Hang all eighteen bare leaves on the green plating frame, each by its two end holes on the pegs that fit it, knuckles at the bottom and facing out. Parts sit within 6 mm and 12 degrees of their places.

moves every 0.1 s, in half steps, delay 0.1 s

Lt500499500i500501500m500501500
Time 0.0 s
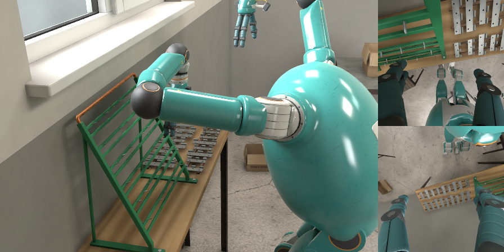C523 R552585640500600500452500412126t500425646i512574647m488574647e614555672 L490642583500600500547500588126t500575645i512426647m488426647e474595512

R504504503498500501500 L506498499t500495500i500505500m500505500
R509510509497498504500 L513496496
R519520520494498510500 L530492499t500495500i500505500m500505500
R529532533489496514500 L550490503t500496500i500504500m500504500
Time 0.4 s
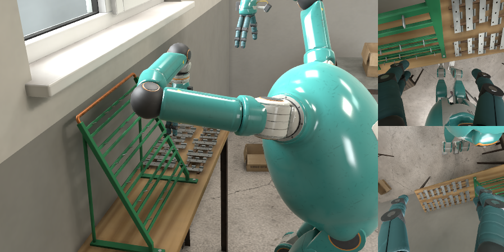C523 R553587642498600498453497412126t500425646i512574647m488574647e616557674 L493642583500600500547500589122t500570646i512431647m488431647e474595511

R542548546485496520500 L562494519t500496500i500505500m500505500
R553560554482494527500 L564504540i500503500m500503500
R558568556481494529500 L555516564500496500500t500498501i500502501m500502501
R562574555481496529500 L544530583500488500500t500487503i500511502m500511502
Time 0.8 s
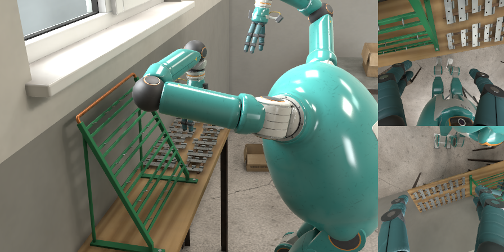C523 R563598652481597486458479412126t500425646i512574647m488574647e631574687 L506641589499600500546500589113t500566646i512436647m488436647e474593520

R565576551480496532500e579686531 L529540593498478501500t500497501i500503501m500503501
R566578546483496533500e586686499 L517544594499470503500t500488501i500510501m500510501
R572578539485498534500e600674458 L509546591502466504500t500506497i500494498m500494498
R576580532485502534500e605662423 L503550585502464504500t500506498
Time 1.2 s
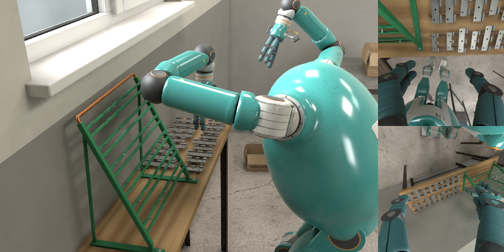C523 R577615663458586472469457415126t500425646i512574647m488574647e649614694 L511650609498600499529502596096t500557648i512444648m488444648e477596542

R574580524487504533500e605644391 L498548579500464504500t500508498
R575580517490506534500e598626362 L494548576500464504500
R579580506492508535500e586610334 L494550574502464504500
R578578496495510536500e567586317 L493552572502464504500
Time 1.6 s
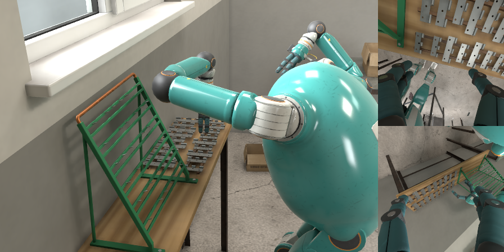C523 R593632668435569467480443421126t500425646i512574647m488574647e672647670 L510661627496600497501503600111t500564646i512436647m488436647e484601558

R576578483496514533500e549566303 L492556571500464504500
R576576472498516532500e528542296 L491560569500464504500
R573570463500518533500e503526299 L495558563502470504500
R570566455503520530500e480512312 L496552551502478504500
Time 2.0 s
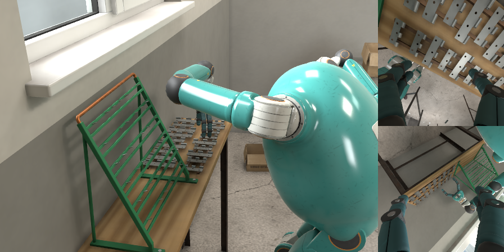C523 R610649664416548474487437424126t500425646i512574647m488574647e683662627 L509674643494600496474503597111t500565645i512436646m488436646e493608572

R560556453505520524500e466504346 L499542534501488502500
R547544455502518519500e467490376 L501526521501494502500
R532530465502512513500e475486416 L500516509
R521518479502508508500e481492451
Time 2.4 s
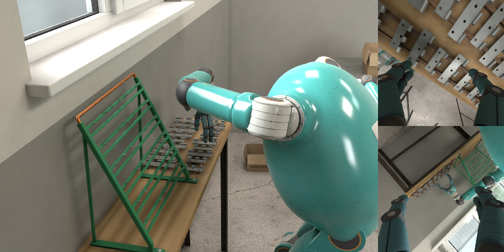C523 R622660654406533488487436424126t500425646i512574647m488574647e677663591 L508682649493600495466502594111t500565645i512436646m488436646e500614579

R510510489
hold
R500500500500500500500
hold
hold
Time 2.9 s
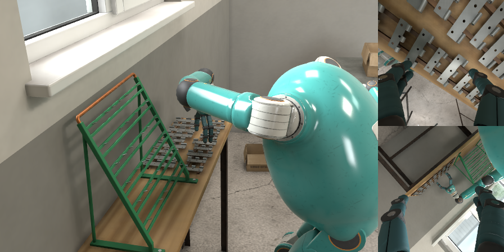C523 R624661652405531491487436424126t500425646i512574647m488574647e674662585 L508682650492600495466502594111t500565645i512436646m488436646e500614580

Re508488498
R501500502e522468494
Re527458491
Re528454493
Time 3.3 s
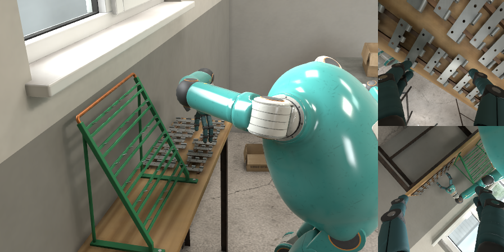C523 R624661652405531491487436424126t500425646i512574647m488574647e676659584 L508682650492600495466502594111t500565645i512436646m488436646e500614579

hold
Re507486497
hold
hold
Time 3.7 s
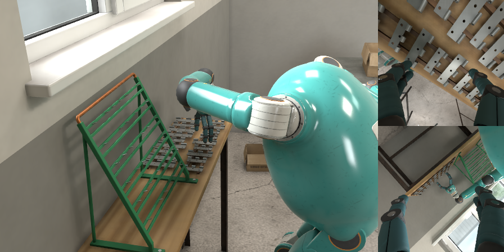C523 R624661652405531491487436424126t500425646i512574647m488574647e680653583 L508682650492600495466502594111t500565645i512436646m488436646e500614579

hold
B500499501
B500497504
L501500502 B499494508
B499490513
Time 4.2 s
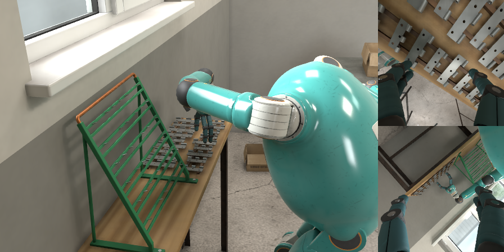C523 R624661653405531491487436424126t500425646i512574647m488574647e680653584 L508682649493600495465502594111t500565645i512436646m488436646e501614579

B499486517
B499483521
B499481525
B499478528
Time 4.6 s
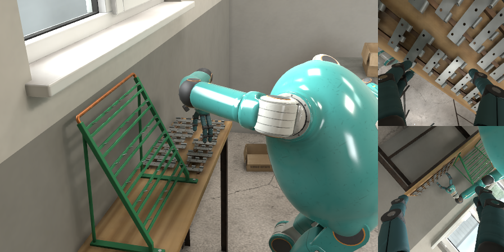C523 R623661658406531487490436423126t500425646i512574647m488574647e682653593 L507682650493600495462502592111t500565645i512436646m488436646e503614579

B499475532
B499473536
B499470539
B498468541
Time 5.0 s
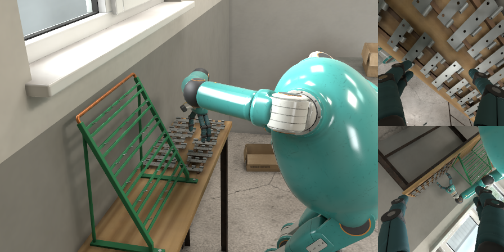C523 R618661670408531477498436423126t500425646i512574647m488574647e684653610 L504682650493600494452502588111t500565645i512436646m488436646e507614579

B498467542
B499465545
B499464547
B499463548
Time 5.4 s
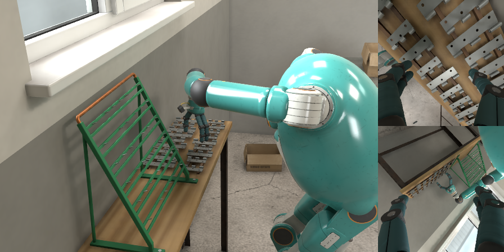C523 R611661684412531465509436423126t500425646i512574647m488574647e684653634 L500682649494600494441502581111t500565645i512436646m488436646e512614580

B499462549
B499462549
B498462549
B498462549
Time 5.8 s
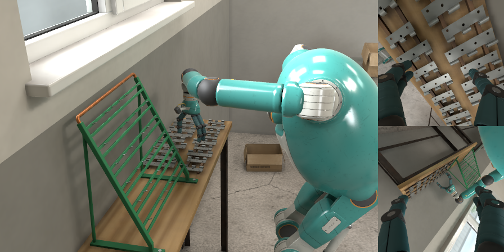C523 R600661700418531452520436426126t500425646i512574647m488574647e679653661 L496682648495600493429502571111t500565645i512436646m488436646e518614581

B499462549
B499463547
B499464546
B499466544
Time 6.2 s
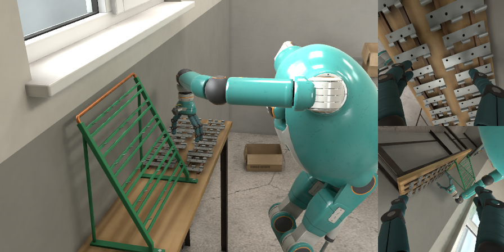C523 R587661713426531440531436429126t500425646i512574647m488574647e672653686 L492682647496600492420502559111t500565645i512436646m488436646e524614584

B498468541
B498470539
B499471537
B499474534
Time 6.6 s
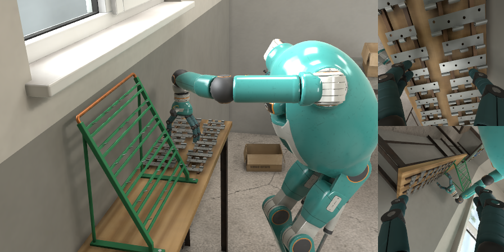C523 R574661723435531431540436434126t500425646i512574647m488574647e662653707 L489682645497600492412502548111t500565645i512436646m488436646e529614587

B499477530
B499480526
B499482523
B499485519
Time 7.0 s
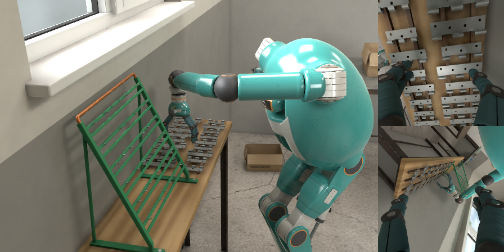C523 R564661729442531425546436438126t500425646i512574647m488574647e653653722 L486682643498600491408502540111t500565645i512436646m488436646e532614589

B499489514
B499492510
B499495506
hold
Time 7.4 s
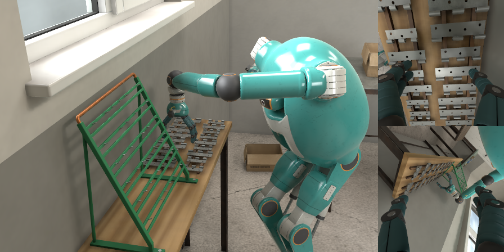C523 R559661732445531422549436440126t500425646i512574647m488574647e648653729 L485682642499600491406502535111t500565645i512436646m488436646e533614591

hold
hold
hold
hold
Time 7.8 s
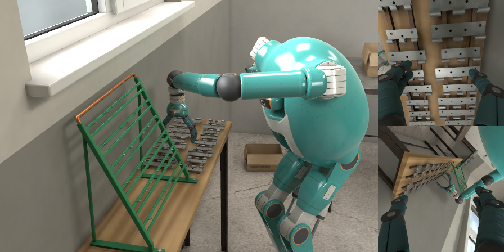C523 R559661732445531422549436441126t500425646i512574647m488574647e647653729 L485682642499600491406502535111t500565645i512436646m488436646e534614591

L491502500
L481502498
L464504497
L453506497
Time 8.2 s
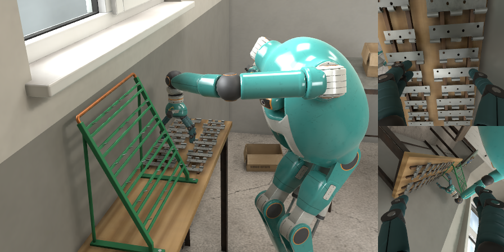C523 R559661732445531422549436441126t500425646i512574647m488574647e647653729 L484682642499600491406502535111t500565645i512436646m488436646e534615592

L458510497500498500500
L471510496
L484508497
L492506499
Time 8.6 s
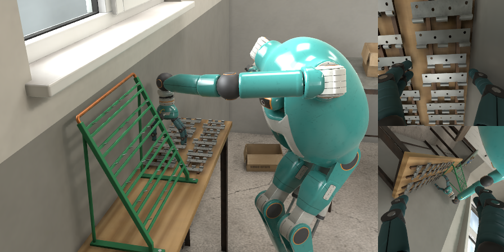C523 R558661732445531422549436441126t500425646i512574647m488574647e647653729 L475684641499600491406502534111t500565645i512436646m488436646e534617602

hold
hold
hold
L498504499
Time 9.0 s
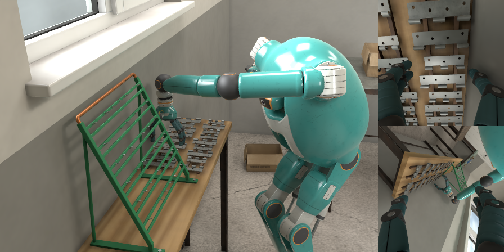C523 R559661732445531422549436441126t500425646i512574647m488574647e647653729 L474685641499600491406502534111t500565645i512436646m488436646e535618603

L497508501502500501500
L497510501
L498510499
L500510500
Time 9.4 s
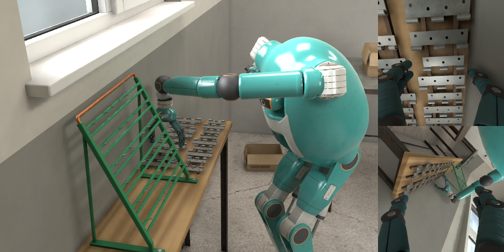C523 R559661732445531422549436441126t500425646i512574647m488574647e647653729 L473687641499600492406501534111t500565645i512436646m488436646e535618603

hold
L500502500
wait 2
L499504502
L499508502
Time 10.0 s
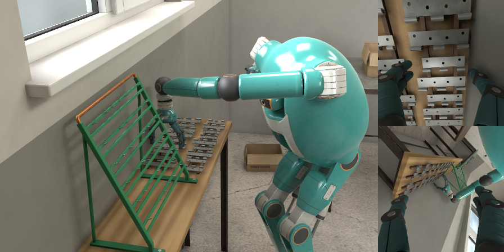C523 R559661732445531422549436441126t500425646i512574647m488574647e647653729 L473688641499600492406501534111t500565645i512436646m488436646e535619604

L497514501
L497518501
L500516500499500502500t500501500
L504510500
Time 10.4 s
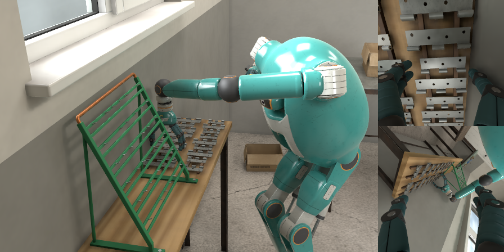C523 R559661732445531422549436441126t500425646i512574647m488574647e647653729 L473690641499600492406502534110t500564646i512436646m488436646e535621606

L508506497
L511502496
L504502500
L496504500
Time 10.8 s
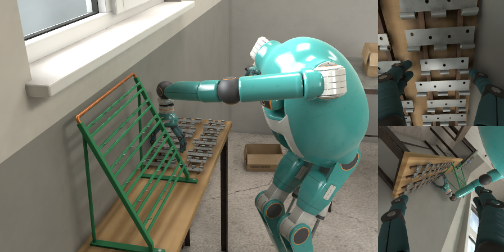C523 R559661732445531422549436441126t500425646i512574647m488574647e647653729 L474692641498600492406501534112t500566645i512436646m488436646e535621602

L495506502
L497508501t500498500i500501500m500501500
L499508502t500493501i500505501m500505501
Lt500498500i500502500m500502500
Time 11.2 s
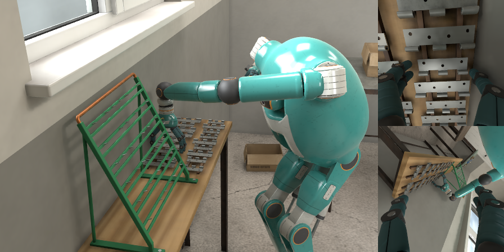C523 R559661732445531422549436441126t500425646i512574647m488574647e647653729 L474693641498600492406501534111t500565645i512436646m488436646e535622604

L498502499t500492501i500507501m500507501
Lt500485502i500512502m500512502
L500500500t500474501i500520502m500520502
Lt500467498i500526500m500525500
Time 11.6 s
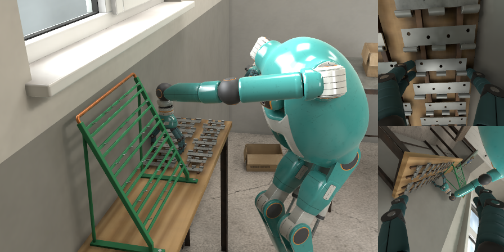C523 R559661732445531422549436441126t500425646i512574647m488574647e647653729 L473694641498600492406501534097t500557647i512443647m488443648e535623605

hold
Lt500466496i500526499m500527499
Lt500465495i500520499m500530498
hold
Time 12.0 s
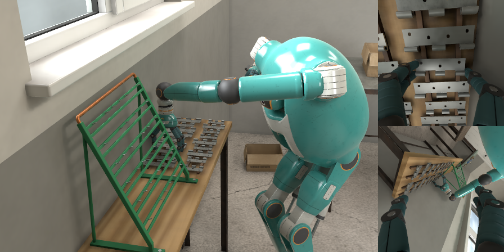C523 R559661732445531422549436441126t500425646i512574647m488574647e647653729 L473693641498600491406501534090t500554647i512449648m488444648e535622605

Lt500466495i500521499
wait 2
L500494500
L503482499500502500500
L506464492499506502500
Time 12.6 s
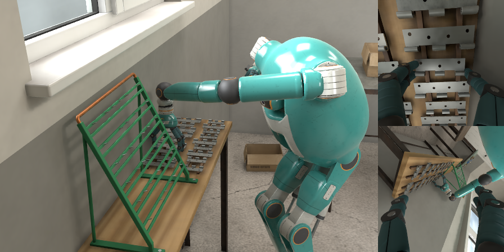C523 R559661732445531422549436441126t500425646i512574647m488574647e647653729 L473693641498600491406501534090t500553646i512449647m488443647e535622605

L513450482498512504500
L522436464496520505500
L533430449495526507500
L536430439497532507500
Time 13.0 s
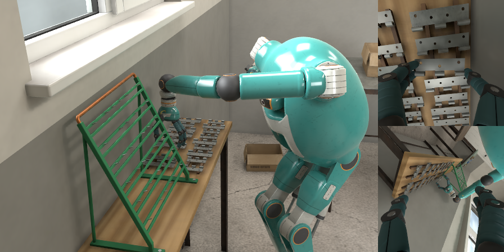C523 R558661732445531422549436441126t500425646i512574647m488574647e647653729 L476683637495599489410500543090t500553646i512449647m488443647e534615593

L536434433497534507500
L535436430496534509500
L534440428497534512500
L530442422499534513500
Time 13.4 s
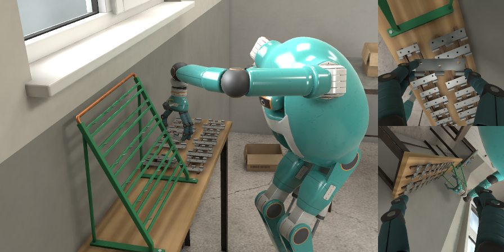C523 R559661732445530422549436441126t500425646i512574647m488574647e647653729 L484667622485598489423495564090t500553646i512449647m488443647e537603569

L527444418499534513500
L526450417498532514500
L522452416500530515500
L517456411500530515500
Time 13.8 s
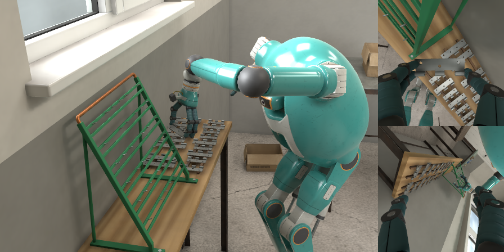C523 R559661732445530422549436441126t500425646i512574647m488574647e647653729 L490655604471596493443489582090t500553646i512449647m488443647e549596547

L514460408499530517500
L511464406500530520500
L507464405500530520500e597498429
L504470401499528522500e598498441
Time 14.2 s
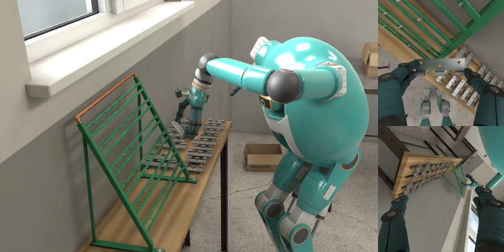C523 R559661732445530422549436441126t500425646i512574647m488574647e647653729 L493646584458591501466483592090t500553646i512449647m488443647e567595528

L499476399498526523500e599502450
L495482397498526523500
L489484397498524525500
L486490398495524526500
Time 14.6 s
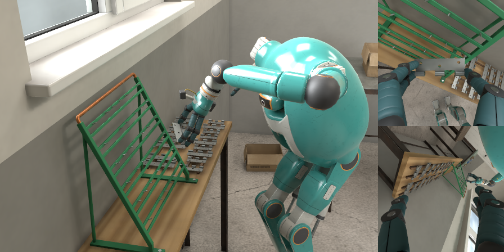C523 R559661732445531422549436441126t500425646i512574647m488574647e647653729 L493640562444582511489480597090t500553646i512449647m488443647e589595516

L482498398494522528500
L477502398493520530500
L474508401493520532500
L470514406491518531500
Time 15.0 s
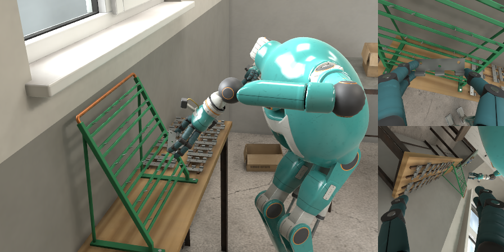C523 R559661732445531422549436441126t500425646i512574647m488574647e647653730 L489639539431570518510483598090t500553646i512449647m488443647e602599512

L466518408488514532500
L463522416486514531500
L460528421486512531500
L460530437486508527500e475558502
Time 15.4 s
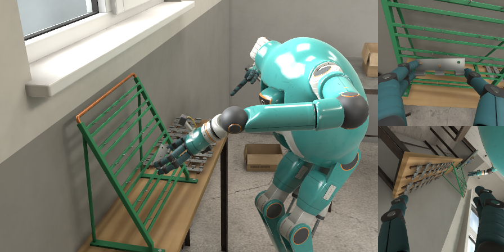C523 R559661732445531422549436441126t500425646i512574647m488574647e647653730 L482642519419554523524495597090t500553646i512449647m488443647e603608511

L464528453488506521500e469552506
L468520473491504516500
L477518488494502508500
L485508495
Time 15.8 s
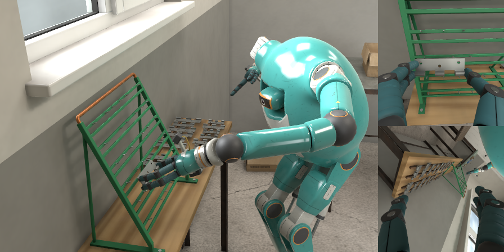C523 R558661732445531422549436441126t500425646i512574647m488574647e647652729 L474647508413542524529507595090t500553646i512449647m488443647e597619512

L494502499499500502500
L497500501
hold
hold
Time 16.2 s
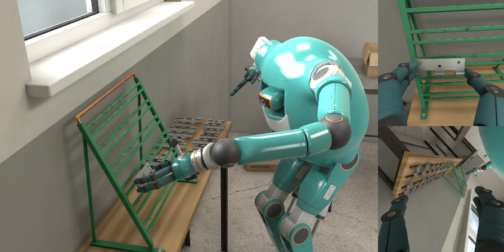C523 R559661732445531422549436441126t500425646i512574647m488574647e647653729 L471649507412540523529509595090t500553646i512449647m488443647e595622513

hold
L499500502500498500500
L496502505499498497500
L495504507499498497500
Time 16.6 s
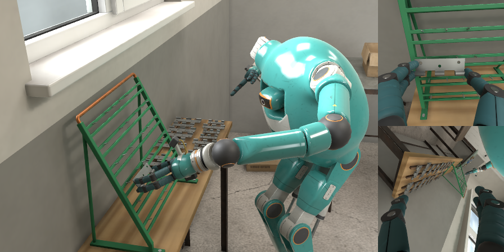C523 R559661732445531422549436441126t500425646i512574647m488574647e647653729 L471649507411540523529509595090t500553646i512449647m488443647e595622513

L492502508499496497500
L493502506499496497500
L494502504499498497500
L494504504499498497500
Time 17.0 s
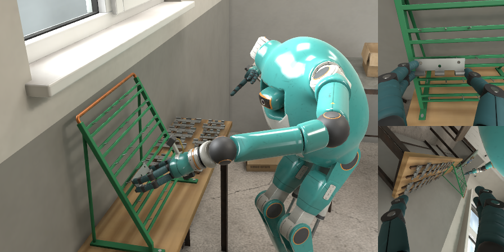C523 R559661732445531422549436441126t500425646i512574647m488574647e647652729 L470650509412543520527510596090t500553646i512449647m488443647e594620513

L491504505499498497500
L491504505
L492502503
L492504503
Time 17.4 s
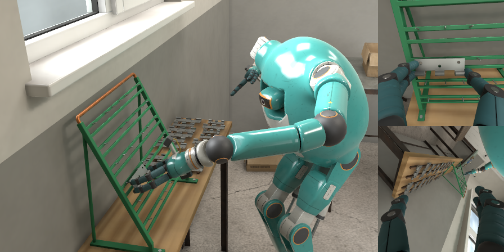C523 R559661732445531422549436441126t500425646i512574647m488574647e647652729 L468651510412544519526510596090t500553646i512449647m488443647e592619513

L490504502
L490504502
L490504502
L490504502
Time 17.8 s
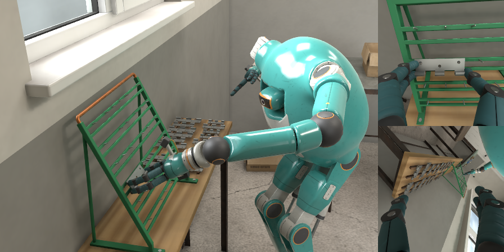C523 R559661732445531422549436441126t500425646i512574647m488574647e647652729 L466652510412544519526510596090t500553646i512449647m488443647e590620514

L492504503
L495504502
hold
hold
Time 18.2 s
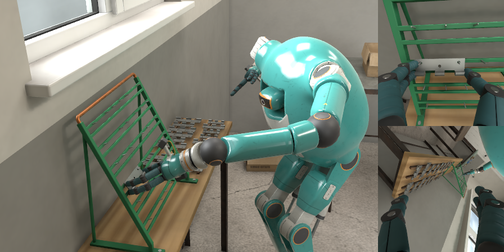C523 R559661732445531422549436441126t500425646i512574647m488574647e647652729 L464653511412544519526510596090t500553646i512449647m488443647e588621515

Lt500475499i500516500m500524500
Lt500491500i500505500m500508500
Lt500501500i500499500m500499500
Lt500502500i500498500m500498500
L498500499t500503500i500496500m500498500
Lt500504500i500495500m500497500
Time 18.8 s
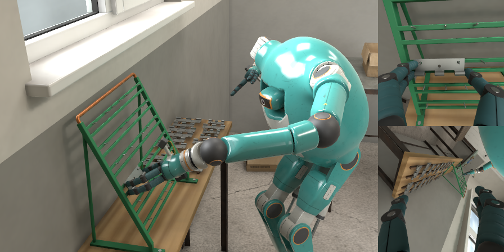C523 R559661732445531422549436441126t500425646i512574647m488574647e647652729 L464653511412544519526510596094t500555646i512448647m488440647e588621515

Lt500506500i500494500m500496500
Lt500504500i500494500m500497500
Lt500503499i500495499
L507496499i500498499m500502499
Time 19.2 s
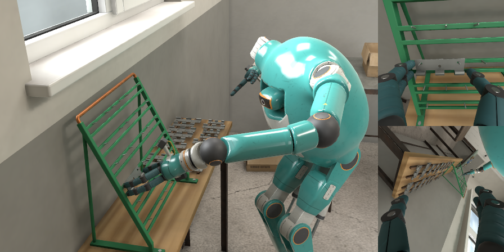C523 R559661732445531422549436441126t500425646i512574647m488574647e647653729 L464653511412544519526510596104t500560646i512441647m488437647e588621515

L519492497t500501500m500503500
L534484498502496496500
L548478506503494488500t500504500i500496500m500497500
L560478522504492480500
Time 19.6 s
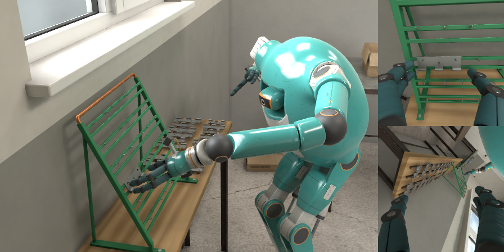C523 R558661732445531422549436441126t500425646i512574647m488574647e647653729 L468651510412545518525509597105t500562646i512440647m488439647e592618513

L567482536507488475500
L571492547510484472500t500501500
L572500554511480470500
L568510563512476473500
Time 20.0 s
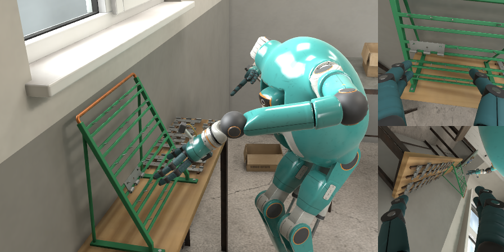C523 R559661732445531422549436441126t500425646i512574647m488574647e647652729 L483647517420558513516500599112t500565645i512436647m488436647e603603511

L565518570511474476500
L560528577512474479500
L552532580511472481500
L545536586510468483500
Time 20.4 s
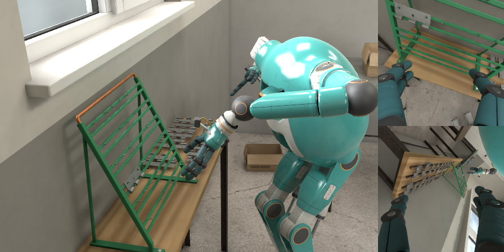C523 R559661732445531422549436441126t500425646i512574647m488574647e647653729 L499653535431572503494490599112t500565645i512436647m488436647e609598512

L538536591512466483500e456504505
L531538593511466485500
L525536592508468486500
L519536596508468486500
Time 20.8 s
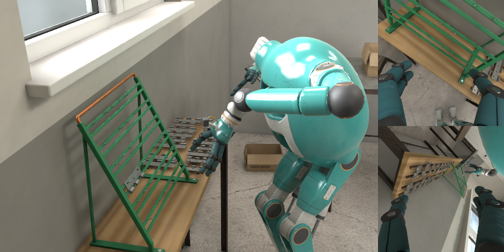C523 R559661732445531422549436441126t500425646i512574647m488574647e647653729 L507661555440580493468485594112t500565645i512436647m488436647e601599512

L514536596508468486500
L509534598509468484500e387528544
L506532599509466484500e385526558
L502530599509468484500e390526570
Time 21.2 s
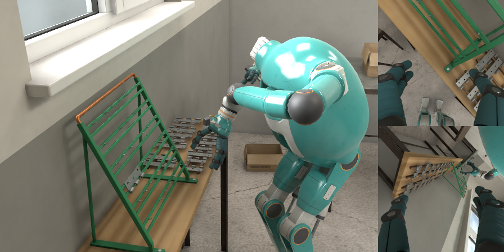C523 R559661732445531422549436441126t500425646i512574647m488574647e647653729 L510669576452587485445484582112t500565645i512436647m488436647e577606519

L498528600510470483500e398528577
L496528599511470481500e408528584
L493524600511470481500
L491520599511472481500
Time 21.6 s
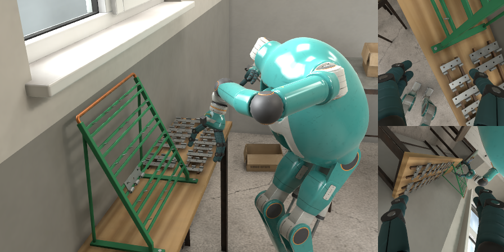C523 R559661732445531422549436441126t500425646i512574647m488574647e647653730 L510675595466592482427486567112t500565645i512436647m488436647e555612536

L489524598511472481500
L487522595513474482500
L486522590513476480500
L488522578513478482500
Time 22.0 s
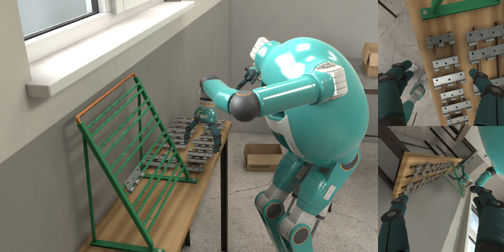C523 R558661732445531422549436441126t500425646i512574647m488574647e647653730 L508680617484597484413493549112t500565645i512436647m488436647e542618556

L488520562511482485500
L490520542507488490500
L495518526505494493500
L497512512
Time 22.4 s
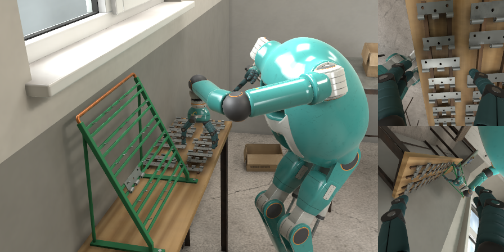C523 R559661732445531422549436441126t500425646i512574647m488574647e647653730 L506684631498600490407501536112t500565645i512436647m488436647e537623569

L498506504
hold
hold
hold
L502508501500498500500
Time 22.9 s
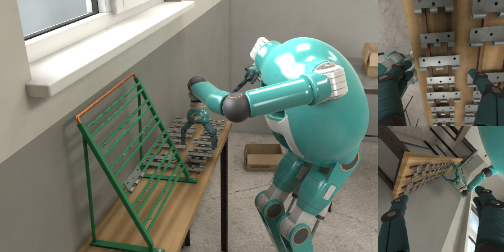C523 R559661732445531422549436441126t500425646i512574647m488574647e647653730 L505686633499600492406502535112t500565645i512436647m488436647e537625570

L502516501
L503524499
L504526500
L504526502
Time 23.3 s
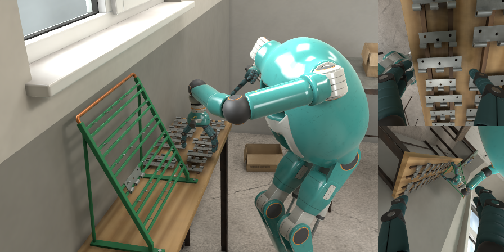C523 R559661732445531422549436441126t500425646i512574647m488574647e647653730 L506690633499600492406502535112t500565645i512436647m488436647e537626570

L500522500t500495500i500504500m500504500
L500516500i500505500
L500508500t500498500i500501500m500499500
L500504500t500492501i500506501m500506501
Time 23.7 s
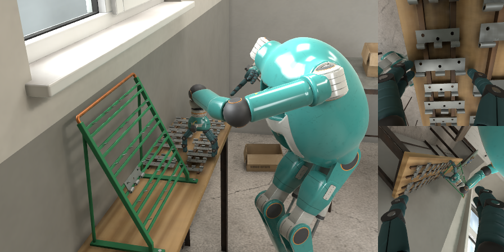C523 R559661732445531422549436441126t500425646i512574647m488574647e647653730 L506694633499600492406502535105t500561645i512440647m488439647e538629571

Lt500499500i500502500m500502500
Lt500493501i500508501m500507501
Lt500494501m500505501
Lt500491501i500509501m500507501
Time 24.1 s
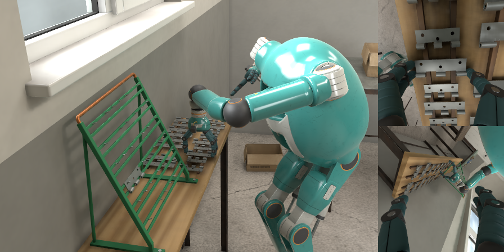C523 R559661732445531422549436441126t500425646i512574647m488574647e647653730 L506695633499600492406502535099t500558646i512442647m488442647e538629571

Lt500490500i500510500m500507500
Lt500489500i500511500m500508500
Lt500487500i500512500m500510500
Lt500485500i500513501m500511500
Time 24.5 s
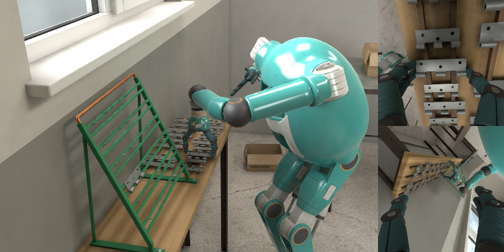C523 R559661732445531422549436441126t500425646i512574647m488574647e647653730 L506694633499600492406502535095t500556646i512444647m488444647e538629571

Lt500484500i500514501m500512500
L500500500t500483500m500513500
L500492500
L499480497t500481500i500515500m500515500
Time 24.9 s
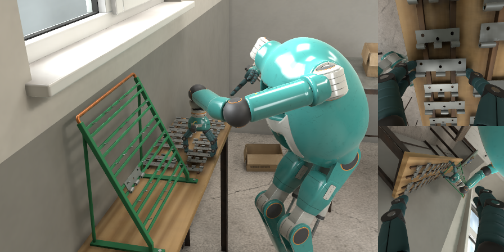C523 R559661732445531422549436441126t500425646i512574647m488574647e647653730 L506694633499600491406502535093t500555646i512446647m488444647e538629571

L502464486500504504500t500479499i500512500m500520500
L502448470499510508500
L503436449497518512500t500477499i500513500m500522500
L504428432496526514500
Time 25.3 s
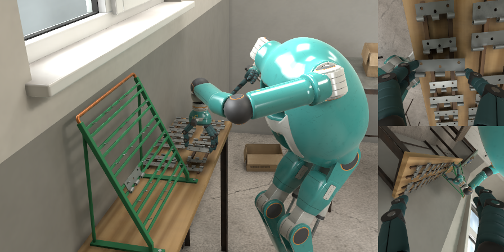C523 R559661732445531422549436441126t500425646i512574647m488574647e647653730 L506685628494599491408499540091t500555646i512449647m488444647e538625567

L501426424496530518500t500476499i500515500m500523500
L496428420496530518500t500475499m500524500
L493430416495530517500t500474498i500516499m500525499
L491432417494532519500t500473498i500517499
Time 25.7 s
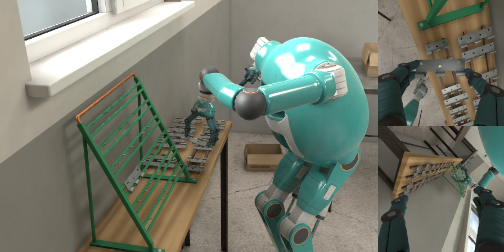C523 R559661732445530422549436441126t500425646i512574647m488574647e647653730 L506669611479597491420488559090t500554646i512449647m488444647e545614550

L486434417494532519500t500472498m500526499
L483434416494532519500t500471497i500518499m500527499e568460431
L478436416494530519500t500470497i500519499m500528499e572462436
L475438417493530521500
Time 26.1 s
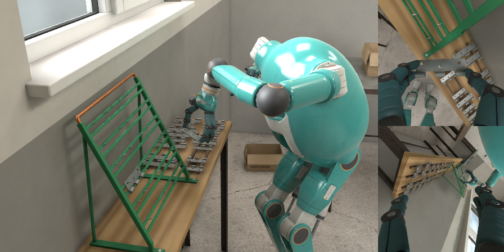C523 R558661732445530422549436441126t500425646i512574647m488574647e647653730 L502654593463593494440481578090t500554645i512449647m488444647e558605533

L473440418491530520500t500468497i500521499m500529499
L468440418491530520500
L463442416490530522500t500466496i500522498m500531498
L460444417490530522500
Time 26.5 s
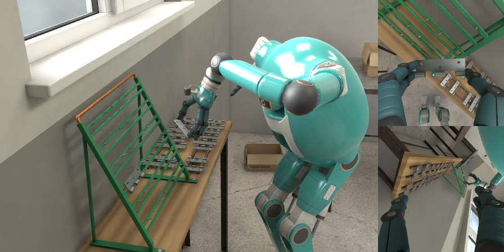C523 R559661732445530422549436441126t500425646i512574647m488574647e647653729 L496640574448585499463479590090t500554646i512449647m488444647e574600522

L458444418490528522500t500464495i500524498m500532498
L454446416489526524500
L453448418489526526500
L451450419489526526500
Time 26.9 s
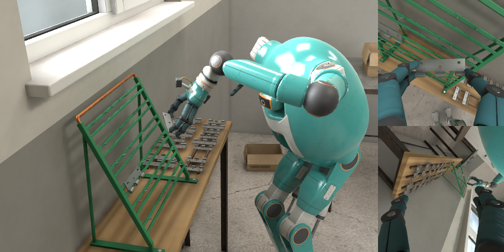C523 R559661732445531422549436441126t500425646i512574647m488574647e647653729 L486628556434575505486482597090t500554645i512449647m488444647e586599516

L449454418488524527500e518504493
L445456417487522529500e511504496
L444458418487522529500
L442460418487522529500
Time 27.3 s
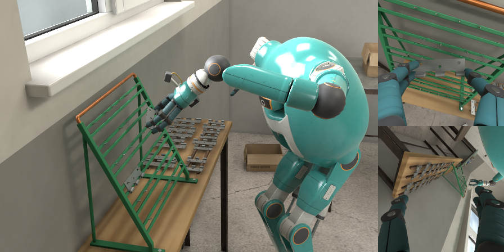C523 R559661732445531422549436441126t500425646i512574647m488574647e647653729 L474617537422561512507490599090t500554645i512449647m488444647e590600515

L442468419487520529500
L442470424486518531500
L445478432488514527500
L450486445489512524500
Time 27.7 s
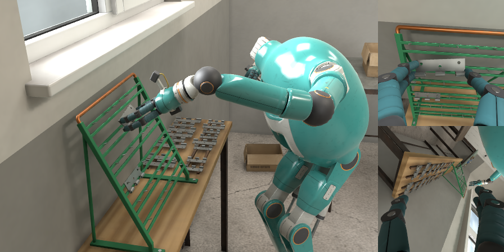C523 R559661732445531422549436441126t500425646i512574647m488574647e647653729 L461609520412544519523503597090t500554645i512449647m488444647e584606516

L461496465493508516500
L471502481496504509500
L484500493498500505500
L492502499
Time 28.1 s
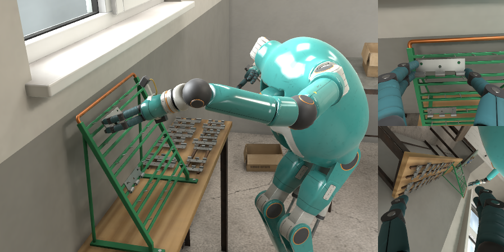C523 R558661732445531422549436441126t500425646i512574647m488574647e647653729 L453608513410536523528509596090t500554645i512449647m488444647e574610521

hold
hold
L500500500
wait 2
L497498501m500533498
L493498501499500497500
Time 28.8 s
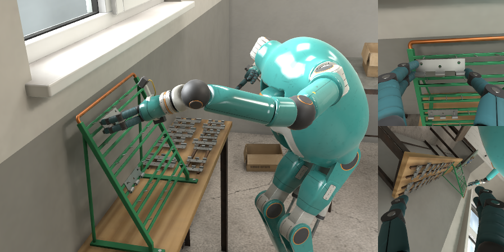C523 R559661732445531422549436441126t500425646i512574647m488574647e647653729 L452609513409536522527510596090t500554645i512449647m488444647e573611521

L490498502
L489498504499498497500
L489498504499498497500
L492498503499498497500
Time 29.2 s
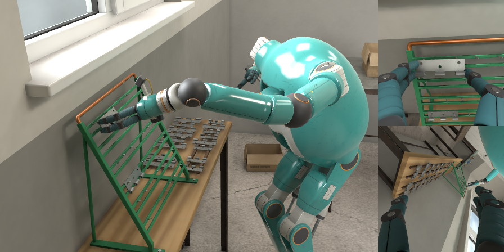C523 R558661732445531422549436441126t500425646i512574647m488574647e647653729 L450608514410537521527510596089t500554645i512449647m488444647e571609523

L492500503
L490502502
L490506502
L490506502
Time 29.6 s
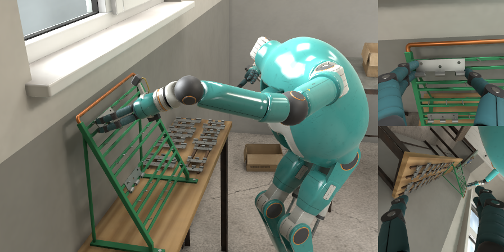C523 R559661732445531422549436441126t500425646i512574647m488574647e647653729 L448608514410539520526510596089t500554645i512449647m488444647e568608525

L490504502
L490504502
L490504502
L490504502
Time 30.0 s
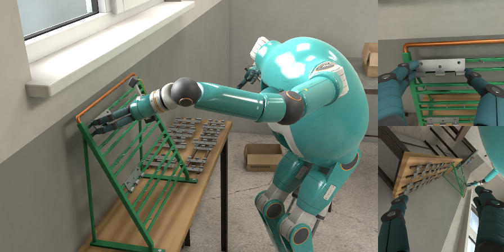C523 R559661732445531422549436441126t500425646i512574647m488574647e647653729 L446610515410539520526510596089t500554645i512449647m488444647e566609526

L493504501
L500500500
hold
hold
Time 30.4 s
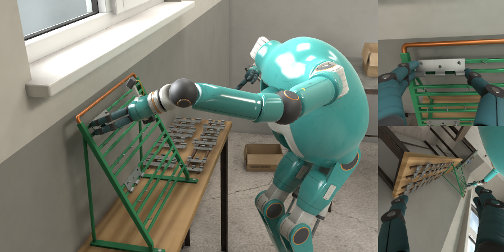C523 R559661732445531422549436441126t500425646i512574647m488574647e647653729 L445610515410538520526510596089t500554645i512449647m488444647e565609527

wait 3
Lt500469498i500521499m500530499
Lt500485500i500510500m500514501
Lt500501500i500499500m500499500
Lt500501500i500498500m500498500
Lt500502500i500497500m500498500
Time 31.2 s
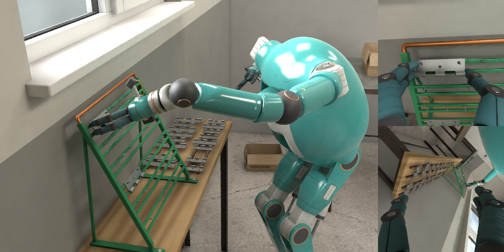C523 R559661732445531422549436441126t500425646i512574647m488574647e647653729 L445610515410539520526510596091t500555645i512449647m488443647e565609527

Lt500503500i500495500m500497500
Lt500507500i500492500m500495500
Lt500505500i500494500
Lt500502500m500499500
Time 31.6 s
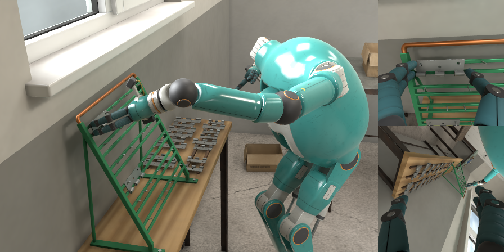C523 R559661732445531422549436441126t500425646i512574647m488574647e647653729 L445610515410539520526510596100t500559645i512444647m488439647e565609527

Lm500503500
Lt500501500i500498500m500503500
L507498499t500501500
L515494496
L531486499502498496500
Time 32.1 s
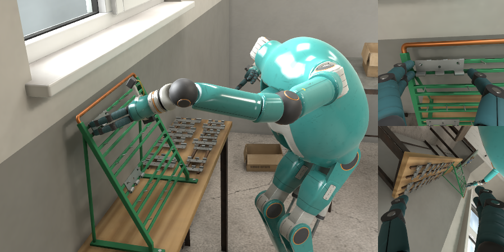C523 R558661732445531422549436441126t500425646i512574647m488574647e647653729 L445610515410539520526510596105t500562645i512440647m488439647e566609526

L550482507504496491500t500498500i500500499m500502500
L567484525505492483500t500495500i500509499m500505500
L575492548507486475500t500495500i500510500m500505500
L576500566510482472500t500496500i500505500m500505500
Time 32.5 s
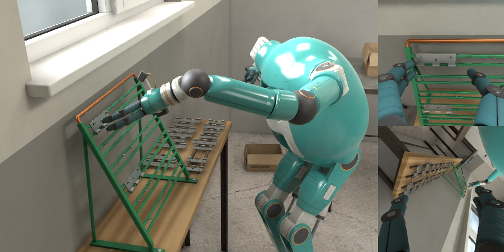C523 R558661732445531422549436441126t500425646i512574647m488574647e647653729 L456607517412544518523506597101t500560645i512442647m488441647e576606520

L573510578511478470500i500503500m500505500
L567516586510476472500t500498500i500502500m500505500
L561520590510474474500t500497500
L555526594509474475500t500496500
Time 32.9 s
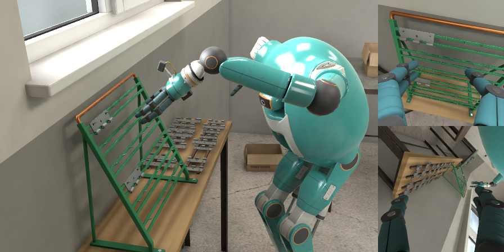C523 R559661732445531422549436441126t500425646i512574647m488574647e647653729 L472609533421561508506495600091t500556645i512448646m488447646e587598516

L550528594508474477500t500499500i500502500m500502500
L545534596507472479500t500492500i500507500m500508500
L540538597504470480500t500499500i500501500m500501500
L534542596504470480500t500499500i500498500m500498500
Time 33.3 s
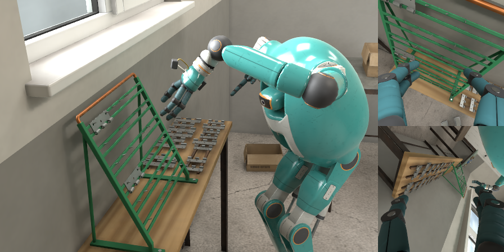C523 R559661732445531422549436441126t500425646i512574647m488574647e647653729 L484615554431573496484491598084t500552645i512451647m488451646e584594518

L530544596505470483500
L525550596505470483500i500498500m500498500e425488550
L521554597505470483500e418496562
L513556593505468485500e416504570
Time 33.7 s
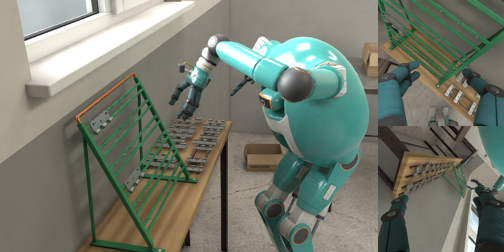C523 R559661732445531422549436441126t500425646i512574647m488574647e647653729 L491626575444581484461491592084t500551645i512450647m488450646e569592527

L508562591505468485500
L502566589505468485500
L498574584505466483500
L488576578507466484500
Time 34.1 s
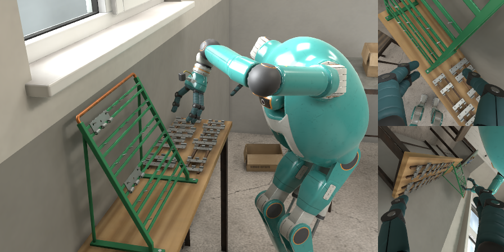C523 R559661732445531422549436441126t500425646i512574647m488574647e647652729 L493639595459588475439494579084t500551645i512450647m488450646e551594544

L479580572509468484500
L471582560514468484500
L463586549515470485500
L454590534518472484500
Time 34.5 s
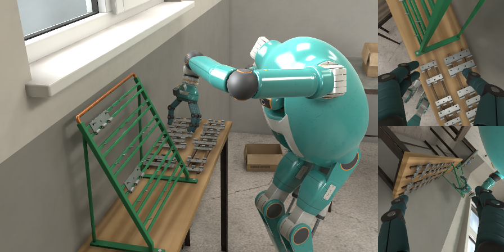C523 R558661732445531422549436441126t500425646i512574647m488574647e647652729 L489657611478594473420498561084t500551645i512450647m488450646e539604562

L448590519521474483500
L448582503522480486500
L456570491519486491500
L468552488515492496500
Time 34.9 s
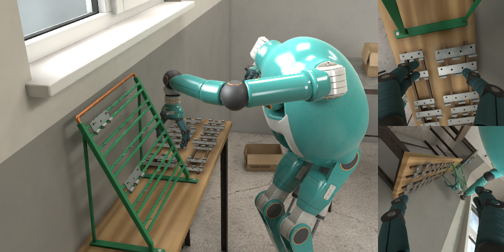C523 R558661732445531422549436441126t500425646i512574647m488574647e647652729 L479677616495599484410502544084t500551645i512450647m488450646e536617574

L480538491510496498500
L491522496
L496510498
L498502499
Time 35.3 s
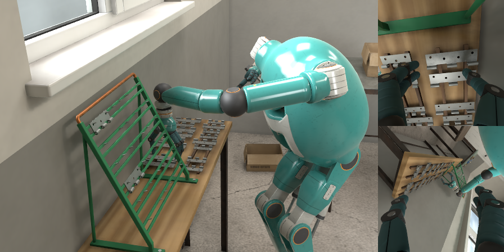C523 R559661732445531422549436441126t500425646i512574647m488574647e647652729 L474686614498600492408502540084t500551645i512450647m488450646e536622576

hold
L501500498
hold
hold
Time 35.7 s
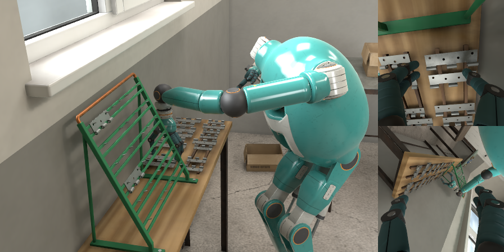C523 R559661732445531422549436441126t500425646i512574647m488574647e647653729 L474686614498600492408501540084t500551645i512450647m488450646e536623576

L500506500500498500500
L498512499
L499518497500498500500
L499522497
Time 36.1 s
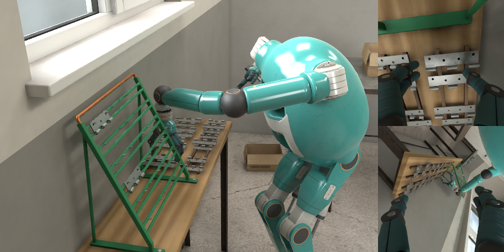C523 R559661732445531422549436441126t500425646i512574647m488574647e647653729 L474688614498600492408501539084t500551645i512450647m488450646e536623576

L500524500
L501522503t500498500i500501500m500501500
L500516500t500499500
L500508500t500499500
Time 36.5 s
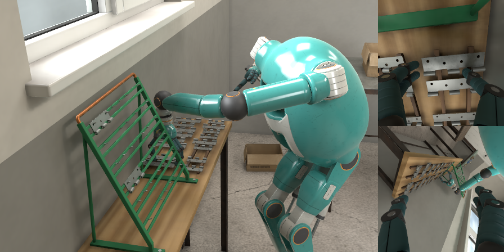C523 R559661732445531422549436441126t500425646i512574647m488574647e647653729 L474693614498600492408501539083t500551645i512450647m488450646e536626577

L500504500
Lt500497500i500504500m500504500
Lt500489500i500512500m500512500
Lt500489500i500512500m500512500
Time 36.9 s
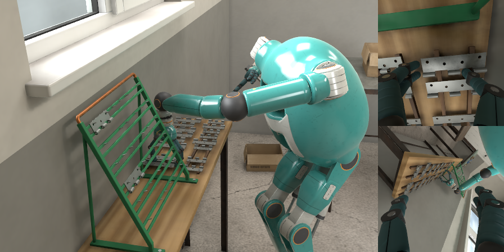C523 R559661732445531422549436441126t500425646i512574647m488574647e647652729 L474694614498600492408501539079t500549645i512452647m488452646e536626577

Lt500491500i500512500m500512500
Lt500498500i500504500m500503500
Lt500484499i500513499m500512499
Lt500470494i500521496m500521496
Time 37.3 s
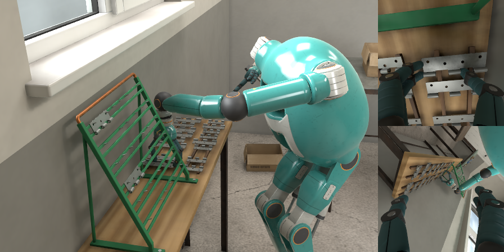C523 R559661732445531422549436441126t500425646i512574647m488574647e647652729 L474694614498600492408501539071t500546646i512458647m488459647e536626577

Lt500466492i500524495m500524495
Lt500464490i500525495m500530493
Lt500465491
Lt500466491i500526495
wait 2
L500492500
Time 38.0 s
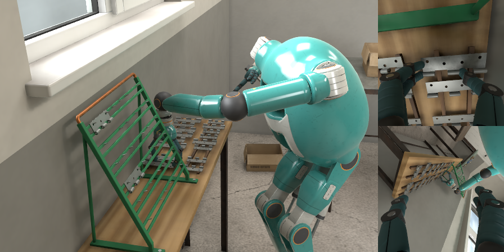C523 R559661732445531422549436441126t500425646i512574647m488574647e647653729 L474694614498600491408501539066t500543645i512461646m488459647e536626577

L501480503
L508462508500504500500
L518448513496508500500
L534432517492516503500
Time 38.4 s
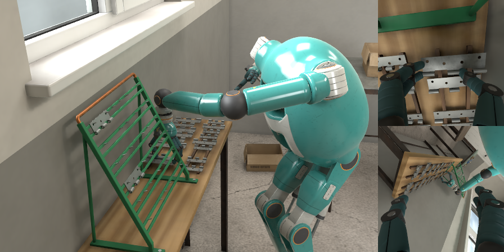C523 R558661732445531422549436441126t500425646i512574647m488574647e647653729 L474690614498600491408501540066t500543645i512461647m488459647e536624576

L546420516490524507500
L553416504491530509500
L555416489493532512500
L549418474494532513500
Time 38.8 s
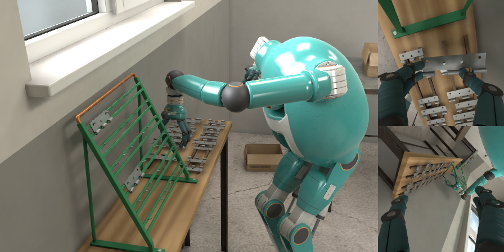C523 R559661732445530422549436441126t500425646i512574647m488574647e647653729 L483673617491599486416500555066t500543645i512461647m488459647e537615569

L542422460496532514500
L534424447497532516500
L528430438497532516500
L522432426499532517500
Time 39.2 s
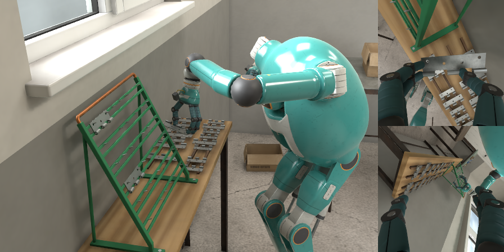C523 R559661732445530422549436441126t500425646i512574647m488574647e647653729 L493655609476596486433493574066t500543645i512461647m488459647e544605553

L514438419498530519500
L508442414498528519500
L502446411500528520500
L497452407499526522500
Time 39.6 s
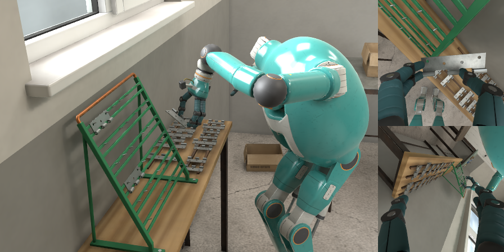C523 R559661732445530422549436441126t500425646i512574647m488574647e647653729 L496641592460591493453486587066t500543645i512461647m488459647e559599534

L492456405497526521500
L486460404497526521500
L482462402497524523500
L477468404495524522500
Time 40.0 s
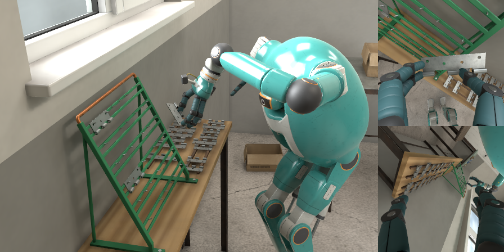C523 R559661732445530422549436441126t500425646i512574647m488574647e647653729 L494631571445583501475482595066t500543645i512461647m488459647e579599520

L473470403495524522500
L469474403494522524500e556502481
L466478404491522525500
L461482404491522525500
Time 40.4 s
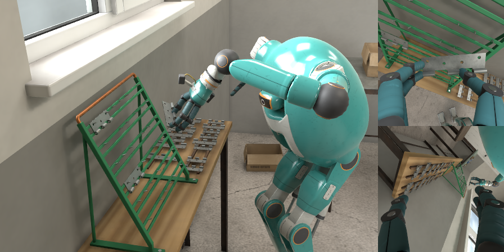C523 R559661732445531422549436441126t500425646i512574647m488574647e647653729 L489625552434575508493483598066t500543645i512461647m488459647e593600514

L457486404491522525500
L452492406489520526500
L446496410486520527500
L442502418483518528500
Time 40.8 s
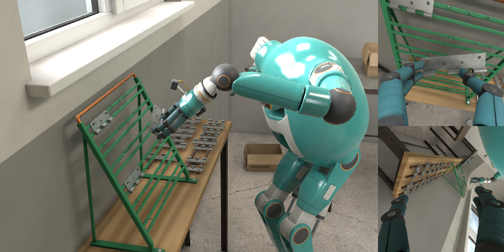C523 R559661732445531422549436441126t500425646i512574647m488574647e647653729 L479620528422561517514491599066t500543645i512461647m488459647e596604513

L439506425483518528500
L442510439485514524500
L446514454487510518500
L457512474490506513500
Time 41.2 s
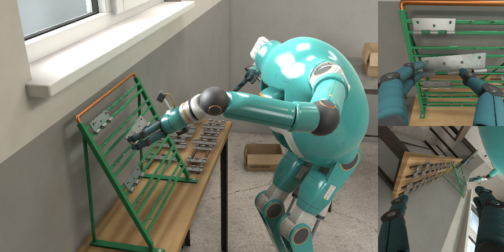C523 R559661732445531422549436441126t500425646i512574647m488574647e647653729 L467621513415548521527504596066t500543645i512461647m488459647e586613515

L470510489494504508500
L484504497
L494502499
L497500501
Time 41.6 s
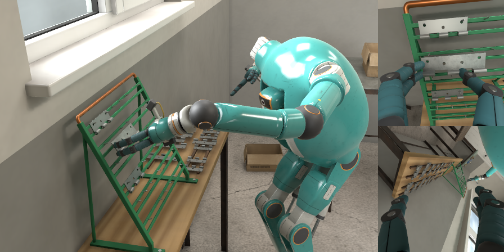C523 R558661732445531422549436441126t500425646i512574647m488574647e647653729 L458624508412542523531512594066t500543645i512461647m488459647e578617519

hold
hold
hold
L500498500498498499500
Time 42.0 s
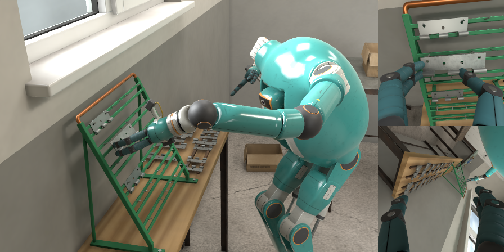C523 R559661732445531422549436441126t500425646i512574647m488574647e647653729 L458624508412543523530512594066t500543645i512461647m488459647e578617519

L495498502497498497500
L492496503497498497500
L492498503497496497500
L492496503497496497500
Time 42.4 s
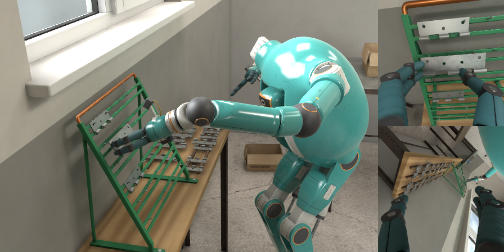C523 R558661732445531422549436441126t500425646i512574647m488574647e647653729 L457623508413545520529514595066t500543645i512461647m488459647e577615519

L494498504498498495500
L492500503
L490502502498500499500
L490504502
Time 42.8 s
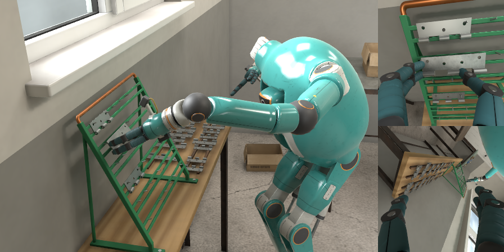C523 R559661732445531422549436441126t500425646i512574647m488574647e647653729 L455623509414547518528514595066t500543645i512461647m488459647e575614521

L490504502
L492504503
L492504503
L490504502
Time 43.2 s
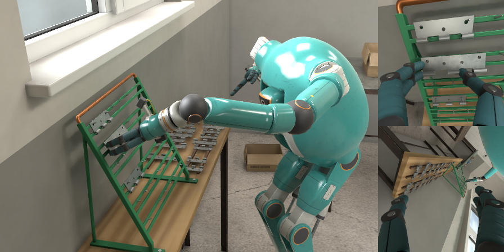C523 R559661732445531422549436441126t500425646i512574647m488574647e647653729 L453624510414547518528515595066t500543645i512461647m488459647e573614522

L489504504
L492504503
hold
hold
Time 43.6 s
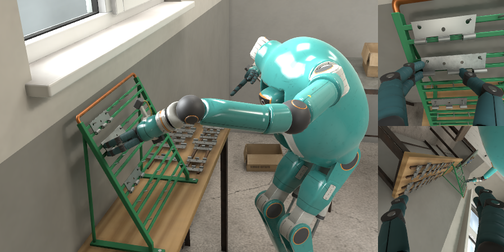C523 R559661732445531422549436441126t500425646i512574647m488574647e647653729 L451625510414547518528515595066t500543645i512461647m488459647e571614523

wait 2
Lt500474495i500520497m500524496
Lt500491499i500507499m500508499
Lt500501500i500499500m500499500
Lt500502500i500498500m500498500
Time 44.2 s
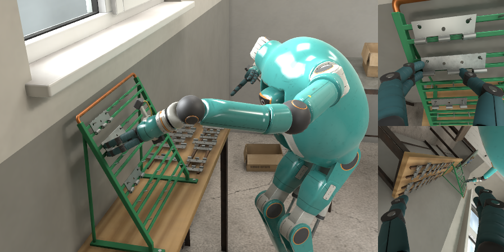C523 R559661732445531422549436441126t500425646i512574647m488574647e647653729 L451625510414547518528515595067t500543645i512460647m488457647e571614523

Lt500503500i500496500m500497500
Lt500504500i500495500m500497500
Li500494500m500497500
Lt500502500m500498500
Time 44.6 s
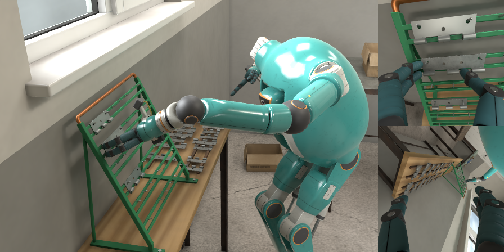C523 R559661732445531422549436441126t500425646i512574647m488574647e647653729 L451625510414547518528515595073t500547645i512457646m488455647e570614523

Lt500501500i500496500m500498500
L507496499i500498500
L517492497501498498500
L531488499502496496500
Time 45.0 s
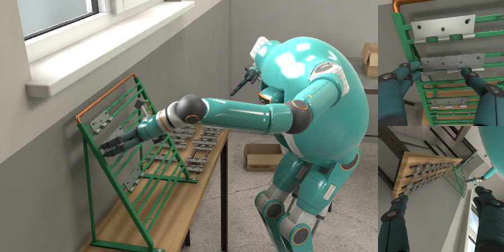C523 R558661732445531422549436441126t500425646i512574647m488574647e647653729 L452625510414548518528515595079t500549645i512453647m488452647e571614523

L542490508503492493500t500504500i500496500m500496500
L549498524506486487500
L551508542508480482500
L553516554509476480500
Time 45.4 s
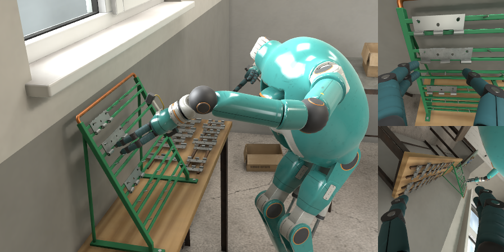C523 R559661732445531422549436441126t500425646i512574647m488574647e647653729 L462624513416553512520510597085t500552645i512449647m488449647e581611517

L554520561512474479500e541466487
L555526568512472479500e532468492
L554530570512472479500
L555532574513472480500
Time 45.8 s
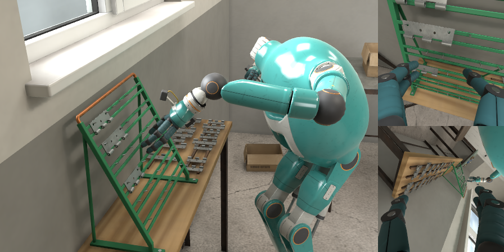C523 R559661732445531422549436441126t500425646i512574647m488574647e647653729 L474629527424565500501501600086t500552645i512449647m488449647e590604514

L556536577513472480500
L556534577512472479500
L553538578512472479500
L550540579513470482500
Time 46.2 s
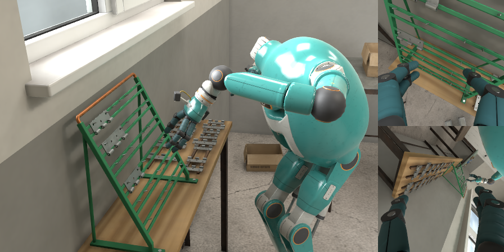C523 R559661732445531422549436441126t500425646i512574647m488574647e647653729 L486637544435576491479493597086t500552645i512449647m488449647e590602514

L550542579513470482500
L548544580513470482500
L544544579511470481500
L540546579511470481500e439510530
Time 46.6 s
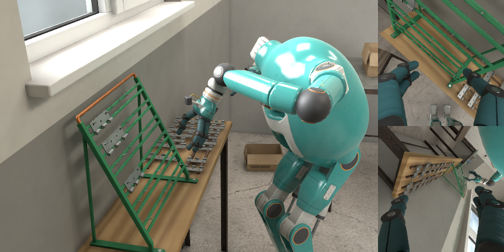C523 R559661732445531422549436441126t500425646i512574647m488574647e647653729 L497647561449585485456489589086t500552645i512449647m488449647e582604517

L534546576512470483500e439512534
L529548574512470483500
L523548571512470483500
L516550568511470481500
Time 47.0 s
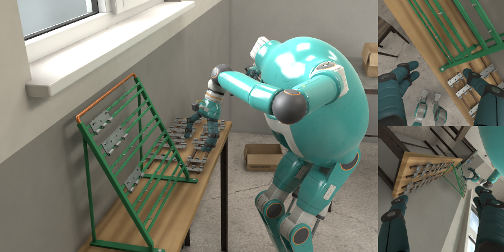C523 R559661732445531422549436441126t500425646i512574647m488574647e647652729 L505657578464592482435489576086t500552645i512449647m488449647e568608525

L508550565511472481500
L499550561512472483500
L493550556512470483500
L484552550513472482500
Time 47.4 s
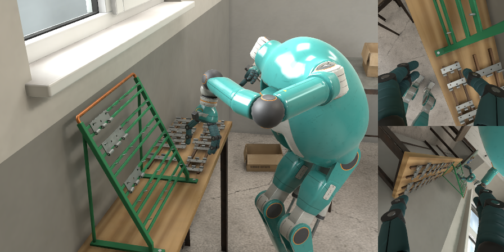C523 R559661732445531422549436441126t500425646i512574647m488574647e647653729 L506669592481597484419493558086t500552645i512449647m488449647e556615536

L478554545512474483500
L475552537509476484500
L475548526507482488500
L480538515506488492500
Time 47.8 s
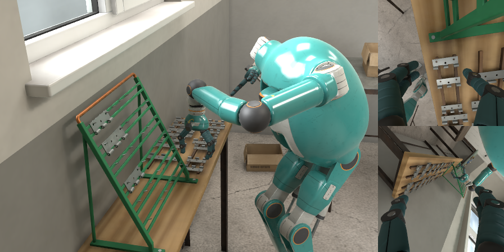C523 R559661732445531422549436441126t500425646i512574647m488574647e647653729 L503679601495599489409500542086t500552645i512449647m488449647e548623546

L488528508503494497500
L494516504503498499500
L498508499
hold
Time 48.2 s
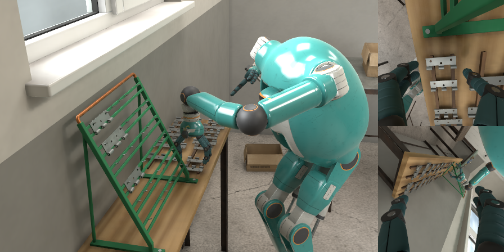C523 R559661732445531422549436441126t500425646i512574647m488574647e647653729 L500686603500600492407503537086t500552645i512449647m488449647e546627550

hold
L500500500
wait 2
L500506500
L499514502499500502500
L499522502
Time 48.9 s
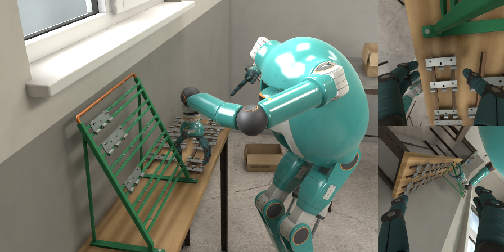C523 R559661732445531422549436441126t500425646i512574647m488574647e647653729 L500687603499600492407502537086t500552645i512449647m488449647e546627550

L500526500
L498526499
L500522500t500495500i500504500m500503500
L500514500i500505500m500504500
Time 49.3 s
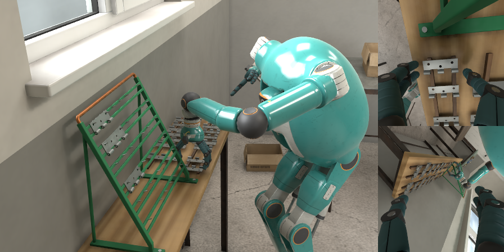C523 R559661732445531422549436441126t500425646i512574647m488574647e647653729 L499692603499600492407502537086t500552645i512449647m488449647e547630550

L500508500i500504500m500504500
Lt500497500m500502500
Lt500487500i500509500m500509500
Lt500496500i500505500m500506500
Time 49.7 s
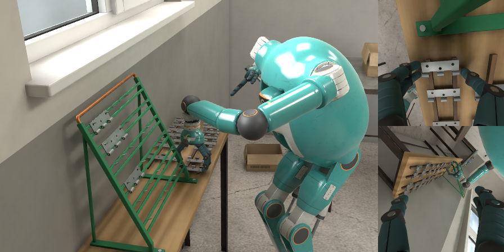C523 R559661732445531422549436441126t500425646i512574647m488574647e647653729 L499694603499600492407502537078t500547645i512453647m488452647e547631550

Lt500503500i500501500m500511500
Lt500493499i500509499m500508499
Lt500477497i500518498m500516498
Lt500464492i500526496m500522496
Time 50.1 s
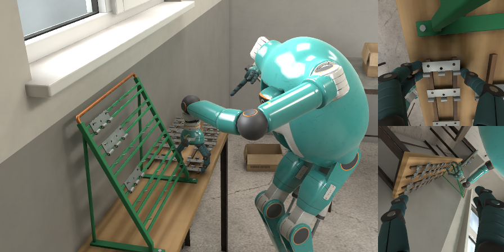C523 R559661732445531422549436441126t500425646i512574647m488574647e647653729 L499694603499600492407502537071t500546645i512457646m488458647e547631550

Lt500465492m500524496
Lt500464490i500524496m500529494
hold
Lt500465491i500525496
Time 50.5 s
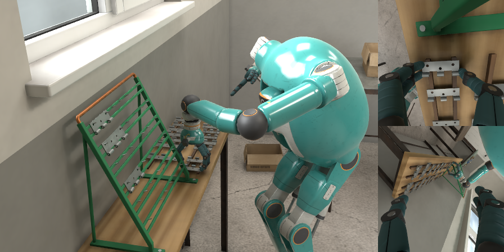C523 R559661732445531422549436441126t500425646i512574647m488574647e647653729 L499694603499600491407502537066t500542645i512460646m488457647e547631551

hold
hold
L500494500
L500480500
L506460496498504504500
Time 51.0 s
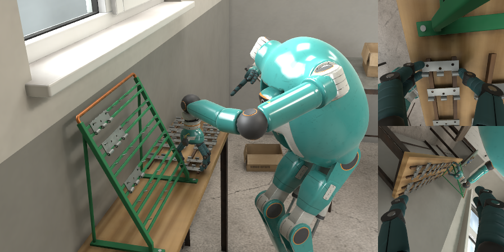C523 R559661732445531422549436441126t500425646i512574647m488574647e647653729 L499693603499600491407502537066t500542645i512460647m488457647e547631551

L515446491497512507500
L521436481497520512500
L526432470495524515500
L523432462493528516500
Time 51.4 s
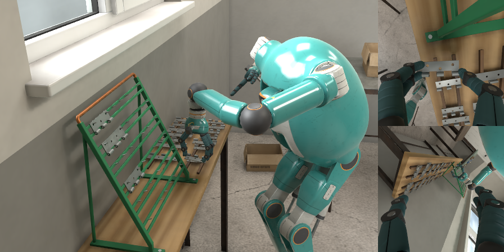C523 R559661732445531422549436441126t500425646i512574647m488574647e647653729 L502682601492599490411498545066t500542645i512460647m488457647e549625546

L518434455493530516500
L507436449493530516500
L500438441494530519500
L493442436495530517500
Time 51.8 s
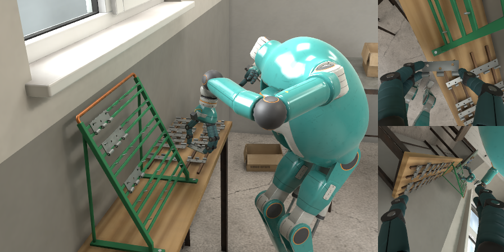C523 R559661732445530422549436441126t500425646i512574647m488574647e647653729 L505666590475596488426489566066t500542645i512460647m488457647e557616534

L486444433493530516500e561460451
L480448428490530517500
L473450422490530517500
L468454418492530518500
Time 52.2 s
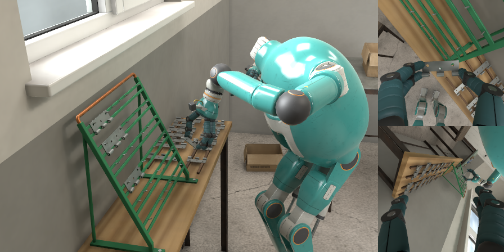C523 R559661732445530422549436441126t500425646i512574647m488574647e647653729 L502655576461592490443485581066t500542645i512460647m488457647e570608523

L463456416491528520500
L459460414490528522500
L457464415490528522500
L455468414488526521500
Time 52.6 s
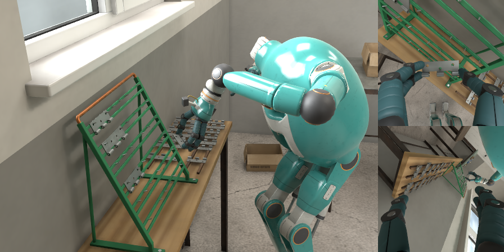C523 R559661732445531422549436441126t500425646i512574647m488574647e647653729 L493644555444583495467484593066t500542645i512460647m488457647e584605516

L454472416488526523500
L456476417488526523500
L457478420489526524500
L458484422489526526500
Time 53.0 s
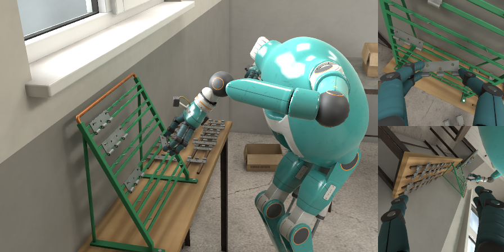C523 R559661732445531422549436441126t500425646i512574647m488574647e647653729 L483637537431572501489489599066t500542645i512460647m488457647e592605513

L459488425487524525500
L461490430487524525500e505514498
L463492435489524526500
L467496442489522526500
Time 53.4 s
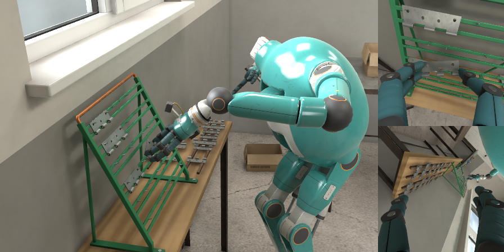C523 R559661732445531422549436441126t500425646i512574647m488574647e647653729 L474634521420559509509497600066t500542645i512460647m488457647e595608513

L469500447487522525500
L472502455488520523500
L473504466491516520500
L476508481494510515500
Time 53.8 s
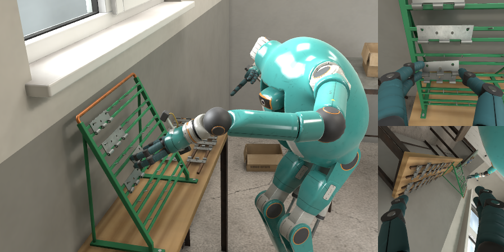C523 R559661732445531422549436441126t500425646i512574647m488574647e647653729 L468634511413547517523507597066t500542645i512460647m488457647e591616513

L480510491494506508500
L488506497497504503500
L494502499
L497500501
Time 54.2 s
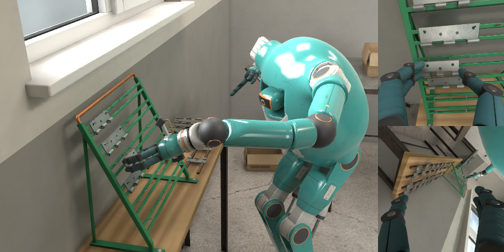C523 R558661732445531422549436441126t500425646i512574647m488574647e647653729 L463635508411541521529513595066t500542645i512460647m488457647e586622515

hold
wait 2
L497500501
L493500501500498500500
L490500502501496498500
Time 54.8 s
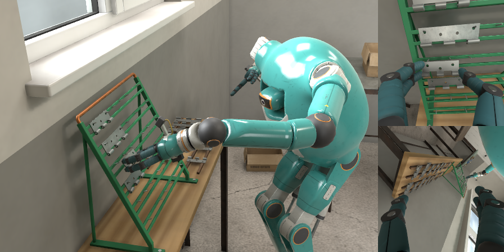C523 R559661732445531422549436441126t500425646i512574647m488574647e647653729 L463635508411541521528513595066t500542645i512460647m488457647e586622516

L488500501
L488500501499498497500
L490502502
L490504502
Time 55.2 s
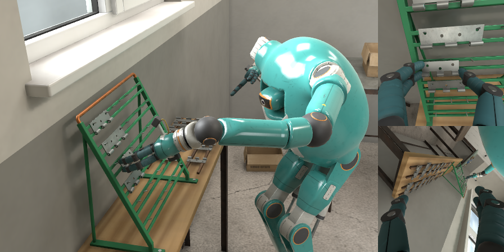C523 R559661732445531422549436441126t500425646i512574647m488574647e647653729 L460636508412543519527512596066t500542645i512460647m488457647e583621516

L490506502
L490504502
L490504502i500526494m500530494
L490504502
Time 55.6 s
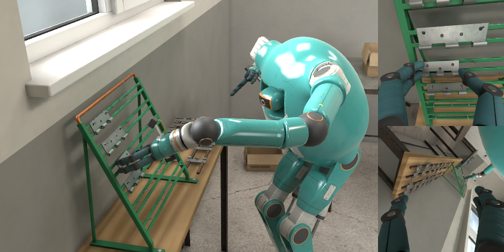C523 R559661732445531422549436441126t500425646i512574647m488574647e647653729 L458637509412543519526512596066t500542645i512460647m488457647e581621518

L490504502
L492504503
hold
L500500500
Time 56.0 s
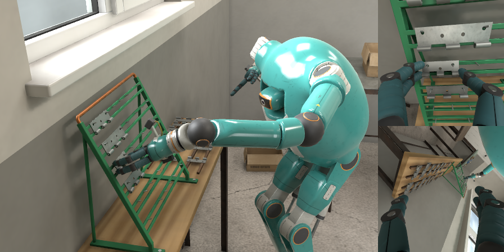C523 R559661732445531422549436441126t500425646i512574647m488574647e647653729 L456637509412543519526512596066t500542645i512460647m488457647e579622519

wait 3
L500500500
hold
Lt500477496i500517497m500520497
Lt500495500i500504500m500505500
Lt500501500i500499500m500499500
Lt500502500i500497500m500498500
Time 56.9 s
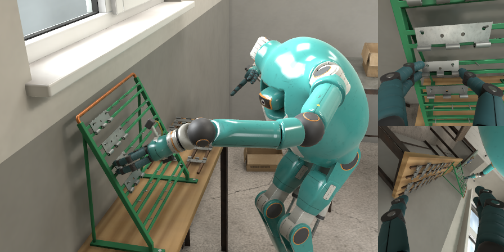C523 R559661732445531422549436441126t500425646i512574647m488574647e647653729 L456637509412543519526512596067t500543645i512460647m488456647e579622518

Lt500503500i500496500m500497500
Lt500505500i500493500m500496500
Li500494500
Lt500502500m500499500
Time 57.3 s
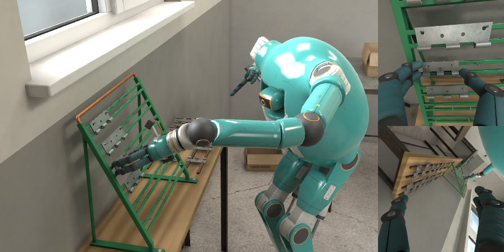C523 R559661732445531422549436441126t500425646i512574647m488574647e647653729 L456637509412543519526512596076t500547645i512455647m488452647e579622518

L503500499t500501501
L510496498
L519492497t500501500
L532488501503496497500
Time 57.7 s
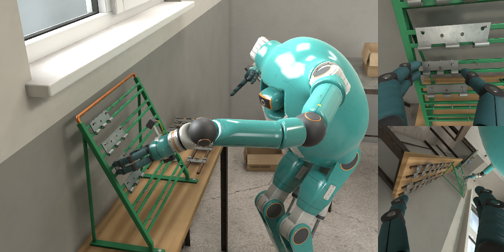C523 R558661732445531422549436441126t500425646i512574647m488574647e647653729 L458637509412543519526512596079t500549646i512453647m488452647e580622518

L543488512506492492500t500504500i500496500m500497500
L549492528509486484500
L550502544512480479500
L552508556512478477500
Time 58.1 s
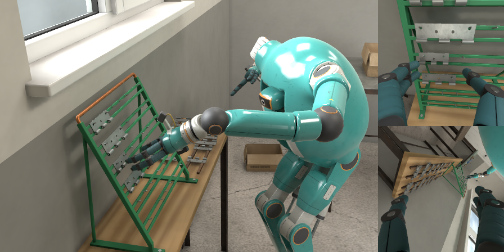C523 R559661732445531422549436441126t500425646i512574647m488574647e647653729 L467635513414549514519505598085t500552646i512450647m488449647e590616514

L553514563512476477500
L554516566514476478500
L554518570514474478500
L555524574514474478500
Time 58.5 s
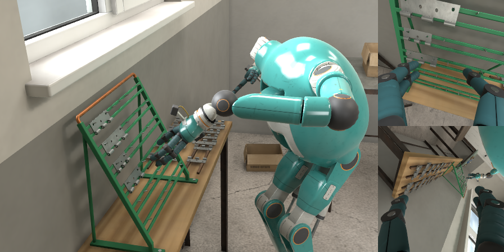C523 R559661732445531422549436441126t500425646i512574647m488574647e647653729 L480639527422562504500494600086t500553646i512449647m488449647e598607512

L554526576514474478500
L552530580512472477500
L550532584512472479500
L548534585512472479500
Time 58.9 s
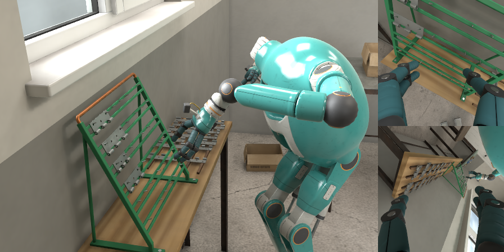C523 R559661732445531422549436441126t500425646i512574647m488574647e647653729 L492645544433574495478487597086t500553646i512449647m488449647e597606512

L544536587512472479500
L537536589511472481500
L532538586509470480500e421512531
L527540586509470480500
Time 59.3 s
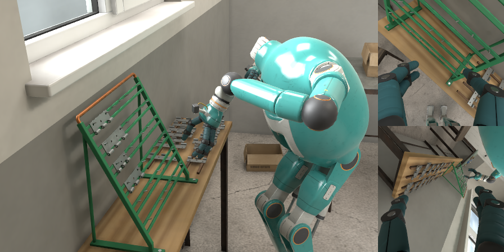C523 R559661732445531422549436441126t500425646i512574647m488574647e647653729 L501653563446583488456484588086t500553646i512449647m488449647e586609515

L525540587511472481500
L518540587511472481500
L512540586509470480500
L506542586510470478500
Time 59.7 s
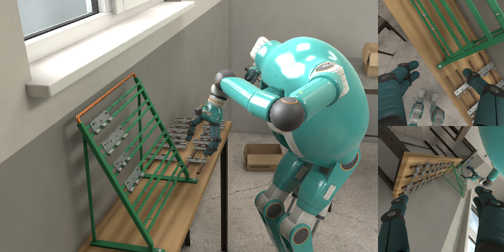C523 R559661732445531422549436441126t500425646i512574647m488574647e647653729 L506661580460590484437485577086t500553646i512449647m488449647e567613525

L500542583511472481500
L497542582511472481500
L493542580511472481500
L489544578511472481500
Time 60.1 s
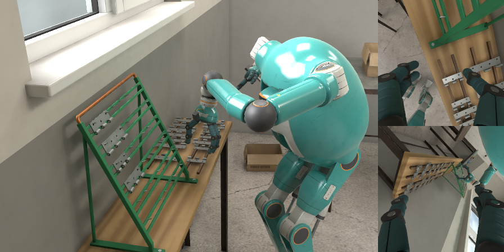C523 R559661732445531422549436441126t500425646i512574647m488574647e647653729 L506672601480597485418492557086t500553646i512449647m488449647e551621541

L488546571512474483500
L486546562511478485500
L486540546507484488500
L489532530506490492500
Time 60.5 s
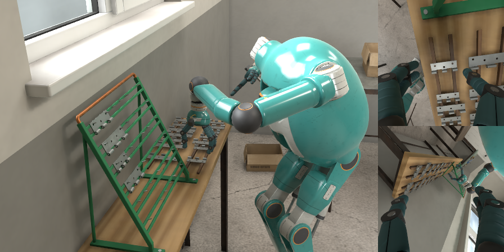C523 R559661732445531422549436441126t500425646i512574647m488574647e647653729 L504682616495599490409500541086t500553646i512449647m488449647e543628556

L495524517503494497500
L498514505
hold
L500502500500500500500
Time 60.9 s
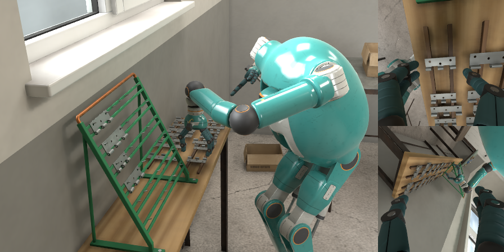C523 R559661732445531422549436441126t500425646i512574647m488574647e647653729 L503686619498600492407501537086t500553646i512449647m488449647e542631561

hold
L500500500
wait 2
L500504500
L500512500
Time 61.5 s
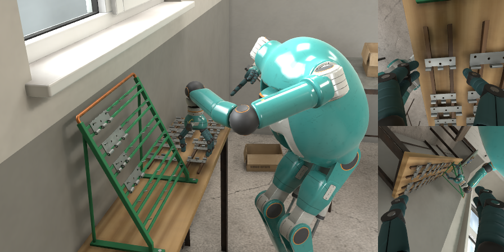C523 R559661732445531422549436441126t500425646i512574647m488574647e647653729 L503687619498600492407502537086t500553646i512449647m488449647e542632561

L503520499
L503524499501500498500
L500524500
L500520500t500495500i500504500m500503500
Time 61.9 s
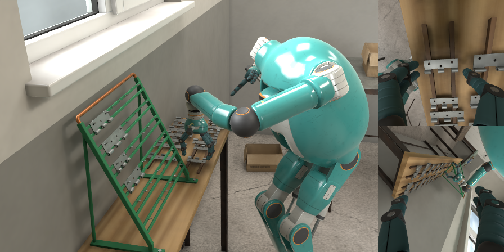C523 R559661732445531422549436441126t500425646i512574647m488574647e647653729 L503691619499600492407502537086t500553646i512449647m488449647e542634561

L500514500m500504500
L500510500i500504500m500504500
Lt500492500i500505500m500505500
Lt500500499i500501500m500502500
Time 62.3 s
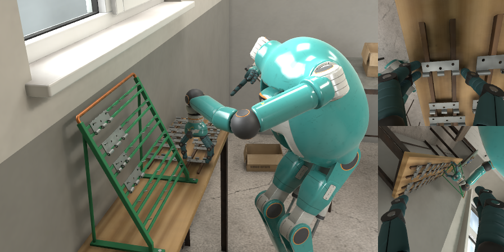C523 R559661732445531422549436441126t500425646i512574647m488574647e647653729 L503694619499600492407502537078t500548646i512453647m488452647e543635561

Lt500496500i500506500m500505500
Lt500485498i500515499m500514499
Lt500471494i500525496m500524496
Lt500468493i500525496m500526496
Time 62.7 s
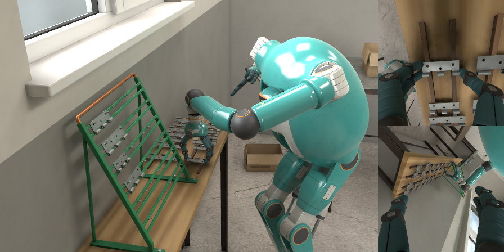C523 R559661732445531422549436441126t500425646i512574647m488574647e647653729 L503694619499600492407502537067t500543645i512460646m488457647e543635561

Lt500465491i500526495m500531494
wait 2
L500492500
L501480498
L504464486498506504500
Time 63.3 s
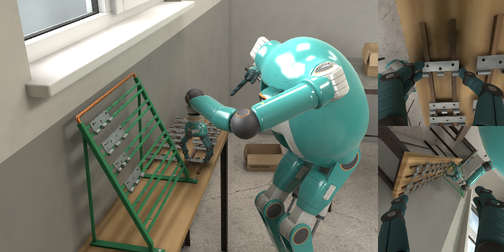C523 R559661732445531422549436441126t500425646i512574647m488574647e647653729 L503693619499600492407502537066t500542645i512460647m488457647e543635561

L506452472497512507500
L511444455494518513500
L515440437493524516500
L513442427495528517500
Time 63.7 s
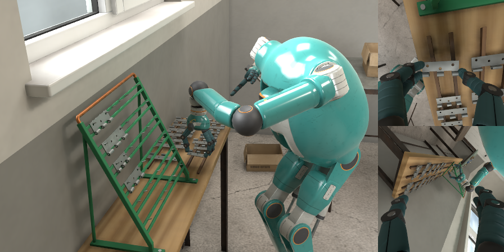C523 R559661732445531422549436441126t500425646i512574647m488574647e647653729 L504685615495599490410499543066t500542645i512460647m488457647e544629554

L509448421495530517500
L506452417493532516500
L504454417493532516500
L499456414495530517500
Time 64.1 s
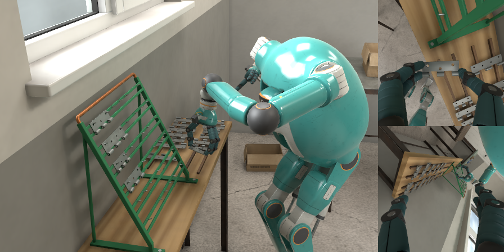C523 R559661732445531422549436441126t500425646i512574647m488574647e647653729 L507671596477597488424490565066t500542645i512460647m488457647e555621537

L494460410495530517500
L488464407495530517500e587468436
L485466406495530517500e590470446
L479468405494532519500e594476452
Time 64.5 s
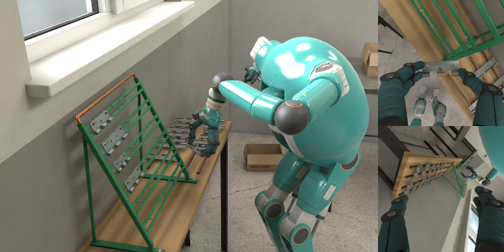C523 R559661732445530422549436441126t500425646i512574647m488574647e647653729 L505662576462592492443484581066t500542645i512460647m488457647e572614522

L475474404496532520500
L471480402494530519500
L467482402494530519500
L464490403493530521500
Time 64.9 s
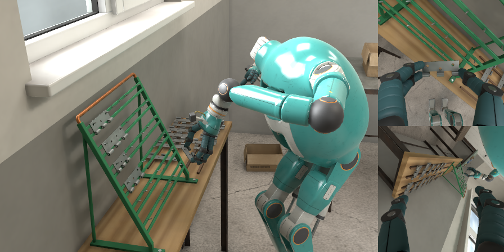C523 R559661732445531422549436441126t500425646i512574647m488574647e647653729 L500656555448585499467481592066t500542645i512460647m488457647e591610513

L463494405490528522500
L464500409489526524500
L464504414489526524500
L465508421489526526500
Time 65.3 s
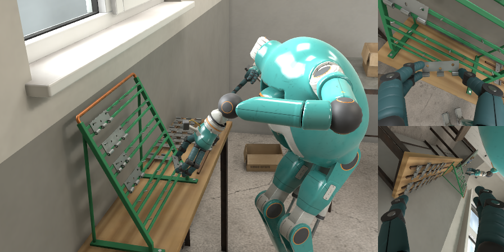C523 R559661732445531422549436441126t500425646i512574647m488574647e647653729 L491654534435576506490484598066t500542645i512460647m488457647e601610511

L468512429488524527500
L472516435486522527500
L475518439486520527500
L477520444485520528500
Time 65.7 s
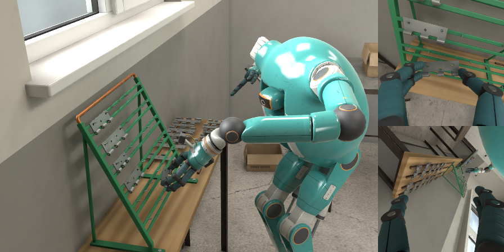C523 R559661732445531422549436441126t500425646i512574647m488574647e647653729 L484656517424563513511493599066t500542645i512460647m488457647e603615511

L480522452486518527500
L484520462487514525500e495552507
L484518473488512521500e490548509
L483516484491510516500e484540511
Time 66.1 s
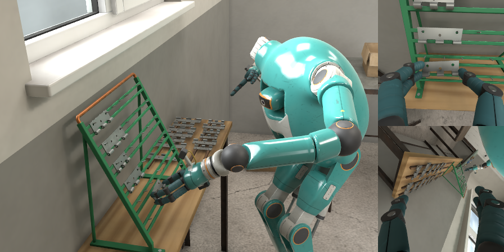C523 R559661732445531422549436441126t500425646i512574647m488574647e647653729 L479661507415549519524506597066t500542645i512460647m488457647e602627512

L484514493494506508500e483530510
L487508499498502505500e489516506
L495506502499500502500e495506502
hold
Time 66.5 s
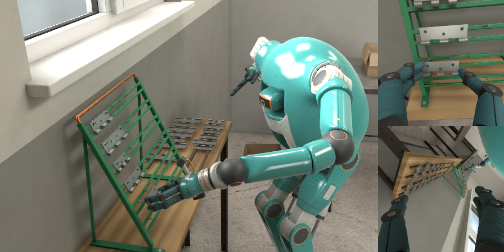C523 R558661732445531422549436441126t500425646i512574647m488574647e647653729 L476663504412543521529512595066t500542645i512460647m488457647e599634514

L500500500
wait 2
L499500502
L495500502498500495500
L490498502498498490500
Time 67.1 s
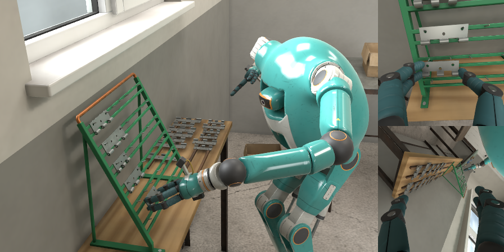C523 R559661732445531422549436441126t500425646i512574647m488574647e647653729 L476664505412543521528512595066t500542645i512460647m488457647e598634514

L488496501498498490500
L488498503498498490500
L488500503497498492500
L490502502
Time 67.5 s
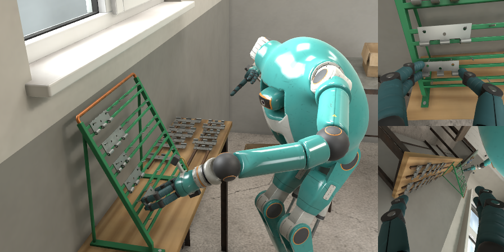C523 R558661732445531422549436441126t500425646i512574647m488574647e647653729 L474664505415549519528512595066t500542645i512460647m488457647e595630514

L492504503
L490506502
L490504502
L489504504
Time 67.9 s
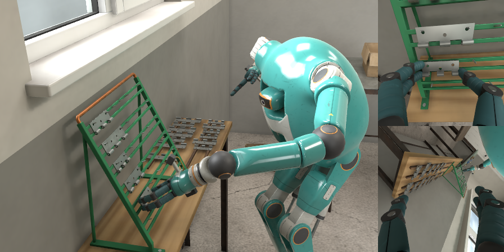C523 R559661732445531422549436441126t500425646i512574647m488574647e647653729 L471664505416551518528512595066t500542645i512460647m488457647e592630515

L490504502
L490504502
L493504501
L500500500
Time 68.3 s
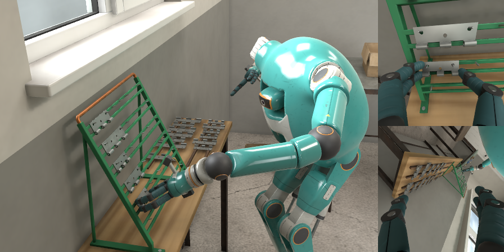C523 R559661732445531422549436441126t500425646i512574647m488574647e647653729 L469665506416551518528512595066t500542645i512460647m488457647e590631515

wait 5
Lt500469493i500524495m500528495
Lt500486498i500511499m500513499
Lt500501500i500499500m500499500
Lt500502500i500498500m500498500
Lt500503500i500497500m500498500
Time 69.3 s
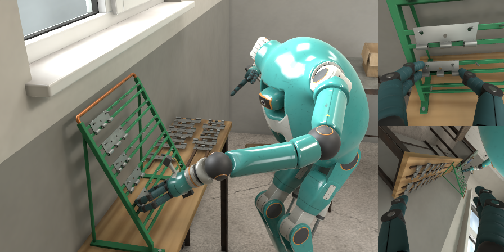C523 R559661732445531422549436441126t500425646i512574647m488574647e647653729 L469665506416551518528512595067t500543645i512460647m488456647e590631515

Lt500503500i500495500m500497500
Lt500504500i500493500m500496500
Li500492500m500497500
Li500496500m500501500
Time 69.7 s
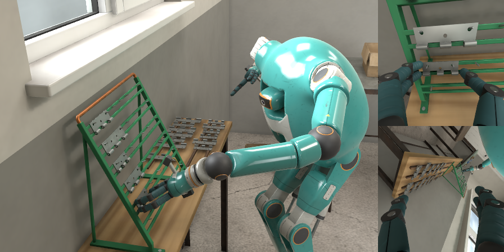C523 R559661732445531422549436441126t500425646i512574647m488574647e647653729 L469665506416551518528512595075t500547645i512456647m488453647e590631515

L506498501i500498500m500501500
L514494498
L529486500501498498500
L541480505504496495500t500502501i500499500m500499500
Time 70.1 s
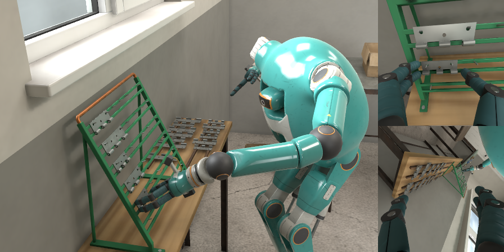C523 R558661732445531422549436441126t500425646i512574647m488574647e647653729 L470665506416551518528512595079t500548645i512452647m488452647e592630515

L552478525508492486500t500503501i500498500m500497500
L559476546512486479500t500503500
L558476563513484475500i500498500
L555482573514482473500
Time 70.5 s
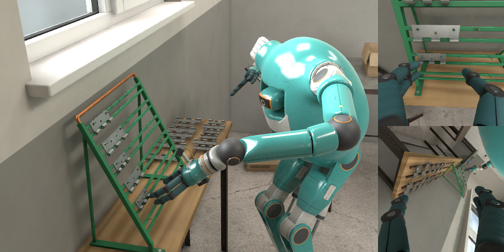C523 R559661732445531422549436441126t500425646i512574647m488574647e647653729 L481660511420557515522505598083t500551646i512451647m488450647e602620511

L552486580514478473500
L550488585514478473500
L545490590514476473500
L542494593511476474500
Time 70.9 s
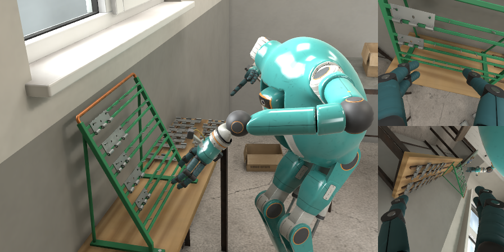C523 R559661732445531422549436441126t500425646i512574647m488574647e647653729 L493657528430571510506492600085t500552645i512450647m488450647e607608510

L536498597511474476500
L531500599510472478500
L524504600507472479500
L518506602507472479500
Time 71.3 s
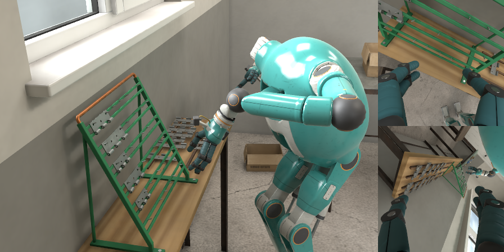C523 R559661732445531422549436441126t500425646i512574647m488574647e647653729 L502656550442581503484485598085t500552645i512450647m488450647e600608511

L512510602507472479500
L505514603504470480500e388514545
L496520603504470480500e384512560
L490522601504468482500
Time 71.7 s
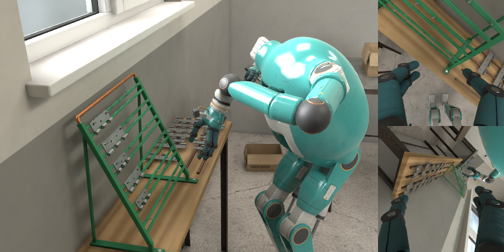C523 R559661732445531422549436441126t500425646i512574647m488574647e647653729 L505659572455589495461485591085t500552645i512450647m488450647e579612518

L483524598504468482500
L475528596504468482500
L468528593505468485500
L463532589505468485500
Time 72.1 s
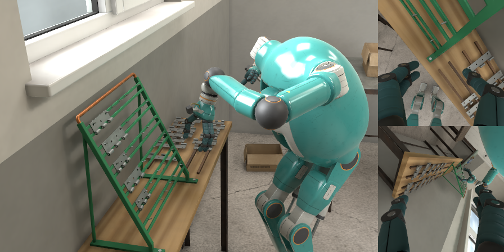C523 R559661732445531422549436441126t500425646i512574647m488574647e647652729 L502663591468594489441489580085t500552645i512450647m488450647e555616536

L456536584505468485500
L451540581506470485500
L445542574507470488500
L442544566507470488500
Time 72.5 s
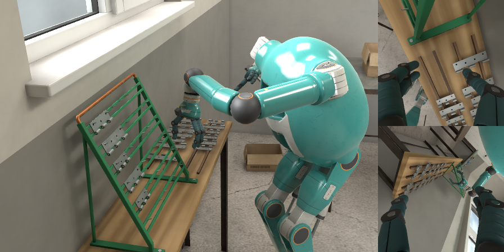C523 R558661732445531422549436441126t500425646i512574647m488574647e647652729 L492672613485598486420496560085t500552645i512450647m488450647e541620558

L445544555509472489500
L451542542509478491500
L465536526506486496500
L479528513504492500500
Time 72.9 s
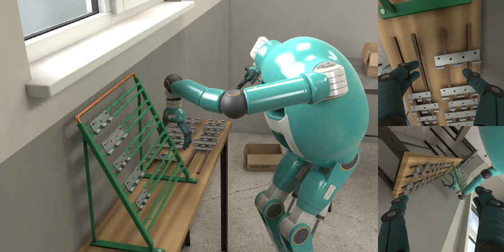C523 R558661732445531422549436441126t500425646i512574647m488574647e647652729 L480682625497599490409501542085t500552645i512450647m488450647e535624579

L489520504
L496510500502498501500
hold
L500500500500500500500
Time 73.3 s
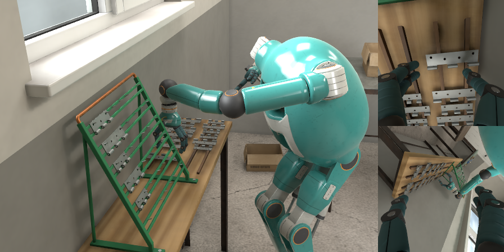C523 R559661732445531422549436441126t500425646i512574647m488574647e647652729 L478686627498600492408501539085t500552645i512450647m488450647e535626583

L500500500
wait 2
L498506499
L498512499
L498520499
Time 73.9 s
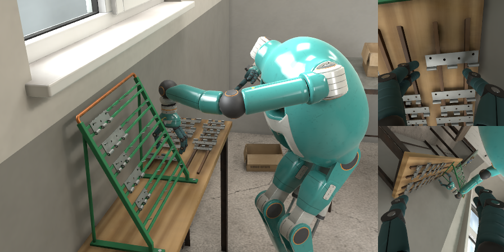C523 R559661732445531422549436441126t500425646i512574647m488574647e647653729 L477687627497600492408501538085t500552645i512450647m488450647e535627583

L498524499
L498526499
L500522500t500498500
L500514500t500494500i500503500m500503500
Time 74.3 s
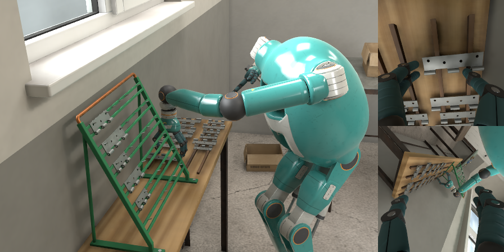C523 R559661732445531422549436441126t500425646i512574647m488574647e647653729 L477692627498600492408501539085t500552645i512450647m488450647e536629584

L500508500t500499500i500501500m500501500
L500504500t500496500i500503500m500503500
Lt500502500i500501500m500500499
Lt500498500i500504500m500504500
Lt500490500i500512500m500511500
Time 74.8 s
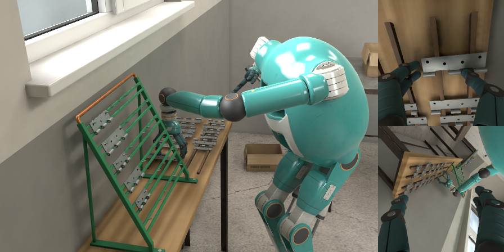C523 R559661732445531422549436441126t500425646i512574647m488574647e647653729 L477694627498600492408501539079t500548645i512452647m488452647e536630584

Li500512500m500512500
Lt500501500i500501500m500512500
Lt500497500i500504500m500504500
Lt500482498i500513499m500512499
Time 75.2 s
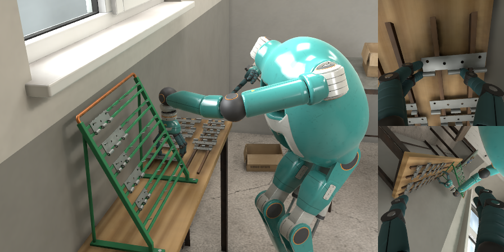C523 R559661732445531422549436441126t500425646i512574647m488574647e647653729 L477694627498600492408501539071t500546646i512457647m488459647e536630584

Lt500467493i500522496m500520496
Lt500465492i500524496m500524495
Lt500464491i500524495m500529493
Li500525495m500530493
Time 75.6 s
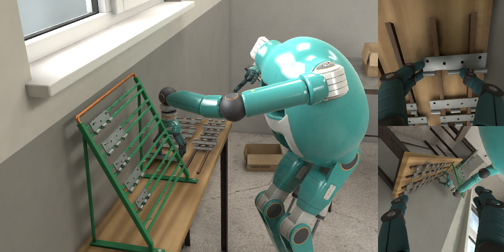C523 R559661732445531422549436441126t500425646i512574647m488574647e647653729 L477694627497600492408501539066t500543645i512461646m488459647e536630584

hold
L500502500500500500500
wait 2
L500492500
L501480498
L510464491499504502500
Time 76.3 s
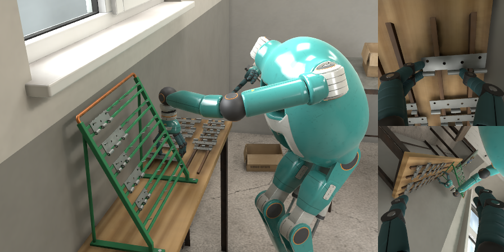C523 R559661732445531422549436441126t500425646i512574647m488574647e647653729 L477693627498600492408501539066t500543645i512461646m488459647e536630585

L523452484500510504500
L537442470500518509500
L550436456500526511500
L556436448500530511500
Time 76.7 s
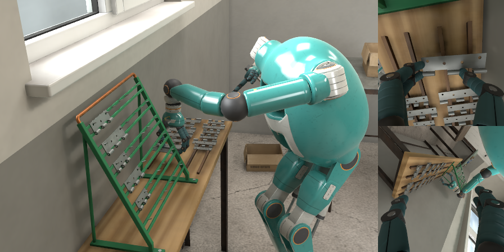C523 R558661732445531422549436441126t500425646i512574647m488574647e647653729 L482683623493599492411498546066t500543645i512461646m488459647e537626574

L556438442501532512500
L552442436501532513500
L547446433501532513500
L540450430501532513500
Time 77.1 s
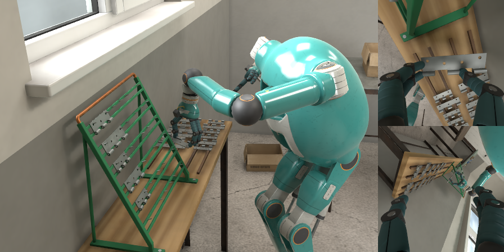C523 R559661732445530422549436441126t500425646i512574647m488574647e647653729 L494670611481598495425489565066t500543645i512461646m488459647e544620551

L535456426502532516500
L530460422502532516500
L523466418500532515500
L516472415499532517500
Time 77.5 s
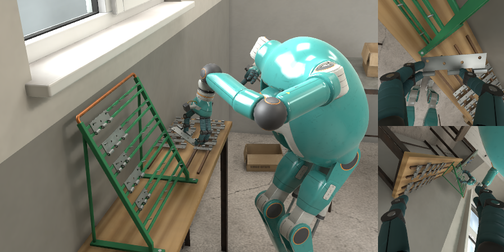C523 R559661732445530422549436441126t500425646i512574647m488574647e647653729 L502660595469595502445481581066t500543645i512461646m488459647e559616532

L510476413501530518500
L504482408500528520500
L496490404497528521500
L489498401497528523500
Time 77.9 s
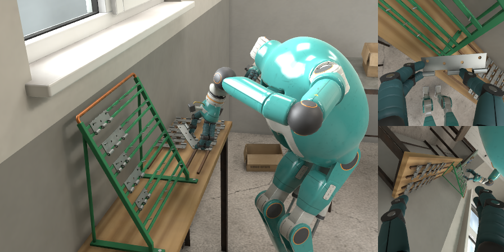C523 R559661732445530422549436441126t500425646i512574647m488574647e647653729 L504654575458590510469475592066t500543645i512461646m488459647e581613517

L484504399497526523500
L482510398494524524500
L478516401491524525500
L476524402490522526500
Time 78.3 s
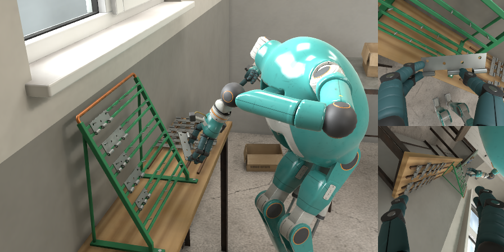C523 R559661732445531422549436441126t500425646i512574647m488574647e647653729 L501655553446582517492475596066t500543645i512461646m488459647e599613511

L473530403490520528500
L474534405487518529500e523514497
L473536407487516529500
L475540413487516529500
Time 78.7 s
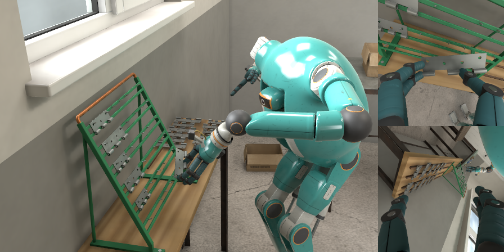C523 R559661732445531422549436441126t500425646i512574647m488574647e647653729 L495661532433571521512483598066t500543645i512461646m488459647e608615510

L475544417484514530500
L478546422483512529500
L479544429483512529500
L479540443484510526500
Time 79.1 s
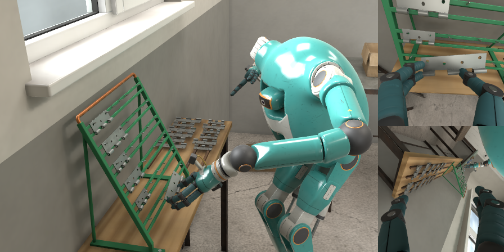C523 R559661732445531422549436441126t500425646i512574647m488574647e647653729 L489670513421558522525498597066t500543645i512461646m488459647e608627511

L483538455487508520500
L484528473491506516500
L484520486493502510500
L489510495
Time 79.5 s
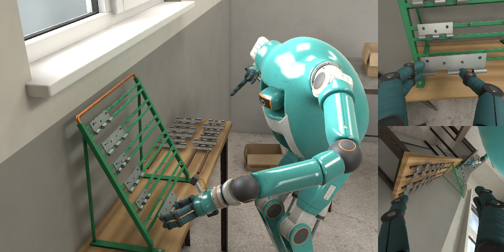C523 R559661732445531422549436441126t500425646i512574647m488574647e647653729 L485677503415547522531510595066t500543645i512461646m488459647e605642515

L494504499
hold
hold
hold
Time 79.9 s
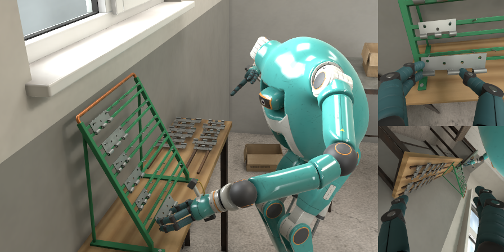C523 R559661732445531422549436441126t500425646i512574647m488574647e647653729 L483679502413545522531513594066t500543645i512461646m488459647e603644516

L497498501
L495498502499498497500
L492500503499498493500
L490500502499498493500
L492502503498498495500
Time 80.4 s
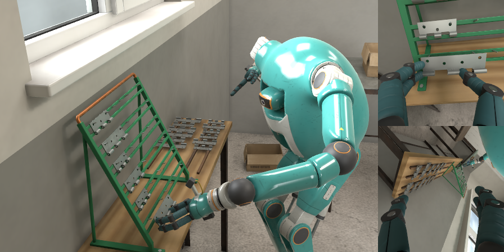C523 R559661732445531422549436441126t500425646i512574647m488574647e647653729 L482679502414547521530513594066t500543645i512461646m488459647e602643516

L492500503497498497500
L492500503499498497500
L490502502
L490506502
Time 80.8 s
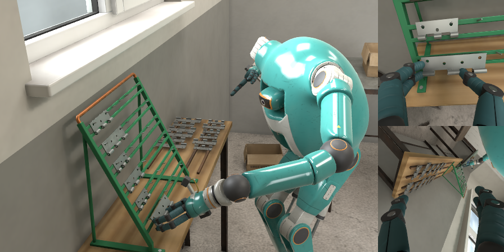C523 R559661732445531422549436441126t500425646i512574647m488574647e647653729 L480679503416550519529514595066t500543645i512461646m488459647e600641515

L491504505
L491504505
L490504502
L490504502
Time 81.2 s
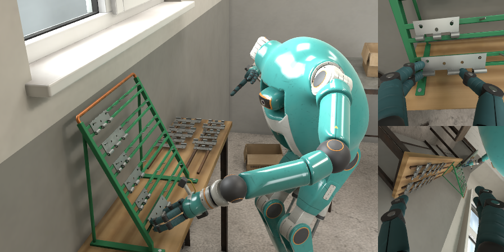C523 R559661732445531422549436441126t500425646i512574647m488574647e647653729 L478681504416550518529514595066t500543645i512461646m488459647e598642516

L490504502
L492504503
L500500500
hold
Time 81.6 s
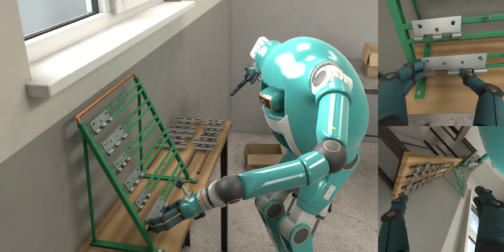C523 R559661732445531422549436441126t500425646i512574647m488574647e647653729 L476681504415550518529514595066t500543645i512461646m488459647e596643517

L500500500
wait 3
Lt500468493i500523496m500527494
Lt500485498i500510499m500513498
Lt500501500i500499500m500499500
Lt500502500i500498500m500499500
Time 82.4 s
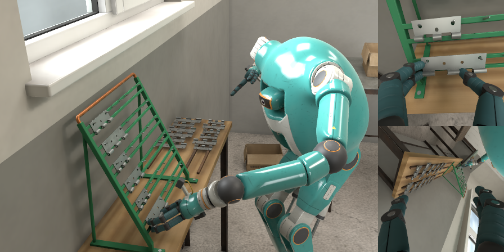C523 R559661732445531422549436441126t500425646i512574647m488574647e647653729 L477681504416550518529514595067t500543645i512461646m488458647e596642517

Lt500503500i500497500m500498500
Lt500503500i500495500m500497500
Lt500504500i500493500m500496500
Lt500502500i500495500m500497500
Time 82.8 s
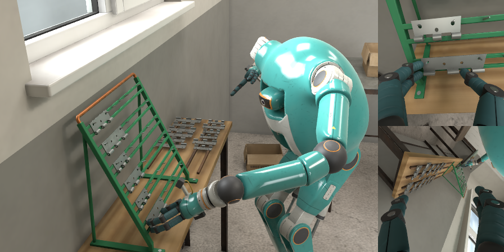C523 R559661732445531422549436441126t500425646i512574647m488574647e647653729 L476681504416550518529514595072t500546645i512458646m488456647e596642517

hold
L505498498t500501500i500498500
L514494498
L523486497502498496500
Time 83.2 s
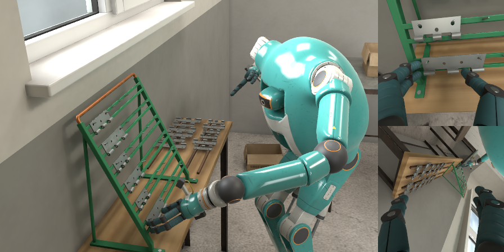C523 R558661732445531422549436441126t500425646i512574647m488574647e647653729 L477681504416550518529514595078t500549645i512453646m488453647e596642517

L530480500503496493500
L529476513506490487500
L524476526509486480500i500498500m500498499
L519474537511482476500t500503500i500496500m500496499
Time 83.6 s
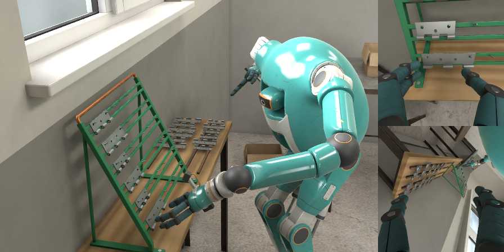C523 R559661732445531422549436441126t500425646i512574647m488574647e647653729 L483677505419556516524508597079t500549645i512453646m488453647e603636513

L520476544513480475500m500496500
L524474550514478473500
L525476557514476473500
L526478564513476475500
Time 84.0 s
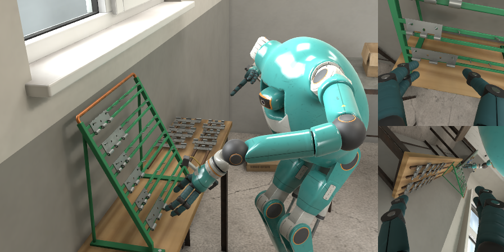C523 R559661732445531422549436441126t500425646i512574647m488574647e647653729 L488671515428569509509496600086t500552645i512449646m488449647e604621511

L530478570512474477500
L534480576512472479500
L536482582512472479500
L535486588512472479500
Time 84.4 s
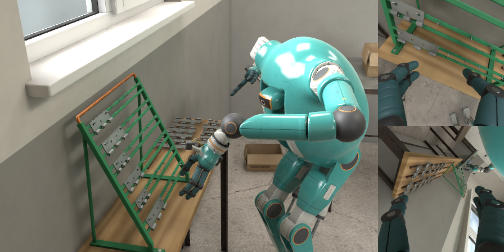C523 R559661732445531422549436441126t500425646i512574647m488574647e647653729 L496667531440580502487488598086t500552645i512449646m488448647e603615511

L535488594511470481500
L533494598508470482500
L531498599508470482500
L526502599507468484500
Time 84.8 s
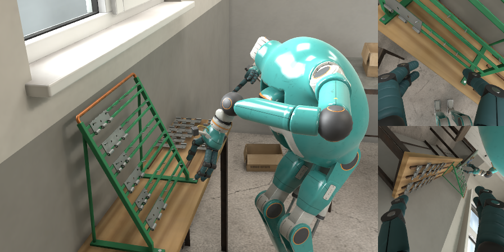C523 R559661732445531422549436441126t500425646i512574647m488574647e647653729 L504665552451587496464484592086t500552645i512449646m488448647e595615512

L524504600505468483500
L520508598505468483500
L514512598505468483500
L510516596506468481500
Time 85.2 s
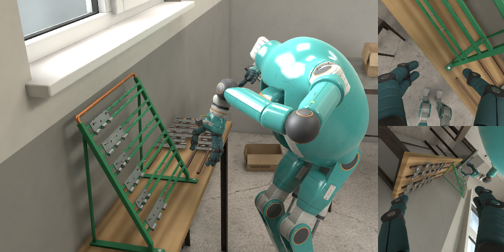C523 R559661732445531422549436441126t500425646i512574647m488574647e647653729 L509667574464593489441486579086t500552645i512449646m488448647e577620520

L505518596508468482500e412516570
L500524594507470484500e422508573
L497526591505470483500e428496573
L494528587505470483500e438502575
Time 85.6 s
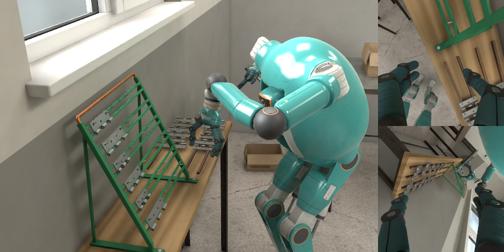C523 R559661732445531422549436441126t500425646i512574647m488574647e647653729 L510671595480597487422492562086t500552645i512449646m488448647e557624535

L491532586508470482500e447512575
L487534573509474484500e461504564
L487534560506478487500e470504552
L490528542504484491500e481510538
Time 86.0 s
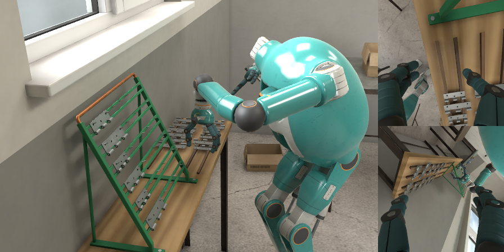C523 R558661732445531422549436441126t500425646i512574647m488574647e647653729 L507678613495599489410500544086t500552645i512449646m488448647e545624551

L495528526504490495500
L495516511503496499500
L499510502
hold
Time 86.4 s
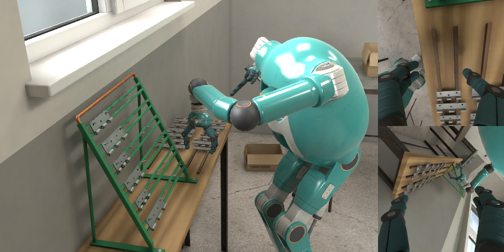C523 R559661732445531422549436441126t500425646i512574647m488574647e647653729 L506683618499600491407502538086t500552645i512449646m488448647e542627557

hold
hold
B500499500
B497495500
B493487501
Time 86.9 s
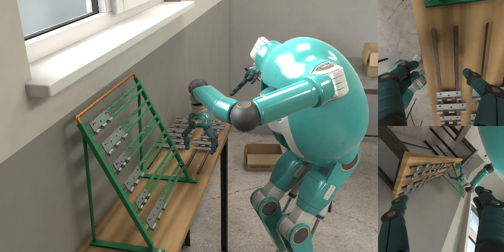C523 R558661732445531422549436441126t500425646i512574647m488574647e647653730 L506684618499600491408502538086t500552645i512449646m488448647e542627557

B489480501
B486474501
B484470501
B483469501
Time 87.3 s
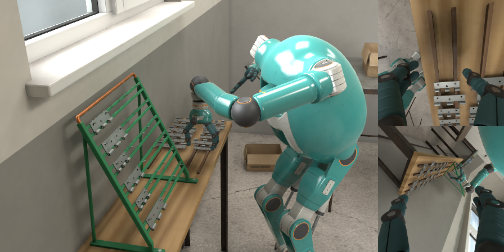C523 R559661741446531422549436441126t500425646i512574647m488574647e648653739 L508684627499600491407502538086t500552645i512449646m488448647e544627566

B484470501
B486473501
B488478501
B492485501
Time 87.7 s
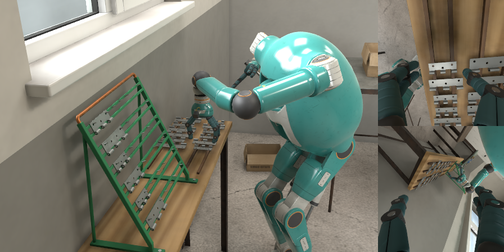C523 R561661758446530422550436441126t500425646i512574647m488574647e650653754 L510684643499600491407502538086t500552645i512449646m488448647e546627581

B496493500
hold
hold
hold
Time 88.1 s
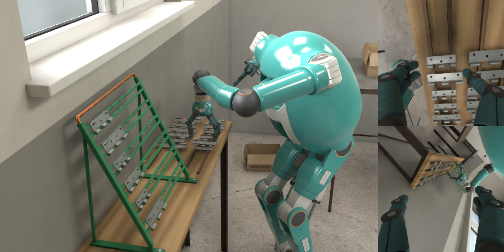C523 R562661761446531422550436441126t500425646i512574647m488574647e650653759 L510684646499600491407502537086t500552645i512449646m488448647e546627586

L499500502
hold
hold
hold
L498506499
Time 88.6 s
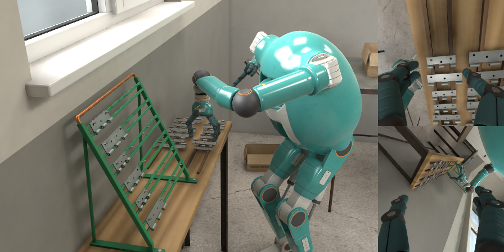C523 R561661761446531422550436441126t500425646i512574647m488574647e650653758 L510684646499600491407502537086t500552645i512449646m488448647e546627586

L497512501
L497518501
L500518500
L500512500500498500500
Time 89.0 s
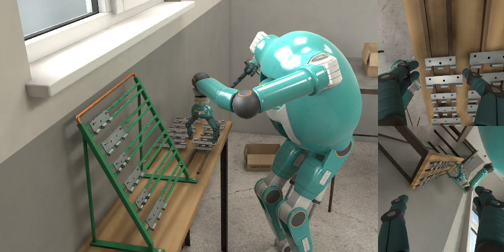C523 R561661761446531422550436441126t500425646i512574647m488574647e650653759 L510687646499600491407502537086t500552645i512449646m488448647e546628586

hold
L500502500
hold
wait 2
L500504500
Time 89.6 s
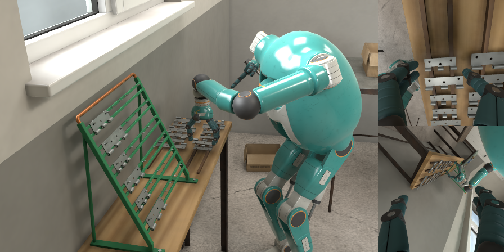C523 R562661761446531422550436441126t500425646i512574647m488574647e650653759 L510688646499600491407502537086t500552645i512449646m488448647e547629586

L501508498
L501512498
L501518498502502501500
L500522500
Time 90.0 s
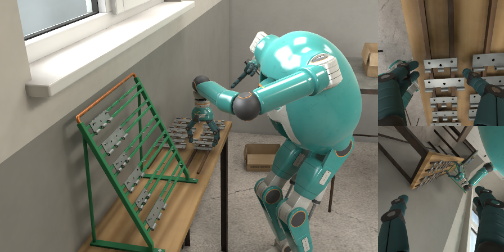C523 R562661761446531422550436441126t500425646i512574647m488574647e650653759 L510690646499600491407502537086t500552645i512449646m488448647e547630586

L500520500500500500500t500496500i500505500m500504500
L500514500m500505500
L500508500t500498500i500501500m500500499
L500504500t500491500i500505500m500505500
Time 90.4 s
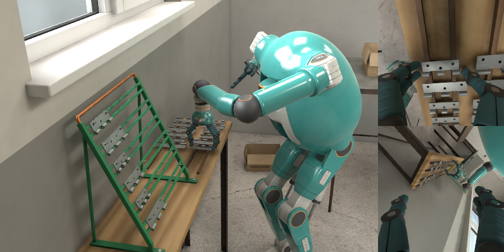C523 R561661761446531422550436441126t500425646i512574647m488574647e650653759 L510694645499600492407502537080t500549645i512452646m488451647e547632586

Lt500499500i500501500m500502500
Lt500495500i500507500m500507500
Lt500486499i500514499m500514499
hold
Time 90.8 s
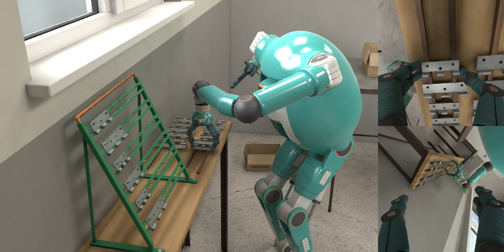C523 R562661761446531422550436441126t500425646i512574647m488574647e650653759 L510694645499600492407502537072t500545645i512456646m488456646e547633586

Lt500483498i500515499m500515499
Lt500481497m500518498
Lt500480497i500513499
Lt500479497i500514499m500519498
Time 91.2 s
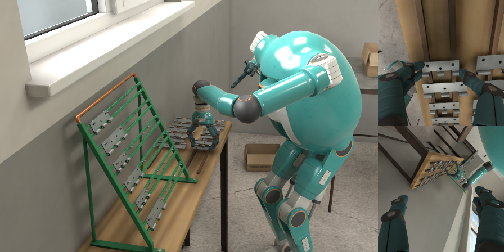C523 R562661761446531422550436441126t500425646i512574647m488574647e650653759 L510694645499600492407502537067t500543645i512460646m488457646e547632586

Lt500478497
L500498500i500515498m500520497
L500488500t500477496i500516498m500521497
L499472493501502503500
L498456479498508505500t500475495i500518497m500523496
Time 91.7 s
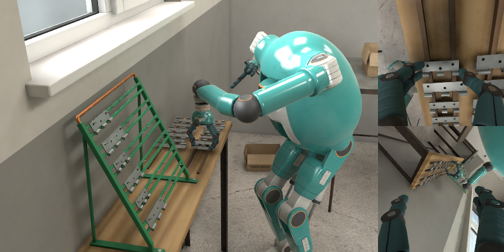C523 R561661761446531422550436441126t500425646i512574647m488574647e650653759 L510693646499600492407502537066t500542645i512460646m488457646e547632586

L498446462495514511500
L493440442493520515500t500473495i500519497m500524497
L491438428492526518500
L489438423491528520500t500472494i500521497m500525496
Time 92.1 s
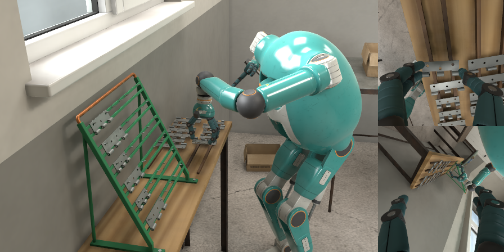C523 R561661761446531422550436441126t500425646i512574647m488574647e650653759 L509682637490599489412496547066t500542645i512460646m488457646e550625578

L489438423492530518500t500471493i500521496m500526495
L484438425492530518500
L482438424491528520500t500470493i500523496m500528495
L481438421491528520500t500469493m500529495
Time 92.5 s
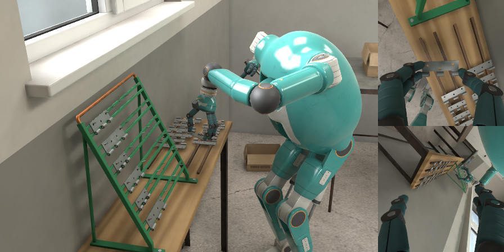C523 R562661761446530422550436441126t500425646i512574647m488574647e650653759 L506669622475596487424489563066t500542645i512460647m488457647e560615564

L478438422492528518500t500468492i500524495
L475438423491530520500t500467492i500525495m500530494
L474436422489530519500
L471436423489528519500
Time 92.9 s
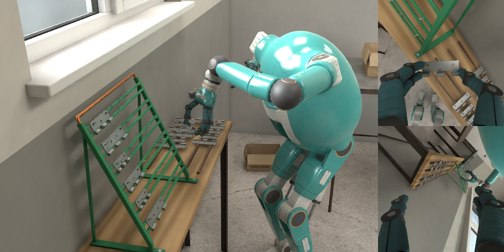C523 R561661761446530422550436441126t500425646i512574647m488574647e650653759 L500653603456589489444483581066t500542645i512460647m488457647e574608552

L468436424491528520500
L467438426489528519500
L463436426488528521500e550478481
L461436425488528521500
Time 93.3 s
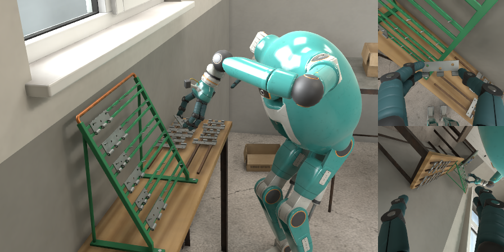C523 R562661761446531422550436441126t500425646i512574647m488574647e650653759 L493639586442581493466483593066t500542645i512460647m488457647e586604546

L460438427488528521500
L458442428488528521500
L457444430488528523500
L456448432489526524500
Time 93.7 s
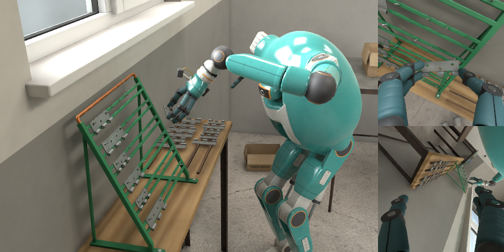C523 R562661761446531422550436441126t500425646i512574647m488574647e650653759 L484625570429570501489488599066t500542645i512460647m488457647e593601544

L454452431489524526500
L451456434487524525500
L450462436487524525500
L448468439487524525500
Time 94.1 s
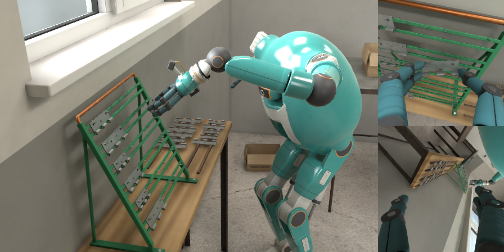C523 R562661761446531422550436441126t500425646i512574647m488574647e650653759 L474613555418557510510497599066t500542645i512460647m488457647e592603544

L450476445487520525500
L452484454490516522500
L459494469493512516500
L466502483493508510500
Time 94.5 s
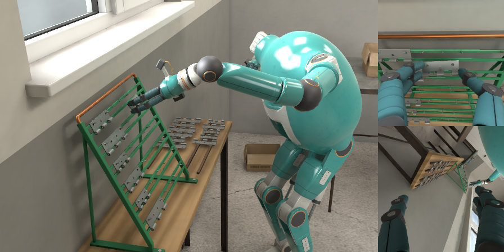C523 R561661761446531422550436441126t500425646i512574647m488574647e650653759 L463608543412544519525508596066t500542645i512460647m488457647e582608547

L477504492495504506500
L487502499
hold
L498500499
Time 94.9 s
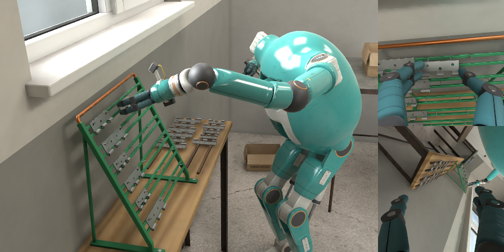C523 R561661761446531422550436441126t500425646i512574647m488574647e650653759 L457608541411539522529513595066t500542645i512460647m488457647e576610551

hold
hold
hold
L497498501501498498500
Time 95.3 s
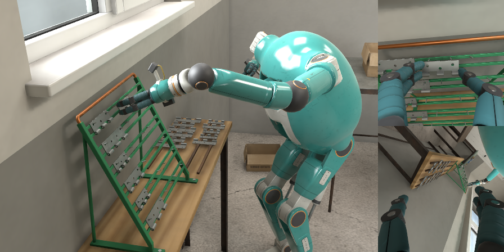C523 R561661761446531422550436441126t500425646i512574647m488574647e650653759 L457608540411539522529513595066t500542645i512460647m488457647e576610551

L495496502501498494500
L492496503498496490500
L492496503498496490500
L493498501
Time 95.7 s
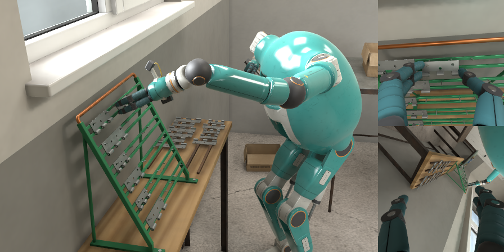C523 R561661761446531422550436441126t500425646i512574647m488574647e650653759 L456608541412544519527512596066t500542645i512460647m488457647e574607552

L491500500499498497500
L490504502
L489504504
L490506502
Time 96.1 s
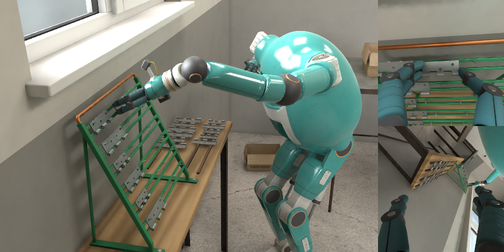C523 R561661761446531422550436441126t500425646i512574647m488574647e650653759 L454608541413546518526512596066t500542645i512460647m488457647e571606554

L490504502
L490504502
L490504502
L493504501
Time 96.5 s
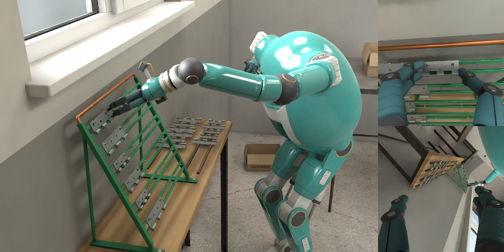C523 R561661761446531422550436441126t500425646i512574647m488574647e650653759 L452609542413546518526512596066t500542645i512460647m488457647e569606556

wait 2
Lt500483497i500513498m500516498
Lt500501500i500501500m500501500
Lt500501500i500498500m500499500
Lt500502500i500497500m500497500
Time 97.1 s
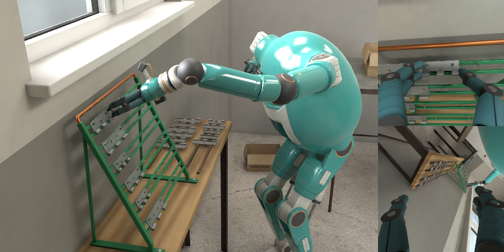C523 R562661761446531422550436441126t500425646i512574647m488574647e650653759 L451609542413546518526512596067t500543645i512460647m488456647e568606557

Lt500503500i500495500m500497500
Lt500505500i500493500m500496500
Lt500504500i500492500
Li500493500m500499500
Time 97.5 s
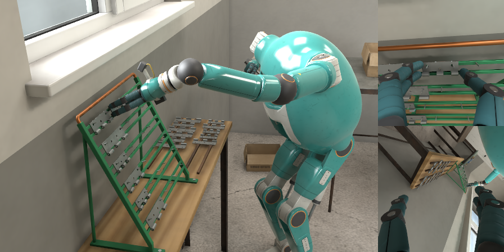C523 R562661761446531422550436441126t500425646i512574647m488574647e650653759 L451609542413546518526512596074t500546645i512457647m488452647e568606557

L502498501t500502501i500497500m500501500
L512494499i500499500m500501500
L527490499501500498500t500501500i500501500
L545490503502498495500
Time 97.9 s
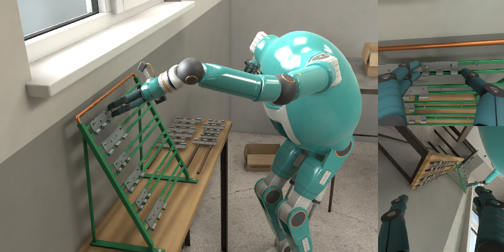C523 R561661761446531422550436441126t500425646i512574647m488574647e650653759 L452609542413546518526512596081t500549646i512451647m488452647e569606556

L558498517506494487500t500509500i500492500m500492500
L567510541510488478500t500515500i500485500m500484500
L572526559510484472500t500514500
L570534569512482473500t500509500
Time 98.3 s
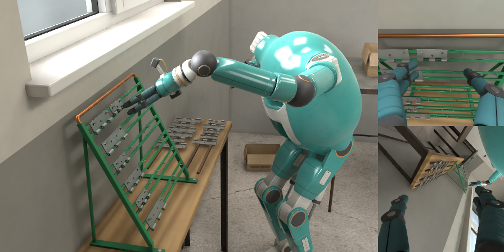C523 R562661761446531422550436441126t500425646i512574647m488574647e650653759 L464609546417553516522505597095t500557646i512444647m488444647e581604548

L566542573513478475500t500503500
L560546577513476475500t500501500
L557550578514476478500e522484495
L553552581514474480500
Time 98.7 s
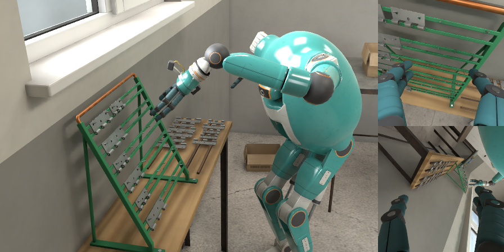C523 R562661761446531422550436441126t500425646i512574647m488574647e650653759 L479618562426567508505494600111t500565646i512437647m488436647e592601544

L550554579513472482500
L544558581513470482500
L542558582511470481500
L537556583510470483500
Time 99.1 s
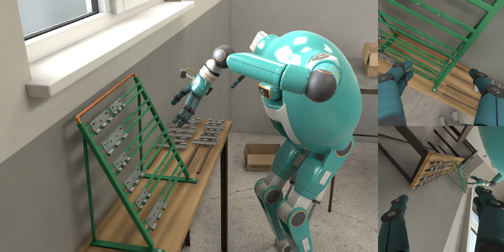C523 R562661761446531422550436441126t500425646i512574647m488574647e650653758 L490630579435576500482485597112t500565646i512437647m488436647e592600544

L535556584509468484500
L534558585510468483500
L529558586510468483500
L527558587510466483500e426514543
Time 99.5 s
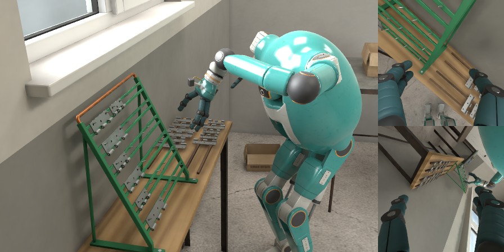C523 R562661761446531422550436441126t500425646i512574647m488574647e650653758 L497642595444583492461482590112t500565646i512437647m488436647e581603549

L526556588509466484500
L523556589508468482500
L522556589509468480500
L520556588509468480500
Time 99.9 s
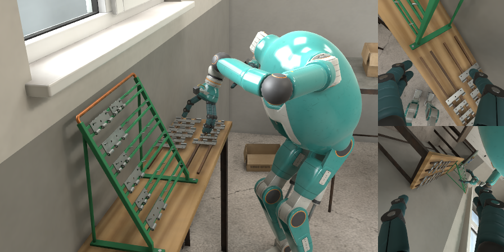C523 R562661761446531422550436441126t500425646i512574647m488574647e650653758 L504656617460591486435483574112t500565646i512437647m488436647e563607561

L519556590510470483500
L518556591511470481500
L515556588510472478500
L513558587510474478500
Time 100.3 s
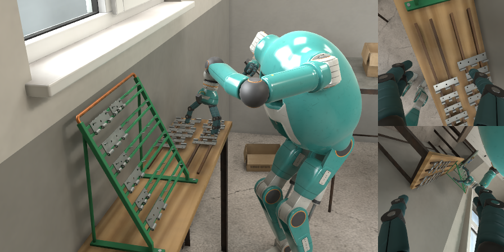C523 R562661761446531422550436441126t500425646i512574647m488574647e650653759 L509669637477596485417489555112t500565646i512437647m488436647e550615577

L510556579511476481500
L508550565509480484500
L505542546508486488500
L502532529505492494500
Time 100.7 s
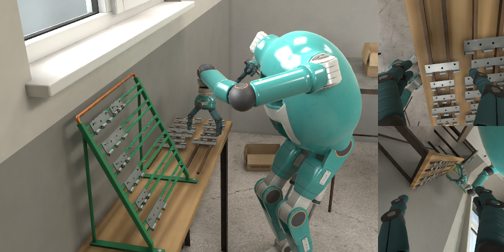C523 R561661761446531422550436441126t500425646i512574647m488574647e650653759 L512681655495599489408499539112t500565646i512437647m488436647e543625592

L502522516503496497500
L500512504
L500504500
hold
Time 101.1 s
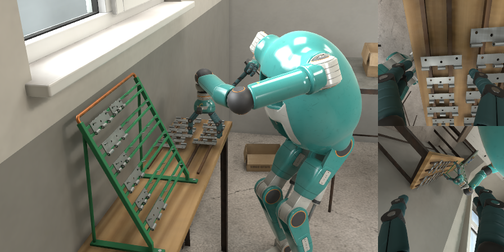C523 R561661761446531422550436441126t500425646i512574647m488574647e650653759 L512686659499600492406502535112t500565646i512437647m488436647e543628596

L500500500
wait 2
L498506499
L498512499
L499518502
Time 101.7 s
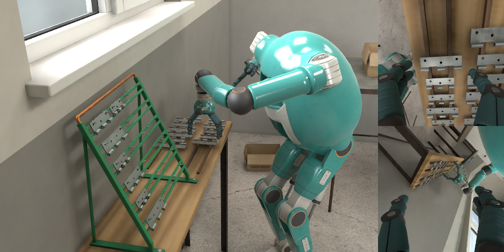C523 R562661761446531422550436441126t500425646i512574647m488574647e650653759 L512688659498600492406501535112t500565646i512437647m488436647e543629596

L499522502500498500500
L500524500
L500522500t500495500i500504500m500504500
L500516500
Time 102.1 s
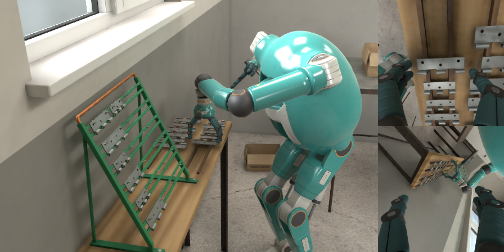C523 R561661761446531422550436441126t500425646i512574647m488574647e650653759 L512692659499600492406501534111t500565646i512437647m488436647e543631596

L500508500t500498500i500501500m500499500
Lt500492501i500506501m500506501
Lt500499500i500501500m500502500
Lt500492500i500509500m500511500
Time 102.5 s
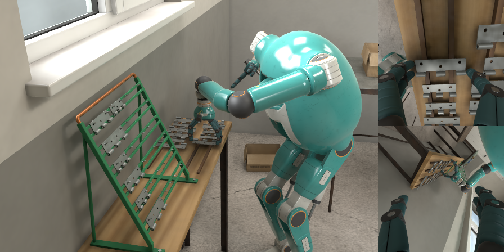C523 R562661761446531422550436441126t500425646i512574647m488574647e650653759 L512694659498600492406501534100t500558646i512441647m488440647e543632596

Lt500492499i500511499m500510499
Lt500495500i500500499m500499500
Lt500488501i500507501m500508501
Lt500475500i500516501m500520501
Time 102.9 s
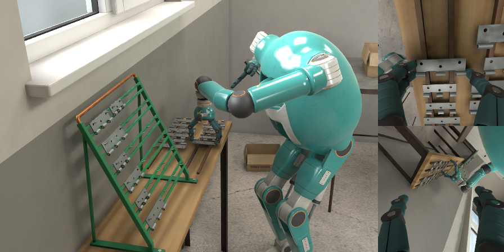C523 R562661761446531422550436441126t500425646i512574647m488574647e650653759 L512694659498600492406501534095t500556645i512445646m488443647e543632596

L500502500t500467498i500526501m500530500
Li500521500m500530499
Lt500465495i500525498m500534497
Li500525498
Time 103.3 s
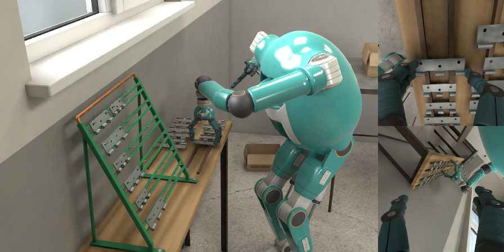C523 R562661761446531422550436441126t500425646i512574647m488574647e650653759 L512694659499600491406502534090t500554646i512449647m488444647e543632596

hold
hold
L500492500
L499482497
L498466486498506504500
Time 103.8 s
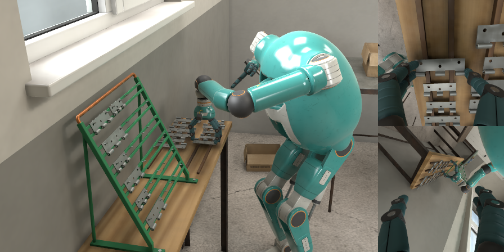C523 R561661761446531422550436441126t500425646i512574647m488574647e650653759 L512693659499600491406502534090t500554646i512449647m488444647e543632596

L497456472498512505500
L495450452495518511500
L492446435495524515500
L492446426494528517500
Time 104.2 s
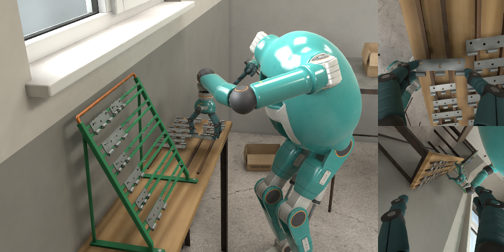C523 R561661761446531422550436441126t500425646i512574647m488574647e650653759 L511683651491599489410497544090t500554646i512449647m488444647e544626590

L489450423493530516500
L487450422492530518500
L487448422492530518500
L485448421490530517500
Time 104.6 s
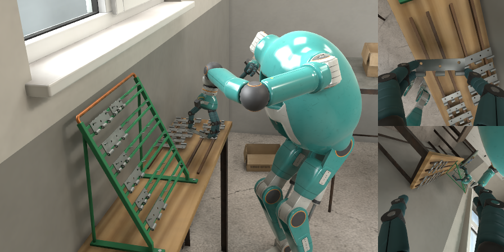C523 R561661761446530422550436441126t500425646i512574647m488574647e650653759 L508671634475596488424488564090t500554646i512449647m488444647e551617575

L483446420490530517500
L482446419492528518500
L480444418492528518500
L478446418492528518500e573466445
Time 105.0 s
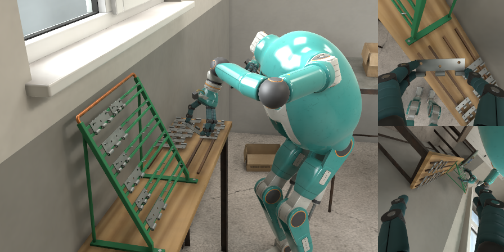C523 R561661761446530422550436441126t500425646i512574647m488574647e650653759 L504659616459591489442484580090t500554646i512449647m488444647e564610560

L475444419492528518500
L475442419489528519500
L475446419489528519500
L472446417489528519500
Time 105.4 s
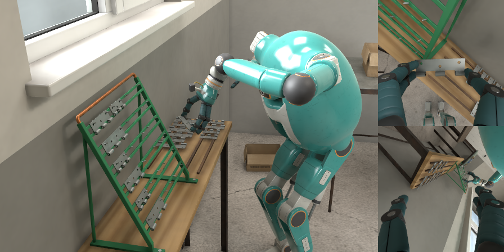C523 R562661761446531422550436441126t500425646i512574647m488574647e650653758 L498646598445583493464483592090t500554646i512449647m488444647e580603549

L469446418489528519500
L466446419490528522500
L465450421490528522500
L465454423488526523500
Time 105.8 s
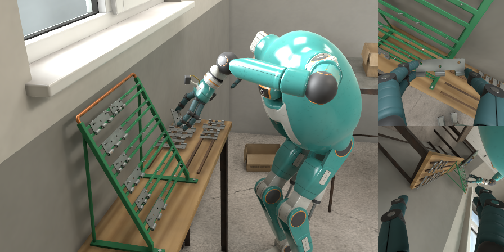C523 R561661761446531422550436441126t500425646i512574647m488574647e650653758 L491634579432573500486487598090t500554646i512449647m488444647e594601544

L462458424488526523500
L460464427488526523500
L460468429488524523500
L456474432488524523500
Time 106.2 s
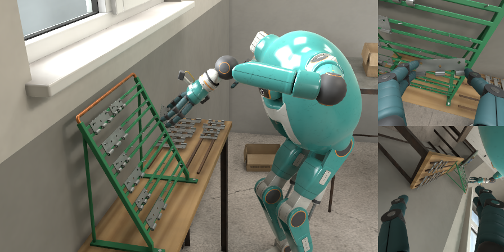C523 R562661761446531422550436441126t500425646i512574647m488574647e650653758 L483626565423563508505494600090t500554646i512449647m488444647e600602542

L454480436489524524500
L455492445491520520500e476522505
L457498459490516517500
L465502475492512512500
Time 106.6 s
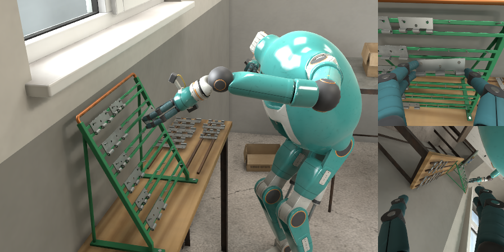C523 R562661761446531422550436441126t500425646i512574647m488574647e650653758 L474621551416551517523504597090t500554646i512449647m488444647e596606542

L473506488497506507500
L484506497498502504500
L493502501
hold
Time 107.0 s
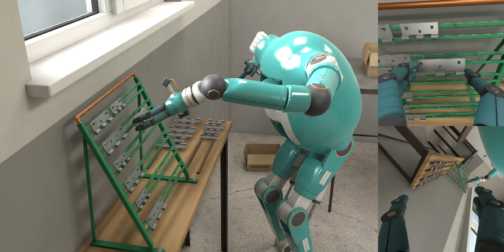C523 R561661761446531422550436441126t500425646i512574647m488574647e650653759 L467622547414546521528509596090t500554646i512449647m488444647e590610544

hold
L500500500
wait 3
L497500501
L492498503499500497500
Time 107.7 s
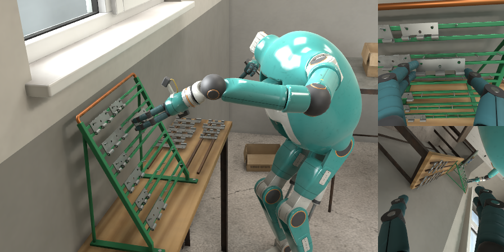C523 R561661761446531422550436441126t500425646i512574647m488574647e650653759 L467622547414546521528509596090t500554646i512449647m488444647e590610544

L489498504498500495500
L489498504498498495500
L490502502
L490502502
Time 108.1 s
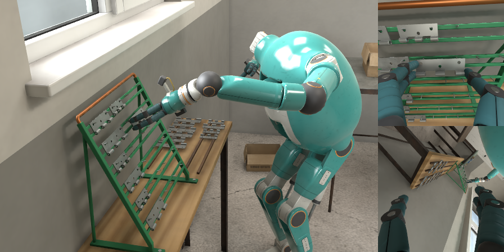C523 R561661761446531422550436441126t500425646i512574647m488574647e650653759 L465622548415549520527509596090t500554646i512449647m488444647e587609545

L490504502
L490504502
L490504502
L490504502
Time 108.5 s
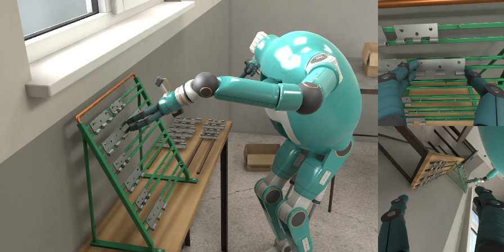C523 R561661761446531422550436441126t500425646i512574647m488574647e650653759 L463623549415549520527509596090t500554646i512449647m488444647e585610546

L490504502
L490504502
L492504503
hold
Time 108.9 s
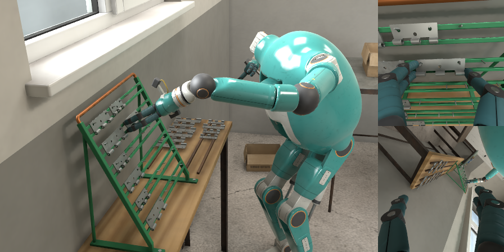C523 R561661761446531422550436441126t500425646i512574647m488574647e650653759 L460624549415549519527509596090t500554646i512449647m488444647e583610547

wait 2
Lt500478499i500515500m500520500
Lt500496500i500502500m500503500
L497502501501502498500t500501500i500499500m500499500
Lt500502500i500497500m500498500
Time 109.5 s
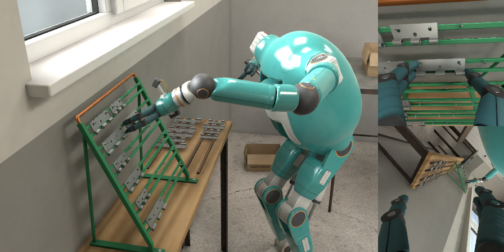C523 R562661761446531422550436441126t500425646i512574647m488574647e650653759 L460624549415549519527509596092t500555646i512449647m488443646e582610547

Lt500503500i500496500m500497500
Lt500507500i500492500m500495500
Lt500505500i500491500
Li500491500m500499500
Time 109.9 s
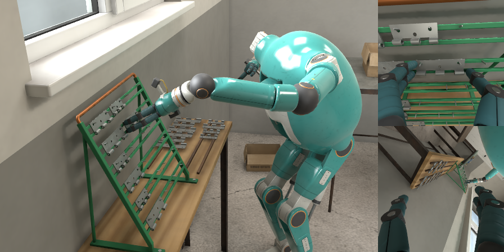C523 R562661761446531422550436441126t500425646i512574647m488574647e650653759 L460624549415549519527509596101t500560646i512444647m488438647e582610547

Lt500499500i500494500m500503500
L500500500t500499500
L503498499t500501500i500496499m500501500
L510494498t500501500i500499499
L523492497501498498500i500502500
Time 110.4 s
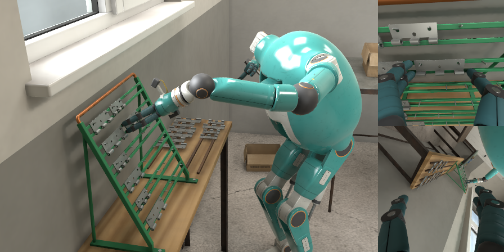C523 R562661761446531422550436441126t500425646i512574647m488574647e650653759 L460624549415550520528509596105t500561646i512437647m488440646e582610547

L543488502502494495500
L557488515504488491500t500493500i500507500m500505500
L568498535507482485500t500490500i500512500
L569510551509476480500i500505500m500505500
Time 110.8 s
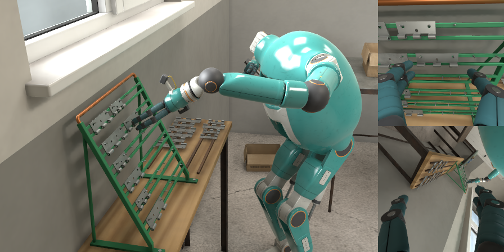C523 R561661761446531422550436441126t500425646i512574647m488574647e650653759 L469622550416552516523506597103t500560646i512439646m488440646e591607544

L567520561510472478500t500500499i500506500m500505500
L560530566512470479500t500502500m500505500
L553538572513470482500t500501500m500504500
L547546576511470481500t500497500
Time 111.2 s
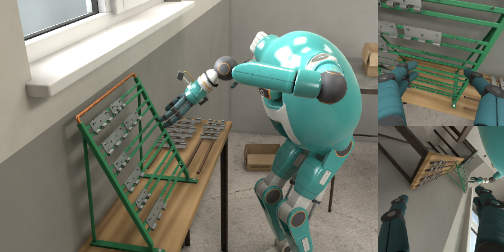C523 R562661761446531422550436441126t500425646i512574647m488574647e650653759 L484626563423563504503497600090t500555645i512448646m488447646e600600542

L538552581512470479500t500495500i500505500m500504500
L530556584513468482500t500499500i500501500m500501500
L520558586513468482500t500499500
L513560587511468481500e419514529
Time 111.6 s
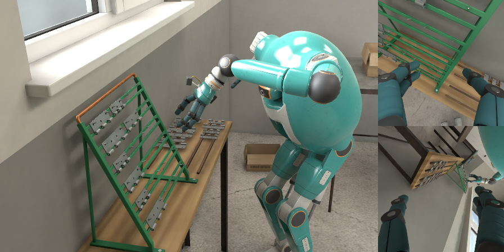C523 R562661761446531422550436441126t500425646i512574647m488574647e650653759 L493637580432573493479490597083t500552645i512451646m488450646e594601543

L508560589511470481500e409514542
L502558589511470481500i500499500
L496558588511468481500
L493556589511468481500
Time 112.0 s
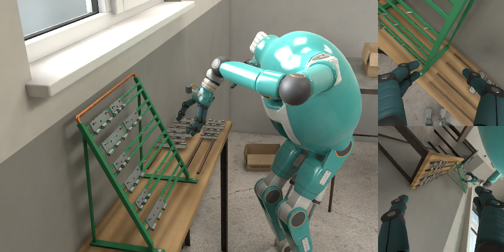C523 R561661761446531422550436441126t500425646i512574647m488574647e650653759 L495651600446583485455487588084t500552645i512450646m488450646e575605552

L489554587511470481500
L486552586513472482500
L484550585513472482500
L483548582512470479500
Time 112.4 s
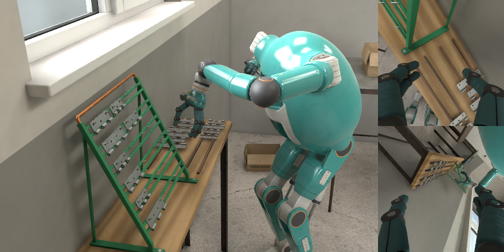C523 R561661761446531422550436441126t500425646i512574647m488574647e650653759 L493663619463591482434488574084t500552645i512450646m488450646e556612568

L481546581512472479500
L481546581513472482500
L481544577513472482500
L481542571513476482500
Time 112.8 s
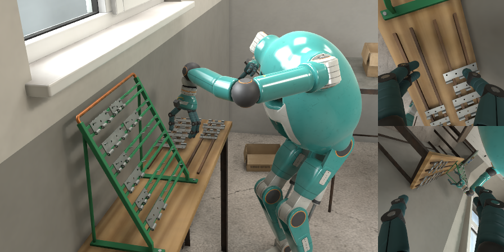C523 R561661761446531422550436441126t500425646i512574647m488574647e650653759 L489674637481597484418494556084t500552645i512450646m488450646e544619587

L483540562512478483500
L486538546510482487500
L491532531506488492500
L494522517503494497500
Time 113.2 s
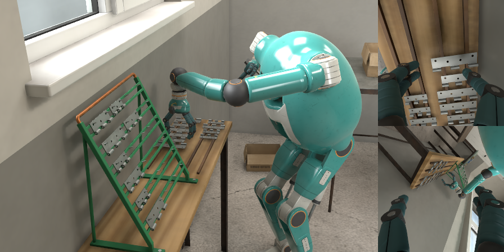C523 R561661761446531422550436441126t500425646i512574647m488574647e650653759 L485683651497599490409501541084t500552645i512450646m488450646e540624604

L498512505
L500506500500500500500
L500502500
hold
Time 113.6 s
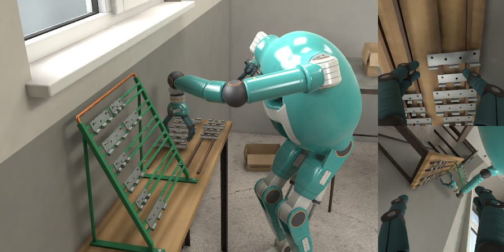C523 R562661761446531422550436441126t500425646i512574647m488574647e650653759 L485686653499600492408502538084t500552645i512450646m488450646e540626607

hold
L497506501
L494512499502500501500
L494518499
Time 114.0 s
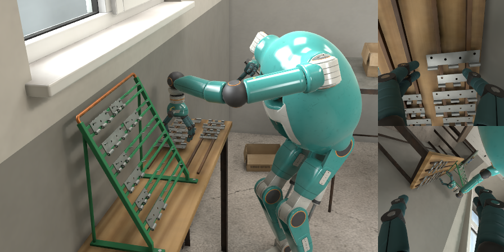C523 R562661761446531422550436441126t500425646i512574647m488574647e650653759 L484687653498600492408502539084t500552645i512450646m488450646e539626607

L496522500499500502500
L497524501
L498522499t500499500i500501500m500501500
L500516500
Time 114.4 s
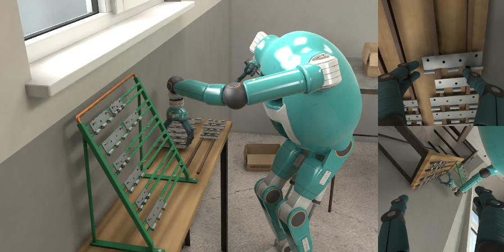C523 R562661761446531422550436441126t500425646i512574647m488574647e650653759 L483692653498600492408501539084t500552645i512450646m488450646e540628608

L500510500
Lt500499500
hold
Lt500496500i500505500m500505500
Lt500488500i500513500m500512500
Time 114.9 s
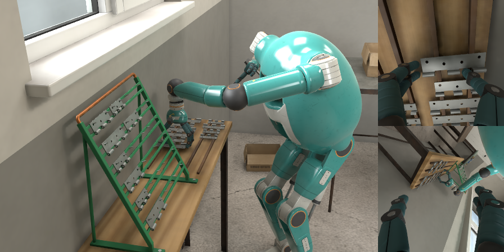C523 R562661761446531422550436441126t500425646i512574647m488574647e650653759 L483694653498600492408501539083t500551645i512450646m488451646e540630608

Lm500512500
Li500502500m500512500
Lt500498500i500504500m500504500
Lt500484498i500514499m500513499
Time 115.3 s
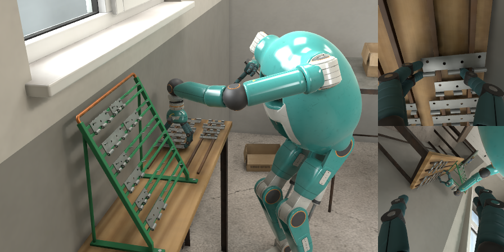C523 R562661761446531422550436441126t500425646i512574647m488574647e650653759 L483694653498600492408501539070t500545646i512457646m488458647e540630608

Lt500470494i500523496m500522496
Lt500467493i500524496m500525495
Lt500465491i500526495m500530493
hold
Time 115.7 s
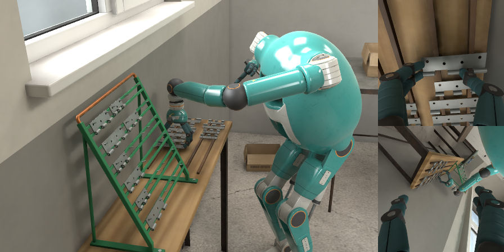C523 R562661761446531422550436441126t500425646i512574647m488574647e650653759 L483694653498600492408501539066t500543645i512461646m488459647e540629608

hold
L500492500
L501480498
L504464486500504504500
L510454472499512508500
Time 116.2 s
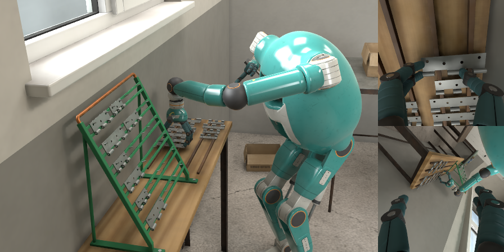C523 R561661761446531422550436441126t500425646i512574647m488574647e650653759 L483692653498600492408501539066t500543645i512461647m488458647e540628608

L516446455494520513500
L521442439493524516500
L523442429494528517500
L524446427494530517500
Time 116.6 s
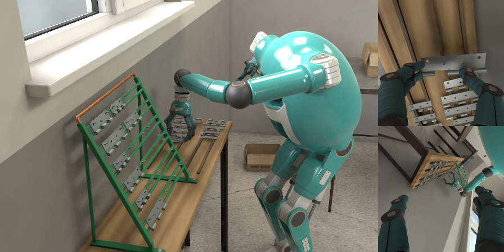C523 R561661761446531422550436441126t500425646i512574647m488574647e650653759 L487680644487599489414494551066t500543645i512461647m488458647e542622593

L523448425492530518500
L522448422492530518500
L520448421494530517500
L518448420494530517500
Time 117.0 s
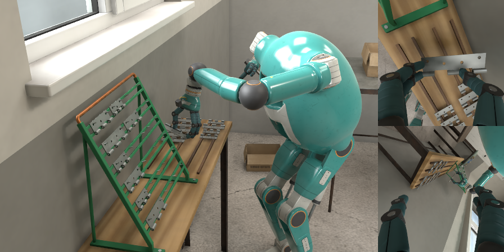C523 R561661761446530422550436441126t500425646i512574647m488574647e650653759 L491668627470595489430486570066t500543645i512461647m488458647e552616573

L516448415492530518500
L514450414493530516500
L510450415494530517500
L507450411494530519500e592472443
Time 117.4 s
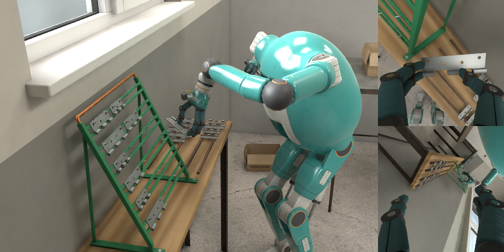C523 R561661761446530422550436441126t500425646i512574647m488574647e650653759 L495657608456589493450482585066t500543645i512461647m488458647e569610556

L504454408492528518500
L498454407492528518500
L494458405491528520500
L490458406490528522500
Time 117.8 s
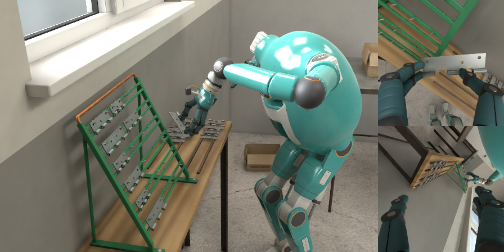C523 R562661761446531422550436441126t500425646i512574647m488574647e650653759 L496646588443582499473482595066t500543645i512461647m488458647e589605545

L484464403490528522500
L478470402488526521500
L473474404488526523500
L470480405489526526500
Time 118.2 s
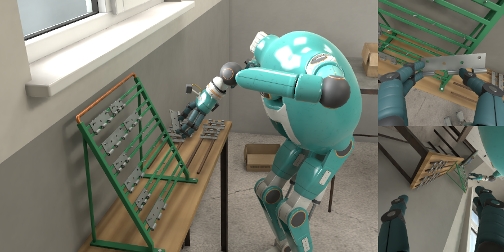C523 R562661761446531422550436441126t500425646i512574647m488574647e650653759 L492638567431572506496487599066t500543645i512461647m488458647e603604541

L465486407489524526500e508512497
L461494412486522527500
L456498417486520527500
L455506420486520527500
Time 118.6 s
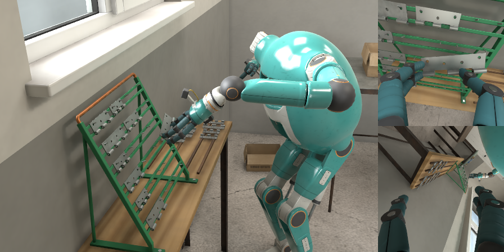C523 R562661761446531422550436441126t500425646i512574647m488574647e650653759 L484634547420559514516498599066t500543645i512461647m488458647e605607540

L455510434488518523500
L457514450489512519500
L466512469493508515500
L474512484496504509500
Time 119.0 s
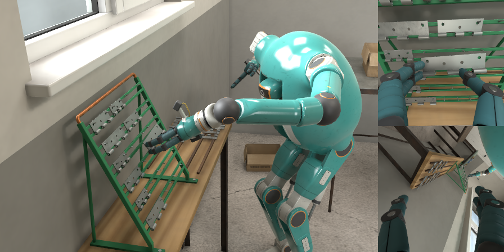C523 R561661761446531422550436441126t500425646i512574647m488574647e650653759 L474636532414546521528510595066t500543645i512461647m488458647e595618542

L485506495
L493502501
L497500501
hold
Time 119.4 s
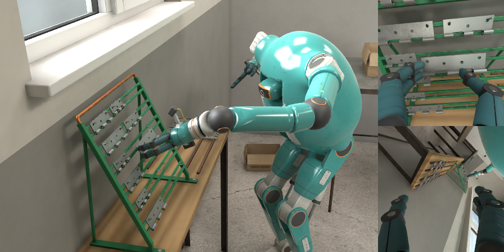C523 R561661761446531422550436441126t500425646i512574647m488574647e650653759 L471637530412543522530513595066t500543645i512461647m488458647e591621544

hold
hold
L498498499
L495496502497500497500
L492496503496498494500
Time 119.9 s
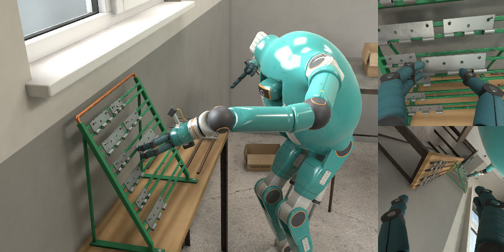C523 R562661761446531422550436441126t500425646i512574647m488574647e650653759 L470637530412543521530513595066t500543645i512461647m488458647e591621544

L492498503498498495500
L492498503500498496500
L492500503497498497500
L492500503
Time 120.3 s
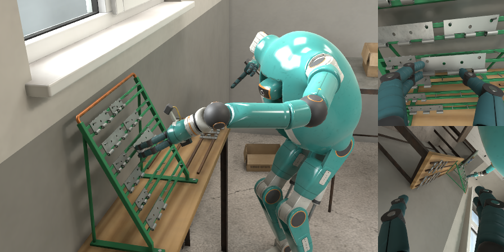C523 R561661761446531422550436441126t500425646i512574647m488574647e650653759 L468637530414547519529513595066t500543645i512461647m488458647e588619545

L491502505501500498500
L492504503501500498500
L490504502
L490504502
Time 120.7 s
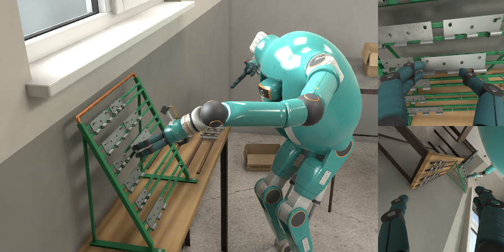C523 R561661761446531422550436441126t500425646i512574647m488574647e650653759 L467638531415549519529514595066t500543645i512461647m488458647e586619546

L489504504
L490504502
L492504503
L495504502
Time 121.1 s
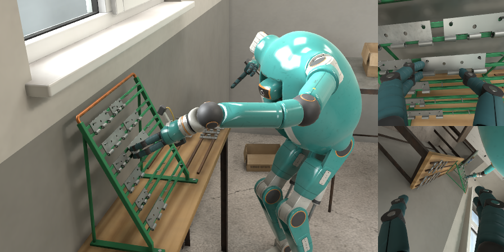C523 R561661761446531422550436441126t500425646i512574647m488574647e650653759 L464639532415549519529514595066t500543645i512461647m488458647e584619547

hold
L497502501
hold
hold
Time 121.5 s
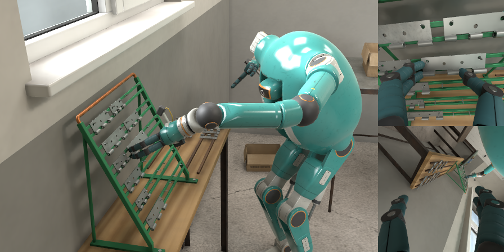C523 R562661761446531422550436441126t500425646i512574647m488574647e650653759 L464639532414548518529514595066t500543645i512461647m488458647e583619547

L500500500500500500500
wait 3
Lt500479497i500516497m500519497
Lt500496500i500503500m500503500
Lt500501500i500499500m500499500
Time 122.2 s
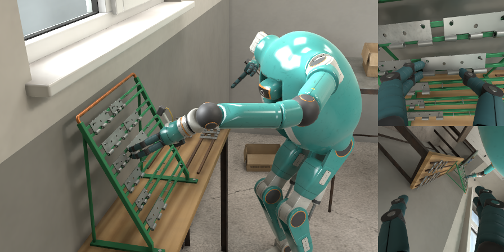C523 R562661761446531422550436441126t500425646i512574647m488574647e650653759 L464639532414548518528514595066t500543645i512461647m488458647e583619547

Lt500502500i500497500m500498500
Lt500503500i500496500m500497500
Lt500504500i500493500m500496500
Lm500497500
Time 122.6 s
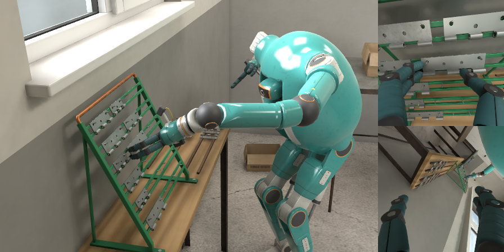C523 R562661761446531422550436441126t500425646i512574647m488574647e650653759 L464639532414548518528514595071t500546645i512458647m488455647e583619547

Lt500502500m500499500
L503500499i500497500m500499500
L508498497i500498500
L521492498501500498500
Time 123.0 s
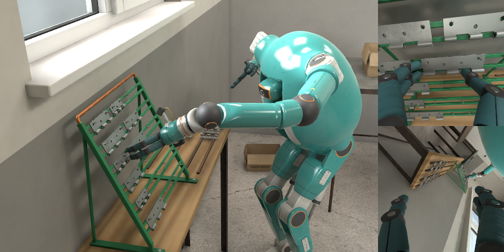C523 R561661761446531422550436441126t500425646i512574647m488574647e650653759 L464639532414548518528514595078t500549645i512453647m488453647e583619547

L534486507501500494500
L547484521503496488500t500503500i500497500m500497500
L555490549505494480500
L558496570505492474500
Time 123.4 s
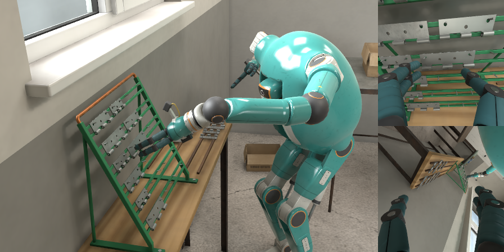C523 R561661761446531422550436441126t500425646i512574647m488574647e650653759 L471636534416552518528512595080t500549645i512452647m488452647e591616544

L557500583506488472500
L555508588506484472500
L548512592508482473500
L542518596509480475500
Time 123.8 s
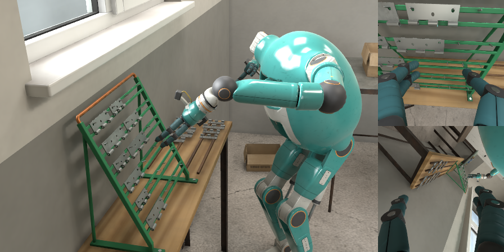C523 R562661761446531422550436441126t500425646i512574647m488574647e650653759 L484637551427567513520503598084t500551645i512450647m488450647e600606541

L538522596508478477500
L533526598506476481500
L526530599506472483500
L519534599506470483500
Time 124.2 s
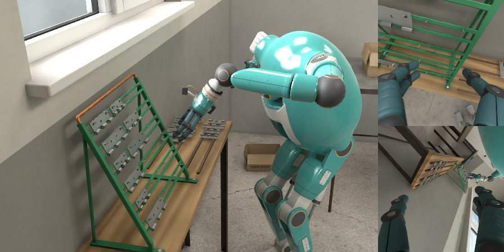C523 R562661761446531422550436441126t500425646i512574647m488574647e650653759 L492642572437577505503496600084t500551645i512450647m488450647e598603542

L515536599506468487500
L510538599505466489500e419508534
L506538599506466487500
L501538599506466487500
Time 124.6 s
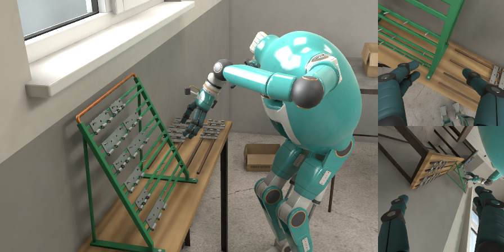C523 R562661761446531422550436441126t500425646i512574647m488574647e650653759 L496650594445583494478493597084t500551645i512450647m488450647e582605548

L497540599507466490500
L495538599507466490500
L495538599508466488500
L492538600508466488500
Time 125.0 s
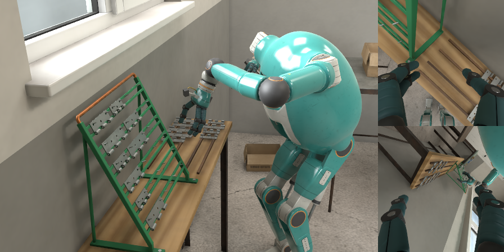C523 R561661761446531422550436441126t500425646i512574647m488574647e650653759 L496658613454588486457492590084t500551645i512450647m488450647e562610562

L491538599508468488500
L491536599508468486500
L491536599511470485500
L491536599511470485500
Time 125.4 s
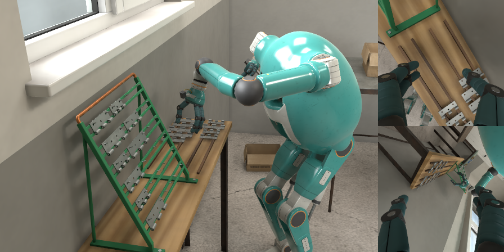C523 R561661761446531422550436441126t500425646i512574647m488574647e650653759 L494667638469593480432493573084t500551645i512450647m488450647e546615583

L489536598511470485500
L489536598513472486500
L491536597513474486500
L491536588513476486500
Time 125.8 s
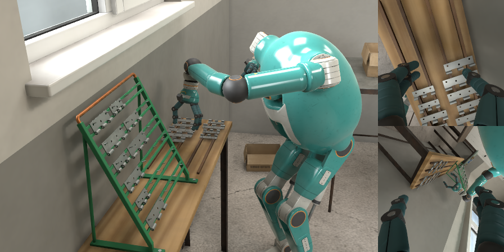C523 R561661761446531422550436441126t500425646i512574647m488574647e650653759 L492676660484597483417496555084t500551645i512450647m488450647e539621606

L493534574512480488500
L494532557511484490500
L496526538508490493500
L497520521503494497500
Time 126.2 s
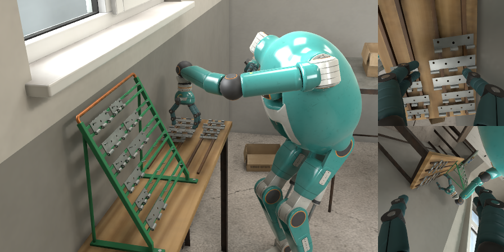C523 R561661761446531422550436441126t500425646i512574647m488574647e650653759 L491683677496599490409501541084t500551645i512450647m488450647e538625624

L499512508
hold
L498502499
hold
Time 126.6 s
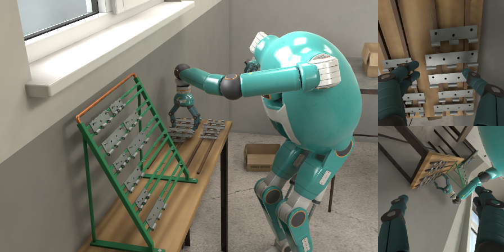C523 R562661761446531422550436441126t500425646i512574647m488574647e650653759 L490686680498600492408501538084t500551645i512450647m488450647e539627627

hold
hold
L501506498
L501512498
L498520499
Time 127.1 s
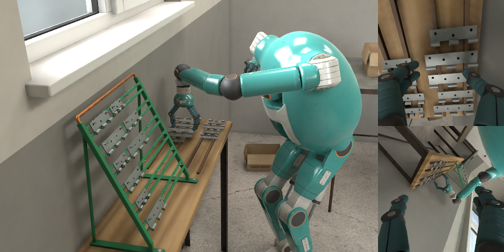C523 R562661761446531422550436441126t500425646i512574647m488574647e650653759 L490687680498600492408501538084t500551645i512450647m488450647e539627627

L498524499502502501500
L500524500
L500520500t500499500i500501500m500501500
L500516500
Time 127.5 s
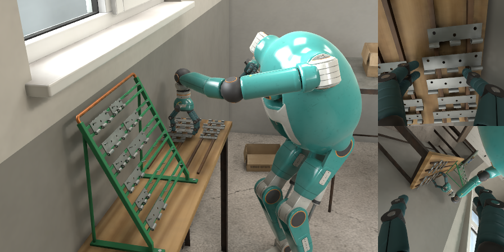C523 R561661761446531422550436441126t500425646i512574647m488574647e650653759 L490692679497600492408501539084t500551645i512450647m488450647e539630627

L502510501
Li500501500
L500500500
Lt500496501i500504500m500504500
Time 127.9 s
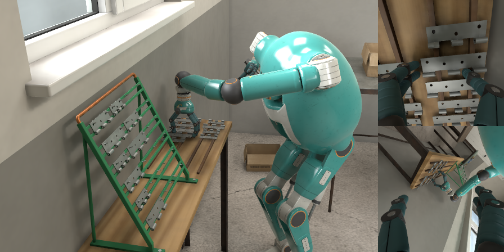C523 R561661761446531422550436441126t500425646i512574647m488574647e650653759 L490694679497600492408501539083t500550645i512450647m488451647e540631627

Lt500488500i500512500m500511500
Lt500489500i500512500m500511500
Lt500497500i500507500m500512500
Li500504500m500503500
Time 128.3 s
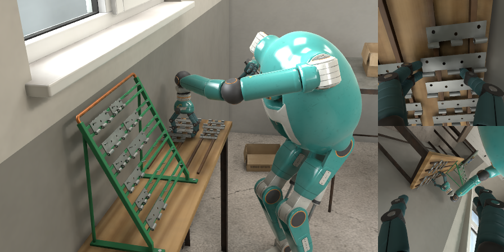C523 R562661761446531422550436441126t500425646i512574647m488574647e650653759 L490694679497600492408501539071t500545646i512456647m488457647e540631627

Lt500484498i500513499m500512498
Lt500470494i500522497m500520496
Lt500466493i500524496m500523496
Lt500464491i500525495m500529493
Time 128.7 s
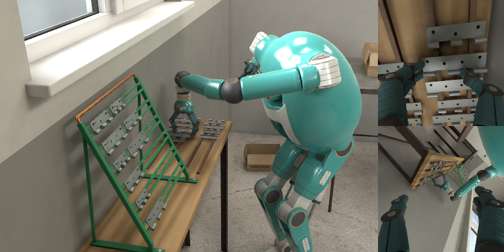C523 R562661761446531422550436441126t500425646i512574647m488574647e650653759 L490694679497600492408501539067t500544645i512461646m488459647e540631627

Lm500530493
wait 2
L500492500
L502480496
L504464482500506504500
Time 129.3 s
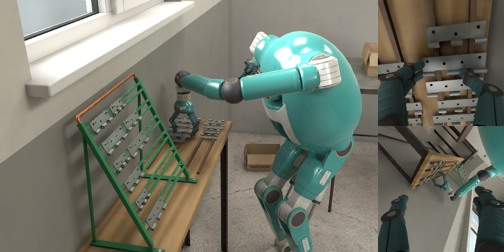C523 R561661761446531422550436441126t500425646i512574647m488574647e650653759 L490693679498600492408501539066t500543645i512461646m488459647e539630627

L506456463499512508500
L509452436499520513500
L514452416499526517500
L516454406499528517500
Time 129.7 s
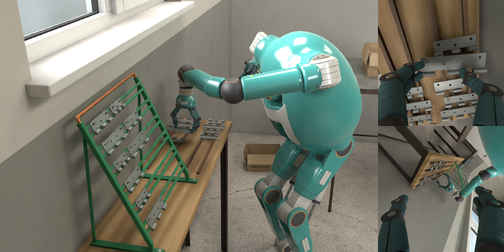C523 R561661761446530422550436441126t500425646i512574647m488574647e650653759 L491684671491599492412496548066t500543645i512461646m488459647e539626614

L518456403497532516500
L516460402496532518500
L516462402496532518500
L515462404496532518500
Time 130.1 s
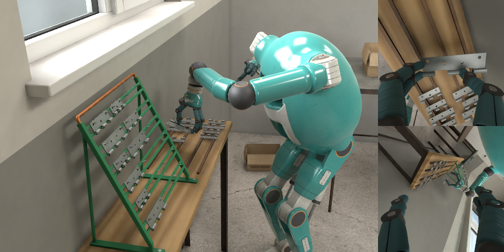C523 R561661761446530422550436441126t500425646i512574647m488574647e650653759 L495675650475597494427485567066t500543645i512461646m488459647e544622588

L512462400496532518500
L510462399496532518500
L510462399496532518500
L508464399494532517500
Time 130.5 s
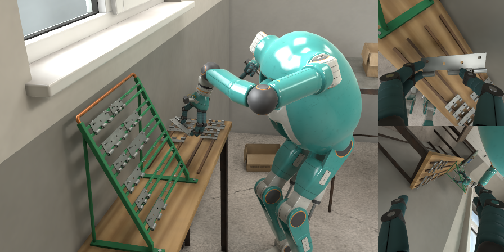C523 R561661761446530422550436441126t500425646i512574647m488574647e650653759 L497666628461592500449478583066t500543645i512461646m488459647e559617565

L507466398494530517500
L504466399494530519500
L502468398493530521500
L498470396493530521500e600476457
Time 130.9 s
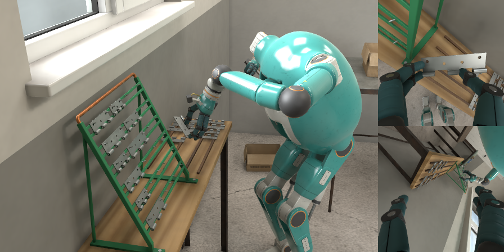C523 R561661761446530422550436441126t500425646i512574647m488574647e650653759 L499658605449586507473477593066t500543645i512461646m488459647e580613548

L496470393490528522500e593472469
L492474396489526524500
L488478396489526526500
L483482396489526526500
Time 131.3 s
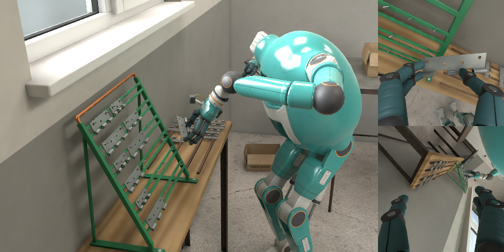C523 R562661761446530422550436441126t500425646i512574647m488574647e650653758 L498651582437577513497481598066t500543645i512461646m488459647e601608541

L479484396488524527500
L475490399487520529500
L470496401484518530500
L464502405483516532500
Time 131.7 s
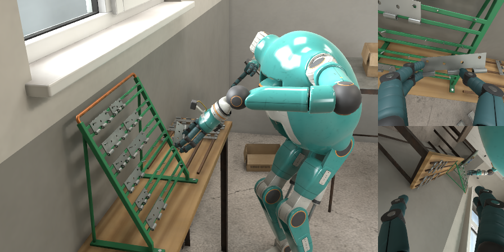C523 R562661761446530422550436441126t500425646i512574647m488574647e650653758 L493648559426564519518492598066t500543645i512461646m488459647e610608539

L459508411486514531500
L457514426488510527500
L457516444489508524500
L465514465493506516500
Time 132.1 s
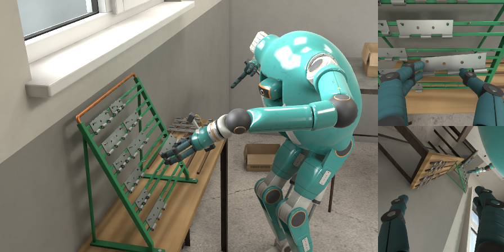C523 R562661761446531422550436441126t500425646i512574647m488574647e650653758 L486649542416551521528505596066t500543645i512461646m488459647e607620539

L474514484496502509500
L485508495498500505500
L494502499
hold
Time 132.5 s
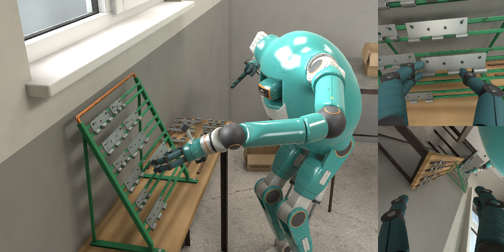C523 R561661761446531422550436441126t500425646i512574647m488574647e650653759 L478652535412543522530513594066t500543645i512461646m488459647e602627541

L499500502
hold
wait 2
L497498501499500497500
L492496503497498492500
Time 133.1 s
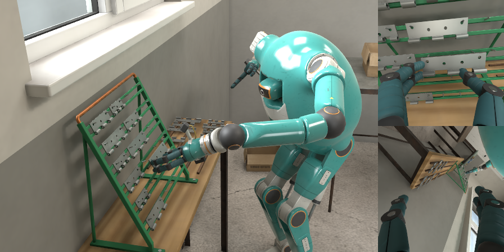C523 R561661761446531422550436441126t500425646i512574647m488574647e650653759 L478652535412542522530513594066t500543645i512461646m488459647e601628541

L489496504496498489500
L489496504496498489500
L490498502496498489500e484476502
L490500502
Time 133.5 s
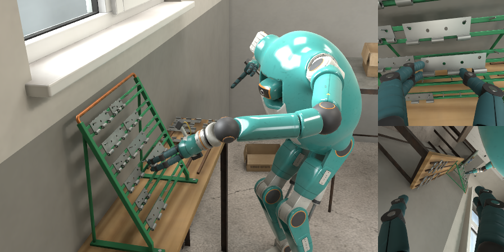C523 R561661761446531422550436441126t500425646i512574647m488574647e650653759 L476651536415549519530514595066t500543645i512461646m488459647e598624542

L490502502
L490504502
L490504502
L490504502
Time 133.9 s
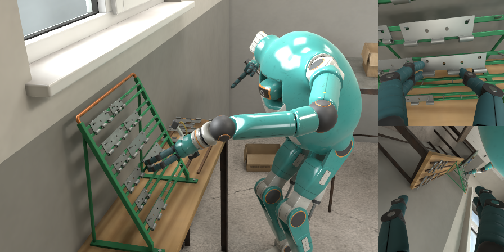C523 R561661761446531422550436441126t500425646i512574647m488574647e650653759 L474652536416551519530514595066t500543645i512461646m488459647e595622542

L490504502
L492504503
L492504503
hold
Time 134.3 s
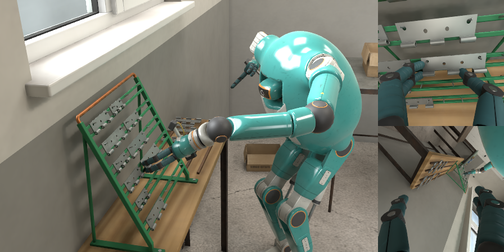C523 R561661761446531422550436441126t500425646i512574647m488574647e650653759 L472653536416551519530514594066t500543645i512461646m488459647e593623543

L500500500
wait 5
Lt500470494i500522496m500526495
Lt500487499i500509499m500511499
Lt500501500i500499500m500499500
Lt500502500i500498500m500498500
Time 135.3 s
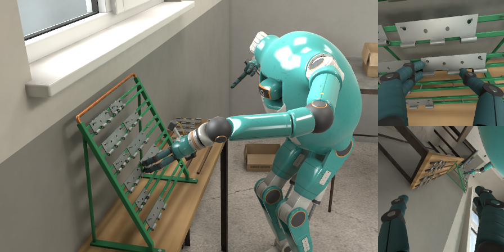C523 R562661761446531422550436441126t500425646i512574647m488574647e650653759 L471653536416551519529514595066t500543645i512460646m488458647e593624543

Lt500503500i500497500m500498500
Lt500504500i500495500m500497500
Li500494500m500497500
Lt500502500
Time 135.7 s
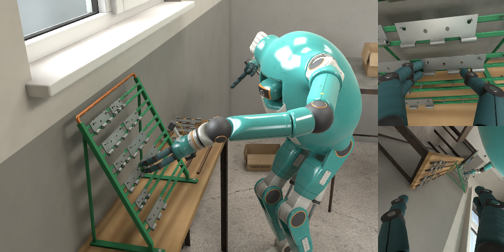C523 R561661761446531422550436441126t500425646i512574647m488574647e650653759 L471653537416551519530514595073t500547645i512458646m488455647e593624543

Lt500501500i500496500
L507498499m500498499
L516494498
L530488501502498496500m500499500
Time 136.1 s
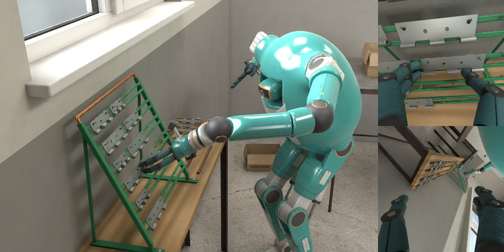C523 R561661761446531422550436441126t500425646i512574647m488574647e650653759 L472653536416551519530514595078t500549645i512453646m488453647e594623543

L545482507501494492500t500502500i500498500m500498500
L556482527505490485500t500510500i500490500m500490500
L560484551510484478500t500515500i500484500m500485500
L557490569511480476500t500514500m500487500
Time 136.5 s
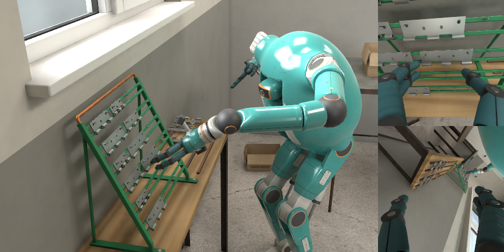C523 R561661761446531422550436441126t500425646i512574647m488574647e650653759 L480650538418554516527512596081t500550645i512451646m488451646e603616540

L552494578511478474500
L545500586511476474500
L538504592511472476500t500501500
L531510597512470479500
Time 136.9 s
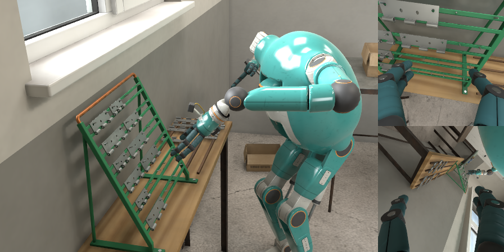C523 R562661761446531422550436441126t500425646i512574647m488574647e650653759 L493649556428569508510499599111t500565645i512437646m488437647e609606540

L522514598511470481500
L512518600510468483500
L507520602509468484500
L502522604507468484500
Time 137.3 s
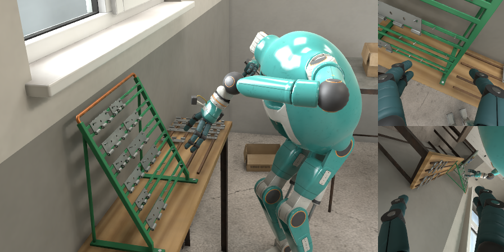C523 R562661761446531422550436441126t500425646i512574647m488574647e650653759 L498652577437578498486492599112t500565645i512436646m488437647e599607541

L495524603507466484500e393518542
L489528602508466486500e389516557
L485530601508466486500
L483530600507468485500
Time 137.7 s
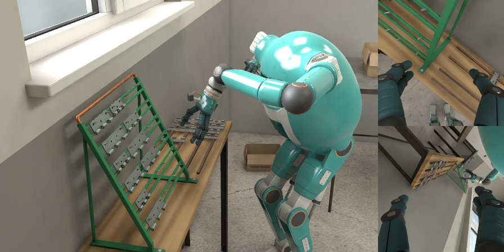C523 R561661761446531422550436441126t500425646i512574647m488574647e650653759 L497657600448585488461489591112t500565645i512436646m488437647e576611551

L480530598507468485500
L478532598508468486500
L476532597509468484500
L475532594509468484500
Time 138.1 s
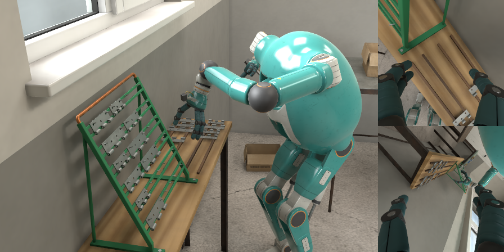C523 R561661761446531422550436441126t500425646i512574647m488574647e650653759 L493664622462591482438490578112t500565645i512436646m488437647e555616570

L473534593511468485500
L472534591511470485500
L473536589512472483500
L475538585512472483500
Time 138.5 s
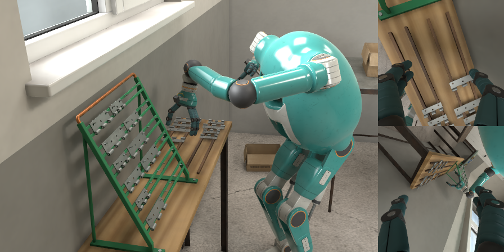C523 R561661761446531422550436441126t500425646i512574647m488574647e650653759 L488672643478596481420493559112t500565645i512436646m488437647e543621592

L474540583514472484500
L477538571513476486500
L481536557509480489500
L485532539508486493500
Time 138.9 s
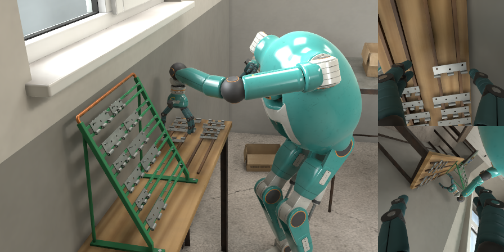C523 R561661761446531422550436441126t500425646i512574647m488574647e650653759 L483681661494599488409499541112t500565645i512436646m488437647e538625615

L491526525506490496500
L496516509
L499508502
L500504500500500500500
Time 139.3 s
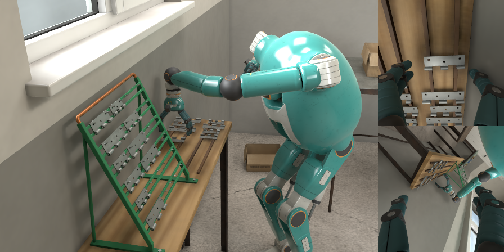C523 R561661761446531422550436441126t500425646i512574647m488574647e650653759 L481686667499600491406502534112t500565645i512436646m488437647e539626624

hold
hold
L497506501
L496512500
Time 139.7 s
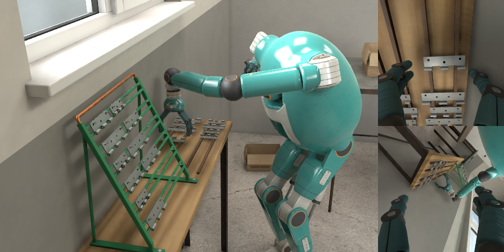C523 R561661761446531422550436441126t500425646i512574647m488574647e650653759 L481687667499600491406502534112t500565645i512436646m488437647e539627625

L495520502
L495524502500502500500
L498520499
L503512497
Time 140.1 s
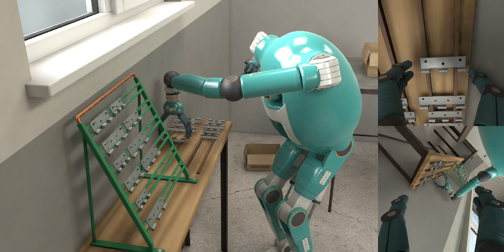C523 R562661761446531422550436441126t500425646i512574647m488574647e650653759 L480691667499600491406502534110t500564646i512436646m488437647e539628627

L508506497
L510502498
L504502500
L496504500
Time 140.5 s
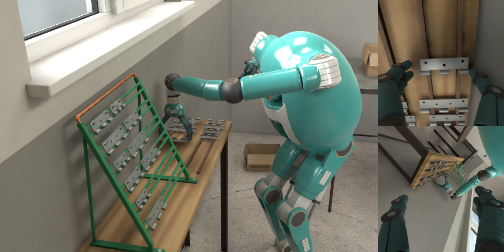C523 R561661761446531422550436441126t500425646i512574647m488574647e650653759 L481692667498600491406502535112t500566645i512436646m488437647e539630624

L495506502
L497506501t500498500i500501500
L498506499t500493501i500505501m500504501
L498506499t500498500i500502500m500502500
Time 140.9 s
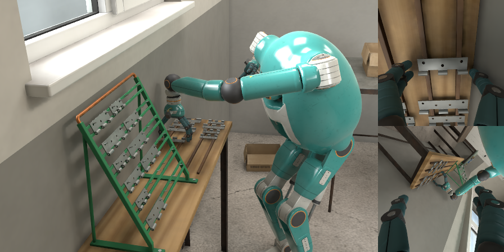C523 R561661761446531422550436441126t500425646i512574647m488574647e650653759 L480693667499600491406502535111t500565645i512436646m488437647e539630626

Lt500493501i500506501m500506501
Lt500487501i500510501m500510501
Lt500499500i500503500m500503500
Lt500506499i500498499m500508499
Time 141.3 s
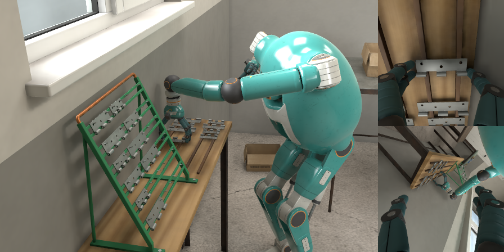C523 R561661761446531422550436441126t500425646i512574647m488574647e650653759 L480694667499600491406502535098t500557646i512442647m488443647e539630626

Lt500492501i500508501m500506501
Lt500476501i500519501m500516501
Lt500463498i500527500m500523500
Lm500526499
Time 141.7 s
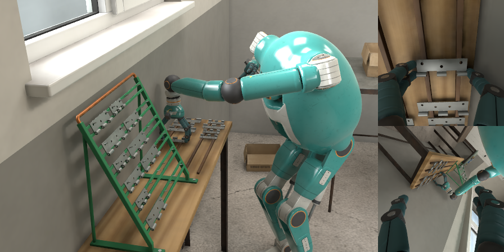C523 R561661761446531422550436441126t500425646i512574647m488574647e650653759 L480694667499600491406502535095t500557646i512445647m488446647e539630626

Lt500464495i500527498m500530497
Lt500464495i500522498m500533497
hold
L502502501
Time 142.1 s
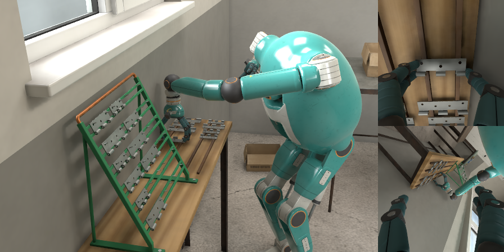C523 R562661761446531422550436441126t500425646i512574647m488574647e650653759 L480694667499600491406502535090t500555646i512450647m488445647e539630627

L500492500
L499480497
L503464484498506504500
L508452467498514505500
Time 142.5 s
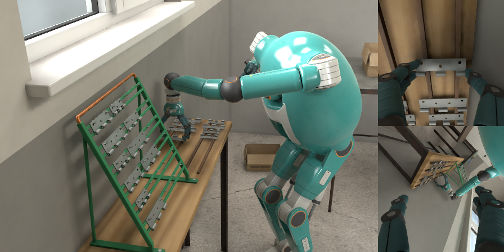C523 R561661761446531422550436441126t500425646i512574647m488574647e650653759 L480692667499600491406502535090t500555646i512450647m488445647e539629626

L517446444496522509500
L522448427494528513500
L524452417493532515500
L526452413494534513500
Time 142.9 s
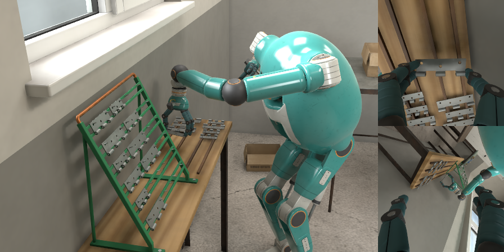C523 R561661761446531422550436441126t500425646i512574647m488574647e650653759 L484679653488599488414496552090t500555646i512450647m488445647e539625607

L527454411496534514500
L525456410495534515500
L526458409495534515500
L525460406498534514500
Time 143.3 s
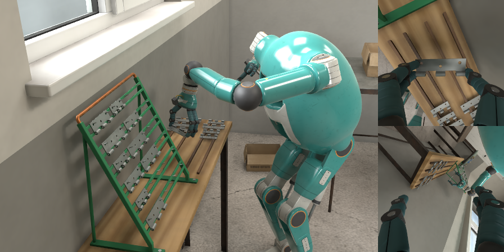C523 R561661761446530422550436441126t500425646i512574647m488574647e650653759 L489669633473596489432489572090t500555646i512450647m488445647e547620582

L525462401498532514500
L523462401499532517500
L521466400498532519500
L519468399498532519500
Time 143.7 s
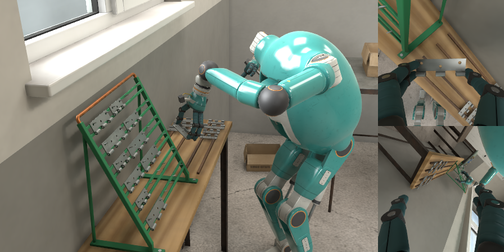C523 R561661761446530422550436441126t500425646i512574647m488574647e650653759 L494662614461592496451484586090t500555646i512450647m488445647e564616560

L516470395498530519500
L513474394497528521500
L510480395495528522500
L506484393495528522500
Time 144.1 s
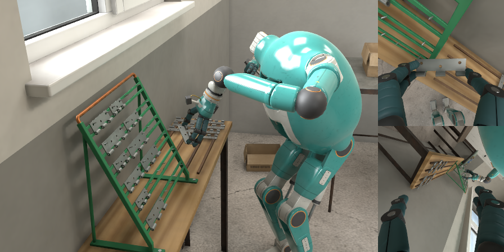C523 R562661761446530422550436441126t500425646i512574647m488574647e650653759 L498655591448585505475480595090t500555646i512450647m488445647e588613545

L502490393496528524500
L497496394495526526500
L492504396491524529500
L488510400489522530500
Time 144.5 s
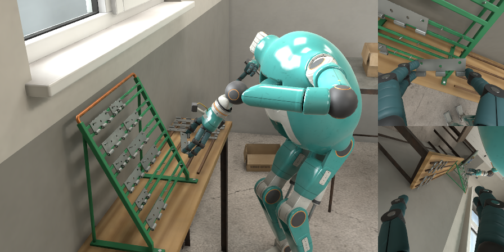C523 R562661761446530422550436441126t500425646i512574647m488574647e650653759 L498652565433573515502482598090t500555646i512450647m488445647e607611539

L483516407489520530500
L477522411488518532500
L472528415485516533500
L469532422484514530500
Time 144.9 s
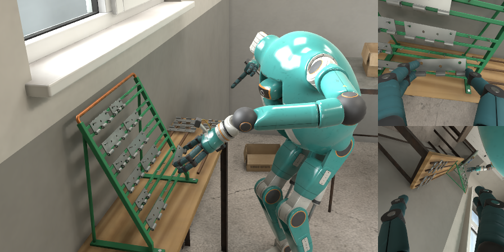C523 R562661761446531422550436441126t500425646i512574647m488574647e650653759 L493656544421558520519493598090t500555646i512450647m488445647e614616539

L465534436486510527500
L464534453489508524500
L468528473490504517500
L477520488493502510500
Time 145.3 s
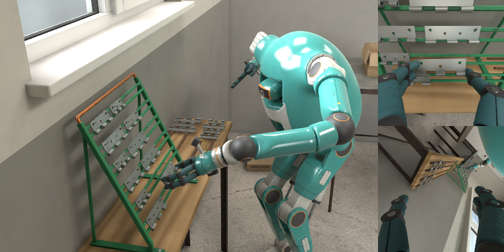C523 R561661761446531422550436441126t500425646i512574647m488574647e650653759 L486663532413544522527506596090t500555646i512450647m488445647e609632541

L486508496
L493504501
hold
hold
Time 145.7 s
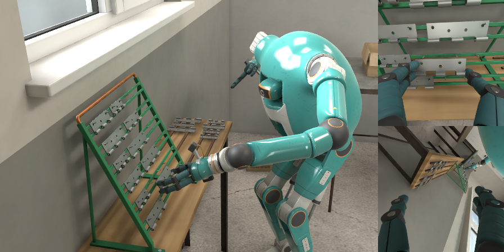C523 R561661761446531422550436441126t500425646i512574647m488574647e650653759 L483665531412542521527509596090t500555646i512450647m488445647e605637543

L500500500
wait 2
L499500502
L495498502499500497500
L490496502499498493500
L488496501497496492500
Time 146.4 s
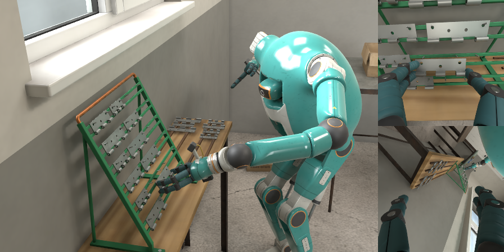C523 R562661761446531422550436441126t500425646i512574647m488574647e650653759 L482665531412542521527509596090t500555646i512450647m488445647e604637543

L489496504497496492500
L490500502
L490502502
L490506502
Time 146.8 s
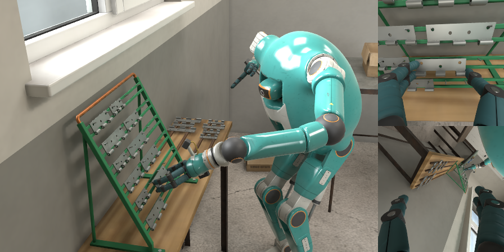C523 R561661761446531422550436441126t500425646i512574647m488574647e650653759 L480665531414547518525509596090t500555646i512450647m488445647e602633542

L490504502
L492504503
L490504502
L490504502
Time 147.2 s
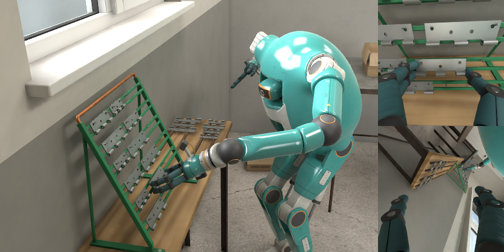C523 R561661761446531422550436441126t500425646i512574647m488574647e650653759 L478666532414547518526509596090t500555646i512450647m488445647e600634543

L490504502
L495502502
hold
L500500500
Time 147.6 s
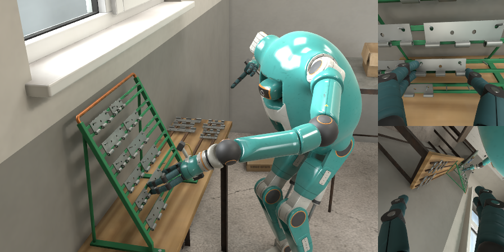C523 R562661761446531422550436441126t500425646i512574647m488574647e650653759 L476666532414547518525509596090t500555646i512450647m488445647e598635544

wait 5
L500502500t500480500i500513500m500519500
Lt500498500i500501500m500502500
Lt500501500i500499500m500499500
Lt500502500i500497500m500498500
Lt500503500i500496500m500497500
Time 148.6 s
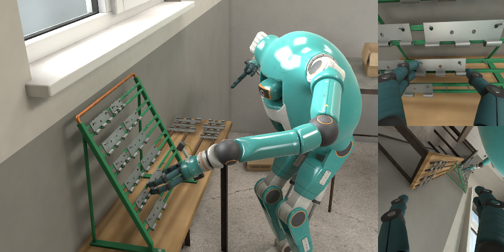C523 R562661761446531422550436441126t500425646i512574647m488574647e650653759 L476666532414547518525510596093t500557646i512449647m488443647e598635544

Lt500507500i500491500m500495500
Lt500506500i500491500m500494500
Lt500503500i500492500m500498500
Lt500499500i500498500m500502500
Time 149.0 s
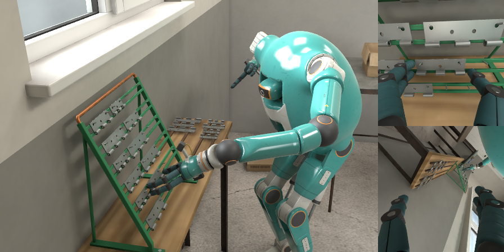C523 R562661761446531422550436441126t500425646i512574647m488574647e650653759 L476667532414547518525509596106t500562646i512441647m488437647e598635544

Lm500504500
L503498499m500502500
L511494496
L522488499501500498500
L537480506502498495500t500501500
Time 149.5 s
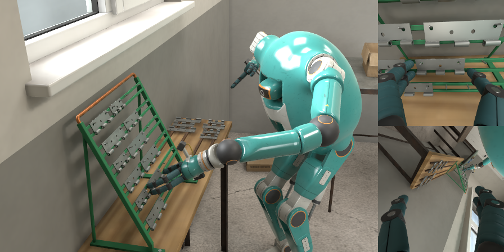C523 R561661761446531422550436441126t500425646i512574647m488574647e650653759 L477666532414547518526509596104t500561646i512440647m488440647e599635543

L545472522505496489500t500496500i500504500m500504500
L549472548507492479500
L550474569512490473500t500496500i500504500
L549482581513486471500t500497500i500504500m500504500
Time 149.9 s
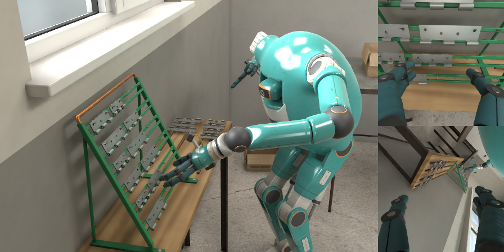C523 R562661761446531422550436441126t500425646i512574647m488574647e650653759 L487661537418554517522504597099t500559646i512443647m488443647e608624540

L544490588513482471500i500504500m500504500
L540494592515480472500t500498500i500504500m500504500
L538502596515478472500t500497500
L533508598514476473500t500499500i500499500m500499500
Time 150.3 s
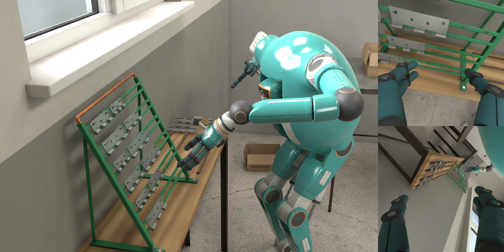C523 R562661761446531422550436441126t500425646i512574647m488574647e650653759 L497658556429569513509491599092t500556646i512447647m488447647e612612539

L529510601513476475500t500493500i500506500m500505500
L527514600512474477500t500499500i500501500m500501500
L526518599510472478500t500493500i500506500m500506500
L525520601510470478500t500501500i500498500m500499500
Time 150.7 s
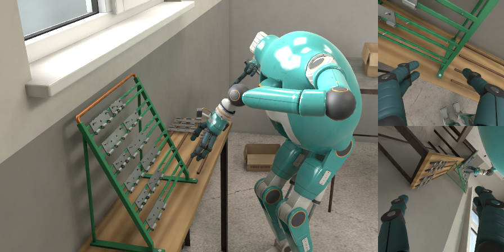C523 R562661761446531422550436441126t500425646i512574647m488574647e650653759 L504661578440580508488481597084t500551646i512450647m488450647e605613540

L522522602509470480500i500498500
L518522600506470481500
L518524602506468481500
L516524601506468481500e400524556
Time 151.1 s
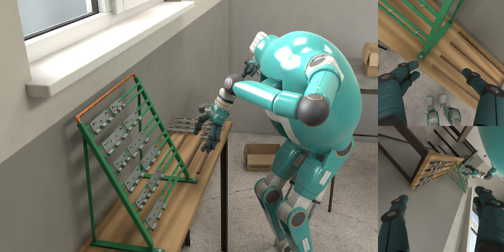C523 R562661761446531422550436441126t500425646i512574647m488574647e650653759 L509666601452588501463479591085t500552646i512449647m488449647e587619545

L516524601506468481500
L514524601504468482500
L511526602504468482500
L511524602504468482500
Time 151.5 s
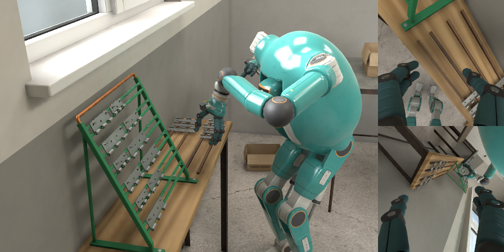C523 R561661761446531422550436441126t500425646i512574647m488574647e650653759 L512672623465594494440482578086t500552646i512449647m488449647e565625560

L511524602504470482500e430510591
L509524603506470483500e438494593
L508522600504470482500e447488594
L508524600504470482500e455488596
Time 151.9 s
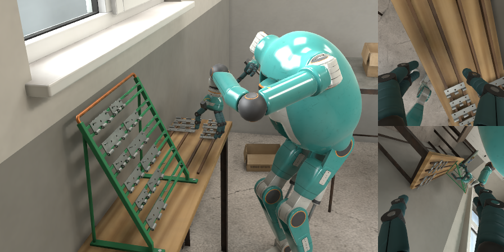C523 R561661761446531422550436441126t500425646i512574647m488574647e650653759 L515677646480597490421490561086t500552646i512449647m488449647e549628581

L506526593506472483500e468502586
L505524577505476485500
L502522558503482488500
L501522538502490495500
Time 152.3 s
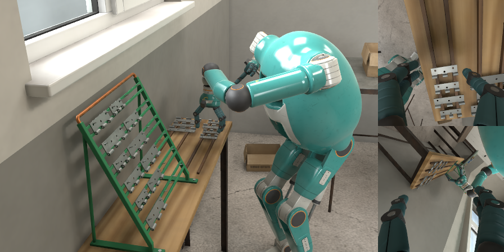C523 R561661761446531422550436441126t500425646i512574647m488574647e650653759 L517683666495599490409500542086t500552646i512449647m488449647e541628601

L500520520503494499500
L499512506
hold
hold
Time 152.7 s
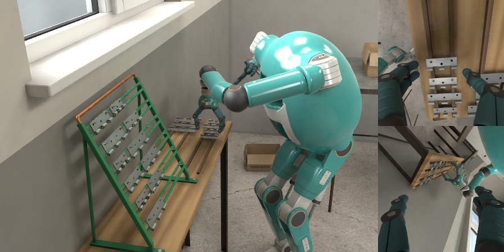C523 R562661761446531422550436441126t500425646i512574647m488574647e650653759 L517687671498600491407502536086t500552646i512449647m488449647e540630606

hold
hold
L500506500501502498500
L499512502
L499520502
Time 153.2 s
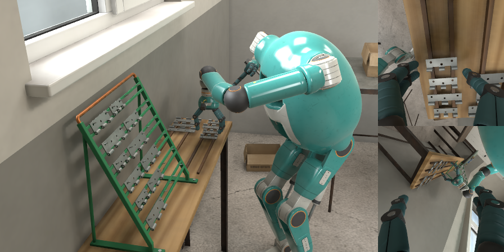C523 R562661761446531422550436441126t500425646i512574647m488574647e650653759 L517688671499600492407502537086t500552646i512449647m488449647e541631606

L497524501
L497524501
L499520502t500496500i500504500m500503500
L500516500m500504500
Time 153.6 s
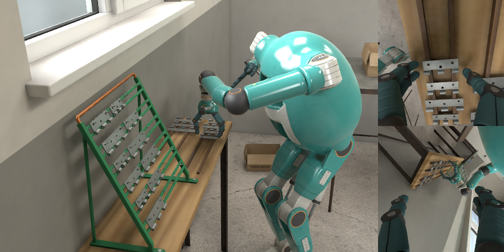C523 R561661761446531422550436441126t500425646i512574647m488574647e650653759 L516693672499600492407502537086t500552646i512449647m488449647e541633606

L500510500i500504500m500504500
Lt500493500i500505500m500505500
Lt500499500i500501500m500502500
Lt500495500i500506500m500505500
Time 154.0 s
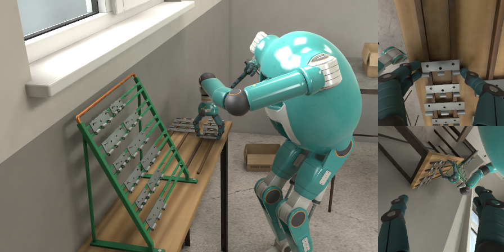C523 R561661761446531422550436441126t500425646i512574647m488574647e650653759 L516694672499600492407502538075t500546646i512454647m488454647e541634607

Lt500485498i500514499m500513499
Lt500471495i500524497m500523497
Lt500469493i500526496m500525496
Lt500465491i500525496m500531494
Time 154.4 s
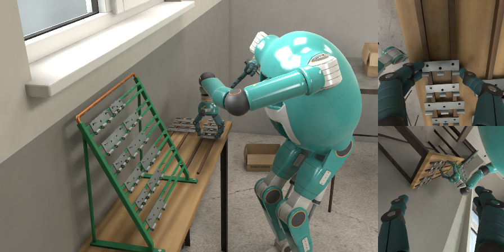C523 R562661761446531422550436441126t500425646i512574647m488574647e650653759 L516694672499600492407502538067t500542645i512460646m488457647e541634607

Li500526495
hold
hold
L502492501
L501480498500502500500
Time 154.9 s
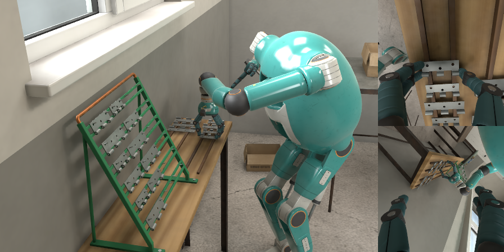C523 R562661761446531422550436441126t500425646i512574647m488574647e650653759 L516694672499600491407502538066t500542645i512460646m488457647e541634607

L498464486501506503500
L498452471502512505500
L494444449503520508500
L492440431504528511500
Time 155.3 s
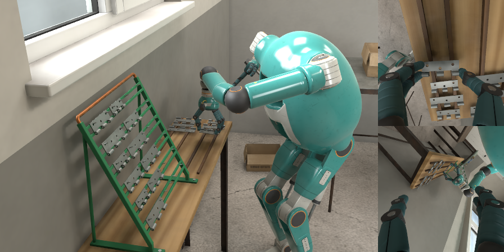C523 R561661761446531422550436441126t500425646i512574647m488574647e650653759 L516685667496600493410499544066t500542645i512460646m488457647e541630602

L489442418505532513500
L487444413504532515500
L486450410503532517500
L484454409503532517500
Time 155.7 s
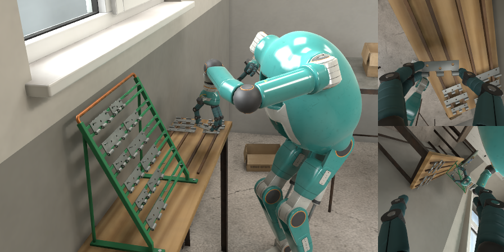C523 R561661761446530422550436441126t500425646i512574647m488574647e650653759 L513672649484599499424488564066t500542645i512460646m488457647e547622583

L484458405503532517500
L482460404503530519500
L482464404503530519500
L483468402502530521500
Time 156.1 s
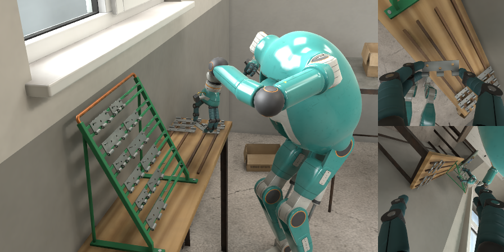C523 R562661761446530422550436441126t500425646i512574647m488574647e650653759 L509663628471595506444477579066t500542645i512460646m488457647e561617563

L481472397501530522500
L481476397501528522500
L481480397500528524500
L481486397497528525500
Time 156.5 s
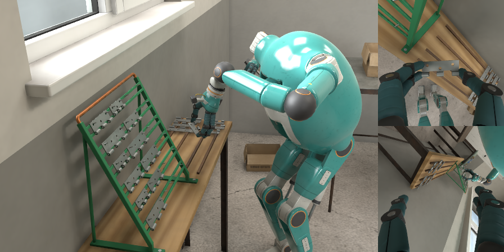C523 R562661761446530422550436441126t500425646i512574647m488574647e650653759 L505657606458589515467469589066t500542645i512460646m488457647e581615548

L481490397497526527500
L480496399497524527500
L482502400494522528500e566494484
L483508400491522529500e560496488
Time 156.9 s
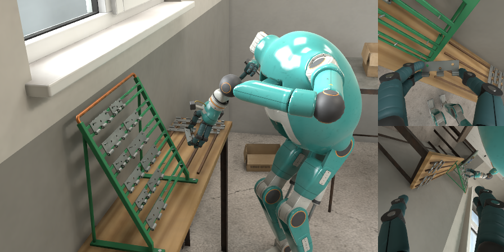C523 R562661761446530422550436441126t500425646i512574647m488574647e650653759 L501655586446581522489467594066t500542645i512460646m488457647e599615541

L485514406489520530500e550504492
L487520411488518532500
L489526416486516531500
L490532419484514530500
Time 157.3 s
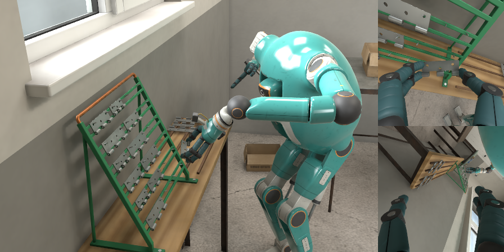C523 R562661761446531422550436441126t500425646i512574647m488574647e650653759 L497658562431568526513476596066t500542645i512460646m488457647e610615539

L491536428483512532500
L492542435483510532500
L493548442482508531500
L494548449480506530500
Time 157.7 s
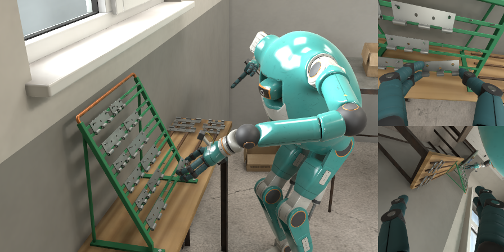C523 R562661761446531422550436441126t500425646i512574647m488574647e650653759 L495666547419553525525492597066t500542645i512460646m488457647e616625539

L494546460481504527500
L491542472484504521500
L487532485489502515500
L485524493493500510500
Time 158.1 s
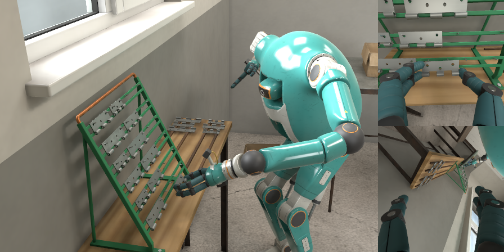C523 R562661761446531422550436441126t500425646i512574647m488574647e650653759 L493675539412542523528508596066t500542645i512460646m488457647e617641542

L489512500496500505500
L495506502
hold
hold
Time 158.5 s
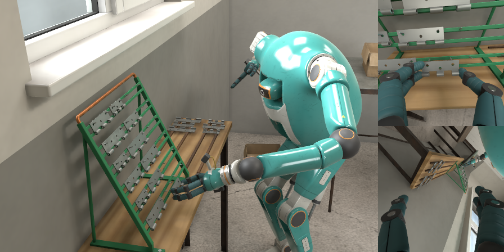C523 R561661761446531422550436441126t500425646i512574647m488574647e650653759 L491678538410538522528512595066t500542645i512460646m488457647e615646544

L498500499
hold
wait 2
L499500502
L494498504498500495500
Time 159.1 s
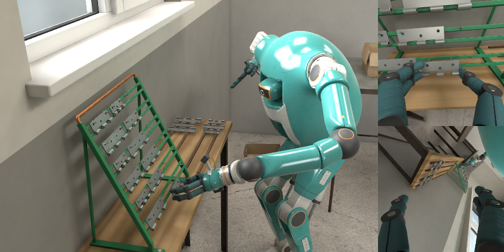C523 R561661761446531422550436441126t500425646i512574647m488574647e650653759 L491678538410539522528512595066t500542645i512460646m488457647e615646544

L491496505496498489500
L489496504496496489500
L489500504496498489500
L489500504
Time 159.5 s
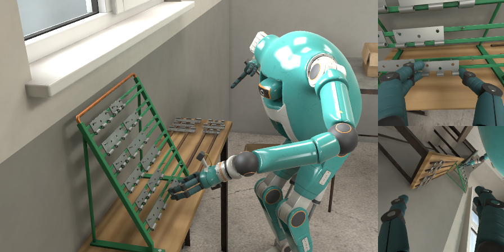C523 R561661761446531422550436441126t500425646i512574647m488574647e650653759 L489678539413545519527513595066t500542645i512460646m488457647e613641543

L490502502499498497500
L490506502
L490502502
L492506503
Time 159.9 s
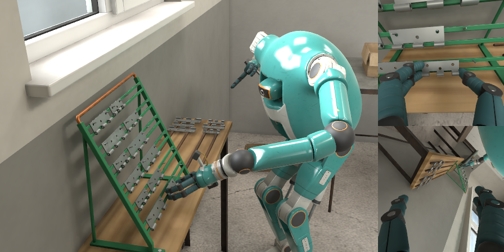C523 R562661761446531422550436441126t500425646i512574647m488574647e650653759 L487679540414547518527513595066t500542645i512460646m488457647e610639542

L490504502
L490504502
L490504502
L493502501
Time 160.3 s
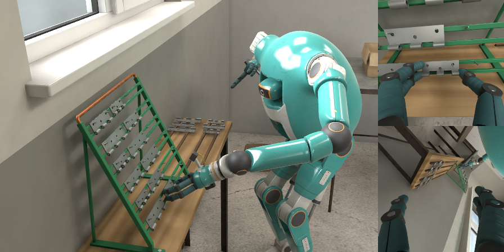C523 R561661761446531422550436441126t500425646i512574647m488574647e650653759 L485680540414547518527513595066t500542645i512460646m488457647e608641543

L500500500
hold
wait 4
Lt500471493i500522496m500527495
Lt500488498i500509499m500512499
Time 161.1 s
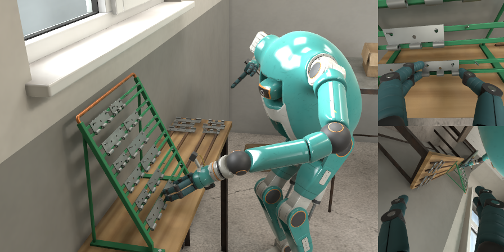C523 R562661761446531422550436441126t500425646i512574647m488574647e650653759 L485680540414547518527513595066t500542645i512460646m488457647e607641543

Lt500501500i500499500m500499500
Lt500502500i500498500m500498500
Lt500503500i500496500m500497500
Lt500504500i500495500m500497500
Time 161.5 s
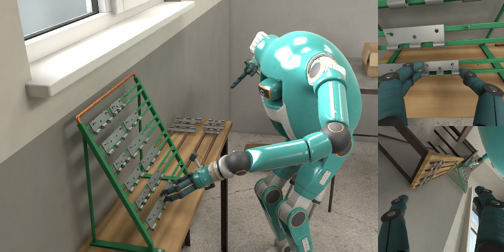C523 R562661761446531422550436441126t500425646i512574647m488574647e650653759 L484680540414547518527513595070t500544645i512459646m488454647e607641543

Lt500505500i500494500m500496500
Lt500503500i500494500m500498500
Lt500503500i500496500m500500499
L505496498i500498500m500501500
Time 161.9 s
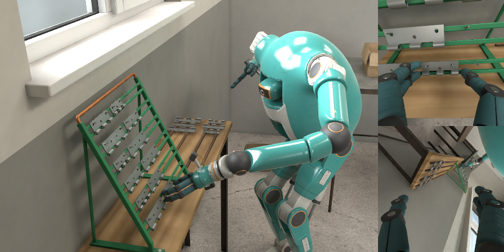C523 R562661761446531422550436441126t500425646i512574647m488574647e650653759 L484680540414547518527513595079t500548645i512453646m488451647e607641543

L514492498
L528482497502500496500
L539472502503498493500t500502500i500498500m500498500
L542460514507494484500
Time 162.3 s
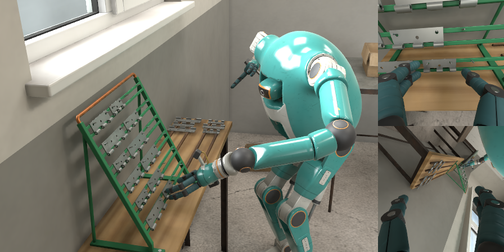C523 R561661761446531422550436441126t500425646i512574647m488574647e650653759 L489677540414549518527512596080t500550645i512452646m488452647e611638542

L539454531511490476500m500498500
L534454546512488473500
L532458556514484469500
L526466564516482470500
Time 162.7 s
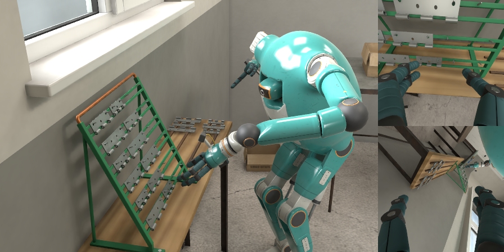C523 R562661761446531422550436441126t500425646i512574647m488574647e650653759 L497667548423562516520500598084t500551645i512450646m488450647e616621539

L522474573514478473500
L518484583513476475500
L512490586512474477500
L506496595512472479500
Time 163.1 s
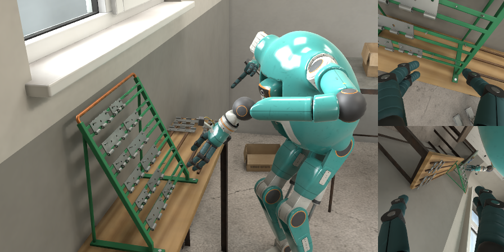C523 R562661761446531422550436441126t500425646i512574647m488574647e650653759 L502663564434574510501488599084t500551645i512450646m488450647e614613539

L501500599511470481500
L499506600510470483500
L495512603508470482500
L491516603507468484500
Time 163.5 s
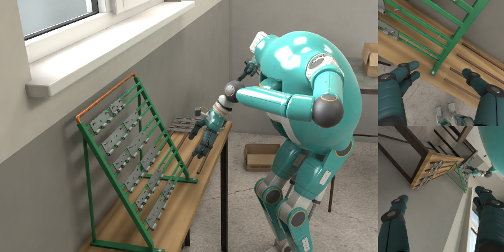C523 R562661761446531422550436441126t500425646i512574647m488574647e650653759 L503663586443582502477482596084t500551645i512450646m488450647e599618541

L486516603507468484500
L485518601506468483500
L483518600506468483500
L481520601506468483500
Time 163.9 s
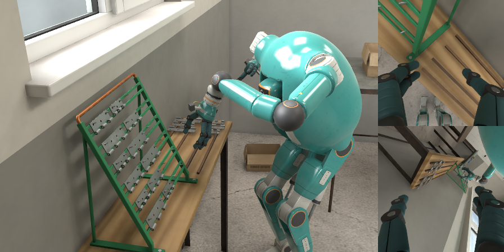C523 R561661761446531422550436441126t500425646i512574647m488574647e650653759 L500667609455589494452482586084t500551645i512450646m488450647e575626553

L479520600506468483500
L478520598506470483500
L478520598506470483500
L477522595506470483500
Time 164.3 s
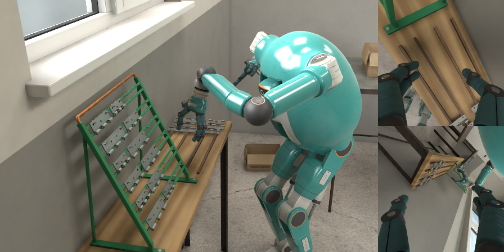C523 R561661761446531422550436441126t500425646i512574647m488574647e650653759 L495672631469594488431486571084t500551645i512450646m488450647e554630573

L475522594508470482500
L474522591508472482500
L474524587508472482500
L476526577507476484500
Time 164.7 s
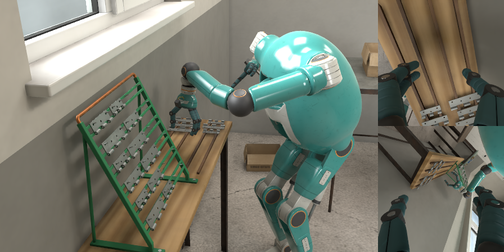C523 R561661761446531422550436441126t500425646i512574647m488574647e650653759 L490677651486598488415494553084t500551645i512450646m488450647e543631596

L478524563506480487500
L486522542504486491500
L491520525504492495500
L495516511503496497500
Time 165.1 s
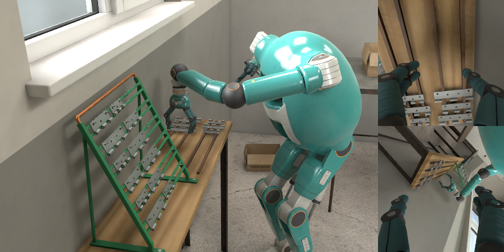C523 R561661761446531422550436441126t500425646i512574647m488574647e650653759 L486682664497600491408501540084t500551645i512450646m488450647e540631615

L498508505
L499502502
hold
L499502497
hold
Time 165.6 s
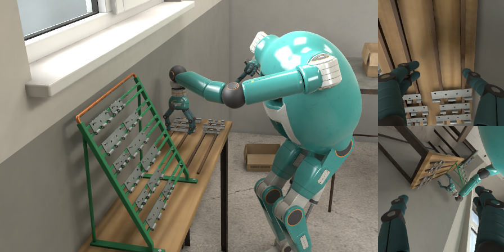C523 R562661761446531422550436441126t500425646i512574647m488574647e650653759 L486684665498600492408501539084t500551645i512450646m488450647e540631617

hold
hold
B499499500
B495494500
B489486500
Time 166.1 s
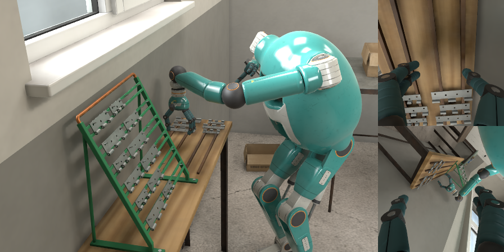C523 R562661761446531422550436441126t500425646i512574647m488574647e650653759 L486684665498600492408501539084t500551645i512450646m488450647e540631617

B483478501
B479473501
B476470501
B476470500
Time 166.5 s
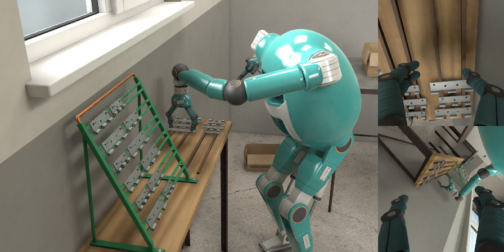C523 R564661771446531422550436441126t500425646i512574647m488574647e653653769 L489684675498600492408501539084t500551645i512450646m488450647e543631627

B478472500
B483477501
B488484501
B494492500
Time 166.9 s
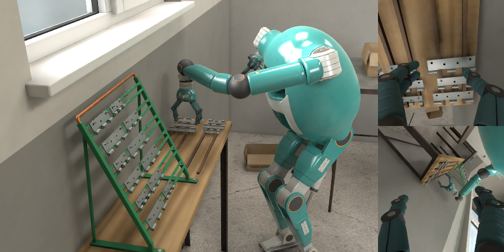C523 R569661787446530421550436441126t500425646i512574647m488574647e658653784 L493684690497600492408501539084t500551645i512450646m488450647e547631642

hold
hold
hold
hold
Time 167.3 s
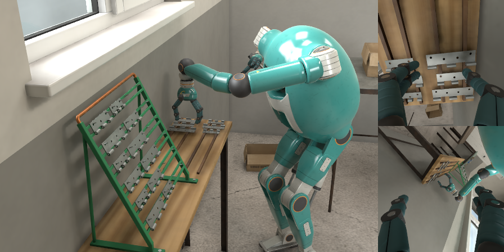C523 R569661789446531421550436441126t500425646i512574647m488574647e658653787 L494684692498600492408501539084t500551645i512450646m488450647e548631645

hold
hold
hold
L500504500
L499510502
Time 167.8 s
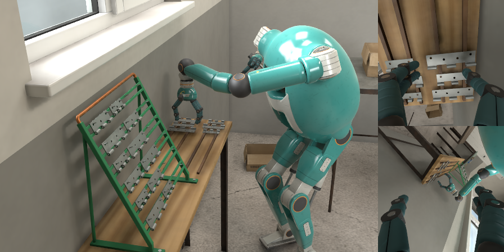C523 R569661789446531421550436441126t500425646i512574647m488574647e658653787 L494684692498600492408501539084t500551645i512450646m488450647e548631645

L501516503
L501516503
L499510502
L499504502
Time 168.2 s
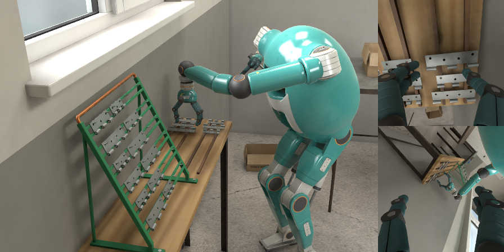C523 R569661789446531421550436441126t500425646i512574647m488574647e658653787 L494687693498600492408501539084t500551645i512450646m488450647e548633645

L500502500
hold
L500500500
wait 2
L500502500500498500500
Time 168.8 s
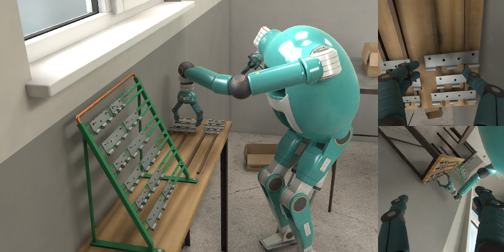C523 R569661789446531421550436441126t500425646i512574647m488574647e658653787 L494688693498600492408501539084t500551645i512450646m488450647e548633645

L498508499
L499514497
L501518498
L500520500
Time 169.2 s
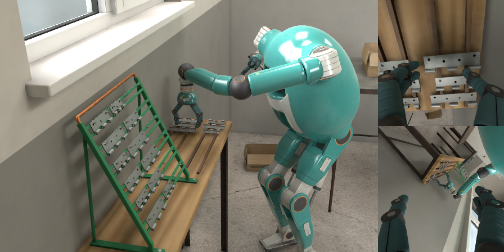C523 R569661789446531421550436441126t500425646i512574647m488574647e658653787 L494690692498600492408501538084t500551645i512450646m488450647e549634646

L499522502t500499500i500501500m500501500
L500516500
L500508500
L500504500
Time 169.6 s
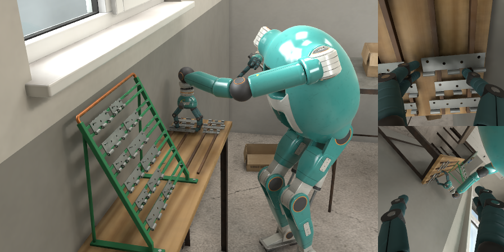C523 R569661789446531421550436441126t500425646i512574647m488574647e658653787 L494694692498600492408501538083t500550645i512451646m488450647e549636646

hold
hold
Lt500496500i500505500m500504500
Lt500488500i500513500m500512500
Lm500512500
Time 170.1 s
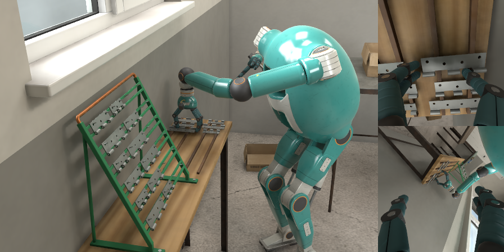C523 R569661789446531421550436441126t500425646i512574647m488574647e658653787 L494694692498600492408501538081t500550645i512452646m488451647e549636646

Lt500497500i500502500m500512500
Lt500498500i500504500m500504500
L500500500t500483499i500513499m500512499
Lt500469494i500523496m500521496
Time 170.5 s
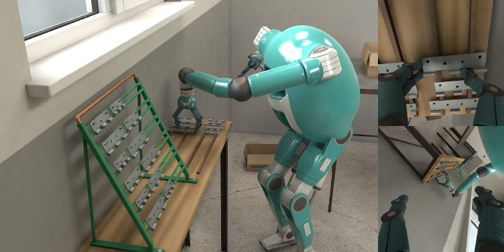C523 R569661789446531421550436441126t500425646i512574647m488574647e658653787 L494694692498600492408501538071t500546645i512458646m488459647e549636646

Lt500467493i500523496m500524495
Lt500464490i500525495m500529493
Lt500465491i500526495m500530493
hold
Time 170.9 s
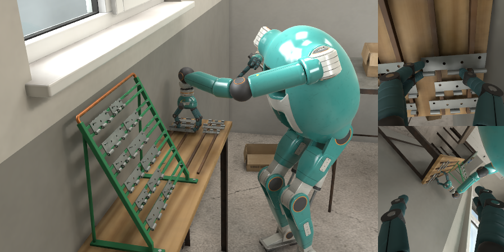C523 R569661789446531421550436441126t500425646i512574647m488574647e658653787 L494694692498600491408501538066t500543645i512461646m488459647e549636646

hold
L500492500
L499480497
L499464482500504504500
L500452465498512505500
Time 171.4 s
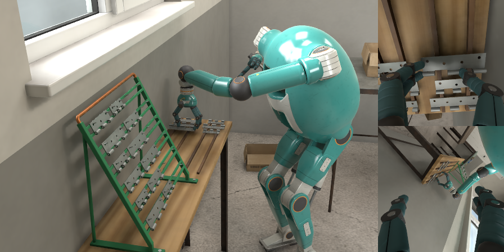C523 R569661789446531421550436441126t500425646i512574647m488574647e658653787 L494691692497600491408501539066t500543645i512461647m488459647e549635646

L500444443496520509500
L500440423493526515500
L498440411494530517500
L498440409494532517500
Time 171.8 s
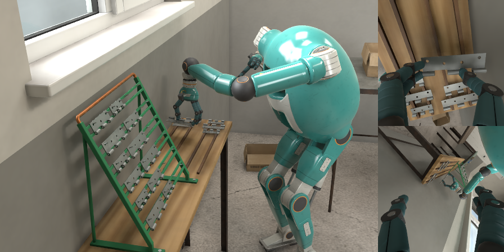C523 R569661789446531421550436441126t500425646i512574647m488574647e658653787 L493678678487598489416494554066t500543645i512461647m488459647e549630631

L499440411494532517500
L499440411494532517500
L499438411494534517500e543480416
L497438411494534517500e546478422
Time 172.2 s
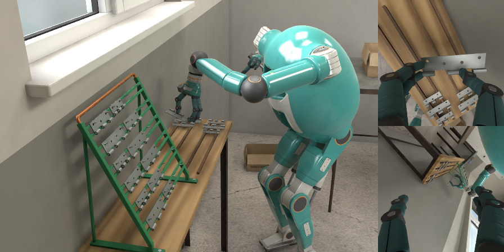C523 R569661789446530421550436441126t500425646i512574647m488574647e658653787 L493665658471595490433487573066t500543645i512461647m488459647e556624610

L496438412494532517500
L495436414494530517500
L495436414494530517500
L494434412494532517500
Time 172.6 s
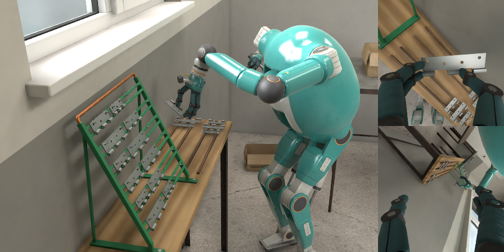C523 R569661789446531421550436441126t500425646i512574647m488574647e658653787 L492651638457590495455483588066t500543645i512461647m488459647e567618593

L492434411494532519500
L489436414494530519500
L487436413493530521500
L487438413493528521500
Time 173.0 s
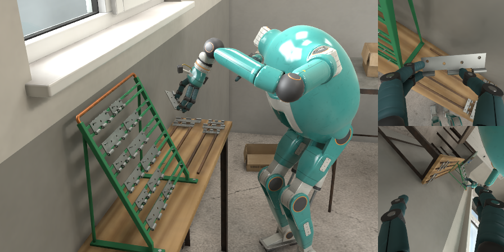C523 R569661789446530421550436441126t500425646i512574647m488574647e658653787 L489636619444583503480483597066t500543645i512461647m488459647e580613582

L485438412493528521500
L482440413492528523500
L479444411491526524500
L475446410491524524500
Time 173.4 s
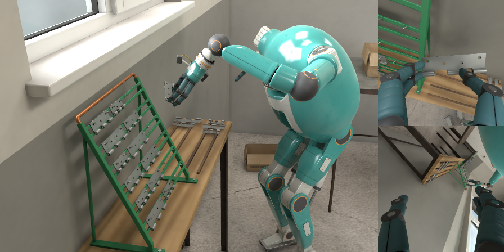C523 R569661789446531421550436441126t500425646i512574647m488574647e658653787 L486622600433573512504488599066t500543645i512461647m488459647e590611576

L472450408490524526500
L467456408487522529500
L460464409486518531500
L454472413489516530500
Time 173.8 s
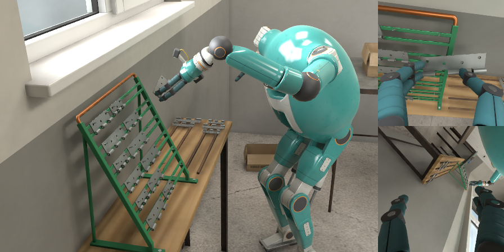C523 R569661789446531421550436441126t500425646i512574647m488574647e658653787 L479611579422559519523498597066t500543645i512461647m488459647e591611575

L452486426488514527500
L454500442489508524500
L461508465493504516500
L470510484496500509500
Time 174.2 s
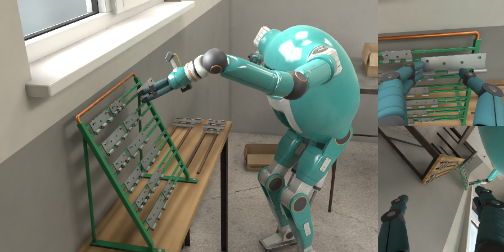C523 R569661789446531421550436441126t500425646i512574647m488574647e658653787 L469609564414545523531511595066t500543645i512461647m488459647e582611580

L483506494
L492502499
hold
hold
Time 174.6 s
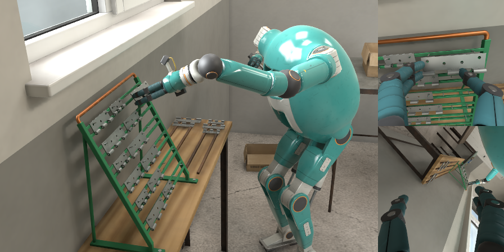C523 R569661789446531421550436441126t500425646i512574647m488574647e658653787 L465610563413543522530513594066t500543645i512461647m488459647e578611584

hold
L498500499499500497500
L495498502498498495500
L491494505497498492500
L492494503497498492500
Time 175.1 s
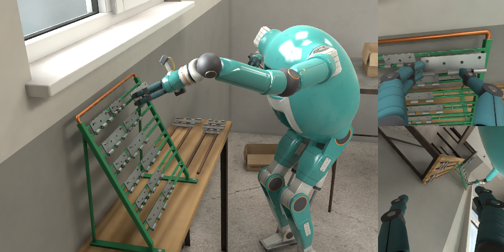C523 R569661789446531421550436441126t500425646i512574647m488574647e658653787 L465610563413545522530513595066t500543645i512461647m488459647e577609584

L492496503498498495500
L493498501498498495500
L493500501498498495500
L492500503
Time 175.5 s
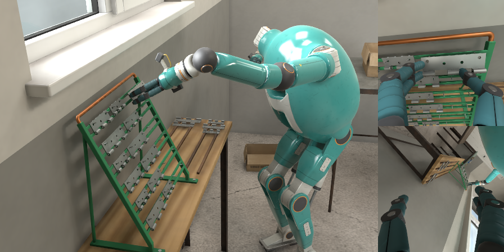C523 R569661789446531421550436441126t500425646i512574647m488574647e658653787 L463609563416550519529513595066t500543645i512461647m488459647e573605588

L490504502
L490504502
L489504504
L490504502
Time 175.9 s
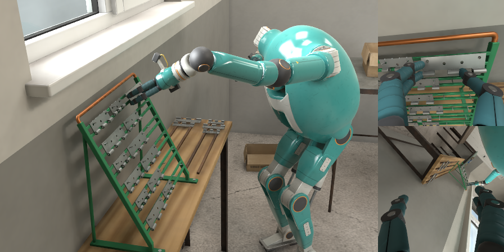C523 R569661789446531421550436441126t500425646i512574647m488574647e658653787 L461610564416551518529513595066t500543645i512461647m488459647e571603591

L490504502
L490504502
L493504501
hold
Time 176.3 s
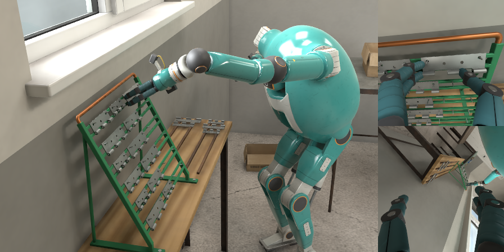C523 R569661789446531421550436441126t500425646i512574647m488574647e658653787 L459611564416551518529513595066t500543645i512461647m488459647e568601594

L497502501
hold
L500500500
hold
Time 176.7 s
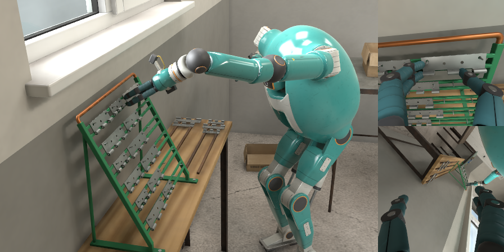C523 R570661789446531421550436441126t500425646i512574647m488574647e658653787 L459611564416551518529513595066t500543645i512461647m488459647e567601594

hold
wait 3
L497502501t500472494i500521496m500525495
Lt500489499i500508499m500510499
Lt500501500i500499500m500499500
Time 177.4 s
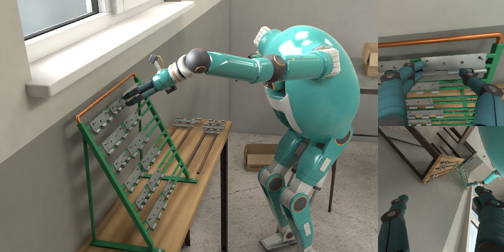C523 R570661789446531421550436441126t500425646i512574647m488574647e658653787 L459611564416551518529513595066t500543645i512461647m488458647e567601595

Lt500502500i500498500m500498500
Lt500503500i500496500m500497500
Lt500503500i500495500m500496500
Lt500503500i500492500
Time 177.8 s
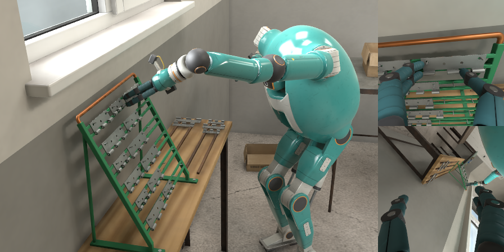C523 R569661789446531421550436441126t500425646i512574647m488574647e658653787 L458611564416551518529513595071t500546645i512460646m488456647e567601595

Li500492500
L503500499t500502500
L508496497i500495500
L517492497i500499500
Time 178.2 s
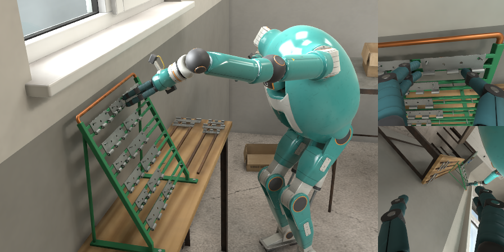C523 R569661789446531421550436441126t500425646i512574647m488574647e658653787 L458611565416551518529513595079t500549645i512452646m488453647e567601594

L532486501502500496500i500501500
L549484509504500491500t500503500i500498500m500496499
L558490533506496483500
L560502560510492474500t500503500m500496500
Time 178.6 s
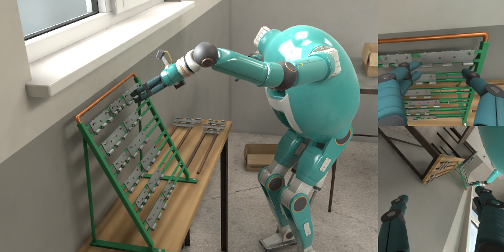C523 R569661789446531421550436441126t500425646i512574647m488574647e658653787 L465608565418553519529511595081t500550645i512451646m488452647e575605586

L557518578511488470500m500498500
L551530587512484468500
L545540589511482470500
L543546590511478472500
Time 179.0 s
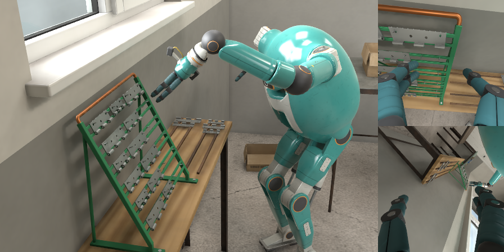C523 R569661789446531421550436441126t500425646i512574647m488574647e658653787 L478612581429568516520499598087t500552645i512449646m488448647e585606579

L540550591512476473500
L537550587512474475500
L535554586511472476500
L533556587510472478500
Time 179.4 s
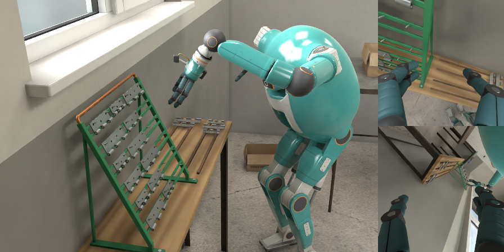C523 R569661789446531421550436441126t500425646i512574647m488574647e658653787 L488625603443581509497488599087t500553645i512449646m488448647e587607578

L533558587510470478500
L533560587509470480500
L532560585508470482500
L532560585507468479500
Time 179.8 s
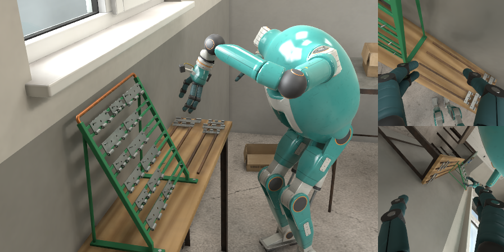C523 R569661789446531421550436441126t500425646i512574647m488574647e658653787 L495636619453588503476483596087t500553645i512449646m488448647e582610581

L530558584506466481500
L529560586506466483500
L530560584506468483500
L530558584506468483500
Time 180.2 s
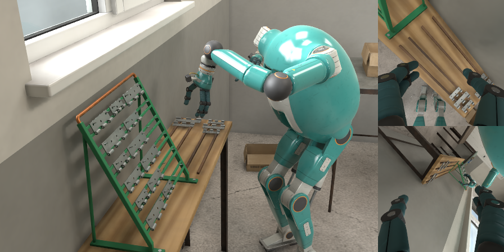C523 R569661789446531421550436441126t500425646i512574647m488574647e658653787 L502650638465594497451484585087t500553645i512449646m488448647e572614588

L532560585506466483500
L532560585504466482500
L531560587503466484500e458526562
L531558587503466484500e461514561
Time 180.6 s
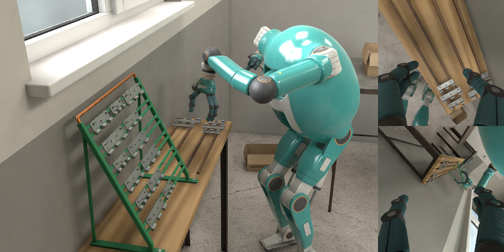C523 R569661789446531421550436441126t500425646i512574647m488574647e658653787 L510665659481598493427490567087t500553645i512449646m488448647e562621600

L532556585503466484500e467520564
L531558582502466486500e472534566
L527552572503472488500
L523548556502478490500
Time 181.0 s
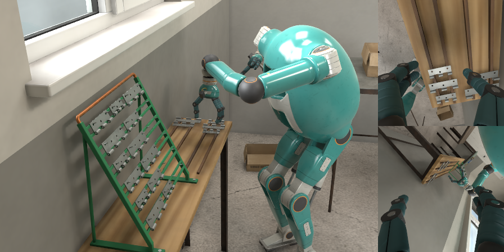C523 R569661789446531421550436441126t500425646i512574647m488574647e658652787 L517678678494599491411498546087t500553645i512449646m488448647e554626615

L516538538501486494500
L510528522502492496500
L502518510501496498500
L501508503
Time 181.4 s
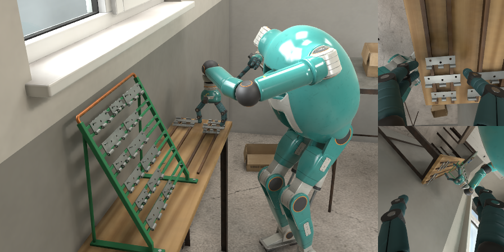C523 R569661789446531421550436441126t500425646i512574647m488574647e658653787 L520686685499600492407502537087t500553645i512449646m488448647e552632623

L500502500
hold
hold
hold
L501508498
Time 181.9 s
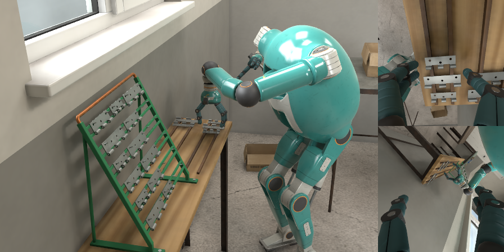C523 R569661789446531421550436441126t500425646i512574647m488574647e658653787 L520686685499600492407502537087t500553645i512449646m488448647e552633623

L499514497
L499520497
L499526497
L499526497
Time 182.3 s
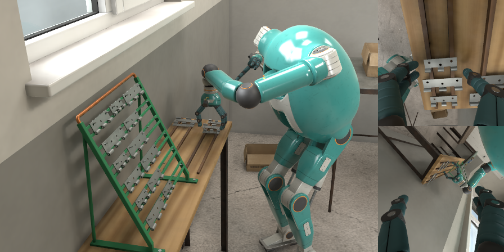C523 R569661789446531421550436441126t500425646i512574647m488574647e658653787 L520690685499600492407502537087t500553645i512449646m488448647e553634623

L500522500t500495500i500505500m500504500
L500514500t500494500i500504500
L500508500t500484499i500512500m500512500
Lt500498500i500503500m500503500
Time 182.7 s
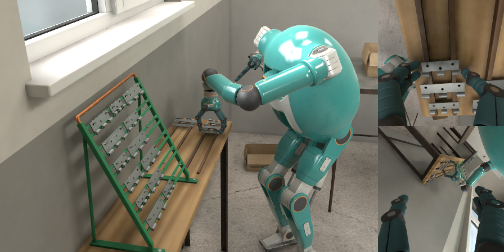C523 R569661789446531421550436441126t500425646i512574647m488574647e658653787 L520694685499600492407502537078t500548645i512452646m488452647e553636623

Lt500488500i500512500m500511500
Lm500510500
Lt500477496i500519498m500518498
Lt500470493i500522497m500523497
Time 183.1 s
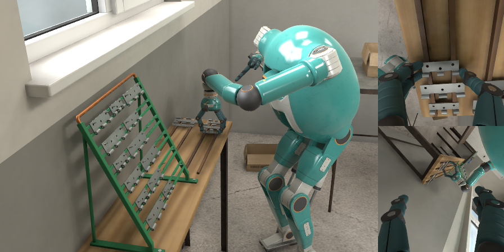C523 R569661789446531421550436441126t500425646i512574647m488574647e658653787 L520694685499600492407502537069t500543646i512458647m488456647e554636623

Li500519497m500524496
Lt500466490i500526495m500531494
L500504500
Lt500466491
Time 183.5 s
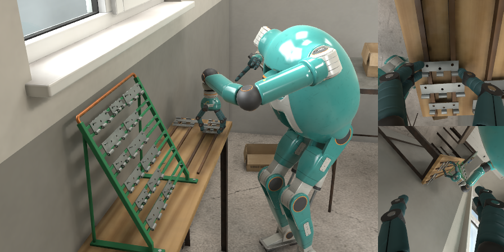C523 R569661789446531421550436441126t500425646i512574647m488574647e658653787 L520694685499600492407502537066t500541645i512460646m488456647e553636623

L500502500
L500494500
L499482497499500502500
L496466485498504504500
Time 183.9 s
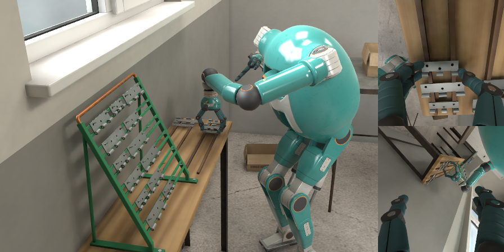C523 R569661789446531421550436441126t500425646i512574647m488574647e658653787 L520693685499600491407502537066t500541645i512460646m488456647e553636623

L491458472497512507500
L483454451494520513500
L477452435493524516500
L475452425493528516500
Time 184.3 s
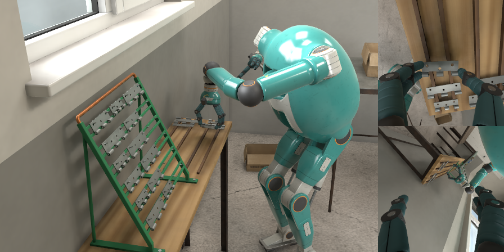C523 R569661789446531421550436441126t500425646i512574647m488574647e658653787 L517683676490599488412497547066t500541645i512460646m488456647e554630618

L472452421490530517500
L472450421490528517500
L472450421492528518500
L471450419492530518500
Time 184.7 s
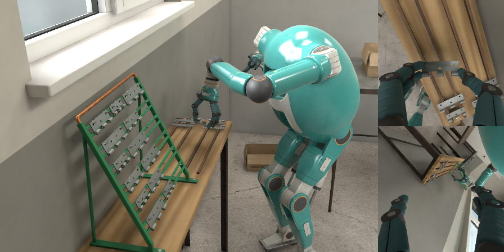C523 R569661789446530421550436441126t500425646i512574647m488574647e658653787 L510672659475596486425490566066t500541645i512460646m488456647e559622604

L473448420490530517500
L473446420489528519500
L473444420491528520500
L474444418491528520500
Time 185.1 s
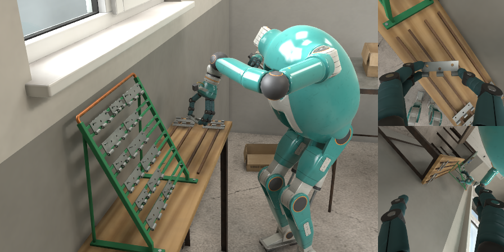C523 R569661789446530421550436441126t500425646i512574647m488574647e658653787 L504660641458590486444486582066t500541645i512460646m488456647e570614590

L472442417491528520500
L473442420489528519500
L473442420488528521500
L474444422490528522500
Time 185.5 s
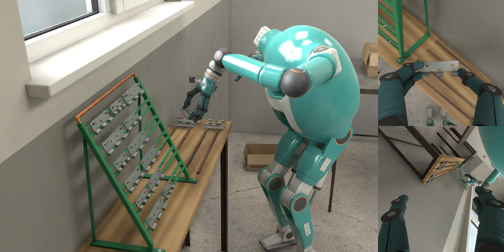C523 R569661789446531421550436441126t500425646i512574647m488574647e658653787 L497647623443581491465486593066t500541645i512460646m488456647e584609579

L474444422490528522500
L474446422490526522500
L474448422488526521500
L472452426488526521500
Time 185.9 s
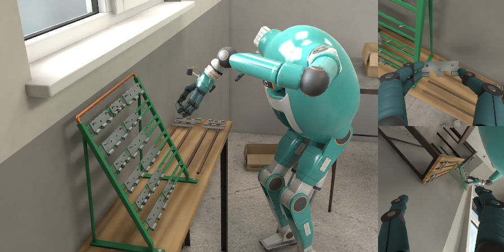C523 R569661789446531421550436441126t500425646i512574647m488574647e658653787 L491635605429570498487490599066t500541645i512460646m488456647e597606573

L473456428489526524500
L473462428489526524500
L472464430487526523500e518500495
L469470433487524525500
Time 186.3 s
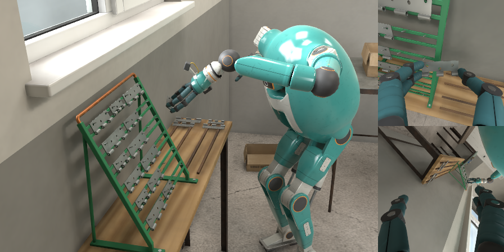C523 R569661789446531421550436441126t500425646i512574647m488574647e658653787 L485625590419558508508498600066t500541645i512460646m488456647e604606571

L466476439488524525500
L469490448491520520500
L470494460490516517500
L471500476492512512500
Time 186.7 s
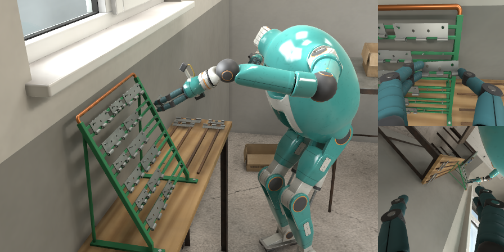C523 R569661789446531421550436441126t500425646i512574647m488574647e658653787 L479621578413546517523507597066t500541645i512460646m488456647e603610571

L475506487497506507500
L485504495498502504500
L494502499
hold
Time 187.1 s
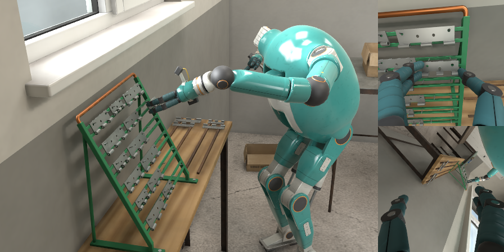C523 R569661789446531421550436441126t500425646i512574647m488574647e658653787 L474621574411541521528512595066t500541645i512460646m488456647e598614572

hold
hold
L497500501498500499500
L493498501497498497500
L490498502497498492500
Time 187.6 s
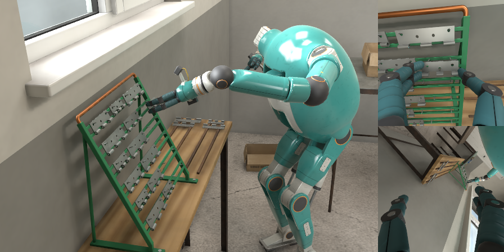C523 R569661789446531421550436441126t500425646i512574647m488574647e658653787 L473621575412542520528513595066t500541645i512460646m488456647e597614573

L490500502497498492500
L492500503498498495500
L492500503498498495500
L490500502500498496500
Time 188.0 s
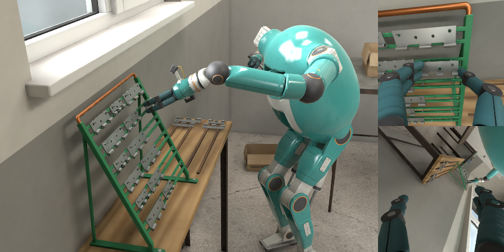C523 R569661789446531421550436441126t500425646i512574647m488574647e658653787 L471621575414547518527513595066t500541645i512460646m488456647e594612574

L490504502
L490506502
L490504502
L489504504
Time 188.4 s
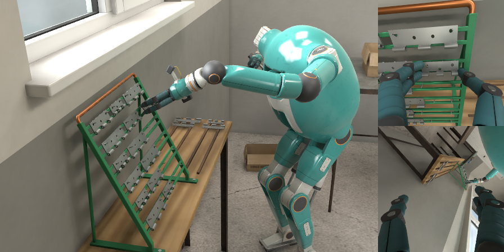C523 R569661789446531421550436441126t500425646i512574647m488574647e658653787 L469622575414548518527512596066t500541645i512460646m488456647e591611575

L490504502
L490504502
L492504503
L495504502
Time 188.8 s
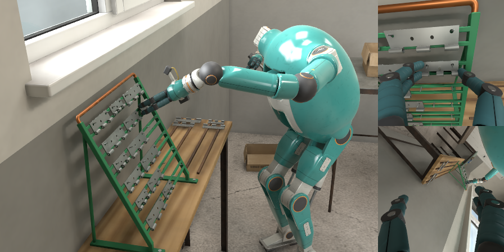C523 R569661789446531421550436441126t500425646i512574647m488574647e658653787 L467623576414548518527512596066t500541645i512460646m488456647e589612576

L497502501
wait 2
Lt500483497i500514498m500516498
Lt500501500i500501500m500500501
Lt500502500i500498500m500499500
L497502501t500502500i500497500m500498500
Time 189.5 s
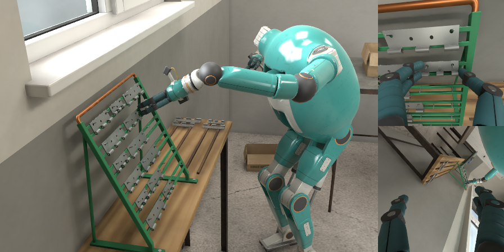C523 R569661789446531421550436441126t500425646i512574647m488574647e658653787 L466623576414548517526513596067t500542645i512460646m488455647e588612577

Lt500503500i500495500m500497500
Lt500505500i500493500m500496500
Lt500506500i500493500
Lm500500499
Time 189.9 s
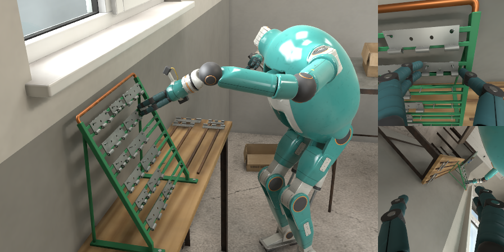C523 R569661789446531421550436441126t500425646i512574647m488574647e658653787 L466623576414548517526513596073t500545645i512456646m488452647e588612577

Lt500505500i500499500m500502499
Lt500505501m500502500
L502500501t500507501
L511496500
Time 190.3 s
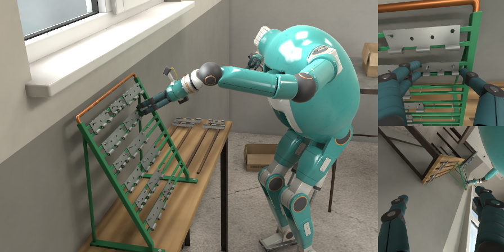C523 R569661789446531421550436441126t500425646i512574647m488574647e658653787 L466623576414548518526512596077t500547645i512452646m488452647e588612577

L523492504499500497500t500507500
L537488506500496496500t500501500
L546496521504490491500t500506500i500491501m500491500
L548510544507486484500t500513500i500484501m500483500
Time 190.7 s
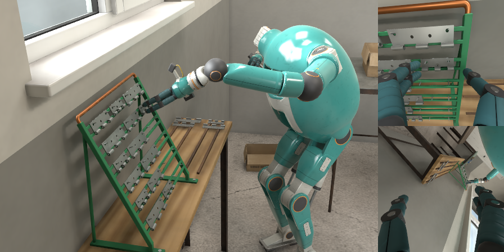C523 R569661789446531421550436441126t500425646i512574647m488574647e658653787 L472621577415550516524511596083t500553646i512452646m488452647e593610574

L547522565509482480500i500486500
L544532577510476478500t500507499i500492499
L541538580511474476500
L540544582513474477500
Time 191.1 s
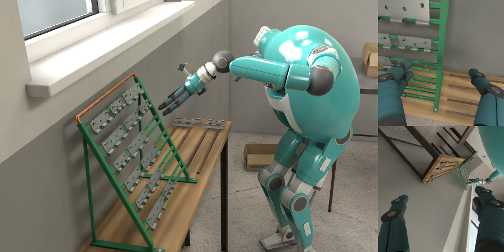C523 R569661789446531421550436441126t500425646i512574647m488574647e658653787 L483627592421561507510502599111t500565646i512437647m488436647e600605572

L538548585513472477500
L536550585513472477500
L534550586514472480500
L532552585514472480500
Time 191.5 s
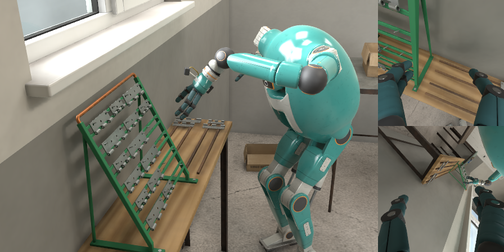C523 R569661789446531421550436441126t500425646i512574647m488574647e658653787 L491638610432573497489493599111t500565645i512436647m488436647e595604574

L532554585514472480500e446506528
L532552585513470482500
L532550585510470483500
L533550587511470481500
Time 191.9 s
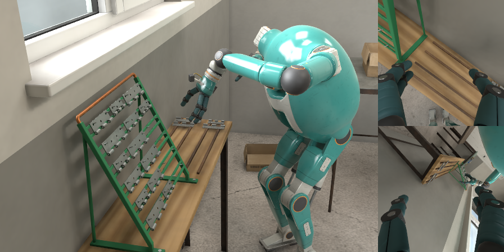C523 R569661789446531421550436441126t500425646i512574647m488574647e658653787 L498649627443581492468487594111t500565645i512436647m488436647e584606579

L532548589513470482500
L531548587512470483500
L531548587510470483500
L530544588510470483500
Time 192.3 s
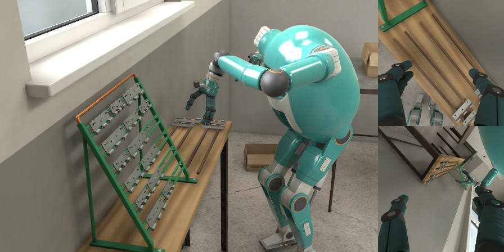C523 R569661789446531421550436441126t500425646i512574647m488574647e658653787 L506661648458590487444485581111t500565645i512436647m488436647e570612590

L530542588510468483500
L531542587510468483500
L530540588511470481500
L530540588509470480500
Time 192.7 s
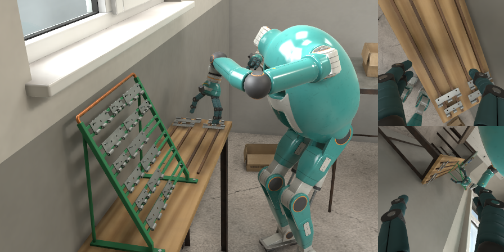C523 R569661789446531421550436441126t500425646i512574647m488574647e658653787 L513671668474595486424488564111t500565645i512436647m488436647e558618606

L530538588508470482500
L530536588510472483500
L527536580509474484500
L521534569507478485500
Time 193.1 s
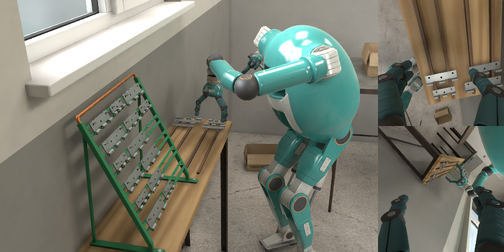C523 R569661789446531421550436441126t500425646i512574647m488574647e658653787 L520679688490599489411496545111t500565645i512436647m488436647e551626623

L516530551505484489500
L510526531503490493500
L504520515
L500510504
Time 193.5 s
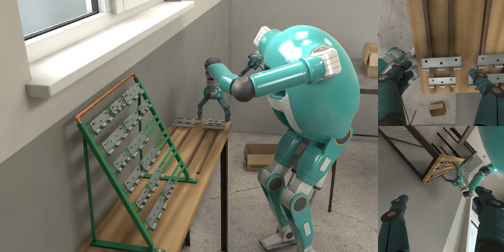C523 R569661789446531421550436441126t500425646i512574647m488574647e658653787 L523685697499600491406502535111t500565645i512436647m488436647e550631633

L502504501502500501500
hold
hold
L498500499
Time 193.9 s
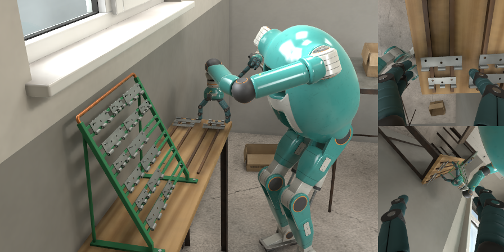C523 R569661789446531421550436441126t500425646i512574647m488574647e658653787 L523687698499600492406502535111t500565645i512436647m488436647e550632633

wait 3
L499506502
L499512502
L501518503
L499522502
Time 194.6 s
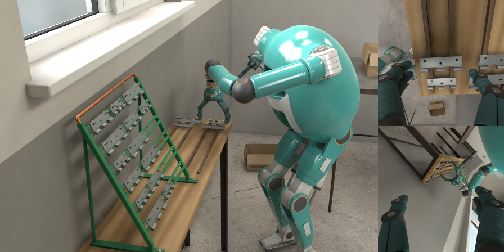C523 R569661789446531421550436441126t500425646i512574647m488574647e658653787 L523688698499600492406502535111t500565645i512436647m488436647e550633633

L499524502
L500522500t500495500i500504500m500503500
L500516500500498500500i500505500m500504500
L500510500m500504500
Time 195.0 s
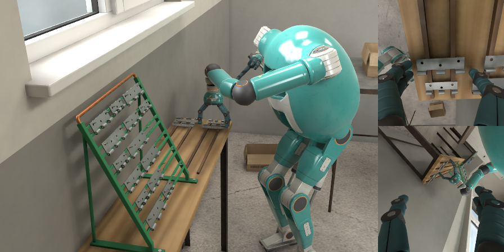C523 R569661789446531421550436441126t500425646i512574647m488574647e658653787 L523693698499600492406502535110t500564645i512437647m488436647e550635634

Lt500497501i500503501m500502500
Lt500487502i500510502m500509502
Lt500496500i500504500m500505500
Li500498499m500510499
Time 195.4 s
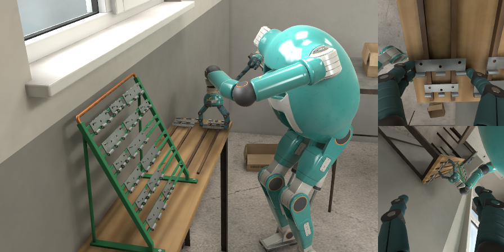C523 R569661789446531421550436441126t500425646i512574647m488574647e658653787 L523694698499600492406502534098t500557646i512442647m488441647e551636634

Lt500496500i500505500m500503500
Lt500480501i500515501m500511501
Lt500466498i500525500m500521501
Lt500466497i500526500m500525500
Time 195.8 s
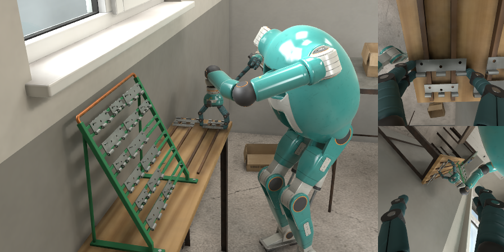C523 R569661789446531421550436441126t500425646i512574647m488574647e658653787 L523694698499600492406502534095t500556646i512444647m488444647e551636634

Lt500464495i500525499m500531498
Lm500532498
hold
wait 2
L502492501500500500500
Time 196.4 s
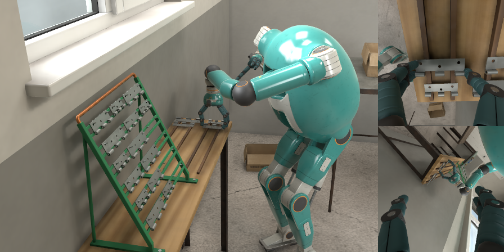C523 R569661789446531421550436441126t500425646i512574647m488574647e658653787 L523694698499600491406502534090t500553646i512448647m488443647e550636634

L501480498
L496468485498506504500
L492460465497512507500
L486458443494518513500
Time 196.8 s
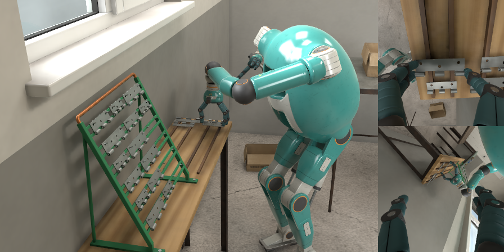C523 R569661789446531421550436441126t500425646i512574647m488574647e658653787 L522689696497599490407501537090t500553646i512448647m488443647e550633633

L479458425493524516500
L477460415493530516500
L476462412494530517500
L475462410494530519500
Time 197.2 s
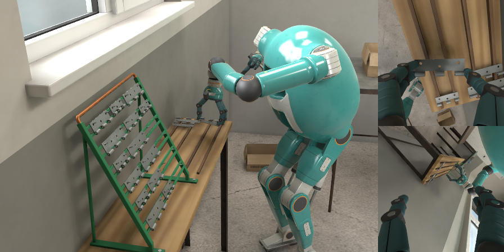C523 R569661789446531421550436441126t500425646i512574647m488574647e658653787 L518680679483598487417492555090t500553646i512448647m488443647e552626619

L476462408494530519500
L478460409492530518500
L478460409492530518500
L476460408494530519500
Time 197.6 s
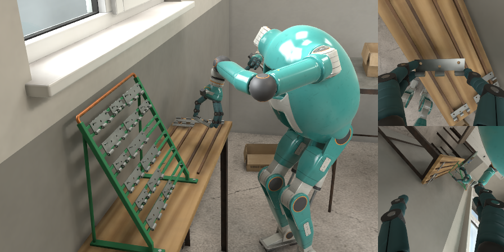C523 R569661789446530421550436441126t500425646i512574647m488574647e658653787 L513672661468594488431485571090t500553646i512448647m488443647e562619600

L474458407494530519500
L476456408494530519500
L476458408494530519500
L475456405494530519500e585472444
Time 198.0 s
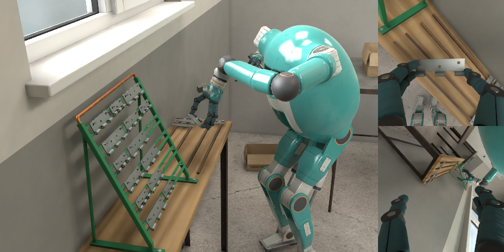C523 R569661789446530421550436441126t500425646i512574647m488574647e658653787 L507662641452588493452481585090t500553646i512448647m488443647e577613584

L476456408491530520500e579470457
L475456410491528520500
L475456410491528520500
L474458407490528522500
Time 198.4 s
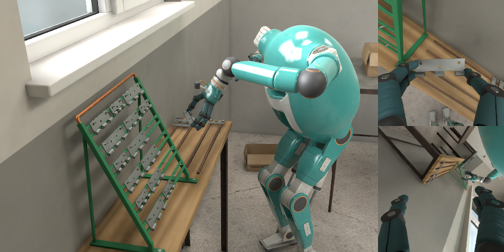C523 R569661789446531421550436441126t500425646i512574647m488574647e658653787 L501651617438578501478481596090t500553646i512448647m488443647e595607574

L474458407489526524500
L474460411489526524500
L474462413488526525500
L471468414488524525500
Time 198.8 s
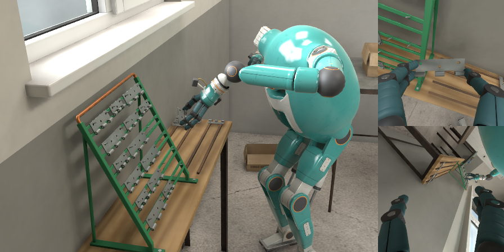C523 R569661789446531421550436441126t500425646i512574647m488574647e658653787 L495641597426567510501487599090t500553646i512448647m488443647e608605569

L470472416488522527500
L468478420486522526500
L468484426486520526500
L466492440487516525500
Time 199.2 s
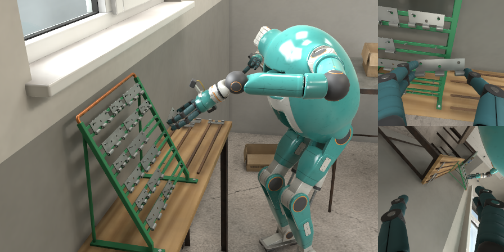C523 R569661789446531421550436441126t500425646i512574647m488574647e658653787 L488635579417552517520499598090t500553646i512448647m488443647e611608568

L466500454488512521500
L471506472492508514500
L475508487494504508500
L484504497498502505500
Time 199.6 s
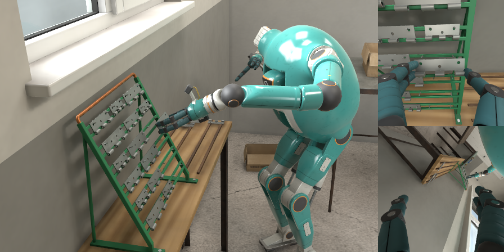C523 R569661789446531421550436441126t500425646i512574647m488574647e658653787 L481635570412543521527509596090t500553646i512448647m488443647e606617569

L493502501
hold
L500500500
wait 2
L497500501499500497500
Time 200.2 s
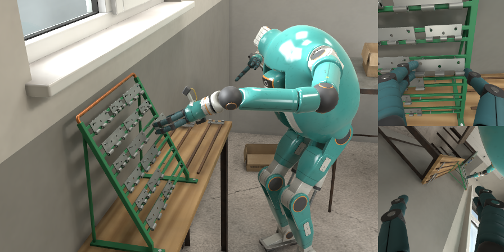C523 R569661789446531421550436441126t500425646i512574647m488574647e658653787 L479636570411541521528510596090t500553646i512448647m488443647e604619570

L493500501497498492500
L488500501498496490500i500523498m500533498e480478504
L488498501498496490500
L491500500
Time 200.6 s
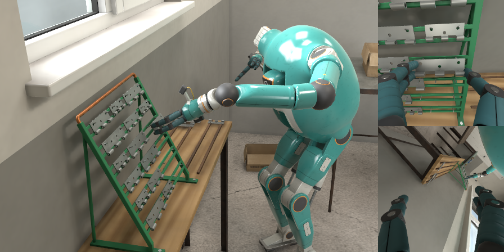C523 R569661789446531421550436441126t500425646i512574647m488574647e658653787 L478636570413545519527510596090t500553646i512448647m488443647e602616571

L490502502499500497500
L490506502
L489504504
L490504502
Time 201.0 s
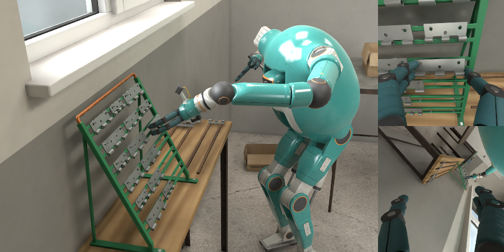C523 R569661789446531421550436441126t500425646i512574647m488574647e658653787 L475637571414548519526510596090t500553646i512448647m488443647e599615572

L490504502
L490504502
L490504502
L495504502
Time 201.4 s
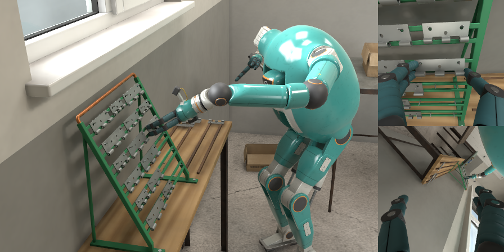C523 R569661789446531421550436441126t500425646i512574647m488574647e658653787 L473638571414548519526510596090t500553646i512448647m488443647e597616573

L497502501
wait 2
Lt500473498i500518500m500525500
Lt500491500i500506500m500509501
Lt500501500i500499500m500499500
Lt500502500i500498500m500498500
Lt500503500i500496500m500497500
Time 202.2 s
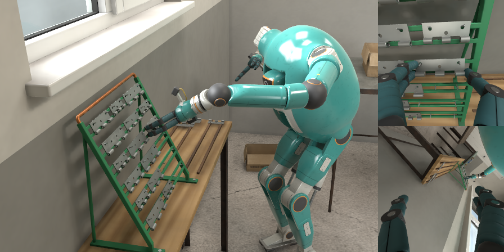C523 R569661789446531421550436441126t500425646i512574647m488574647e658653787 L473638571414548518526510596092t500554646i512448646m488442647e596616573

Lt500504500i500495500m500497500
Lt500506500i500492500m500495500
Lt500504500i500492500m500498500
Li500495500m500501500
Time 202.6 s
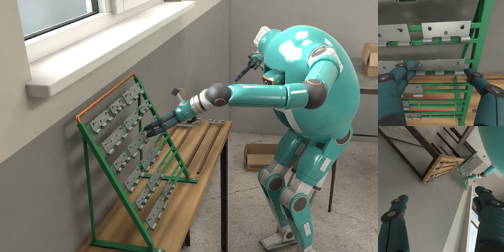C523 R569661789446531421550436441126t500425646i512574647m488574647e658653787 L473638571414548518526510596100t500558646i512443647m488438647e596616573

Lt500503499i500499500m500504500
L501500503t500505499m500502500
L509496500
L519492498t500503500
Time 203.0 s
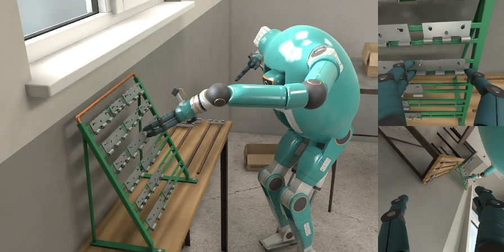C523 R569661789446531421550436441126t500425646i512574647m488574647e658653787 L473638571414548519526510596103t500560646i512439647m488439647e596616573

L531488503500498496500t500499500
L544490515498496490500t500495500i500504500m500503500
L551498543498490481500t500494500i500505500m500509500
L552512570501486474500i500505500m500504500
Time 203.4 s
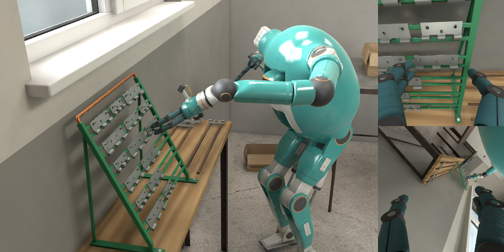C523 R569661789446531421550436441126t500425646i512574647m488574647e658653787 L479636573416551517525509596104t500561645i512440647m488440647e602613571

L547520585503484473500t500497500i500505500m500504500
L544528592506480472500i500505500m500504500
L540532595507476475500t500498500
L536536595509476476500t500497500
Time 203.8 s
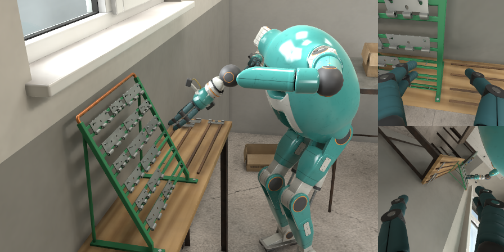C523 R569661789446531421550436441126t500425646i512574647m488574647e658653787 L490641590426567508514504599093t500557645i512446647m488446647e606604570

L533538596511474476500i500503500
L530538597512472479500t500488501i500510500m500509500
L529538596513472482500t500497500i500503500m500502500
L529540596514470484500t500501500i500497500m500498500e437508528
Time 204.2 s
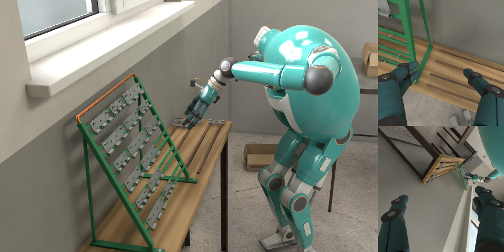C523 R569661789446531421550436441126t500425646i512574647m488574647e658653787 L497648609436577500497497600087t500554645i512449646m488449647e598605573

L528540598514468484500
L525538599514468484500
L523538598513468486500
L525538599513468486500
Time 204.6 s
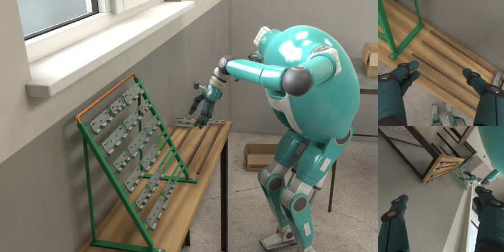C523 R569661789446531421550436441126t500425646i512574647m488574647e658653787 L504658633447585494470488595086t500552646i512449647m488449647e583608580

L526536597513468486500
L525534599511468485500
L525534599511466485500
L526532602511466485500
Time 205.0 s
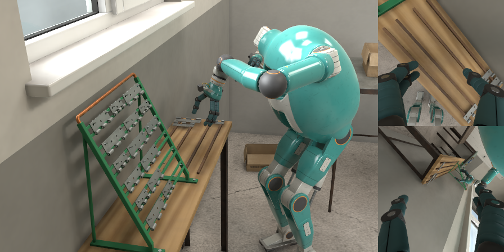C523 R569661789446531421550436441126t500425646i512574647m488574647e658653787 L510666655458590491446484583087t500553646i512448647m488449647e566614594

L526532602509468484500
L527530600509468484500e452522590
L527530600507468484500
L525528599508470482500
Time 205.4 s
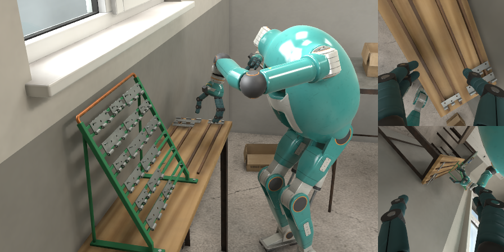C523 R569661789446531421550436441126t500425646i512574647m488574647e658653787 L516674678472595489426486565087t500553646i512448647m488449647e554620614

L527530600509470480500
L527530596506472481500
L525530584506478483500
L520528566505482485500
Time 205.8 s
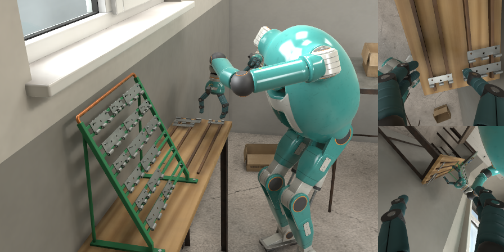C523 R569661789446531421550436441126t500425646i512574647m488574647e658653787 L521680697487598489412493548087t500553646i512448647m488449647e548626635

L513526543503488488500
L506522525503494493500
L504514511
L501506503
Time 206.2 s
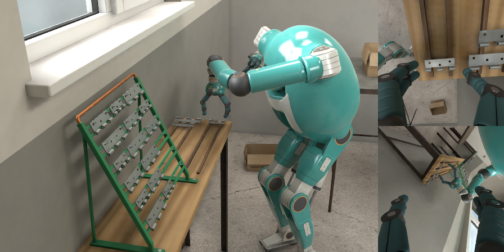C523 R569661789446531421550436441126t500425646i512574647m488574647e658653787 L526686711499600491407502536087t500553646i512448647m488449647e548630645

L500502500
hold
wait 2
L500504500
L501510498
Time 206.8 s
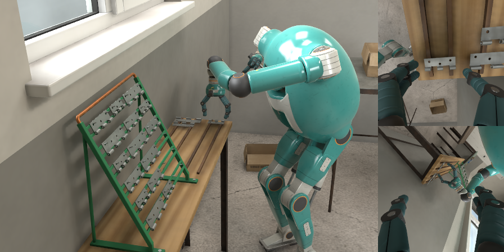C523 R569661789446531421550436441126t500425646i512574647m488574647e658653787 L526687711499600491407502536087t500553646i512448647m488449647e548631645

L501518498
L501522498
L500522500
L500522500t500495500i500504500m500503500
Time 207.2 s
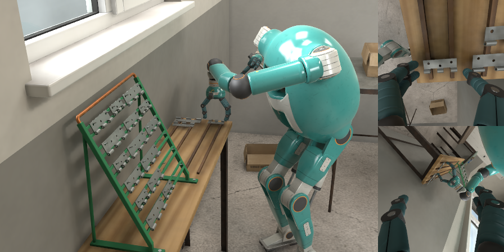C523 R569661789446531421550436441126t500425646i512574647m488574647e658653787 L526691711499600491407502537087t500553646i512448647m488449647e548633645

L500516500i500505500m500504500
L500508500
Lt500498500
Lt500487499i500510500m500510500
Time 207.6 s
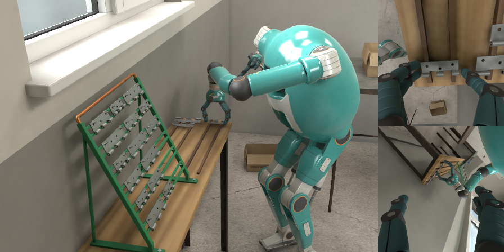C523 R569661789446531421550436441126t500425646i512574647m488574647e658653787 L526694711499600491407502537079t500548646i512452647m488452647e549634645

L500500500t500496500i500505500m500506500
Lt500498500i500506500m500511499
Lt500494500i500508500m500507500
Lt500479497i500517498m500515498
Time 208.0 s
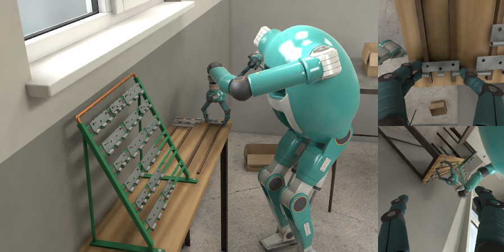C523 R569661789446531421550436441126t500425646i512574647m488574647e658653787 L526694711499600491407502537071t500545646i512456647m488457647e549635645

Lt500466492i500524496m500523496
Lm500524496
Lt500464491i500525496m500530494
Lt500465491i500525495
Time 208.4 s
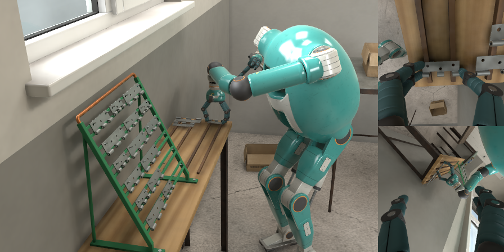C523 R569661789446531421550436441126t500425646i512574647m488574647e658653787 L526694711499600491407502537066t500542645i512461646m488457647e549634645

hold
hold
L500494500
L499482497500502500500
L495464487501506503500
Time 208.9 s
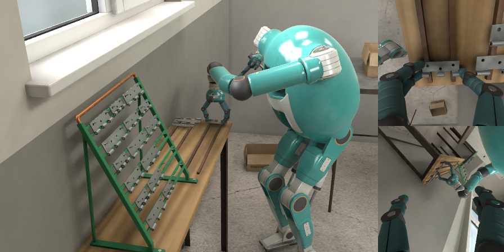C523 R569661789446531421550436441126t500425646i512574647m488574647e658653787 L526694711499600491407502537066t500542645i512461646m488458647e549634645

L494454471500510504500
L490448449501518507500
L485444432501526512500
L482446419502530514500
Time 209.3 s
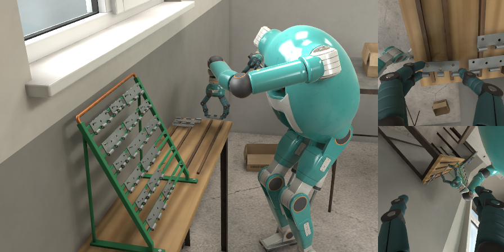C523 R569661789446531421550436441126t500425646i512574647m488574647e658653787 L524684705495600492410499544066t500542645i512461646m488457647e548629638

L480450414501532516500
L478452413500532515500
L478452413500532515500
L479454411499532517500
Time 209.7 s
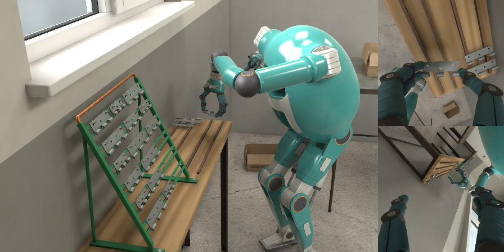C523 R569661789446530421550436441126t500425646i512574647m488574647e658653787 L520672686482598496424489564066t500542645i512461646m488457647e552621618

L477458410499530517500
L476460408498530519500
L476460408498530519500
L476460408495528520500
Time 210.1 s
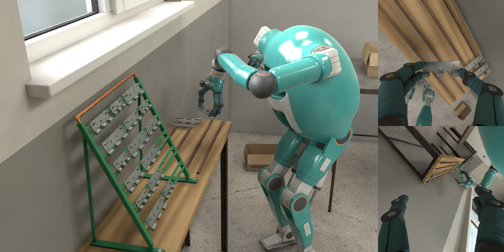C523 R569661789446530421550436441126t500425646i512574647m488574647e658653787 L514663666468595501444480581066t500542645i512461646m488457647e563616598

L474462407495528520500
L474466407495528522500
L475468405495528522500
L474468403494528524500
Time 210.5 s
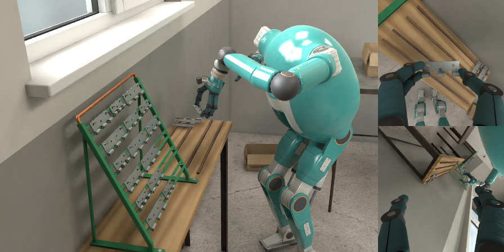C523 R569661789446530421550436441126t500425646i512574647m488574647e658653787 L509654646455589507466476591066t500542645i512461646m488457647e579612582

L475472405494526524500
L475476405491524524500
L475478405490522526500
L475480405490522526500e568492476
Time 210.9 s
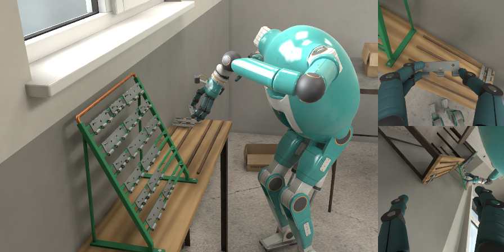C523 R569661789446531421550436441126t500425646i512574647m488574647e658653787 L503648624441580512490477597066t500542645i512461646m488457647e596611573

L477484406489522528500e561496482
L477490406489520528500e552500486
L479494407487518529500
L479498411487516529500
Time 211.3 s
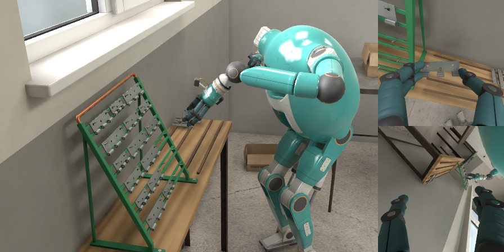C523 R569661789446531421550436441126t500425646i512574647m488574647e658653787 L498644606430569517508484598066t500542645i512461646m488457647e609610569

L478504413487516529500
L476508417486514531500
L476514421486512531500
L477518435486508526500
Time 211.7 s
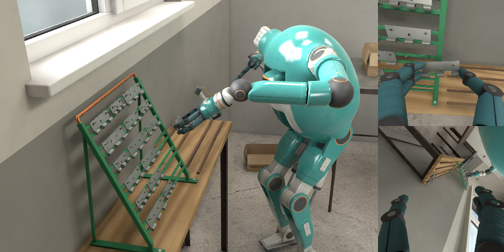C523 R569661789446531421550436441126t500425646i512574647m488574647e658653787 L492644584417552521524499597066t500542645i512461646m488457647e615615568

L477520448487506523500
L477518468491504516500
L481516485494502508500
L486508496
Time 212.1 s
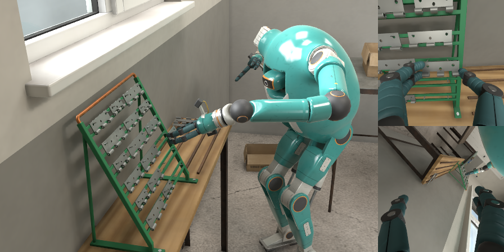C523 R569661789446531421550436441126t500425646i512574647m488574647e658653787 L487648572411540521528511595066t500542645i512461646m488457647e613626569

L494506499
hold
hold
L499500502
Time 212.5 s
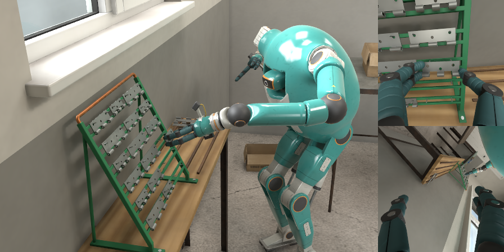C523 R569661789446531421550436441126t500425646i512574647m488574647e658653787 L485649571410539521528513595066t500542645i512461646m488457647e612628569

hold
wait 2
L497500501499500497500
L494500504500498491500
L489498504498496486500
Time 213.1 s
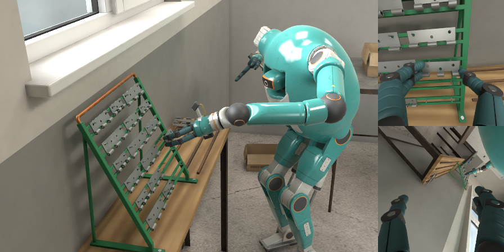C523 R569661789446531421550436441126t500425646i512574647m488574647e658653787 L485649572411541521528513595066t500542645i512461646m488457647e611627569

L490500502497496488500
L491502500498496490500
L491504500
L490504502
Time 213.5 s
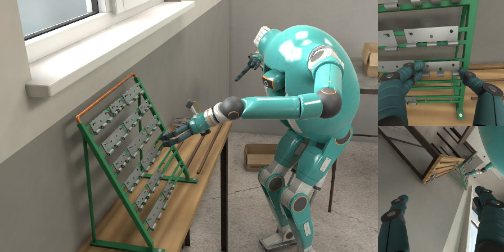C523 R569661789446531421550436441126t500425646i512574647m488574647e658653787 L483649572414548518526512596066t500542645i512461646m488457647e607623570

L489504504
L489504504
L490506502
L491504500
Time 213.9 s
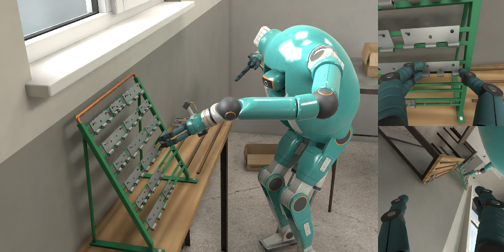C523 R569661789446531421550436441126t500425646i512574647m488574647e658653787 L480651573414548518526512596066t500542645i512461646m488457647e605624570

L492504503
L494504504
hold
L500500500
hold
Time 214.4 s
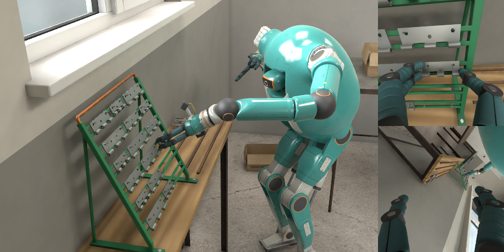C523 R569661789446531421550436441126t500425646i512574647m488574647e658653787 L479651573414548518526512596066t500542645i512461646m488457647e603625571

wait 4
Lt500477496i500517498m500520497
Lt500495500i500504500m500505500
Lt500501500i500499500m500499500
Lt500503500i500498500m500498500
L498500499t500503500i500496500m500497500
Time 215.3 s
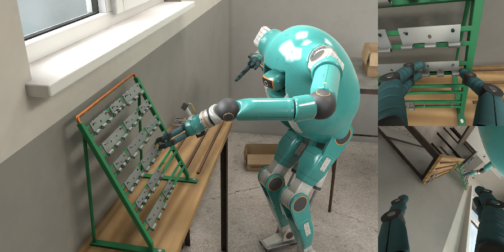C523 R569661789446531421550436441126t500425646i512574647m488574647e658653787 L479651573414548518526512596068t500543645i512460647m488456647e603625571

Lt500504500i500493500m500496500
Lt500504500i500492500
Lt500502500i500493500m500500499
L502498501t500503500i500497500m500500499
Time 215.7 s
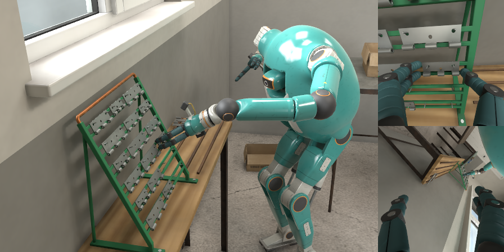C523 R569661789446531421550436441126t500425646i512574647m488574647e658653787 L479651573414548518526512596077t500547645i512453646m488452647e603625571

L509496500t500504500
L520492500m500499500
L532488506502498496500t500501500
L541488521504496491500t500502500i500498500m500497500
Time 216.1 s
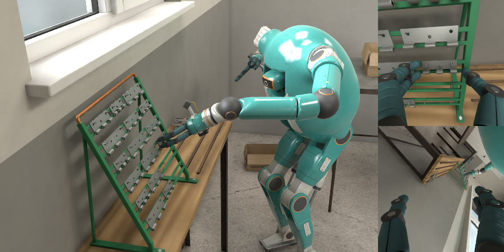C523 R569661789446531421550436441126t500425646i512574647m488574647e658653787 L482650573414548517526511596081t500550645i512452646m488452646e606624570

L544492548508492482500
L541500574510490474500
L536508591512486473500
L531514600515482472500
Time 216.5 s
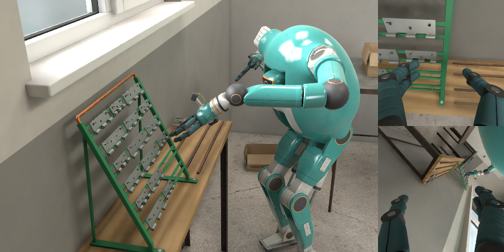C523 R569661789446531421550436441126t500425646i512574647m488574647e658653787 L491649585421559515520502598084t500552645i512450647m488450646e612615568

L526518602515478472500
L520520601514478474500
L515524603513476475500
L512528604513474477500
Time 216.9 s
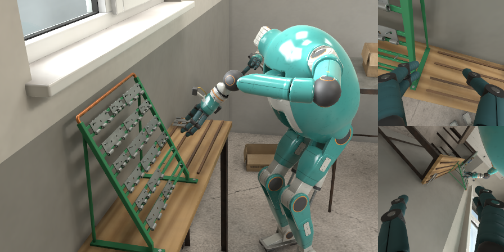C523 R569661789446531421550436441126t500425646i512574647m488574647e658653787 L497654608432573510503489599085t500552645i512450647m488450646e606613570

L510530603514472480500
L506528602513472482500
L504530603511472481500
L501530604511470481500
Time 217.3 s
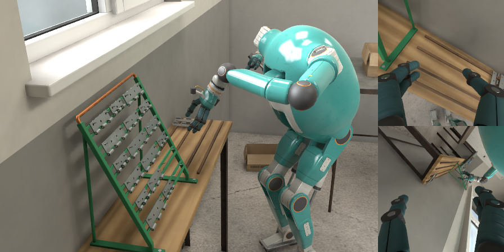C523 R569661789446531421550436441126t500425646i512574647m488574647e658653787 L499660631442581504480481596085t500552645i512450647m488450646e589618576

L499528603510468483500
L499530603507468484500
L499530603507468484500e419512586
L500528606507468484500
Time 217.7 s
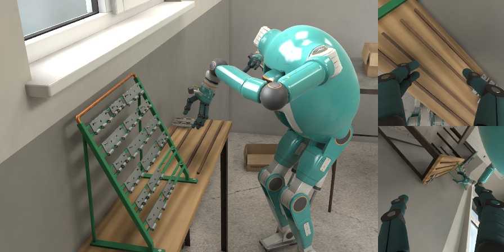C523 R569661789446531421550436441126t500425646i512574647m488574647e658653787 L499667654453588497455479587085t500552645i512450647m488450646e570624591

L499526603506468483500
L499526605506468481500
L499524605506468481500
L499524605506470483500
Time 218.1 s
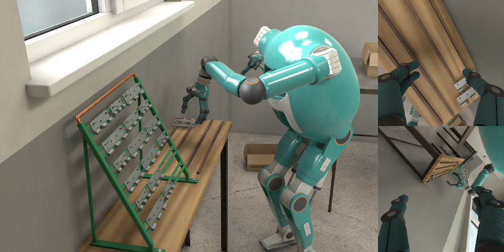C523 R569661789446531421550436441126t500425646i512574647m488574647e658653787 L499673677467594492433483572085t500552645i512450647m488450646e555626613

L500524606506470483500
L501522604506470483500
L502524602505472480500
L502524597505476480500
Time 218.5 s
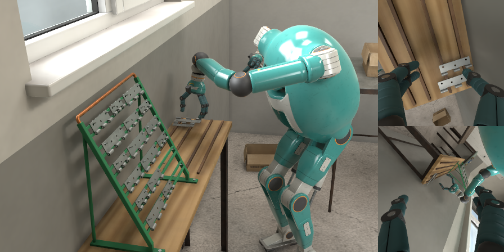C523 R569661789446531421550436441126t500425646i512574647m488574647e658653787 L499679700483598489416491553085t500552645i512450647m488450646e548628639

L503526585506480483500
L503524565506484487500
L501522540503488493500
L501520522502494496500
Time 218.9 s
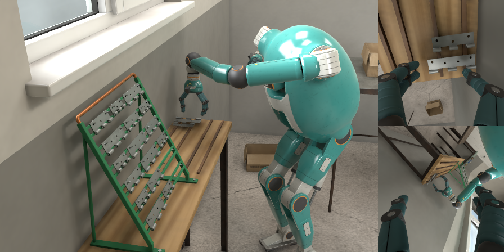C523 R569661789446531421550436441126t500425646i512574647m488574647e658653787 L500684717496600491408500540085t500552645i512450647m488450646e549628662

L500512511
L499506502
hold
hold
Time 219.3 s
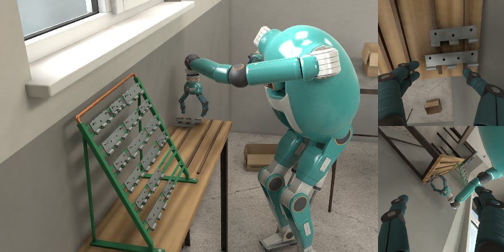C523 R569661789446531421550436441126t500425646i512574647m488574647e658653787 L500687719498600492408501539085t500552645i512450647m488450646e550628667

hold
L498506499500498500500
L498512499
L500520500
L500524500
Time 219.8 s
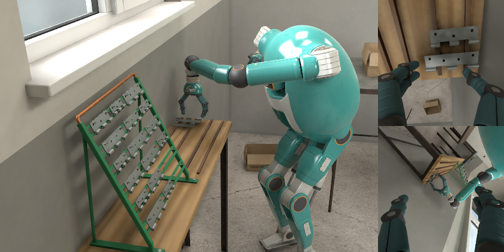C523 R569661789446531421550436441126t500425646i512574647m488574647e658653787 L500688719498600492408501538085t500552645i512450647m488450646e550629667

L500524500
L500522500t500498500i500501500m500502500
L500516500
L500508500502500501500
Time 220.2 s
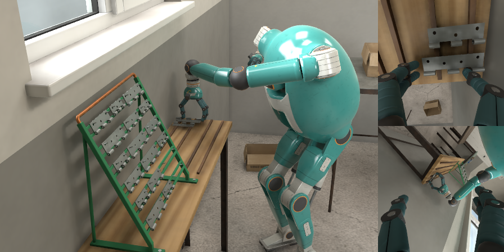C523 R569661789446531421550436441126t500425646i512574647m488574647e658653787 L500693718498600492408501538084t500551645i512450647m488450646e551632668

hold
hold
hold
Lt500493500i500509500m500509500
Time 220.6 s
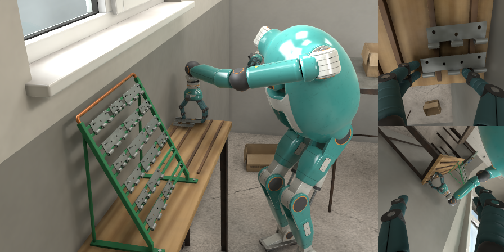C523 R569661789446531421550436441126t500425646i512574647m488574647e658653787 L500694718497600492408500538082t500550645i512451646m488451646e551632667

Lt500489500i500512500m500513500
Li500512500m500513500
Lt500503500i500501500m500500501
Lt500490500i500508500m500508500
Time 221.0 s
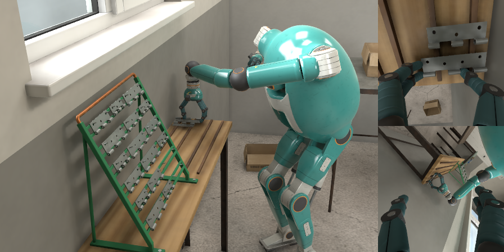C523 R569661789446531421550436441126t500425646i512574647m488574647e658653787 L500694718497600492408500538071t500546645i512457647m488459646e551632667

Lt500476497i500517498m500517498
Lt500466493i500525496m500525495
Lm500526495
Lt500465491i500525495m500531493
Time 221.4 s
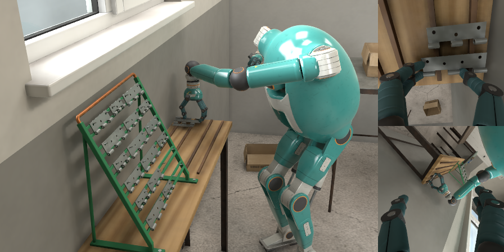C523 R569661789446531421550436441126t500425646i512574647m488574647e658653787 L500694718497600492408501538066t500544645i512461646m488459647e551632667

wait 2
L500492500
L499482497
L499468482501504503500
L500460462502512505500
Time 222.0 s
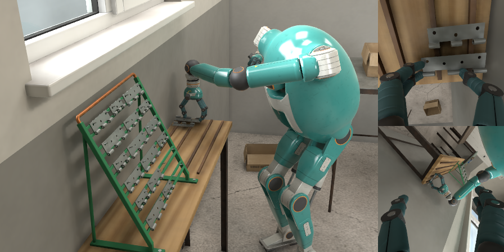C523 R569661789446531421550436441126t500425646i512574647m488574647e658653787 L500692718497600492408501538066t500543645i512461646m488459647e550631667

L501460435503520508500e489504407
L501464415505526509500e494510387
L503468402504530511500
L504468399503532512500
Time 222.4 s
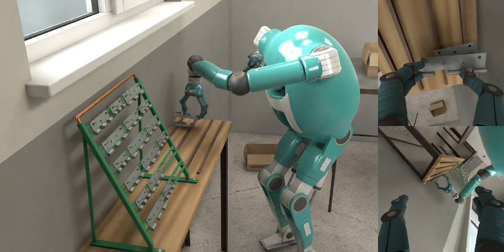C523 R569661789446531421550436441126t500425646i512574647m488574647e658653787 L500684705491599495414495551066t500543645i512461646m488459647e548631647

L507468398502532514500
L508472396500534513500
L508474396500534513500
L508474396500532513500
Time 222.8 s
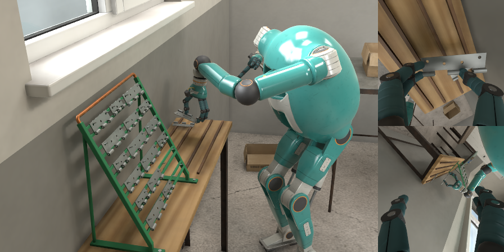C523 R569661789446530421550436441126t500425646i512574647m488574647e658653787 L501677682480598500431485570066t500543645i512461646m488459647e553631620

L508476396500532515500
L508476396499532517500
L508476396497532516500
L508476396496532518500
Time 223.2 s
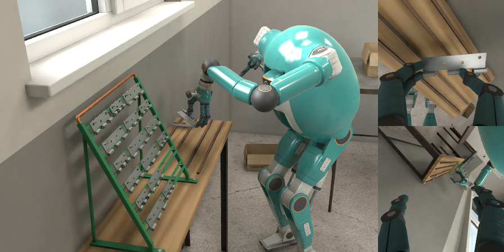C523 R569661789446530421550436441126t500425646i512574647m488574647e658653787 L503671659469595507452479585066t500543645i512461646m488459647e566628597

L508478396496532518500
L506478395495530520500
L504480394495528522500
L504482394495528522500
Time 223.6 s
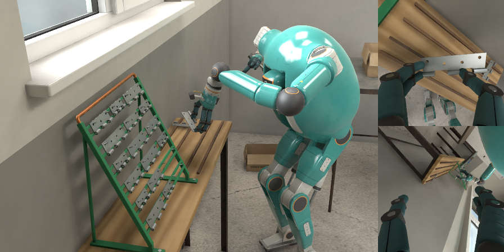C523 R569661789446531421550436441126t500425646i512574647m488574647e658653787 L504666636458590512478477595066t500543645i512461646m488459647e584625580

L504482394492528523500
L501484395491526524500
L500488394490524526500
L498490394490522526500
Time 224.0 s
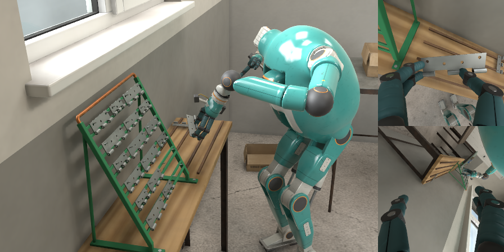C523 R569661789446530421550436441126t500425646i512574647m488574647e658653787 L505662612446583518502480598066t500543645i512461646m488459647e603622571

L496492393491520529500
L492494393490520531500
L486498395488516532500
L482502395488514532500
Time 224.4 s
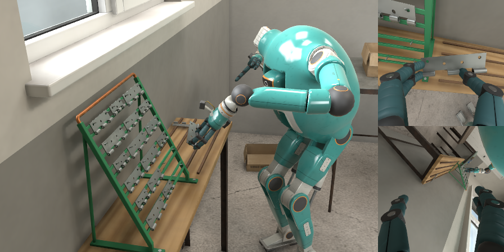C523 R569661789446531421550436441126t500425646i512574647m488574647e658653787 L504660589433571522521490597066t500543645i512461646m488459647e617621568

L476510399488512532500
L471516404489508534500
L468520420490504531500
L466522439491502524500
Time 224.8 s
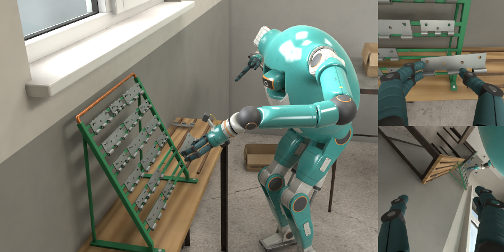C523 R569661789446531421550436441126t500425646i512574647m488574647e658653787 L498661566419554523530504595066t500543645i512461646m488459647e619631569

L468518464493500516500
L474514484496500509500
L484506497
L493502501
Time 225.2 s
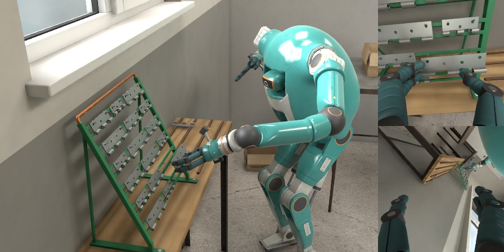C523 R569661789446531421550436441126t500425646i512574647m488574647e658653787 L492665557413544522530513594066t500543645i512461646m488459647e612640572

L497500501
hold
hold
hold
L496498500499498497500
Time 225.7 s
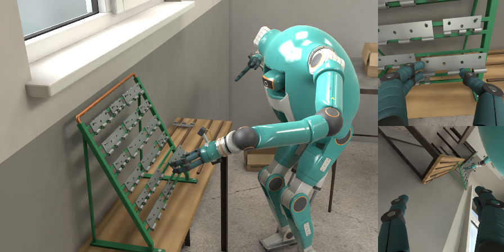C523 R569661789446531421550436441126t500425646i512574647m488574647e658653787 L491666557413544522530513594066t500543645i512461646m488459647e611640572

L490498502496498494500
L490498502497498492500
L492498503499498493500
L493498501498500495500
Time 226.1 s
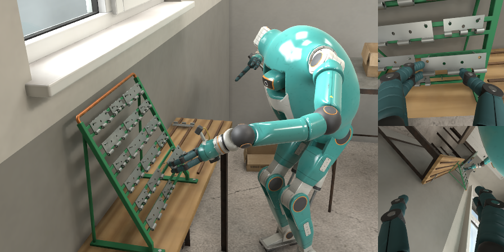C523 R569661789446531421550436441126t500425646i512574647m488574647e658653787 L489665557414548520529514595066t500543645i512461646m488459647e609638572

L490498502498500495500
L490504502
L490504502
L492504503
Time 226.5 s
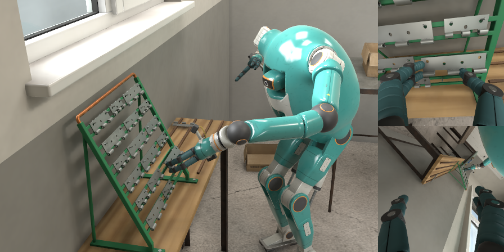C523 R569661789446531421550436441126t500425646i512574647m488574647e658653787 L487665557416551519530514595066t500543645i512461646m488459647e606637573

L490502502
L490504502
L489506504
L490506502
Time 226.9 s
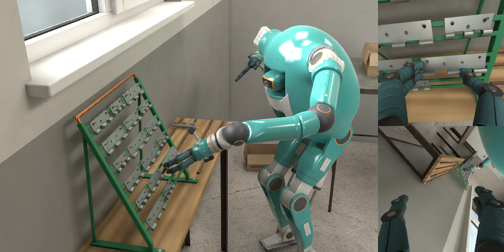C523 R569661789446531421550436441126t500425646i512574647m488574647e658653787 L485667558416551519530514595066t500543645i512461646m488459647e604637573

L492504503
hold
L497502501
hold
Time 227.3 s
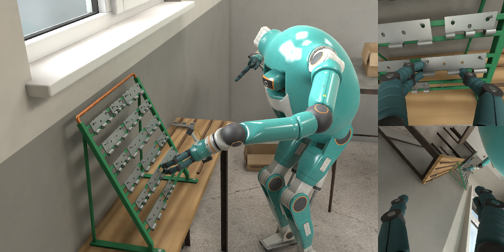C523 R570661789446531421550436441126t500425646i512574647m488574647e658653787 L484667558416551519529514595066t500543645i512461646m488459647e603638574

L500500500500500500500
hold
hold
hold
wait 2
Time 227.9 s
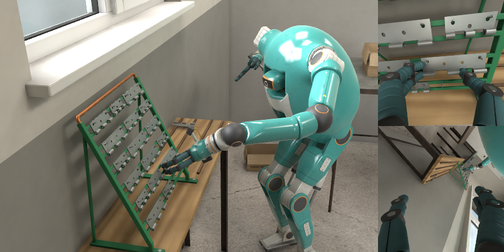C523 R569661789446531421550436441126t500425646i512574647m488574647e658653787 L484667558416551518529514595066t500543645i512461646m488459647e603638574

Lt500471494i500522497m500527494
Lt500487499i500509499m500512499
Lt500501500i500499500m500499500
Lt500502500i500498500m500498500
Lt500503500i500496500m500498500
Lt500503500i500495500m500497500
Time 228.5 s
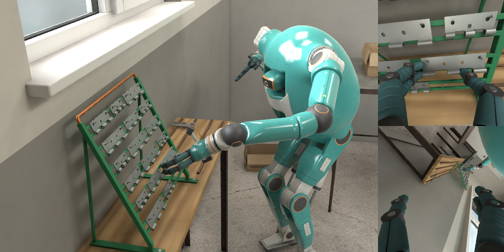C523 R569661789446531421550436441126t500425646i512574647m488574647e658653787 L484667558416551518529514595070t500545645i512460646m488456647e603638574

Lt500504500i500494500m500496500
Lt500502500m500497500
Lt500501500i500496500
L505498498
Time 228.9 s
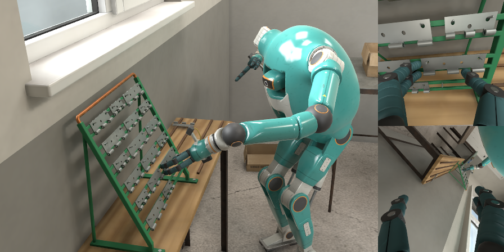C523 R569661789446531421550436441126t500425646i512574647m488574647e658653787 L484667558416551519529514595078t500549645i512454646m488453647e603638574

L514492498
L530484502500498496500
L543478511501498492500t500502500i500498500m500497499
L550472536507494485500t500511500i500490500m500489499
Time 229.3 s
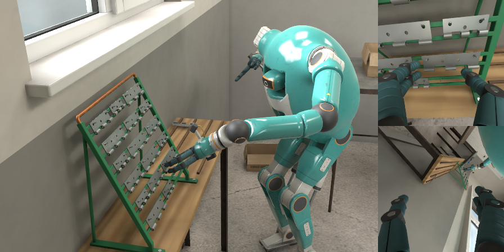C523 R569661789446531421550436441126t500425646i512574647m488574647e658653787 L488665559417553518529513595079t500549645i512452646m488453647e607636572

L549472566511488476500t500515500i500484500m500484500
L542478587511484472500t500514500
L535486597511482470500
L524494601513480471500
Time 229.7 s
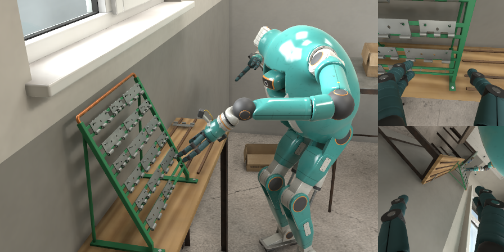C523 R569661789446531421550436441126t500425646i512574647m488574647e658653787 L498660571424563514522504597106t500562646i512439647m488439647e616624568

L515498603513478471500t500501500
L508504607512474473500
L503508605509472476500
L498514607510472478500
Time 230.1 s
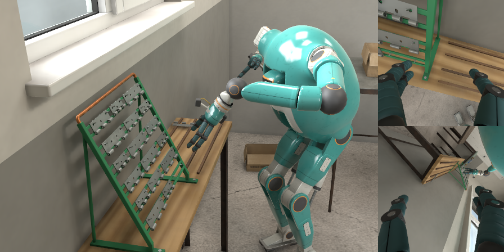C523 R569661789446531421550436441126t500425646i512574647m488574647e658653787 L502660597438578507501492600112t500566645i512436647m488437647e610620569

L492516609510470478500
L490518610509468480500
L489520607506468481500
L487522606506468481500
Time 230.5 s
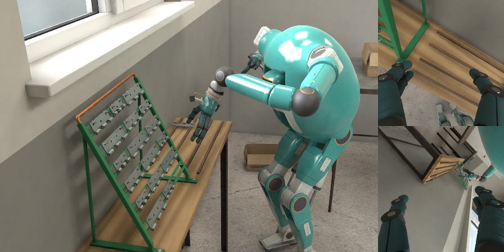C523 R569661789446531421550436441126t500425646i512574647m488574647e658653787 L500664620450587500477487596112t500566645i512436647m488437647e592624575

L485520605507468484500
L485522605507468484500
L483522604506466483500
L483522604505466485500
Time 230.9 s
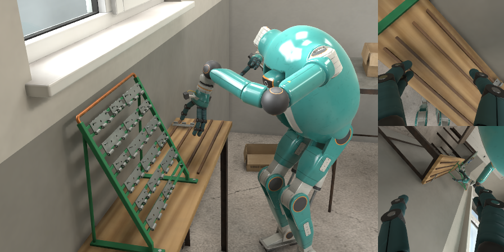C523 R569661789446531421550436441126t500425646i512574647m488574647e658653787 L497669644463593493452487587112t500566645i512436647m488437647e571628591

L485522605505466485500
L485524605505466485500
L485522605507466485500
L488522604507468485500
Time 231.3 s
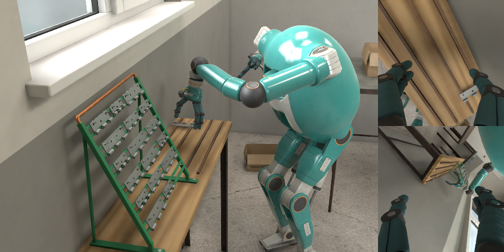C523 R569661789446531421550436441126t500425646i512574647m488574647e658653787 L494675667476597489429491570112t500566645i512436647m488437647e555630614

L487522606506468487500
L490524605504468486500
L491526601506468487500
L492526591506472487500
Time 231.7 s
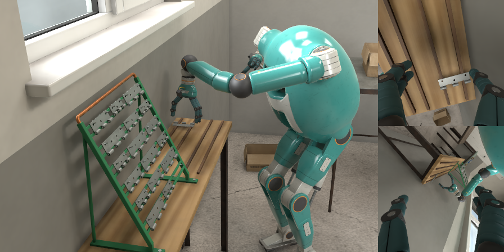C523 R569661789446531421550436441126t500425646i512574647m488574647e658653787 L492680690490599488414497550112t500566645i512436647m488437647e548630639

L493526574505476489500
L497524551505482494500
L499522530503490497500
L498514514
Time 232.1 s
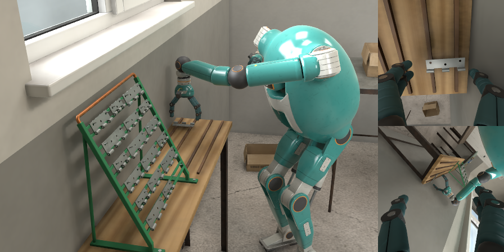C523 R569661789446531421550436441126t500425646i512574647m488574647e658653787 L491685704499600491407502536112t500566645i512436647m488437647e548628661

L498508504500498500500
hold
L500502500
hold
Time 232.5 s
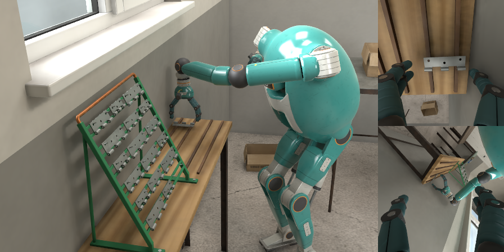C523 R569661789446531421550436441126t500425646i512574647m488574647e658653787 L491687706499600491406502534112t500566645i512436647m488437647e549628664

hold
L497504501
L495510502
L497518503501502503500
L497522503
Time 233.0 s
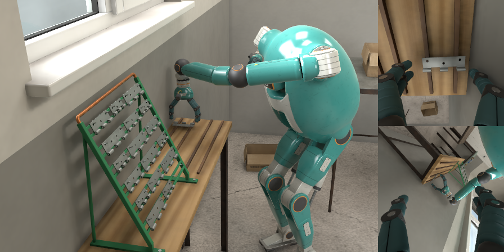C523 R569661789446531421550436441126t500425646i512574647m488574647e658653787 L490688706499600491406502534111t500565646i512436647m488437647e549628666

L498518499
L503512499
L508506497
L511502496
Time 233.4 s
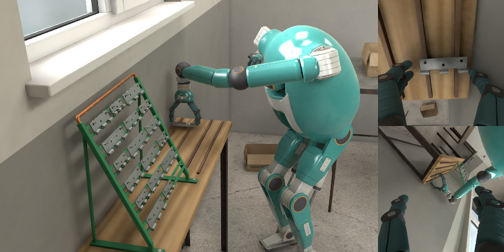C523 R569661789446531421550436441126t500425646i512574647m488574647e658653787 L490692706498600492406501535111t500565646i512436647m488437647e550630665

L505502498
L497504501t500499500
L495506502
L495508502t500497500i500502500m500502500
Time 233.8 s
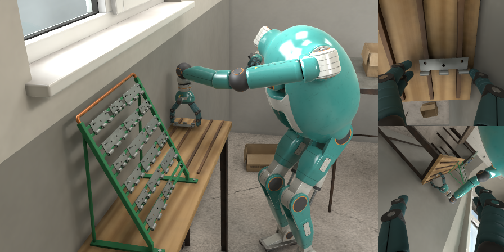C523 R569661789446531421550436441126t500425646i512574647m488574647e658653787 L491693706498600492406501535111t500565645i512436647m488437647e550631664

L497506501t500493501i500505501m500504501
L500504500t500498500i500502500m500501500
Lt500492501i500507501m500506501
L500502500t500484501i500513501m500512501
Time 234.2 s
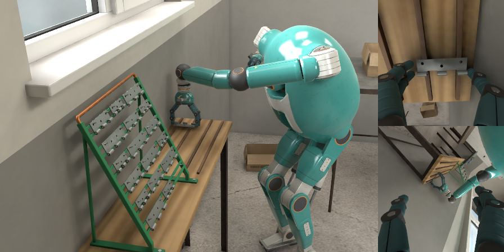C523 R569661789446531421550436441126t500425646i512574647m488574647e658653787 L490694706498600492406501535104t500561646i512440647m488439647e550631665

Lt500472500i500522501m500522501
Lt500468498i500526500m500524500
Lm500524500
Lt500466495i500522499m500530498
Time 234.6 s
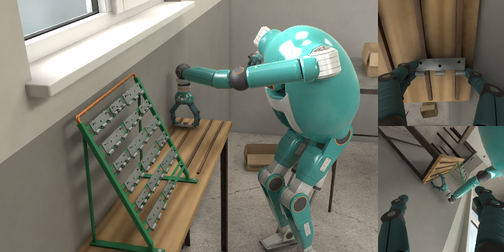C523 R569661789446531421550436441126t500425646i512574647m488574647e658653787 L490694706498600492406501535091t500554647i512449647m488444648e550631665

Lt500465495i500523499m500531498
hold
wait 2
L500492500
L499480497
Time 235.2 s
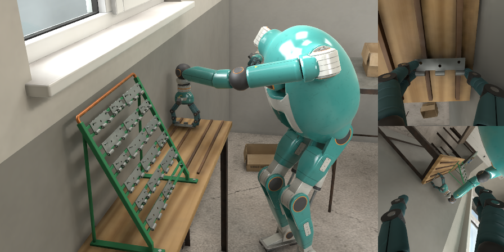C523 R569661789446531421550436441126t500425646i512574647m488574647e658653787 L490693706498600491406502535090t500553646i512449647m488444648e550631666

L498466481498506504500
L500458462498514505500
L502454437498522510500e492508406
L503454416499530513500
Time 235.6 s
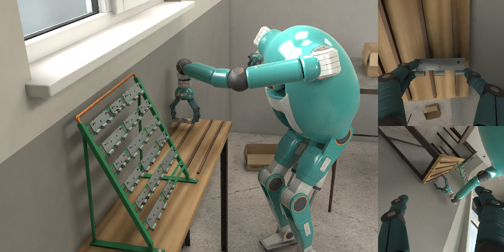C523 R569661789446530421550436441126t500425646i512574647m488574647e658653787 L490686701495599490409499542090t500553646i512449647m488443647e548630658

L506458404498532514500
L509460403495534515500
L509464403497534516500
L510466401498534514500
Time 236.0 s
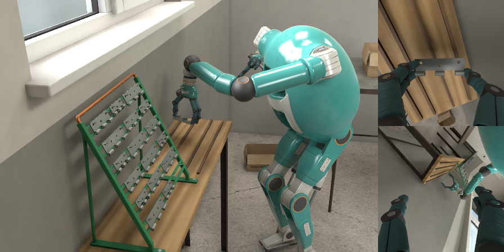C523 R569661789446530421550436441126t500425646i512574647m488574647e658653787 L491676679480598491423490563090t500553646i512449647m488443647e550631632

L512468400497532516500
L512470400499532517500
L514470397499532517500
L517472396497532516500
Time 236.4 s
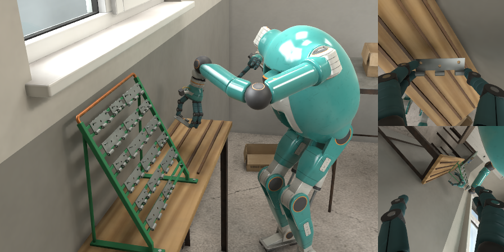C523 R569661789446530421550436441126t500425646i512574647m488574647e658653787 L494669657466594496443483580090t500553646i512449647m488443647e559629607

L517476396496532518500
L517478396498532519500
L519480396497530521500
L519482395496530523500
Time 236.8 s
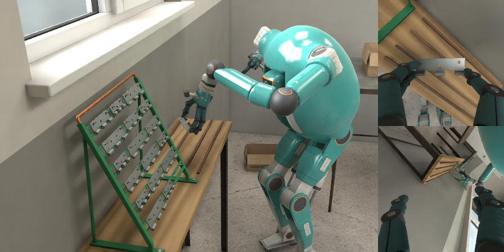C523 R569661789446530421550436441126t500425646i512574647m488574647e658653787 L498664634453588504467478592090t500553646i512449647m488443647e577627585

L518486394496530523500
L518490392496528523500
L518498392494526524500
L518502394493526525500
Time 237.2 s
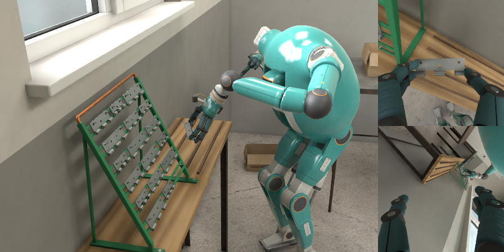C523 R569661789446530421550436441126t500425646i512574647m488574647e658653787 L502661610441579513492478597090t500553646i512449647m488443647e600624572

L516508397492524527500
L512516400491522529500
L508524405489520530500
L504530409486518531500
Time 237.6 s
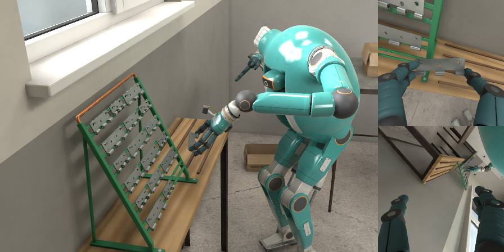C523 R569661789446530421550436441126t500425646i512574647m488574647e658653787 L505663588428567520514485598090t500553646i512449647m488443647e619623567

L499540416483516532500
L493546424483512532500
L484548438485508528500
L479546455487506523500
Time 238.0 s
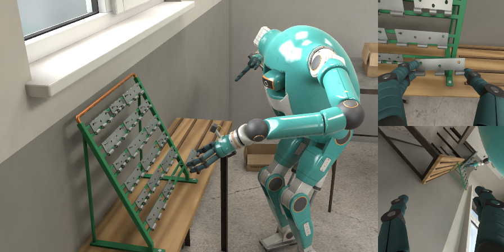C523 R569661789446531421550436441126t500425646i512574647m488574647e658653787 L504672570417551522526501597090t500553646i512449647m488443647e626633568

L478536477491504516500
L480524491494500508500
L486510496496500505500
L494504499497500501500
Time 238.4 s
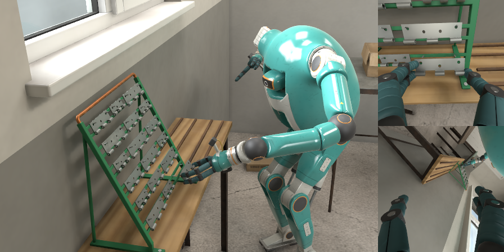C523 R569661789446531421550436441126t500425646i512574647m488574647e658653787 L499679565413544521528509596090t500553646i512449647m488443647e622646573

L497502501
hold
hold
hold
L495498502501500498500
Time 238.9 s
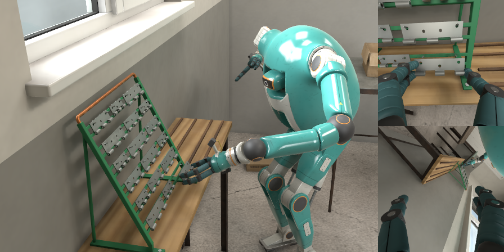C523 R569661789446531421550436441126t500425646i512574647m488574647e658653787 L499679565413544521528510596090t500553646i512449647m488443647e621647573

L492498503500498496500
L492498503
L493498501499500497500
L491498500500500496500
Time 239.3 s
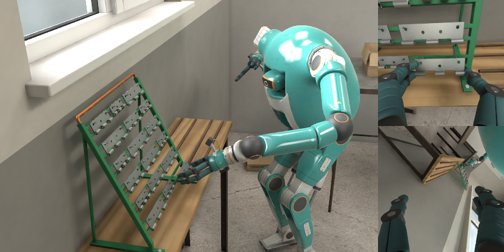C523 R569661789446531421550436441126t500425646i512574647m488574647e658653787 L497679566413546520527509596090t500553646i512449647m488443647e620645573

L490500502
L492502503499500497500
L492504503
L490504502
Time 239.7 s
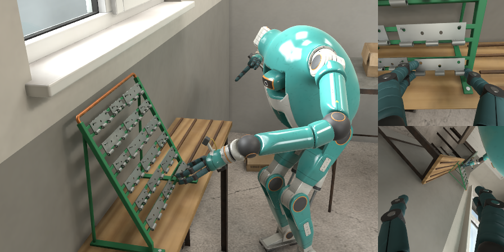C523 R569661789446531421550436441126t500425646i512574647m488574647e658653787 L495679566415548520527509596090t500553646i512449647m488443647e617644573

L489506504
L490504502
L492504503
L492504503
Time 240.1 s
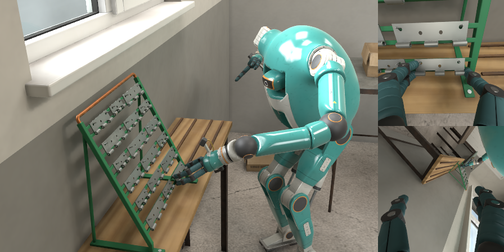C523 R569661789446531421550436441126t500425646i512574647m488574647e658653787 L493680567415548520527509596090t500553646i512449647m488443647e615645573

L490504502
hold
L500500500
hold
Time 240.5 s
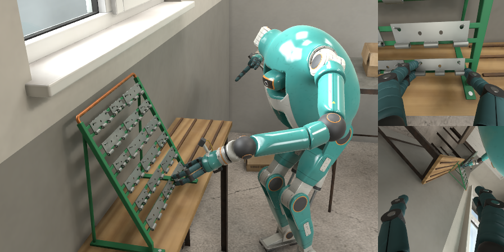C523 R570661789446531421550436441126t500425646i512574647m488574647e658653787 L492680567414548519527509596090t500553646i512449647m488443647e614646574

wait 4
Lt500479499i500514500m500520500
Lt500496500i500502500m500503500
Lt500501500i500499500m500499500
L500502500t500502500i500497500m500498500
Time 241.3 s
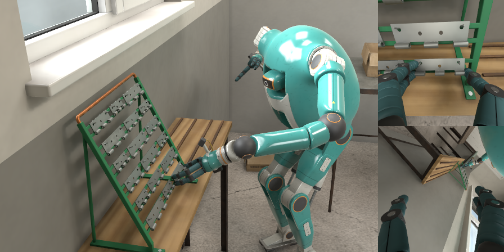C523 R569661789446531421550436441126t500425646i512574647m488574647e658653787 L492680567414548520527509596091t500554646i512449647m488442647e614646574

L500502500t500503500i500496500m500497500
Lt500507500i500494500m500496500
Lt500506500i500493500m500496500
Lt500503500i500493500m500498500
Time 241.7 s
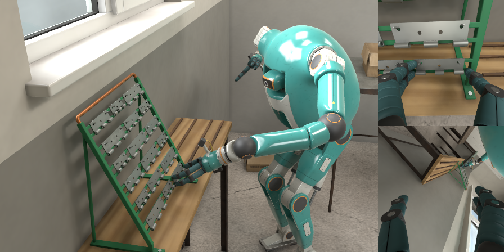C523 R569661789446531421550436441126t500425646i512574647m488574647e658653787 L492681567414548520527509596099t500558646i512445647m488439647e614646574

L503498499t500501499i500496499m500500499
L510494498i500499499m500503499
L523488497499500497500t500501500
L538476498498500490500
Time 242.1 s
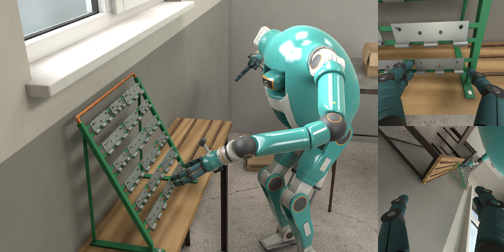C523 R569661789446531421550436441126t500425646i512574647m488574647e658653787 L493680567415548520527509596105t500561645i512439647m488438647e615645573

L553462500497500483500t500507500i500493500m500494500
L567450508494500475500t500510500i500490500m500490500
L574442516492500470500
L575436523493502473500
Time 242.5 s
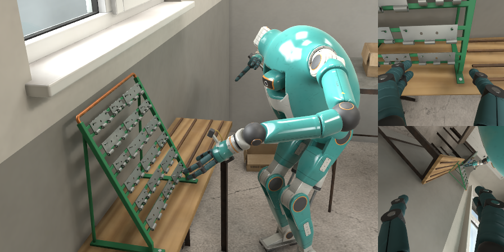C523 R569661789446531421550436441126t500425646i512574647m488574647e658653787 L504673567421558518528508596117t500568646i512433647m488434646e624632568

L567440526495502478500
L554448527498500486500
L538458522500500491500
L526476514
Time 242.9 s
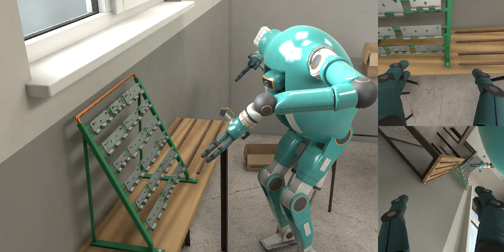C523 R569661789446531421550436441126t500425646i512574647m488574647e658653787 L519660572431571515529508595125t500572645i512430646m488430646e634613567

L514486508
hold
hold
L500500500
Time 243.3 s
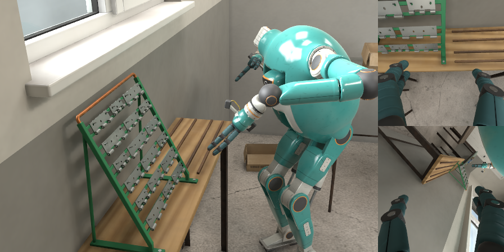C523 R569661789446531421550436441126t500425646i512574647m488574647e658653787 L523656574433573515529507595125t500572645i512430646m488430646e637608567

hold
hold
hold
hold
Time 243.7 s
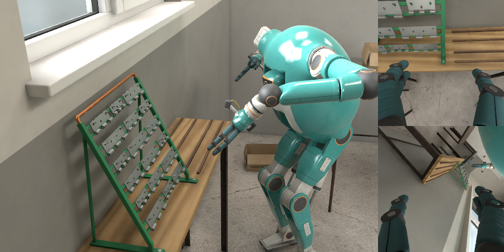C523 R569661789446531421550436441126t500425646i512574647m488574647e658653787 L523656574433573515529507595125t500572645i512430646m488430646e637608567

hold
hold
hold
hold
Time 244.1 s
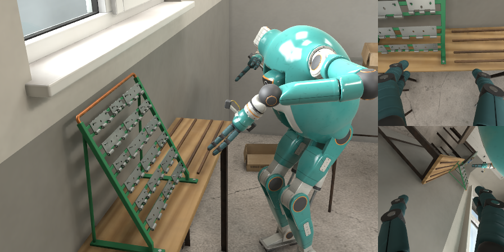C523 R569661789446531421550436441126t500425646i512574647m488574647e658653787 L523656574433573515529507595125t500572645i512430646m488430646e637608567

done
